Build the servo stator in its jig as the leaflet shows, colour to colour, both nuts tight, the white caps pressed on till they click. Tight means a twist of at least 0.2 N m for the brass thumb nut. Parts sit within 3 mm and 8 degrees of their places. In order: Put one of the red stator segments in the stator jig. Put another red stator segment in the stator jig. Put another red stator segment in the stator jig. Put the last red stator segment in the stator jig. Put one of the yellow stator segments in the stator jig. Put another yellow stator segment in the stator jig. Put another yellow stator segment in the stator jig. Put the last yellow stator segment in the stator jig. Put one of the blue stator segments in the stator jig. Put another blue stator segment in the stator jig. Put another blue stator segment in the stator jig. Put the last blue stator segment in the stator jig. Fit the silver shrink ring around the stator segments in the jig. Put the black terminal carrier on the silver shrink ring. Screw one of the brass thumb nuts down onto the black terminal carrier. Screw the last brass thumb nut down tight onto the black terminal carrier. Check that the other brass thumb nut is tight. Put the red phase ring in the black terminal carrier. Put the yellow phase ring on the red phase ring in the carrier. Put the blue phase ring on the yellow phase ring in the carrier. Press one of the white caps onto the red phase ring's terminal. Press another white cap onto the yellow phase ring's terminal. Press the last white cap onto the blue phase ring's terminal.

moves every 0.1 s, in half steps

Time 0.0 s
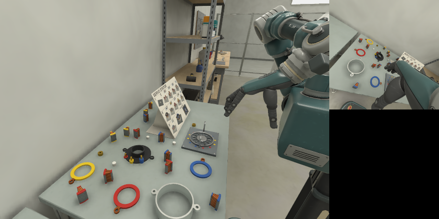C527 R561554346500600500417500556096t515488623i521606624m504606625r487607622l472604602e598495413

R501500498
R503494500
R503480500e500482500
R504464498e500464500
R503454497e501454498
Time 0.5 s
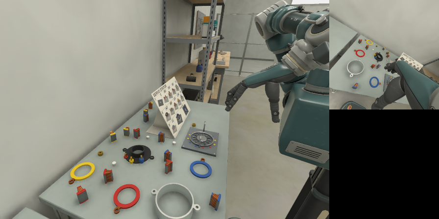C527 R561549346500600500417501556096t515488623i521606624m504606625r487607622l472604602e598491414

R503454497e501456498
R501458498e500458500
R503474500e497466500
R503490500
hold
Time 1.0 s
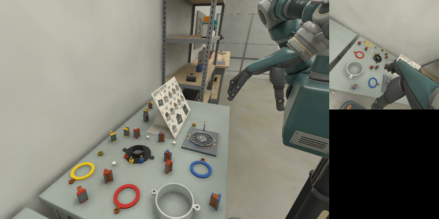C527 R561541346501600500417501556096t515488623i521606624m504606625r487607622l472604602e598482413

R501500498
hold
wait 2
Ri498500500m500487500r500495501
Ri496500500m500461491r500472499l501485506
Ri495500500m501443468r501440477l505454502
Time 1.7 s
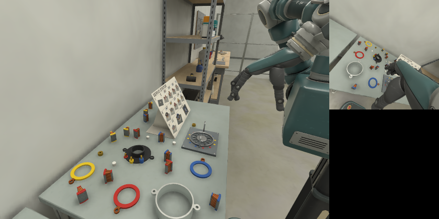C527 R561541346500600500417501556090t515488623i518605624m504580622r487589622l472596606e598482413

Rm502452453r502440452l507436478
Ri498500500m502475459r504464447l506451454
Rr502491466l504479458
Rm501499492l501499476
Rm500500498r500501497
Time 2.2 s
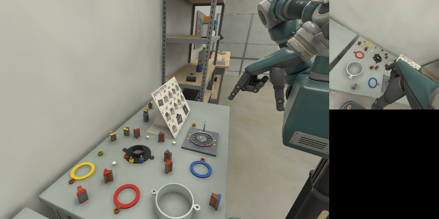C527 R561541346500600500417500556072t515488623i516605624m506543575r490540567l478539562e598482413

R501502498t500504501i499496501r500500498l501501497
R496506499500496500500t500510501i499490501r500500499e504498498
R489516498502492501500t500511501i500489501e508494499
R479526497502486504500t500513500i500487500e510494498
R470536498502480504500t500512500i500487500e510494498
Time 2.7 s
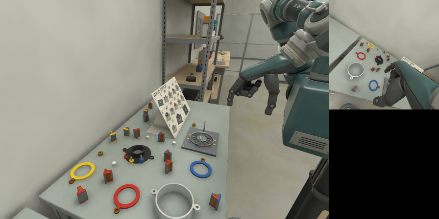C527 R557546346499600501413499549051t515502624i515591625m506543574r490540566l479539560e599481413

R463544500503474503500t500512500i500489500e502498501
R456552502503472503500t500510500i500490500m500500499r500500499l500500499e493504505
R448564505503468505500t500502500i500499500m500500499r501500500e477516512
R443572509503462505500t500503500i500496500r501500500e463528521
R437584515506454505500t499500500i500501500m500500501r500500501e449546535
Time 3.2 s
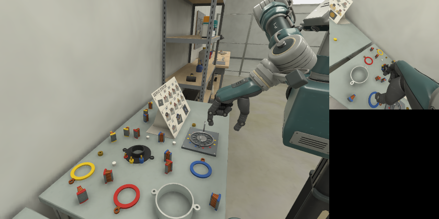C527 R543562348495600504402495520036t515511624i515580625m506543574r491540566l479539559e595484415

R434594522508450507500t500501500m500500501r499500500e423582563
R431600528508446507500i500502500e406622588
R430606535509444505500e413650602
R435608542509444505500e435670607
R443608548510444503500e461674604
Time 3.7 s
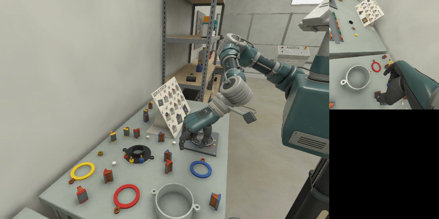C527 R524590357489599508405492470036t515512624i515582625m506543574r490540566l479539559e575517437

R448608555512444505500e487672595
R452608562512444505500e509652582
R456608570513444503500e522600564
R460602571513448503500
R467590569513454503500
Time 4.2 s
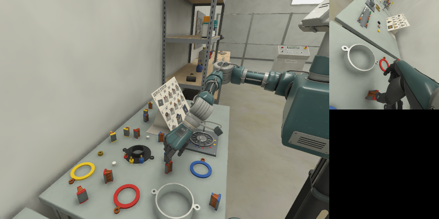C527 R511617375481597512432496427036t515512624i515582625m506543574r490540566l479539559e576548455

R476574559510462501500
R483550541507474501500
R490528523504484501500
hold
R500502500
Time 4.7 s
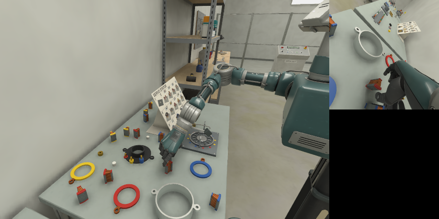C527 R508627383478597513446499416036t515512624i515582625m506543574r490540566l479539559e578551458

hold
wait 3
R503500497
R504500495
hold
hold
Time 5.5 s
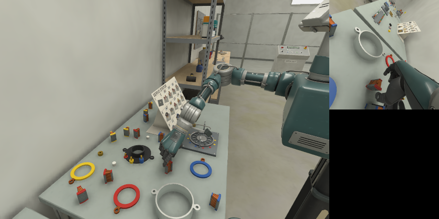C527 R508627383478597513446499416036t515512624i515582625m506543574r490540566l479539559e578551458

R501506498500498500500t500502500i500498500
R500514500500496500500t500505500i500495500
R499524502501494498500
R498532499503494500500t500504500i500495500
R500530497t500504500i500495500e497516495
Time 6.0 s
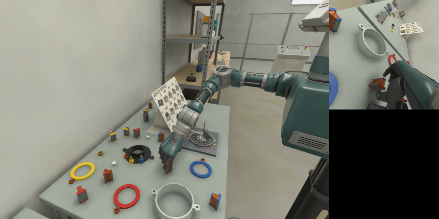C527 R507633383478597513449500414028t515517624i515576625m506543574r490540566l479539559e577554457

R501522498i500495500e497510495
Rt500504500i500495500
Rt500504500i500495500
Rt500504500i500496500
Rt500504500i500496500
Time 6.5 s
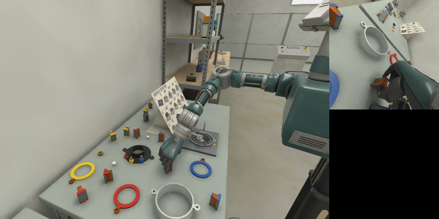C527 R507635383478597514449500414019t516522624i515570625m506543574r490540566l479539559e577555457

R501500498t500504500i500495500
Rt500504500
Rt500501500i500499500
Rt500507498i501494498m500500499r500500499
Rt500512497i501488497m500500497r500500497l500500497
Rt501516496i502484495l501500497
R503498497i502485496m500500497r500500497
R503488497i502484495m500500497r500500497l501501498
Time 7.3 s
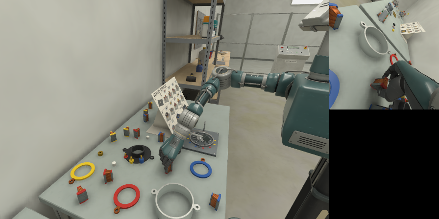C527 R507635383478597514449500414015t516525624i515567625m506544572r490540563l479539557e577555457

R501472498i502485496m500500497l501500498
R501448498t501516496m500500497r500500497l500500498
R504428498498502499500m500500497r500500497l500500498
R512424505496512499500e516450519
R523432517494524498500m500500497r500501497l500501498
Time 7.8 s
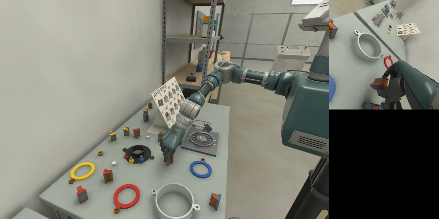C527 R508621384479597513446499416015t516525624i515567625m506544567r490540559l479540553e579546459

R538448533493542496500
R552464544488560495500m500500497l500501498
R561476552488572495500
R565482556490576494500m500501498r500501499l500501499
R565482556492578493500
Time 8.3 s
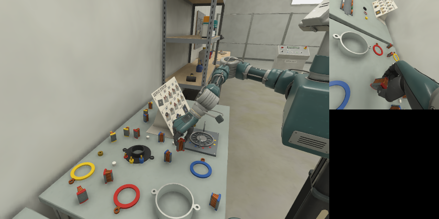C527 R522612396490599512410496456015t516525624i515567625m506544563r490541557l478541551e590544471

R565482556494580492500e527496523
R565484556498580490500r500502499e518490516
R565484556501580490500e509488505
R567486557503580490500e504488501
R567490557506580490500e502492501
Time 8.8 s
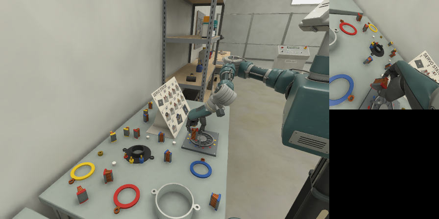C527 R540607412505599510404502528015t516525624i515567625m506545563r490543556l478542551e595543476

R567494557509580489500e497494497
R565498556509578489500e495468488
R561508552512574489500e492442482
R557520547513566490500e490440478
R544542535511550491500e482458472
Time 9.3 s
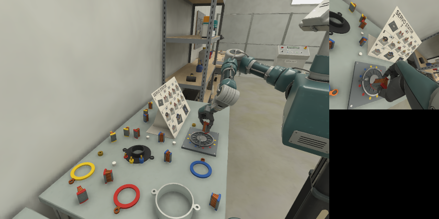C527 R557609427518598509444503583015t516525624i515567625m506545563r490543556l478542551e594533473

R529558525508534494500e478488476
R514566512505518494500
R506562502
R503548497
R501530496500500500500
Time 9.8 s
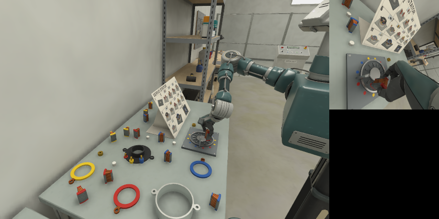C527 R561625431524597509458502591015t516525624i515567625m506545563r490543556l478542551e590538470

R501512496
hold
hold
R500502497
R500506497
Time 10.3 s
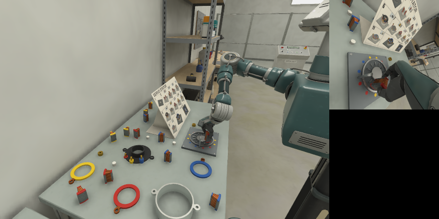C527 R561627431523597509458502591015t516525624i515567625m506545563r490543556l478542551e589539470

R500512497
R503516497501498498500
R503518497
R501516496
R500512497
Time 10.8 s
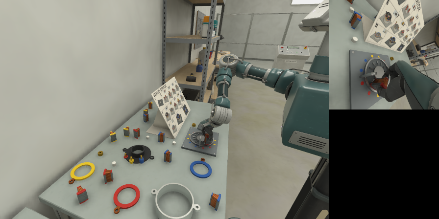C527 R561631431524597510458501591015t516526624i515567625m506545563r490543556l478542551e588542469

R501508496
hold
R503500497
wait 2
Rt500511497i501488497
Rt500504499i500496499
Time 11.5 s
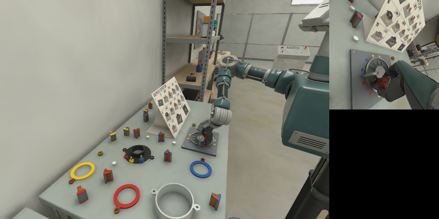C527 R561632431524597510457501591015t516526624i515567625m506545563r490543556l478542551e588543469

R503498497t500499500i500501500
R503496497t500499500i501501500
R500492497t500498500i501501500
R500488497t500497500i500501500
R500474497t500494500i500505500m500500502r500499501l500499501e504474501
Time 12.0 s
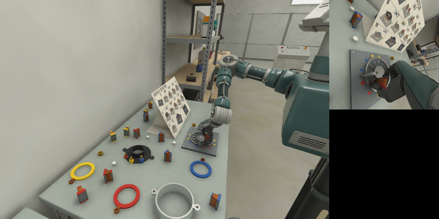C527 R562631431524597510458502591019t516524624i515570626m506545563r490543556l478542551e588542469

R500458497t500489500i500512499m500499506r500499502l500500503
R500440497500500500500t500490500i500512500r500498506l500499503
R500432497i500507500m500500506r500499504l501498506
R500442497m500500506r500497505
R500460497r500498503l500500503
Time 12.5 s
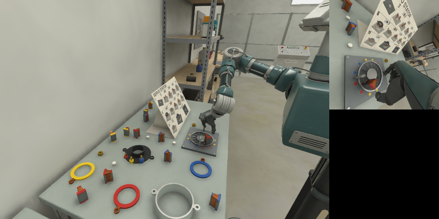C527 R562616431524597510458502591036t516513624i515582625m506544571r490541561l479539557e592532470

R500480497r500499503l500500502
Rl500500502
Rm500500501r500500502
Rr500500502
Rr500501501
Rr500501501 B501501506
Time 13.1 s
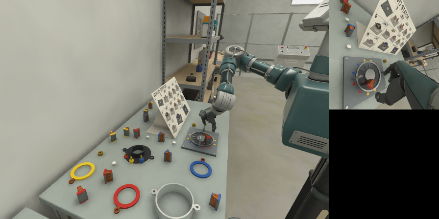C527 R561614431524597510458502591036t516512624i515582625m506544574r490540565l478539559e592531470

B502502516
B503504529
B505506540
B506507550
B507508559
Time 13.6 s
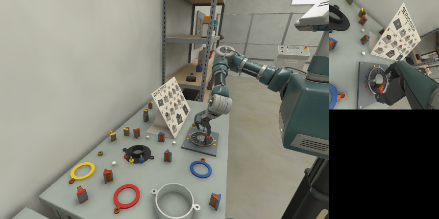C527 R550614419523597513446502584036t516512624i515582625m506544574r490540566l478539559e577531464

B507509567
B508510572
B508511576
B509511578
B509511579
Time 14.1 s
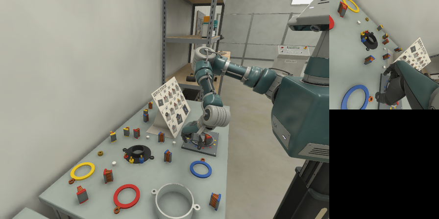C527 R532614390518597519425502566036t516512624i515582625m506544574r490540566l478539559e547531442

B509511577
B508511574
B507510569
B507509563
R503498500 B506507554
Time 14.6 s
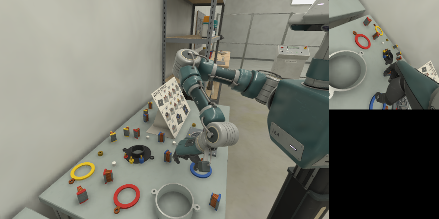C527 R523614360513597523410502544036t516512624i515582625m506544574r490540566l478539559e524531413

B505506545
B504505534
B503503523
B501501511
hold
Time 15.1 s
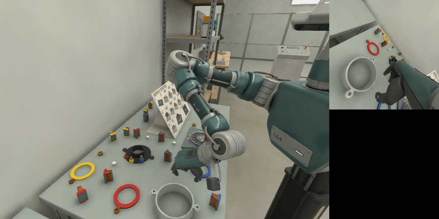C527 R522614349511597524406502535036t516512624i515582625m506544574r490540566l478539559e516531399

hold
hold
hold
R494500513500508503500
R484502534500518506500
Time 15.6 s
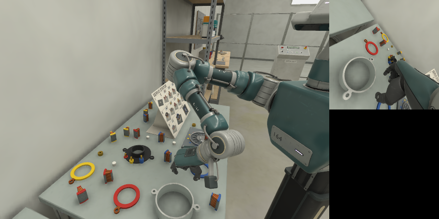C527 R521614351510597523408500539036t516512624i515582625m506544574r490540566l478539559e517531400

R467506564499532510500
R453508589498544511500
R443508607498554514500e518506589
R438508615498560517500e524508592
R437510617498562517500e530508589
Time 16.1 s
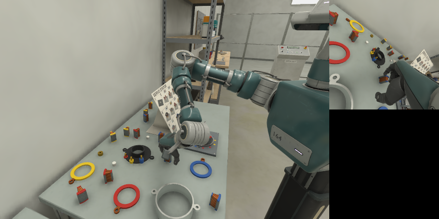C527 R506616378508598517436492576036t516512624i515582625m506544574r490540566l478539559e520533421

R435512618498564514500
R435510618497564513500
R436510621497562513500e534518568
R437510620497562513500e530516554
R435508618497564510500e523520541
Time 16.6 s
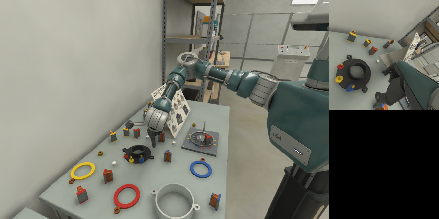C527 R488620410505599509491491599036t516512624i515582625m506544574r490540566l478539559e529537440

R435508618497564510500e518522531
R434508620497562510500e508524518
R435510618495562509500e499522502
R438510615493562508500
R444512599495554506500
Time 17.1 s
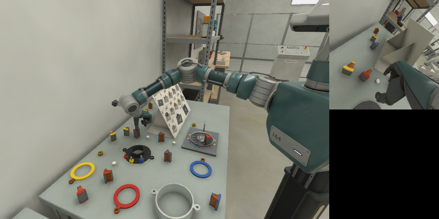C527 R470623442502600502548498588036t516512624i515582625m506544574r490540566l478539559e531543443

R455516580496542505500
R474516549499526504500
R488512524500514503500
R498504506
R501500498
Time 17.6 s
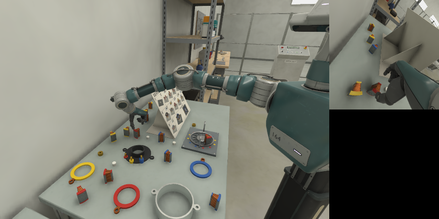C527 R464626452500600500563500578036t516512624i515582625m506544574r490540566l478539559e526550438

hold
hold
R501504493500502500500t500505500i500495500
R498510487
R496522483500504500500i500495500
R496532483t499504500i500495500
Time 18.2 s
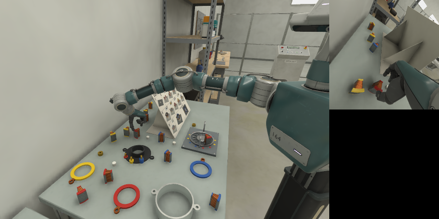C527 R463629450500600500564500577029t516516624i515577625m506544574r490540566l478539559e525553435

R499534489t499504500i500495500
R501524496i500495500
R503510500t500504500i500495500
Rt500504500i500495500
R504498498t500504500i500495500
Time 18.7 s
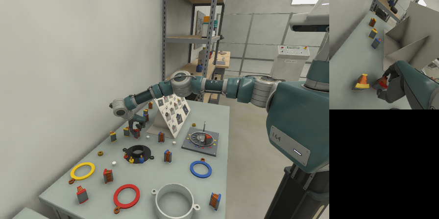C527 R462635449500600500564500576021t515521624i515570626m506544574r490540566l478539559e524557433

Rt500504500i500494500
Rt500504500i499500500
Rt500504500
Ri501493498m500500499
Rt501509498i502486497m500500497r500500497l501500498
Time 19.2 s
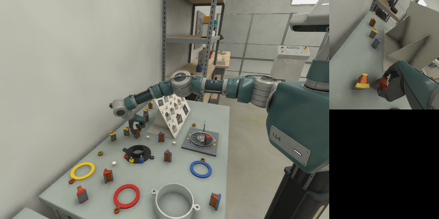C527 R462635449500600500564500576016t515525625i515568626m506544574r490540566l478539559e524557433

Rt501514496i503481495
Rm500500497l501500497
Rt501516496m500500497r500500497l501500497
Rm500500497
R504496495m500500497r500500497l500500498
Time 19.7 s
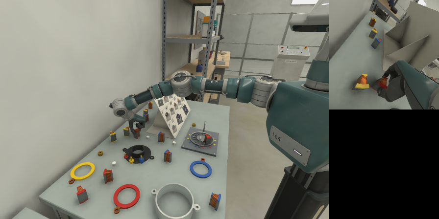C527 R462635449500600500564500576015t515525624i516566625m507544569r491540561l479539555e524557433

Rm500500497r499500497l500500498
hold
Rm500500497r500501497l500501498
R504496498
Rm500500497r500501498l500501498
R504490498
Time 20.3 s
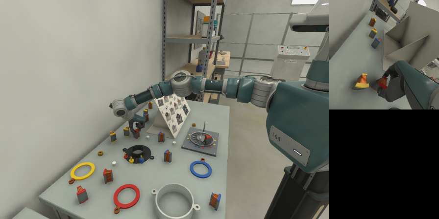C527 R462635449500600500564500576015t515525624i516566625m507544565r491541557l479540552e524556433

R504478498
R504460498m500501499r500502499l500501499e500480503
R504440498e502466507
R510426495500496500500e510456516
R518426492500488500500
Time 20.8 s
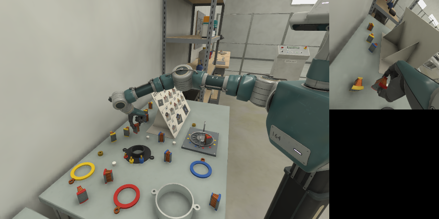C527 R463623449500600500563500577016t515525624i516566625m507545563r490542556l478542551e525548436

R530438489500472500500
R547456482500454500500
R562474477500438500500
R572486475500428500500e572480575
R576492473498422499500
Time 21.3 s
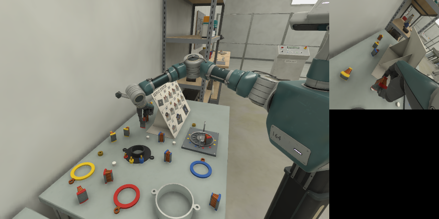C527 R475613445500600501523500597016t515525624i516566625m507545563r490543556l478542551e541539454

R576492473498422499500e589516574
R576492479498422499500e598532570
R575492483500422500500t502517496r499501500e610544568
R574490484500422500500
R574490487498422499500
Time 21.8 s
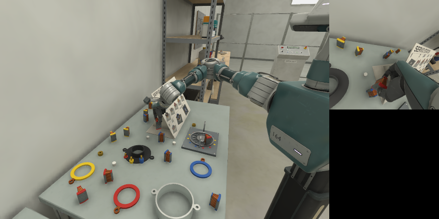C527 R495611440500600501452500588016t515525624i516566625m507545563r490543556l478542551e568547473

R573490492498422499500
R575492496498422499500
R574492497497422500500
R574492500499422502500
R574492503500422500500
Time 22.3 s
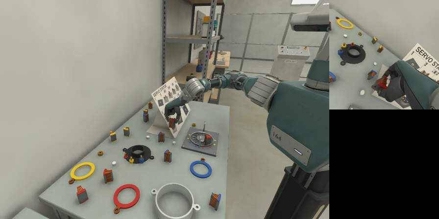C527 R514609439500600500406500533016t515525624i516566625m507545563r490543556l478542551e608564477

R574492506500422500500
R572492509498420499500e612516464
R571492513498420499500e591512465
R571492516497420500500e570510468
R571492519498422499500e548510475
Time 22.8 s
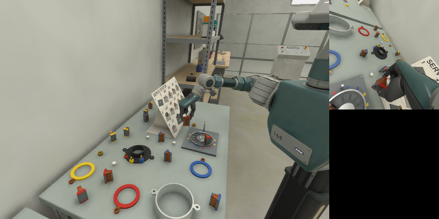C527 R534608443500600501407501462016t515525624i516566625m507545563r490543556l478542551e635569468

R570490520497422497500e527512484
R570490523497420497500e509508492
R567492526497420497500e500502500
R567494529498420496500e493500505
R562500526498428496500
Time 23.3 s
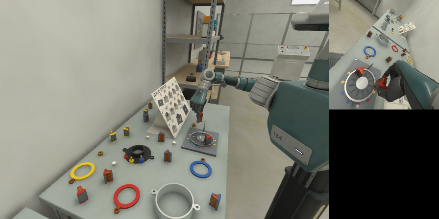C527 R553606450500600501455501411016t515525624i516566625m507545563r490543556l478542551e640571465

R550514522498442496500
R535534514498460496500
R518554507500478497500
R506564502500490497500e494512500
R501564498e496516499
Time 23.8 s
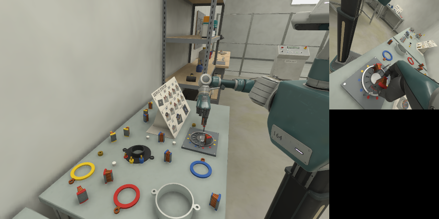C527 R561617454501600500486500401016t515525624i516566625m507545563r490543556l478542551e640571465

R500552497
R501534498
R500518497
hold
R501500498
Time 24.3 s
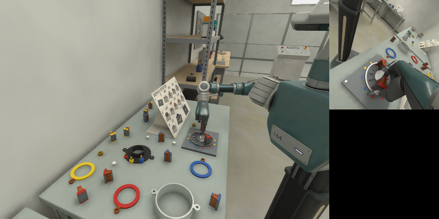C527 R561626454501600500487501401016t514525624i516566625m507545563r490543556l478542551e639573465

hold
hold
R497500497
R495502496t504516496
R491506495502500501500
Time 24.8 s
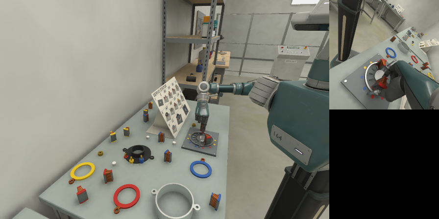C527 R560626454501600500486501401016t516525624i516566625m507545563r490543556l478542551e639573466

R490510494503498500500
R491514495
R495514496
R497516497
R500514497
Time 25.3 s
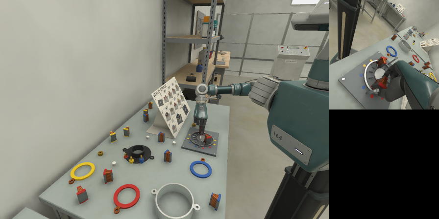C527 R558630454501600501487502401016t516524624i516565625m507545563r490543556l478542551e637573467

R503516497500500500500
R503516497t501517495i502486496
hold
hold
hold
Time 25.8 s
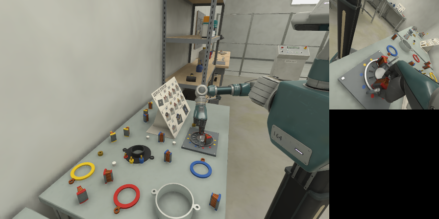C527 R558631454501600501487502401016t515524624i515565625m507545563r490543556l478542551e636573467

R503502497
R503498497
R503490497e503506497
R503484497
R500484497
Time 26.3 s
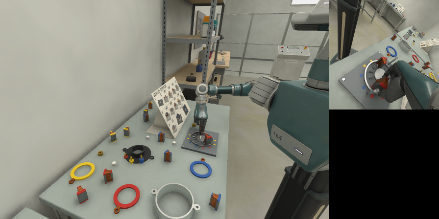C527 R559629454501600501487501401016t516524624i516566625m507545563r490543556l478542551e637573466

R500488497
R498492499
hold
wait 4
R497500497
hold
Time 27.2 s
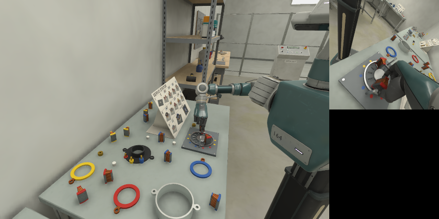C527 R558628454501600501487501401016t516524624i516566625m507545563r490543556l478542551e637573466

R497498497
hold
hold
R503502497502498507500
R503506497504494511500
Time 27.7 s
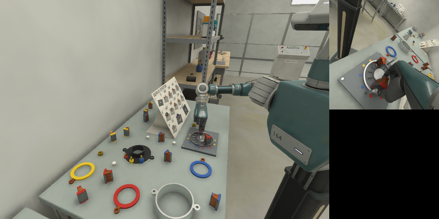C527 R558629454498600502488502401016t516524624i516566625m507545563r490543556l478542551e637573466

R505510497504492514500
R505512497504492514500
R503514497502496510500
R500514497
R501512498
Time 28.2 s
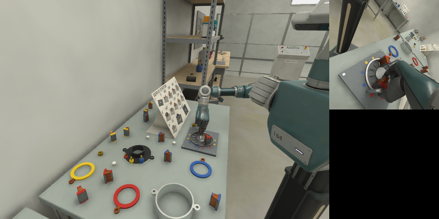C527 R559633454490599504492503400016t516524624i516566625m507545563r490543556l478542551e641575463

R498506499
R500502497t501518496
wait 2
Rt501509498i501492498
R500500497t501500500i500499500
R500498497t500499500i500501500
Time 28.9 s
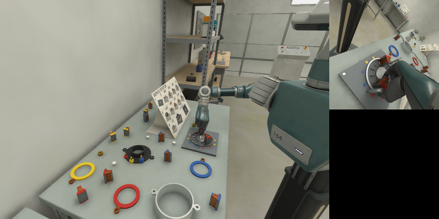C527 R559633454490599504492503400018t515523624i515566625m507545563r490543556l478542551e641575463

R500496497t500498500i500502500
R500494497t500498500i500502500
R498490499t500498500i500503500
R498476499t500492500i500510500m500499504r500498503l500499503e500502500
R500462497t500490500i500513500m500499506r500499503
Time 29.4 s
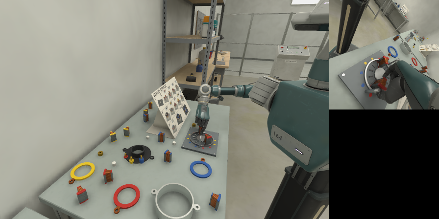C527 R559629454490599504492503400026t515518624i515574626m507544565r490542557l478541552e641575463

R498444496t500492500m500500507r500498506l501498506
R491434492500502500500m500500506r500499504l500499504
R468440475498510499500m500500505l500500503e477494515
R443458459498520499500m500499504r500500502l500500502e462500520
R416480441498528499500r500500502e444498528
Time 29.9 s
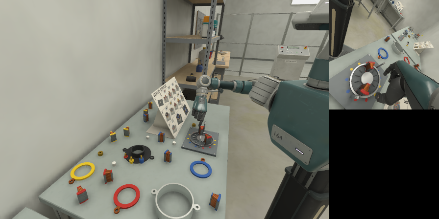C527 R550615448491599504482502402036t515511624i515582625m507543573r490541563l478540558e637573466

R398498426496534499500r500500502e428492535
R387506417496538499500r500500502l501500501e412486538
R386508415496540499500l501500501e401476536
R386508415496540499500e388462533
R386508415497540500500r500499501e377452526
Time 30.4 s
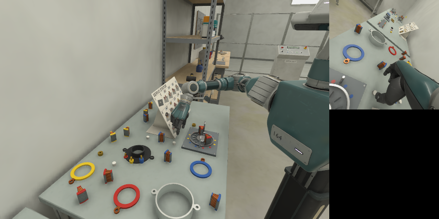C527 R520617426495600503450500414036t515511624i515582625m507543574r490541565l479540559e612567476

R384508417497540500500e367436517
R386508418496540502500e354428501
R387510417497540500500e350434482
R387510414499540502500e347450466
R386508415499540502500
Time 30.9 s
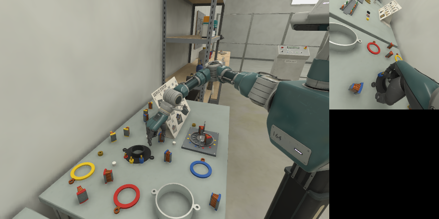C527 R490619403497600502422499437036t515511624i515582625m507543574r490540566l479540559e571550474

R387508417497540500500
R387508417499540502500
R387510417499542502500e378490409
R384508417499542502500e385492394
R387508419500540500500
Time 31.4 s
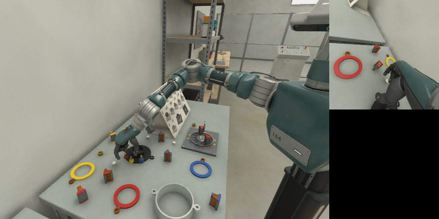C527 R459622381500600500405500470036t515511624i515582625m507543574r490540566l479540559e537545451

R402510430500534500500
R423514442500528500500
R451516466502518501500
R475514484500510503500
R491508495
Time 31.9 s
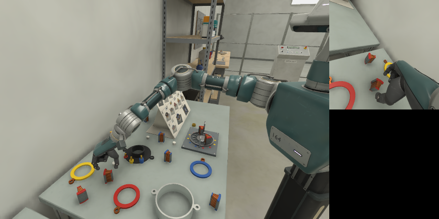C527 R444626370500600500401500488036t515511624i515582625m507543574r490540566l479540559e523548431

hold
hold
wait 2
R504500501
hold
hold
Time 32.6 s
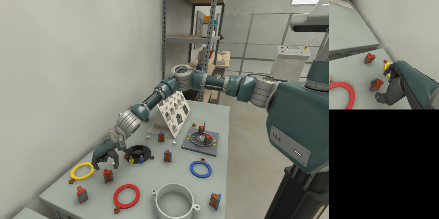C527 R444626370500600500401500488036t515511624i515582625m507543574r490540566l479540559e523549431

hold
R504504498t500503500i500497500
R504514498t500505500i500495500
R505528497
R504536495t500504500i500495500
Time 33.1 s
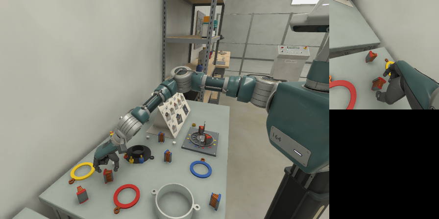C527 R444631370500600500401500487030t515516624i515577625m507543574r490540566l479540559e522551431

R503530497t500504500i500495500e493510489
R503520500i500495500
R503508500t500504500i500495500
Rt500504500i500495500
Rt500504500i500495500
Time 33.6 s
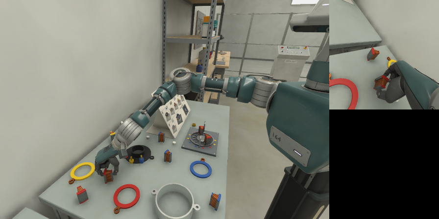C527 R444635370500600500401500488021t515521624i515570626m507543574r490540566l479540559e522552429

Rt500504500i500495500
Rt500504500i500499500
Rt500504500i500501500
Rt500502500i500496499
Rt500507499i501489498m500500499r500500499l500500499
Rt501513497i502484496m500500497r500500497l500500497
R503500497t501516496i502483496
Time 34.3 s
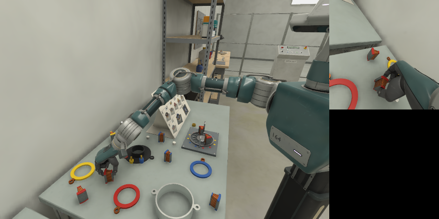C527 R444635370500600500401500488016t515524625i515566625m507543573r490540565l479540558e522552429

Rt501517495i502483495m500500497r500500497
Rm500500497r500500497l501501498
Rm500500497l501501498
Rm500500497r500500497l501501498
Rm500500497r500501497l500500498
hold
Rm500500497r500501497l500500498
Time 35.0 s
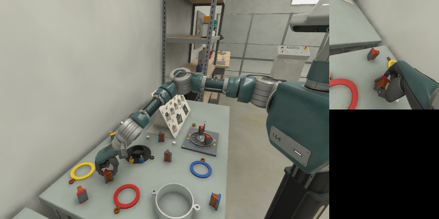C527 R444635370500600500401500488015t515525624i515566625m507543566r490541559l479540553e522552429

hold
R504492498
R504482498501500498500m500501498r500501499l500501499
R510466501500498500500
R523450507500494500500
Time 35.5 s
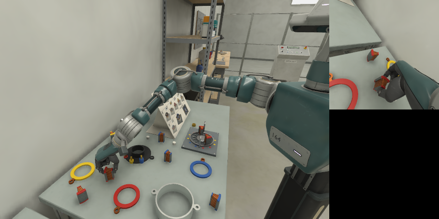C527 R446630370500600500401500486015t515525624i515566625m507544563r490542556l478541551e522551430

R544440522500486500500t501516496m500501499r499502499
R571440537500476500500
R593450548500468500500e565470590
R609460554500462500500e580476595
R617468558500460500500
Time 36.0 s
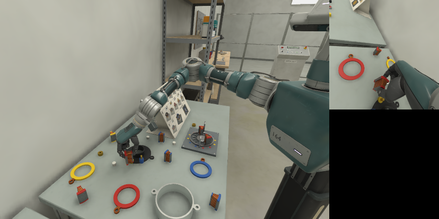C527 R467617382499600500408499461016t515525624i515566625m507545562r489543556l478542551e537543451

R621476559500460497500
R621480559500458497500
R619482557498458499500
R620482560498458499500
R620482560500458497500
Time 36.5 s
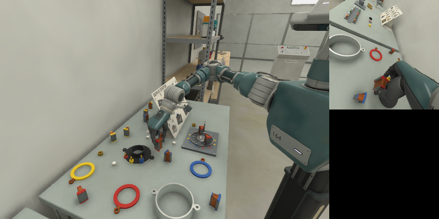C527 R499612399499600500428499430016t515525624i515566625m507545562r489543556l478542551e569549473

R621480559501458498500
R621482559501458498500e642554522
R621482559498458499500
R621482559497458497500
R620482560500458497500e626548482
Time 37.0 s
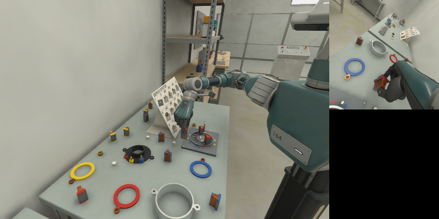C527 R530608416499600500459499409016t515525624i515566625m507545562r489543556l478542551e606562477

R618484562501458498500e617546471
R611492555500460497500e604536468
R597504549500466497500e584522467
R571518537500474497500e562512474
R544534522500484497500e537506482
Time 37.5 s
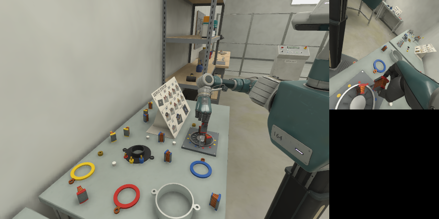C527 R555609429499600499488499401016t515525624i515566625m507545562r489543556l478542551e632571469

R522538511501492496500e518500492
R507530504501496498500e505498497
R500518500e501502498
hold
R500500497
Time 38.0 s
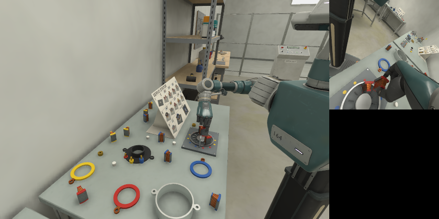C527 R557615430499600500490500400016t515525624i515566625m507545562r489543556l478542551e635571468

hold
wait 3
R497498497
hold
hold
hold
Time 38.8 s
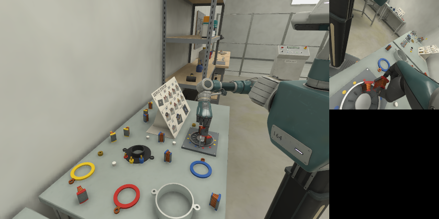C527 R556615430500600500490500400016t515525624i515566625m507545562r489543556l478542551e635571468

R500502497
R500506497499500502500
R500514497499498502500
R498524499499498502500
R500532500
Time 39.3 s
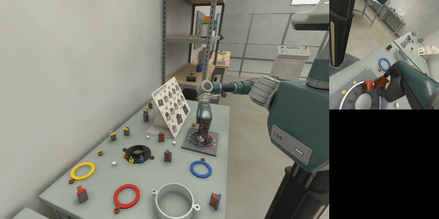C527 R556618430499600499491499400016t515525624i515566625m507545562r489543556l478542551e635572468

R502536501e504510495
R502536501
R500534500
R500528500
R500522500
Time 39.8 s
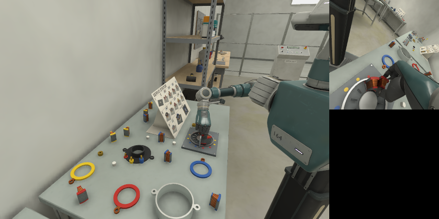C527 R556627431499600499491499400016t515525624i515566625m507545562r489543556l478542551e635573467

R500518497
R500514497
R500510497
R500506497
hold
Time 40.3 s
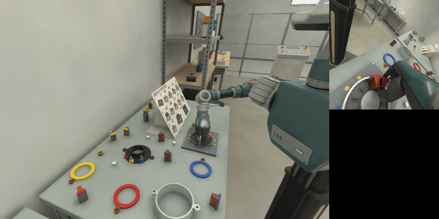C527 R556631431498600499491499400016t515525624i515566625m507545562r489543556l478542551e634573468

hold
Rt500508498i501492498
Rt499500500i500499500
R500500497t500499500i500501500
R501498498t500499500i500502500
R501494498t500499500i500502500
R500490497t500498500i500503500
R500474497t500492500i500510500m500499504r500498504l501498502e503504497
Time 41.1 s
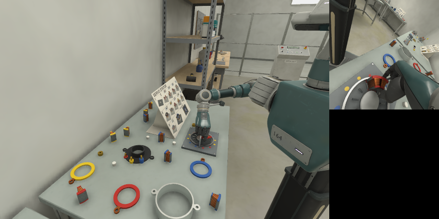C527 R556630431499600499491499400021t515521624i515569626m507545562r489543556l478542551e635572468

R498458499t500488500i500513500m500498507r500499503l501498503
R498442499t500491500m499498508r500498507l501498505
R500434497t500496500m499499507r500500504l500499504
R500444497m499500505r500500504e499500502
R500462497r500500502l500500502
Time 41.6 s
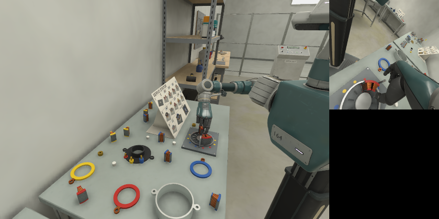C527 R556615431498600499491499400036t515512624i515581626m506543573r490541563l478539557e635572468

R498480499m500501502r500500502
Rr500500502l501500502
hold
Rr500499501
Rr500499501l500500501 B501500500
B509503499
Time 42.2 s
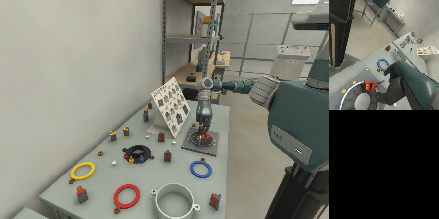C527 R556614431498600499491499400036t515512624i515581626m506544574r490541565l479539559e635572468

R500500497 B522507498
B532511498
B533511499
B524508499
hold
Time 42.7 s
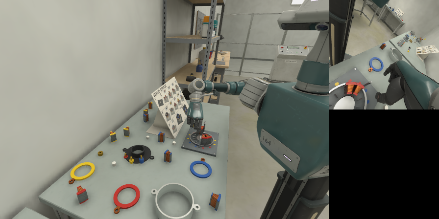C527 R542614423499600499491499400036t515512624i515582626m506544574r490540566l478539560e622572461

hold
hold
hold
hold
hold
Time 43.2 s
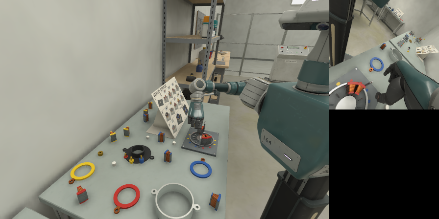C527 R544614425498600499491498400036t515512624i515582626m506544574r490540566l478539560e623572461

hold
hold
hold
R486500488500508500500
R469502478500518500500
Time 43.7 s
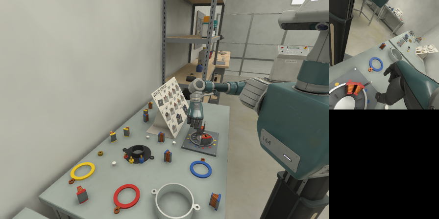C527 R543614424498600499488498401036t515512624i515582626m506544574r490540566l478539560e622571461

R443504462500532500500
R419506447501544498500e441492526
R401508434501554498500e420488532
R392508429500562500500e405476531
R394508430499562502500e390464527
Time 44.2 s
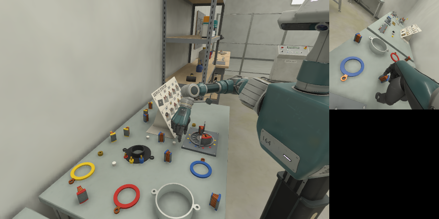C527 R521616410500600500449500414036t515512624i515582626m506544574r490540566l478539560e604567468

R398506434499558502500e380456521
R404506436499554502500
R410504442500552503500
R412506443502552501500
R407506439502554501500
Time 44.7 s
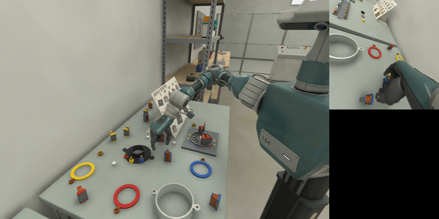C527 R496617394500600500414500449036t515512624i515582626m506544574r490540566l478539560e567552470

R401508434502558501500
R394508430500560503500e348492422
R389506426500564503500
R389508426500566500500
R388504425502564501500
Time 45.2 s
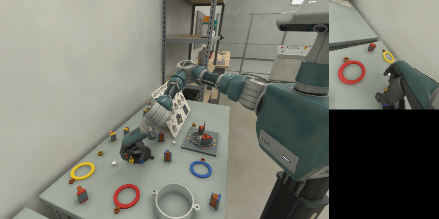C527 R467620375501600499400501502036t515512624i515582626m506544574r490540566l478539560e527546447

R389508426502564501500
R390506429502564501500e410510357
R395506431503562503500e428512354
R401504434503558503500e443524351
R413510441502552501500
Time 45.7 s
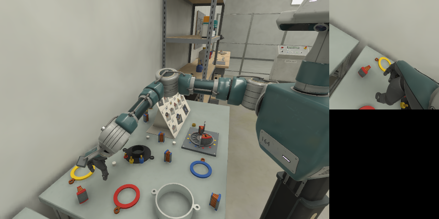C527 R438622356501600500417501555036t515512624i515582626m506544574r490540566l478539560e505550410

R424514451500544503500
R446516464500532503500
R472514481502520501500
R490508494
R498502499
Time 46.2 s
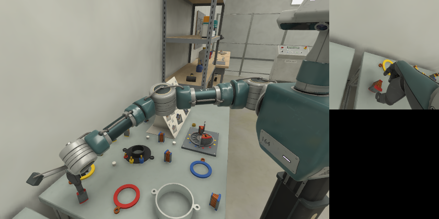C527 R425626348501600500434500575036t515512624i515582626m506544574r490540566l478539560e502557386

hold
hold
hold
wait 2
R506498500
hold
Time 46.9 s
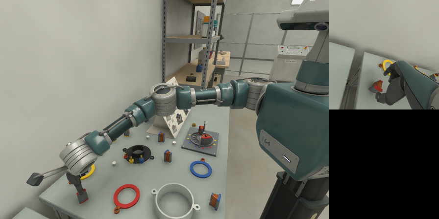C527 R425626348500600500433500575036t515512624i515582626m506544574r490540566l478539560e502557386

hold
R504498498
hold
Rt500503500i500497500
R506506500t500505500i500495500
R506516500
R508528499t500504500i500495500
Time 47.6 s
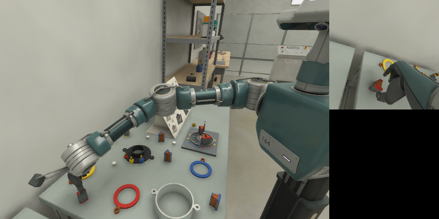C527 R426628348500600500433500575030t515516624i515578626m506544574r490540566l478539560e502558387

R507534498t500504500i500494500
R507530498t500504500i500494500e500514487
R504522498t500504500i500494500
Rt500504500i500494500
Rt500504500i500494500
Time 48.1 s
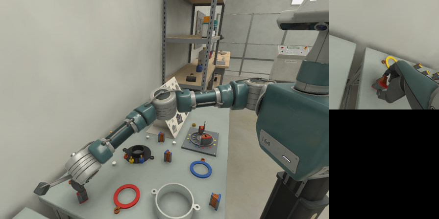C527 R427635348500600500433500575021t515521624i515571626m506544574r490540566l478539560e502561385

Rt500504500i500499500
Rt500504500
Rt500504500
Ri500493499
Rt501508498i501487497m500500498r500500498l501501498
Rt501514496i502482495m500500497r500500497
Rt502516495m500500497l501500497
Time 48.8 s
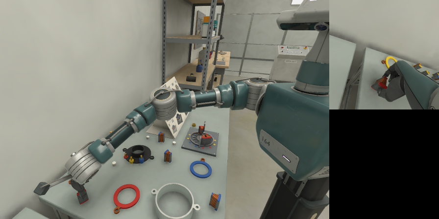C527 R426635348500600500433500575015t515525624i515566625m506544572r490540564l479540558e502561385

Rt502517496i503483496m500500497r500500497l501500497
R504496498t501516496m500500497r500500497
R503484500m500500497l500500498
R506472502500498500500m500500497r500500497l500500498
R520456514500490500500
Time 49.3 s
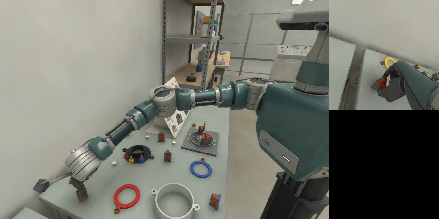C527 R427631349500600500432500574015t515525624i516566626m506544567r490540560l479540554e502560387

R539448528500478500500i502484495m500500497r500501497l500501498
R559452548500464500500
R576466562500452500500m500500497r500501498l500501498
R591474575498442499500
R604476581500434497500e572466659
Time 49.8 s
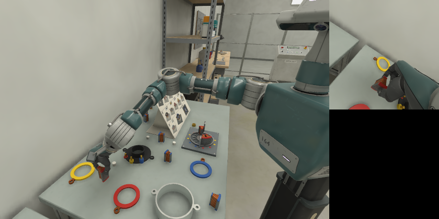C527 R445621365500600500408500540015t515525624i516566626m506544564r490541557l478541552e508550420

R610476587500430497500t502516496m500501499r500501499l500501499e596466659
R613478586500428497500e617482650
R613482586500428497500e637498641
R610484587498428499500r500501499
R604488581498434499500
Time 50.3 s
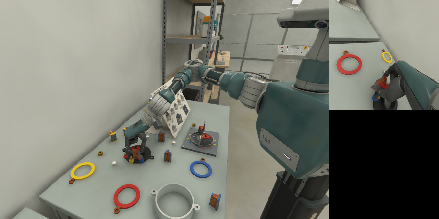C527 R474616389500600500403500476016t515525624i516566626m506545563r490542556l478542551e540546458

R595490574498438499500
R589490568501442498500
R585490567500444500500e637538533
R585492567498444499500e629544521
R588492570498442499500
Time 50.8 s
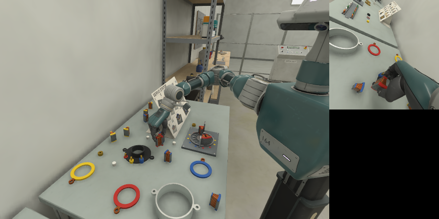C527 R498614408500600501428501431016t515525624i516566626m506545563r490543556l478542551e578555471

R592490574500440497500
R598490579500436497500
R604488584498430499500e593532487
R609488588498428499500e575532483
R610490589500428497500e561520484
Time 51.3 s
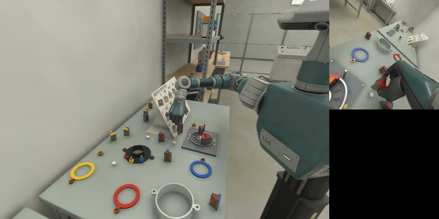C527 R525612431499600501481501402016t515525624i516566626m506545563r490543556l478542551e604564469

R608492590500428497500e549508486
R606494588500428497500e542500488
R599498582501434496500e535474493
R580506566501446496500e525452498
R556514545501462496500e516452500
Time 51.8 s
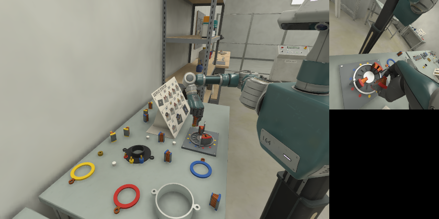C527 R549612451499600501536501407016t515525624i516566626m506545563r490543556l478542551e617561466

R530516526500480497500e503464503
R512514510501492498500
hold
hold
hold
hold
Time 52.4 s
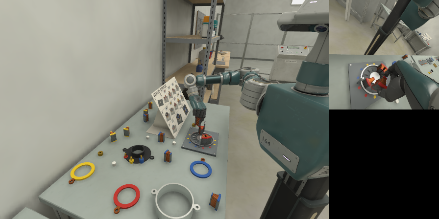C527 R552615454500600501542501409016t515525624i516566626m506545563r490543556l478542551e617556466

hold
R497500497
hold
R498498499
hold
hold
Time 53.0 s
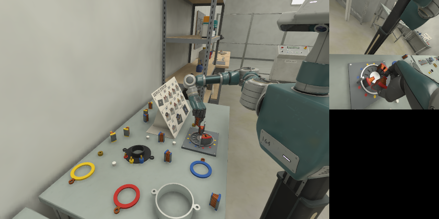C527 R552615454500600501542501409016t515525624i516566626m506545563r490543556l478542551e617556466

R500502497498500499500
R500506497498502499500
R501514496498502499500t503516496i501484495
R501524496498502499500
R501532496
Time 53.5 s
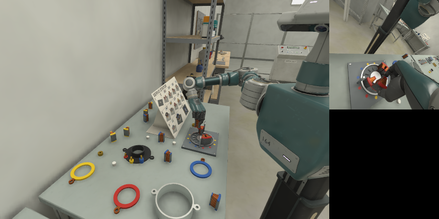C527 R552619453501600500541499409016t517525624i515566626m506545563r490543556l478542551e616556466

R501536496
R502536494
R502534494
R501528496
R501522496t500516496
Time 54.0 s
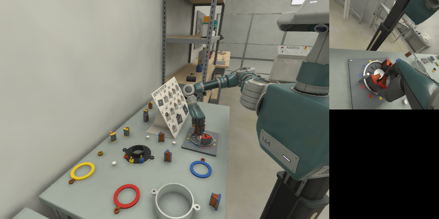C527 R552629453501600500541499409016t517525624i515566626m506545563r490543556l478542551e614556467

R501516498
R501514498
R500510497
R500504497
R501502498
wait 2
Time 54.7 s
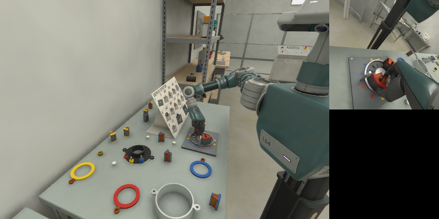C527 R552632453501600500541499409017t516524624i515567626m506545563r490543556l478542551e613556467

Rt500508498i501492498
Rt500499500i500499500
R501498498i500501500
Rt500498500i500501500
R500496497t500498500i500502500
R500492497t500497500i500502500
R500480497t500493500i500510499m500498503r500500503l500499503e501506498
R498468499t500488500i501513499m500498507r500499504e508506497
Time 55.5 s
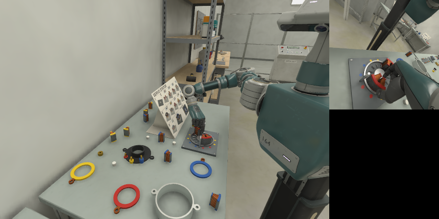C527 R552629453501600500541499409025t516518624i515574626m506544564r490542557l478541552e614557467

R497452497500502500500t500491500m500499509r500498507l501498506
R491440492501506498500t499495500i500506500l500499503
R472444484501520498500m500501505r500500504l500500503
R448458474500536500500r500500502l500500502
R419480462500554500500r500500502
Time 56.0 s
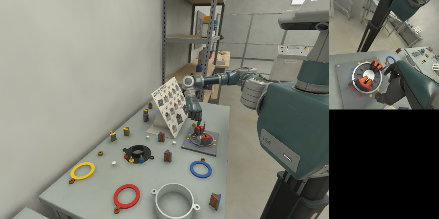C527 R544616449501600500522500402037t515511624i515582625m506544574r490541564l478540558e615556467

R399496455500566500500e461512512
R389504455500574500500r500500502l501500501
R386506458502578501500
R388508462502578501500
R388508467502576501500r500499500l500499501
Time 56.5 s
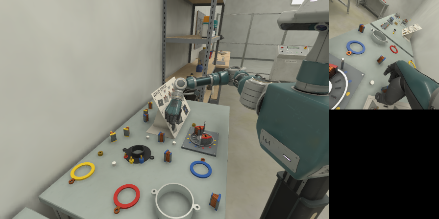C527 R514617438502600499455501411037t515511624i515582625m506544574r490541566l479540559e603556470

R389508473502574501500
R390508477503574503500e437490506
R395506481503572503500e434494504
R398506487503568503500e428494501
R399508492503568503500
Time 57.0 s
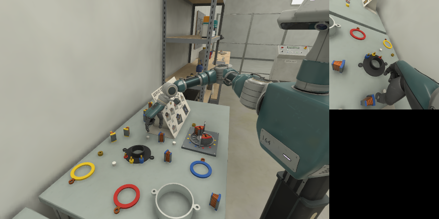C527 R486619433502600499410502457037t515511624i515582625m506544574r490540566l479539560e584553472

R396508495503570503500
R391506499503572503500
R385506502503574503500
R383506508503576503500
R382506512503578503500
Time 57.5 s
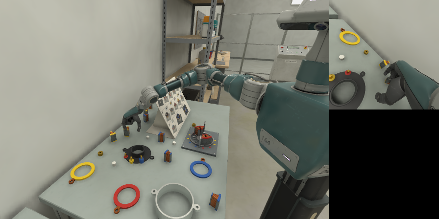C527 R455621434501600498403502523037t515511624i515582625m506544574r490540566l479539560e556552466

R384506519503578503500
R387508522504576501500e375502422
R402510522504564501500
R423510519506550502500
R457514513504532501500
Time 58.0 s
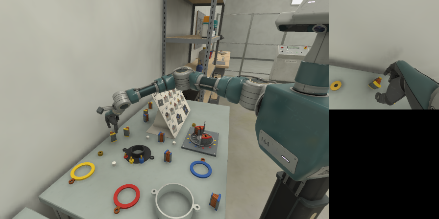C527 R429625439500600499430501572037t515511624i515582625m506544574r490540566l479539560e527554447

R481512507502518501500
R496506505
hold
hold
hold
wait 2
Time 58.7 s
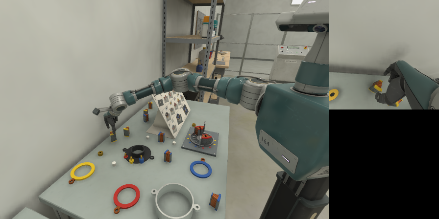C527 R428626440500600499434500575037t515511624i515582625m506544574r490540566l479539560e523555443

hold
R504498498
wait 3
R506504500502502501500t500505500i500495500
R507512498
R507526498501504498500i500495500
R506534500501504498500t500504500i500495500
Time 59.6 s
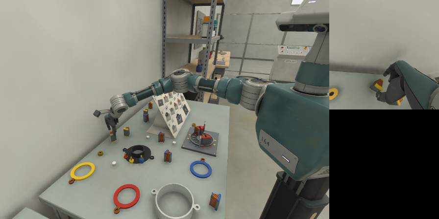C527 R428629440500600500435500576030t515515624i515578625m506544574r490540566l479539560e523556443

R504530498t500504500i500495500
R504520498i500495500
Rt500504500i500495500
Rt500504500i500495500
Rt500504500i500495500
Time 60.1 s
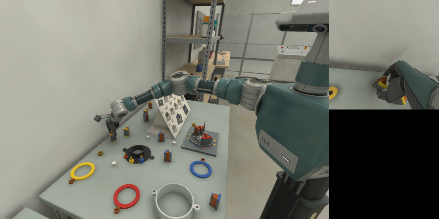C527 R429634440500600500436500577022t515521624i515571625m506544574r490540566l479539560e522559442

Rt500504500i500495500
Rt500505500i500500499
R503498497t500505500i500501500
Rt500501500i500498500
Rt501506499i501491499m500500499r500501499l500500499
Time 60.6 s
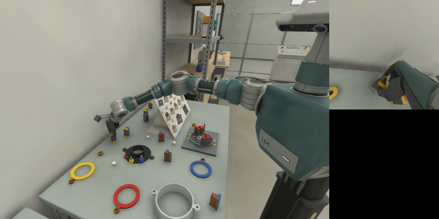C527 R429634440500600500436500577017t515525625i515570626m506544574r490540566l479539560e522559442

Rt501512497i502485497m500500497r500500497l501500497
Rt501516495i502483495
Rm500500497r500500497
R503488497t501516495i502483495m500500497r500500497l501500497
R505474497m500500497
R515454495499490502500t502517496m500500497r500500497
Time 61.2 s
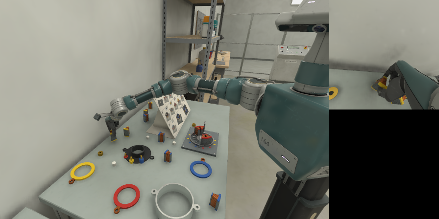C527 R429631439500600500435500576015t515526624i515567625m507544569r491540561l480539555e523558443

R532440490499478502500t502516496m500500497r499500497l500500498e534470540
R554438486500460500500e558468558
R575446480500442500500m500500497r500501498l500501498e584478572
R589460476500430500500e599488575
R596470477498424499500e604496566
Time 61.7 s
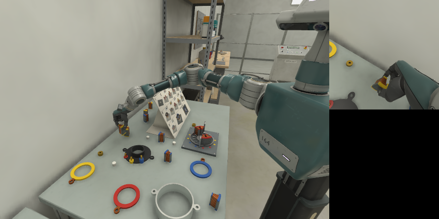C527 R447618435500600501407499538015t515526624i515567625m507544565r491541558l479540552e541551459

R598480478498422499500t501517496m500501498r499501499l500501499e606502554
R598488481498420499500e604504544
R598490484498420499500
R597490488498420499500t501516496r500501499l500501499
R596490493498422499500
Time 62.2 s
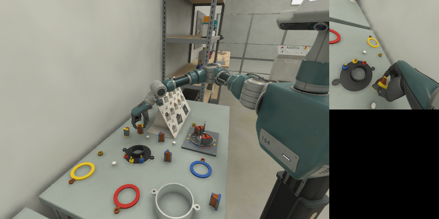C527 R472615432500600501406501467015t515526624i515567625m507545563r490542557l478541551e568552470

R595492497498422499500
R595490500497420500500r500501499e563508506
R595490503497420500500e556510503
R594492507498422499500e544514501
R594492510498422499500e534510500
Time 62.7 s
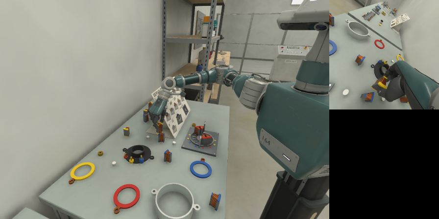C527 R497614433499600501451501413015t515526624i515567625m507545563r490543556l478542551e585554472

R595492513500420497500
R594490517500420497500
R595492521500420497500
R594492525500420497500
R594492528500422497500
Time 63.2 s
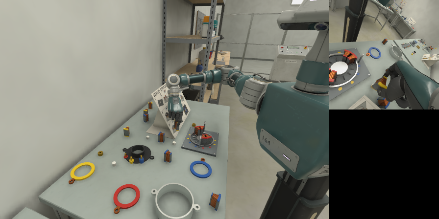C527 R522612439498600501522502402015t515526624i515567625m507545563r490543556l478542551e593555472

R593492530500422497500e521506497
R592494534501422496500
R588496536501426496500
R573504531501438496500e523476498
R556512524501452496500t500516496e516462500
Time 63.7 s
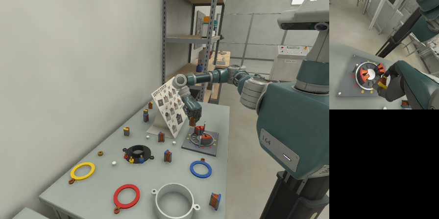C527 R544612448499600501576501435015t515526624i515567625m507545563r490543556l478542551e601554471

R532516515500470497500
R515514507501486498500
R504508501
hold
hold
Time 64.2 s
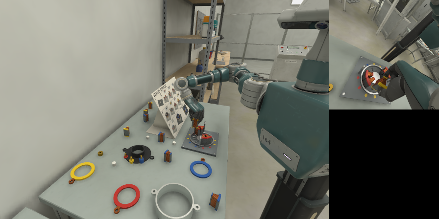C527 R547615449500600501582501443015t514526624i515567625m507545563r490543556l478542551e602550470

hold
Re500486500
hold
hold
R501502498
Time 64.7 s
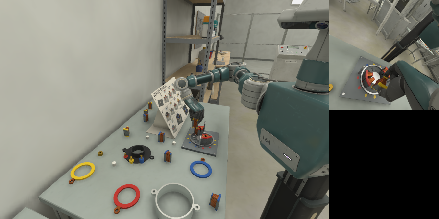C527 R547615449500600501582501443015t514526624i515567625m507545563r490543556l478542551e602550471

R503506497
R501516496501502498500
R502524494
R504532495
R505536497
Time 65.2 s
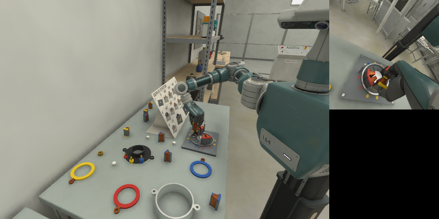C527 R547622449501600502581500442015t514526624i515567625m507545563r490543556l478542551e600549471

R504536498
R503534497
R501528496
R503522497
R503518497
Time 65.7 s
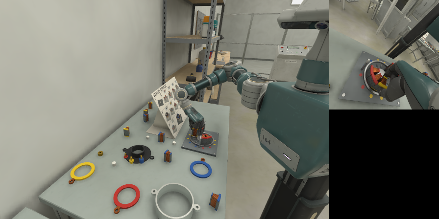C527 R548630449501600502581501442016t514525624i515566625m507545563r490543556l478542551e598549471

R501514498
R501510498
R503506497
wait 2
Rt502512497i502489497
R501502498t501504499i501496499
R501500498t500499500i500501500
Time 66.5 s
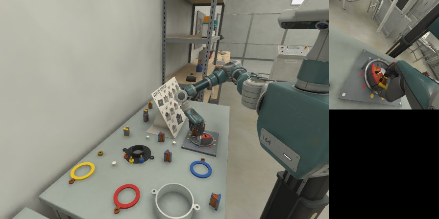C527 R548632449500600502581501442017t514524624i515567625m507545563r490543556l478542551e597549471

Rt500499500i500501500
R501498498t500498500i500502500
R501494498t500498500i500502500
R501484496t500495500i500506500m500500502r500499501l500499501
R501472496t501490500i500511500m500499506r500497503
R498454499t501490500i500511500m500498507r500498506l500499504
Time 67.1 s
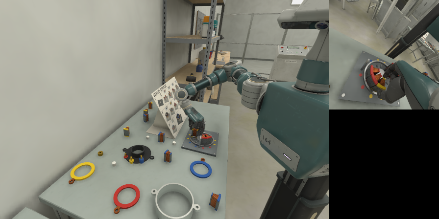C527 R548629448501600502581501442026t514518624i515574625m507545565r490541557l478541551e598549471

R493438496500504500500t501493500i500508500m500499507l500499504
R475430492500514500500m500500506l501499506
R455432488500524497500r500500502e482510503
R435442484498534496500r500500502l501499504e459516505
R425456480498538496500r500500502l500500502
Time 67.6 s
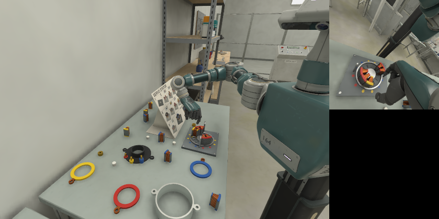C527 R539612447502600501571499429036t515511624i515582625m507544574r490540563l479539558e596550471

R436470482500532497500r500500502
R459482486500522497500r500500502
R482492493500512500500r500500502
R495496496
hold
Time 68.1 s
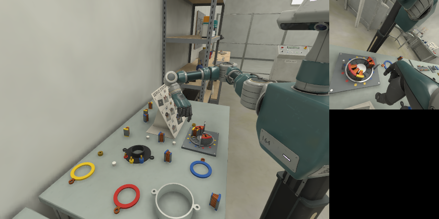C527 R529607444504600500557498418037t515511624i515582625m507544574r490540566l478539559e589550472

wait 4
R501500498
hold
hold
hold
R503496497
R503488497e500488500
R501476498e497474500
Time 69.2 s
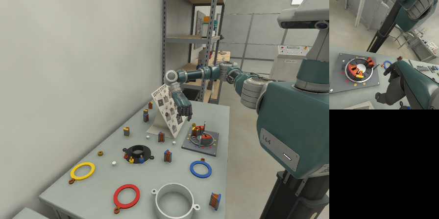C527 R529606444504600500557498418037t515511624i515582625m507544574r490540566l478539559e589550472

R501462498e497462500
R500452497e500458500
R503446497e500456500
R503448497e500456500
R501452498e500456500
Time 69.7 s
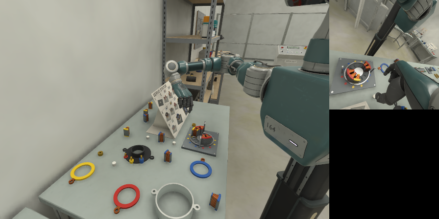C527 R529593444503600500557498418037t515511624i515582625m507544574r490540566l478539559e590539472

R501456498e497456500
R501456498e497456500
R503456497e500456500
R503454497e500456500
R503458497e498456499
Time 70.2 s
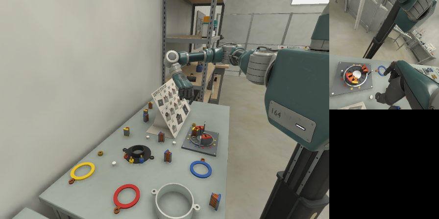C527 R529581444504600500557498418037t515511624i515582625m507544574r490540566l478539559e590527472

R501458498e497458500
R501458498e497460500
R501460498e497458500
R503462497e497456500
R503466497e497456500
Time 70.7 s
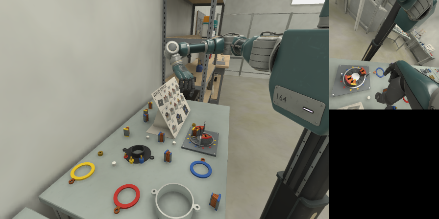C527 R529570444504600500557498418036t515511624i515582625m507544574r490540566l478539559e589515472

R503476497e497468500
hold
R501496498
hold
hold
hold
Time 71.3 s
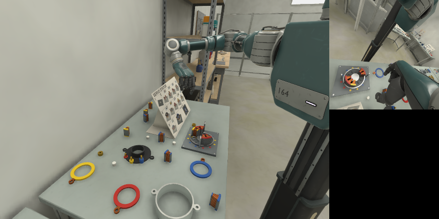C527 R529568444504600500557498418036t515511624i515582625m507544574r490540566l478539559e589511472

B500499500
B499495500
B499490500
B498485500
B498480500
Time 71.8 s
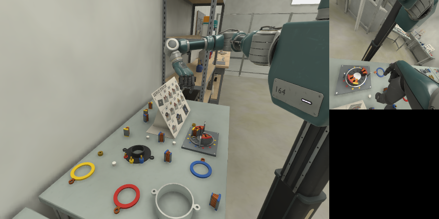C527 R529568449504600500557498418036t515511624i515582625m507544574r490540566l478539559e589511475

R501500498 B497475500
B497470501
B496466501
B496463500
B496461500
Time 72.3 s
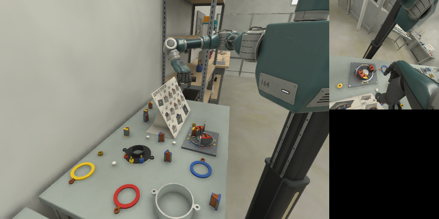C527 R528568466504600500557498418036t515511624i515582625m507544574r490540566l478539559e588511492

B496459500
B495456501
B495455500
B495454500
B495454500
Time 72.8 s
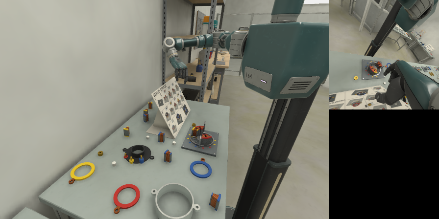C527 R526568490504600500557498418036t515511624i515582625m507544574r490540566l478539559e587511516

B495454501
B496456501
B496458501
B496460500
B496462500
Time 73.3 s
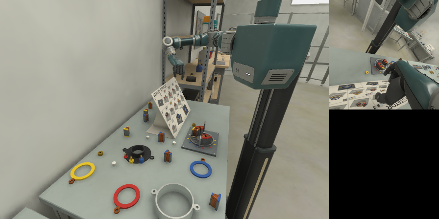C527 R525568513504600500557498418036t515511624i515582625m507544574r490540566l478539559e585511539

B496465500
B496469500
B497474500
B498479500
B499483501
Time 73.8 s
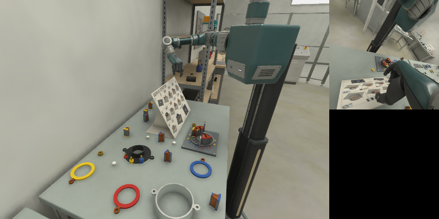C527 R524568528504600500557498418036t515511624i515582625m507544574r490540566l478539559e584511555

B499488501
B499493500
hold
hold
hold
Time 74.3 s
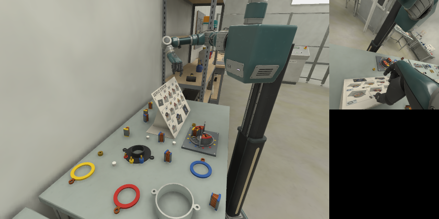C527 R524568530504600500557498418036t515511624i515582625m507544574r490540566l478539559e584511558

hold
hold
hold
hold
hold
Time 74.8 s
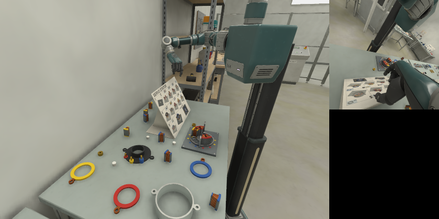C527 R524568530504600500557498418036t515511624i515582625m507544574r490540566l478539559e584511558

R491494495500506500500
R475490492500514500500
R449490485500526497500
R425496480501538496500
R403514475501550496500
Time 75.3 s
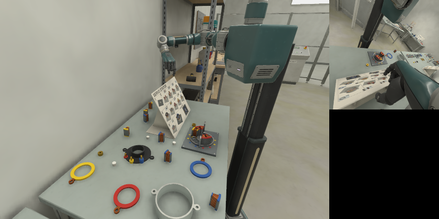C527 R511567527506600499537497407036t515511624i515582625m507544574r490540566l479539559e576511558

R396536471500556494500
R400560472501554496500
R410580476503548497500
R423594479503544497500
R429604481503540497500
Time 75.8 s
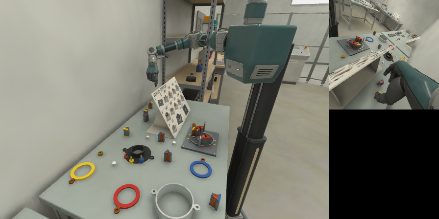C527 R485587521511599496492497400036t515511624i515582625m507544574r490540566l479539559e557514555

R436610482503536497500
R442612485503532497500e427530469
R448612487503528500500
R452608488503526500500
R467596490503522500500
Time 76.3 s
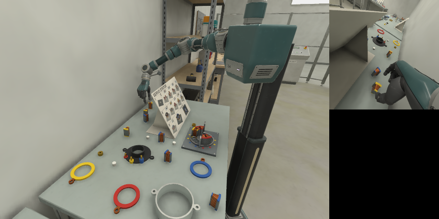C527 R470616517514599494466499406036t515511624i515582625m507544574r490540566l479539559e539523546

R477576493503516500500
R490552497
R498530496
R503512497
hold
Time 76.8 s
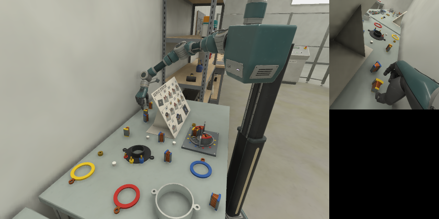C527 R468626516513599494461500408036t515511624i515582625m507544574r490540566l479539559e534531541

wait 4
R503496497
hold
hold
hold
R505504497t500505500i500495500
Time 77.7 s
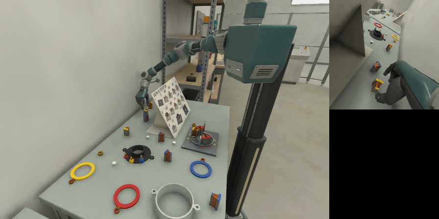C527 R468626516513599495461500408036t515511624i515582625m507544574r490540566l479539559e534531541

R508514497500498500500e502520494
R510526495i500495500e501532490
R508534497502498501500t500504500i500495500e498538487
R504532495502498501500t500504500i500495500e495534485
R503522497t500504500i500495500e495526488
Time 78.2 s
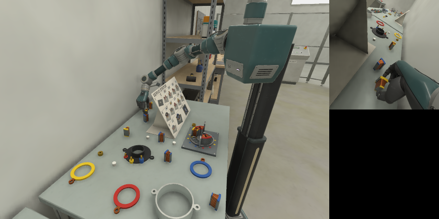C527 R469633516513599495463500407026t515517624i515574625m507544574r490540566l479539559e534537539

R503510497t500504500i500495500
Rt500504500i500495500
Rt500504500i500495500
Rt500504500i500495500
Rt500505500i500495500
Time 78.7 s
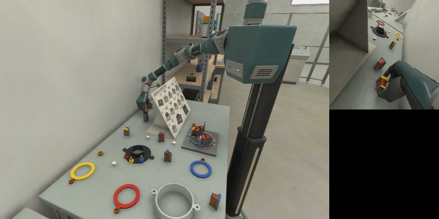C527 R469635516513599495463500407017t515523625i515567626m507544574r490540566l479539559e534538539

Rt500501500i500499500
Rt500506499i501494499r500500499
Rt501512497i502488496m500500497r500500497l500500497
Rt501516496i502484495l501500497
Rm500500497r500500497
R503496497t501516496i502484496m500500497r500500497l501501498
R503486497m500500497l501501498
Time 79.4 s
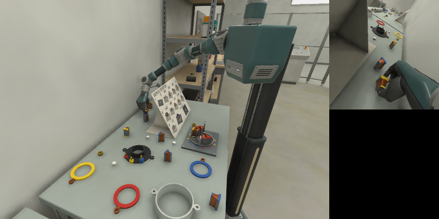C527 R469635516513599495463500407015t515525624i515566625m507544570r490540562l479540556e534538539

R503470497m500500497r500500497l500500498
R505444494i503484495m500500497r500500497l500500498
R508418488500498500500
R508392481500496500500m500500497r500501497l500501498
R511378472502496501500
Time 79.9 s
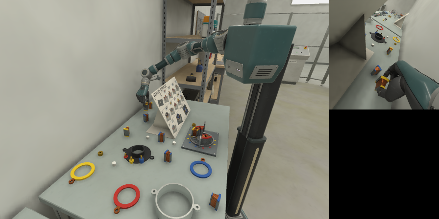C527 R470618514513599496464500407015t515525624i516566625m507544566r490540558l479540553e539529545

R516370466502494501500m500500497l500501498e536444528
R521368463499490502500e533450523
R525370461499486502500m500501498r499501499l500501499
R531374458500480500500
R542378454500474500500
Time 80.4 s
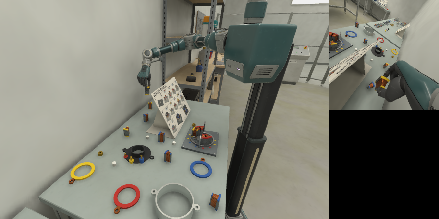C527 R475584504511599498475501403016t515525624i516566625m507545563r490542556l478542551e549517552

R553386448500466503500r500502499
R569406441500454503500
R584430435499444502500
R597464430498436499500
R606494428500432500500
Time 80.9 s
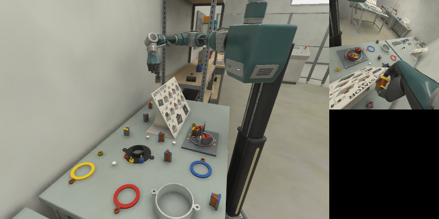C527 R494563489508600503518501402016t515525624i516566625m507545562r490543556l478542551e551513553

R609524428498432499500
R610546431500434497500e474508491
R608560432500438497500e466514484
R603564433500444497500e456520478
R601570434501448496500
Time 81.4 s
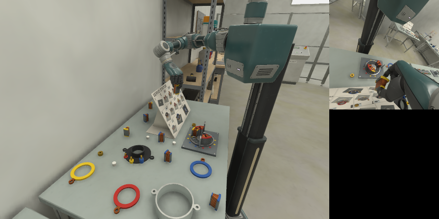C527 R522575472506600508569502428016t515525624i516566625m507545562r490543556l478542551e544517549

R600570436500452497500t503517496
R600570436500456497500
R600570436500458497500
R599572437503460497500e426564423
R597572436503462497500e429574408
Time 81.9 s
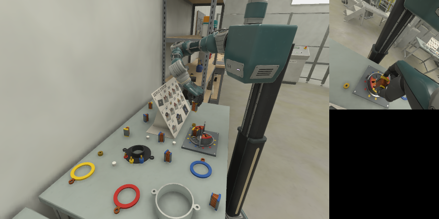C527 R548595455504599512593501463016t516525625i516566625m507545562r490543556l478542551e524531534

R592570439500464497500e443578401
R587570445500468497500
R569570459501476498500
R549572471501484498500
R526568485498492499500
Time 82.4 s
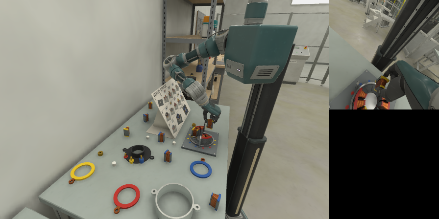C527 R568615442503599514599499488016t516525625i516566625m507545562r490543556l478542551e515552509

R510560495
R503542500
R501526498
R503512497
Rt501517496
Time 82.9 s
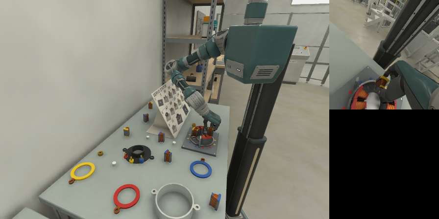C527 R569625442503599513599498489016t516525625i516566625m507545562r490543556l478542551e518557508

R501498498
hold
hold
hold
R501500498
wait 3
R503500497500498500500
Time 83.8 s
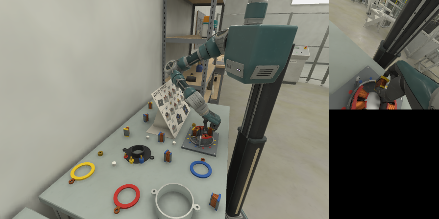C527 R569626442503599513599499489016t516525625i516566625m507545562r490543556l478542551e518557508

R504504493
R505508491497498500500
R505510491497498500500
R505512494497498500500
R504514495
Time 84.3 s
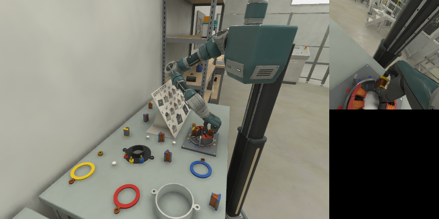C527 R569629440503599511600498491016t516525625i516566625m507545562r490543556l478542551e518558506

R503516497
R501514498
R501510498
R503506497
R503502497
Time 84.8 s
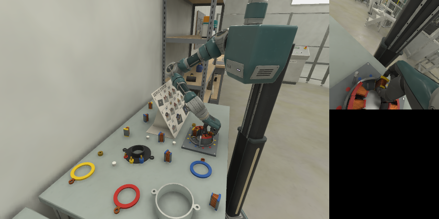C527 R569632440503599511600498491016t516524625i516566625m507545562r490543556l478542551e519560506

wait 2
Rt500508498i501492498
Rt500499500i500499500
R503496500i500501500
Rt500499500i500502500
R501494498t500499500i500502500
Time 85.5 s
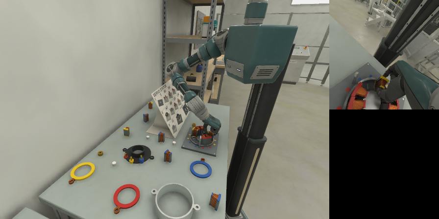C527 R569631440503599511600498491019t516522625i516568626m507545562r490543556l478542551e519559506

R501490498t500498500i500503500
R501478498t500492500i500508500m500499504r500498504l501498502
R501462498t500489500i500513500m500499506l500499503
R497444503502504501500t499491500r500498507l501498506
R492430512502510501500m499500506r500500504l500500504
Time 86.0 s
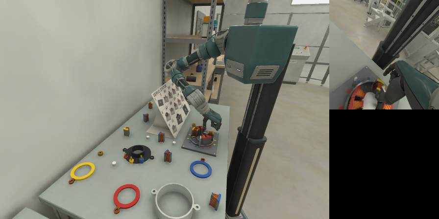C527 R569621441502599511599499489035t516512625i515581626m507544568r490541561l479540555e517556508

R474426530500524500500t499499500m499500506r500500503l500499502
R457428553500538500500r500500502l500500502e528418608
R439430571502552501500m500500503r500500502
R427432582503560503500r500500502
R420432587504562501500r500500502l500500501
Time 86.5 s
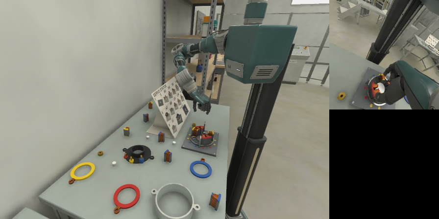C527 R553602459506599510586500449036t515512625i515582626m506544574r490541564l478540558e529534536

R419430586504560501500l500500501
R416430583504558501500r500499501
R414430582504556501500
R411430582504556498500l501499501
R411430582505556497500
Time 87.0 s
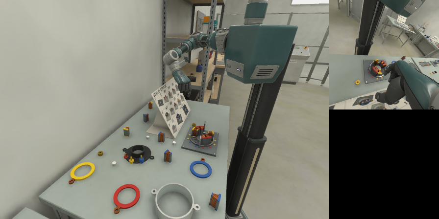C527 R530583481512599509548502413036t515512625i515582626m506544574r490540566l479539559e558515555

R410434584507556498500
R407440587508556499500
R405450590510558498500
R405464590510562498500
R405486592511566496500
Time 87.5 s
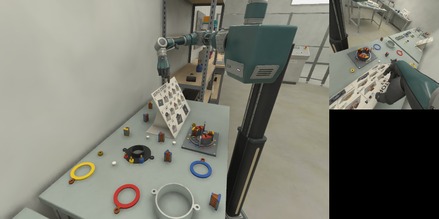C527 R505570505519598507496508400036t515512625i515582626m506544574r490540566l479539560e568511557

R407508594514570496500
R415538590515572497500
R425562588517574499500
R437586583520572498500
R446602575520568498500
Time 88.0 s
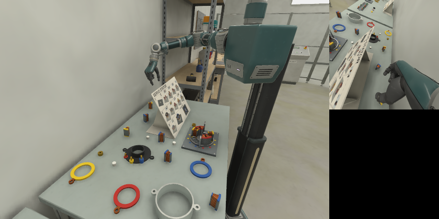C527 R486582527526596505441520422036t515512625i516582626m506544574r490540566l479539560e564512557

R456612567520564501500
R461618564520562501500
R470618556518556500500
R477614549517550502500e451530484
R483602538514542502500e450526481
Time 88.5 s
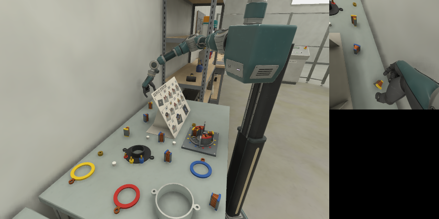C527 R475615544531595504409531471036t515512625i515582626m506544574r490540566l479539560e554519554

R487584528511530502500
R494560516509518502500
R502536507506510502500
R502516501
hold
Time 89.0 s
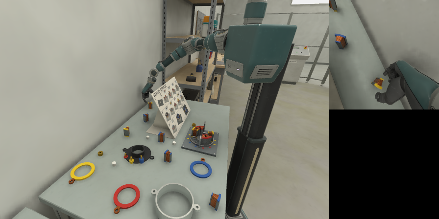C527 R473626548531595505406531484036t515512625i516582626m506544574r490540566l479539560e547523551

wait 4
R504496495
hold
hold
hold
R504506498t500504500i499495500
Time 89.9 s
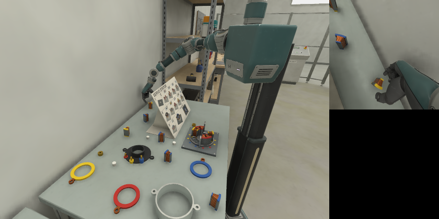C527 R473626548530595505406531484036t515512625i516582626m506544574r490540566l479539560e547523551

R506514500500498500500
R506526500t500504500
R506534500500498500500t500504500i500494500
R504532498t500504500i500494500
R504522498t500504500i500494500
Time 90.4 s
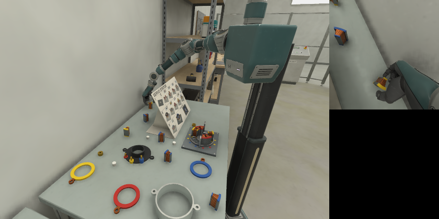C527 R474634548531595505407531483027t515517625i515574626m506544574r490540566l479539560e545527549

R504510498t500505500i500493500
Rt500505500i500493500
Rt500505500i500498500
Rt500506499
Ri501492498l500500499
Rt501511497i502485496m500500497r500500497l500500498
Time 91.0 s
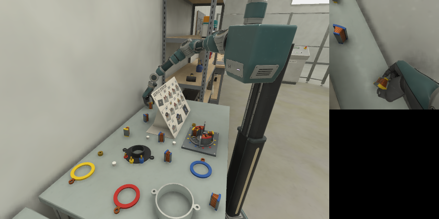C527 R474635548531595505406531483018t515523625i515570626m506544574r490540566l479539560e544528548

Rt501515496i503480494l501500497
Rm500500497r500500497
R503496497t501516496i502483495m500500497r500500497l501501497
Rm500500497r500500497
Rm500500497r500500497l500500498
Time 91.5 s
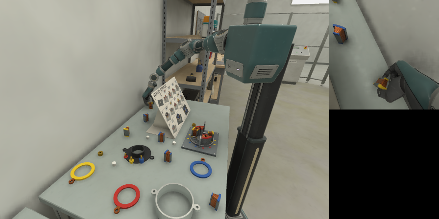C527 R474635548531595505406531483017t515524624i515567625m506544569r490540561l479540555e544528548

Rm500500497r500500497l500500498
hold
Rm500500497r500501497l500501498
R503496497
Rm500500497l500501498
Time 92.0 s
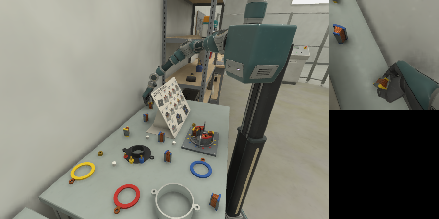C527 R474635548531595505406531483017t515524624i515567625m506544565r491540558l479540553e544528548

hold
Rm500501498r499501499l500501499
R503488497
R503478497502498501500
R505456491499492502500r500502499
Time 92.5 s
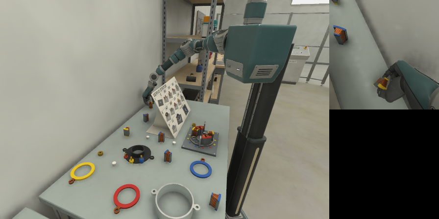C527 R474634548530595505407531482017t515524624i515567625m506545563r490541556l478541551e545527549

R510428479496482502500
R516404463490466505500
R523388446486448507500
R525378434482436508500
R523376427482430508500
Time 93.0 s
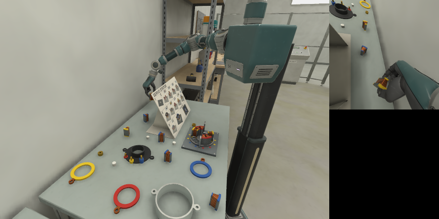C527 R478609538523597507418523447017t515524624i515567625m506545563r490543556l478541551e557517555

R523376425482428508500
R524376423485426508500
R528378418487424510500
R533384415488424511500
R540394410491424511500
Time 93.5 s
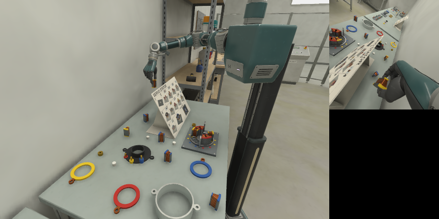C527 R484577518509599506469509405017t515524624i515567625m506545563r490543556l478541551e562512556

R549406403494422513500
R561430395497422513500
R575458391500424513500
R584490390502428513500
R590518392502432513500
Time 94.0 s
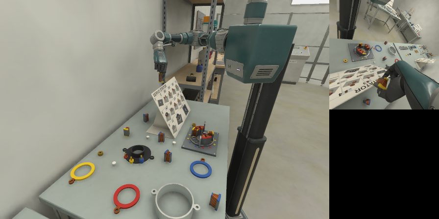C527 R498562494493600506530508405017t515524624i515567625m506545563r490543556l478541551e558513555

R592544399504438511500e465508491
R590562404506444508500e451512484
R587572411508446509500
R584580417509448508500
R583586418509450505500
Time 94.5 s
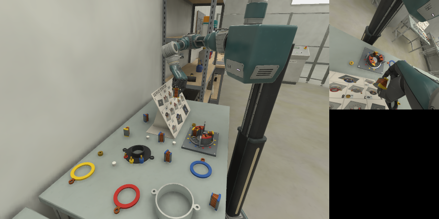C527 R522579466479598505577520439017t515524624i515567625m506545563r490543556l478541551e543518549

R580590421509452505500
R578592424510452506500
R575594428510452506500
R566590435509456505500e431578396
R553582451509466502500
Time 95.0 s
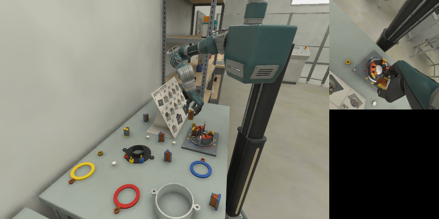C527 R541605447472596504594528480017t515524624i515567625m506545563r490543556l478541551e519539525

R534564469506478502500
R519542484502488501500
R510522495
R504506498500500500500
hold
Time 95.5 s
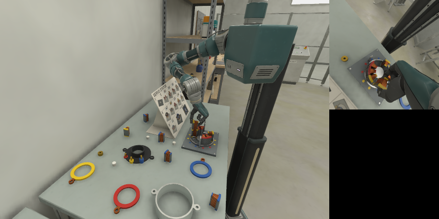C527 R546616443471596503595529491017t515524624i515567625m506545563r490543556l478541551e516547516

hold
hold
hold
hold
R501502498
hold
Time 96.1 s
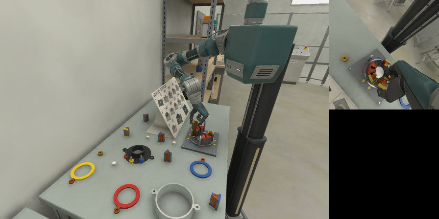C527 R546616443471596503595529491017t515524624i515567625m506545563r490543556l478541551e516547516

hold
hold
R504502498
R503506500500500497500
R503514500
R503524500498500499500
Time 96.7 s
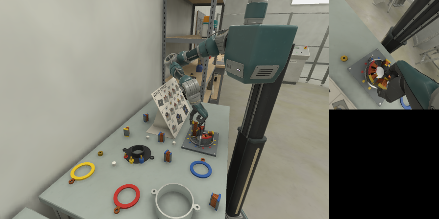C527 R546618443472596503596528491017t515524624i515567625m506545563r490543556l478541551e517548516

R504532498498500499500
R506536500
R507536498
R507534498
R504528498
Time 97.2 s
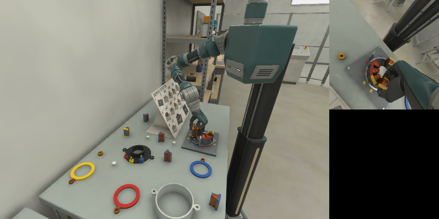C527 R547627443473596503596527491017t515524624i515567625m506545563r490543556l478541551e519552515

R503522500
R503518500
R503514497
R503510497
R501506498
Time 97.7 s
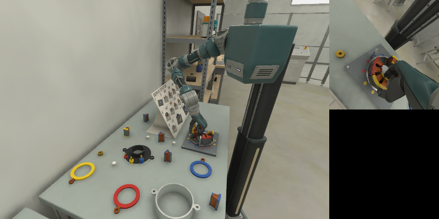C527 R547632443473596503596527491017t515524624i515567625m506545563r490543556l478541551e520554515

hold
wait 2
Rt500508498i501492498
Rt500501500i500500501
R501500498t500499500i500501500
R501498498t500499500i500502500
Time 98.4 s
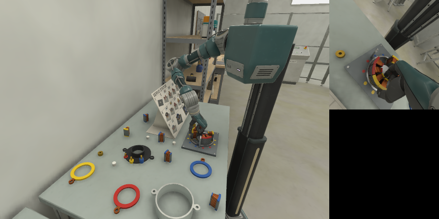C527 R547632443473596503596527491020t515522624i515568626m506545563r490543556l478541551e520554515

R501496498t500498500i500502499
R503492497t500498500i500502500
R503482497t500492500i500510500m500499504r500498504l500500502
R503470500t500491500i500512500m500499506r500499504l500499503
R503450500t500493500r500498507l501498506
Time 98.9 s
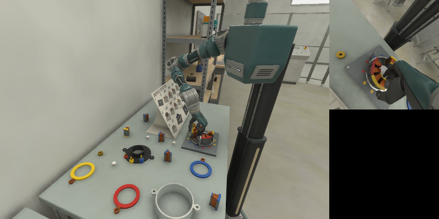C527 R547629443473596502596527491030t515515624i515577625m506544566r490541558l478541553e519552515

R500434497m500500506
R488426492498506499500m500500506r500500504l500500503
R471426488497516497500r500500502l500500502
R443430480492530493500r500500502l500500502
R417436474489540491500
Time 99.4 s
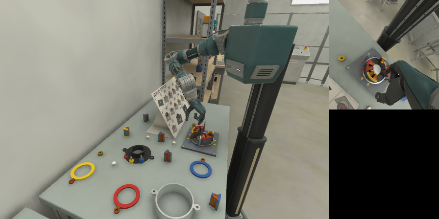C527 R540610440475597502595524479036t515512624i515582625m506544574r490541564l478540558e517543519

R394446473488550490500r500500502
R383452474486558488500r500499501e507464529
R376460478486564488500e508472525
R374470487486564488500e508482518
R378484495489562488500
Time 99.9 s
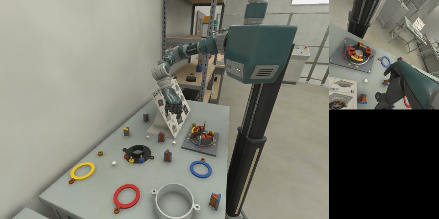C527 R509598435488599500572509431036t515512624i515582625m506544574r490540566l479539559e518535525

R382494502492560488500
R392508510495558488500
R398520515496554489500
R399532519496554489500
R400542525498554490500e495514488
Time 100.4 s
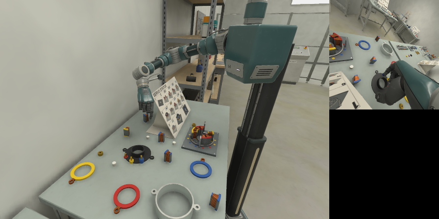C527 R479601438500600498527498404036t515512624i515582625m506544574r490540566l479539559e518538524

R402552532499554489500e492514482
R405556534501552490500
R412562538503548490500
R421566537502544491500
R436564532504536493500
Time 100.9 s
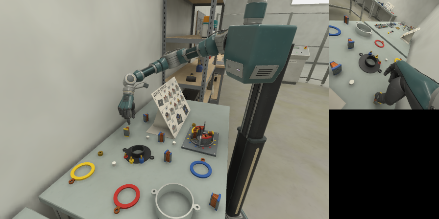C527 R454616448510599496480498402036t515512624i515582625m506544574r490540566l479539559e516544517

R454558526502526494500
R474544515503516497500
R489530507503508500500
hold
R504504498
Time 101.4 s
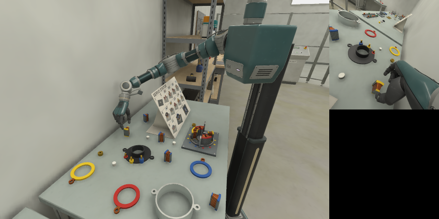C527 R446626452513599495466500406036t515512624i515582625m506544574r490540566l479539559e514548511

R504500498
hold
Rt500503500i500497500
R504504498500498500500t500505500i500495500
R504512501500494500500i500495500
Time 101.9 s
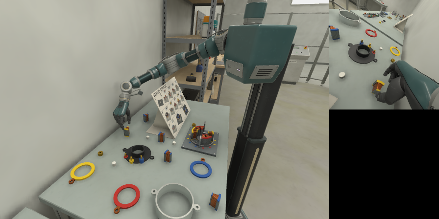C527 R447627452513599496468500405031t515515624i515578625m506544574r490540566l479539559e514549510

R505526504500492500500t500504500i500495500
R505534504500494500500t500504500i501495500
R506532502
R504522501502498501500t500504500i500496500
R503510497t500504500i500496500
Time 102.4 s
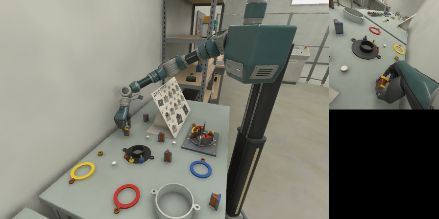C527 R447635453514599496472500404023t515520624i515572625m506544574r490540566l479539559e514553505

R503502497t500504500
Rt500504500i500496500
Rt500504500i500496500
Rt500504500i500496500
Rt499500500i500499500
Rt500506499i501494499r500500499
Rt501512497i502488497m500500497r500500497l500500498
Rt501516496i502485496l501500497
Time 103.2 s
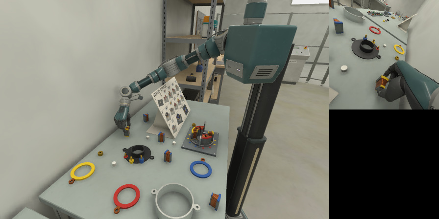C527 R447635453513599496472500404016t515525624i516568625m507544573r490540565l479540559e514553505

Rm500500497r500500497
Rt501516496i501484495m500500497r500500497l501501498
Rt501515496m500500497r500500497l500500498
Rm500500497r500500497l500500498
R504496498i503485496m500500497r500500497l500500498
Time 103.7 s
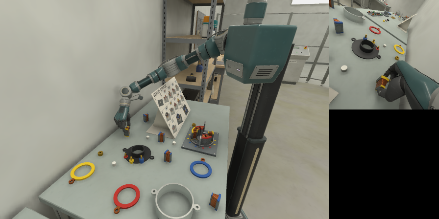C527 R447635453513599496472500404015t515526624i515567625m507544568r490540560l479540555e514553505

hold
Rm500500497r500501498l500501498
hold
hold
R503486500m500501498r499501499l500501498
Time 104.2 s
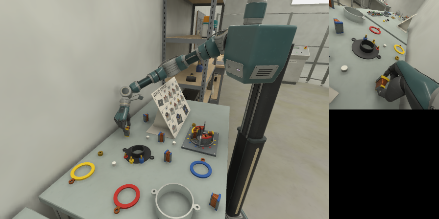C527 R447635453513599496472500404015t515526624i516567625m507544564r490540558l479541552e514553505

R504472498e495482512
R508452494
R516436490500496500500t502515496r500501499
R534430482500490500500
R553430472499484502500
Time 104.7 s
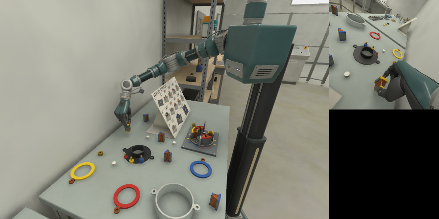C527 R450622451513599497475500403015t515526624i516567625m507545563r490542556l478542551e515546514

R572438462499480502500
R583444455500476500500e510472532
R590448456500472500500e506474526
R592448457500472500500e507480522
R591452462498474499500e507482519
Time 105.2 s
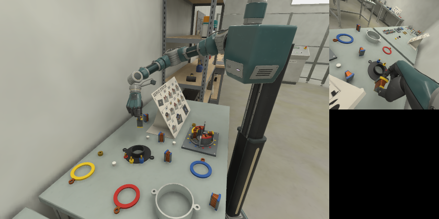C527 R472608441512599500497500400015t516526624i516567625m507545563r490542556l478542551e518539523

R587454466498474499500
R589460470500472500500
R596466471500472500500
R606470472500470500500
R617474474501466498500e502494504
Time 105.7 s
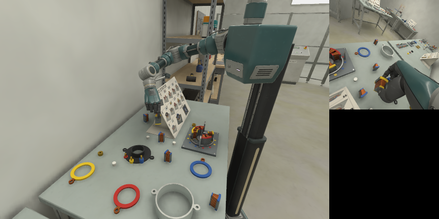C527 R497598433511599502523500403015t516526624i516567625m507545563r490542556l478542551e519536526

R626482479500464497500e500494503
R632490481498462499500
R634502488501462498500
R634512494501462498500
R633524498500462497500
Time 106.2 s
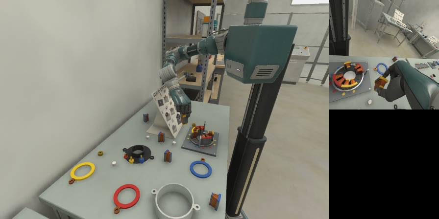C527 R531597430509599506555500416015t516526624i516567625m507545563r490542556l478542551e519538525

R632534505500464497500e502532483
R627542511500466497500e504536480
R617546514500468497500e507542480
R597550512500474497500e510542479
R570548510501480498500e511538484
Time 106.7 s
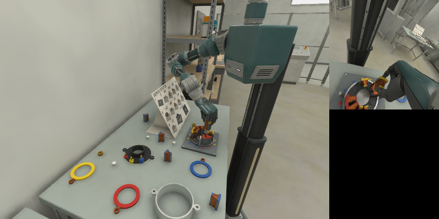C527 R563609433509599509577499437015t516526624i516567625m507545563r490542556l478542551e520549520

R542538507501488498500e511526491
R519524503
R508510499
hold
R501500498
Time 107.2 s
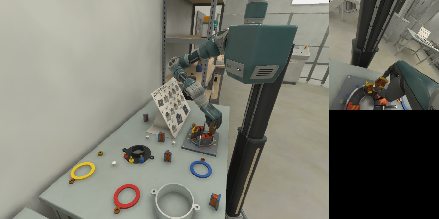C527 R568615434509599510581499441015t516526624i516567625m507545563r490542556l478542551e522553518

hold
hold
R501502498497500500500
R500506497494500498500
R500514497494500498500
R500522497494502498500
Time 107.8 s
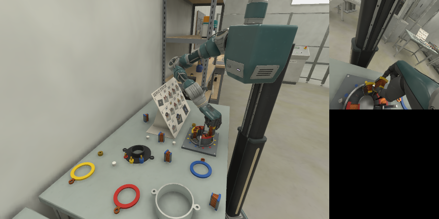C527 R568617434510599507581496441015t516526624i516567625m507545563r490542556l478542551e523553519

R500532500
R500538500
R500538500
R500534500
R500528500
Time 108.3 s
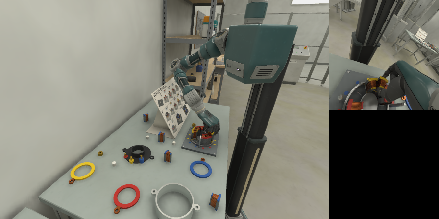C527 R567626434511599506580494440015t516526624i516567625m507545563r490542556l478542551e525556520

R501524498
R504518498
R504516498
R503512497
R503512497
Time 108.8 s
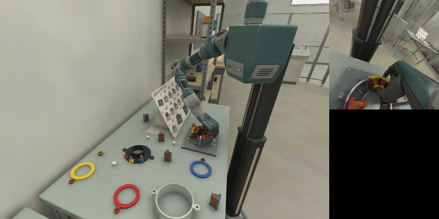C527 R567630434511599506580494441016t516525624i516566625m507545563r490542556l478542551e526558519

hold
hold
hold
R503508500t500508498i500493498r500501500
Rt499500500i500499500r500500499
R501504498t500499500i500501500r500499500
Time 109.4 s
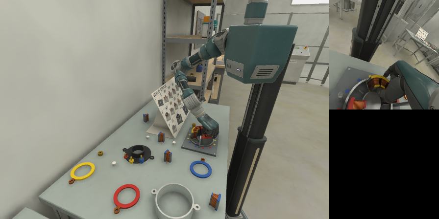C527 R567631434511599505580494441017t516524624i516566625m507545563r490542556l478542551e526558519

R501500498t500499500i500502500r500499500
R501496498t500498500i500502500
R501490498t500498500i500503500r500501500
R501478498t500492500i500509500m500499504r500499502l501498502
R501464498t499490500i500512500m500498507r500499506l501498505
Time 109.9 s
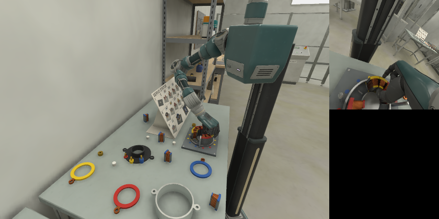C527 R567628434511599505580494440026t516518624i516573625m507544565r490541557l479541552e526558519

R499444502500502500500t499492500m500499509r500499505l500499504
R489428507500504500500i499506500l500499503
R466422518502512501500m499501504r500501504l500500503
R446422530503522500500l500500503
R423424544503532500500m500500502l500500503e529416577
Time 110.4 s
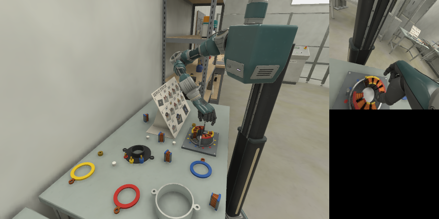C527 R557608440511599505572495431036t515512624i515581625m506544573r490541564l478540557e526546528

R408428553504538498500r500500502e542410580
R399428556503540497500
R398428558503540497500r500499501l501500501
R398428560504540498500
R398428560504540498500
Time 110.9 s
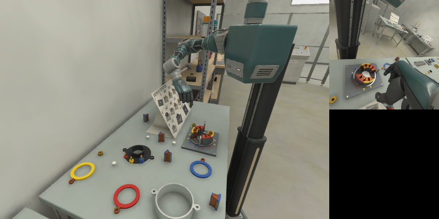C527 R530589456515599502543496410036t515512624i515582625m507544574r490540566l479539559e540526546

R398430560504542498500
R395432561505544497500
R394436562504546495500
R393442564504550495500
R392456565508556494500
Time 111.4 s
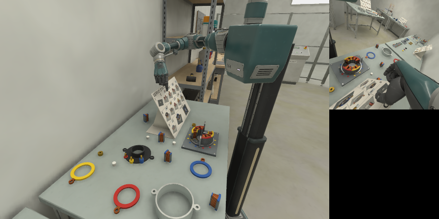C527 R502572473519598498500498400036t515512624i515582625m507544574r490540566l479539559e549517552

R389474565509560492500
R391506562509564492500
R401540557511566491500
R419576549511562491500e481508492
R436602540511554493500
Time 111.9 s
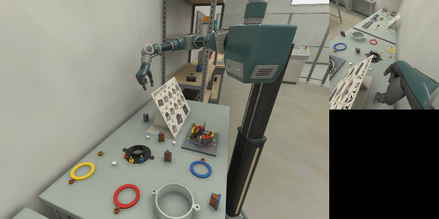C527 R475581488526596493446509416036t515512624i515582625m507544574r490540566l479539559e546518550

R457620535510544495500
R474632528508536494500
R486634522507528495500
R496628517505520497500
R502612513506514500500
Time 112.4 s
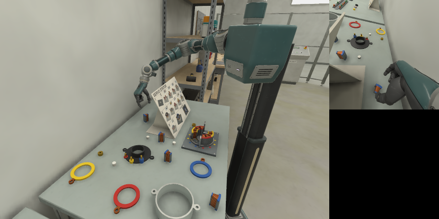C527 R469614495530595490426517435036t515512624i515582625m507544574r490540566l479539559e540527546

R506590508504508501500e483530483
R506560502502504501500
R504534501
R504516498
hold
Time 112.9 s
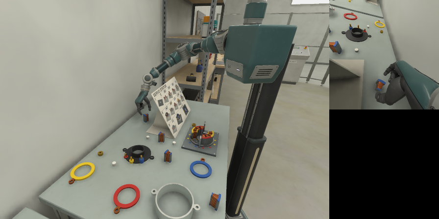C527 R470626497529595490424517437036t515512624i515582625m507544574r490540566l479539559e537532543

hold
hold
R504506498500502500500t499505500i500495500
R504516501
R506528502t500505500i500495500
R504536501503502500500t500504500i500495500
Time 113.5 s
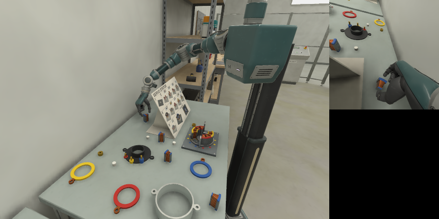C527 R470630497529595490424517438029t515516624i515577625m507544574r490540566l479539559e537534542

R504534498t500504500i500495500
R504524498500500500500i500495500
R504510498t500504500i500496500
Rt500504500i500496500
Rt500504500i500496500
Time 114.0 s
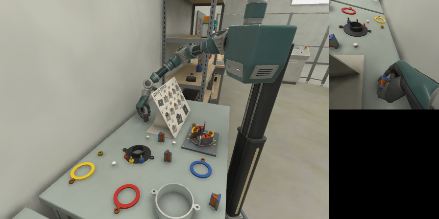C527 R470635497530595490423518438020t515522624i515570625m507544574r490540566l479539559e536537541

Rt500504500i500496500
Rt500504500i500501500
Rt500501500i500501500
Rt501505499i501494499m500500499
Rt501511497i502487497m500500497r500500497l500500498
Rt501515496i502483496
Rm500500497l501500497
R503496497t501515496m500500497r500500497
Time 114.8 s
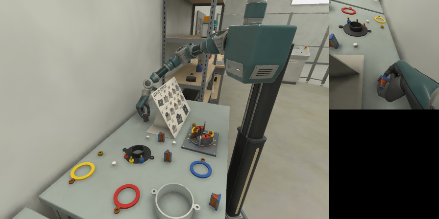C527 R470635497530595490423518438015t515526624i515568625m507544572r490540563l479539557e536537541

R503486497m500500497l501500498
R503468500m500500497r500500497l500500498
R501440498m500500497r500500497l500500498
R501412496
R503386497t501514497m500500497r500501497l500501498e522446527
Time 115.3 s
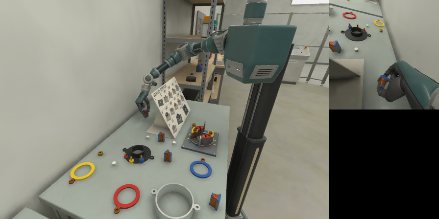C527 R470624497529595490423518438015t515526624i515568625m507544567r491540559l479539554e539531544

R503372497e525442526
R503364497m500500497l500501498
R503360497m500501498r499501498
R501356498
R501358498
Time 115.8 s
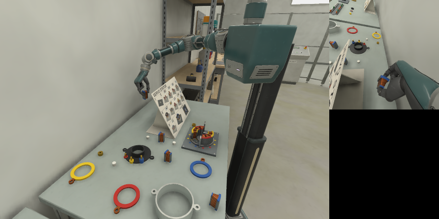C527 R470588497529595491423517438015t515526624i515568625m507545563r490541557l479541552e547518551

R503368497r500502499l500501499
R503382497
R503412497
R503442497
R503472497
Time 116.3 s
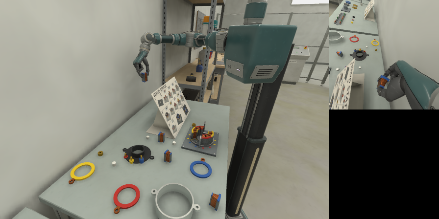C527 R470561497529595490423517438015t515526624i515568625m507545563r490543556l478542551e549514552

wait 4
R503498497
hold
hold
R503498497
hold
hold
B499502500
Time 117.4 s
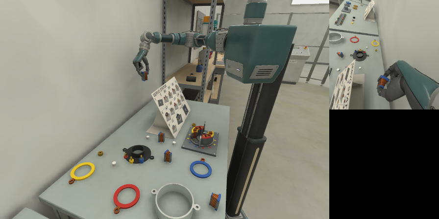C527 R470561497530595490423518438015t515526624i515568625m507545563r490543556l478542551e548514552

B498508500
B495516500
B492525500
B489533500
B487540500
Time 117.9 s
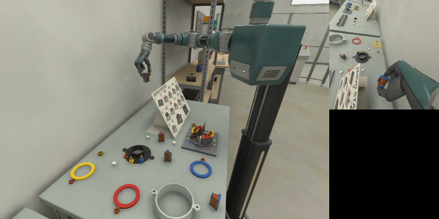C527 R475561488530595490423518438015t515526624i515568625m507545563r490543556l478542551e553514543

B485546500
B483552501
B482558501
B480562500
B479564500
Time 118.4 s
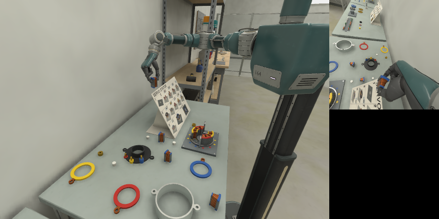C527 R489561461530595490423518438015t515526624i515568625m507545563r490543556l478542551e567514516

B478566500
B479567500
B479567500
B479566501
B479564501
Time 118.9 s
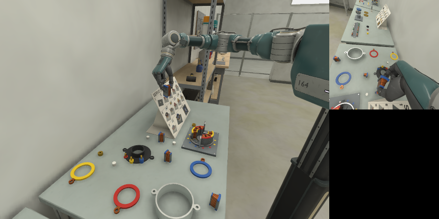C527 R506561427530595490423518438015t515526624i515568625m507545563r490543556l478542551e584514482

B480561500
B482556500
B484551500
B486545500
B488538500
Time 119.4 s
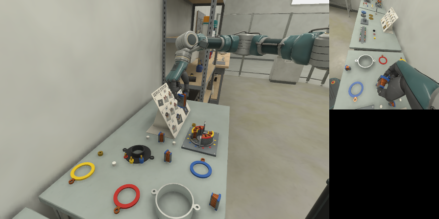C527 R521561400530595491423518438015t515526624i515568625m507545563r490543556l478542551e599514455

B490530500
B492522500
B495514500
B498506500
Ri503484495
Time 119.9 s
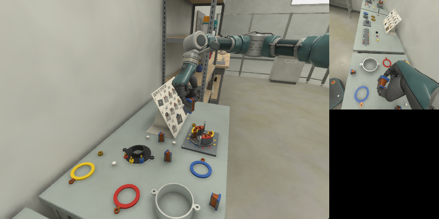C527 R526561390530595491424518438015t515526624i515568625m507545563r490543556l478542551e604514445

hold
hold
hold
R505496494
R503502497
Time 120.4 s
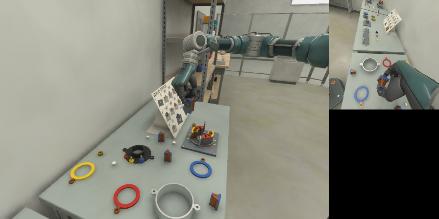C527 R526561390530595491424518438015t515526624i516568625m507545563r490543556l478542551e604514445

R503516500e500518500
R503528500e500534500
R503540500e500544500
R503546497e500544500
R503550497e500544500
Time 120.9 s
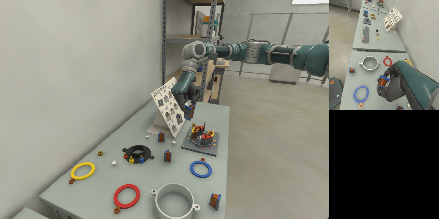C527 R526570390530595490423518438016t515526624i516568625m507545563r490543556l478542551e604522445

R503544497e500544500
R503542497e500544500
R504540498e500544500
R504540498e500544500
R504538498e500544500
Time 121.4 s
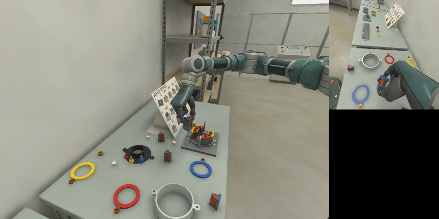C527 R526582390530595490424518438016t515526624i516568625m507545563r490543556l478542551e604534445

R503540497e498544499
R501538498e498542499
R501536498e498538499
R503528497e500532500
R503526497e500530500
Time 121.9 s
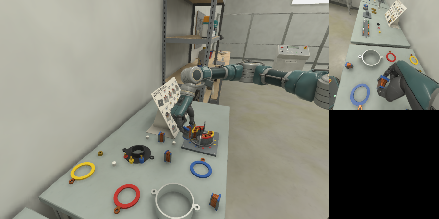C527 R526593390530595490424518438016t515526624i516568625m507545563r490543556l478542551e604545445

R504526498e500530500
R503528500e500530500
R501522498e499528502
R503512497e498528499
R503502497
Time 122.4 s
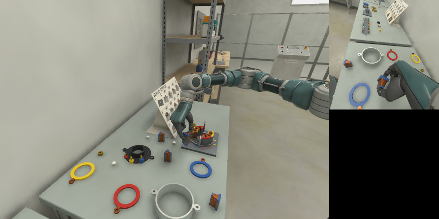C527 R526599390530595490424518438016t515526624i516568625m507545563r490543556l478542551e604552445

hold
hold
Rt502514496i501485496
hold
R508500507500498500500
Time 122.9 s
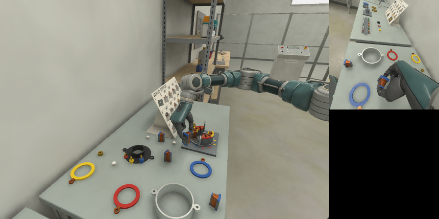C527 R526599390530595490424518438016t515526624i515568625m507545563r490543556l478542551e604553445

R517500520500496500500
R533504547500492500500
R553508574500484500500
R564512597500480503500
R572512609500478503500
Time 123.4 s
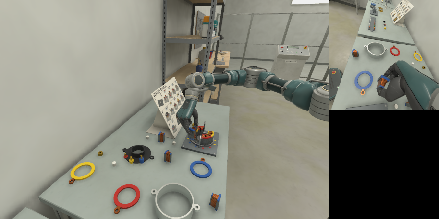C527 R536602406530595494430517430015t516526624i515568625m507545563r490543556l478542551e616551449

R572516606500478500500
R563524596501480498500
R548536573501484498500
R532546546500490500500
R517544520500494500500
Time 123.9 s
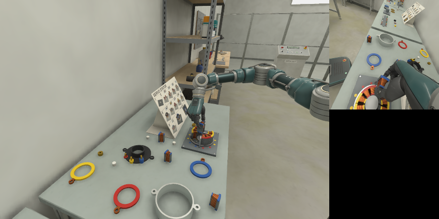C527 R550610429530595498442517420015t516526624i515568625m507545563r490543556l478542551e628548451

R508532507
R503518500
R503508497
hold
hold
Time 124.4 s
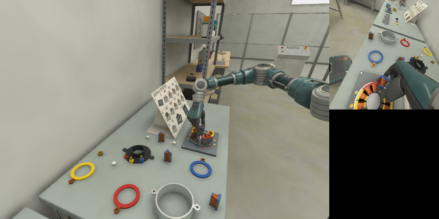C527 R551616430530595499443517420015t516526624i515568625m507545563r490543556l478542551e627548451

R501496498
hold
hold
R500494500
Rt500514497i503484496
hold
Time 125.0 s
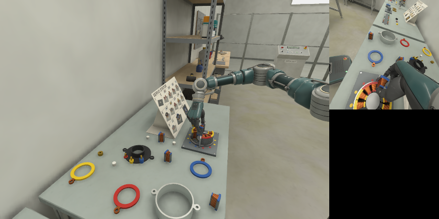C527 R551615430530595499443517420015t515526624i515568625m507545563r490543556l478542551e627548451

hold
R500498500
R497502503497498500500
R498508506496498502500
R499516507496498502500
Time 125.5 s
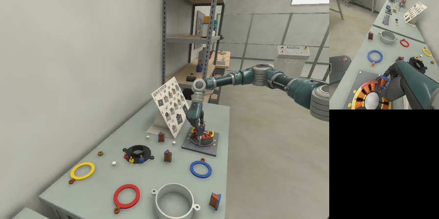C527 R550617432530595497444515419016t515526624i516568625m507545563r490543556l478542551e626548451

R500524506499498502500
R503534503
R506538500
R506538500
R506534500
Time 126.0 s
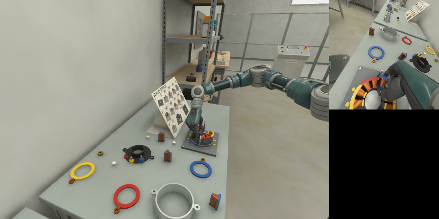C527 R550627433530595497445515418016t514526624i516568625m507545563r490543556l478542551e624549451

R503526500
R503520500
R504516498
R503510497t503514496
R503504497
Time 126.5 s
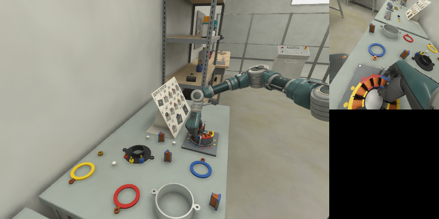C527 R550632433530595497445515418016t515526624i515568625m507545563r490543556l478542551e622550450

hold
hold
hold
R501498498
Rt501507499i501492498
Rt499500500i499500500
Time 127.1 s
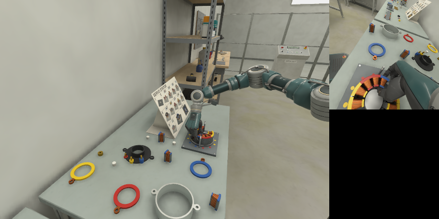C527 R550632433530596497445515418016t516525624i515568625m507545563r490543556l478542551e622550450

R504496498t500499500i500501500
R504494498t500499500i500502500
R503494497t501498500i501502500
R501494498t500497500i500502500
R501488498t500492500i500508500m500499504r500498504l500499503
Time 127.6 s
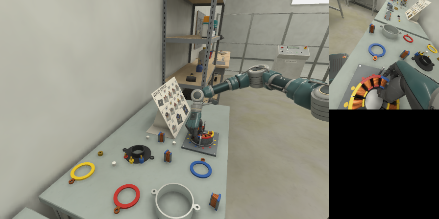C527 R550631433530596497445515418021t515522624i515572626m507545563r490543556l478542551e622550450

R501476498t500489500i500511500m500499507
R503462497t500491500m500498507r500498507l501498506
R503446497m499500506
R493438499504506501500m499500505l500500503
R476442500511518502500r500500502l500500502
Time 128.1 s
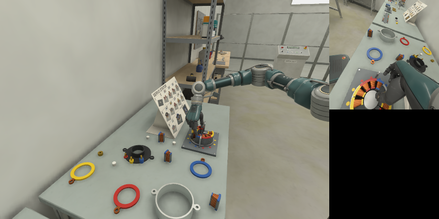C527 R549619433529596499442516420035t515512624i515582626m506543573r490541563l479540557e625548451

R456458502523530504500r500500502l500500502
R435482502534544506500r500500502
R418500503540554508500r500500502
R410512504544560514500l500500501
R407516504546562521500
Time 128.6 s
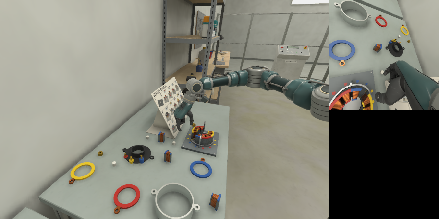C527 R528617435525595518412530463036t515512624i515582626m506543574r490541566l479540559e618551450

R407520504546562523500
R407520504544562525500e420526474
R407522504543560529500e412526464
R414520505541552529500e415528458
R431526504535544527500e424534456
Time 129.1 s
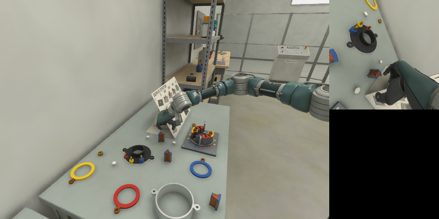C527 R503622438519589541403510523036t515512624i515582626m506543574r490541566l478540560e598558442

R452524504524532521500e440524462
R475520502515518513500e464518474
R492512501
R501506498504502501500
hold
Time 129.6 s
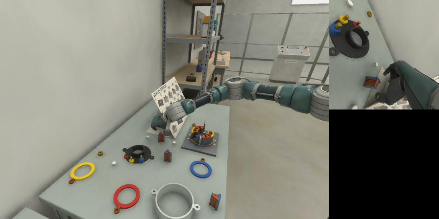C527 R498626438517587547406500535036t515512624i515582626m506543574r490541566l478540560e589562436

hold
hold
hold
R504500498
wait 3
R503506500t500505500i500495500
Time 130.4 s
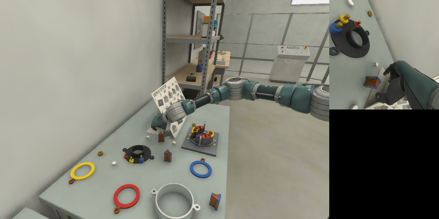C527 R498626438517587547406500535036t515512624i515582626m506543574r490541566l478540560e589562436

R504514501500502500500
R506526500
R506536500500502500500t500504500i500495500
R506532500t500504500i500495500
R503520500i500495500
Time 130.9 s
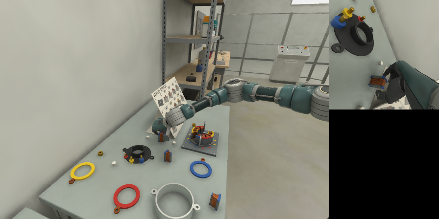C527 R499633439518587547407500536027t515517624i516576626m506543574r490541566l478540560e588564435

R501508498t499504500i499494500
R503502497t499504500i499495500
Rt500504500i500494500
Rt500504500i500498500
Rt500504500
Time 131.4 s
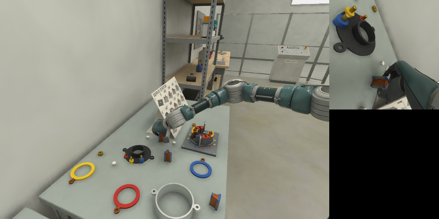C527 R499635439518587547407500536018t515523624i515569626m506543574r490541566l478540560e588565435

Rt500504500
Rt500502500i500494499
Rt500508498i501488497m500500498r500500498l501500498
Rt501513496i502482495m500500497r500500497
Rt501515496l501500497
R501496498t501516496i502483495m500500497r500500497
R503486497m500500497r500500497l500500498
R504472498m500500497l500500498
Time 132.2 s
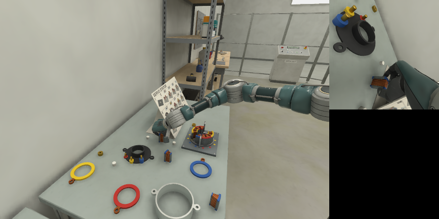C527 R499635439518587547407500536015t515525624i515566625m506543570r490541562l479540556e588565435

R517454499499494502500m500500497r500500497l500500498
R535442496497486500500
R565436495494472500500m500500497r500500497l500501498
R592438492494460500500
R613442491494450500500m500500497r500501498l500501498
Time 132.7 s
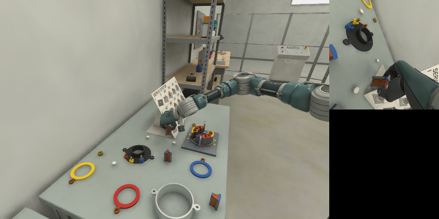C527 R511621438508588547402500517015t515525624i515566625m506543565r490540558l479540553e605556445

R624448488496442499500
R628460489498440499500e661444527
R623474489500442500500m500501499r499501499l500501499
R601494489502454501500
R576510491503466500500
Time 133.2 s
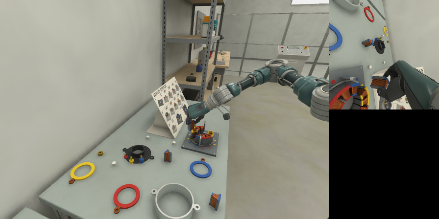C527 R541612436484588545405500468015t515525624i515566625m506544563r490542557l478542552e644542451

R544518495501480498500m500501500r500501499
R518518497500490500500
R505512497
hold
hold
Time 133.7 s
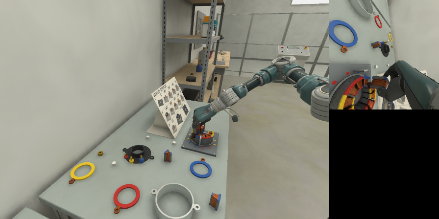C527 R546616436480587544409500458016t515525624i515566625m506545563r490543556l478542551e649539450

hold
R501502498
R500506500
R500514500
R501522498503498500500
R503530497
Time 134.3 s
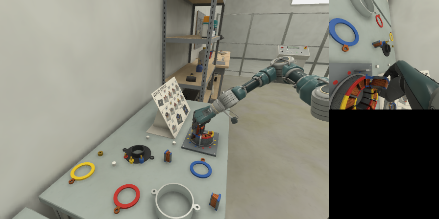C527 R546619436480587545409501458016t515525624i515566625m506545563r490543556l478542551e648540450

R504536498
R506536500
R506534500
R504528498
R503522497
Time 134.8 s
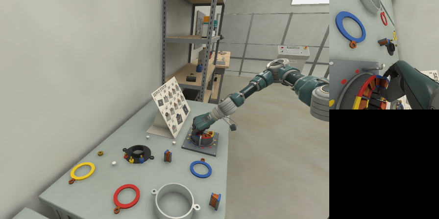C527 R547629436480587545409501458016t515525624i515566625m506545563r490543556l478542551e645543451

R503516497
R503514497
R503510497
R501506498
hold
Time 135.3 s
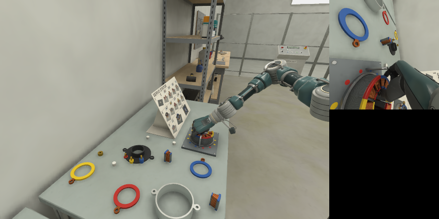C527 R547632436480587545409501458016t515525624i515566625m506545563r490543556l478542551e643545451

R503500497
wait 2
Rt500508498i501492498
Rt501500500i500499500
R501498498t500499500i500501500
R501496498t500498500i500501500
R501494498t500498500i500502500
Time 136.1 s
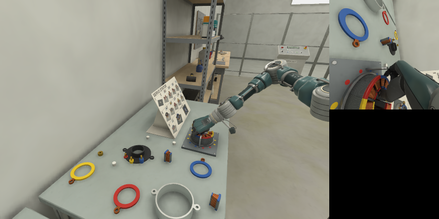C527 R547632436480587545409501458019t514523624i515569625m506545563r490543556l478542551e643545451

R501490498t500497500i500502500
R501482498t500492500i500509500m500499504r500500503l501498502
R503470497t500489500i500512500m500498507r500499504l500499503e513494498
R501452496499500502500t501491500m500498508r500498507l501498506e520490496
R497438495497502500500m500500506
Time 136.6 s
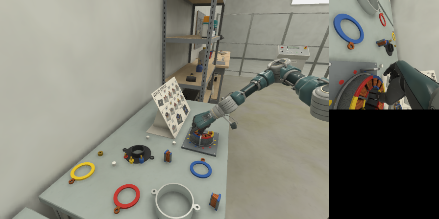C527 R547624436479587544409500458034t515512624i515581626m506543570r490541561l479540556e647543451

R485438484492512503500m500501504r500500504l500500503
R466448469485522505500m500501503r500500502l500500502
R442470451475538508500r500500502l500500502
R424490435467550508500
R413508426464560506500r500500502
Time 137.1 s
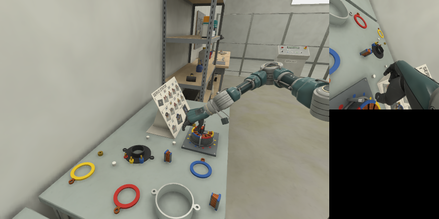C527 R534615424487595530401489490037t515511624i515581626m506544574r490541565l479539559e637547452

R409518422463564503500
R407524421465566501500
R413526423467564498500
R428526433474556496500e380524453
R443526446480546496500
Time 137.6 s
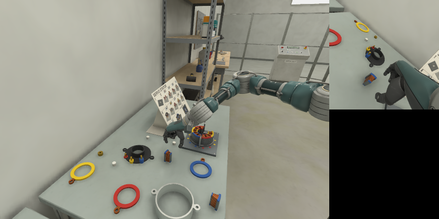C527 R511623404498600504412497547037t515511624i515581626m506544574r490541566l479539559e600556443

R465520467487530497500
R485518484494514498500
R497508495
hold
hold
R501498498500500500500
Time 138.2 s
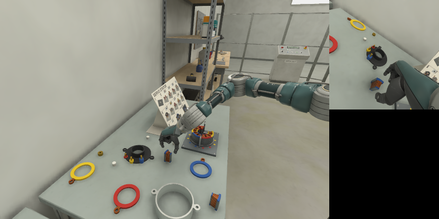C527 R508626401500600500417500556037t515511624i515581626m506544574r490541566l479539559e592558439

hold
Rt500503500i501497500
R503504497t500505500i501495500
R503514497i500495500
R504528498t500504500i500495500
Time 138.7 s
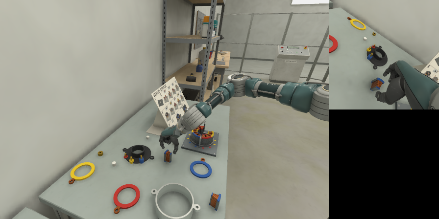C527 R508627400500600500417500556031t515515624i515577626m506544574r490541566l479539559e592559438

R503536500t500504500i500495500
R503532500t500504500i500495500
R501522498t500504500i500495500
R504510498t500504500i500495500
Rt500504500i500494500
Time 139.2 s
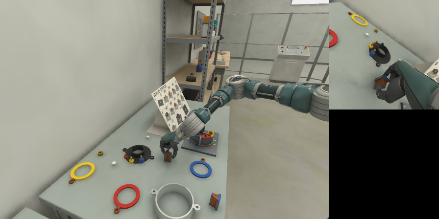C527 R508635401501600500417500556022t515520624i515571626m506544574r490541566l479539559e591561437

Rt500504500i500494500
Rt500504500i500500499
Rt500505500i500502500
Rt499503499i500494499
R501498498t500509498i501487498m500500498r500500498l500500498
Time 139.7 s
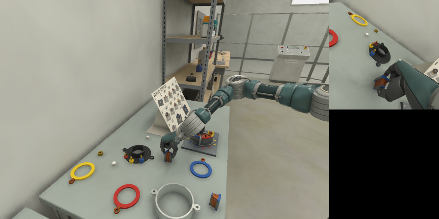C527 R508635400500600500417500556017t515525625i515569626m506544574r490541566l479539559e591561438

Rt501514496i502481495m500500497r500500497
Rt501516496m500500497l501500497
Rt501517496m500500497r500500497
Rm500500497r500500497l501501498
R503488497m500500497l500500498
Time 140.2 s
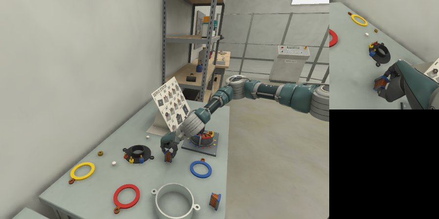C527 R508635401501600500417500556015t515525624i515566625m506544569r490541562l479540556e591561437

R504476498500502500500m500500497r500500497l500500498
R512456508499508502500
R524442521500518500500t502517496m500500497r500500497l500501498
R544436538502534501500
R562438553500550500500m500500497r500501497l500501498
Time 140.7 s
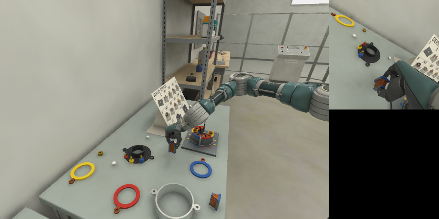C527 R514622407500600500429500570015t515525624i515566625m506544565r490541558l479541553e595558441

R579442568500562500500
R587444577501568498500
R590446580501572498500t501516496m500501499r499501499l500501499
R591450578501574498500
R593460579500574497500
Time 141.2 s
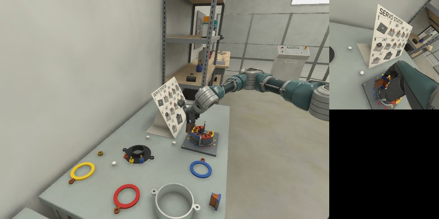C527 R537608428499600500485500599016t515525624i515566625m506545563r490542556l478542551e610553447

R591468581500574497500
R593480582501574498500
R591490581501572498500
R582504570501564498500e552494510
R567516557501554498500e542500507
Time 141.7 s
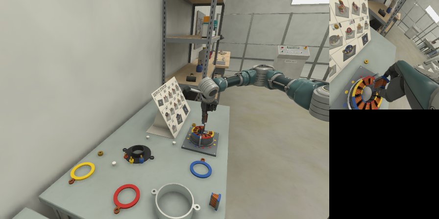C527 R560607448500600500546500589016t515525624i515566625m506545563r490542556l478542551e625549451

R544530538501536498500
R524536521500520500500
R512532508
R507522501500504500500
R504510498
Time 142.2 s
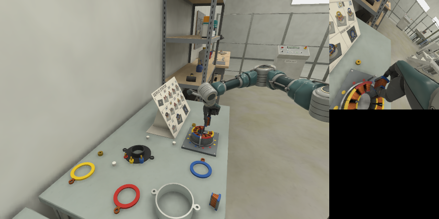C527 R564615453500600499559500581016t515525624i515566625m506545563r490542556l478542551e628549451

R501500498500500500500
hold
hold
R501500496501498498500
R502506494
R502514494500498497500
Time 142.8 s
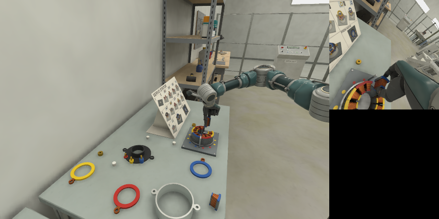C527 R564615452501600500558500582016t515525624i515566625m506545563r490542556l478542551e627549451

R502522494500496497500
R502530494
R501536496
R500536497
R500534497
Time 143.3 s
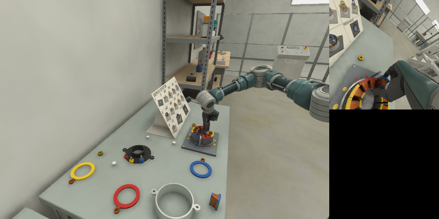C527 R564624452502600500556499583016t515525624i515566625m506545563r490542556l478542551e625550451

R501528496
R503522497
R503516497
R501514498
R501510498
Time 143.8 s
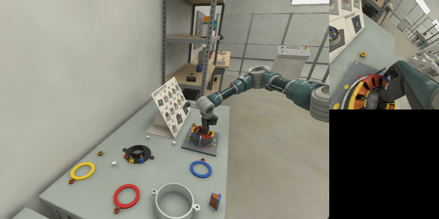C527 R564631451502600500556499583016t515525624i515566625m506545563r490542556l478542551e622551451

R503504497t500516495i503483495r500501500
R503500497
hold
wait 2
Rt500508499i501491498
R501496498t500500501i500499500
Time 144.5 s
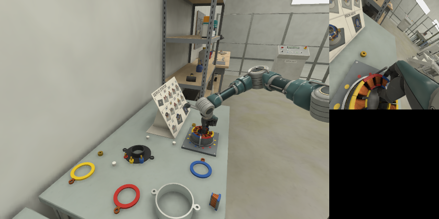C527 R564632451502600500556499583016t515525624i515566626m506545563r490543556l478542551e622552450

Rt500499500i500501500
R503496497t500499500i500502500
R503494497t500498499
R503490500t500497500i500502500
R503480500t500492500i500510499m500499504r500499502l501498502
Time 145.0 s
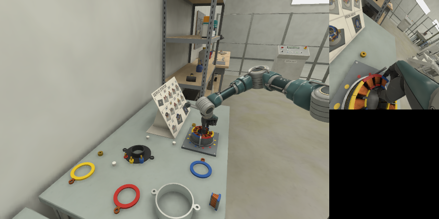C527 R564631451502600500556499583020t515522624i515569626m506545563r490543556l478542551e622551451

R503468497t500489500i500513499m500500506r500498506l500499503
R501452496t500492500i500511500m500500506r500499505l501498506
R501440493500496500500m500500506r500499503l500500504
R501440477500484500500m500499505r500500502l500499502
R497450458500468500500m500499504r500500502l500500502
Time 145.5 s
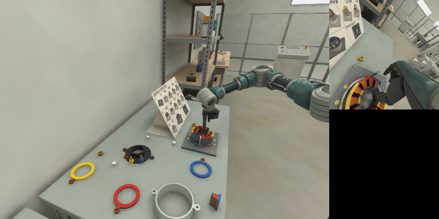C527 R564618449502600500552499585036t515512624i515582626m506544572r490541562l478540556e626550451

R493470434500450500500r500500502
R490486413499436502500m500500501r500500502
R489496396499428502500r500500502l500500501
R487498386497426500500r500500502
R487502380497426500500l501500501
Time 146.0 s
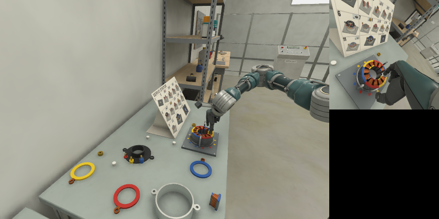C527 R561614426502600500496500600036t515512624i515582626m506544574r490541565l478540558e624550451

R485506376499428502500r500499501
R484510371499432502500l501499501e439518488
R484514368499436502500e422518478
R484516368499442502500e410518467
R484516368499450502500
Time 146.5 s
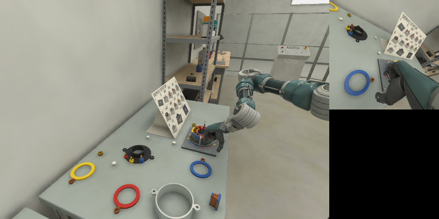C527 R556617392501600500439500579036t515512624i515582626m506544574r490540566l479539560e605555445

R484514368498456499500
R485516366498462499500
R486516369499470502500
R487516373499478502500e403530407
R489520390499484502500e422524412
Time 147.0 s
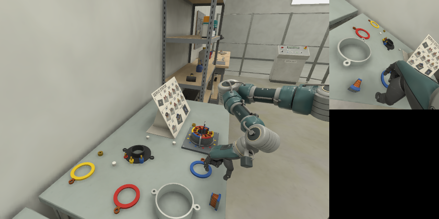C527 R552621356501600500417500555036t515512624i515582626m506544574r490540566l479539560e576564424

R490522413499488502500
R496518446
R499514473
R502508489
hold
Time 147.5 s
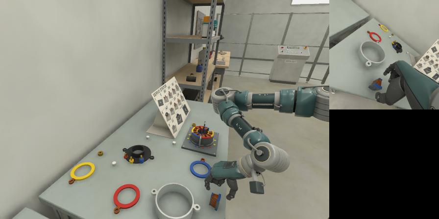C527 R550626343500600500414500551036t515512624i515582626m506544574r490540566l479539560e568569412

hold
R500506500502498501500t500503500i500498499
R499514502t500505500i500496499
R500528500500498500500i500495500
R500536500500496500500t500504500i500495500
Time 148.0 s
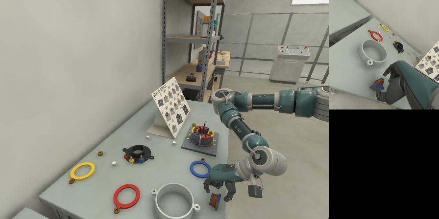C527 R549631343500600500413500550030t515516624i515578625m506544574r490540566l479539560e568570413

R503532500t500504500i500496500
R503520500i500495500
R501510498t500503500i500496500
Rt500504500i500496500
Ri500496500
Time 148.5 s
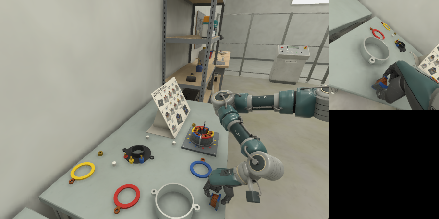C527 R549635344500600500413500549022t515521624i515572625m506544574r490540566l479539560e569573413

Rt500504500i500496500
Rt500504500i500496500
Ri500496500
Rt500504500i500501500
Rt499500500i500499500
Rt500505499i501493499m500500499r500500499l500500499
Rt500511497i501486497m500500497r500500497l500500497
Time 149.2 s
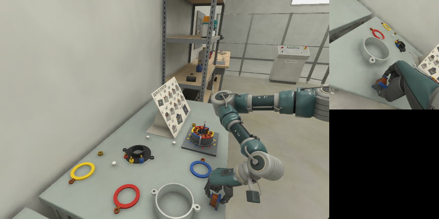C527 R549635344500600500413500549016t515525624i515569626m507544573r490540566l479539559e569573413

Rt501515496i502483495l501500497
Rm500500497r500500497
Rt501516496i502484496m500500497r500500497l501501497
Ri502485496m500500497
Rm500500497r500500497
Rm500500497r500500497l500500498
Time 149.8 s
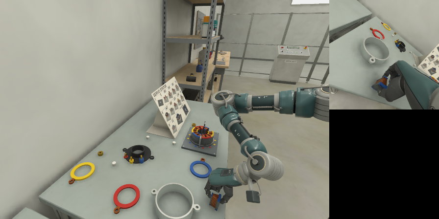C527 R549635344500600500413500549015t515526624i515567625m507544568r490540561l479540554e569573413

R504490498
R503478500m500500497r500501497l500500498e498484506
R500460513500498500500e506470521
R495448530500492500500e522460545
R493448560500484500500m500501498r500501499l500501499e553452582
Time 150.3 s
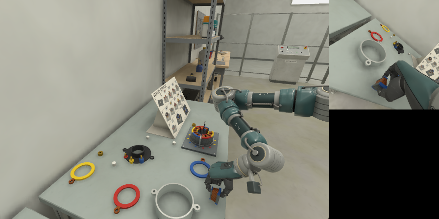C527 R549627347500600500411500546015t515526624i515567625m507544564r490541557l479540552e570567417

R494454590500478500500e589446608
R500458611500474500500
R505462620500470500500r499501499l500501499
R514464622500466500500
R521464623500466500500
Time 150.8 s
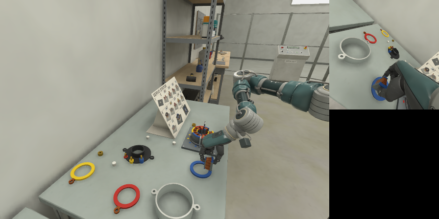C527 R548617376500600500403500523015t515526624i515567625m507545563r490542556l478541551e606554446

R531464624500468500500
R535466622500468500500e694468519
R539468620497466500500e678474495
R542470620497466500500e656472481
R542476620500468500500e617470474
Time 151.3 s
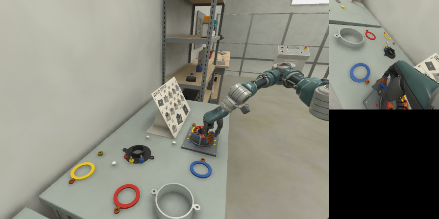C527 R558609410501600499400501492015t515526624i515567625m507545563r490542556l478542551e654546450

R542488617502468501500e586478474
R539502615500466500500e559500480
R536514615500466500500e537524487
R527522597499472502500e517530496
R521528574500478500500e502528501
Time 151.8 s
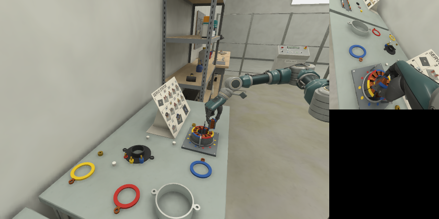C527 R567610441500600499406500465015t515526624i515567625m507545563r490542556l478542551e669547445

R513528540501486498500
R505522515501492498500
R502510504
hold
hold
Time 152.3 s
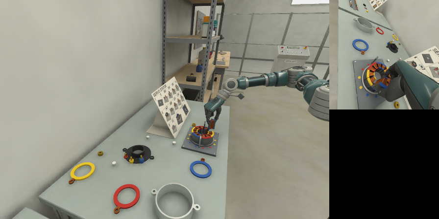C527 R569615447501600499409501458015t515526624i515567625m507545563r490542556l478542551e669549446

hold
hold
R498498496
hold
R498498496
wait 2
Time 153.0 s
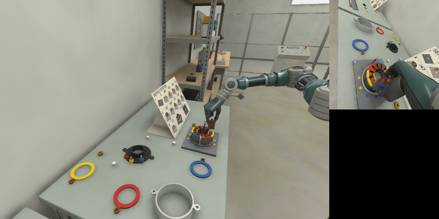C527 R569615447501600500409501458015t515526624i515567625m507545563r490542556l478542551e668549446

R498502499
R500506500502502501500
R500514500
R498522499t502516496r500501500
R497530497499500502500
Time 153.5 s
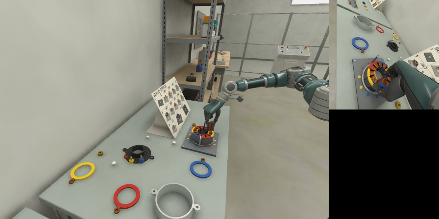C527 R568619447500600500409500459015t515526624i515567625m507545563r490542556l478542551e668550446

R495536496
R495536496
R498534496
R500528497
R500522497
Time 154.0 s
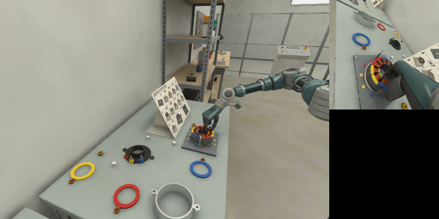C527 R568629447500600499409500459015t515526624i515567625m507545563r490543556l478542551e665552447

R500518497
R500514497
R500508497
R500504497
hold
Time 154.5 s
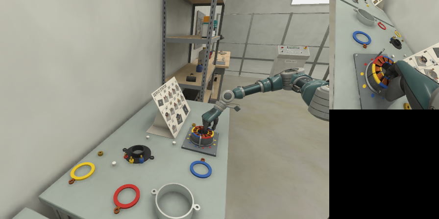C527 R567632447500600500409500459015t515526624i515567625m507545563r490543556l478542551e664552448

hold
Rt501508498i501492498
Rt499500500i500499500
Rt500499500i500501500
R501498498t500498500i500502500
R501496498t500498500i500502500
R500492497t500498500i500503500
R501480496t500492500i500508500m500499504r500500503l500499503
R501468496t500487500i500513500m500499506r500499504
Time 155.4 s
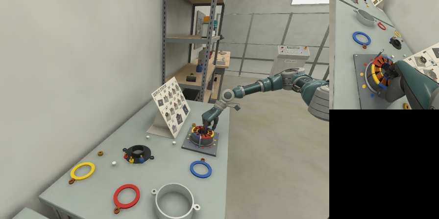C527 R568630447500600500409500459022t515521624i515573625m507545563r490543556l478541551e664552447

R500452494t500483500i500516500r500498507l501498506
R496440489t500482500i500518500m500500506l501499503
R485440469500498500500t500485500i500515500m500500506r500500504l500500502
R470450446501496498500t500490500r500500502l500500502e481494507
R455468417501494498500r500500502
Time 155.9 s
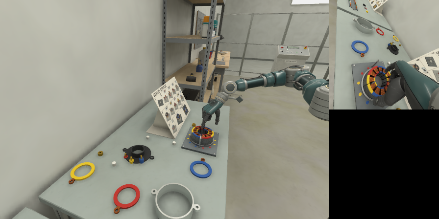C527 R565616441500600500409500458057t515498625i515597626m507544573r490541564l478540556e665549447

R442484395500494500500
R439496384500492500500r500500502l500500502
R437500380500492500500
R438506379500492500500e402510513
R438510379499492502500l501500501e396518508
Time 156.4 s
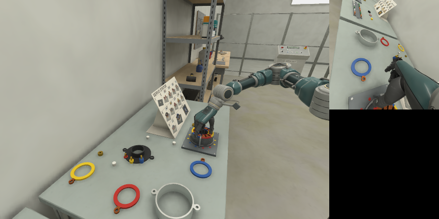C527 R548615411500600500413500452059t515496625i515597626m507544574r490541566l478540559e643547452

R438512381499492502500
R438514381502492501500
R440518380502492501500
R440518380499492502500
R441516381499490502500
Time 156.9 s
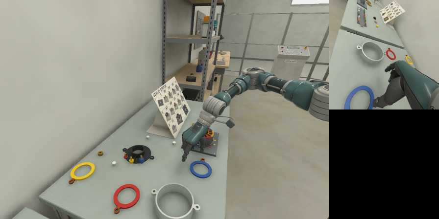C527 R531619379500600500417500445059t515496625i515597626m507544574r490541566l479539560e610553448

R441516384500492500500e381516448
R440516383502492501500e384518435
R442516387500492503500e395520429
R453522402499494502500
R463520423500494503500
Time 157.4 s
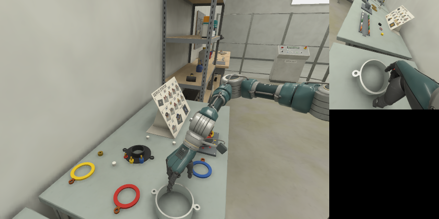C527 R515624349501600500421500439059t515496625i515597626m507544574r490541566l479539560e581558430

R478518452
R490514475
R498508490
hold
hold
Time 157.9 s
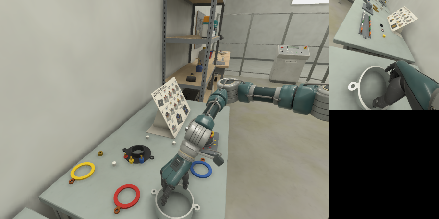C527 R512628342500600500422500437059t515496625i515597626m507544574r490541566l479539560e576561425

hold
hold
hold
R506498500
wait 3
R500504497
R497512495
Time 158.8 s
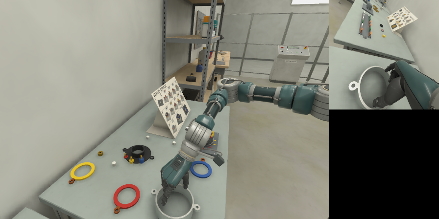C527 R512628342500600500422500437059t515496625i515597626m507544574r490541566l479539560e576561425

R495522493500498500500
R497528495
R500526497
R501520498
hold
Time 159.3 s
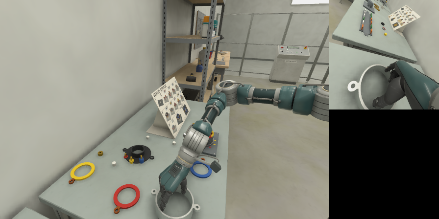C527 R511634341500600500423500437059t515496625i515597626m507544574r490541566l479539560e575564423

hold
hold
Rt498486496i507515496
Rt498484495i508517495
Ri510516495
Rt498484494i511515494
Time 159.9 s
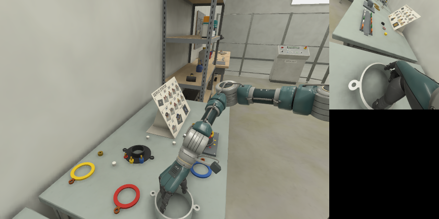C527 R511635341500600500422500437067t514491623i521602625m507544574r490541566l479539560e575564423

Rt497481492i511515494
Rt495479490i507516493
Rt495476488i500516493
Rt495475487i492517493
Rt497475486i492517493
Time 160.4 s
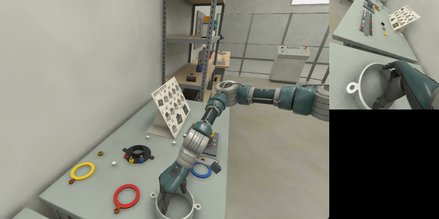C527 R511635341499600499423499437067t512490623i525600626m507544574r490541566l479539560e575564423

hold
hold
hold
R503490500
R503478503501502498500
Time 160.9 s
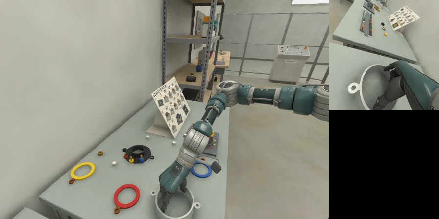C527 R511634341499600500423499437068t511487622i519597626m507544574r490541566l479539560e575564423

R508458512501508498500
R518444528501514498500
R530438557500526500500
R540446582500538500500e563470559
R549452603502548501500
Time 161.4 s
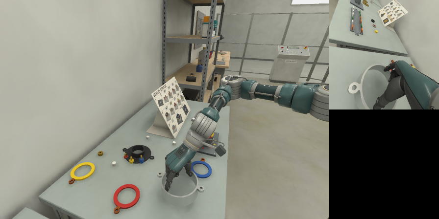C527 R516622354500600500412500453068t511487622i519597626m507544574r490541566l479539560e584558433

R553458611502552501500
R556460613502554501500
R556460613501554498500
R554460615501554498500
R556462616502556501500
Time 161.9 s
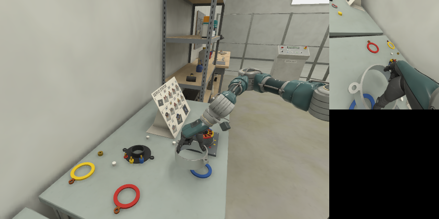C527 R530611385499600500400499500068t511487622i519597626m507544574r490541566l479539560e610553447

R556468616502556501500
R557474618501556498500
R556482619501556498500
R556490622502556501500e594490507
R556494622502556501500e588498502
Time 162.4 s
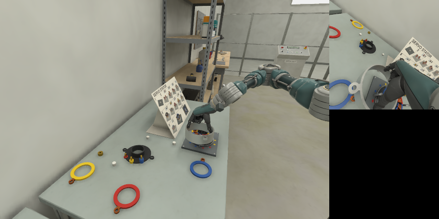C527 R545606417498600501414498550068t511487622i519597626m507544574r490541566l479539560e636548452

R556496616502554501500
R548508601502548501500
R539520581500538500500
R525534551500524500500
R515540526503514500500
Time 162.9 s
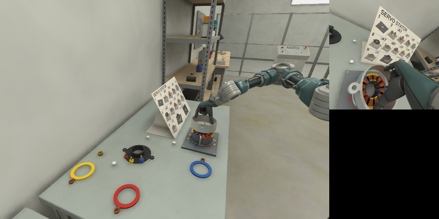C527 R556610442498600502439497579068t511487622i519597626m507544574r490541566l479539560e650547451

R506536508
R502524501
R500510497500500500500
hold
hold
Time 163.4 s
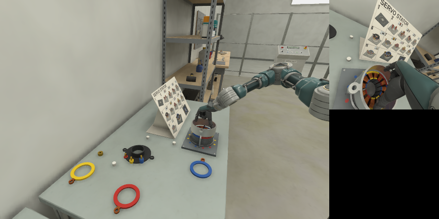C527 R556616443498600503441497581068t511487622i519597626m507544574r490541566l479539560e648546451

hold
hold
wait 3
R500498497501500498500
R498500496504500498500
R498502496505498497500
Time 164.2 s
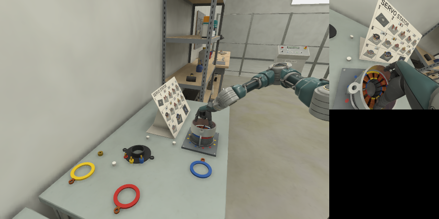C527 R556616443499600504441496581068t511487622i519597626m507544574r490541566l479539560e647547451

R500504494508498494500
R501506496507500495500
R501508496
R501508498
R501508498
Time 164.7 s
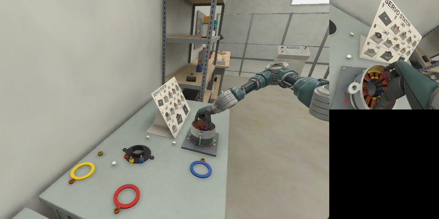C527 R556619443501600508441495580068t511487622i519597626m507544574r490541566l479539560e644547451

R501508498
R503508497
R503506497
R501504498500502500500
R501502498
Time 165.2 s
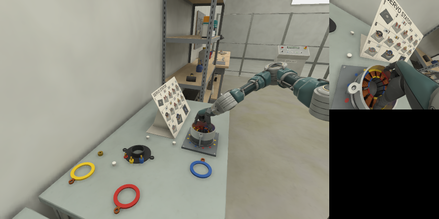C527 R556621443502600508441495581068t511487622i519597626m507544574r490541566l479539560e643547452

R501500498500498500500
R503500497500496500500
R503500497500496500500
hold
R501500498500502500500
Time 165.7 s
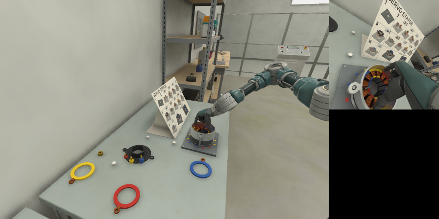C527 R556622443502600508439495579068t511487622i519597626m507544574r490541566l479539560e643547452

R501502498
R501502498500504500500
R503500497
R501500496
R501502496500498500500
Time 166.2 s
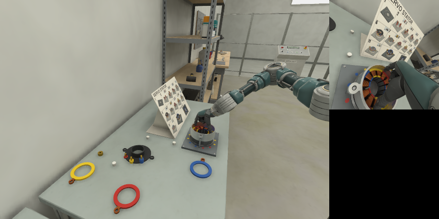C527 R556623443502600508441495581068t510487622i519597626m507544574r490541566l479539560e642547452

R503506497
R503506497
R500506497
R500506497
R501504498
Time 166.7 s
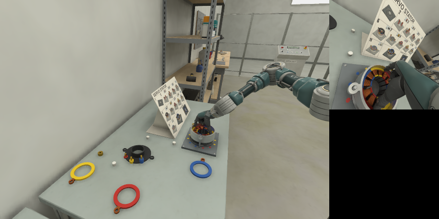C527 R556625443502600508441495580068t510487622i519597626m507544574r490541566l479539560e641547452

hold
R503498497
hold
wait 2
Rt505506502i496501499
R501496498t504509503i496496500
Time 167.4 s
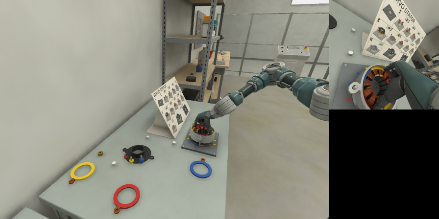C527 R556626443502600508441495580068t512488623i517599626m507544574r490541566l479539560e641547452

R501494498t504520505i497484502m500500498r500500497l500500498
R500498500t502532503i500470501m500500497
Rt501499500i500505499m499500501r500499500l500499500
R500500500t501492498r500500502l500500501
Rt501484497r500500502
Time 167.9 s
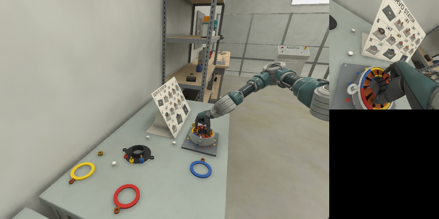C527 R556625443502600507441495580056t515499626i515595626m506544574r490540566l479539559e641547452

Rt501491497m500500501l500500501
Rt500498499
Rt500501500
hold
R501492498
R500482497e510504501
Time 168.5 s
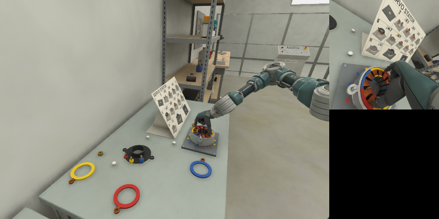C527 R556625443502600508441495580061t515495624i515598626m506544574r490540566l478539560e641547452

R497466495e513504500
R488456492500498500500e506506500
R465460486498496499500
R437472475497496500500
R405492463497494500500
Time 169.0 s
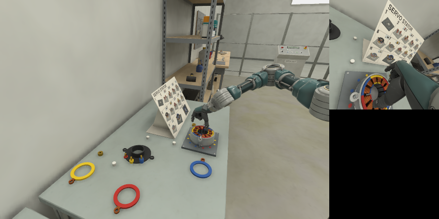C527 R548616440501600506439496579061t515495624i515598626m506544574r490540566l478539560e637549452

R386512458497492500500
R376520454497490500500
R374520453497490500500
R374520453499490502500e382516462
R376520454497490503500e390516453
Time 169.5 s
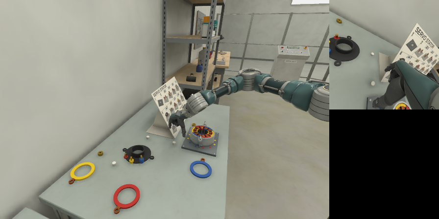C527 R515621428502600504432499574061t515495624i515598626m506544575r490540566l478539560e605554445

R376518454497490503500e397516446
R377520456497490503500e397520436
R376520454497490503500e401520425
R379520457497490503500e404522415
R396522461499492502500e418522414
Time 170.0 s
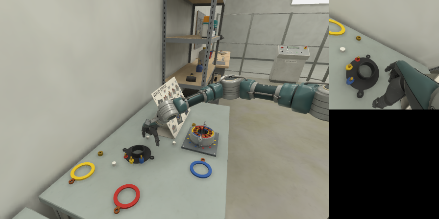C527 R481626416501600500426501567061t515495624i515598626m506544575r490540566l478539560e577559427

R418524469500494503500
R449520483
R477514493500498503500
R496506499
hold
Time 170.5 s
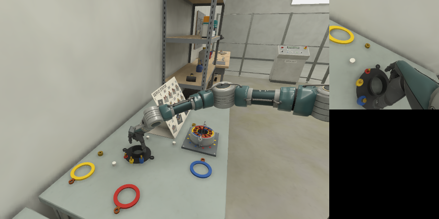C527 R468631411501600500424501564061t515495624i515598626m506544575r490540566l478539560e567563414

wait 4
R503498500
hold
hold
hold
R504504498t500506500i500495500
R506514500
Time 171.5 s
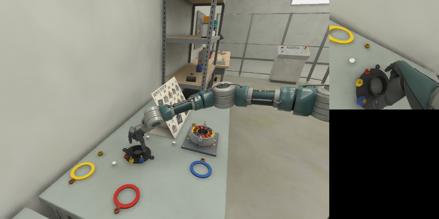C527 R468632412500600500424500564059t515496624i515597626m506544575r490540566l478539560e567563414

R507526501
R504534501t500505500i500496500
R504532498t500506500i500496500
R504522498i500496500
Rt500505500i500496500
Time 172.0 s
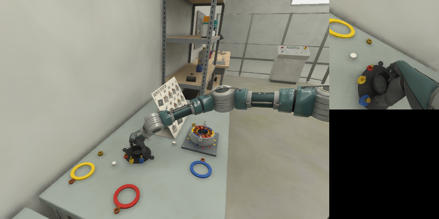C527 R469640412501600500424501565046t515505624i515589626m506544575r490540566l478539560e567567413

R504500498t500505500i500496500
R503498497t500501500i499500500
Rt500512500i500489500m500500498r500500499l501500499
Rt501524498i501476498m500500497r500500497l501500497
Rt502533495i503467495
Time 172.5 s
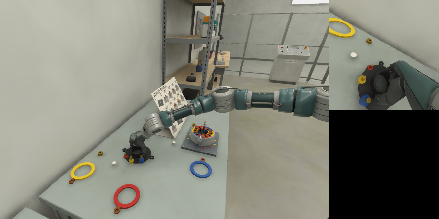C527 R469640412500600500424500565042t515508624i514587625m506544572r490540564l479539558e567567413

Rm500500497r500500497
Rt502534494i503467495m500500497r500500497l501500497
Rm500500497
Rm500500497r500500497
R503496500m500500497r500500497l500500498
R503486500
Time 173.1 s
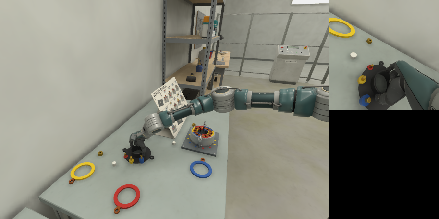C527 R469640412501600500424501564041t515509624i514587625m506544567r490540560l479539554e567567413

R506474500m500500497r500501497l500501498
R519456503500492503500
R539442510500482500500m501500497l500501499e540466558
R568438522500468500500e565460584
R593444530500454500500m500501498r499501499l500501499
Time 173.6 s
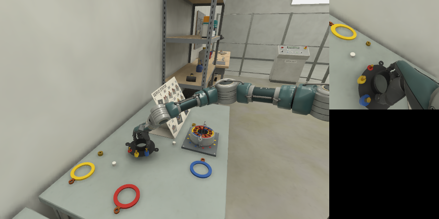C527 R476629414500600500416500554041t515509624i514587625m507544564r490541557l479540552e576560425

R613450537498444499500
R623452537498438499500
R628454538498436499500r500501499l500501499
R626456537498436499500
R625458539498436499500
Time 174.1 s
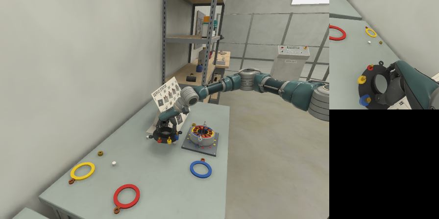C527 R508617425500600501400500502042t514509625i514587625m506545562r490542556l478542551e611553448

R626462540498436499500
R628470541498434499500e613484518
R628480541497434497500e606494509
R626488540496436499500e588504502
R621498538497438500500
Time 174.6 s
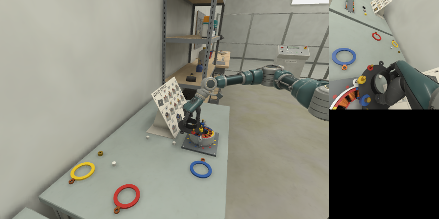C527 R541611437500600501416501446042t514509625i514587625m506545562r490542556l478542551e641549452

R599510529498448499500
R571518521498462499500
R539520513498478499500
R517518504
R506510500
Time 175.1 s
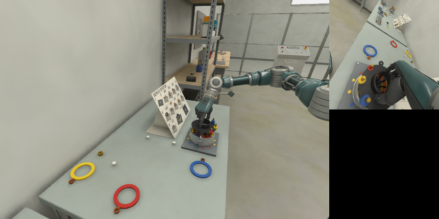C527 R557615442500600500435500424042t514509625i514587625m506545562r490542556l478542551e650550451

hold
hold
hold
R500498497500500497500
R500500497
R500504497500500497500
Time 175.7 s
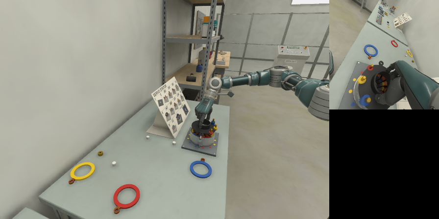C527 R558616442502600500435501424042t514509625i514587625m506545562r490542556l478542551e649550451

R501506498498500496500
R501506498
R500508500498500499500
R501508498
R501508498
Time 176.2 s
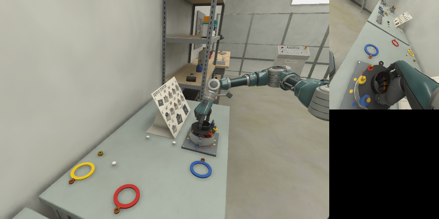C527 R557618443504600498435501424042t514509624i514587625m506545562r490542556l478542551e647550451

R503510497
R503510497
R503510497
R501510498
R501508498
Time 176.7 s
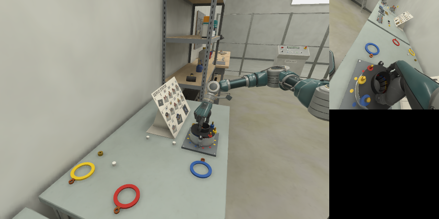C527 R557622443504600499435501424042t514509624i514587625m506545562r490542556l478542551e646550451

R503508497
R503506497
R501504498
hold
hold
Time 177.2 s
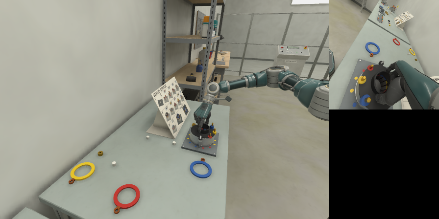C527 R557623443504600498435501424042t514509624i514587625m506545562r490542556l478542551e646550451

Rt500517498i502482499
Rt500499500i500499500
R503498497i500501500
Rt500499500i500501500
R501496498t500499500i500502500
R501492498t500498500i500502500
R501484498t501490500i501508500m500499504r500500503l500499503
R503478497t501489500i501510500m500499506r500499504
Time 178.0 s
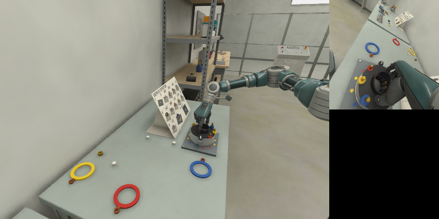C527 R557622443504600499435501424049t514504624i514592625m506544563r490542556l478542551e646550451

R503470497i501507500m500501507r500498507l501498506
R500464497i501501500m500500506l500499504
R500466497m500500506r500500504l500500503
R501474498i500499500r500500502l500500502
R501486498r500500502
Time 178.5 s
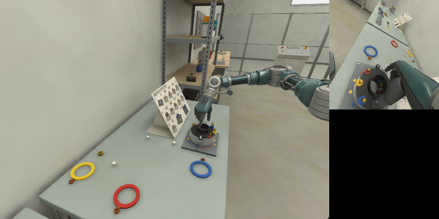C527 R557614443504600499435501424061t515495624i515598625m506544573r490541564l478540557e648550451

Rr500500502
Rr500500502l501500501
hold
R503498497
Rl500499501
R501494498t500506500i500494500
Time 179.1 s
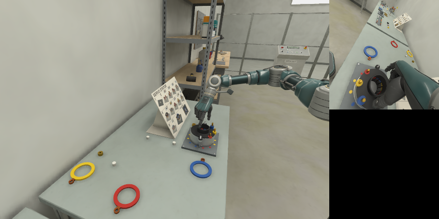C527 R558613443504600499435501424061t515495624i515598625m506544574r490540566l479539559e648550451

R500486503500502500500t500511500i500488500
R500480516500508500500t500512500i500488500
R497476537502518501500t500511500i500488500e507506501
R495478564502532501500t500511500i500488500
R490486592502546501500t500511500i500495500
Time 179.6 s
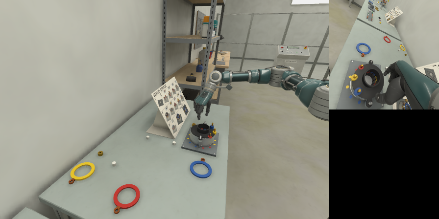C527 R556608454503600498422501437034t515512625i515579625m506544574r490540566l478539559e650550451

R488506603503550503500t500503500i500495500
R489530602503550503500t500502500i500497500
R490556589503544503500t500502500
R492582574503538503500
R493592560503530503500t501506499i501492499r500500499
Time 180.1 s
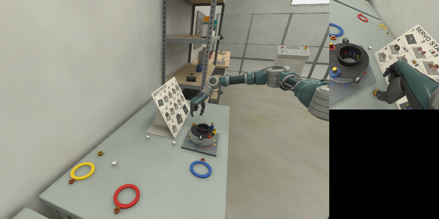C527 R553622478501600499404500473028t515517625i515575625m506544574r490540566l478539560e647550451

R495586546502524501500t500501500i500499500r500499500
R497568529503516500500i500501500
R498544514503508500500
R502522504502504501500
R503506500502502501500r500501500
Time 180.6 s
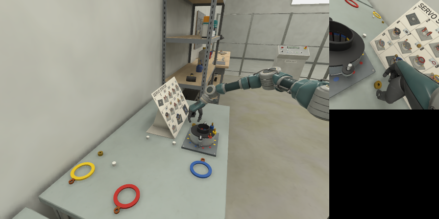C527 R553635485500600499401500483027t515518624i515575625m506544574r490540566l478539560e640553452

hold
R501498496
hold
R501502496
R501510496
R503520497
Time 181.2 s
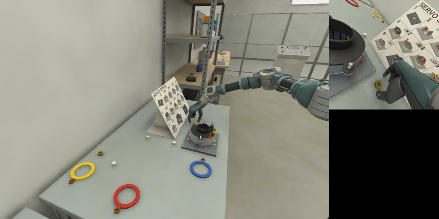C527 R553637484500600500401500483027t515518624i515575625m506544574r490540566l478539560e639553452

R504528495
R504526495
R503516497
R503506497
hold
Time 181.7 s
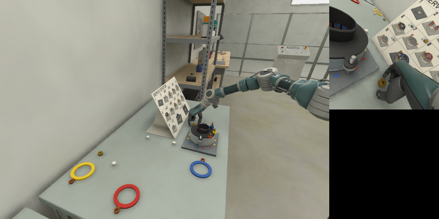C527 R553642485500600500401500483027t515518624i515575625m506544574r490540566l478539560e637555452

hold
Rt500505500i500496500
R501498496
Rt500505500i500495500
Rt500505500i500495500
R503498497t500505500i500495500
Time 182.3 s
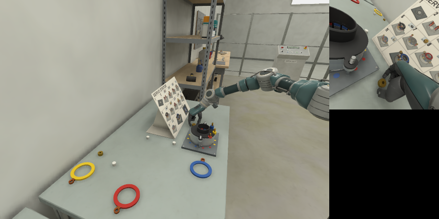C527 R553642484500600500401500483019t515524625i515571625m506544574r490540566l478539560e637554452

Rt500505500i500495500
Rt500505500i500495500
Rt500505500i500495500
Rt500505500i500494500
Rt500500499i500494500
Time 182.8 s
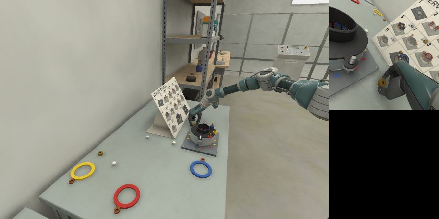C527 R553642484500600500401500483011t515529625i515566626m506544574r490540566l478539560e637554452

Rt500503499i500496499
Rt501508497i501492497m500500498r500500498l500501498
Rt501514496i502489496m500500497r500500497l501500497
Rt501513497l501501497
R501496496t501511497m500500497r500500497l501501497
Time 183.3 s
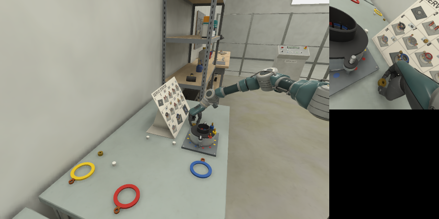C527 R553642485500600500401500483009t515530624i515565625m506544571r490540563l479540557e637555452

R502486494m500500497r500500497
R502472494m500500497l500500498
R506450490m500500497r500500497l500500498
R511430478
R520410462m500500497r500501497l500501498
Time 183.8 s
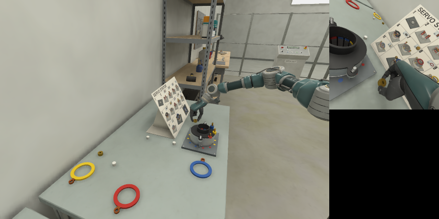C527 R554630482500600500401500483009t515530624i515565625m506544567r490540559l479540554e643552452

R524400447e566474491
R530400434m500500497r500501498l500501498e569474488
R534414426498500499500
R532446432m500501498r499501498
R525482443
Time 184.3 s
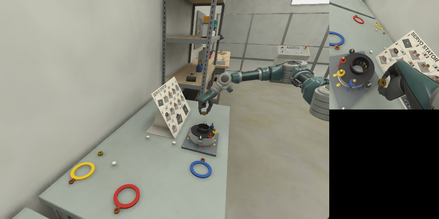C527 R563610465500600500401500483010t515530624i515565625m507545563r490542557l478541551e661543448

R517518462498500499500
R510540479
R503538490498500499500
R500526494
R500512497
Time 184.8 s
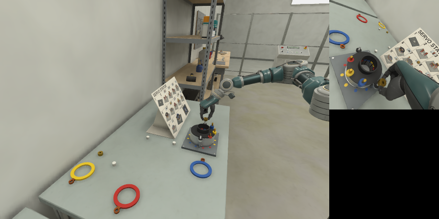C527 R564618461501600499401501483010t515530624i515565625m506545563r490542556l478541551e663543447

hold
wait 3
R498498499
R497498497
hold
hold
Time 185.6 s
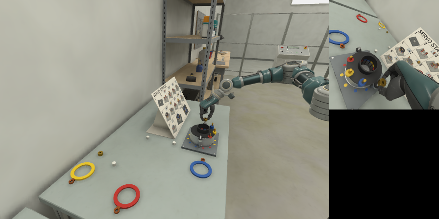C527 R564618461501600499401501483010t515530624i515565625m506545563r490542556l478541551e662543448

hold
R501500496
R503502497
R503504497502500501500
R501504498
R501506498
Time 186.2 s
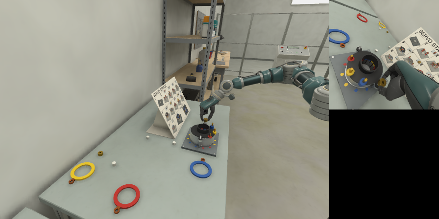C527 R564619461501600500401501483010t515530624i515565625m507545563r490542556l478541551e663543448

R501508498
R501510496502500501500
R501510496
R501510498
R501510498
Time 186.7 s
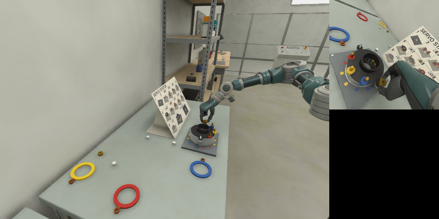C527 R564622461500600500401500483010t515530624i515565625m506545563r490542556l478541551e662544448

R500508497
R501504496
R501502496
hold
hold
R503502497500514500500
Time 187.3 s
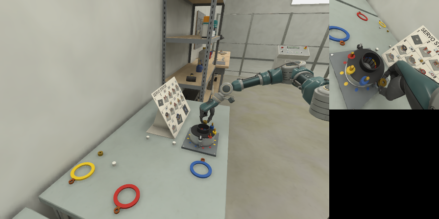C527 R564623461500600500401500484010t514530624i515565625m506545563r490542556l478541551e662544448

R503502497500530500500
R503502497501540498500
R501502498501542498500t503510498r500501499
R500502497500544500500e480464499
R501502496500542500500
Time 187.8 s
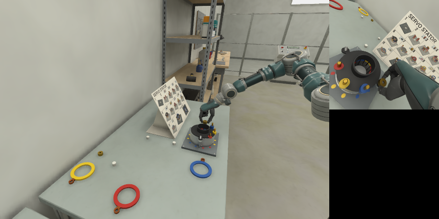C527 R564623461500600500402500521010t514530624i515565625m506545563r490543556l478541551e659533447

R501500496500538500500
R501500496500524500500
R501502496500510500500
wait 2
Rt502506498i501493498
R504502498t500501500i500499500
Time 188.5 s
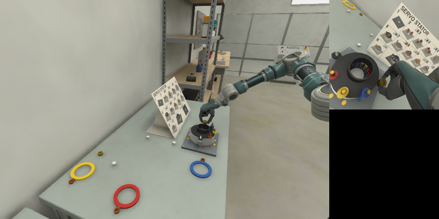C527 R564623461500600500406500535010t514531624i515565625m506545563r490543556l478541551e660533447

R505502497t500499500i500501500
R510502495t500498500i500501500
R510502495t500497500i500501500
R511500493t500497500i500501500
R511500493t500491500i500504499m500499503r500499502l500499502
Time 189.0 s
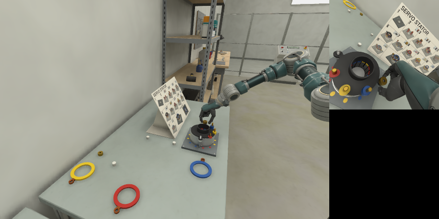C527 R566623460500600500406500535016t514528624i515572626m506545563r490543556l478541551e661533446

R512500495t501486500i501510499m500500506r500499504l501497503
R512502495t501486500i501511499m500500506r500497505l501498505
R511500493i501510499m500500506r500499506l500499503
R511498493m500499505l500500502
R514498493i499499500m500499504r500500504l500500502
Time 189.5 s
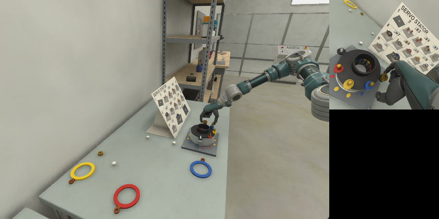C527 R569623460500600500406500535037t515513624i516586624m506544571r490540563l478539556e663532446

R517500502i499495501m500499503
R519500511i499492501r500500502l501500502
R524500512i500490501l501500502
R526500504i500488500r500500501
R523500491i501488500
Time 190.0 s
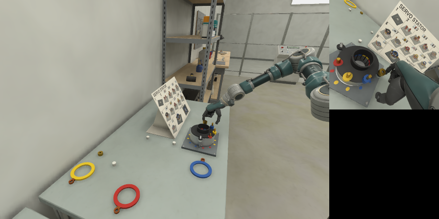C527 R573623462500600500406500535037t515512624i514586625m506543574r490540566l479539559e666529444

R517500480i501489500l500500501
R508500472
R499500470i501500500
R491502471i501503500
R482502474i500505500
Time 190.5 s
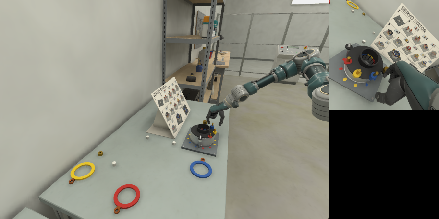C527 R575623456500600500406500535031t515513624i515574625m506543574r490540566l479539560e669531443

R479502485i500507500
R475500492i500508500
R478500505i500509500
R483500514i499509500
R492500522
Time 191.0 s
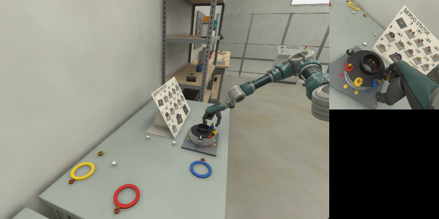C527 R570623455500600500406500534034t515513624i517579625m506543574r490540566l479539560e665533445

R499500528i498507500e493498502
R511500530i497504500
R519500527i497499500
R525498516i498495501
R526498504i499493501
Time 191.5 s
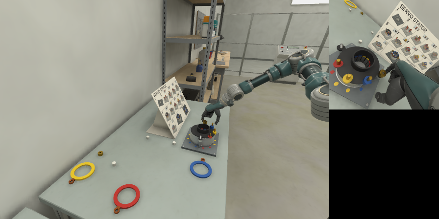C527 R572623462500600500406500534038t515512624i514588625m506543574r490540566l479539560e665530444

R521498491i500493501
R516500482i501494500
R507500474i502495500
R498500469i502496500
R489500467i503498500
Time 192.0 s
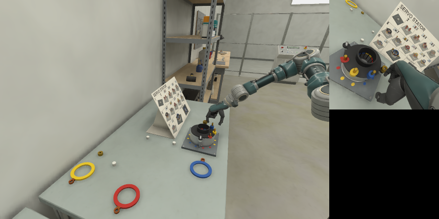C527 R576623458500600500406500535033t515512624i513578625m507543574r490540566l479539560e670531443

R481502470
R474502481i502504500
R474502491i501505500
R478500505i500506500
R484500513i500505500
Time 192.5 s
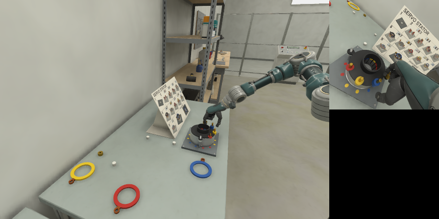C527 R571623454500600500406500534033t515513624i517579625m507543574r490540566l479539560e666533445

R493500520i499505500
R501500527
R510500532i498505500
R519500530i496500499
R526498519i497496500
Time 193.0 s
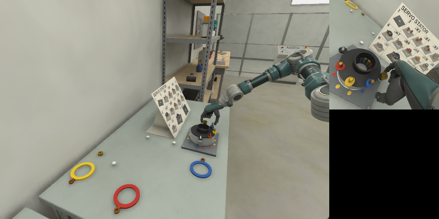C527 R570623460500600500406500534039t515512624i516589625m507543574r490540566l479539560e664531445

R527498505i498493500e516494493
R522498490i499493500
R517500480i500494500
R508500475i501494500
R498500469
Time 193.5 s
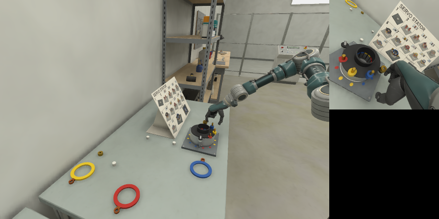C527 R576623460500600500406500535035t515512624i513580625m507543574r490540566l479539560e669530443

R489500467
R482502469i502501500
R474502481i502504501
R475502492i501506501
R478500505i500507501
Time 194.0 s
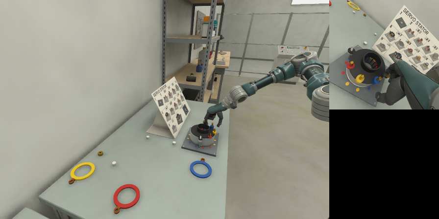C527 R572623454500600500406500534032t515513624i516576625m507543574r490540566l479539560e667533444

R483500514i500507500
R490500521i499506500
R499500528i498506500
R511500530i498504500
R521500528
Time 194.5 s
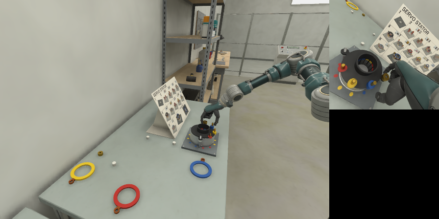C527 R569623459500600500406500534038t515513624i517588626m507543574r490540566l479539560e664532445

R527498518i497496499
R527498505i498493499
R523498491i499492500e515502495
R516498482i500494500
R507500474i501494500
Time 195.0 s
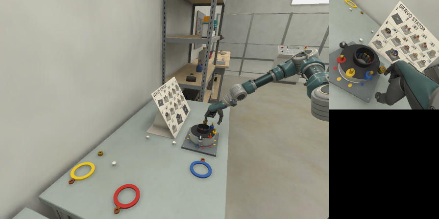C527 R576623460500600500406500535035t515512624i513582625m507543574r490540566l479539560e669531443

R499502470i501497500
R489502470
R482500472i502502501
R484500481i502504501
Ri502506501
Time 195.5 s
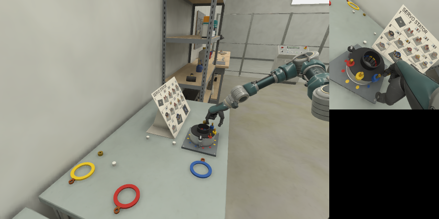C527 R574623454500600500406500535032t515513624i515577625m507543574r490540566l479539560e669533444

hold
Ri500506500
R497500497i499506500
R488502495i499506500
R480502496i499507500
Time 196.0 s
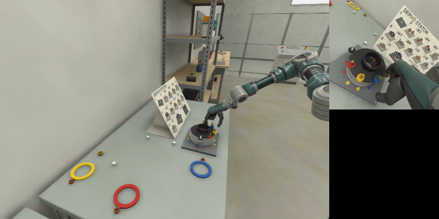C527 R573623454500600500406500534034t515513624i516579626m507543574r490540566l479539560e669534444

R478502505i499507500
R483500514i498505499
R492500522
R501500527
R511500528i498500500
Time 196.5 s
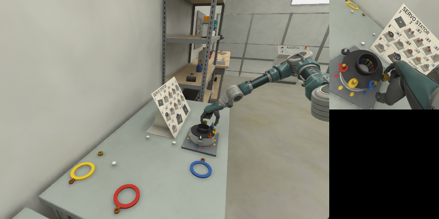C527 R569623458500600500406500534038t515512624i515588625m507543574r490540566l479539560e664533445

R519500524i498496500
R525498516i498493500
R526498504i500492500
R522498490i501492501
R516500482
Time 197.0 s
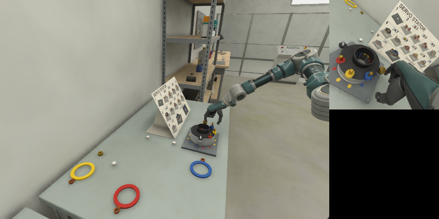C527 R575623461500600500406500535036t515512624i513583625m507543574r490540566l479539560e667530444

R508500475
R499502467i502497500
R490502465
R480502467i503501500
R474502481i502504500
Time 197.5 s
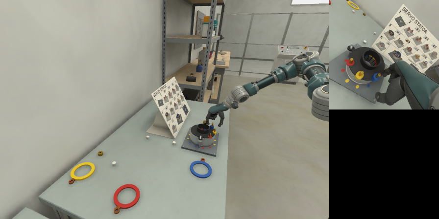C527 R574623454500600500406500535032t515513624i516577625m507543574r490540566l479539560e669533443

R474500491i501505500
R479500503i500505500e482508508
R484500513i500505500e484506507
R493500520i499503500
R501498527i498504500
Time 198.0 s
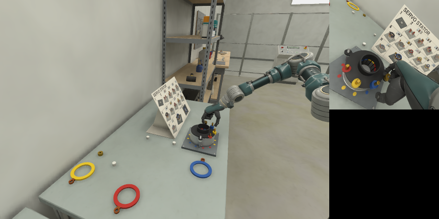C527 R569623456500600499406500534035t515513624i518581625m507543574r490540566l479539560e665534445

R511498530i498504500
R519500530
R526500519i497496500
R529500506i497492500
R525498490i498491500
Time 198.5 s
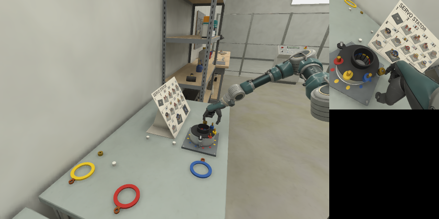C527 R574624462500600500406500535037t515512624i513585625m507543574r490540566l479539560e667531444

R517498480i500492500
R508500472i501494500
R501502472i502498500
R489502470
R482500472i502502501
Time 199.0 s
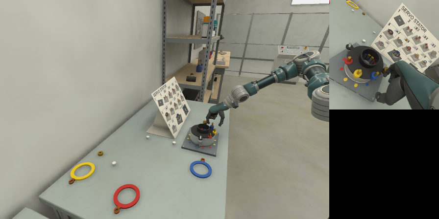C527 R575623456500600500406500535032t515513624i515575625m507543574r490540566l479539560e670533443

R476500479i501505501
R474500491i501506501
R478502505i500505500
R485502514i500504500
R493500520
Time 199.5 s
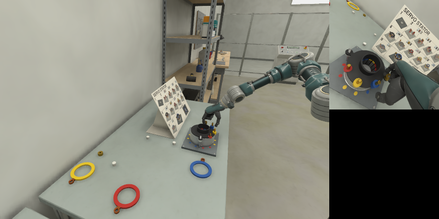C527 R570624455500600500406500534034t515513624i517580626m507543574r490540566l479539560e666534445

R501498527i499504500
R511500530i498503499e501492498
R521500528e505494497
R527498518i498496499
R527498505i498492500
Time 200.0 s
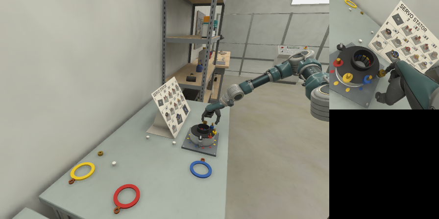C527 R573623462500600500406500535038t515512624i515588625m507543574r490540566l479539560e666532445

R525498490i499491500
R517500480i500491500
R508500472
R498500469i501496501
R488500468
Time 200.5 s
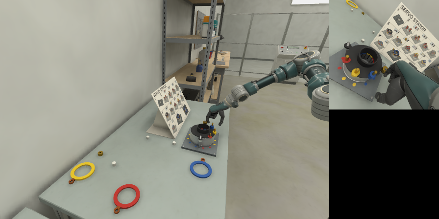C527 R576623458500600500406500535033t515512624i514577625m507543574r490540566l479539560e670532443

R482502472i502501501
R477502480i502504501
R477500490i501505500
R479500503i500506500
R484500513
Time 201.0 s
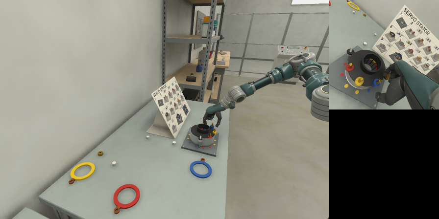C527 R570623454500600500406500534033t515513624i516577626m507543574r490540566l479539560e667535445

R490500521i499506500
R499498528i498507500
R510498532
R521500531i498503499
R527500518i497497499e512496495
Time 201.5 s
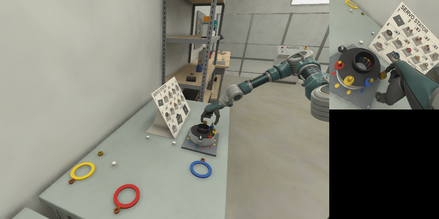C527 R571624461500600500406500534039t515512624i515589625m507543574r490540566l479539560e665532445

R527498505i498494500
R523498491i499492500
R517500480i501493500
R507500474i502494500
R499500470i502496501
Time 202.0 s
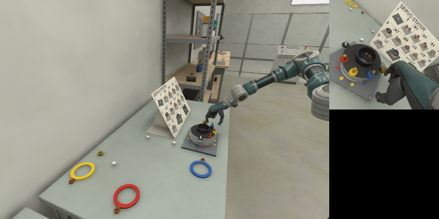C527 R576623459500600500406500535034t515512624i513579625m507543574r490540566l479539560e670532443

R489500467
R481502470i502501501
R477502480
R475502492i501504500
R479500503i500505500
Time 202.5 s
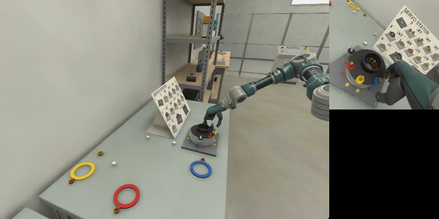C527 R571624454500600500406500534033t515513624i516577626m507543574r490540566l479539560e668535444

R484500513i500506500
R490498521
R498498527i499507500
R510500532i498506500
R519500530
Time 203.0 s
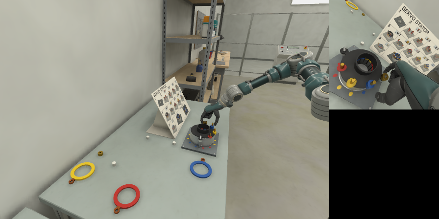C527 R570624459500600500406500534038t515513624i517589626m507543574r490540566l479539560e665534445

R527498518i498497500
R527498505i498493500
R523498491i499492500e516500493
R517500480i499492499
R508500472i501492500
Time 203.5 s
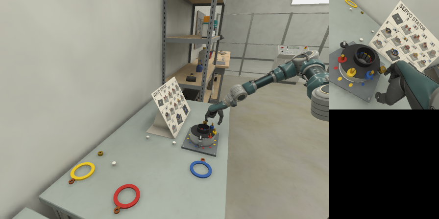C527 R576623460500600500406500535035t515512624i513582625m507543574r490540566l479539560e669532443

R500500469
R489500467
R482500472i502501500
R487502484i501503500
Ri501504500
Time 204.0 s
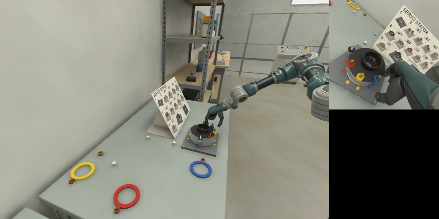C527 R574623454500600500406500535033t515513624i515577625m507543574r490540566l479539560e670535444

R500500497i500504500
Ri500505500
R497500497i500505500
R490500497i500506500
R481500497
R478500505i499507501
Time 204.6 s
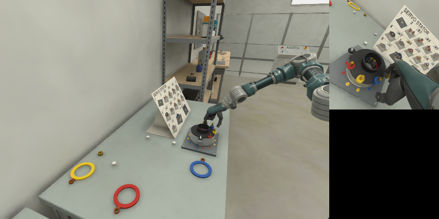C527 R572623454500600500406500534034t515513624i516580625m507543574r490540566l479539560e668535444

R481498513
R490498521i498505500
R499498528
R511500530
R520500525i497498500
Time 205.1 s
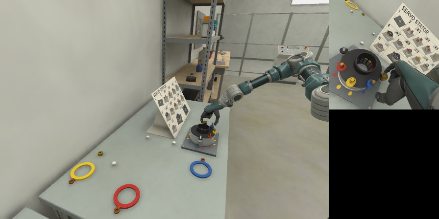C527 R570623460500600500406500534039t515512624i515589625m507543574r490540566l479539560e665534445

R525498516i498494500
R526498504i499492500
R522498490i501492500e516498493
R516500482e515504495
R507500474i502496500e510508498
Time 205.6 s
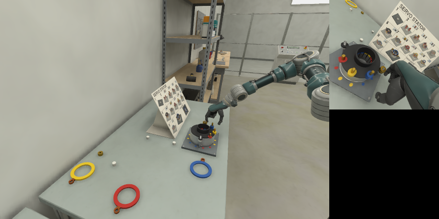C527 R576623460500600500406500535035t515512624i513581625m507543574r490540566l479539560e670532443

R499500470
R489500470
R484502473i502502501
R486502483
Ri501504501
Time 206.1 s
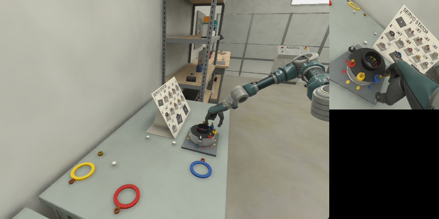C527 R574623454500600500406500535033t515513624i516578626m507543574r490540566l479539560e670535444

hold
Ri500504500
R498500499i499504500
R489500498
R481500497
R478500505i499505499
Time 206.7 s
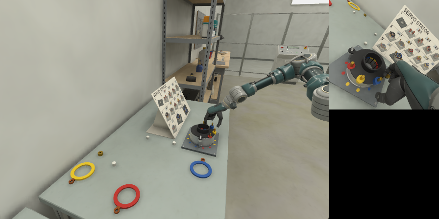C527 R572623454500600500406500534034t515513624i516579626m507543574r490540566l479539560e668535444

R481498513i498506499
R489498522i498507499
R499498528
R510500532i497507500
R521500531i496503500
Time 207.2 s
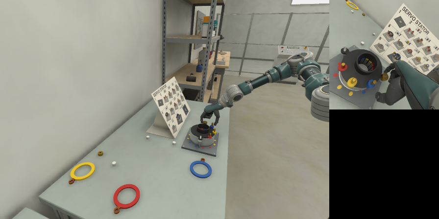C527 R570624459500600500406500534039t515513624i515589625m507543574r490540566l479539560e665534445

R526498519i497497500
R526498504i499494500
R520498488i500494500
R516500482i501495500
R508500475i502495500
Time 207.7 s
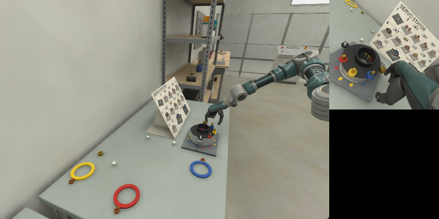C527 R576623460500600500406500535036t515512624i513583625m507543574r490540566l479539560e669532443

R501500472
R489500467i502496501
R480498462i503494501e493520508
R480498462e489512507
R482500466i504494500e486502507
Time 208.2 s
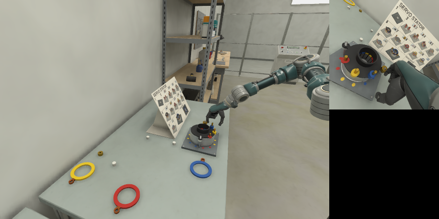C527 R576623456500600500407500538033t515512624i514578625m507543574r490540566l479539560e672536443

Ri504496500
Ri502502500
Ri500503500
Ri499503500
R501500498
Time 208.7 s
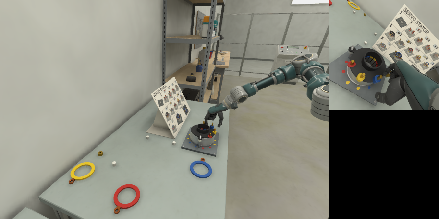C527 R574623454500600500406500534034t515513624i517580625m507543574r490540566l479539560e670535444

R503500503i498502500
R506500505i498502500
Ri497502500
Ri497502500
hold
Ri497502499
R500502506i496502499
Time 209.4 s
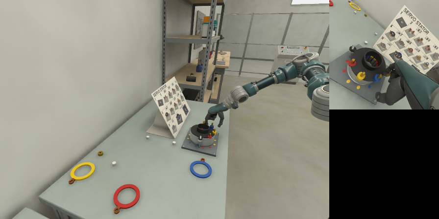C527 R574623454500600500406500533034t515513624i517581626m507543574r490540566l479539560e670535444

R493502505
R486500504
R482500511i496505500
R482500518
R489500528i496513500
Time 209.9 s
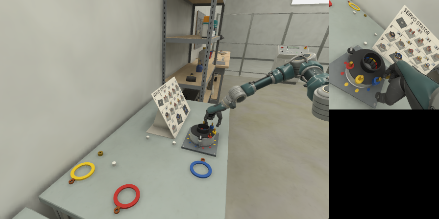C527 R571624455500600499406500533029t515513624i516570624m507543574r490540566l479539560e667535445

R496500536i496518500
R505500541i495523500
R513500546i494528500
R519502545i493531500
R525502542i492534499
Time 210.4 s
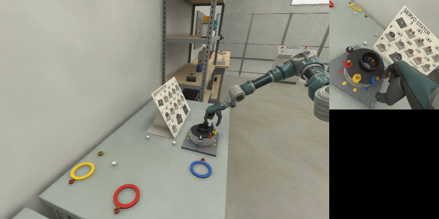C527 R573623457500600499405500531027t515513624i519566624m507543574r490540566l479539560e666532444

R522502529i491536498
R510506498i491531496
R504498474i501494501
R500494463i504482503
R495496466i504480503
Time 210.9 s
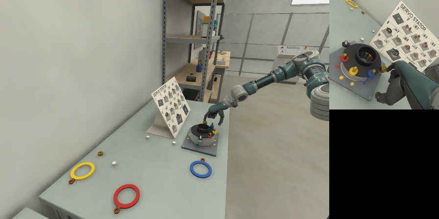C527 R577624460500600501406500535044t515512624i511599623m507543574r490540566l479539560e671533443

R486500467i505480502
R486500467i505479501
R488500468i505481500
Ri505486500
hold
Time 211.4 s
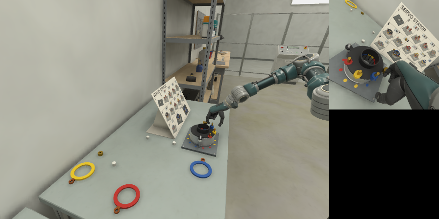C527 R575623455500600500407500536031t515512624i516574624m507543574r490540566l479539560e671535443

Ri500503501
Ri498508501
Ri498509500
R500500497
Ri498506500
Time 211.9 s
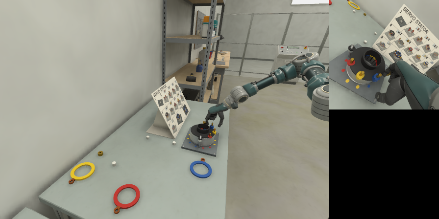C527 R575624455500600500406500534033t515513624i516577625m507543574r490540566l479539560e670534443

Ri498507500
Ri498507500
Ri498508500
R493500502i498508500
R484500500i498509500e489512507
R476500503e485514508
R475500510i498513500
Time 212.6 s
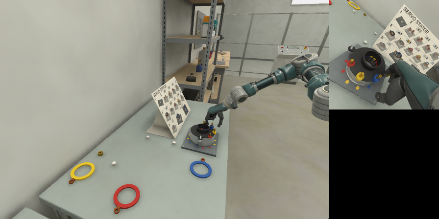C527 R573624455500600500406500534030t515512624i515572625m507543574r490540566l479539560e669536444

R479500519i498517500
R485500527i497523500
R493500533i497528500
R502502538i496533499
R510502540i495538499
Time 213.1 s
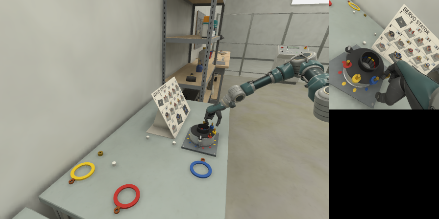C527 R572624457500600499405500532026t515513624i519564624m507543574r490540566l479539560e666534445

R514502539i494541498
R516504530i493543497
R507506504i492540494
R505502478i499497500
R507494464i502479504
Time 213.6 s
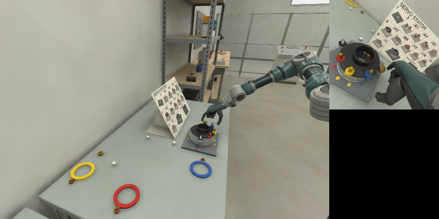C527 R575625461500600500406500534047t515512624i511606621m507543574r490540566l479539560e669533443

R502494467i504476505
R492498469i505478503
R487500466i505475502
Ri506473502
Ri507470501
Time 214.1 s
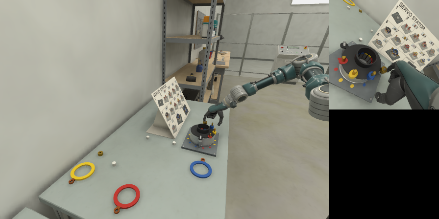C527 R575624459500600501408500538043t515512624i511597623m507543574r490540566l479539560e671535443

Ri507468500
Ri507467499
Ri506478498
Rt500499500i500500501
R501506508t500503500i498509502
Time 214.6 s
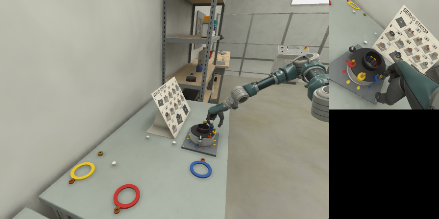C527 R574623454500600500406500535026t515512624i518563623m507543574r490540566l479539560e670535443

R506502508t500504500i497512502
R508496507t500506500
R509492508
R509484511
R506472508e505482494
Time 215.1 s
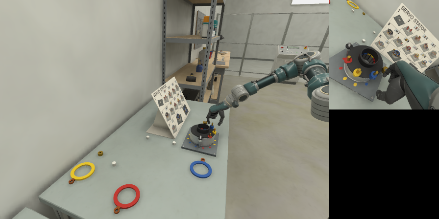C527 R577622458500600500406500535026t515518624i515575625m507543574r490540566l479539560e671532442

R502452504e508478491
R502434501
R501412498
R498394496e522470477
R498380496
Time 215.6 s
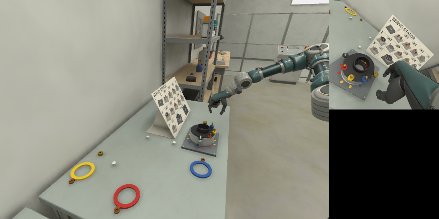C527 R577602459500600500406500535026t515518624i515575625m507543574r490540566l479539560e676524437

R500374497
R500378497
R498390496
R498416499e506506500
R498444499e502526510
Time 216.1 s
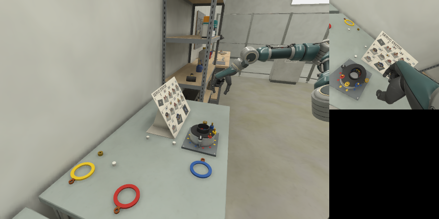C527 R577573459500600500406500535026t515518624i515575625m507543574r490540566l479539560e681520433

R498470499e501526511
hold
hold
hold
hold
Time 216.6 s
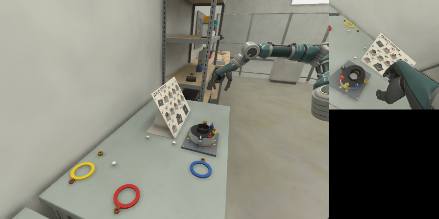C527 R577569459500600500406500535026t515518624i515575625m507543574r490540566l479539560e681523434

hold
R498500496
R495498493
R494496492
R495498493
R497498495
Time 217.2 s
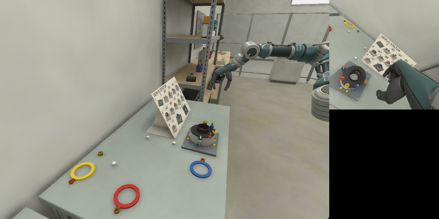C527 R576569458500600500406500535026t515518624i515575625m507543574r490540566l479539560e681522434

hold
hold
hold
B502497503
B507490512
B513481524
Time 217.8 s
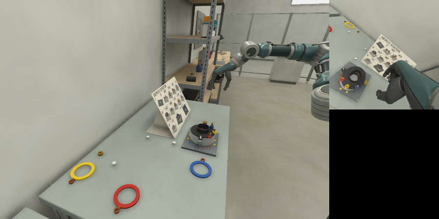C527 R574568458500600500406500534026t515518624i515575625m507543574r490540566l479539560e678522436

B520473536
B525467545
B529462550
B531460553
B531460554
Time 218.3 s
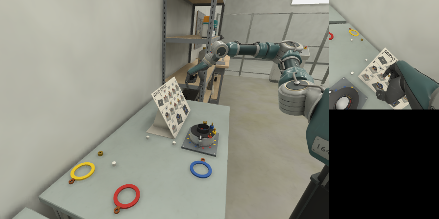C527 R536569457500600500402500518026t515518624i515575625m507543574r490540566l479539560e643522452

B529462552
B526466546
B521472537
B515480527
B509488516
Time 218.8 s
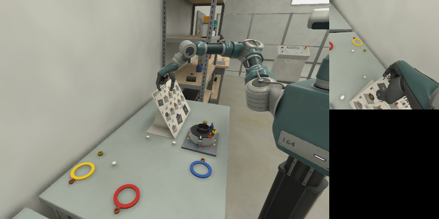C527 R501569450500600500400500502026t515518624i515575625m507543574r490540566l479539560e608522462

hold
hold
hold
hold
hold
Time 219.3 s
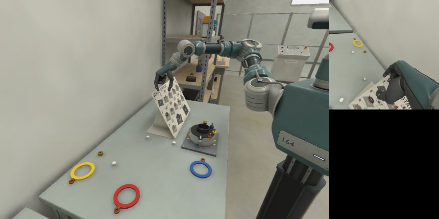C527 R500568449500600500400500501026t515518624i515575625m507543574r490540566l479539560e606522462

hold
hold
hold
hold
hold
R487510491
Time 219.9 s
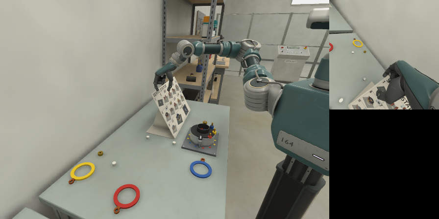C527 R499568449500600500400500501026t515518624i515575625m507543574r490540566l479539560e606522462

R470524482
R442546469500502500500
R420564461500504500500
R404578452
R397582448502504501500
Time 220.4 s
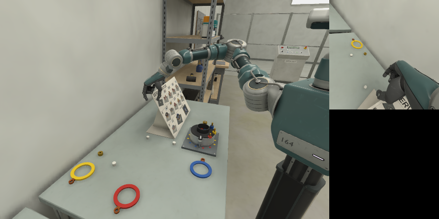C527 R483582441500600499400500502026t515518624i515575625m507543574r490540566l479539560e586523465

R397584446502504501500
R397584446502504501500
R395584447502504501500
R395584447500504503500
R397584448500504503500
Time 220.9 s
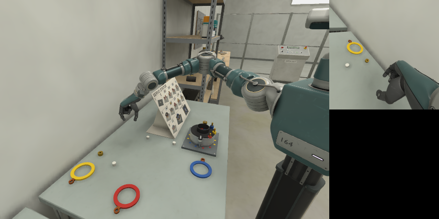C527 R455605428501600499400501506026t515518624i515575625m507543574r490540566l479539560e553539461

R397584448502504501500
R397582448502504501500
R400582448502504504500
R413576454502504504500e423578421
R429566463
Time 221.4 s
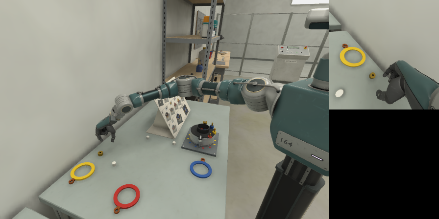C527 R428628414501600500400501509026t515518624i515575625m507543574r490540566l479539560e529565444

R453546478
R478530489
R494512498
hold
hold
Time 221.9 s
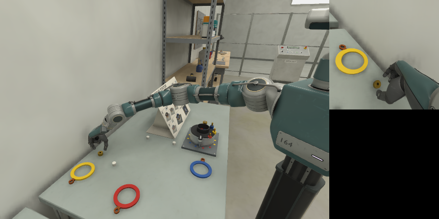C527 R421636411500600500400500509026t515518624i515575625m507543574r490540566l479539560e523570436

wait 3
R506496500
hold
R506496500
hold
hold
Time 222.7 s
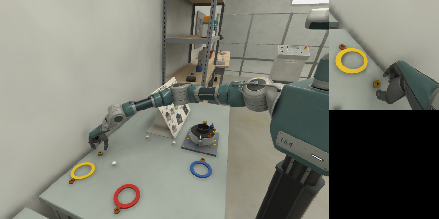C527 R421635411500600500400500510026t515518624i515575625m507543574r490540566l479539560e523570437

R504506495
R504516493500502500500
R504526493
R504530495
R503522497
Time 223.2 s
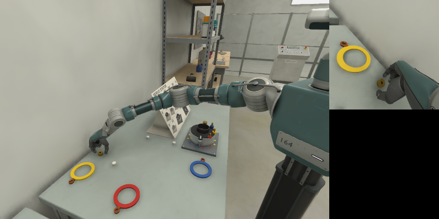C527 R421641410500600500401500510026t515518624i515575625m507543574r490540566l479539560e523572435

R504512498
R504504498
hold
hold
Rt500505500i500496500
R503496500
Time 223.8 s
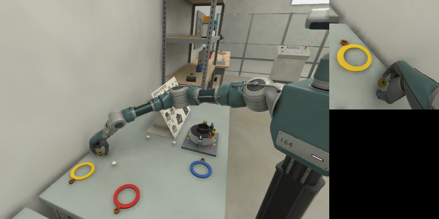C527 R421643410500600500401500510023t515520624i515573625m507543574r490540566l479539560e523573434

Ri500495500
Rt500504500i500496500
Ri500496500
Rt500503500i500496500
Rt500504500i500496500
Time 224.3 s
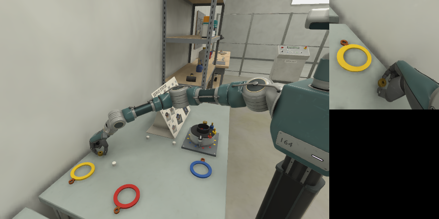C527 R421642410500600500401500510015t516525624i515567625m507543574r490540566l479539560e523573435

Ri500495500
Rt500504500i500495500
Rt500504500i500497500
Rt500502499i500497499
Rt500506498i501493498m500500498r500500498l500500498
Rt500510497i501489496m500500497r500500497l501500497
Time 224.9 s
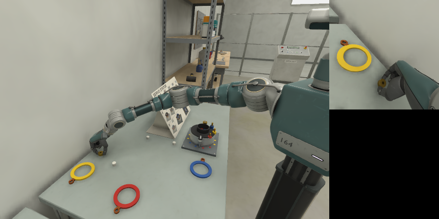C527 R421642410500600500401500510011t516528624i515564625m507543574r490540566l479539559e523573435

Rt500511497m500500497
R504496498i502489497m500500497r500500497l501501497
R504486498t501511497m500500497r500500497
R506474500m500500497l501500498
R515456497500496500500i501490497m500500497r500500497l500500498
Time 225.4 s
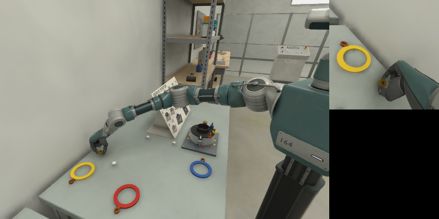C527 R421640410500600500401500510010t515529624i516563625m507543569r490540561l479540555e523572435

R532442496500492500500
R559434495500484500500m500500497r500501497l500500498
R582434494500478500500
R599434492500474500500m500500497r500501498l500501498
R611438490498472499500
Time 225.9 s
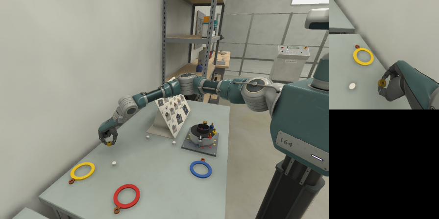C527 R438624409499600501400499495010t515529624i515563625m507544565r490541558l479540552e534559450

R617442490500470497500
R614444490500468497500m500501499r500501499l500501499
R606448490498472499500
R592454492498476499500e567442526
R566466493497482497500t501510498m500501499r499501499e549462516
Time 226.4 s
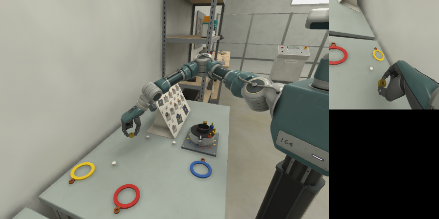C527 R466610407499600501405499469010t515529624i515563625m507544563r490542556l478541551e554538461

R541478495497488497500
R521490497500494497500
hold
hold
hold
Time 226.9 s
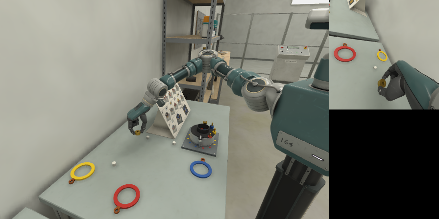C527 R471607406500600500407500464011t515529624i515563625m507545562r490542556l478541551e558535462

hold
B499501499
B495507491
B488517476
B480529458
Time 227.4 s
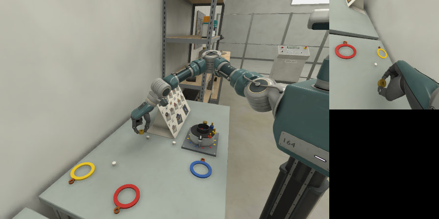C527 R477608411501600500405501469011t515529624i515563625m507545562r490542556l478541551e565535463

B473540444
B469547436
B467550433
B469548435
B472542441
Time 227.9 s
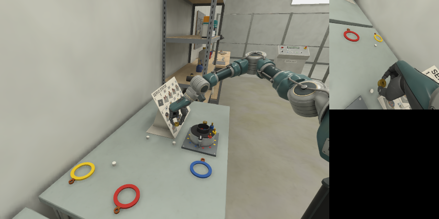C527 R522606428500600500400500492011t515529624i515563625m507545562r490542556l478541551e616535458

B478533453
R496502499500500500500 B485523468
R494502500 B493511485
hold
hold
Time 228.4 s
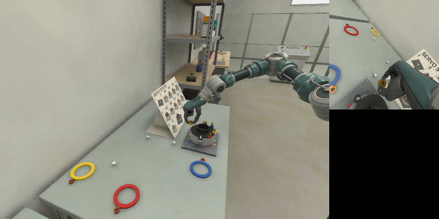C527 R536607431500600500400500500011t515529624i515563625m507545562r490542556l478541551e638535452

hold
hold
hold
hold
hold
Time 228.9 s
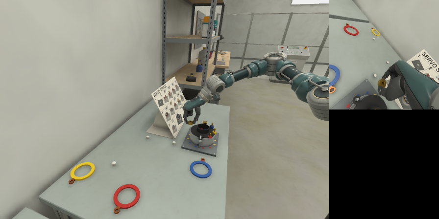C527 R536607431500600500400500500011t515529624i515563625m507545562r490542556l478541551e637535453

hold
R519498487500494500500
R536498476500488500500
R557506464500482500500
R564518460500478500500
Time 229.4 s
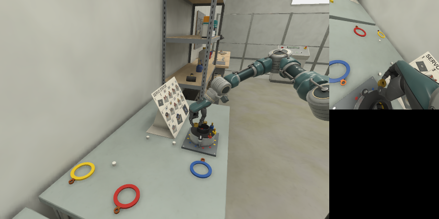C527 R545608426500600500401500490011t515529624i515563625m507545562r490542556l478541551e642531452

R551536468500482500500
R531548479500490500500
R512544489
R504530493
R503514497
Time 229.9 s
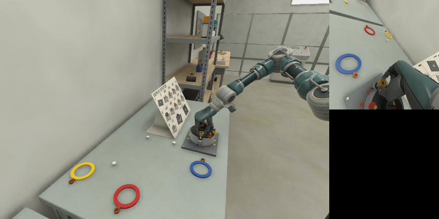C527 R550618423500600500401500483011t515529624i515563625m507545562r490542556l478541551e643530451

R503504497
hold
hold
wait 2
R498500499
hold
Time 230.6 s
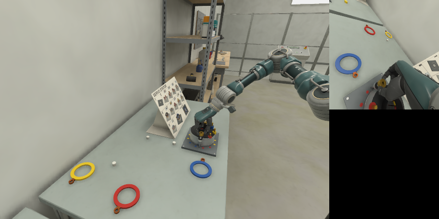C527 R550618423500600500401500483011t515529624i515563625m507545562r490542556l478541551e643531451

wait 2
R503500497
R503502497
R501504498
R501506498
R501508498
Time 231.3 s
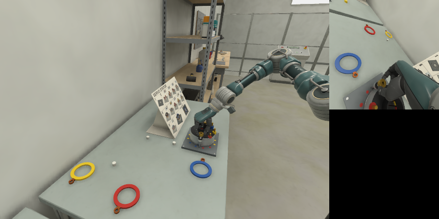C527 R550619423500600500401500483011t515529624i515563625m507545562r490542556l478541551e642531452

R501508498
R501508498t502511497r500501500
R503510497
R503510497
R503508497
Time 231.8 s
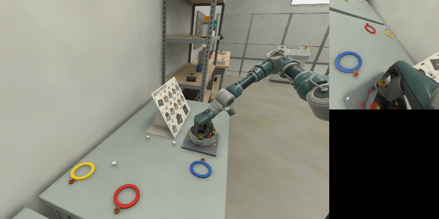C527 R550622423500600500401500483011t516529624i515563625m507545562r490543556l478541551e641532452

R503506497
R501506496
hold
hold
R500500497
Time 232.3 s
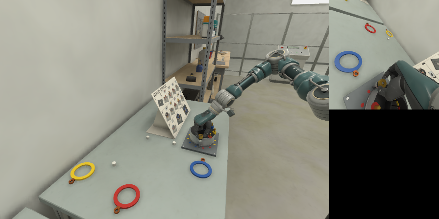C527 R550623423500600500401500483011t516529624i515563625m507545562r490543556l478541551e641532452

hold
hold
hold
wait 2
R503500497500514500500
R503500497500530500500
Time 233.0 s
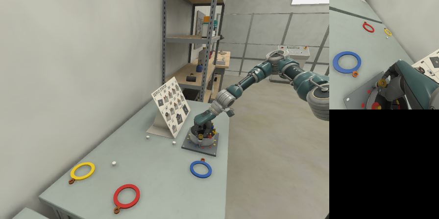C527 R550623423500600500400500490011t516529624i515563625m507545562r490543556l478541551e641533452

R502502494500548500500
R502502494500560500500
R501500496499554502500
R501500496500540500500
R501500496500522500500
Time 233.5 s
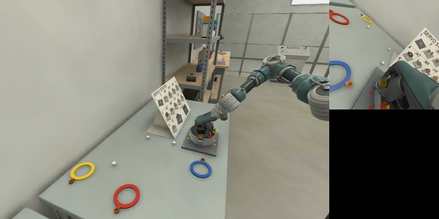C527 R550623423500600500405500532010t514529624i515564625m507545562r490543556l478541551e639539453

hold
R503500497500502500500
hold
hold
R505502497t502508498i501492498
R508504497t501503499i501497499
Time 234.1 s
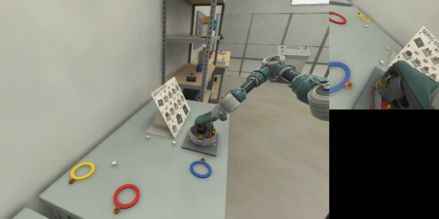C527 R550623423499600500406499534010t514529624i515564625m507545562r490543556l478541551e639539453

R511504496t500499500i500501500
R512504495t500498500
R512504495t500496501i500500499
R514502496t500496500i500499499
R514502496t500494500i500502499m500499502r500499501l500499501
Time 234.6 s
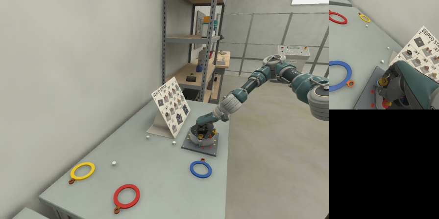C527 R551623422499600500406499534017t514527624i515571625m507545562r490543556l478541551e640538453

R515502495t501489500i501507500m500499505r500500503
R515502495t500487501i501510500m500499506r500498506l501498505
R514500496i501509500m499500506r500499504l501499504
R515500495t500494500m499500506r500498506
R518500494m500500505r500499505l500501503
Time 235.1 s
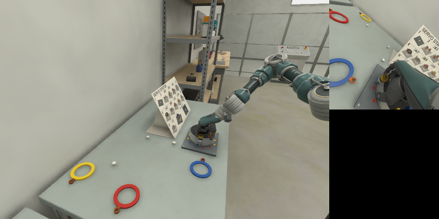C527 R555623421499600500406500534037t514513625i515585625m506544570r490541562l478540555e641537453

R520500504r500498503l500500503
R520500514i500495500m500500502r500500502
R525500514i499492500
R527498505i500489500l501500501
R525498492i500487500
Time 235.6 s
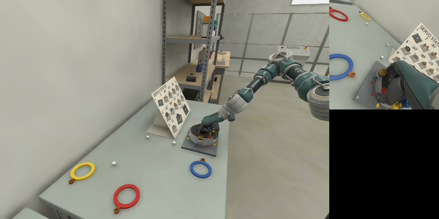C527 R559623424500600500406500534040t515512624i514590625m506544574r490540566l478540558e646534452

R518498482i501487500
R511498472i502488500l500499501
R500498469
R490500468i502498501
R482502474i501502501
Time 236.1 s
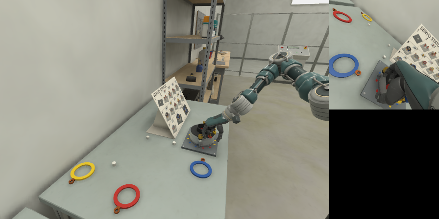C527 R561623418499600500406500534032t515512624i515575625m506544574r490540566l478539560e645535452

R479502485i500503501
R480500493i499504500
R482498503i499505500
R487498512
R493498520i499504500
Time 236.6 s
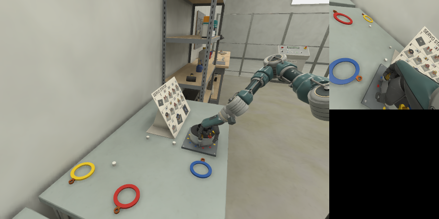C527 R556623417500600499406500533034t515512624i516578625m506544574r490540566l478539560e640538453

R499498528i499505500
R510500532i498505500
R520500533i497503499
R527500523e530488496
R530500508i497492500
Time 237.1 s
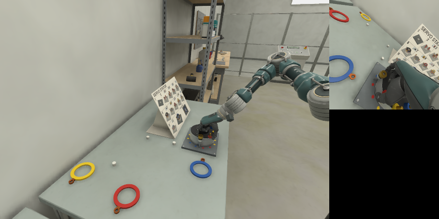C527 R558624424500600500406500534040t515512624i514589625m506544574r490540566l478539560e645535452

R525498490i499491500
R517498480i500492500
R508498475i502493500
R502498467i502494501
R492500464
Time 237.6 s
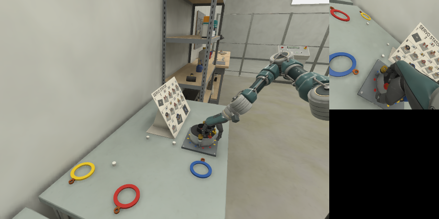C527 R562623420499600500406500535033t515512624i514577625m506544574r490540566l478539560e647535452

R482500472i502501501
R477502483i501503500
R477500493i501503500
R483500504i500504500
R487498512
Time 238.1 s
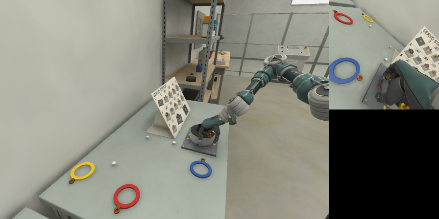C527 R557623416500600499406500534034t515512624i516578625m506544574r490540566l478539560e641538453

R493498520i499503500
R501498527i498504500
R510500532i497505500
R518500534i497505499
R528500529i495499499
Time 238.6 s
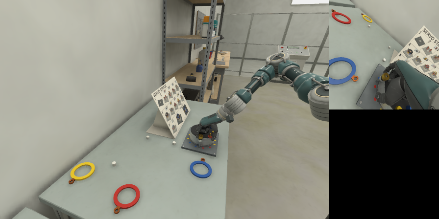C527 R556623421499600499405500533040t515512624i517590625m506544574r490540566l478539560e644536452

R531500510i496493499
R526498491i498491500
R517498480i500493500
R508498475i501495501
R502500470i501497501
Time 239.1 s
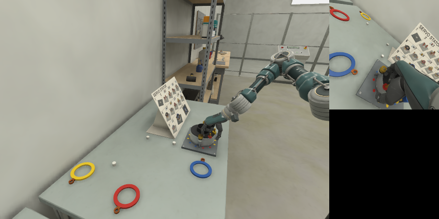C527 R562623422499600500406500535035t515512624i513581625m506544574r490540566l478539560e647534452

R492500467i502498500
R482500472i502501500
R477502480i502503500
R477502493i501504500
R480500504i500504500
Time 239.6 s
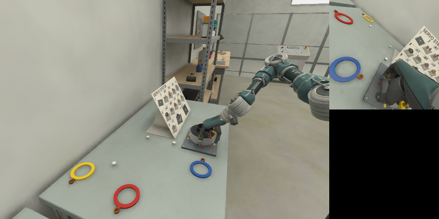C527 R558623416500600500406500534034t515512624i516579625m506544574r490540566l478539560e641538453

R487498512
R493498520
R501498527
R510500532i497504500
R520500533i497501500
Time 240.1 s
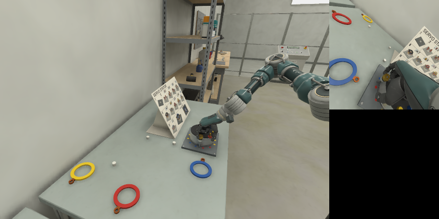C527 R555623420499600499405500533038t515512624i518586625m506544574r490540566l478539560e642537453

R529500522
R532500506i497492500
R526500491i498490500
R518498479i500491500
R508498475i501493500
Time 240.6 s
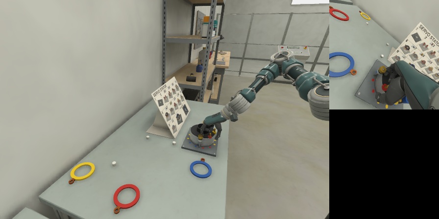C527 R562623423499600500406500534036t515512624i513582625m506544574r490540566l478539560e647534452

R500500469i502494500
R492500467
R485500471i501501501
R489500485i501503501
R497500495i500504500
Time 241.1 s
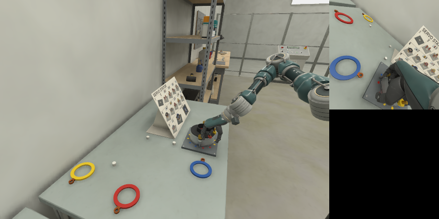C527 R560623416500600500406500534034t515512624i515578626m506544574r490540566l478539560e643536453

R501500498
Ri500504499
Ri500504500
Ri500505500
R496500499
R487502497i499505500
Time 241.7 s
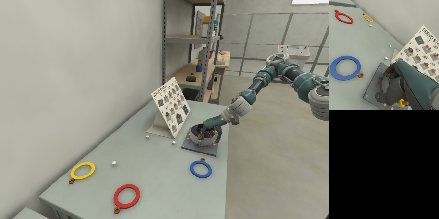C527 R559623416500600499406500534035t515512624i516579625m506544574r490540566l478539560e643537453

R480502502i499506500
R481502510
R487500518
R496498526e514500499
R505498531i498504500
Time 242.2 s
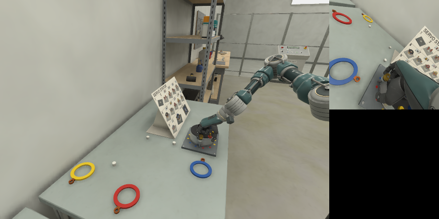C527 R555624419499600499406500533038t515512624i517586625m506544574r490540566l478539560e641538453

R516500530
R524500521i497496500
R526498509i498492500
R524498497i499491500
R520500486i501491500
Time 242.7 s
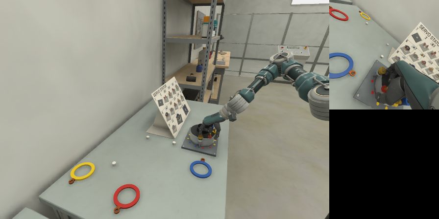C527 R561624424499600500406500534038t515512624i512585625m506544574r490540566l478539560e647535452

R514500478
R505498470i502493500
R496500465
R486500467i502499501
R480502475i502502501
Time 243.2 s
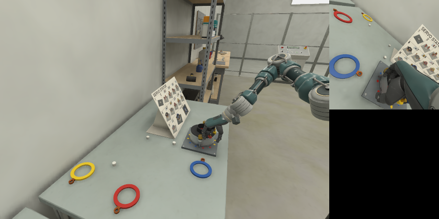C527 R560624417499600500406500534033t515512624i515576625m506544574r490540566l478539560e645537453

R476500488i501504501
R480500499i500504500
R485498508
R489498516i499503499
R495498525i499504499
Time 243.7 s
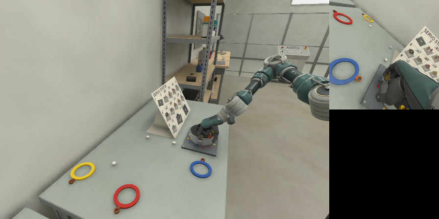C527 R556624417500600499406500533034t515512624i517577625m506544574r490540566l478539560e641539453

R505500531i498506500
R515500534i497506500
R525500529i497501500
R530500515i497494500
R528498498i498491500
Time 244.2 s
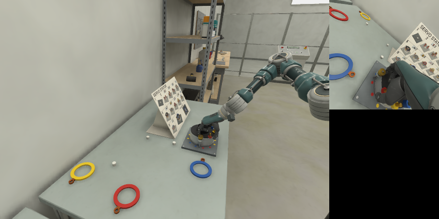C527 R559624424499600500406500534039t515512624i514587625m506544574r490540566l478539560e646535452

R521498484i499491500
R514498478i501493500
R505500473
R496500468i502497500
R487500466
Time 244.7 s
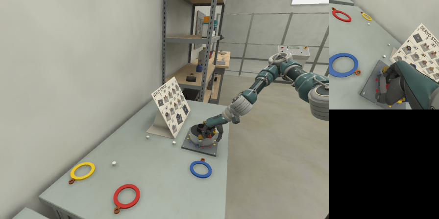C527 R562624418499600500406500534033t515512624i514577625m506544574r490540566l478539560e646536452

R481500476
R478500489i501504501
R479500500
R484500510i500503500
R490500518i500503500
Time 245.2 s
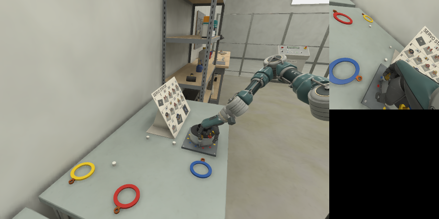C527 R556624417500600499406500533034t515512624i516578625m506544574r490540566l478539560e641539453

R498498524i499504500
R505498531i498506500
R514500533i498505500
R525500529
R530500515i497494500
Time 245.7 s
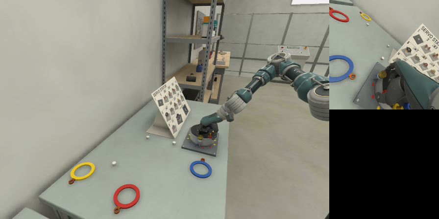C527 R558624424499600500406500533040t515512624i516590625m506544574r490540566l478539560e645536452

R528500498i497491500
R521498484i498490500
R514498475i500492500
R506498471i501493500
R497500466i501495500
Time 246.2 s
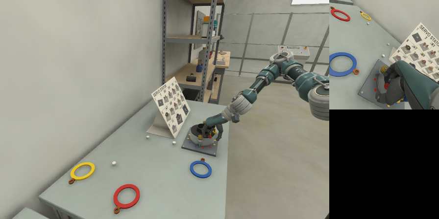C527 R562624420499600500406500535034t515512624i513577625m506544574r490540566l478539560e647535452

R488500468i501499500
R480502477i501502500
R478502489i501503500
R480500499i501504500
R484498510i500504500
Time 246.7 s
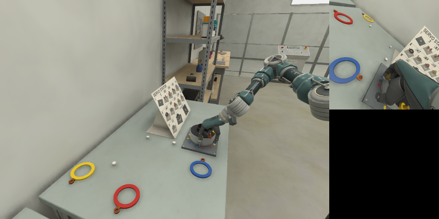C527 R557624416500600499406500534034t515512624i516578625m506544574r490540566l478539560e641538453

R489498516i500504500
R498498524i499506500
R505498531e521494497
R515500534i498507500
R522500532i497504500
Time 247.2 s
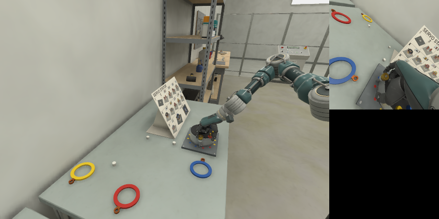C527 R556624422499600499405500533040t515512624i518590625m506544574r490540566l478539560e643537453

R530500520
R530498499i497492500
R523498483i498491500
R512498476i499492500
R503500471i501492500
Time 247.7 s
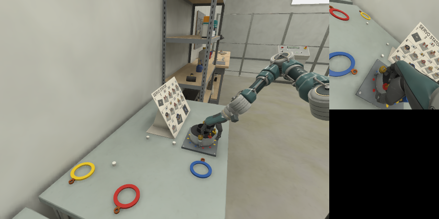C527 R562624422500600500406500535036t515512624i513582625m506544574r490540566l478539560e648535452

R496500465
R486500464
R480500475i501501501
R478502486i501503501
R480502499i501503501
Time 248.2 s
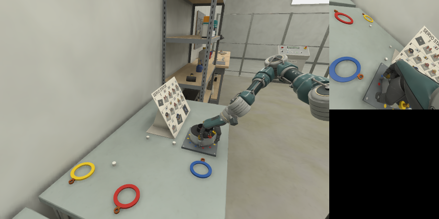C527 R558624416500600500406500534034t515512624i515578626m506544574r490540566l478539560e642539453

R484500510i500503500
R490498518i500503500
R498498524i499505499
R504498532i498507500
R511498536i497510500
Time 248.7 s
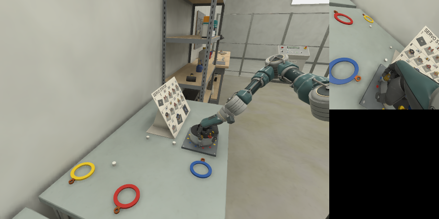C527 R556624418500600498405500531032t515512624i519574625m506544574r490540566l478539560e642538453

R520498535i495512500
R525498535i493512499
R526500531i491511499
R526500522i489508498
R520498514i487504499
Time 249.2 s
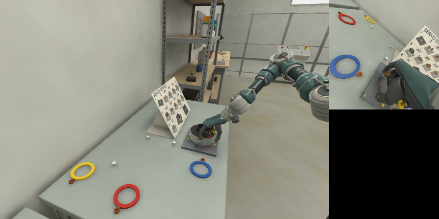C527 R560624418499600497404500529040t515512624i523589625m506544574r490540566l478539560e647535452

R513498506i486499499
R506498500i486495499
R498498496i487492499
R497498497i489489499
R500498503i491488499
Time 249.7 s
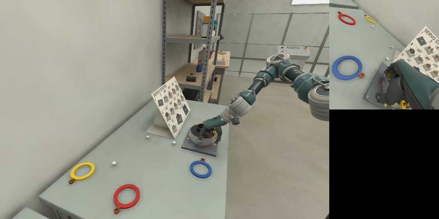C527 R559624415499600498405500531039t515512624i514588625m506544574r490540566l478539560e644537453

Ri494488498
Ri495490498
Ri496493499
hold
Ri496500500
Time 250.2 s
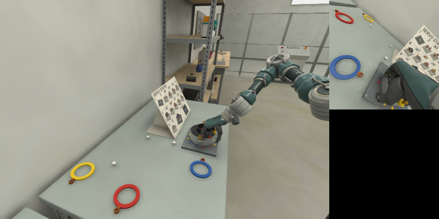C527 R560624417499600499406500533033t515512624i514576625m506544574r490540566l478539560e644537453

Ri496502500
R496498499i496503500
R487498497i496505500
R480500502i496506500
R481500510i497508500
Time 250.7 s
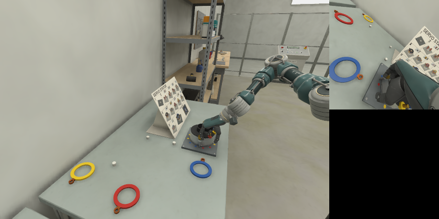C527 R557624416500600499406500533032t515512624i514574625m506544574r490540566l478539560e642539453

R486500522i497510500
R494500532i497512500
R504500538i496514499
R512500542i495516499
R520500541i494518499e528490495
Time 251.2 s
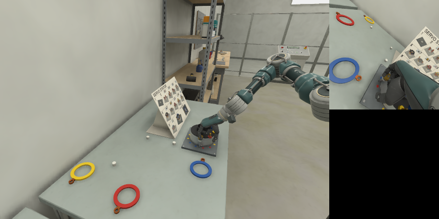C527 R557623418499600497405500530033t515512624i519576625m506544574r490540566l478539560e643537452

R526500541i493518499
R527500533i491516499
R525500526
R517500517i487507498
R511500509i486503498
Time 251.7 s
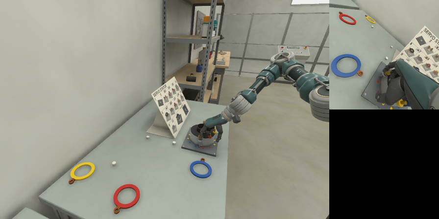C527 R561624418499600498404500529041t515512624i522592625m506544574r490540566l478539560e647535452

R503500503i485499498
R495498496i486495499
R496498499i487493499
R499498504i489491499
Ri491491499
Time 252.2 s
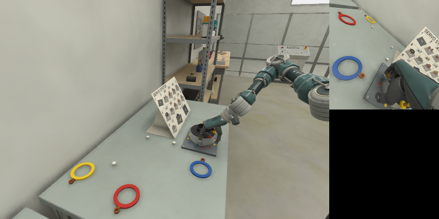C527 R559624415499600498405500531039t515512624i512588625m506544574r490540566l478539560e644538453

Ri493491499
Ri494490499
Ri495490499
Ri495492499
Ri495496499
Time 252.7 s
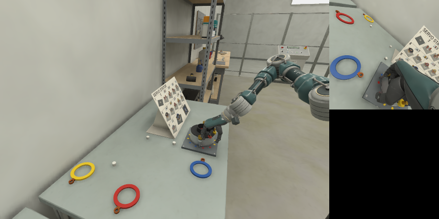C527 R560624417499600499406500533033t515512624i513576625m506544574r490540566l478539560e644538453

Ri495500499
R496500499i495502499
R487500497i495503499
R481500497i495505499
R479500506i495507500
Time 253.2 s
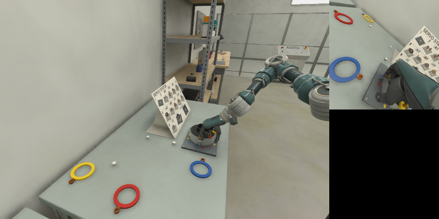C527 R558624416500600499406500534032t515512624i514574624m506544574r490540566l478539560e642539453

R484500518i495509500
R492500528i495512500
R501500535i496513500
R512500542i496515500
R519500543i494517500
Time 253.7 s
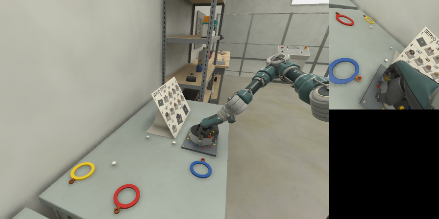C527 R556623418499600497405500530032t515512624i518574625m506544574r490540566l478539560e643538453

R526502541i492519499
R528502535i490518499
R525502529i489515498
R519502521i487511497
R511502512i486506497
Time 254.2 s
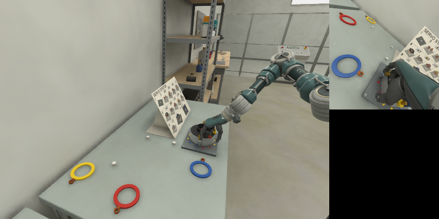C527 R561623417499600497404500529040t515512624i521589626m506544574r490540566l478539560e647535452

R505500504i485502498
R496500499i485499498
R493500499i487496499
Ri490495499
Ri492495499
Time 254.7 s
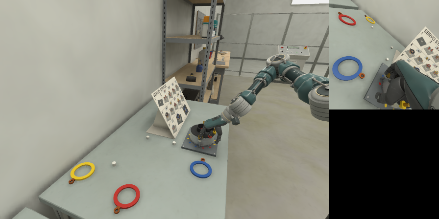C527 R559624415499600498405500531039t515512624i512587625m506544574r490540566l478539560e644538453

Ri494496499
Ri495495499
Ri495494499
Ri496495499
R506500508i496495499
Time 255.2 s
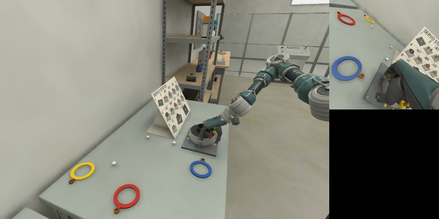C527 R559624415499600499405500532036t515512624i513581625m506544574r490540566l478539560e644538453

Ri496496499
R502500504i497499499
R492500501i497501500
R483500501i497503500
R481500507i497505500
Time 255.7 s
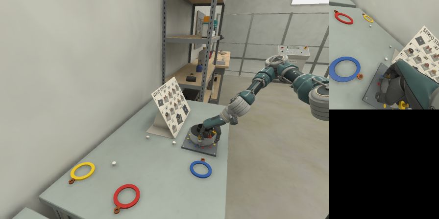C527 R558624416500600499406500534032t515512624i514574625m506544574r490540566l478539560e642539453

R483500514i497508500
R489500525i497511500
R497500534i497514501
R509500539i496517501
R516500543i495519500
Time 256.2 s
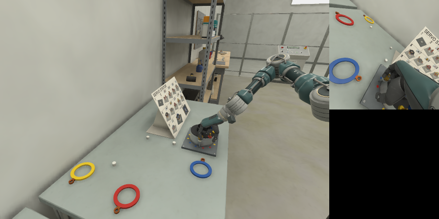C527 R556623418499600498405500531031t515512624i518572625m506544574r490540566l478539560e643538453

R521502539i493521499
R524502536i493521499e527492497
R524502531i491519498
R522502524
R512502513i487512497
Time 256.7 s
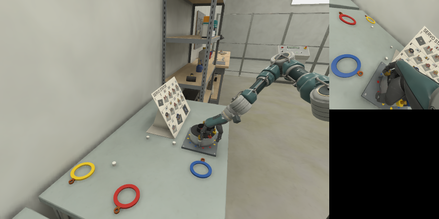C527 R561623418499600498404500529040t515512624i522589626m506544574r490540566l478539560e648536452

R503502505i486506497
R496500499i486503498
R491500498i487501498
R495500503i488499498
Ri490499499
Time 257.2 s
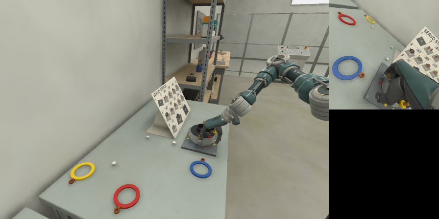C527 R560624415499600498405500531039t515512624i513587625m506544574r490540566l478539560e644538453

Ri492499499
Ri494499499
R503500508i494499499
R495500509i495498499
R488500508
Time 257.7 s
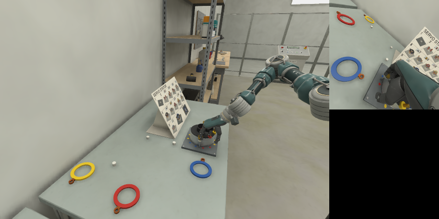C527 R558624415499600499405500532036t515512624i513581625m506544574r490540566l478539560e643539453

R484500513i496500499
R486500520
R492500528i496506500
R498500536i496509500
R509500542i495511500
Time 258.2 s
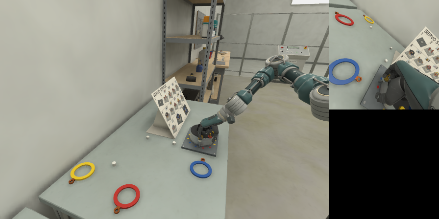C527 R555623417499600498405500531031t515512624i516573625m506544574r490540566l478539560e642539453

R518500544i494515500
R526502541i493515499
R530502536i492515499
R528502529i490513498
R523502522
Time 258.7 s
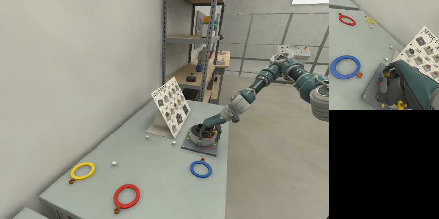C527 R560623418499600497404500529039t515512624i521588626m506544574r490540566l478539560e647536452

R515502513i487504498
R509502505i486500498
R498500499i486496499
R494500498i487493499
R497500500i488491499
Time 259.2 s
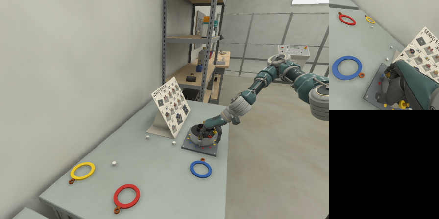C527 R559624415499600498405500531040t515512624i513589625m506544574r490540566l478539560e645538453

R503500505i491491499
Ri493491499
Ri495490499
Ri495490499
Ri496489499
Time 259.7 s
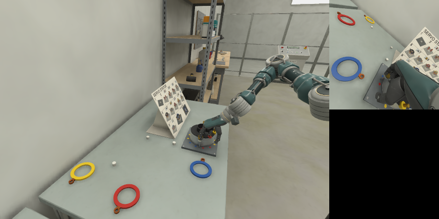C527 R559623415499600499405499532037t515512624i513584625m506544574r490540566l478539560e644538453

Ri496490499
Ri497491499
Rt500501500i499494499
R506500505t500507500i501496500
R505498504t500503500i501499500
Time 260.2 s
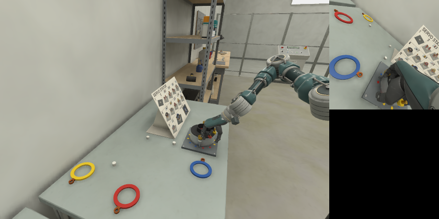C527 R560624417499600500406500534029t515515624i514574625m506544574r490540566l478539560e644538453

R508496507t501509499i502491499m500500499r500500499l500501499
R509494511t502522496i504477495m500500497r500500497l501501498
R508490512500498500500t503535489i505465487l501500497
R501486511500494500500t503535488i505468486m500500497r500500497l501501497
R491484508500486500500t499491503i497515505m500500503r500500502l500500502
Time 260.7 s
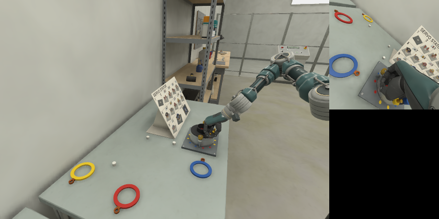C527 R561621420500600499405500531000t516540619i519549618m506544570r490540563l479540556e648535452

R481488507500480500500t499483505i497522507r500500502l500500502
R472492505500470500500i497522506m500500502e497498500
R466498505500464500500i498511502m500500501r500500501l500500501
R466498505500466500500r500500501
R469500505500470500500
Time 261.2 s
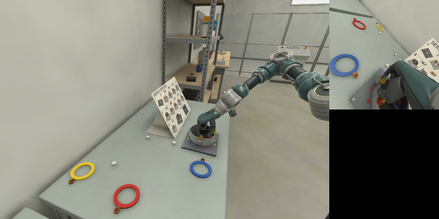C527 R553620422500600500400500503020t515523624i515572626m506544574r490540566l479539559e646534452

R476498503502476501500
R486498501502484501500
hold
R501500498499498502500
hold
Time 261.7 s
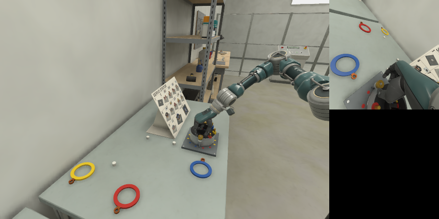C527 R550620423499600500400499493020t515522624i515572626m506544574r490540566l479539559e643533452

R501498498500500500500
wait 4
R503500497
hold
R503500497
hold
hold
R503502497
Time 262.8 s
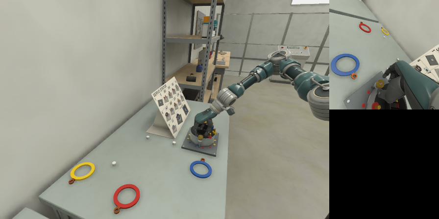C527 R550620423500600500400500493020t515522624i515572626m506544574r490540566l479539559e643533452

R503504497500498500500
R503508497500494500500
R503512500500494500500
R503514500500494500500
R503514497500494500500
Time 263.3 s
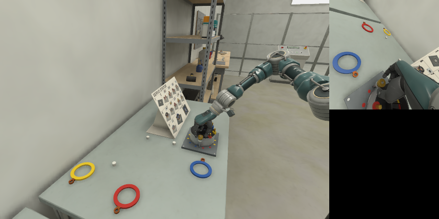C527 R550623423500600500401500488020t515522624i515572626m506544574r490540566l479539559e642533452

R503510497501494498500
R503506497
hold
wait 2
Rt500505500i500494500
hold
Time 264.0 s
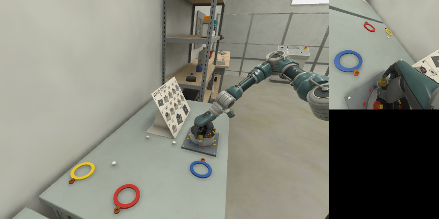C527 R551624423500600500401500486019t515523624i515571626m506544574r490540566l479539559e641534452

Ri500494500
Rt500504500i500499499
Rt500503500
Rt500503500
Rt500503500i500501500
Rt500503500
Rt500503500
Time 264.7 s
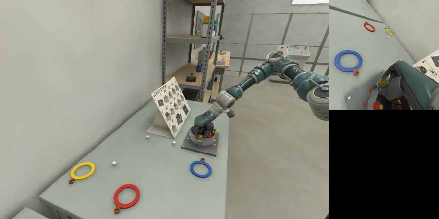C527 R551624423500600500401500486011t515531624i515569625m506544574r490540566l479539559e641534452

Rt501511497i502487497m500500499r500500499l500500499
R500500497t502520492i503478493m500500497r500500497l501500497
Rt501516494i502482495
Rt501518494i502482495m500500497r500500497
Rt501519494m500500497r500500497l501500498
Rt502520493i503481494m500500497l500500498
Rt502521493m500500497r500500497l500500498
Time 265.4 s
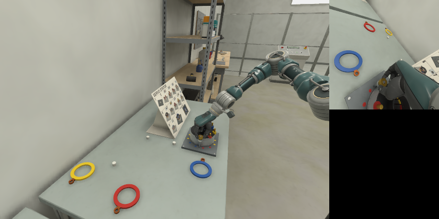C527 R551624423500600500401500486008t515532624i515566625m506544569r490540561l479539555e641534452

Rt502522492i503480493m500500497r500500497l500500498
Ri503479493m500500497l500501498
R501500498500502500500t502523491i503478492m500500497r500501497l500501498
R501500498500508500500t502524491m500500497l500501498
R501500498500516500500i504477491
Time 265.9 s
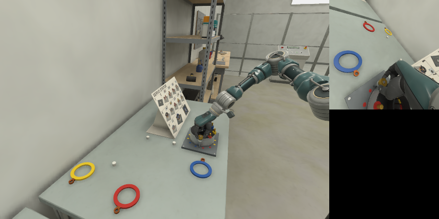C527 R551624423500600500401500488007t515532624i515566625m507544565r490541557l478541552e641534452

R501500498500522500500t503528488i505473489m500501498r499501499l500501499
R501500498500526500500t504532486i505470487
R501500498502528501500t505532485r500502499
R501498498502528501500t506534484i503468485
R501498498500528500500t507536482i503466483
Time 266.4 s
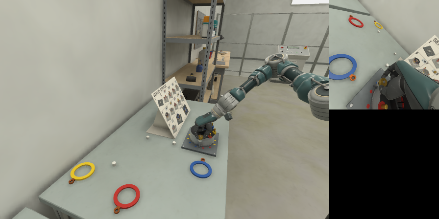C527 R551624423499600500401500512007t513533624i518565625m507545563r490542556l478541551e642537453

R500498500500526500500t508537481i504465482
R502498501501524498500i506465483
R502498501501516498500
R502498501502508501500
hold
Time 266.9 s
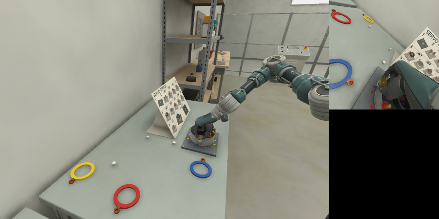C527 R550624423500600500404500529007t514533624i516565625m507545563r490543556l478541551e640539453

hold
R502498501501514498500
R502498501501528498500
R503498500500534500500
R504498501500532500500
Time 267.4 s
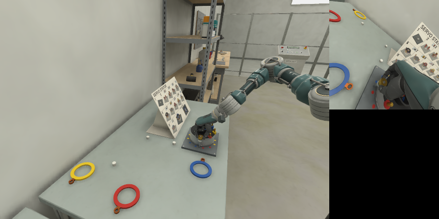C527 R550624423499600500410500544007t514533624i516565625m507545563r490543556l478541551e637541454

R504498501501520498500t509537481
R504498501501508498500
hold
hold
R504498501500522500500
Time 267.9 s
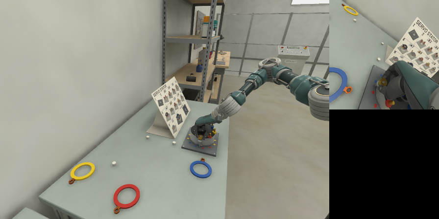C527 R550624423500600500414500552007t516533624i516565625m507545563r490543556l478541551e636542454

R504498501500538500500
R503498500501528498500
R504498501501512498500
hold
hold
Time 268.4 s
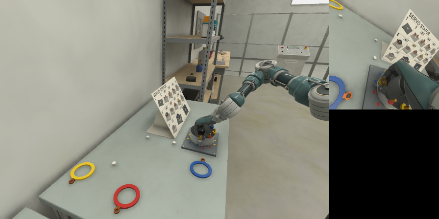C527 R550624423499600500425500566007t515533624i516565625m507545563r490543556l478541551e631545454

R501498498500500500500
hold
R503498500
hold
R501498498500500500500
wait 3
Rt509536482i505467484
Rt505518494i502483495
Rt500499500i500500501
Ri500501500
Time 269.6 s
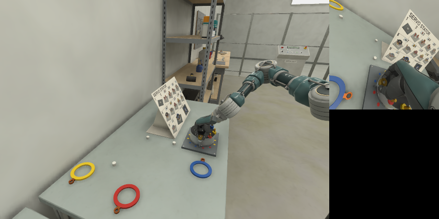C527 R550624423499600499425500566009t515532624i517566625m507545563r490543556l478541551e631545454

Rt500499500i500501500
R503500497t500499499i500502499
Rt501498500i500503500
Rt501492500i499507500m500499505r500498503l500499503
Rm500498507r500498506
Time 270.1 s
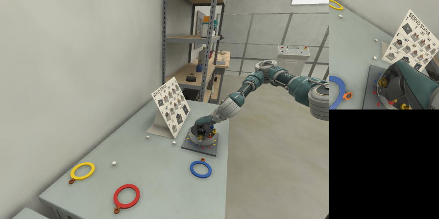C527 R550624423499600499425500566015t515528624i516570625m507545563r490542556l478541552e631545454

Rt500495500i499502500m500498508r500499504l501498506
Ri499498500m500500506r500499503
Rm500501504r500500502l500500503
Rm500501503l500500502
R503498500501490498500r500500502l500500502
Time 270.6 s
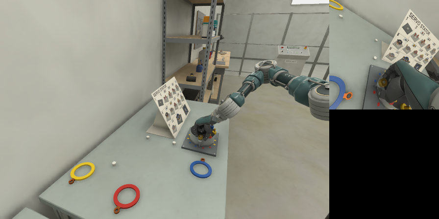C527 R550624423499600499425500566020t515522624i515571625m507544573r490541562l478540558e631545454

R504498501501476498500r500500502
R504498501500456500500
R504500501500436500500r500500502
R503500500500424500500
R501498498499422502500
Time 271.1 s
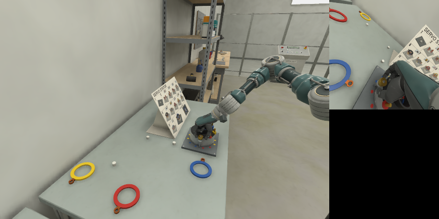C527 R551625423501600500404501526020t515522624i515571625m507544574r490541565l479539559e639539453

R501496498499432502500
R500496500499446502500
R498498499499466502500
hold
hold
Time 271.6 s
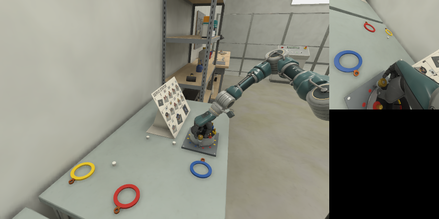C527 R550624423500600500401500486020t515522624i515571625m507544574r490541565l479539559e640532452

Ri500499500
Rt500504500i500495500
hold
Ri500495500
Rt499503500i500494500
Rt500503501i500499500
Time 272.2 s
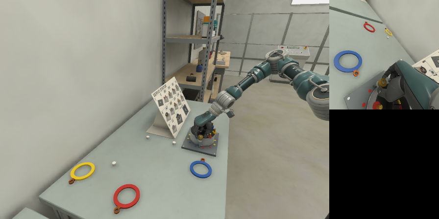C527 R550624423500600499401500486014t515526624i515567626m507544574r490541565l479539559e640532452

Rt500503500
Rt500504500
Rt500505500
Rt500508498i501490498
Rt502522492i504475491m500500497r500500498l500500498
Rt504534483i507463482r500500497
Rt505537482i508461480m500500497l501500497
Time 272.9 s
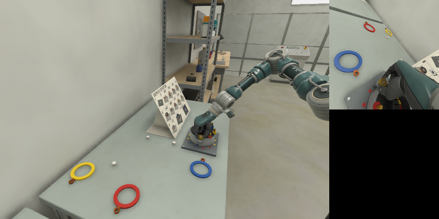C527 R550624423500600499401500486008t515531624i515564625m507544571r491541563l478539558e640532452

Rm500500497r499500497
Rm500500497r499500497l501501498
Rt505537482m500500497l501501498
Rm500500497r500501497l500500498
Rm500500497l500500498
hold
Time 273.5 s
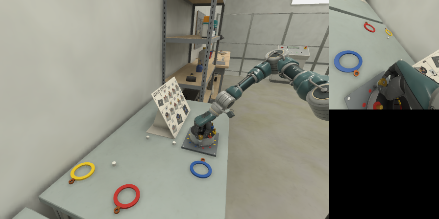C527 R550624423500600499401500486008t515532624i515564625m507544567r490541559l479540554e640532452

R503498500502504501500m500500497r500501497l500501498
R503498500502510501500
R503498500500518500500
R503498500501524498500m500501498r500501499l500501499
R503498497501526498500
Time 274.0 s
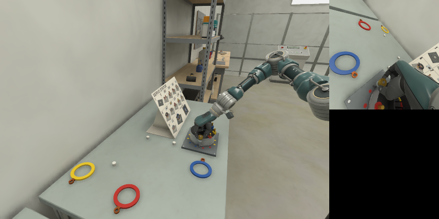C527 R550624423500600500400500497008t514532624i515564625m507544563r490542556l478541552e641534452

R503498497500528500500
R503498500500528500500
R503498500500528500500
R503498500502526501500
R504498501502524501500t511537482
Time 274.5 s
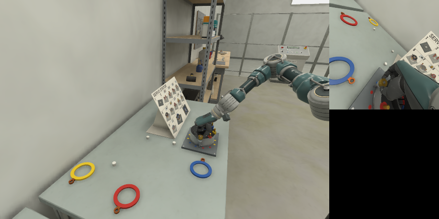C527 R550624423499600500402500521007t509532623i516564625m507545562r490543556l478542551e640538453

R503498503501518498500
hold
Rt514537482
hold
Rt515537481
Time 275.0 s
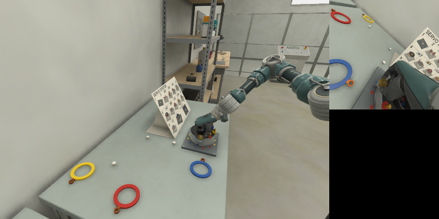C527 R550624423500600500404500529007t509532624i516564625m507545562r490543556l478542551e639539453

R504498501500510500500
R504498501500524500500
R504498501503524500500
hold
R504498501500504500500t515538481
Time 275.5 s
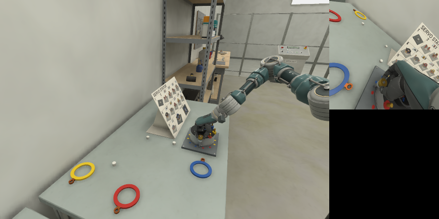C527 R550624423499600500408499540008t510532624i516564625m507545562r490543556l478542551e637540453

hold
Rt515537482i506465482
R504496501t507519494i502482494
Rt499500500i500500501
Rt499499500i500501500
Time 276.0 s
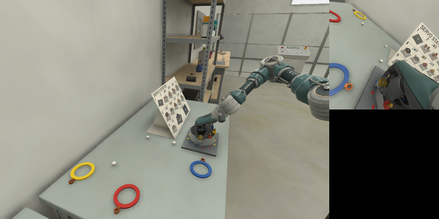C527 R550624423499600500409499541010t510530624i516565626m507545562r490543556l478542551e638540453

R506494500t500499500i500501500
R504494498t500498499i500501499
R503492497t500497499i500502499
R503482497t502492500i500506499m500499505r500498503l500500502
R503470497t503494501i499507500m500499506r500498506l501498505e518498500
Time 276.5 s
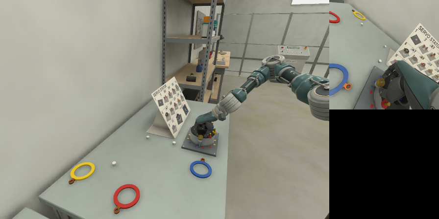C527 R551621423500600500409500541017t511525623i516571625m507544565r490541557l478542552e639539453

R504454501500498500500t504496501i499504500r500498506l500499503
R506442508501496498500i499499500m499500506r500500503l501498505
R514442530501488498500i499497500m499500506r500500502l500499504
R523456556498476499500r500500502l501499503
R530472576497470500500l500500502
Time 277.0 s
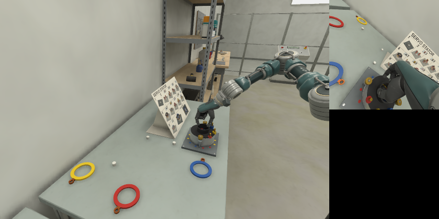C527 R554609432501600500404501529020t515523624i515572625m506544573r490540563l479539559e650533451

R531488577499470502500r500500502
R528496574500472500500m500500501r500500502
R527502573500472500500r500500502
R526510575502472501500e524510497
R527520573502472501500e529548506
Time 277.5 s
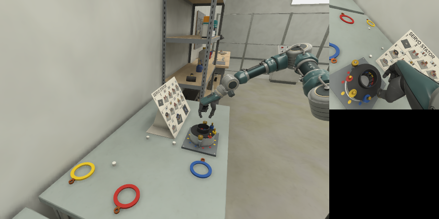C527 R561609453500600500400500504020t515523624i515571625m506543574r490540566l478539559e660525447

R521534555500476500500e516560511
R515548534500482500500e500552513
R507546514500490500500e491534511
R502532501e489516507
R500518497
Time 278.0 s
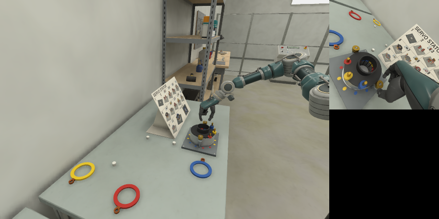C527 R564619461500600499400500493020t515523624i515571625m506543574r490540566l478539559e661535449

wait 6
R500498497
hold
hold
R500500497500498500500
R500504497
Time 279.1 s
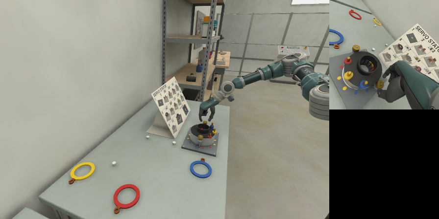C527 R564620461500600500400500493020t515523624i515571625m506543574r490540566l478539559e661535449

R500510497500496500500
R501514498500494500500
R501514498502494501500
R501514498502494501500
R501510498500496500500
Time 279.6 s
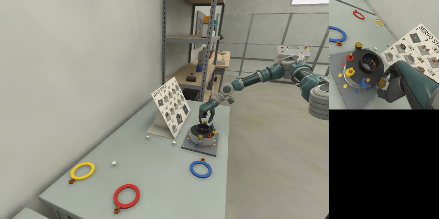C527 R564623461499600500401499488020t515523624i515571625m506543574r490540566l478539559e660538450

R501506498
R501502498501498498500
hold
Ri500499500
hold
Rt500502500i500497500
Rt500505500i500495500
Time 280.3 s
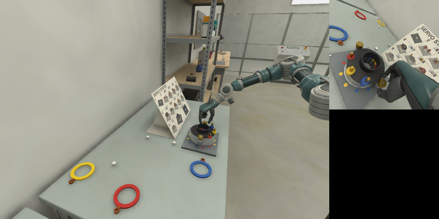C527 R564624461500600500401500486019t515524624i515571625m506543574r490540566l478539559e660539450

hold
R501504498t500504500i500495500
Rt500504500i500494500
Rt500499500i500494500
Ri500493500
Ri501493500
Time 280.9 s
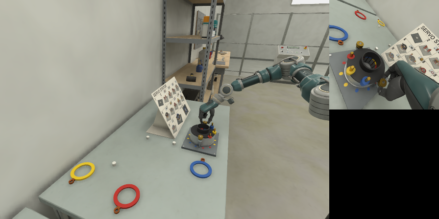C527 R564624461500600500401500486013t515527624i515565626m506544574r490540566l478539559e660539450

Rt501509498i501490497
Rt502524493i504477491m500500497r500500498l501500498
Rt504537484i507465481r500500497
Rt505538482i508463479m500500497l501500497
Rt506538482i508462479m500500497r500500497
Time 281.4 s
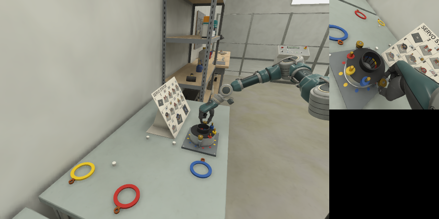C527 R564625461500600500401500486008t514530624i515563625m506544571r490540563l479539557e659539450

Rm500500497r500500497l500500498
Ri508463480m500500497l500500498
Rm500500497r500500497l500500498
R503500497
Ri508463480m500500497r500501497l500501498
R503500497500502500500
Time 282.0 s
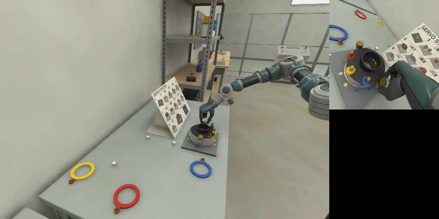C527 R564625461500600500401500486008t514530624i515563625m506544566r491541558l479540553e659539450

R501500498500508500500m500500497l500501498
R501500498500512500500r499501498l500501498
R503500500500520500500
R503500500501526498500t507538482m500501499l500501499
R503500500501528498500m500501499r500502499
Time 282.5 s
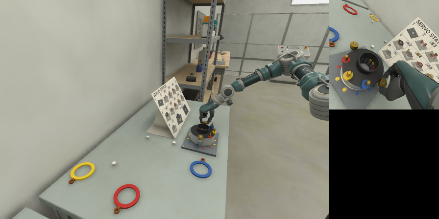C527 R564625461500600500400500502009t512530624i516563625m506545563r490542556l478542551e657533450

R502500501500528500500
R503500503500530500500
R503500503500530500500
R503500500500526500500t511538482
R503500500503522500500
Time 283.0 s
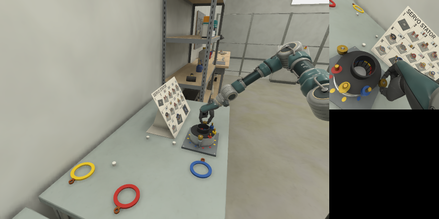C527 R564625460500600499403500526008t509531623i516562625m506545563r490543556l478542551e652524448

R504500501503514500500
hold
Rt514538482
hold
R504500501500504500500
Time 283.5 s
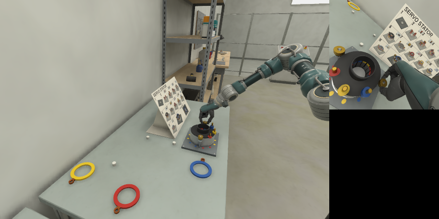C527 R564625461500600500404500530008t510530624i516562625m506545563r490543556l478542551e654526449

R504500501500522500500
R503500500501538498500
R503500500501532498500t514538481i507464481
R503500500500514500500
hold
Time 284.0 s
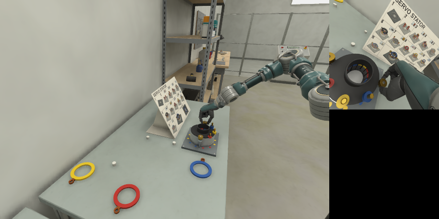C527 R564625461500600500412500547008t511531623i516562625m506545563r490543556l478542551e656532450

Rt515538481
R503500500501504498500
R503500500501516498500
R504500498500526500500
R504500498500520500500
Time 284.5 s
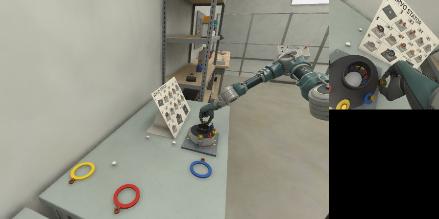C527 R564625461500600500418500557008t512530624i516563625m506545563r490543556l478542551e657533450

R503500497
Rt515539481
R503500497500502500500
hold
hold
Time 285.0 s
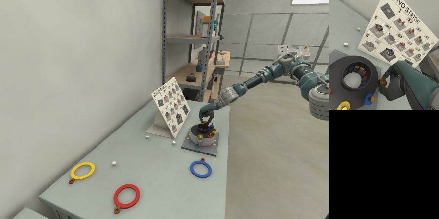C527 R564625461500600500419500558008t513530624i516563625m506545563r490543556l478542551e657534450

R503500497500508500500
R503500497500516500500
hold
hold
Rt515539480i507465482
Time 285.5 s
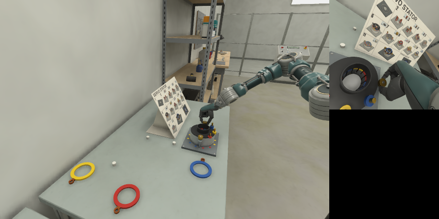C527 R564625461500600500423500563008t513530624i516563625m506545563r490543556l478542551e656535450

hold
Rt513530488i505472488
Rt504511497i501490497
R503498497t500499500i501500500
R503496497t500499500i501501500
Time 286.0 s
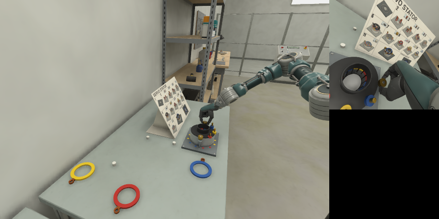C527 R564625461500600500423500564011t512529624i516565626m506545563r490543556l478542551e656535450

R501496498t501498500i501501500
R501494498t501498500i500501500
R501490498t501494500i500504500m500500502r500499501l500499501
R500480497t501490500i499511499m500499505r500499502l500500503
R498468496t502486500i499516499m500498507r500498506l501498505
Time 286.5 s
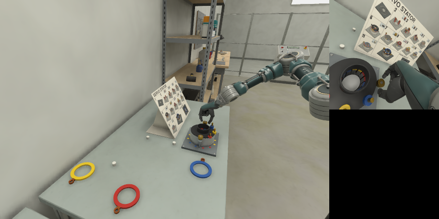C527 R564621461500600500423500564022t513521624i516572625m506544566r490542557l478541553e657534450

R498452493t501484500i499517499m500499508r500499504l500499503
R492442488500498500500t501483500i499517500m500500506r500499507l501498505e512492495
R475444471500494500500t501482500i500517500m500500504r500499505
R456456449500490500500t501484500i500514500m500500502l501499503
R435476426501484498500t501484499i501514499l500500502
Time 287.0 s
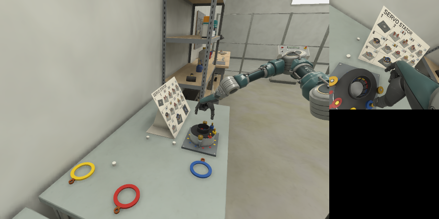C527 R558608453500600500420500560061t515495624i515599625m506543574r490540565l479539559e658532450

R419490410501480498500t500490499r500500501l500500501
R411500400500478500500
R411504398500478500500
R411510398500478500500
R413516399500478500500
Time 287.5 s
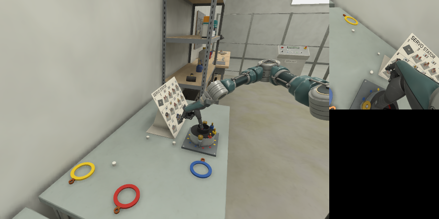C527 R534610427501600500409501542071t515488623i516604624m506543574r490540566l478539559e633544454

R414522400500478500500
R416528402499478502500
R416532402500478503500
R416530402500478503500
R416530402500478500500e400546451
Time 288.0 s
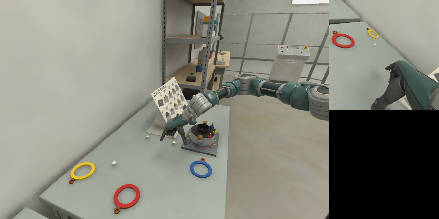C527 R510618401501600500403501523071t515488623i516604624m506543574r490540566l479539559e604560447

R417530403500480500500
R416530402500480503500
R416532402500478503500
R417532403500478503500
R417530403500478503500
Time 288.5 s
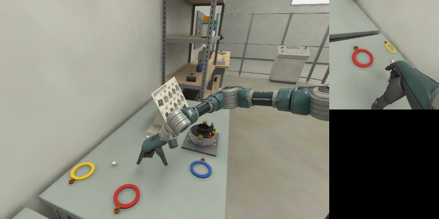C527 R487627374501600500400501503071t515488623i516604624m506543574r490540566l479539559e579571428

R416530404500480503500e426520405
R418532406499480502500
R430532419500482503500
R446530438500486503500
R467524464500492503500
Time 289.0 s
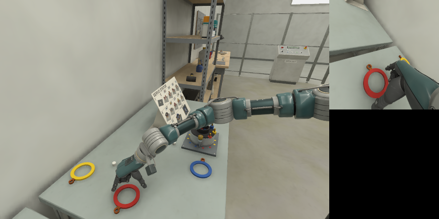C527 R468636353501600500401501487071t515488623i516604624m506543574r490540566l479539559e563575403

R486518483499496502500
R495510496
hold
hold
R504498498
hold
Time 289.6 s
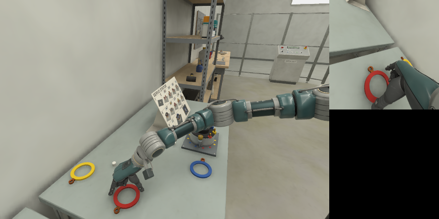C527 R467638351501600500401500486071t515488623i516604624m506543574r490540566l479539559e562577399

R503506500502500501500
R503516500
R503524500500500503500
R502526501
R503520500500500503500
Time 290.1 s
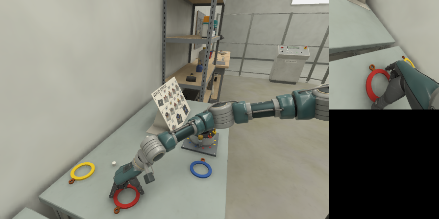C527 R467642352499600500401499486071t515488623i516604624m506543574r490540566l479539559e562579398

R504510498
hold
R503502500
Rt501500500
Ri499502499
Rt500503501i499498501
Rt500508501i499495501
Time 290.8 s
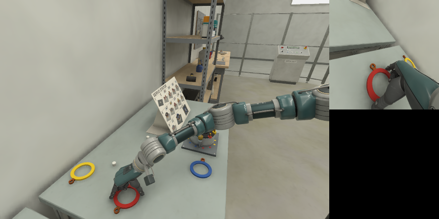C527 R467643352499600500401499486071t515488623i515604624m506543574r490540566l479539559e562580397

Rt500510501
Rt500507501i500496501
Rt500507502i500494502
R501504498t500509503i500488503m500500498r500500498l500500498
Rt500514503i500483503m500500497r500500497l501500497
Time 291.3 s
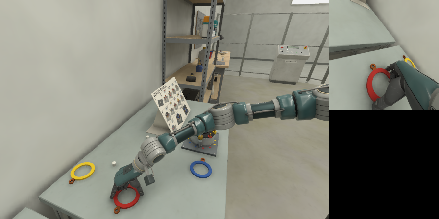C527 R467643352499600500401499486068t514490623i514601625m506543573r490540565l478539559e562580397

Rt501516503i501485503m500500497
Rm500500497r500500497l501501497
Rm500500497r500500497
hold
Rm500500497r500500497l500500498
hold
Rm500500497r500501497l500500498
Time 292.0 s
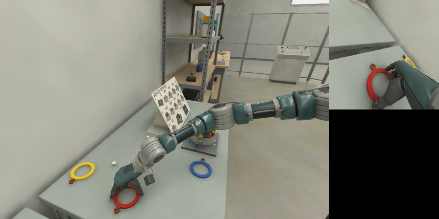C527 R467643352499600500401499486067t515490624i515601625m506544567r490540559l479540554e562580397

hold
Rm500500497r500501498l500501498
hold
R504502498
R504492498m500501499r499501499l500501499
R506480500
R513458509500496500500
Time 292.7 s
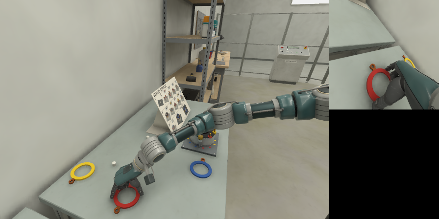C527 R467642352499600500401499486067t515491624i515601625m506544563r490542556l478542551e562579398

R529444525500494500500e512472550
R550442546500488500500
R570446565500482500500
R584454580500478500500
R593458588498478499500
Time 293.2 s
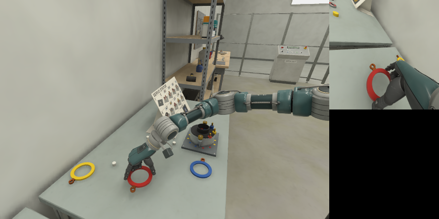C527 R481628366498600500404498473067t515491624i515601625m506545563r490542556l478542551e573572421

R598460589498476499500
R598460589498474499500
R596460590498476499500
R596460590500476497500
R596460590500474497500
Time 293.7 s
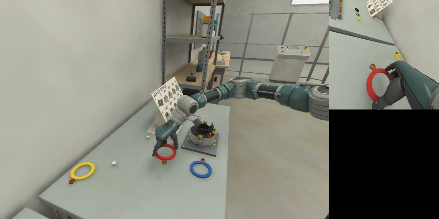C527 R506618391498600500412498453067t515491624i515601625m506545563r490542556l478542551e599562444

R595460589498474499500
R594462591498476499500
R595464592498476499500
R597470593498476499500e598448518
R597476593500474500500e590456509
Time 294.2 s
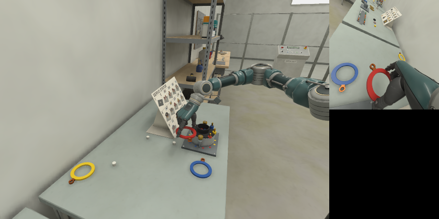C527 R531609416498600499424498435067t515491624i515601625m506545563r490542556l478542551e627547453

R597484593500474500500e587468503
R597492593498476499500e575474498
R587504583498478499500
R572518570498482499500
R548532546498488499500
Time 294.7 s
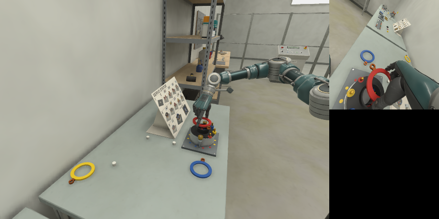C527 R554609438498600498440498420067t515491624i515601625m506545563r490542556l478542551e646540453

R526540525500492500500
R511536509
R504526501
hold
R501502498
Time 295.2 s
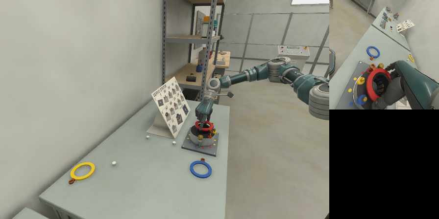C527 R558617442499600498442498418067t515491624i515601625m506545563r490542556l478542551e646541453

hold
hold
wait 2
R500502497
R500504497498500499500
R500510497497500497500
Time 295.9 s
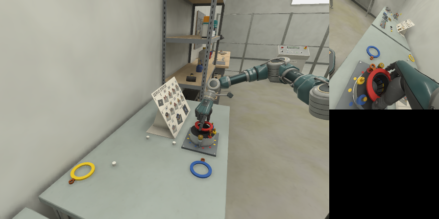C527 R558618442499600498442498418067t515491624i515601625m506545563r490542556l478542551e645541453

R501514498
R501518498
R503518497
R503518497
R503518497
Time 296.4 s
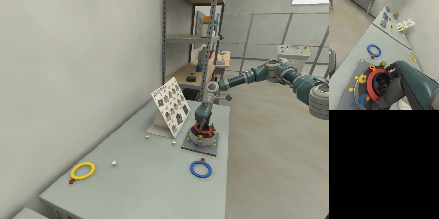C527 R557623442500600497442497418067t514491624i515601625m506545563r490542556l478542551e643542453

R503514497
R503510497
hold
hold
Rt501507502i500493502
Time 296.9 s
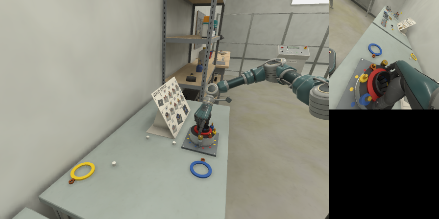C527 R557625442500600497442498418067t514491624i515601625m506545563r490542556l478542551e642542454

R501500498t501500500i501500500
Rt500499500i500501500
R503498497t500498500i500501500
R503496497t500498499i500502499
R501492498t500498499i500503499
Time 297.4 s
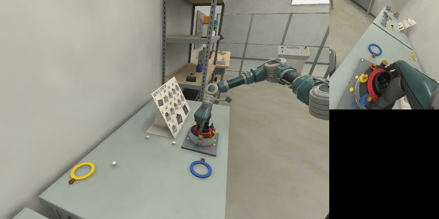C527 R557624442500600497442498418071t514488623i515603625m506545563r490542556l478542551e642542454

R501484498t501498499i501504499m500499504r500500503l500499503
R501472498t501500500m500500506r500499504
R500454497500502500500i500501500m500500507r501497505l501498506
R494442495500504500500m500500506r500499506
R474440491500514500500t500501501m500499505l500500503
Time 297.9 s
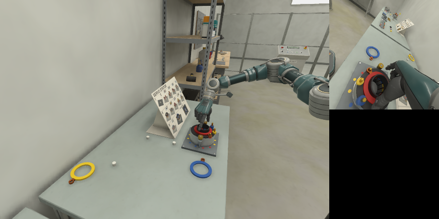C527 R557615442500600497441497419073t515487622i515606624m506544570r490540562l479540556e645541453

R452448485501524498500r500501503l500500502
R432468481501534498500i500499500m500500502r500500502l500500502
R422484478501540498500r500500502
R435494481500532500500
R456496486500522500500m500500501
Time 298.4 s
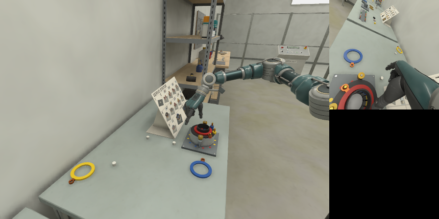C527 R540608437500600497421499439072t515488623i515605624m506544574r490540566l478540559e638542454

R481498494502512501500
hold
hold
R503498497
hold
hold
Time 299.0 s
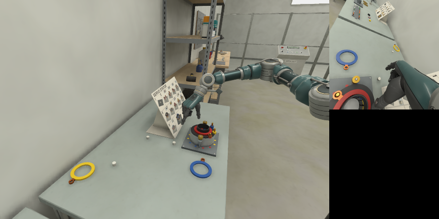C527 R537607437500600498418498443072t515488623i515605623m506543574r490540566l478540559e636542454

B502498503
B507492510
B514483521
B522475531
B529468540
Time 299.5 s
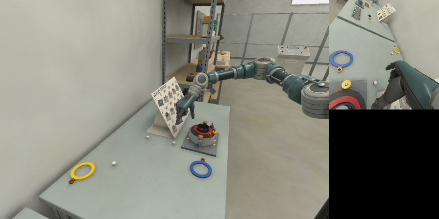C527 R526607436499600498421498439072t515488623i515605623m506543574r490540566l478540559e623542458

B533464546
B536461550
B537460551
B536461550
B534463548
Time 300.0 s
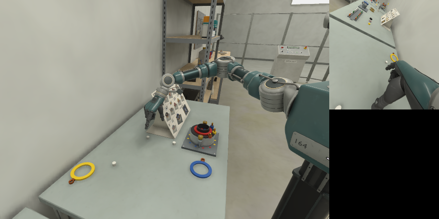C527 R486608426500600497434498425072t515488623i515605623m506543574r490540566l478540559e578542465

B530467543
B525472536
B519479527
B512487517
B505495507
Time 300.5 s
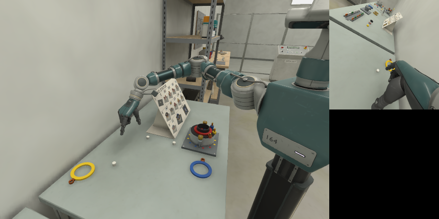C527 R461608415501600498443499418072t515488623i515605623m506543574r490540566l478540559e548542466

hold
hold
hold
hold
hold
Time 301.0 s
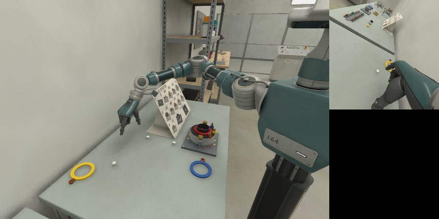C527 R461607415501600498443498418072t515488623i515605623m506543574r490540566l478540559e547542466

hold
R504498498
hold
hold
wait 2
R491504492500506500500
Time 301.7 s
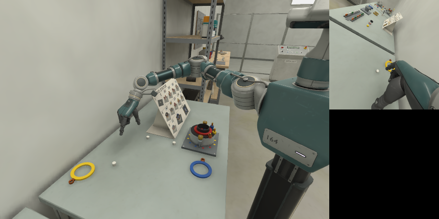C527 R461608415501600498443498418072t515488623i515605623m506543574r490540566l478540559e547542466

R476512482500516500500
R452524467501530498500
R433534456503542500500
R416544444502550501500
R406548438502556501500
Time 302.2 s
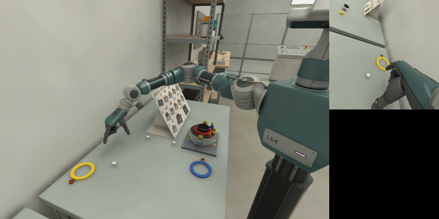C527 R444617405501600498418500442072t515488623i515605623m506543574r490540566l478540559e535549460

R403550435503560503500
R400550435503562503500
R401548437503562503500
R407548439503558503500e417556397
R421546448503550503500
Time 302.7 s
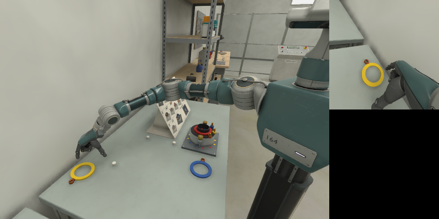C527 R418631388501600499400501492072t515488623i515605623m506543574r490540566l478540559e513566439

R439540458503540503500
R464530474503526503500
R484518489502512504500
R496508499
R500502500502502501500
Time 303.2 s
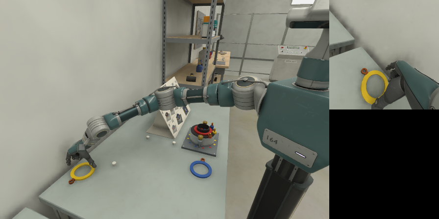C527 R410637384500600500400500509072t515488623i515605623m506543574r490540566l478540559e505572425

hold
hold
R504498498
hold
hold
R507506495
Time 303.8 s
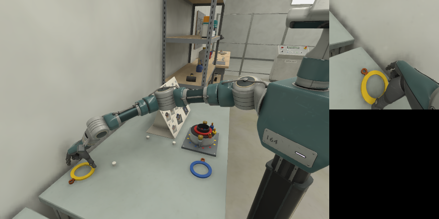C527 R410637384500600500400500509072t515488623i515605623m506543574r490540566l478540559e505572425

R508514491
R508524491499500502500
R508528494
R505522497
R504512498
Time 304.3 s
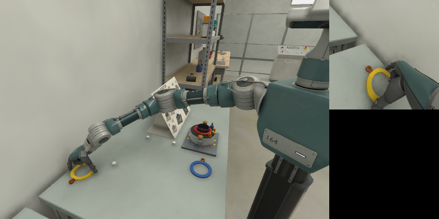C527 R411643382500600500400500509072t515488623i515605623m506543574r490540566l478540559e505574424

R503504500502500501500
hold
hold
hold
Rt500504501i500490502
R504502498t500505502i500488502
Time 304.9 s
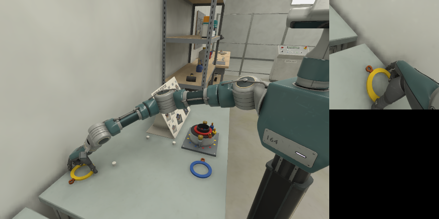C527 R411644382499600500400499509071t515487623i515602624m506543574r490540566l478540559e505575423

R504504498
Rt500507502i500495501
Rt500512503i500492502m500500499r500500499
Rt501517504i501487503m500500497r500500497l501500498
Rt501518504i501485503
Ri501484503m500500497r500500497l501500497
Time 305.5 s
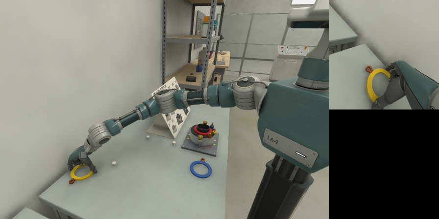C527 R411643382499600500400499509068t515489623i515600625m506544572r490540564l479540558e505575423

Rm500500497r500500497
Rm500500497l500500498
Rm500500497r500500497l500500498
hold
Rm500500497r500501497l500501498
hold
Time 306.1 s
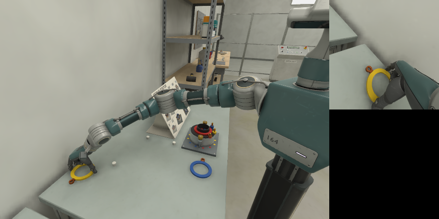C527 R411643382499600500400499509068t515489623i515600625m506544567r490540559l479540554e505575423

Rm500500497r500501497l500501498
R504502501
R504492501m500501498r500501498l500501498
R507476501500496500500
R522454505500486500500
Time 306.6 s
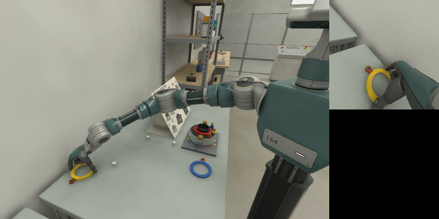C527 R411642382499600500400499508068t515490624i515600625m506544564r490542556l478542551e505574424

R542440512500474500500t500515503i500485502m500501499r499501499
R568442522500454500500
R592452528498438499500
R605458534498426499500
R610462534498422499500
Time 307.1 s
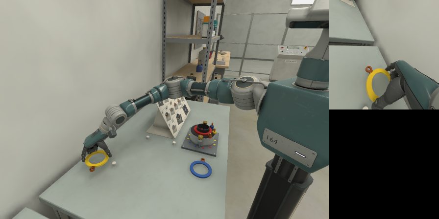C527 R430629389499600500407499463068t515489623i515600625m506545563r490542556l478542551e518563446

R610464534498422499500
R609466533500422497500
R608464534498420499500
R610462534497420497500
R612462535497420497500
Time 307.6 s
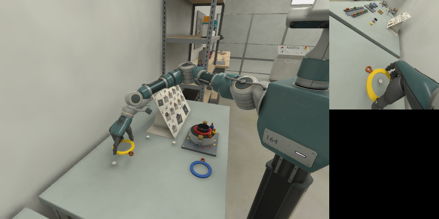C527 R458620398499600500454500411068t515489623i515600625m506545563r490542556l478542551e535548460

R612464535497418497500e546472523
R612464535497418497500e544478519
R610464534497420497500e541480517
R606466533500426497500
R593470530500432497500
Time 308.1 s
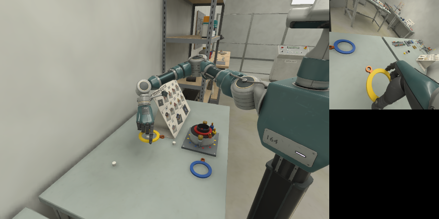C527 R484611407499600499518499402068t515489623i515600625m506545563r490542556l478542551e548540466

R568478522500450497500
R544484514500468497500
R522492505500484497500
hold
hold
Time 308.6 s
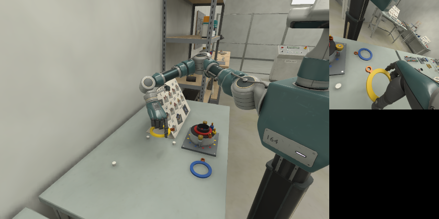C527 R497607411501600499549499413068t515489623i515600625m506545563r490542556l478542551e551538467

hold
hold
R504498498 B500502493
B499506481
B499510467
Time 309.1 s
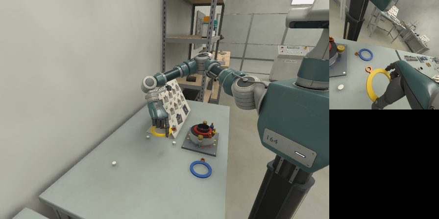C527 R500608414502600499546498411068t515489623i515600625m506545563r490542556l478542551e554538467

B499514455
B499518444
B499521435
B499522429
B499523425
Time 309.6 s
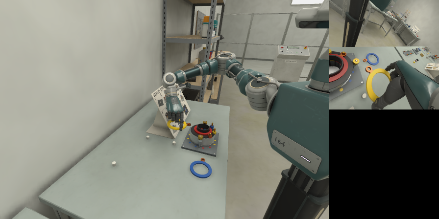C527 R521607429501600499525499403068t515489623i515600625m506545563r490542556l478542551e584538469

B499523424
B500523425
B500522429
B499520435
B499517444
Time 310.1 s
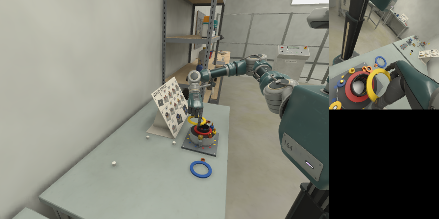C527 R548607440501600498498498400068t515489623i515600625m506545563r490542556l478542551e620538461

B499514454
B499510466
B499506479
hold
hold
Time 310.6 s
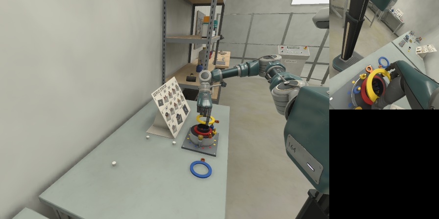C527 R558607442500600498489498401068t515489623i515600625m506545563r490542556l478542551e634538456

B500500500
R494504495500498500500
R491510492
R488524492500496500500
R490534494t499516503r500501500
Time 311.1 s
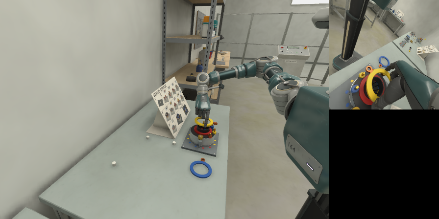C527 R556611441501600498492498400068t515489623i515600625m506545563r490542556l478542551e631540457

R493534496
R500526497
R503512497502500501500
hold
hold
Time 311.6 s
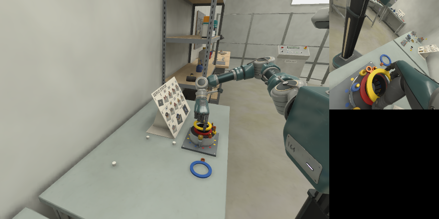C527 R556616441500600499492499400068t514490623i515600625m506545563r490543556l478542551e629541457

hold
R501500498
R506502500500500497500
R508506499498502496500
R510510501498502496500
R507514501
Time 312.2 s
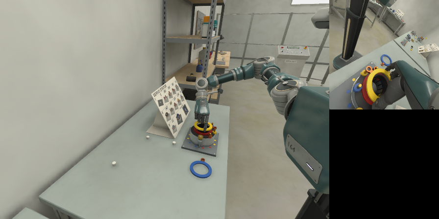C527 R557618441502600498491498400068t514490623i515600625m506545563r490543556l478542551e629541457

R506518500
R503520497
R501520496t501516503
R500516497
R500510497
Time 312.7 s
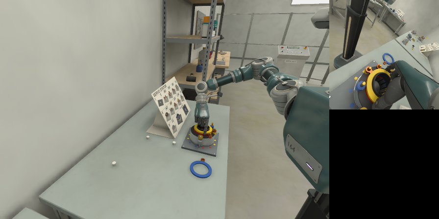C527 R557623442503600498491498400068t514489623i515599625m506545563r490543556l478542551e628542458

hold
R503502497
R503502497498500499500
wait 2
Rt501512503i500489502
R503500497t500504501i500496501
R501498498t500499500i500501500
R501496498t500499500i500501500
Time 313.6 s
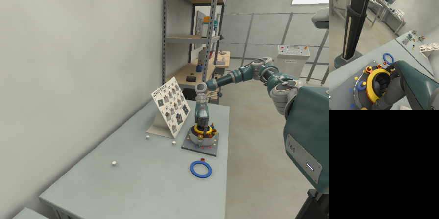C527 R557623442503600497491498400070t514488623i515600625m506545563r490543556l478542551e627542458

R500494497t500499500i500502500
R501490496t500498500i500502500
R503480497t500498499i500505498m500499502r500499501l500499501
R503468497t501499500m500499505r500499502l500500503
R501452490t501501500i501502499m500500506r500498506l500499503
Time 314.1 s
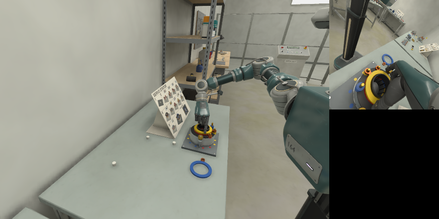C527 R557619442503600497491497400074t514485622i515603624m506544565r490542557l478541552e629541458

R495442478502498501500t501502501m500500506r500499504l501498506
R490450450502494501500m500500506r500497504
R484466423502490501500m500499505r500498504l500500503
R478488397500486500500l500500502
R474508383502486501500t500501500
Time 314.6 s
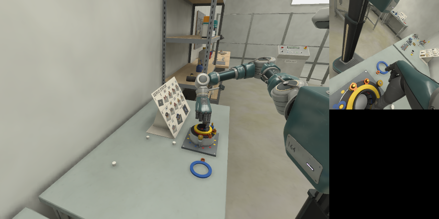C527 R554609426503600498498499400071t515487623i516601625m506544574r490539564l478540558e628542458

R474536380500486503500r500501501
R476556387500486503500r500501501l501500501
R479576395500486503500r500501501
R481586402500488503500
R485582416500490503500r500500501
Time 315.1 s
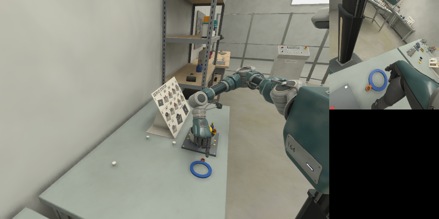C527 R547625397501600500511500401070t515488623i516601625m506544574r490540565l479540559e608556460

R489572433500492503500
R494552458
R498532477500498500500
hold
R503504497
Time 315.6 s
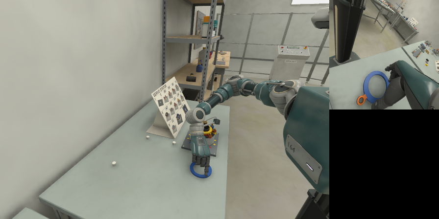C527 R545637387501600500515500401070t515488623i516601625m506544574r490540566l479540559e599565458

R501500498
hold
hold
hold
R501508498500498500500e494494500
R501516498e493498499
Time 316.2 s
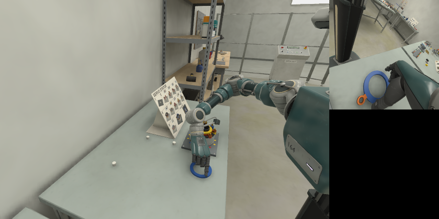C527 R545638387501600500515500401070t515488623i516601625m506544574r490540566l479540559e598565458

R501524498499498502500
R503528497
R503522497
R500512497
Ri499504498
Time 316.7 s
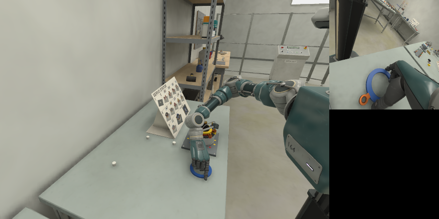C527 R545643387500600499516499401071t515487623i516602625m506544574r490540566l479540559e597567458

R501502498i499505498
hold
R501502498500500500500i500505498
Ri500505498
Rt500501500
Rt500510503i500498501
Rt500512502i500495501
Rt500509502
Rt500505501i500497501
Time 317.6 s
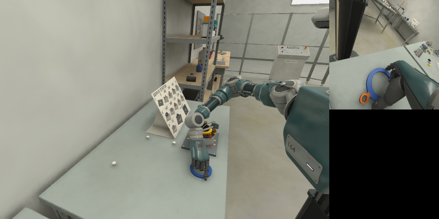C527 R545643387500600499516499401068t515490623i515603624m506544574r490540566l479540559e597567458

Rt500508502i500493502r500500499
Rt500513503i500488503m500500497r500500497l500500498
Rt500516503i500485503
Rt500517503m500500497r500500497l501500497
Rm500500497r500500497
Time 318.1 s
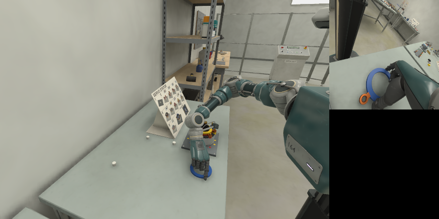C527 R545643387500600499516499401067t515491624i515601625m506544571r490540563l479540557e597567458

Rm500500497l501501498
Rm500500497r500500497l500500498
hold
Rm500500497r500501497l500500498
hold
hold
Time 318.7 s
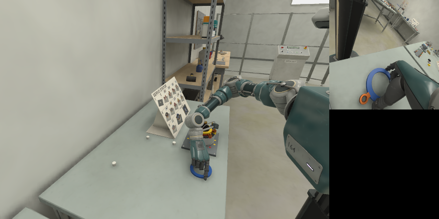C527 R545643387500600499516499401067t515491624i515601625m506544566r490540559l479540554e597567458

R503490497m500500497r500501498l500501498
R503474500
R503446508500504500500
R507420522500510500500m500501499r499501499l500501499
R512400542500518500500
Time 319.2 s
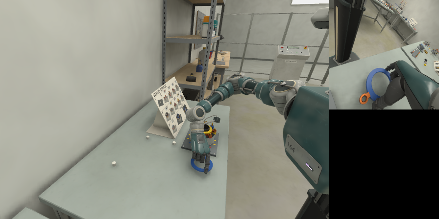C527 R545633389500600499513499401067t515491624i515602625m506544563r490541557l478541552e602561459

R516392561498526499500
R519398579498534499500r500502499
R523414593498540499500
R525440609498546499500
R526466620498550499500e598444471
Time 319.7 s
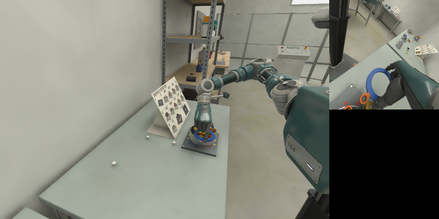C527 R551609413500600498480498402067t515491624i515602625m506545563r490543556l478542551e628541458

R527488626498552499500
R526502620500550500500
R521516595501540498500
R516526564501526498500
R507530532501514498500
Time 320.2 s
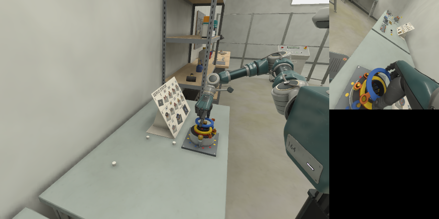C527 R557611441500600497444497417067t515491624i515602625m506545563r490543555l478542551e642534452

R502526510
hold
hold
R501500496
hold
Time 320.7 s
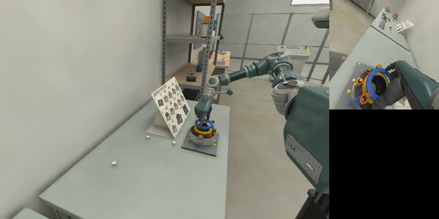C527 R557614442500600497442498418067t515491624i515602625m506545563r490543555l478542551e642534452

R500500497
R498500499
R500502500500502497500
R501508498500502494500
R501512498
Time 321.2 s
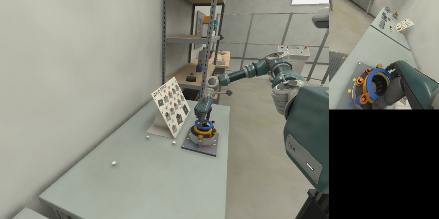C527 R557615442502600497441499419067t515491624i515602625m506545563r490543555l478542551e641534453

R501514498500500497500
R501516498
R500518497
R500516497
R500512497
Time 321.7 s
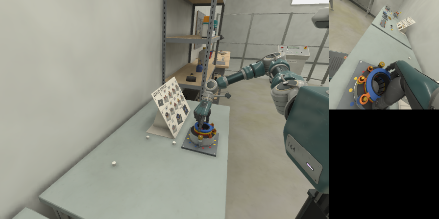C527 R557620442503600497441499419067t514492624i515602625m506545563r490543555l478542551e639535454

R501506498
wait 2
Rt501508502i500493502
Rt500499500i500499500
R500498497i500501500
R500496497t500499500i500501500
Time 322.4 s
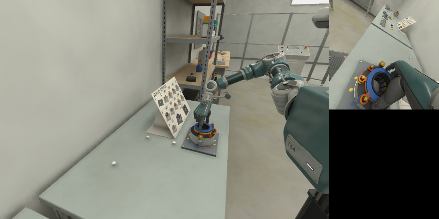C527 R557621443503600497441499419070t514489623i515604624m506545563r490543555l478542551e638536454

R501492496t500499500i500502500
R501486496t500498499i500502499
R500476497t500497499i500503499m500499504r500498504l501498502
R501468498t500498499i500503499m500499506l500499503
R500466497t501499500r500498507l501498505
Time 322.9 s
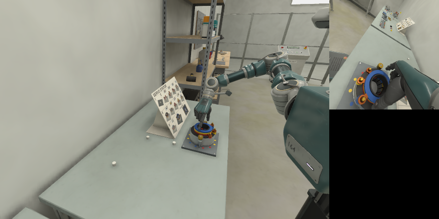C527 R557615442503600497441499419073t514487623i515606624m506544567r490541559l478541553e640534453

R500472497m500500506r500500504l500500504
R500484497t501501500i501500500m500500506r500500503
Rr500500502l500500502
Rt500501500m500500503r500500502
Rt501500500r500500502
Rt500500501r500500502l500500501
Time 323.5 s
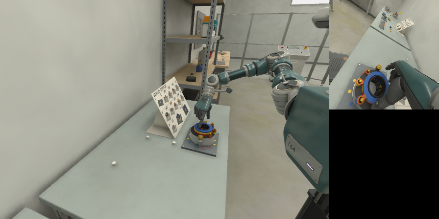C527 R557612442503600497441499419072t515488623i516606624m506544574r490541564l478540558e641534452

hold
R501498498t499507502i499492502r500499501l501499502
R498492499500504500500t499512501i499486502r500499501
R491484498500508500500t500512501i500483501
R478480495500524500500t500511500i500487500
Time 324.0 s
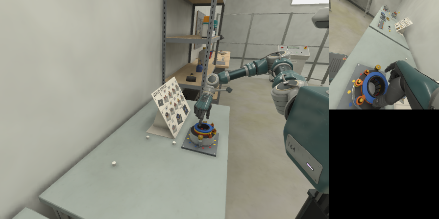C527 R556611442503600497439499421055t515498625i515593626m506544574r490540566l479539560e642533452

R461480493501540498500t500510500i500489500
R444484489504558498500t500512500i500488500
R432494484504570498500t500512500i500488500
R438498481504566498500t500511500i500495500
R447500481503554500500t500509500i500495500
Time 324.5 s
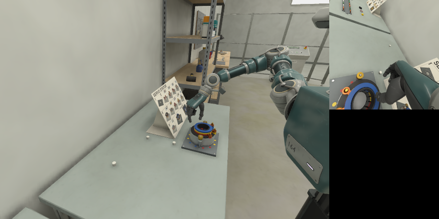C527 R542608440504600497408502461030t515515625i515576625m506544574r490540566l479539560e637528452

R453500481504548501500t500501500i500496500l500500499
R456502481503546500500i500499500l500500499
R456506478502546501500t500502500i500499500l500501500e466520515
R457508479502546501500t500504499i500497499l500501500e473558522
R456508481502546501500t500501500i500499500l500500501e466576524
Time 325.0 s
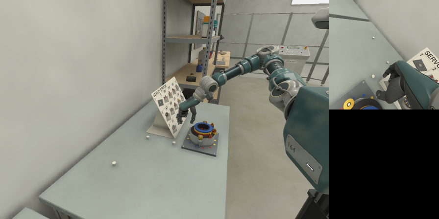C527 R530609435503600497400503503025t515519625i515573625m506544574r490540566l479540559e628530456

R447516479503556500500t500502500i500499500e441598526
R431528473504570501500t500505500i500496500m500500499r500500499l500500499
R420534474504580501500t500501500i500501500m499500500r500500499l501500500
R420534479504584501500i500501500m500500501r500501500
R422534486504582498500t500498500m500500501r500500501e363624467
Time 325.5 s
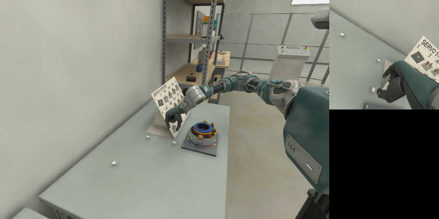C527 R511616430501600498422502562022t515521624i515572625m506544574r490540566l479539560e602563459

R424536493504582498500e367604449
R425536504504582498500e378582440
R428538517503582500500e388562433
R426538534503582500500e397546430
R427538548503580500500e401528428
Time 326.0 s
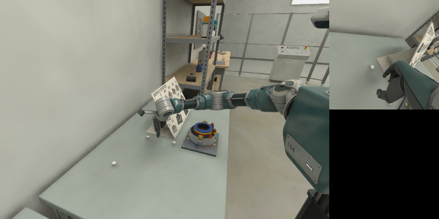C527 R490626433500600498486502599023t515520624i515573625m506543574r490540566l479539560e570584443

R436538556503572500500
R448536555503562500500
R466532542503544500500
R484524525502524501500
R495514512502510501500
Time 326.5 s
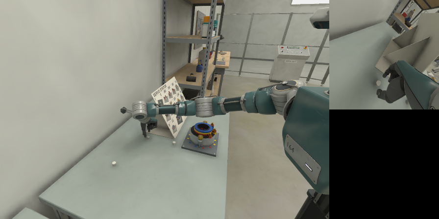C527 R478635445500600500534500594023t515520624i515573625m506543574r490540566l479539560e553585429

hold
hold
hold
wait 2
R504498498
R506498500
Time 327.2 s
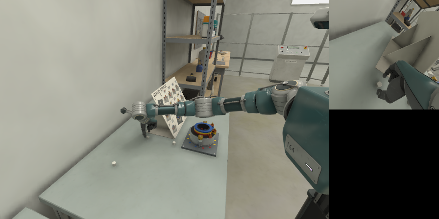C527 R478636446500600500535500594023t515520624i515573625m506543574r490540566l479539560e553585428

hold
hold
hold
R504508495
R504518495
R505526497
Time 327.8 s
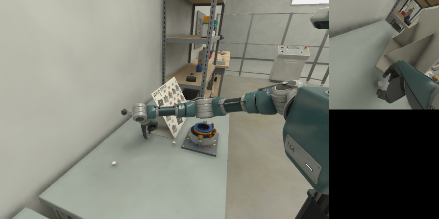C527 R478638446500600500535500594023t515520624i515573625m506543574r490540566l479539560e553586428

R504528498
R503522497
R503512497
R503504497
hold
hold
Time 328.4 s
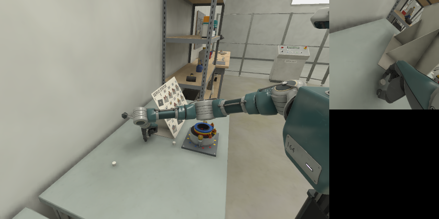C527 R478643445500600500535500594023t515521624i515573625m506543574r490540566l479539560e553588427

Rt500505500i500496500
R504498498
Ri500496500
R503498500t500505500i500496500
Rt500504500i500496500
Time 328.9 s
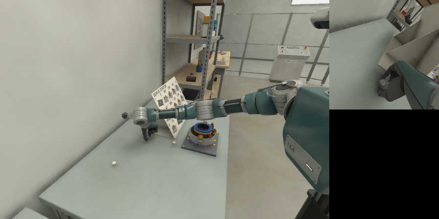C527 R479643446500600500535500594015t515526624i515568625m506543574r490540566l479539560e554588427

Rt500504500i500496500
Rt500504500i500496500
Rt500504500i500496500
Rt500504500i500495500
Rt500505500i500495500
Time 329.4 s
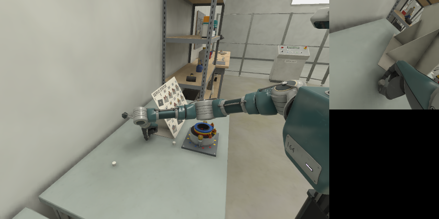C527 R479643446500600500535500594007t515531625i516562626m506543574r490540566l479539560e553588427

Ri500495500
Rt500502499i500497499r500500499
Rt500506498i501493498m500500498r500500498l500500498
Rt501509497i502491497m500500497r500500497l500500497
R503496497i501492497r500500497
R503486497t500510497i501491497m500500497r500500497l501500497
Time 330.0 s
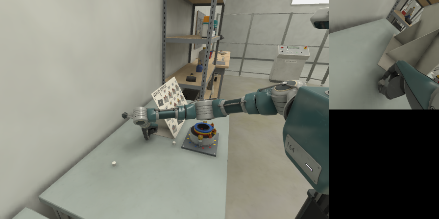C527 R479643445500600500535500594005t515532624i516560625m506544572r490540564l479539557e553588427

R505474497500498500500t501509498m500500497r500500497
R513456490500490500500m500500497r500500497l501500498
R525444480500480500500m500500497r500500497l500500498
R546442468500462500500e556484558
R565446458500444500500m500500497r500501497l500500498e579482570
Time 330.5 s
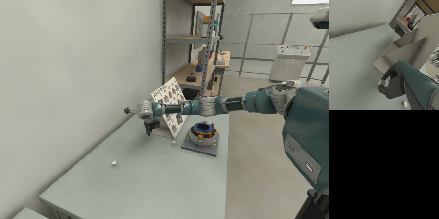C527 R484631442500600500519500598005t515532624i516560625m507544568r491540560l479539554e561586435

R585452457498432499500e597478575
R592456460498426499500i501492498m500500497l500501498e608464574
R595458466498422499500e619444573
R598456471498420499500m500500497r499501499e629420568
R603454478498420499500
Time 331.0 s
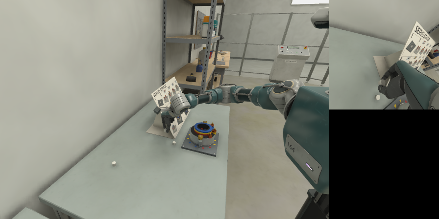C527 R507619433499600501453499588005t515533624i515561626m507544564r490541557l479540552e590573455

R604454483498420499500m500501498l500501499
R603456488498420499500r500501499
R601460489498422499500
R603468491497422497500
R600476494496424499500e614334432
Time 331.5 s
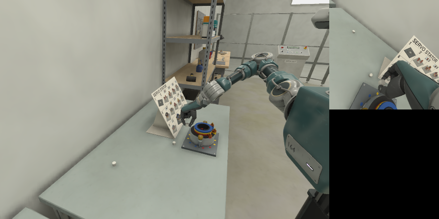C527 R535609430501600501406501535005t515533624i515561626m507545562r490542556l478541551e628531456

R574484497496442502500e575382438
R544490498497466503500
R527498499499478502500
R523500498498480499500
R524500497498480499500
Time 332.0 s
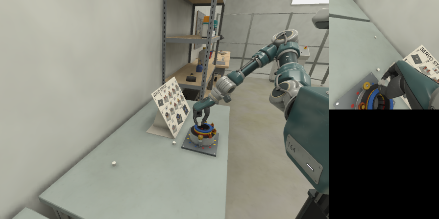C527 R548607430500600500400500500005t515533624i515561626m507545562r490542556l478541551e638510445

R526498494500480500500e468430467
R524498500502482501500e440412456
R524498500502480501500e393394443
R538508493500466500500e375408443
R556520484498452499500e405452466
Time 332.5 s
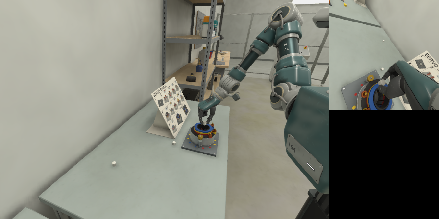C527 R556607430500600501402500478005t515533624i515561626m507545562r490542556l478541551e619488432

R553532487497460500500e458502506
R536542494497476500500e491530535
R518540497498490499500e503538539
R504528495e504530530
R500514494e503516515
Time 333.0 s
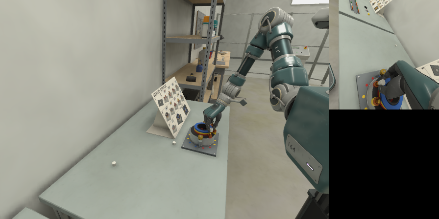C527 R564616429500600500409500458005t515533624i515561626m507545562r490542556l478541551e615492437

hold
hold
hold
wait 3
R498500499
hold
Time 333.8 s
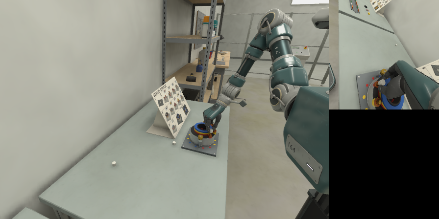C527 R564617428500600500409500459005t515533624i515561626m507545562r490542556l478541551e615493438

R501500498
hold
hold
R501502496502498501500
R501504496
R501508496
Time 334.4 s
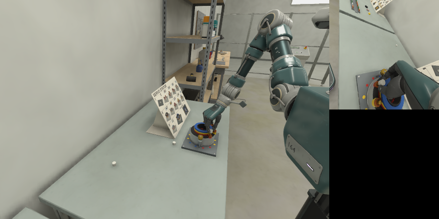C527 R564617428500600500409500458005t515533624i515561626m507545562r490542556l478541551e616494439

R501512496
R501514496
R503512497
R501510498
hold
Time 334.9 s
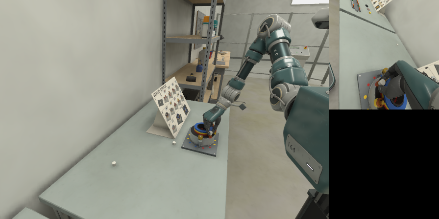C527 R564621428500600500409500458005t515533624i515561626m507545562r490542556l478541551e618498442

hold
R503500497
hold
hold
hold
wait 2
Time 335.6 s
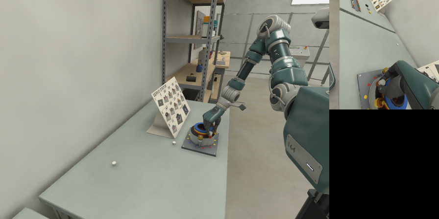C527 R564621428500600500409500458005t515533624i515561626m507545562r490542556l478541551e618498442

R501500496
hold
hold
R503500497t501511497i502488496m500500501r500501500
Rt502518494i504481493l500500501
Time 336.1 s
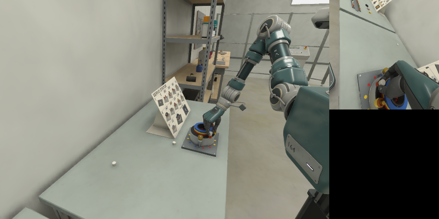C527 R564621428500600500409500458005t514533624i515561626m507545563r490542556l478541551e619498442

Rt503523491i505476490
hold
R503504497t504523491i504475489l500500499
R501508496
R501510496m500500499
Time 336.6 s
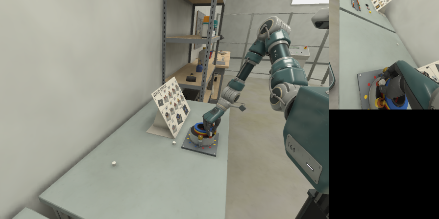C527 R564622428500600500409500458003t512535624i521559625m507545563r490543556l478541551e619499443

R502512494
R503514497t509523491
R503514497t512523492i499477490
hold
Rt514523491
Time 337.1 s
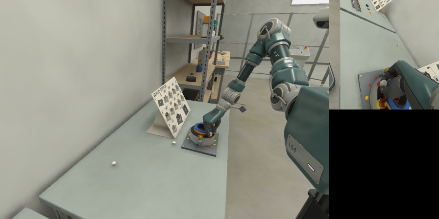C527 R564623427499600500409499458003t509533624i516559625m507545562r490543556l478541551e620501444

Ri504479491
hold
hold
R503506497t505517494i497484494
R501504496t500505499i496495498
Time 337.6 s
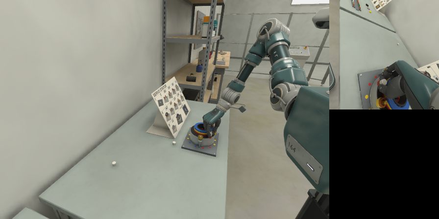C527 R564623428499600500409500458003t515534624i520559625m507545562r490543556l478541551e620501444

R500500497t499498500i498501500
R500498500t500498500i500501500
R500496500t501498500i500502500
R501494498t500498500i499502500
R501488498t501494500i499506500m500499502r500499502l500499501
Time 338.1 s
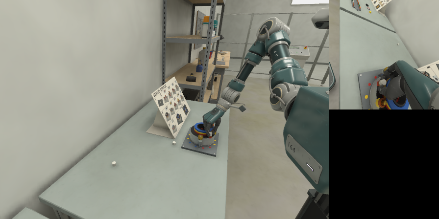C527 R564622428500600500409500458008t514531624i519563626m507545562r490543556l478541551e619500443

R500480497t501489500i499513499m500499506l500499503
R498464496t501491500i497511499r500498506l501498506
R497450497500504500500i497506500m500500506r500499504
R483446498500516500500m499500506
R467452501500526500500m499500506r500500502l500500502
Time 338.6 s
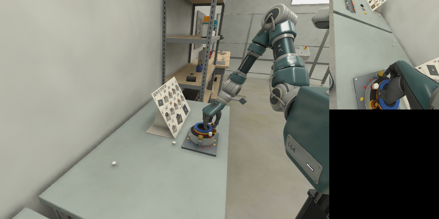C527 R561611428500600500406500465023t515521624i516573625m506544571r490541562l478539557e617490435

R465470501500528500500i499499500r500500502
R469488502500526500500m500500502l500500502
R472496502499524502500r500500502
R475498502500524500500r500500502l501500502
R476498498500522500500e595600552
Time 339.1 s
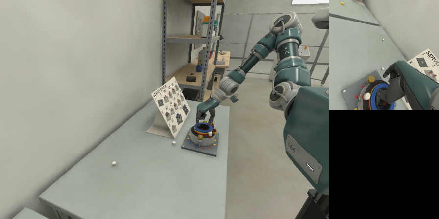C527 R553608429500600500401500488023t515521624i515573625m506543574r490541565l479539559e629496438

R474498496500522500500r500499501e575604548
R456500499501536498500r500499501e534614553
R428500504503556500500e485620561
R408508508503568500500e437624567
R406526509502572501500
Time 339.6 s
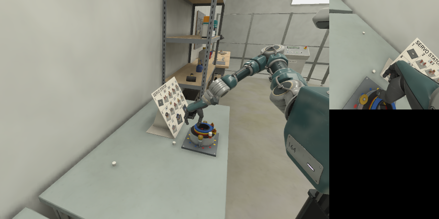C527 R536610431501600499405501533023t515521624i515573625m506543574r490540566l479539560e633527454

R411552508502570501500
R421580506503564500500
R436594503503552500500
R452594501503540500500
R470576501503528500500
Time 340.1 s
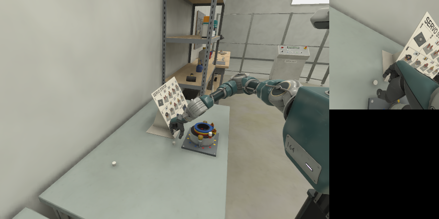C527 R518631432501600499432501573023t515521624i515573625m506543574r490540566l479539560e605562459

R486550501503516500500
R497528500502508501500
hold
R501502498
hold
hold
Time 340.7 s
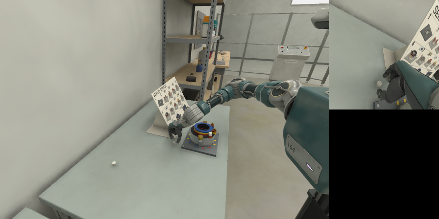C527 R517636433500600500436500577023t515521624i515573625m506543574r490540566l479539560e602569458

R501508498
R503516500
R503526500
R501530498
R501522498
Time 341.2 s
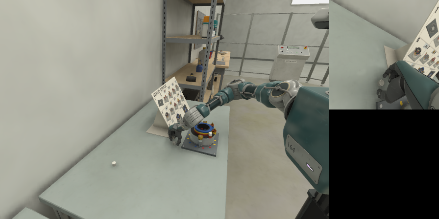C527 R517641433500600500436500577023t515521624i515573625m506543574r490540566l479539560e601571457

R501512498
hold
hold
Rt500502500i500497500
R503498497t500504500i500495500
Rt500504500
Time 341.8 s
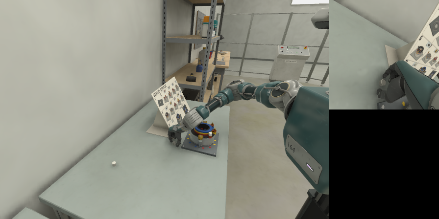C527 R517642433500600500436500577020t515522624i515572625m506543574r490540566l479539560e601572457

Rt500504500i500495500
Rt500504500i500495500
Ri500495500
Rt500503500i500494500
Rt500504500i500494500
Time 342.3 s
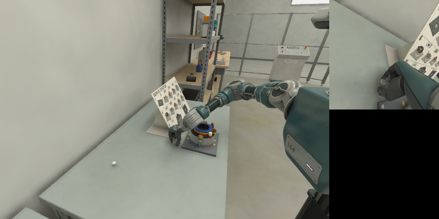C527 R517642433500600500436500577012t515527624i515565626m506543574r490540566l479539560e601571457

Ri500494500
Rt500504500i501494500
Rt500504500i501493500
R501500498t500502499i501495498
Rt500507498i501492497m500500497r500500498l500500498
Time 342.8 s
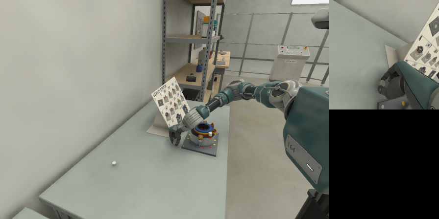C527 R517642433500600500436500577006t515530625i516559627m506544574r490540566l479539560e601571457

Rt501509497i501492496r500500497
R501498498t501511497i501492497m500500497l501500497
R503488497m500500497r500500497l501501497
R504472498500498500500t501509498m500500497r500500497
R510448498500490500500m500500497r500500497l500500498
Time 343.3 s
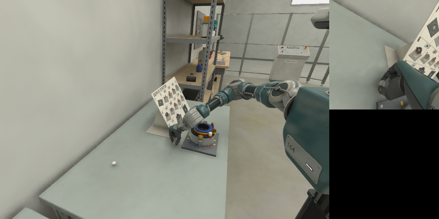C527 R517640433500600500435500576006t515531624i516559625m506544570r490540562l479540556e602570458

R520428498500480500500m500500497r500500497l500500498
R537408500500462500500
R554400502500446500500m500500497r500501497l500501498
R566402503500432500500
R570414502498426499500m500500497l500501498e612348467
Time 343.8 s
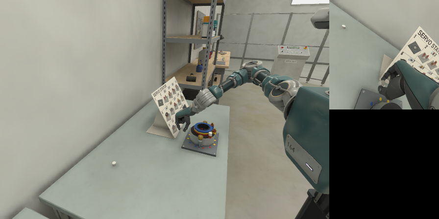C527 R528617434500600501411500545006t515531624i516559625m506544566r491541558l479540553e620542459

R564440499498432499500
R552464500497442500500m500501498r499501499e555390455
R547480501497448500500e523392454
R538488501499456502500m500501499l500501499e507414461
R531494503499464502500m500500499r500501499e512462476
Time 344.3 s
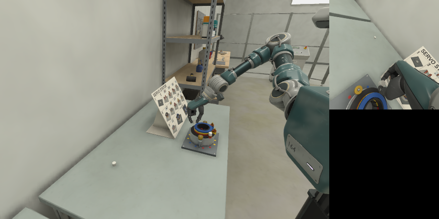C527 R542607434500600500400500494006t515531624i516559625m506545563r490541557l478541552e634513448

R530500505500468500500e535514493
R531500500500466500500e548544502
R534500497498462499500
R544498498498450499500
R555498497500438500500
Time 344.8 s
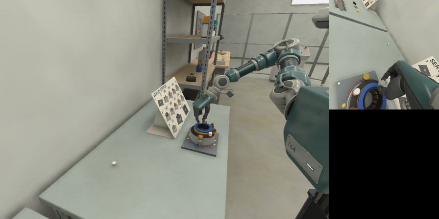C527 R551607436500600500408501460006t515531624i516559625m506545563r490542556l478542551e646522447

R562498498499430502500e545560497
R568498500500424500500e531550498
R567502502500426500500
R563510504500432497500
R547522503500448497500
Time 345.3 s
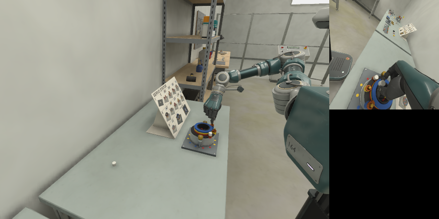C527 R568607436499600500451499413006t515531624i516559625m506545563r490542556l478542551e653533446

R530534502500466497500
R516534500501482498500
R507526498
R501516498
hold
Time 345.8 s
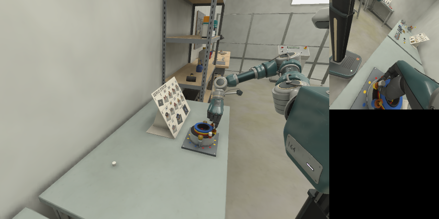C527 R572615437499600500466500406006t515531624i516559625m506545563r490542556l478542551e651534448

Rt502509498i501492498r500501500
hold
hold
hold
hold
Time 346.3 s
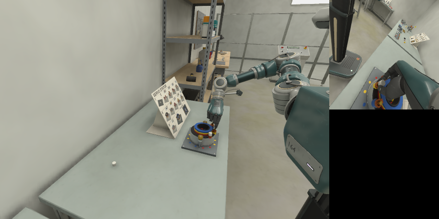C527 R572615437500600500466500406006t516531624i516559626m506545563r490543556l478542551e651534448

R498498499
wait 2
R498502496
R498504496
R498508496
R498512496
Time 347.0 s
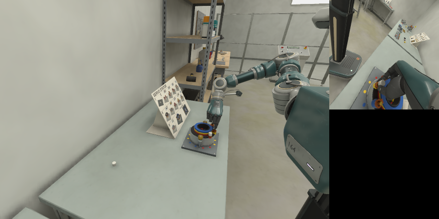C527 R572616437500600500466500406006t516531624i516559626m506545563r490543556l478542551e650535448

R498514496
R500512497
R501510498
R500506497
R500502497
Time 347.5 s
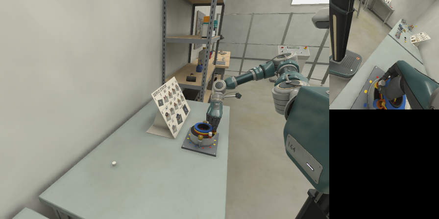C527 R572619437500600500466500406006t516531624i516559626m506545563r490543556l478542551e649535449

hold
hold
Rt501515496i503485495m500500501l500500501
Rt502523492i504477491r500500501
Rt502524491i504476490
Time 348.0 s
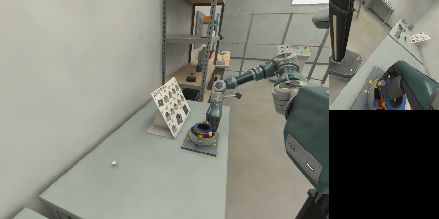C527 R572619437500600500466500406005t515532624i519558626m506545563r490543557l478542552e649535449

R500500497t503525490i503476489r499500500
R500504497i501476489m500500499l500500499
R500508497t507524491
R500510497r500500499
R501512498
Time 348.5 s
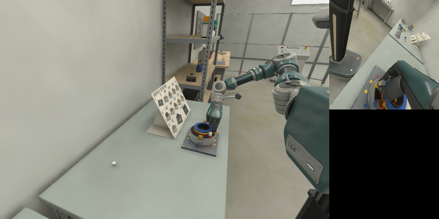C527 R572620436499600500465500406005t515532624i516558626m506545563r490543556l478542551e649535449

R501514498
R500514497
hold
Ri504477490
R501512498
hold
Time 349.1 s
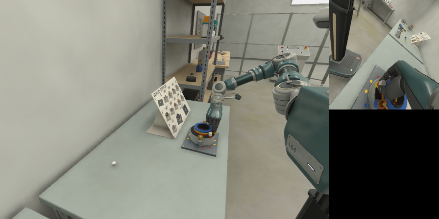C527 R572621437499600500465500406005t516532624i518558626m506545563r490543556l478542551e648535449

Rt502519494i501482493
R500508497t501506499i499493498
R500504497t500499500i499500500
R498502499t501499500i501501500
R498498499t501498500i501502500
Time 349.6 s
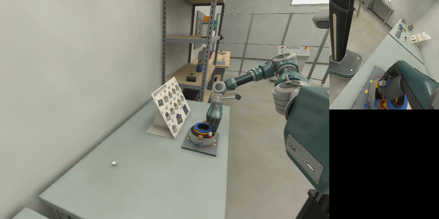C527 R572621437500600500466500406008t515530624i517560626m506545562r490543556l478542551e648536449

R500494497t501498500i500502500
R500492497t500495500i499507500m500500502r500499501l500499501
R500488497t500490500i499512499r500497503
R500480497t500492500i499511499m500499507r500498506l501499504
R497466497500502500500t499496500m500500506r500499504l502497505
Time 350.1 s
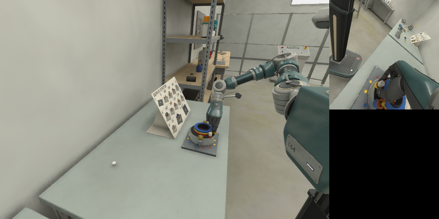C527 R572618437500600500466500406021t516521625i516570625m506545565r490540559l478541552e649535449

R490454494500504500500i499502500m500500506r500500503l501498506
R465454486500508500500m500500505r500500502
R437462475500514500500m500499504r500500502l500501503
R405478466500520497500m500500502r500500502l501500502
R382492459501526498500m500500502r500500502
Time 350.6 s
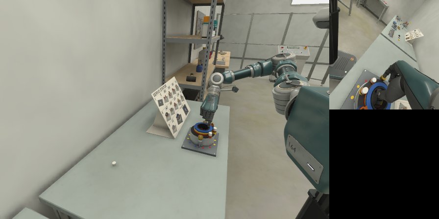C527 R559608432500600500456500410023t515521624i515573625m506544573r490540563l478539559e644536452

R372502456500530500500r500500502
R372506453502532501500r500500502
R372512453502532501500
R372520453500530503500
R372528453500530503500
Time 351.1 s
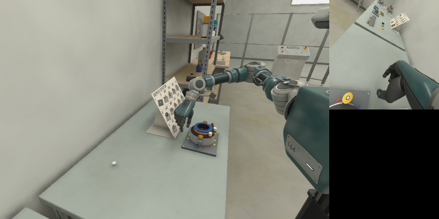C527 R524611420501600500433500426023t515521624i515573625m506544574r490540566l479539560e616549460

R373534454502530501500
R373534454503530503500e383556486
R375534456503530503500
R375532456503530503500
R376536454502530501500
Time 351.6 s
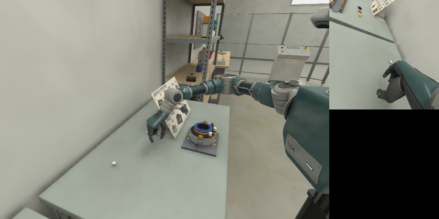C527 R490620408501600499415501447023t515521624i515573625m506544574r490540566l479539560e584565455

R375536456503530503500
R375534456503530503500e390532435
R375532456503532503500e391522425
R378534458503530503500
R394536464503526503500
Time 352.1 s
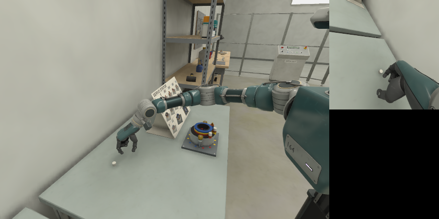C527 R456629396501600499404501472023t515521624i515573625m506544574r490540566l479539560e555573436

R415534470503520503500
R447528481503514503500
R475520492
R494510500
R499502502502502501500
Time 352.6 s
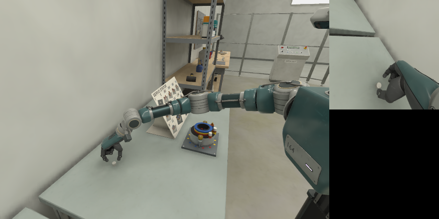C527 R443635392501600500402501483023t515521624i515573625m506544574r490540566l479539560e544576424

hold
R503500497
hold
R506508500
R506516500
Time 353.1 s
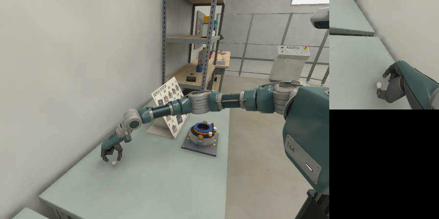C527 R443636392500600500401500483023t515521624i515573625m506544574r490540566l479539560e545577424

R507526498
R505528497
R504522498
R503512500
R501504498
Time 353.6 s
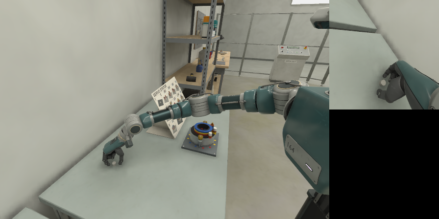C527 R444642392500600500401500483023t515521624i515573625m506544574r490540566l479539560e545579423

hold
hold
R503500497t500505500i500496500
R503498497500500500500
Rt500505500i500495500
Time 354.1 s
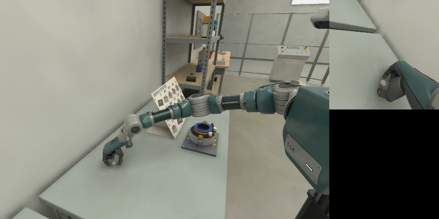C527 R443642392500600500401500483017t515525624i515570625m507544574r490540566l479539560e545579423

Rt500505500i500495500
Rt500504500i500495500
Rt500505500i500495500
Rt500504500i500495500
Rt500504500i500495500
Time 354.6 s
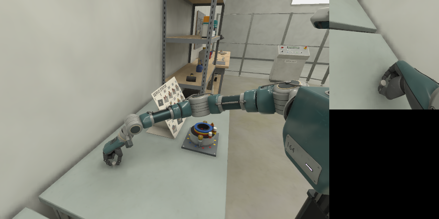C527 R443642392500600500401500483008t515531625i515564626m507544574r490540566l479539560e545579423

R503498500t500505500i501494500
Rt500505500i501494500
Rt500503499i500496499
Rt501507497i501492497m500500497r500500498l500501498
Rt501509497i501491497r500500497l501500497
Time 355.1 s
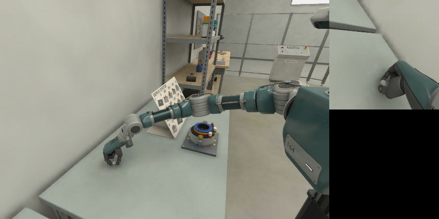C527 R444642392500600500401500483005t515532624i515561626m507544573r490540565l479539559e545579423

Rt501511497i502490497m500500497
Rm500500497r500500497l501500497
Rm500500497r500500497
R504498495t501509497m500500497l500500498
Rm500500497r500500497l500500498
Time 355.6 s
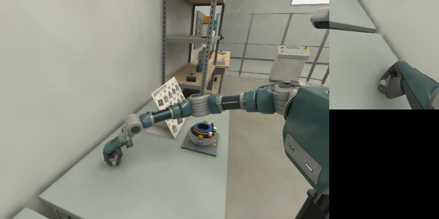C527 R444642392500600500401500483004t515533624i516561626m507544569r490540561l479539555e545579423

hold
Rt501509498m500500497r500501497l500501498
hold
Rm500500497l500501498
R503490497
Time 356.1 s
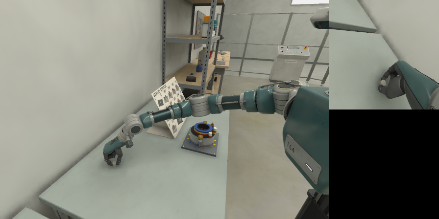C527 R444642392500600500401500483005t515533625i516560626m507544565r490541557l479540552e545579423

R504480498t502510497i501491497m500501497r500501499l500501499
R511464502500496500500
R526452509500490500500
R551446520500480500500r499501499l500501499e537472555
R582450533500468500500
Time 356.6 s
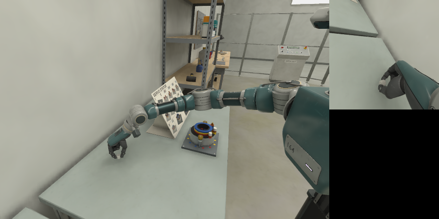C527 R451631395500600500404500473005t516533624i516561626m507545562r490542556l478542551e550575431

R607454544500458500500
R620462550498450499500
R625464551498448499500
R627466551498448499500
R627466551498448499500
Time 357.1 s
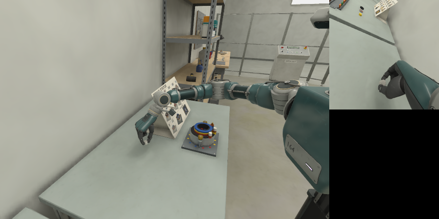C527 R483621410499600500425499434005t516533624i516561626m507545562r490542556l478542551e575569451

R626464553500448497500
R626464553500446497500
R626464553498446499500
R626466553498448499500
R626466553500448497500
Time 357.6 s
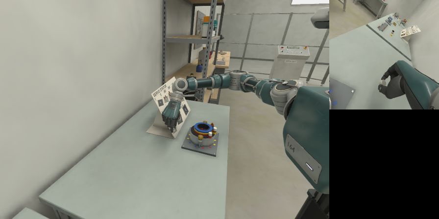C527 R517612424499600501464500407005t516533624i516561626m507545562r490542556l478542551e601559459

R626468553500448497500
R626472556500448497500
R628480554500446497500
R629488555498446496500e569458493
R628494554498448496500
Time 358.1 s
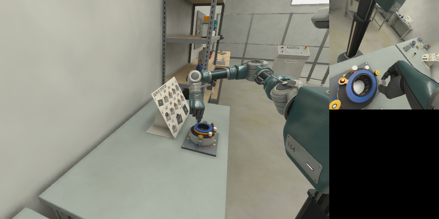C527 R550607439499600500512500401005t516533624i516561626m507545562r490542556l478542551e621545459

R622498552498450499500
R606508546498456499500
R581520535500466497500
R551526520501478498500
R523526507501490498500
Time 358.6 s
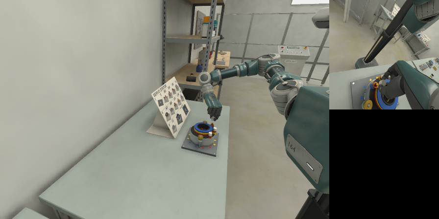C527 R572611449499600500541500409005t516533624i516561626m507545562r490542556l478542551e633537456

R507518501
R500508500
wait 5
R500500497
hold
hold
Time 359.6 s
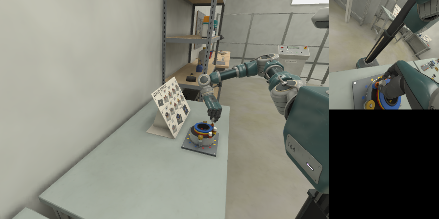C527 R572613449500600500542500409005t516533624i516561626m507545562r490542556l478542551e632537456

hold
R500502497
R501504496
R503508497
R503510497
R503512497
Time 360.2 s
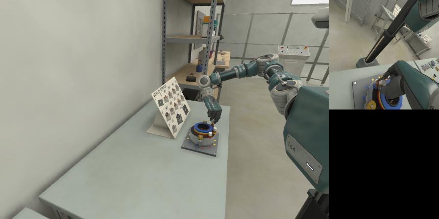C527 R572615449500600500542500409005t516533624i516561626m507545562r490542556l478542551e632538456

R501512496
R500508497
R501508498
hold
Rt500506498i500493498m500500501l501500501
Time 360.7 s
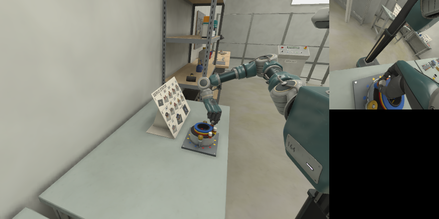C527 R572617449500600500542500409005t516533624i516561626m507545562r490542556l478542551e631538457

Rt500504499i500495499m500499503r500500502l501499502
Rt500505499m500499504r500500503l501499503
Rt500507498i501493498
Rt501512497i502489497m500500501
Ri502488496m500500499r500500499l500500499
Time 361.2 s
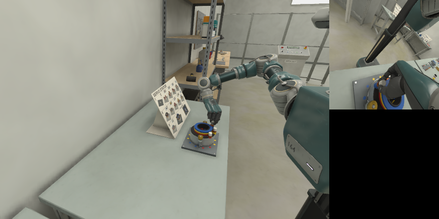C527 R572617449500600500542500409004t516533624i516560626m507544566r490542559l478541554e631538457

Rm500501498r500501498
R501500496m500501498l500501498
R501504496t501512496m500501498r500501498
R501506498
R500510497
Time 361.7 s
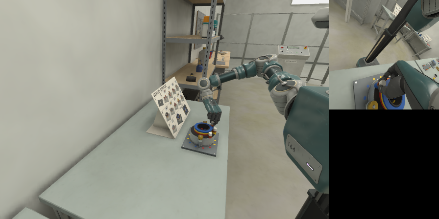C527 R572618449500600500542500409005t516533624i516560625m507545563r490543556l478542551e631538457

R500512497
R500512497t501515496i502487496
R500512497t501517495i502485495
R500512497t502520494i503483494
Rt502523492i503481493
Rt502525490i504479491
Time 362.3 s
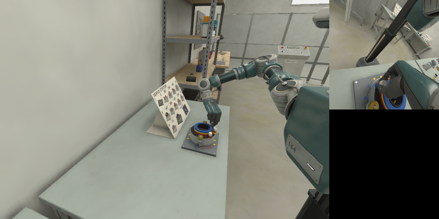C527 R572619449500600500542500409004t516533624i516559625m507545563r490543556l478542551e631538457

Rt502526490i504478491
Rt502520493i503483493
R500506497t500506498i499494498
R500502494t500498500i498501500
R498500496t501498500i499502500
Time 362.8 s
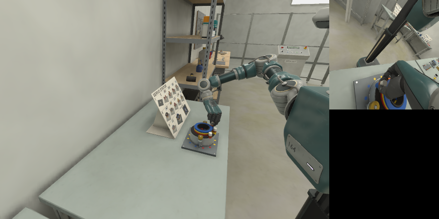C527 R572619449500600500542500409005t515532624i517559625m507545563r490543556l478542551e631538457

R497496497t501498500i499502500
Rt500498500i499503500
R500494497t500495500i499506500m500500502r500499501l500499501
R500490497t499491500i499512500m500501504r500500503l500500503
R501484498i499509500m500499505r500498506l500499504
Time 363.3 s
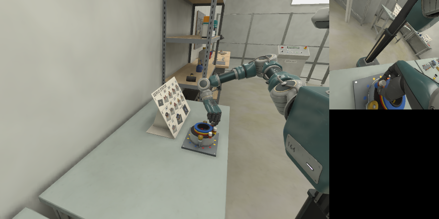C527 R572618449500600500542500409015t516526624i515567625m507545565r490542557l478541552e631538457

R503472500500502500500m499498507r500499503
R506458505500506500500i500501500m499498507r500497504l501497504
R512448520500516500500m500500502r500498503l501498503
R520442538500528500500m500500502l501499503
R531442559500542500500m500500502r500500502
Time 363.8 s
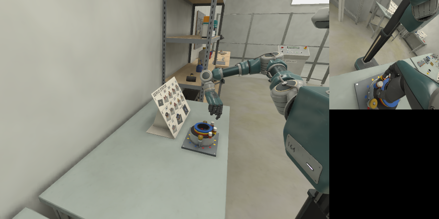C527 R574607454500600500531500405022t515521624i515572625m506544572r490539564l479539558e637534454

R538446572500554500500m500500502l500500502
R537452574500554500500m500500502r500501502
R533456566500548500500
R525468548500536500500
R516480530500524500500
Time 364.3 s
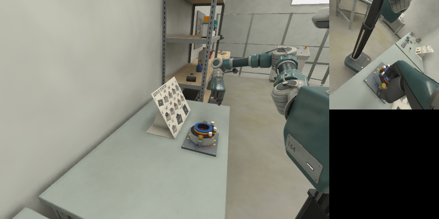C527 R583594472499600499487499401022t515521624i515572625m506543574r490540566l478539560e645529449

R507492514
R502498501501502498500
R498500496501500498500
hold
hold
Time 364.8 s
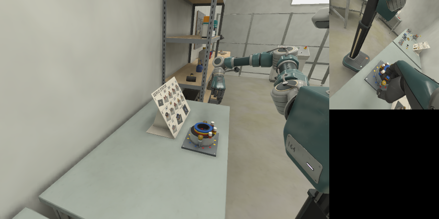C527 R584593474500600500482500402022t515521624i515572625m506543574r490540566l478539560e646528449

hold
hold
hold
hold
hold
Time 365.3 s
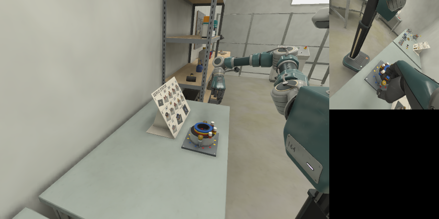C527 R584593474500600500482500402022t515521624i515572625m506543574r490540566l478539560e646528449

hold
hold
hold
hold
hold
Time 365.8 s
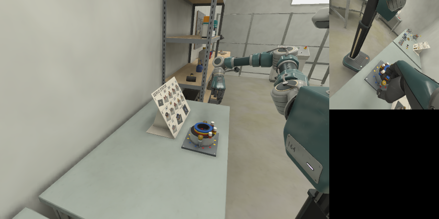C527 R584593474500600500482500402022t515521624i515572625m506543574r490540566l478539560e646528449

done
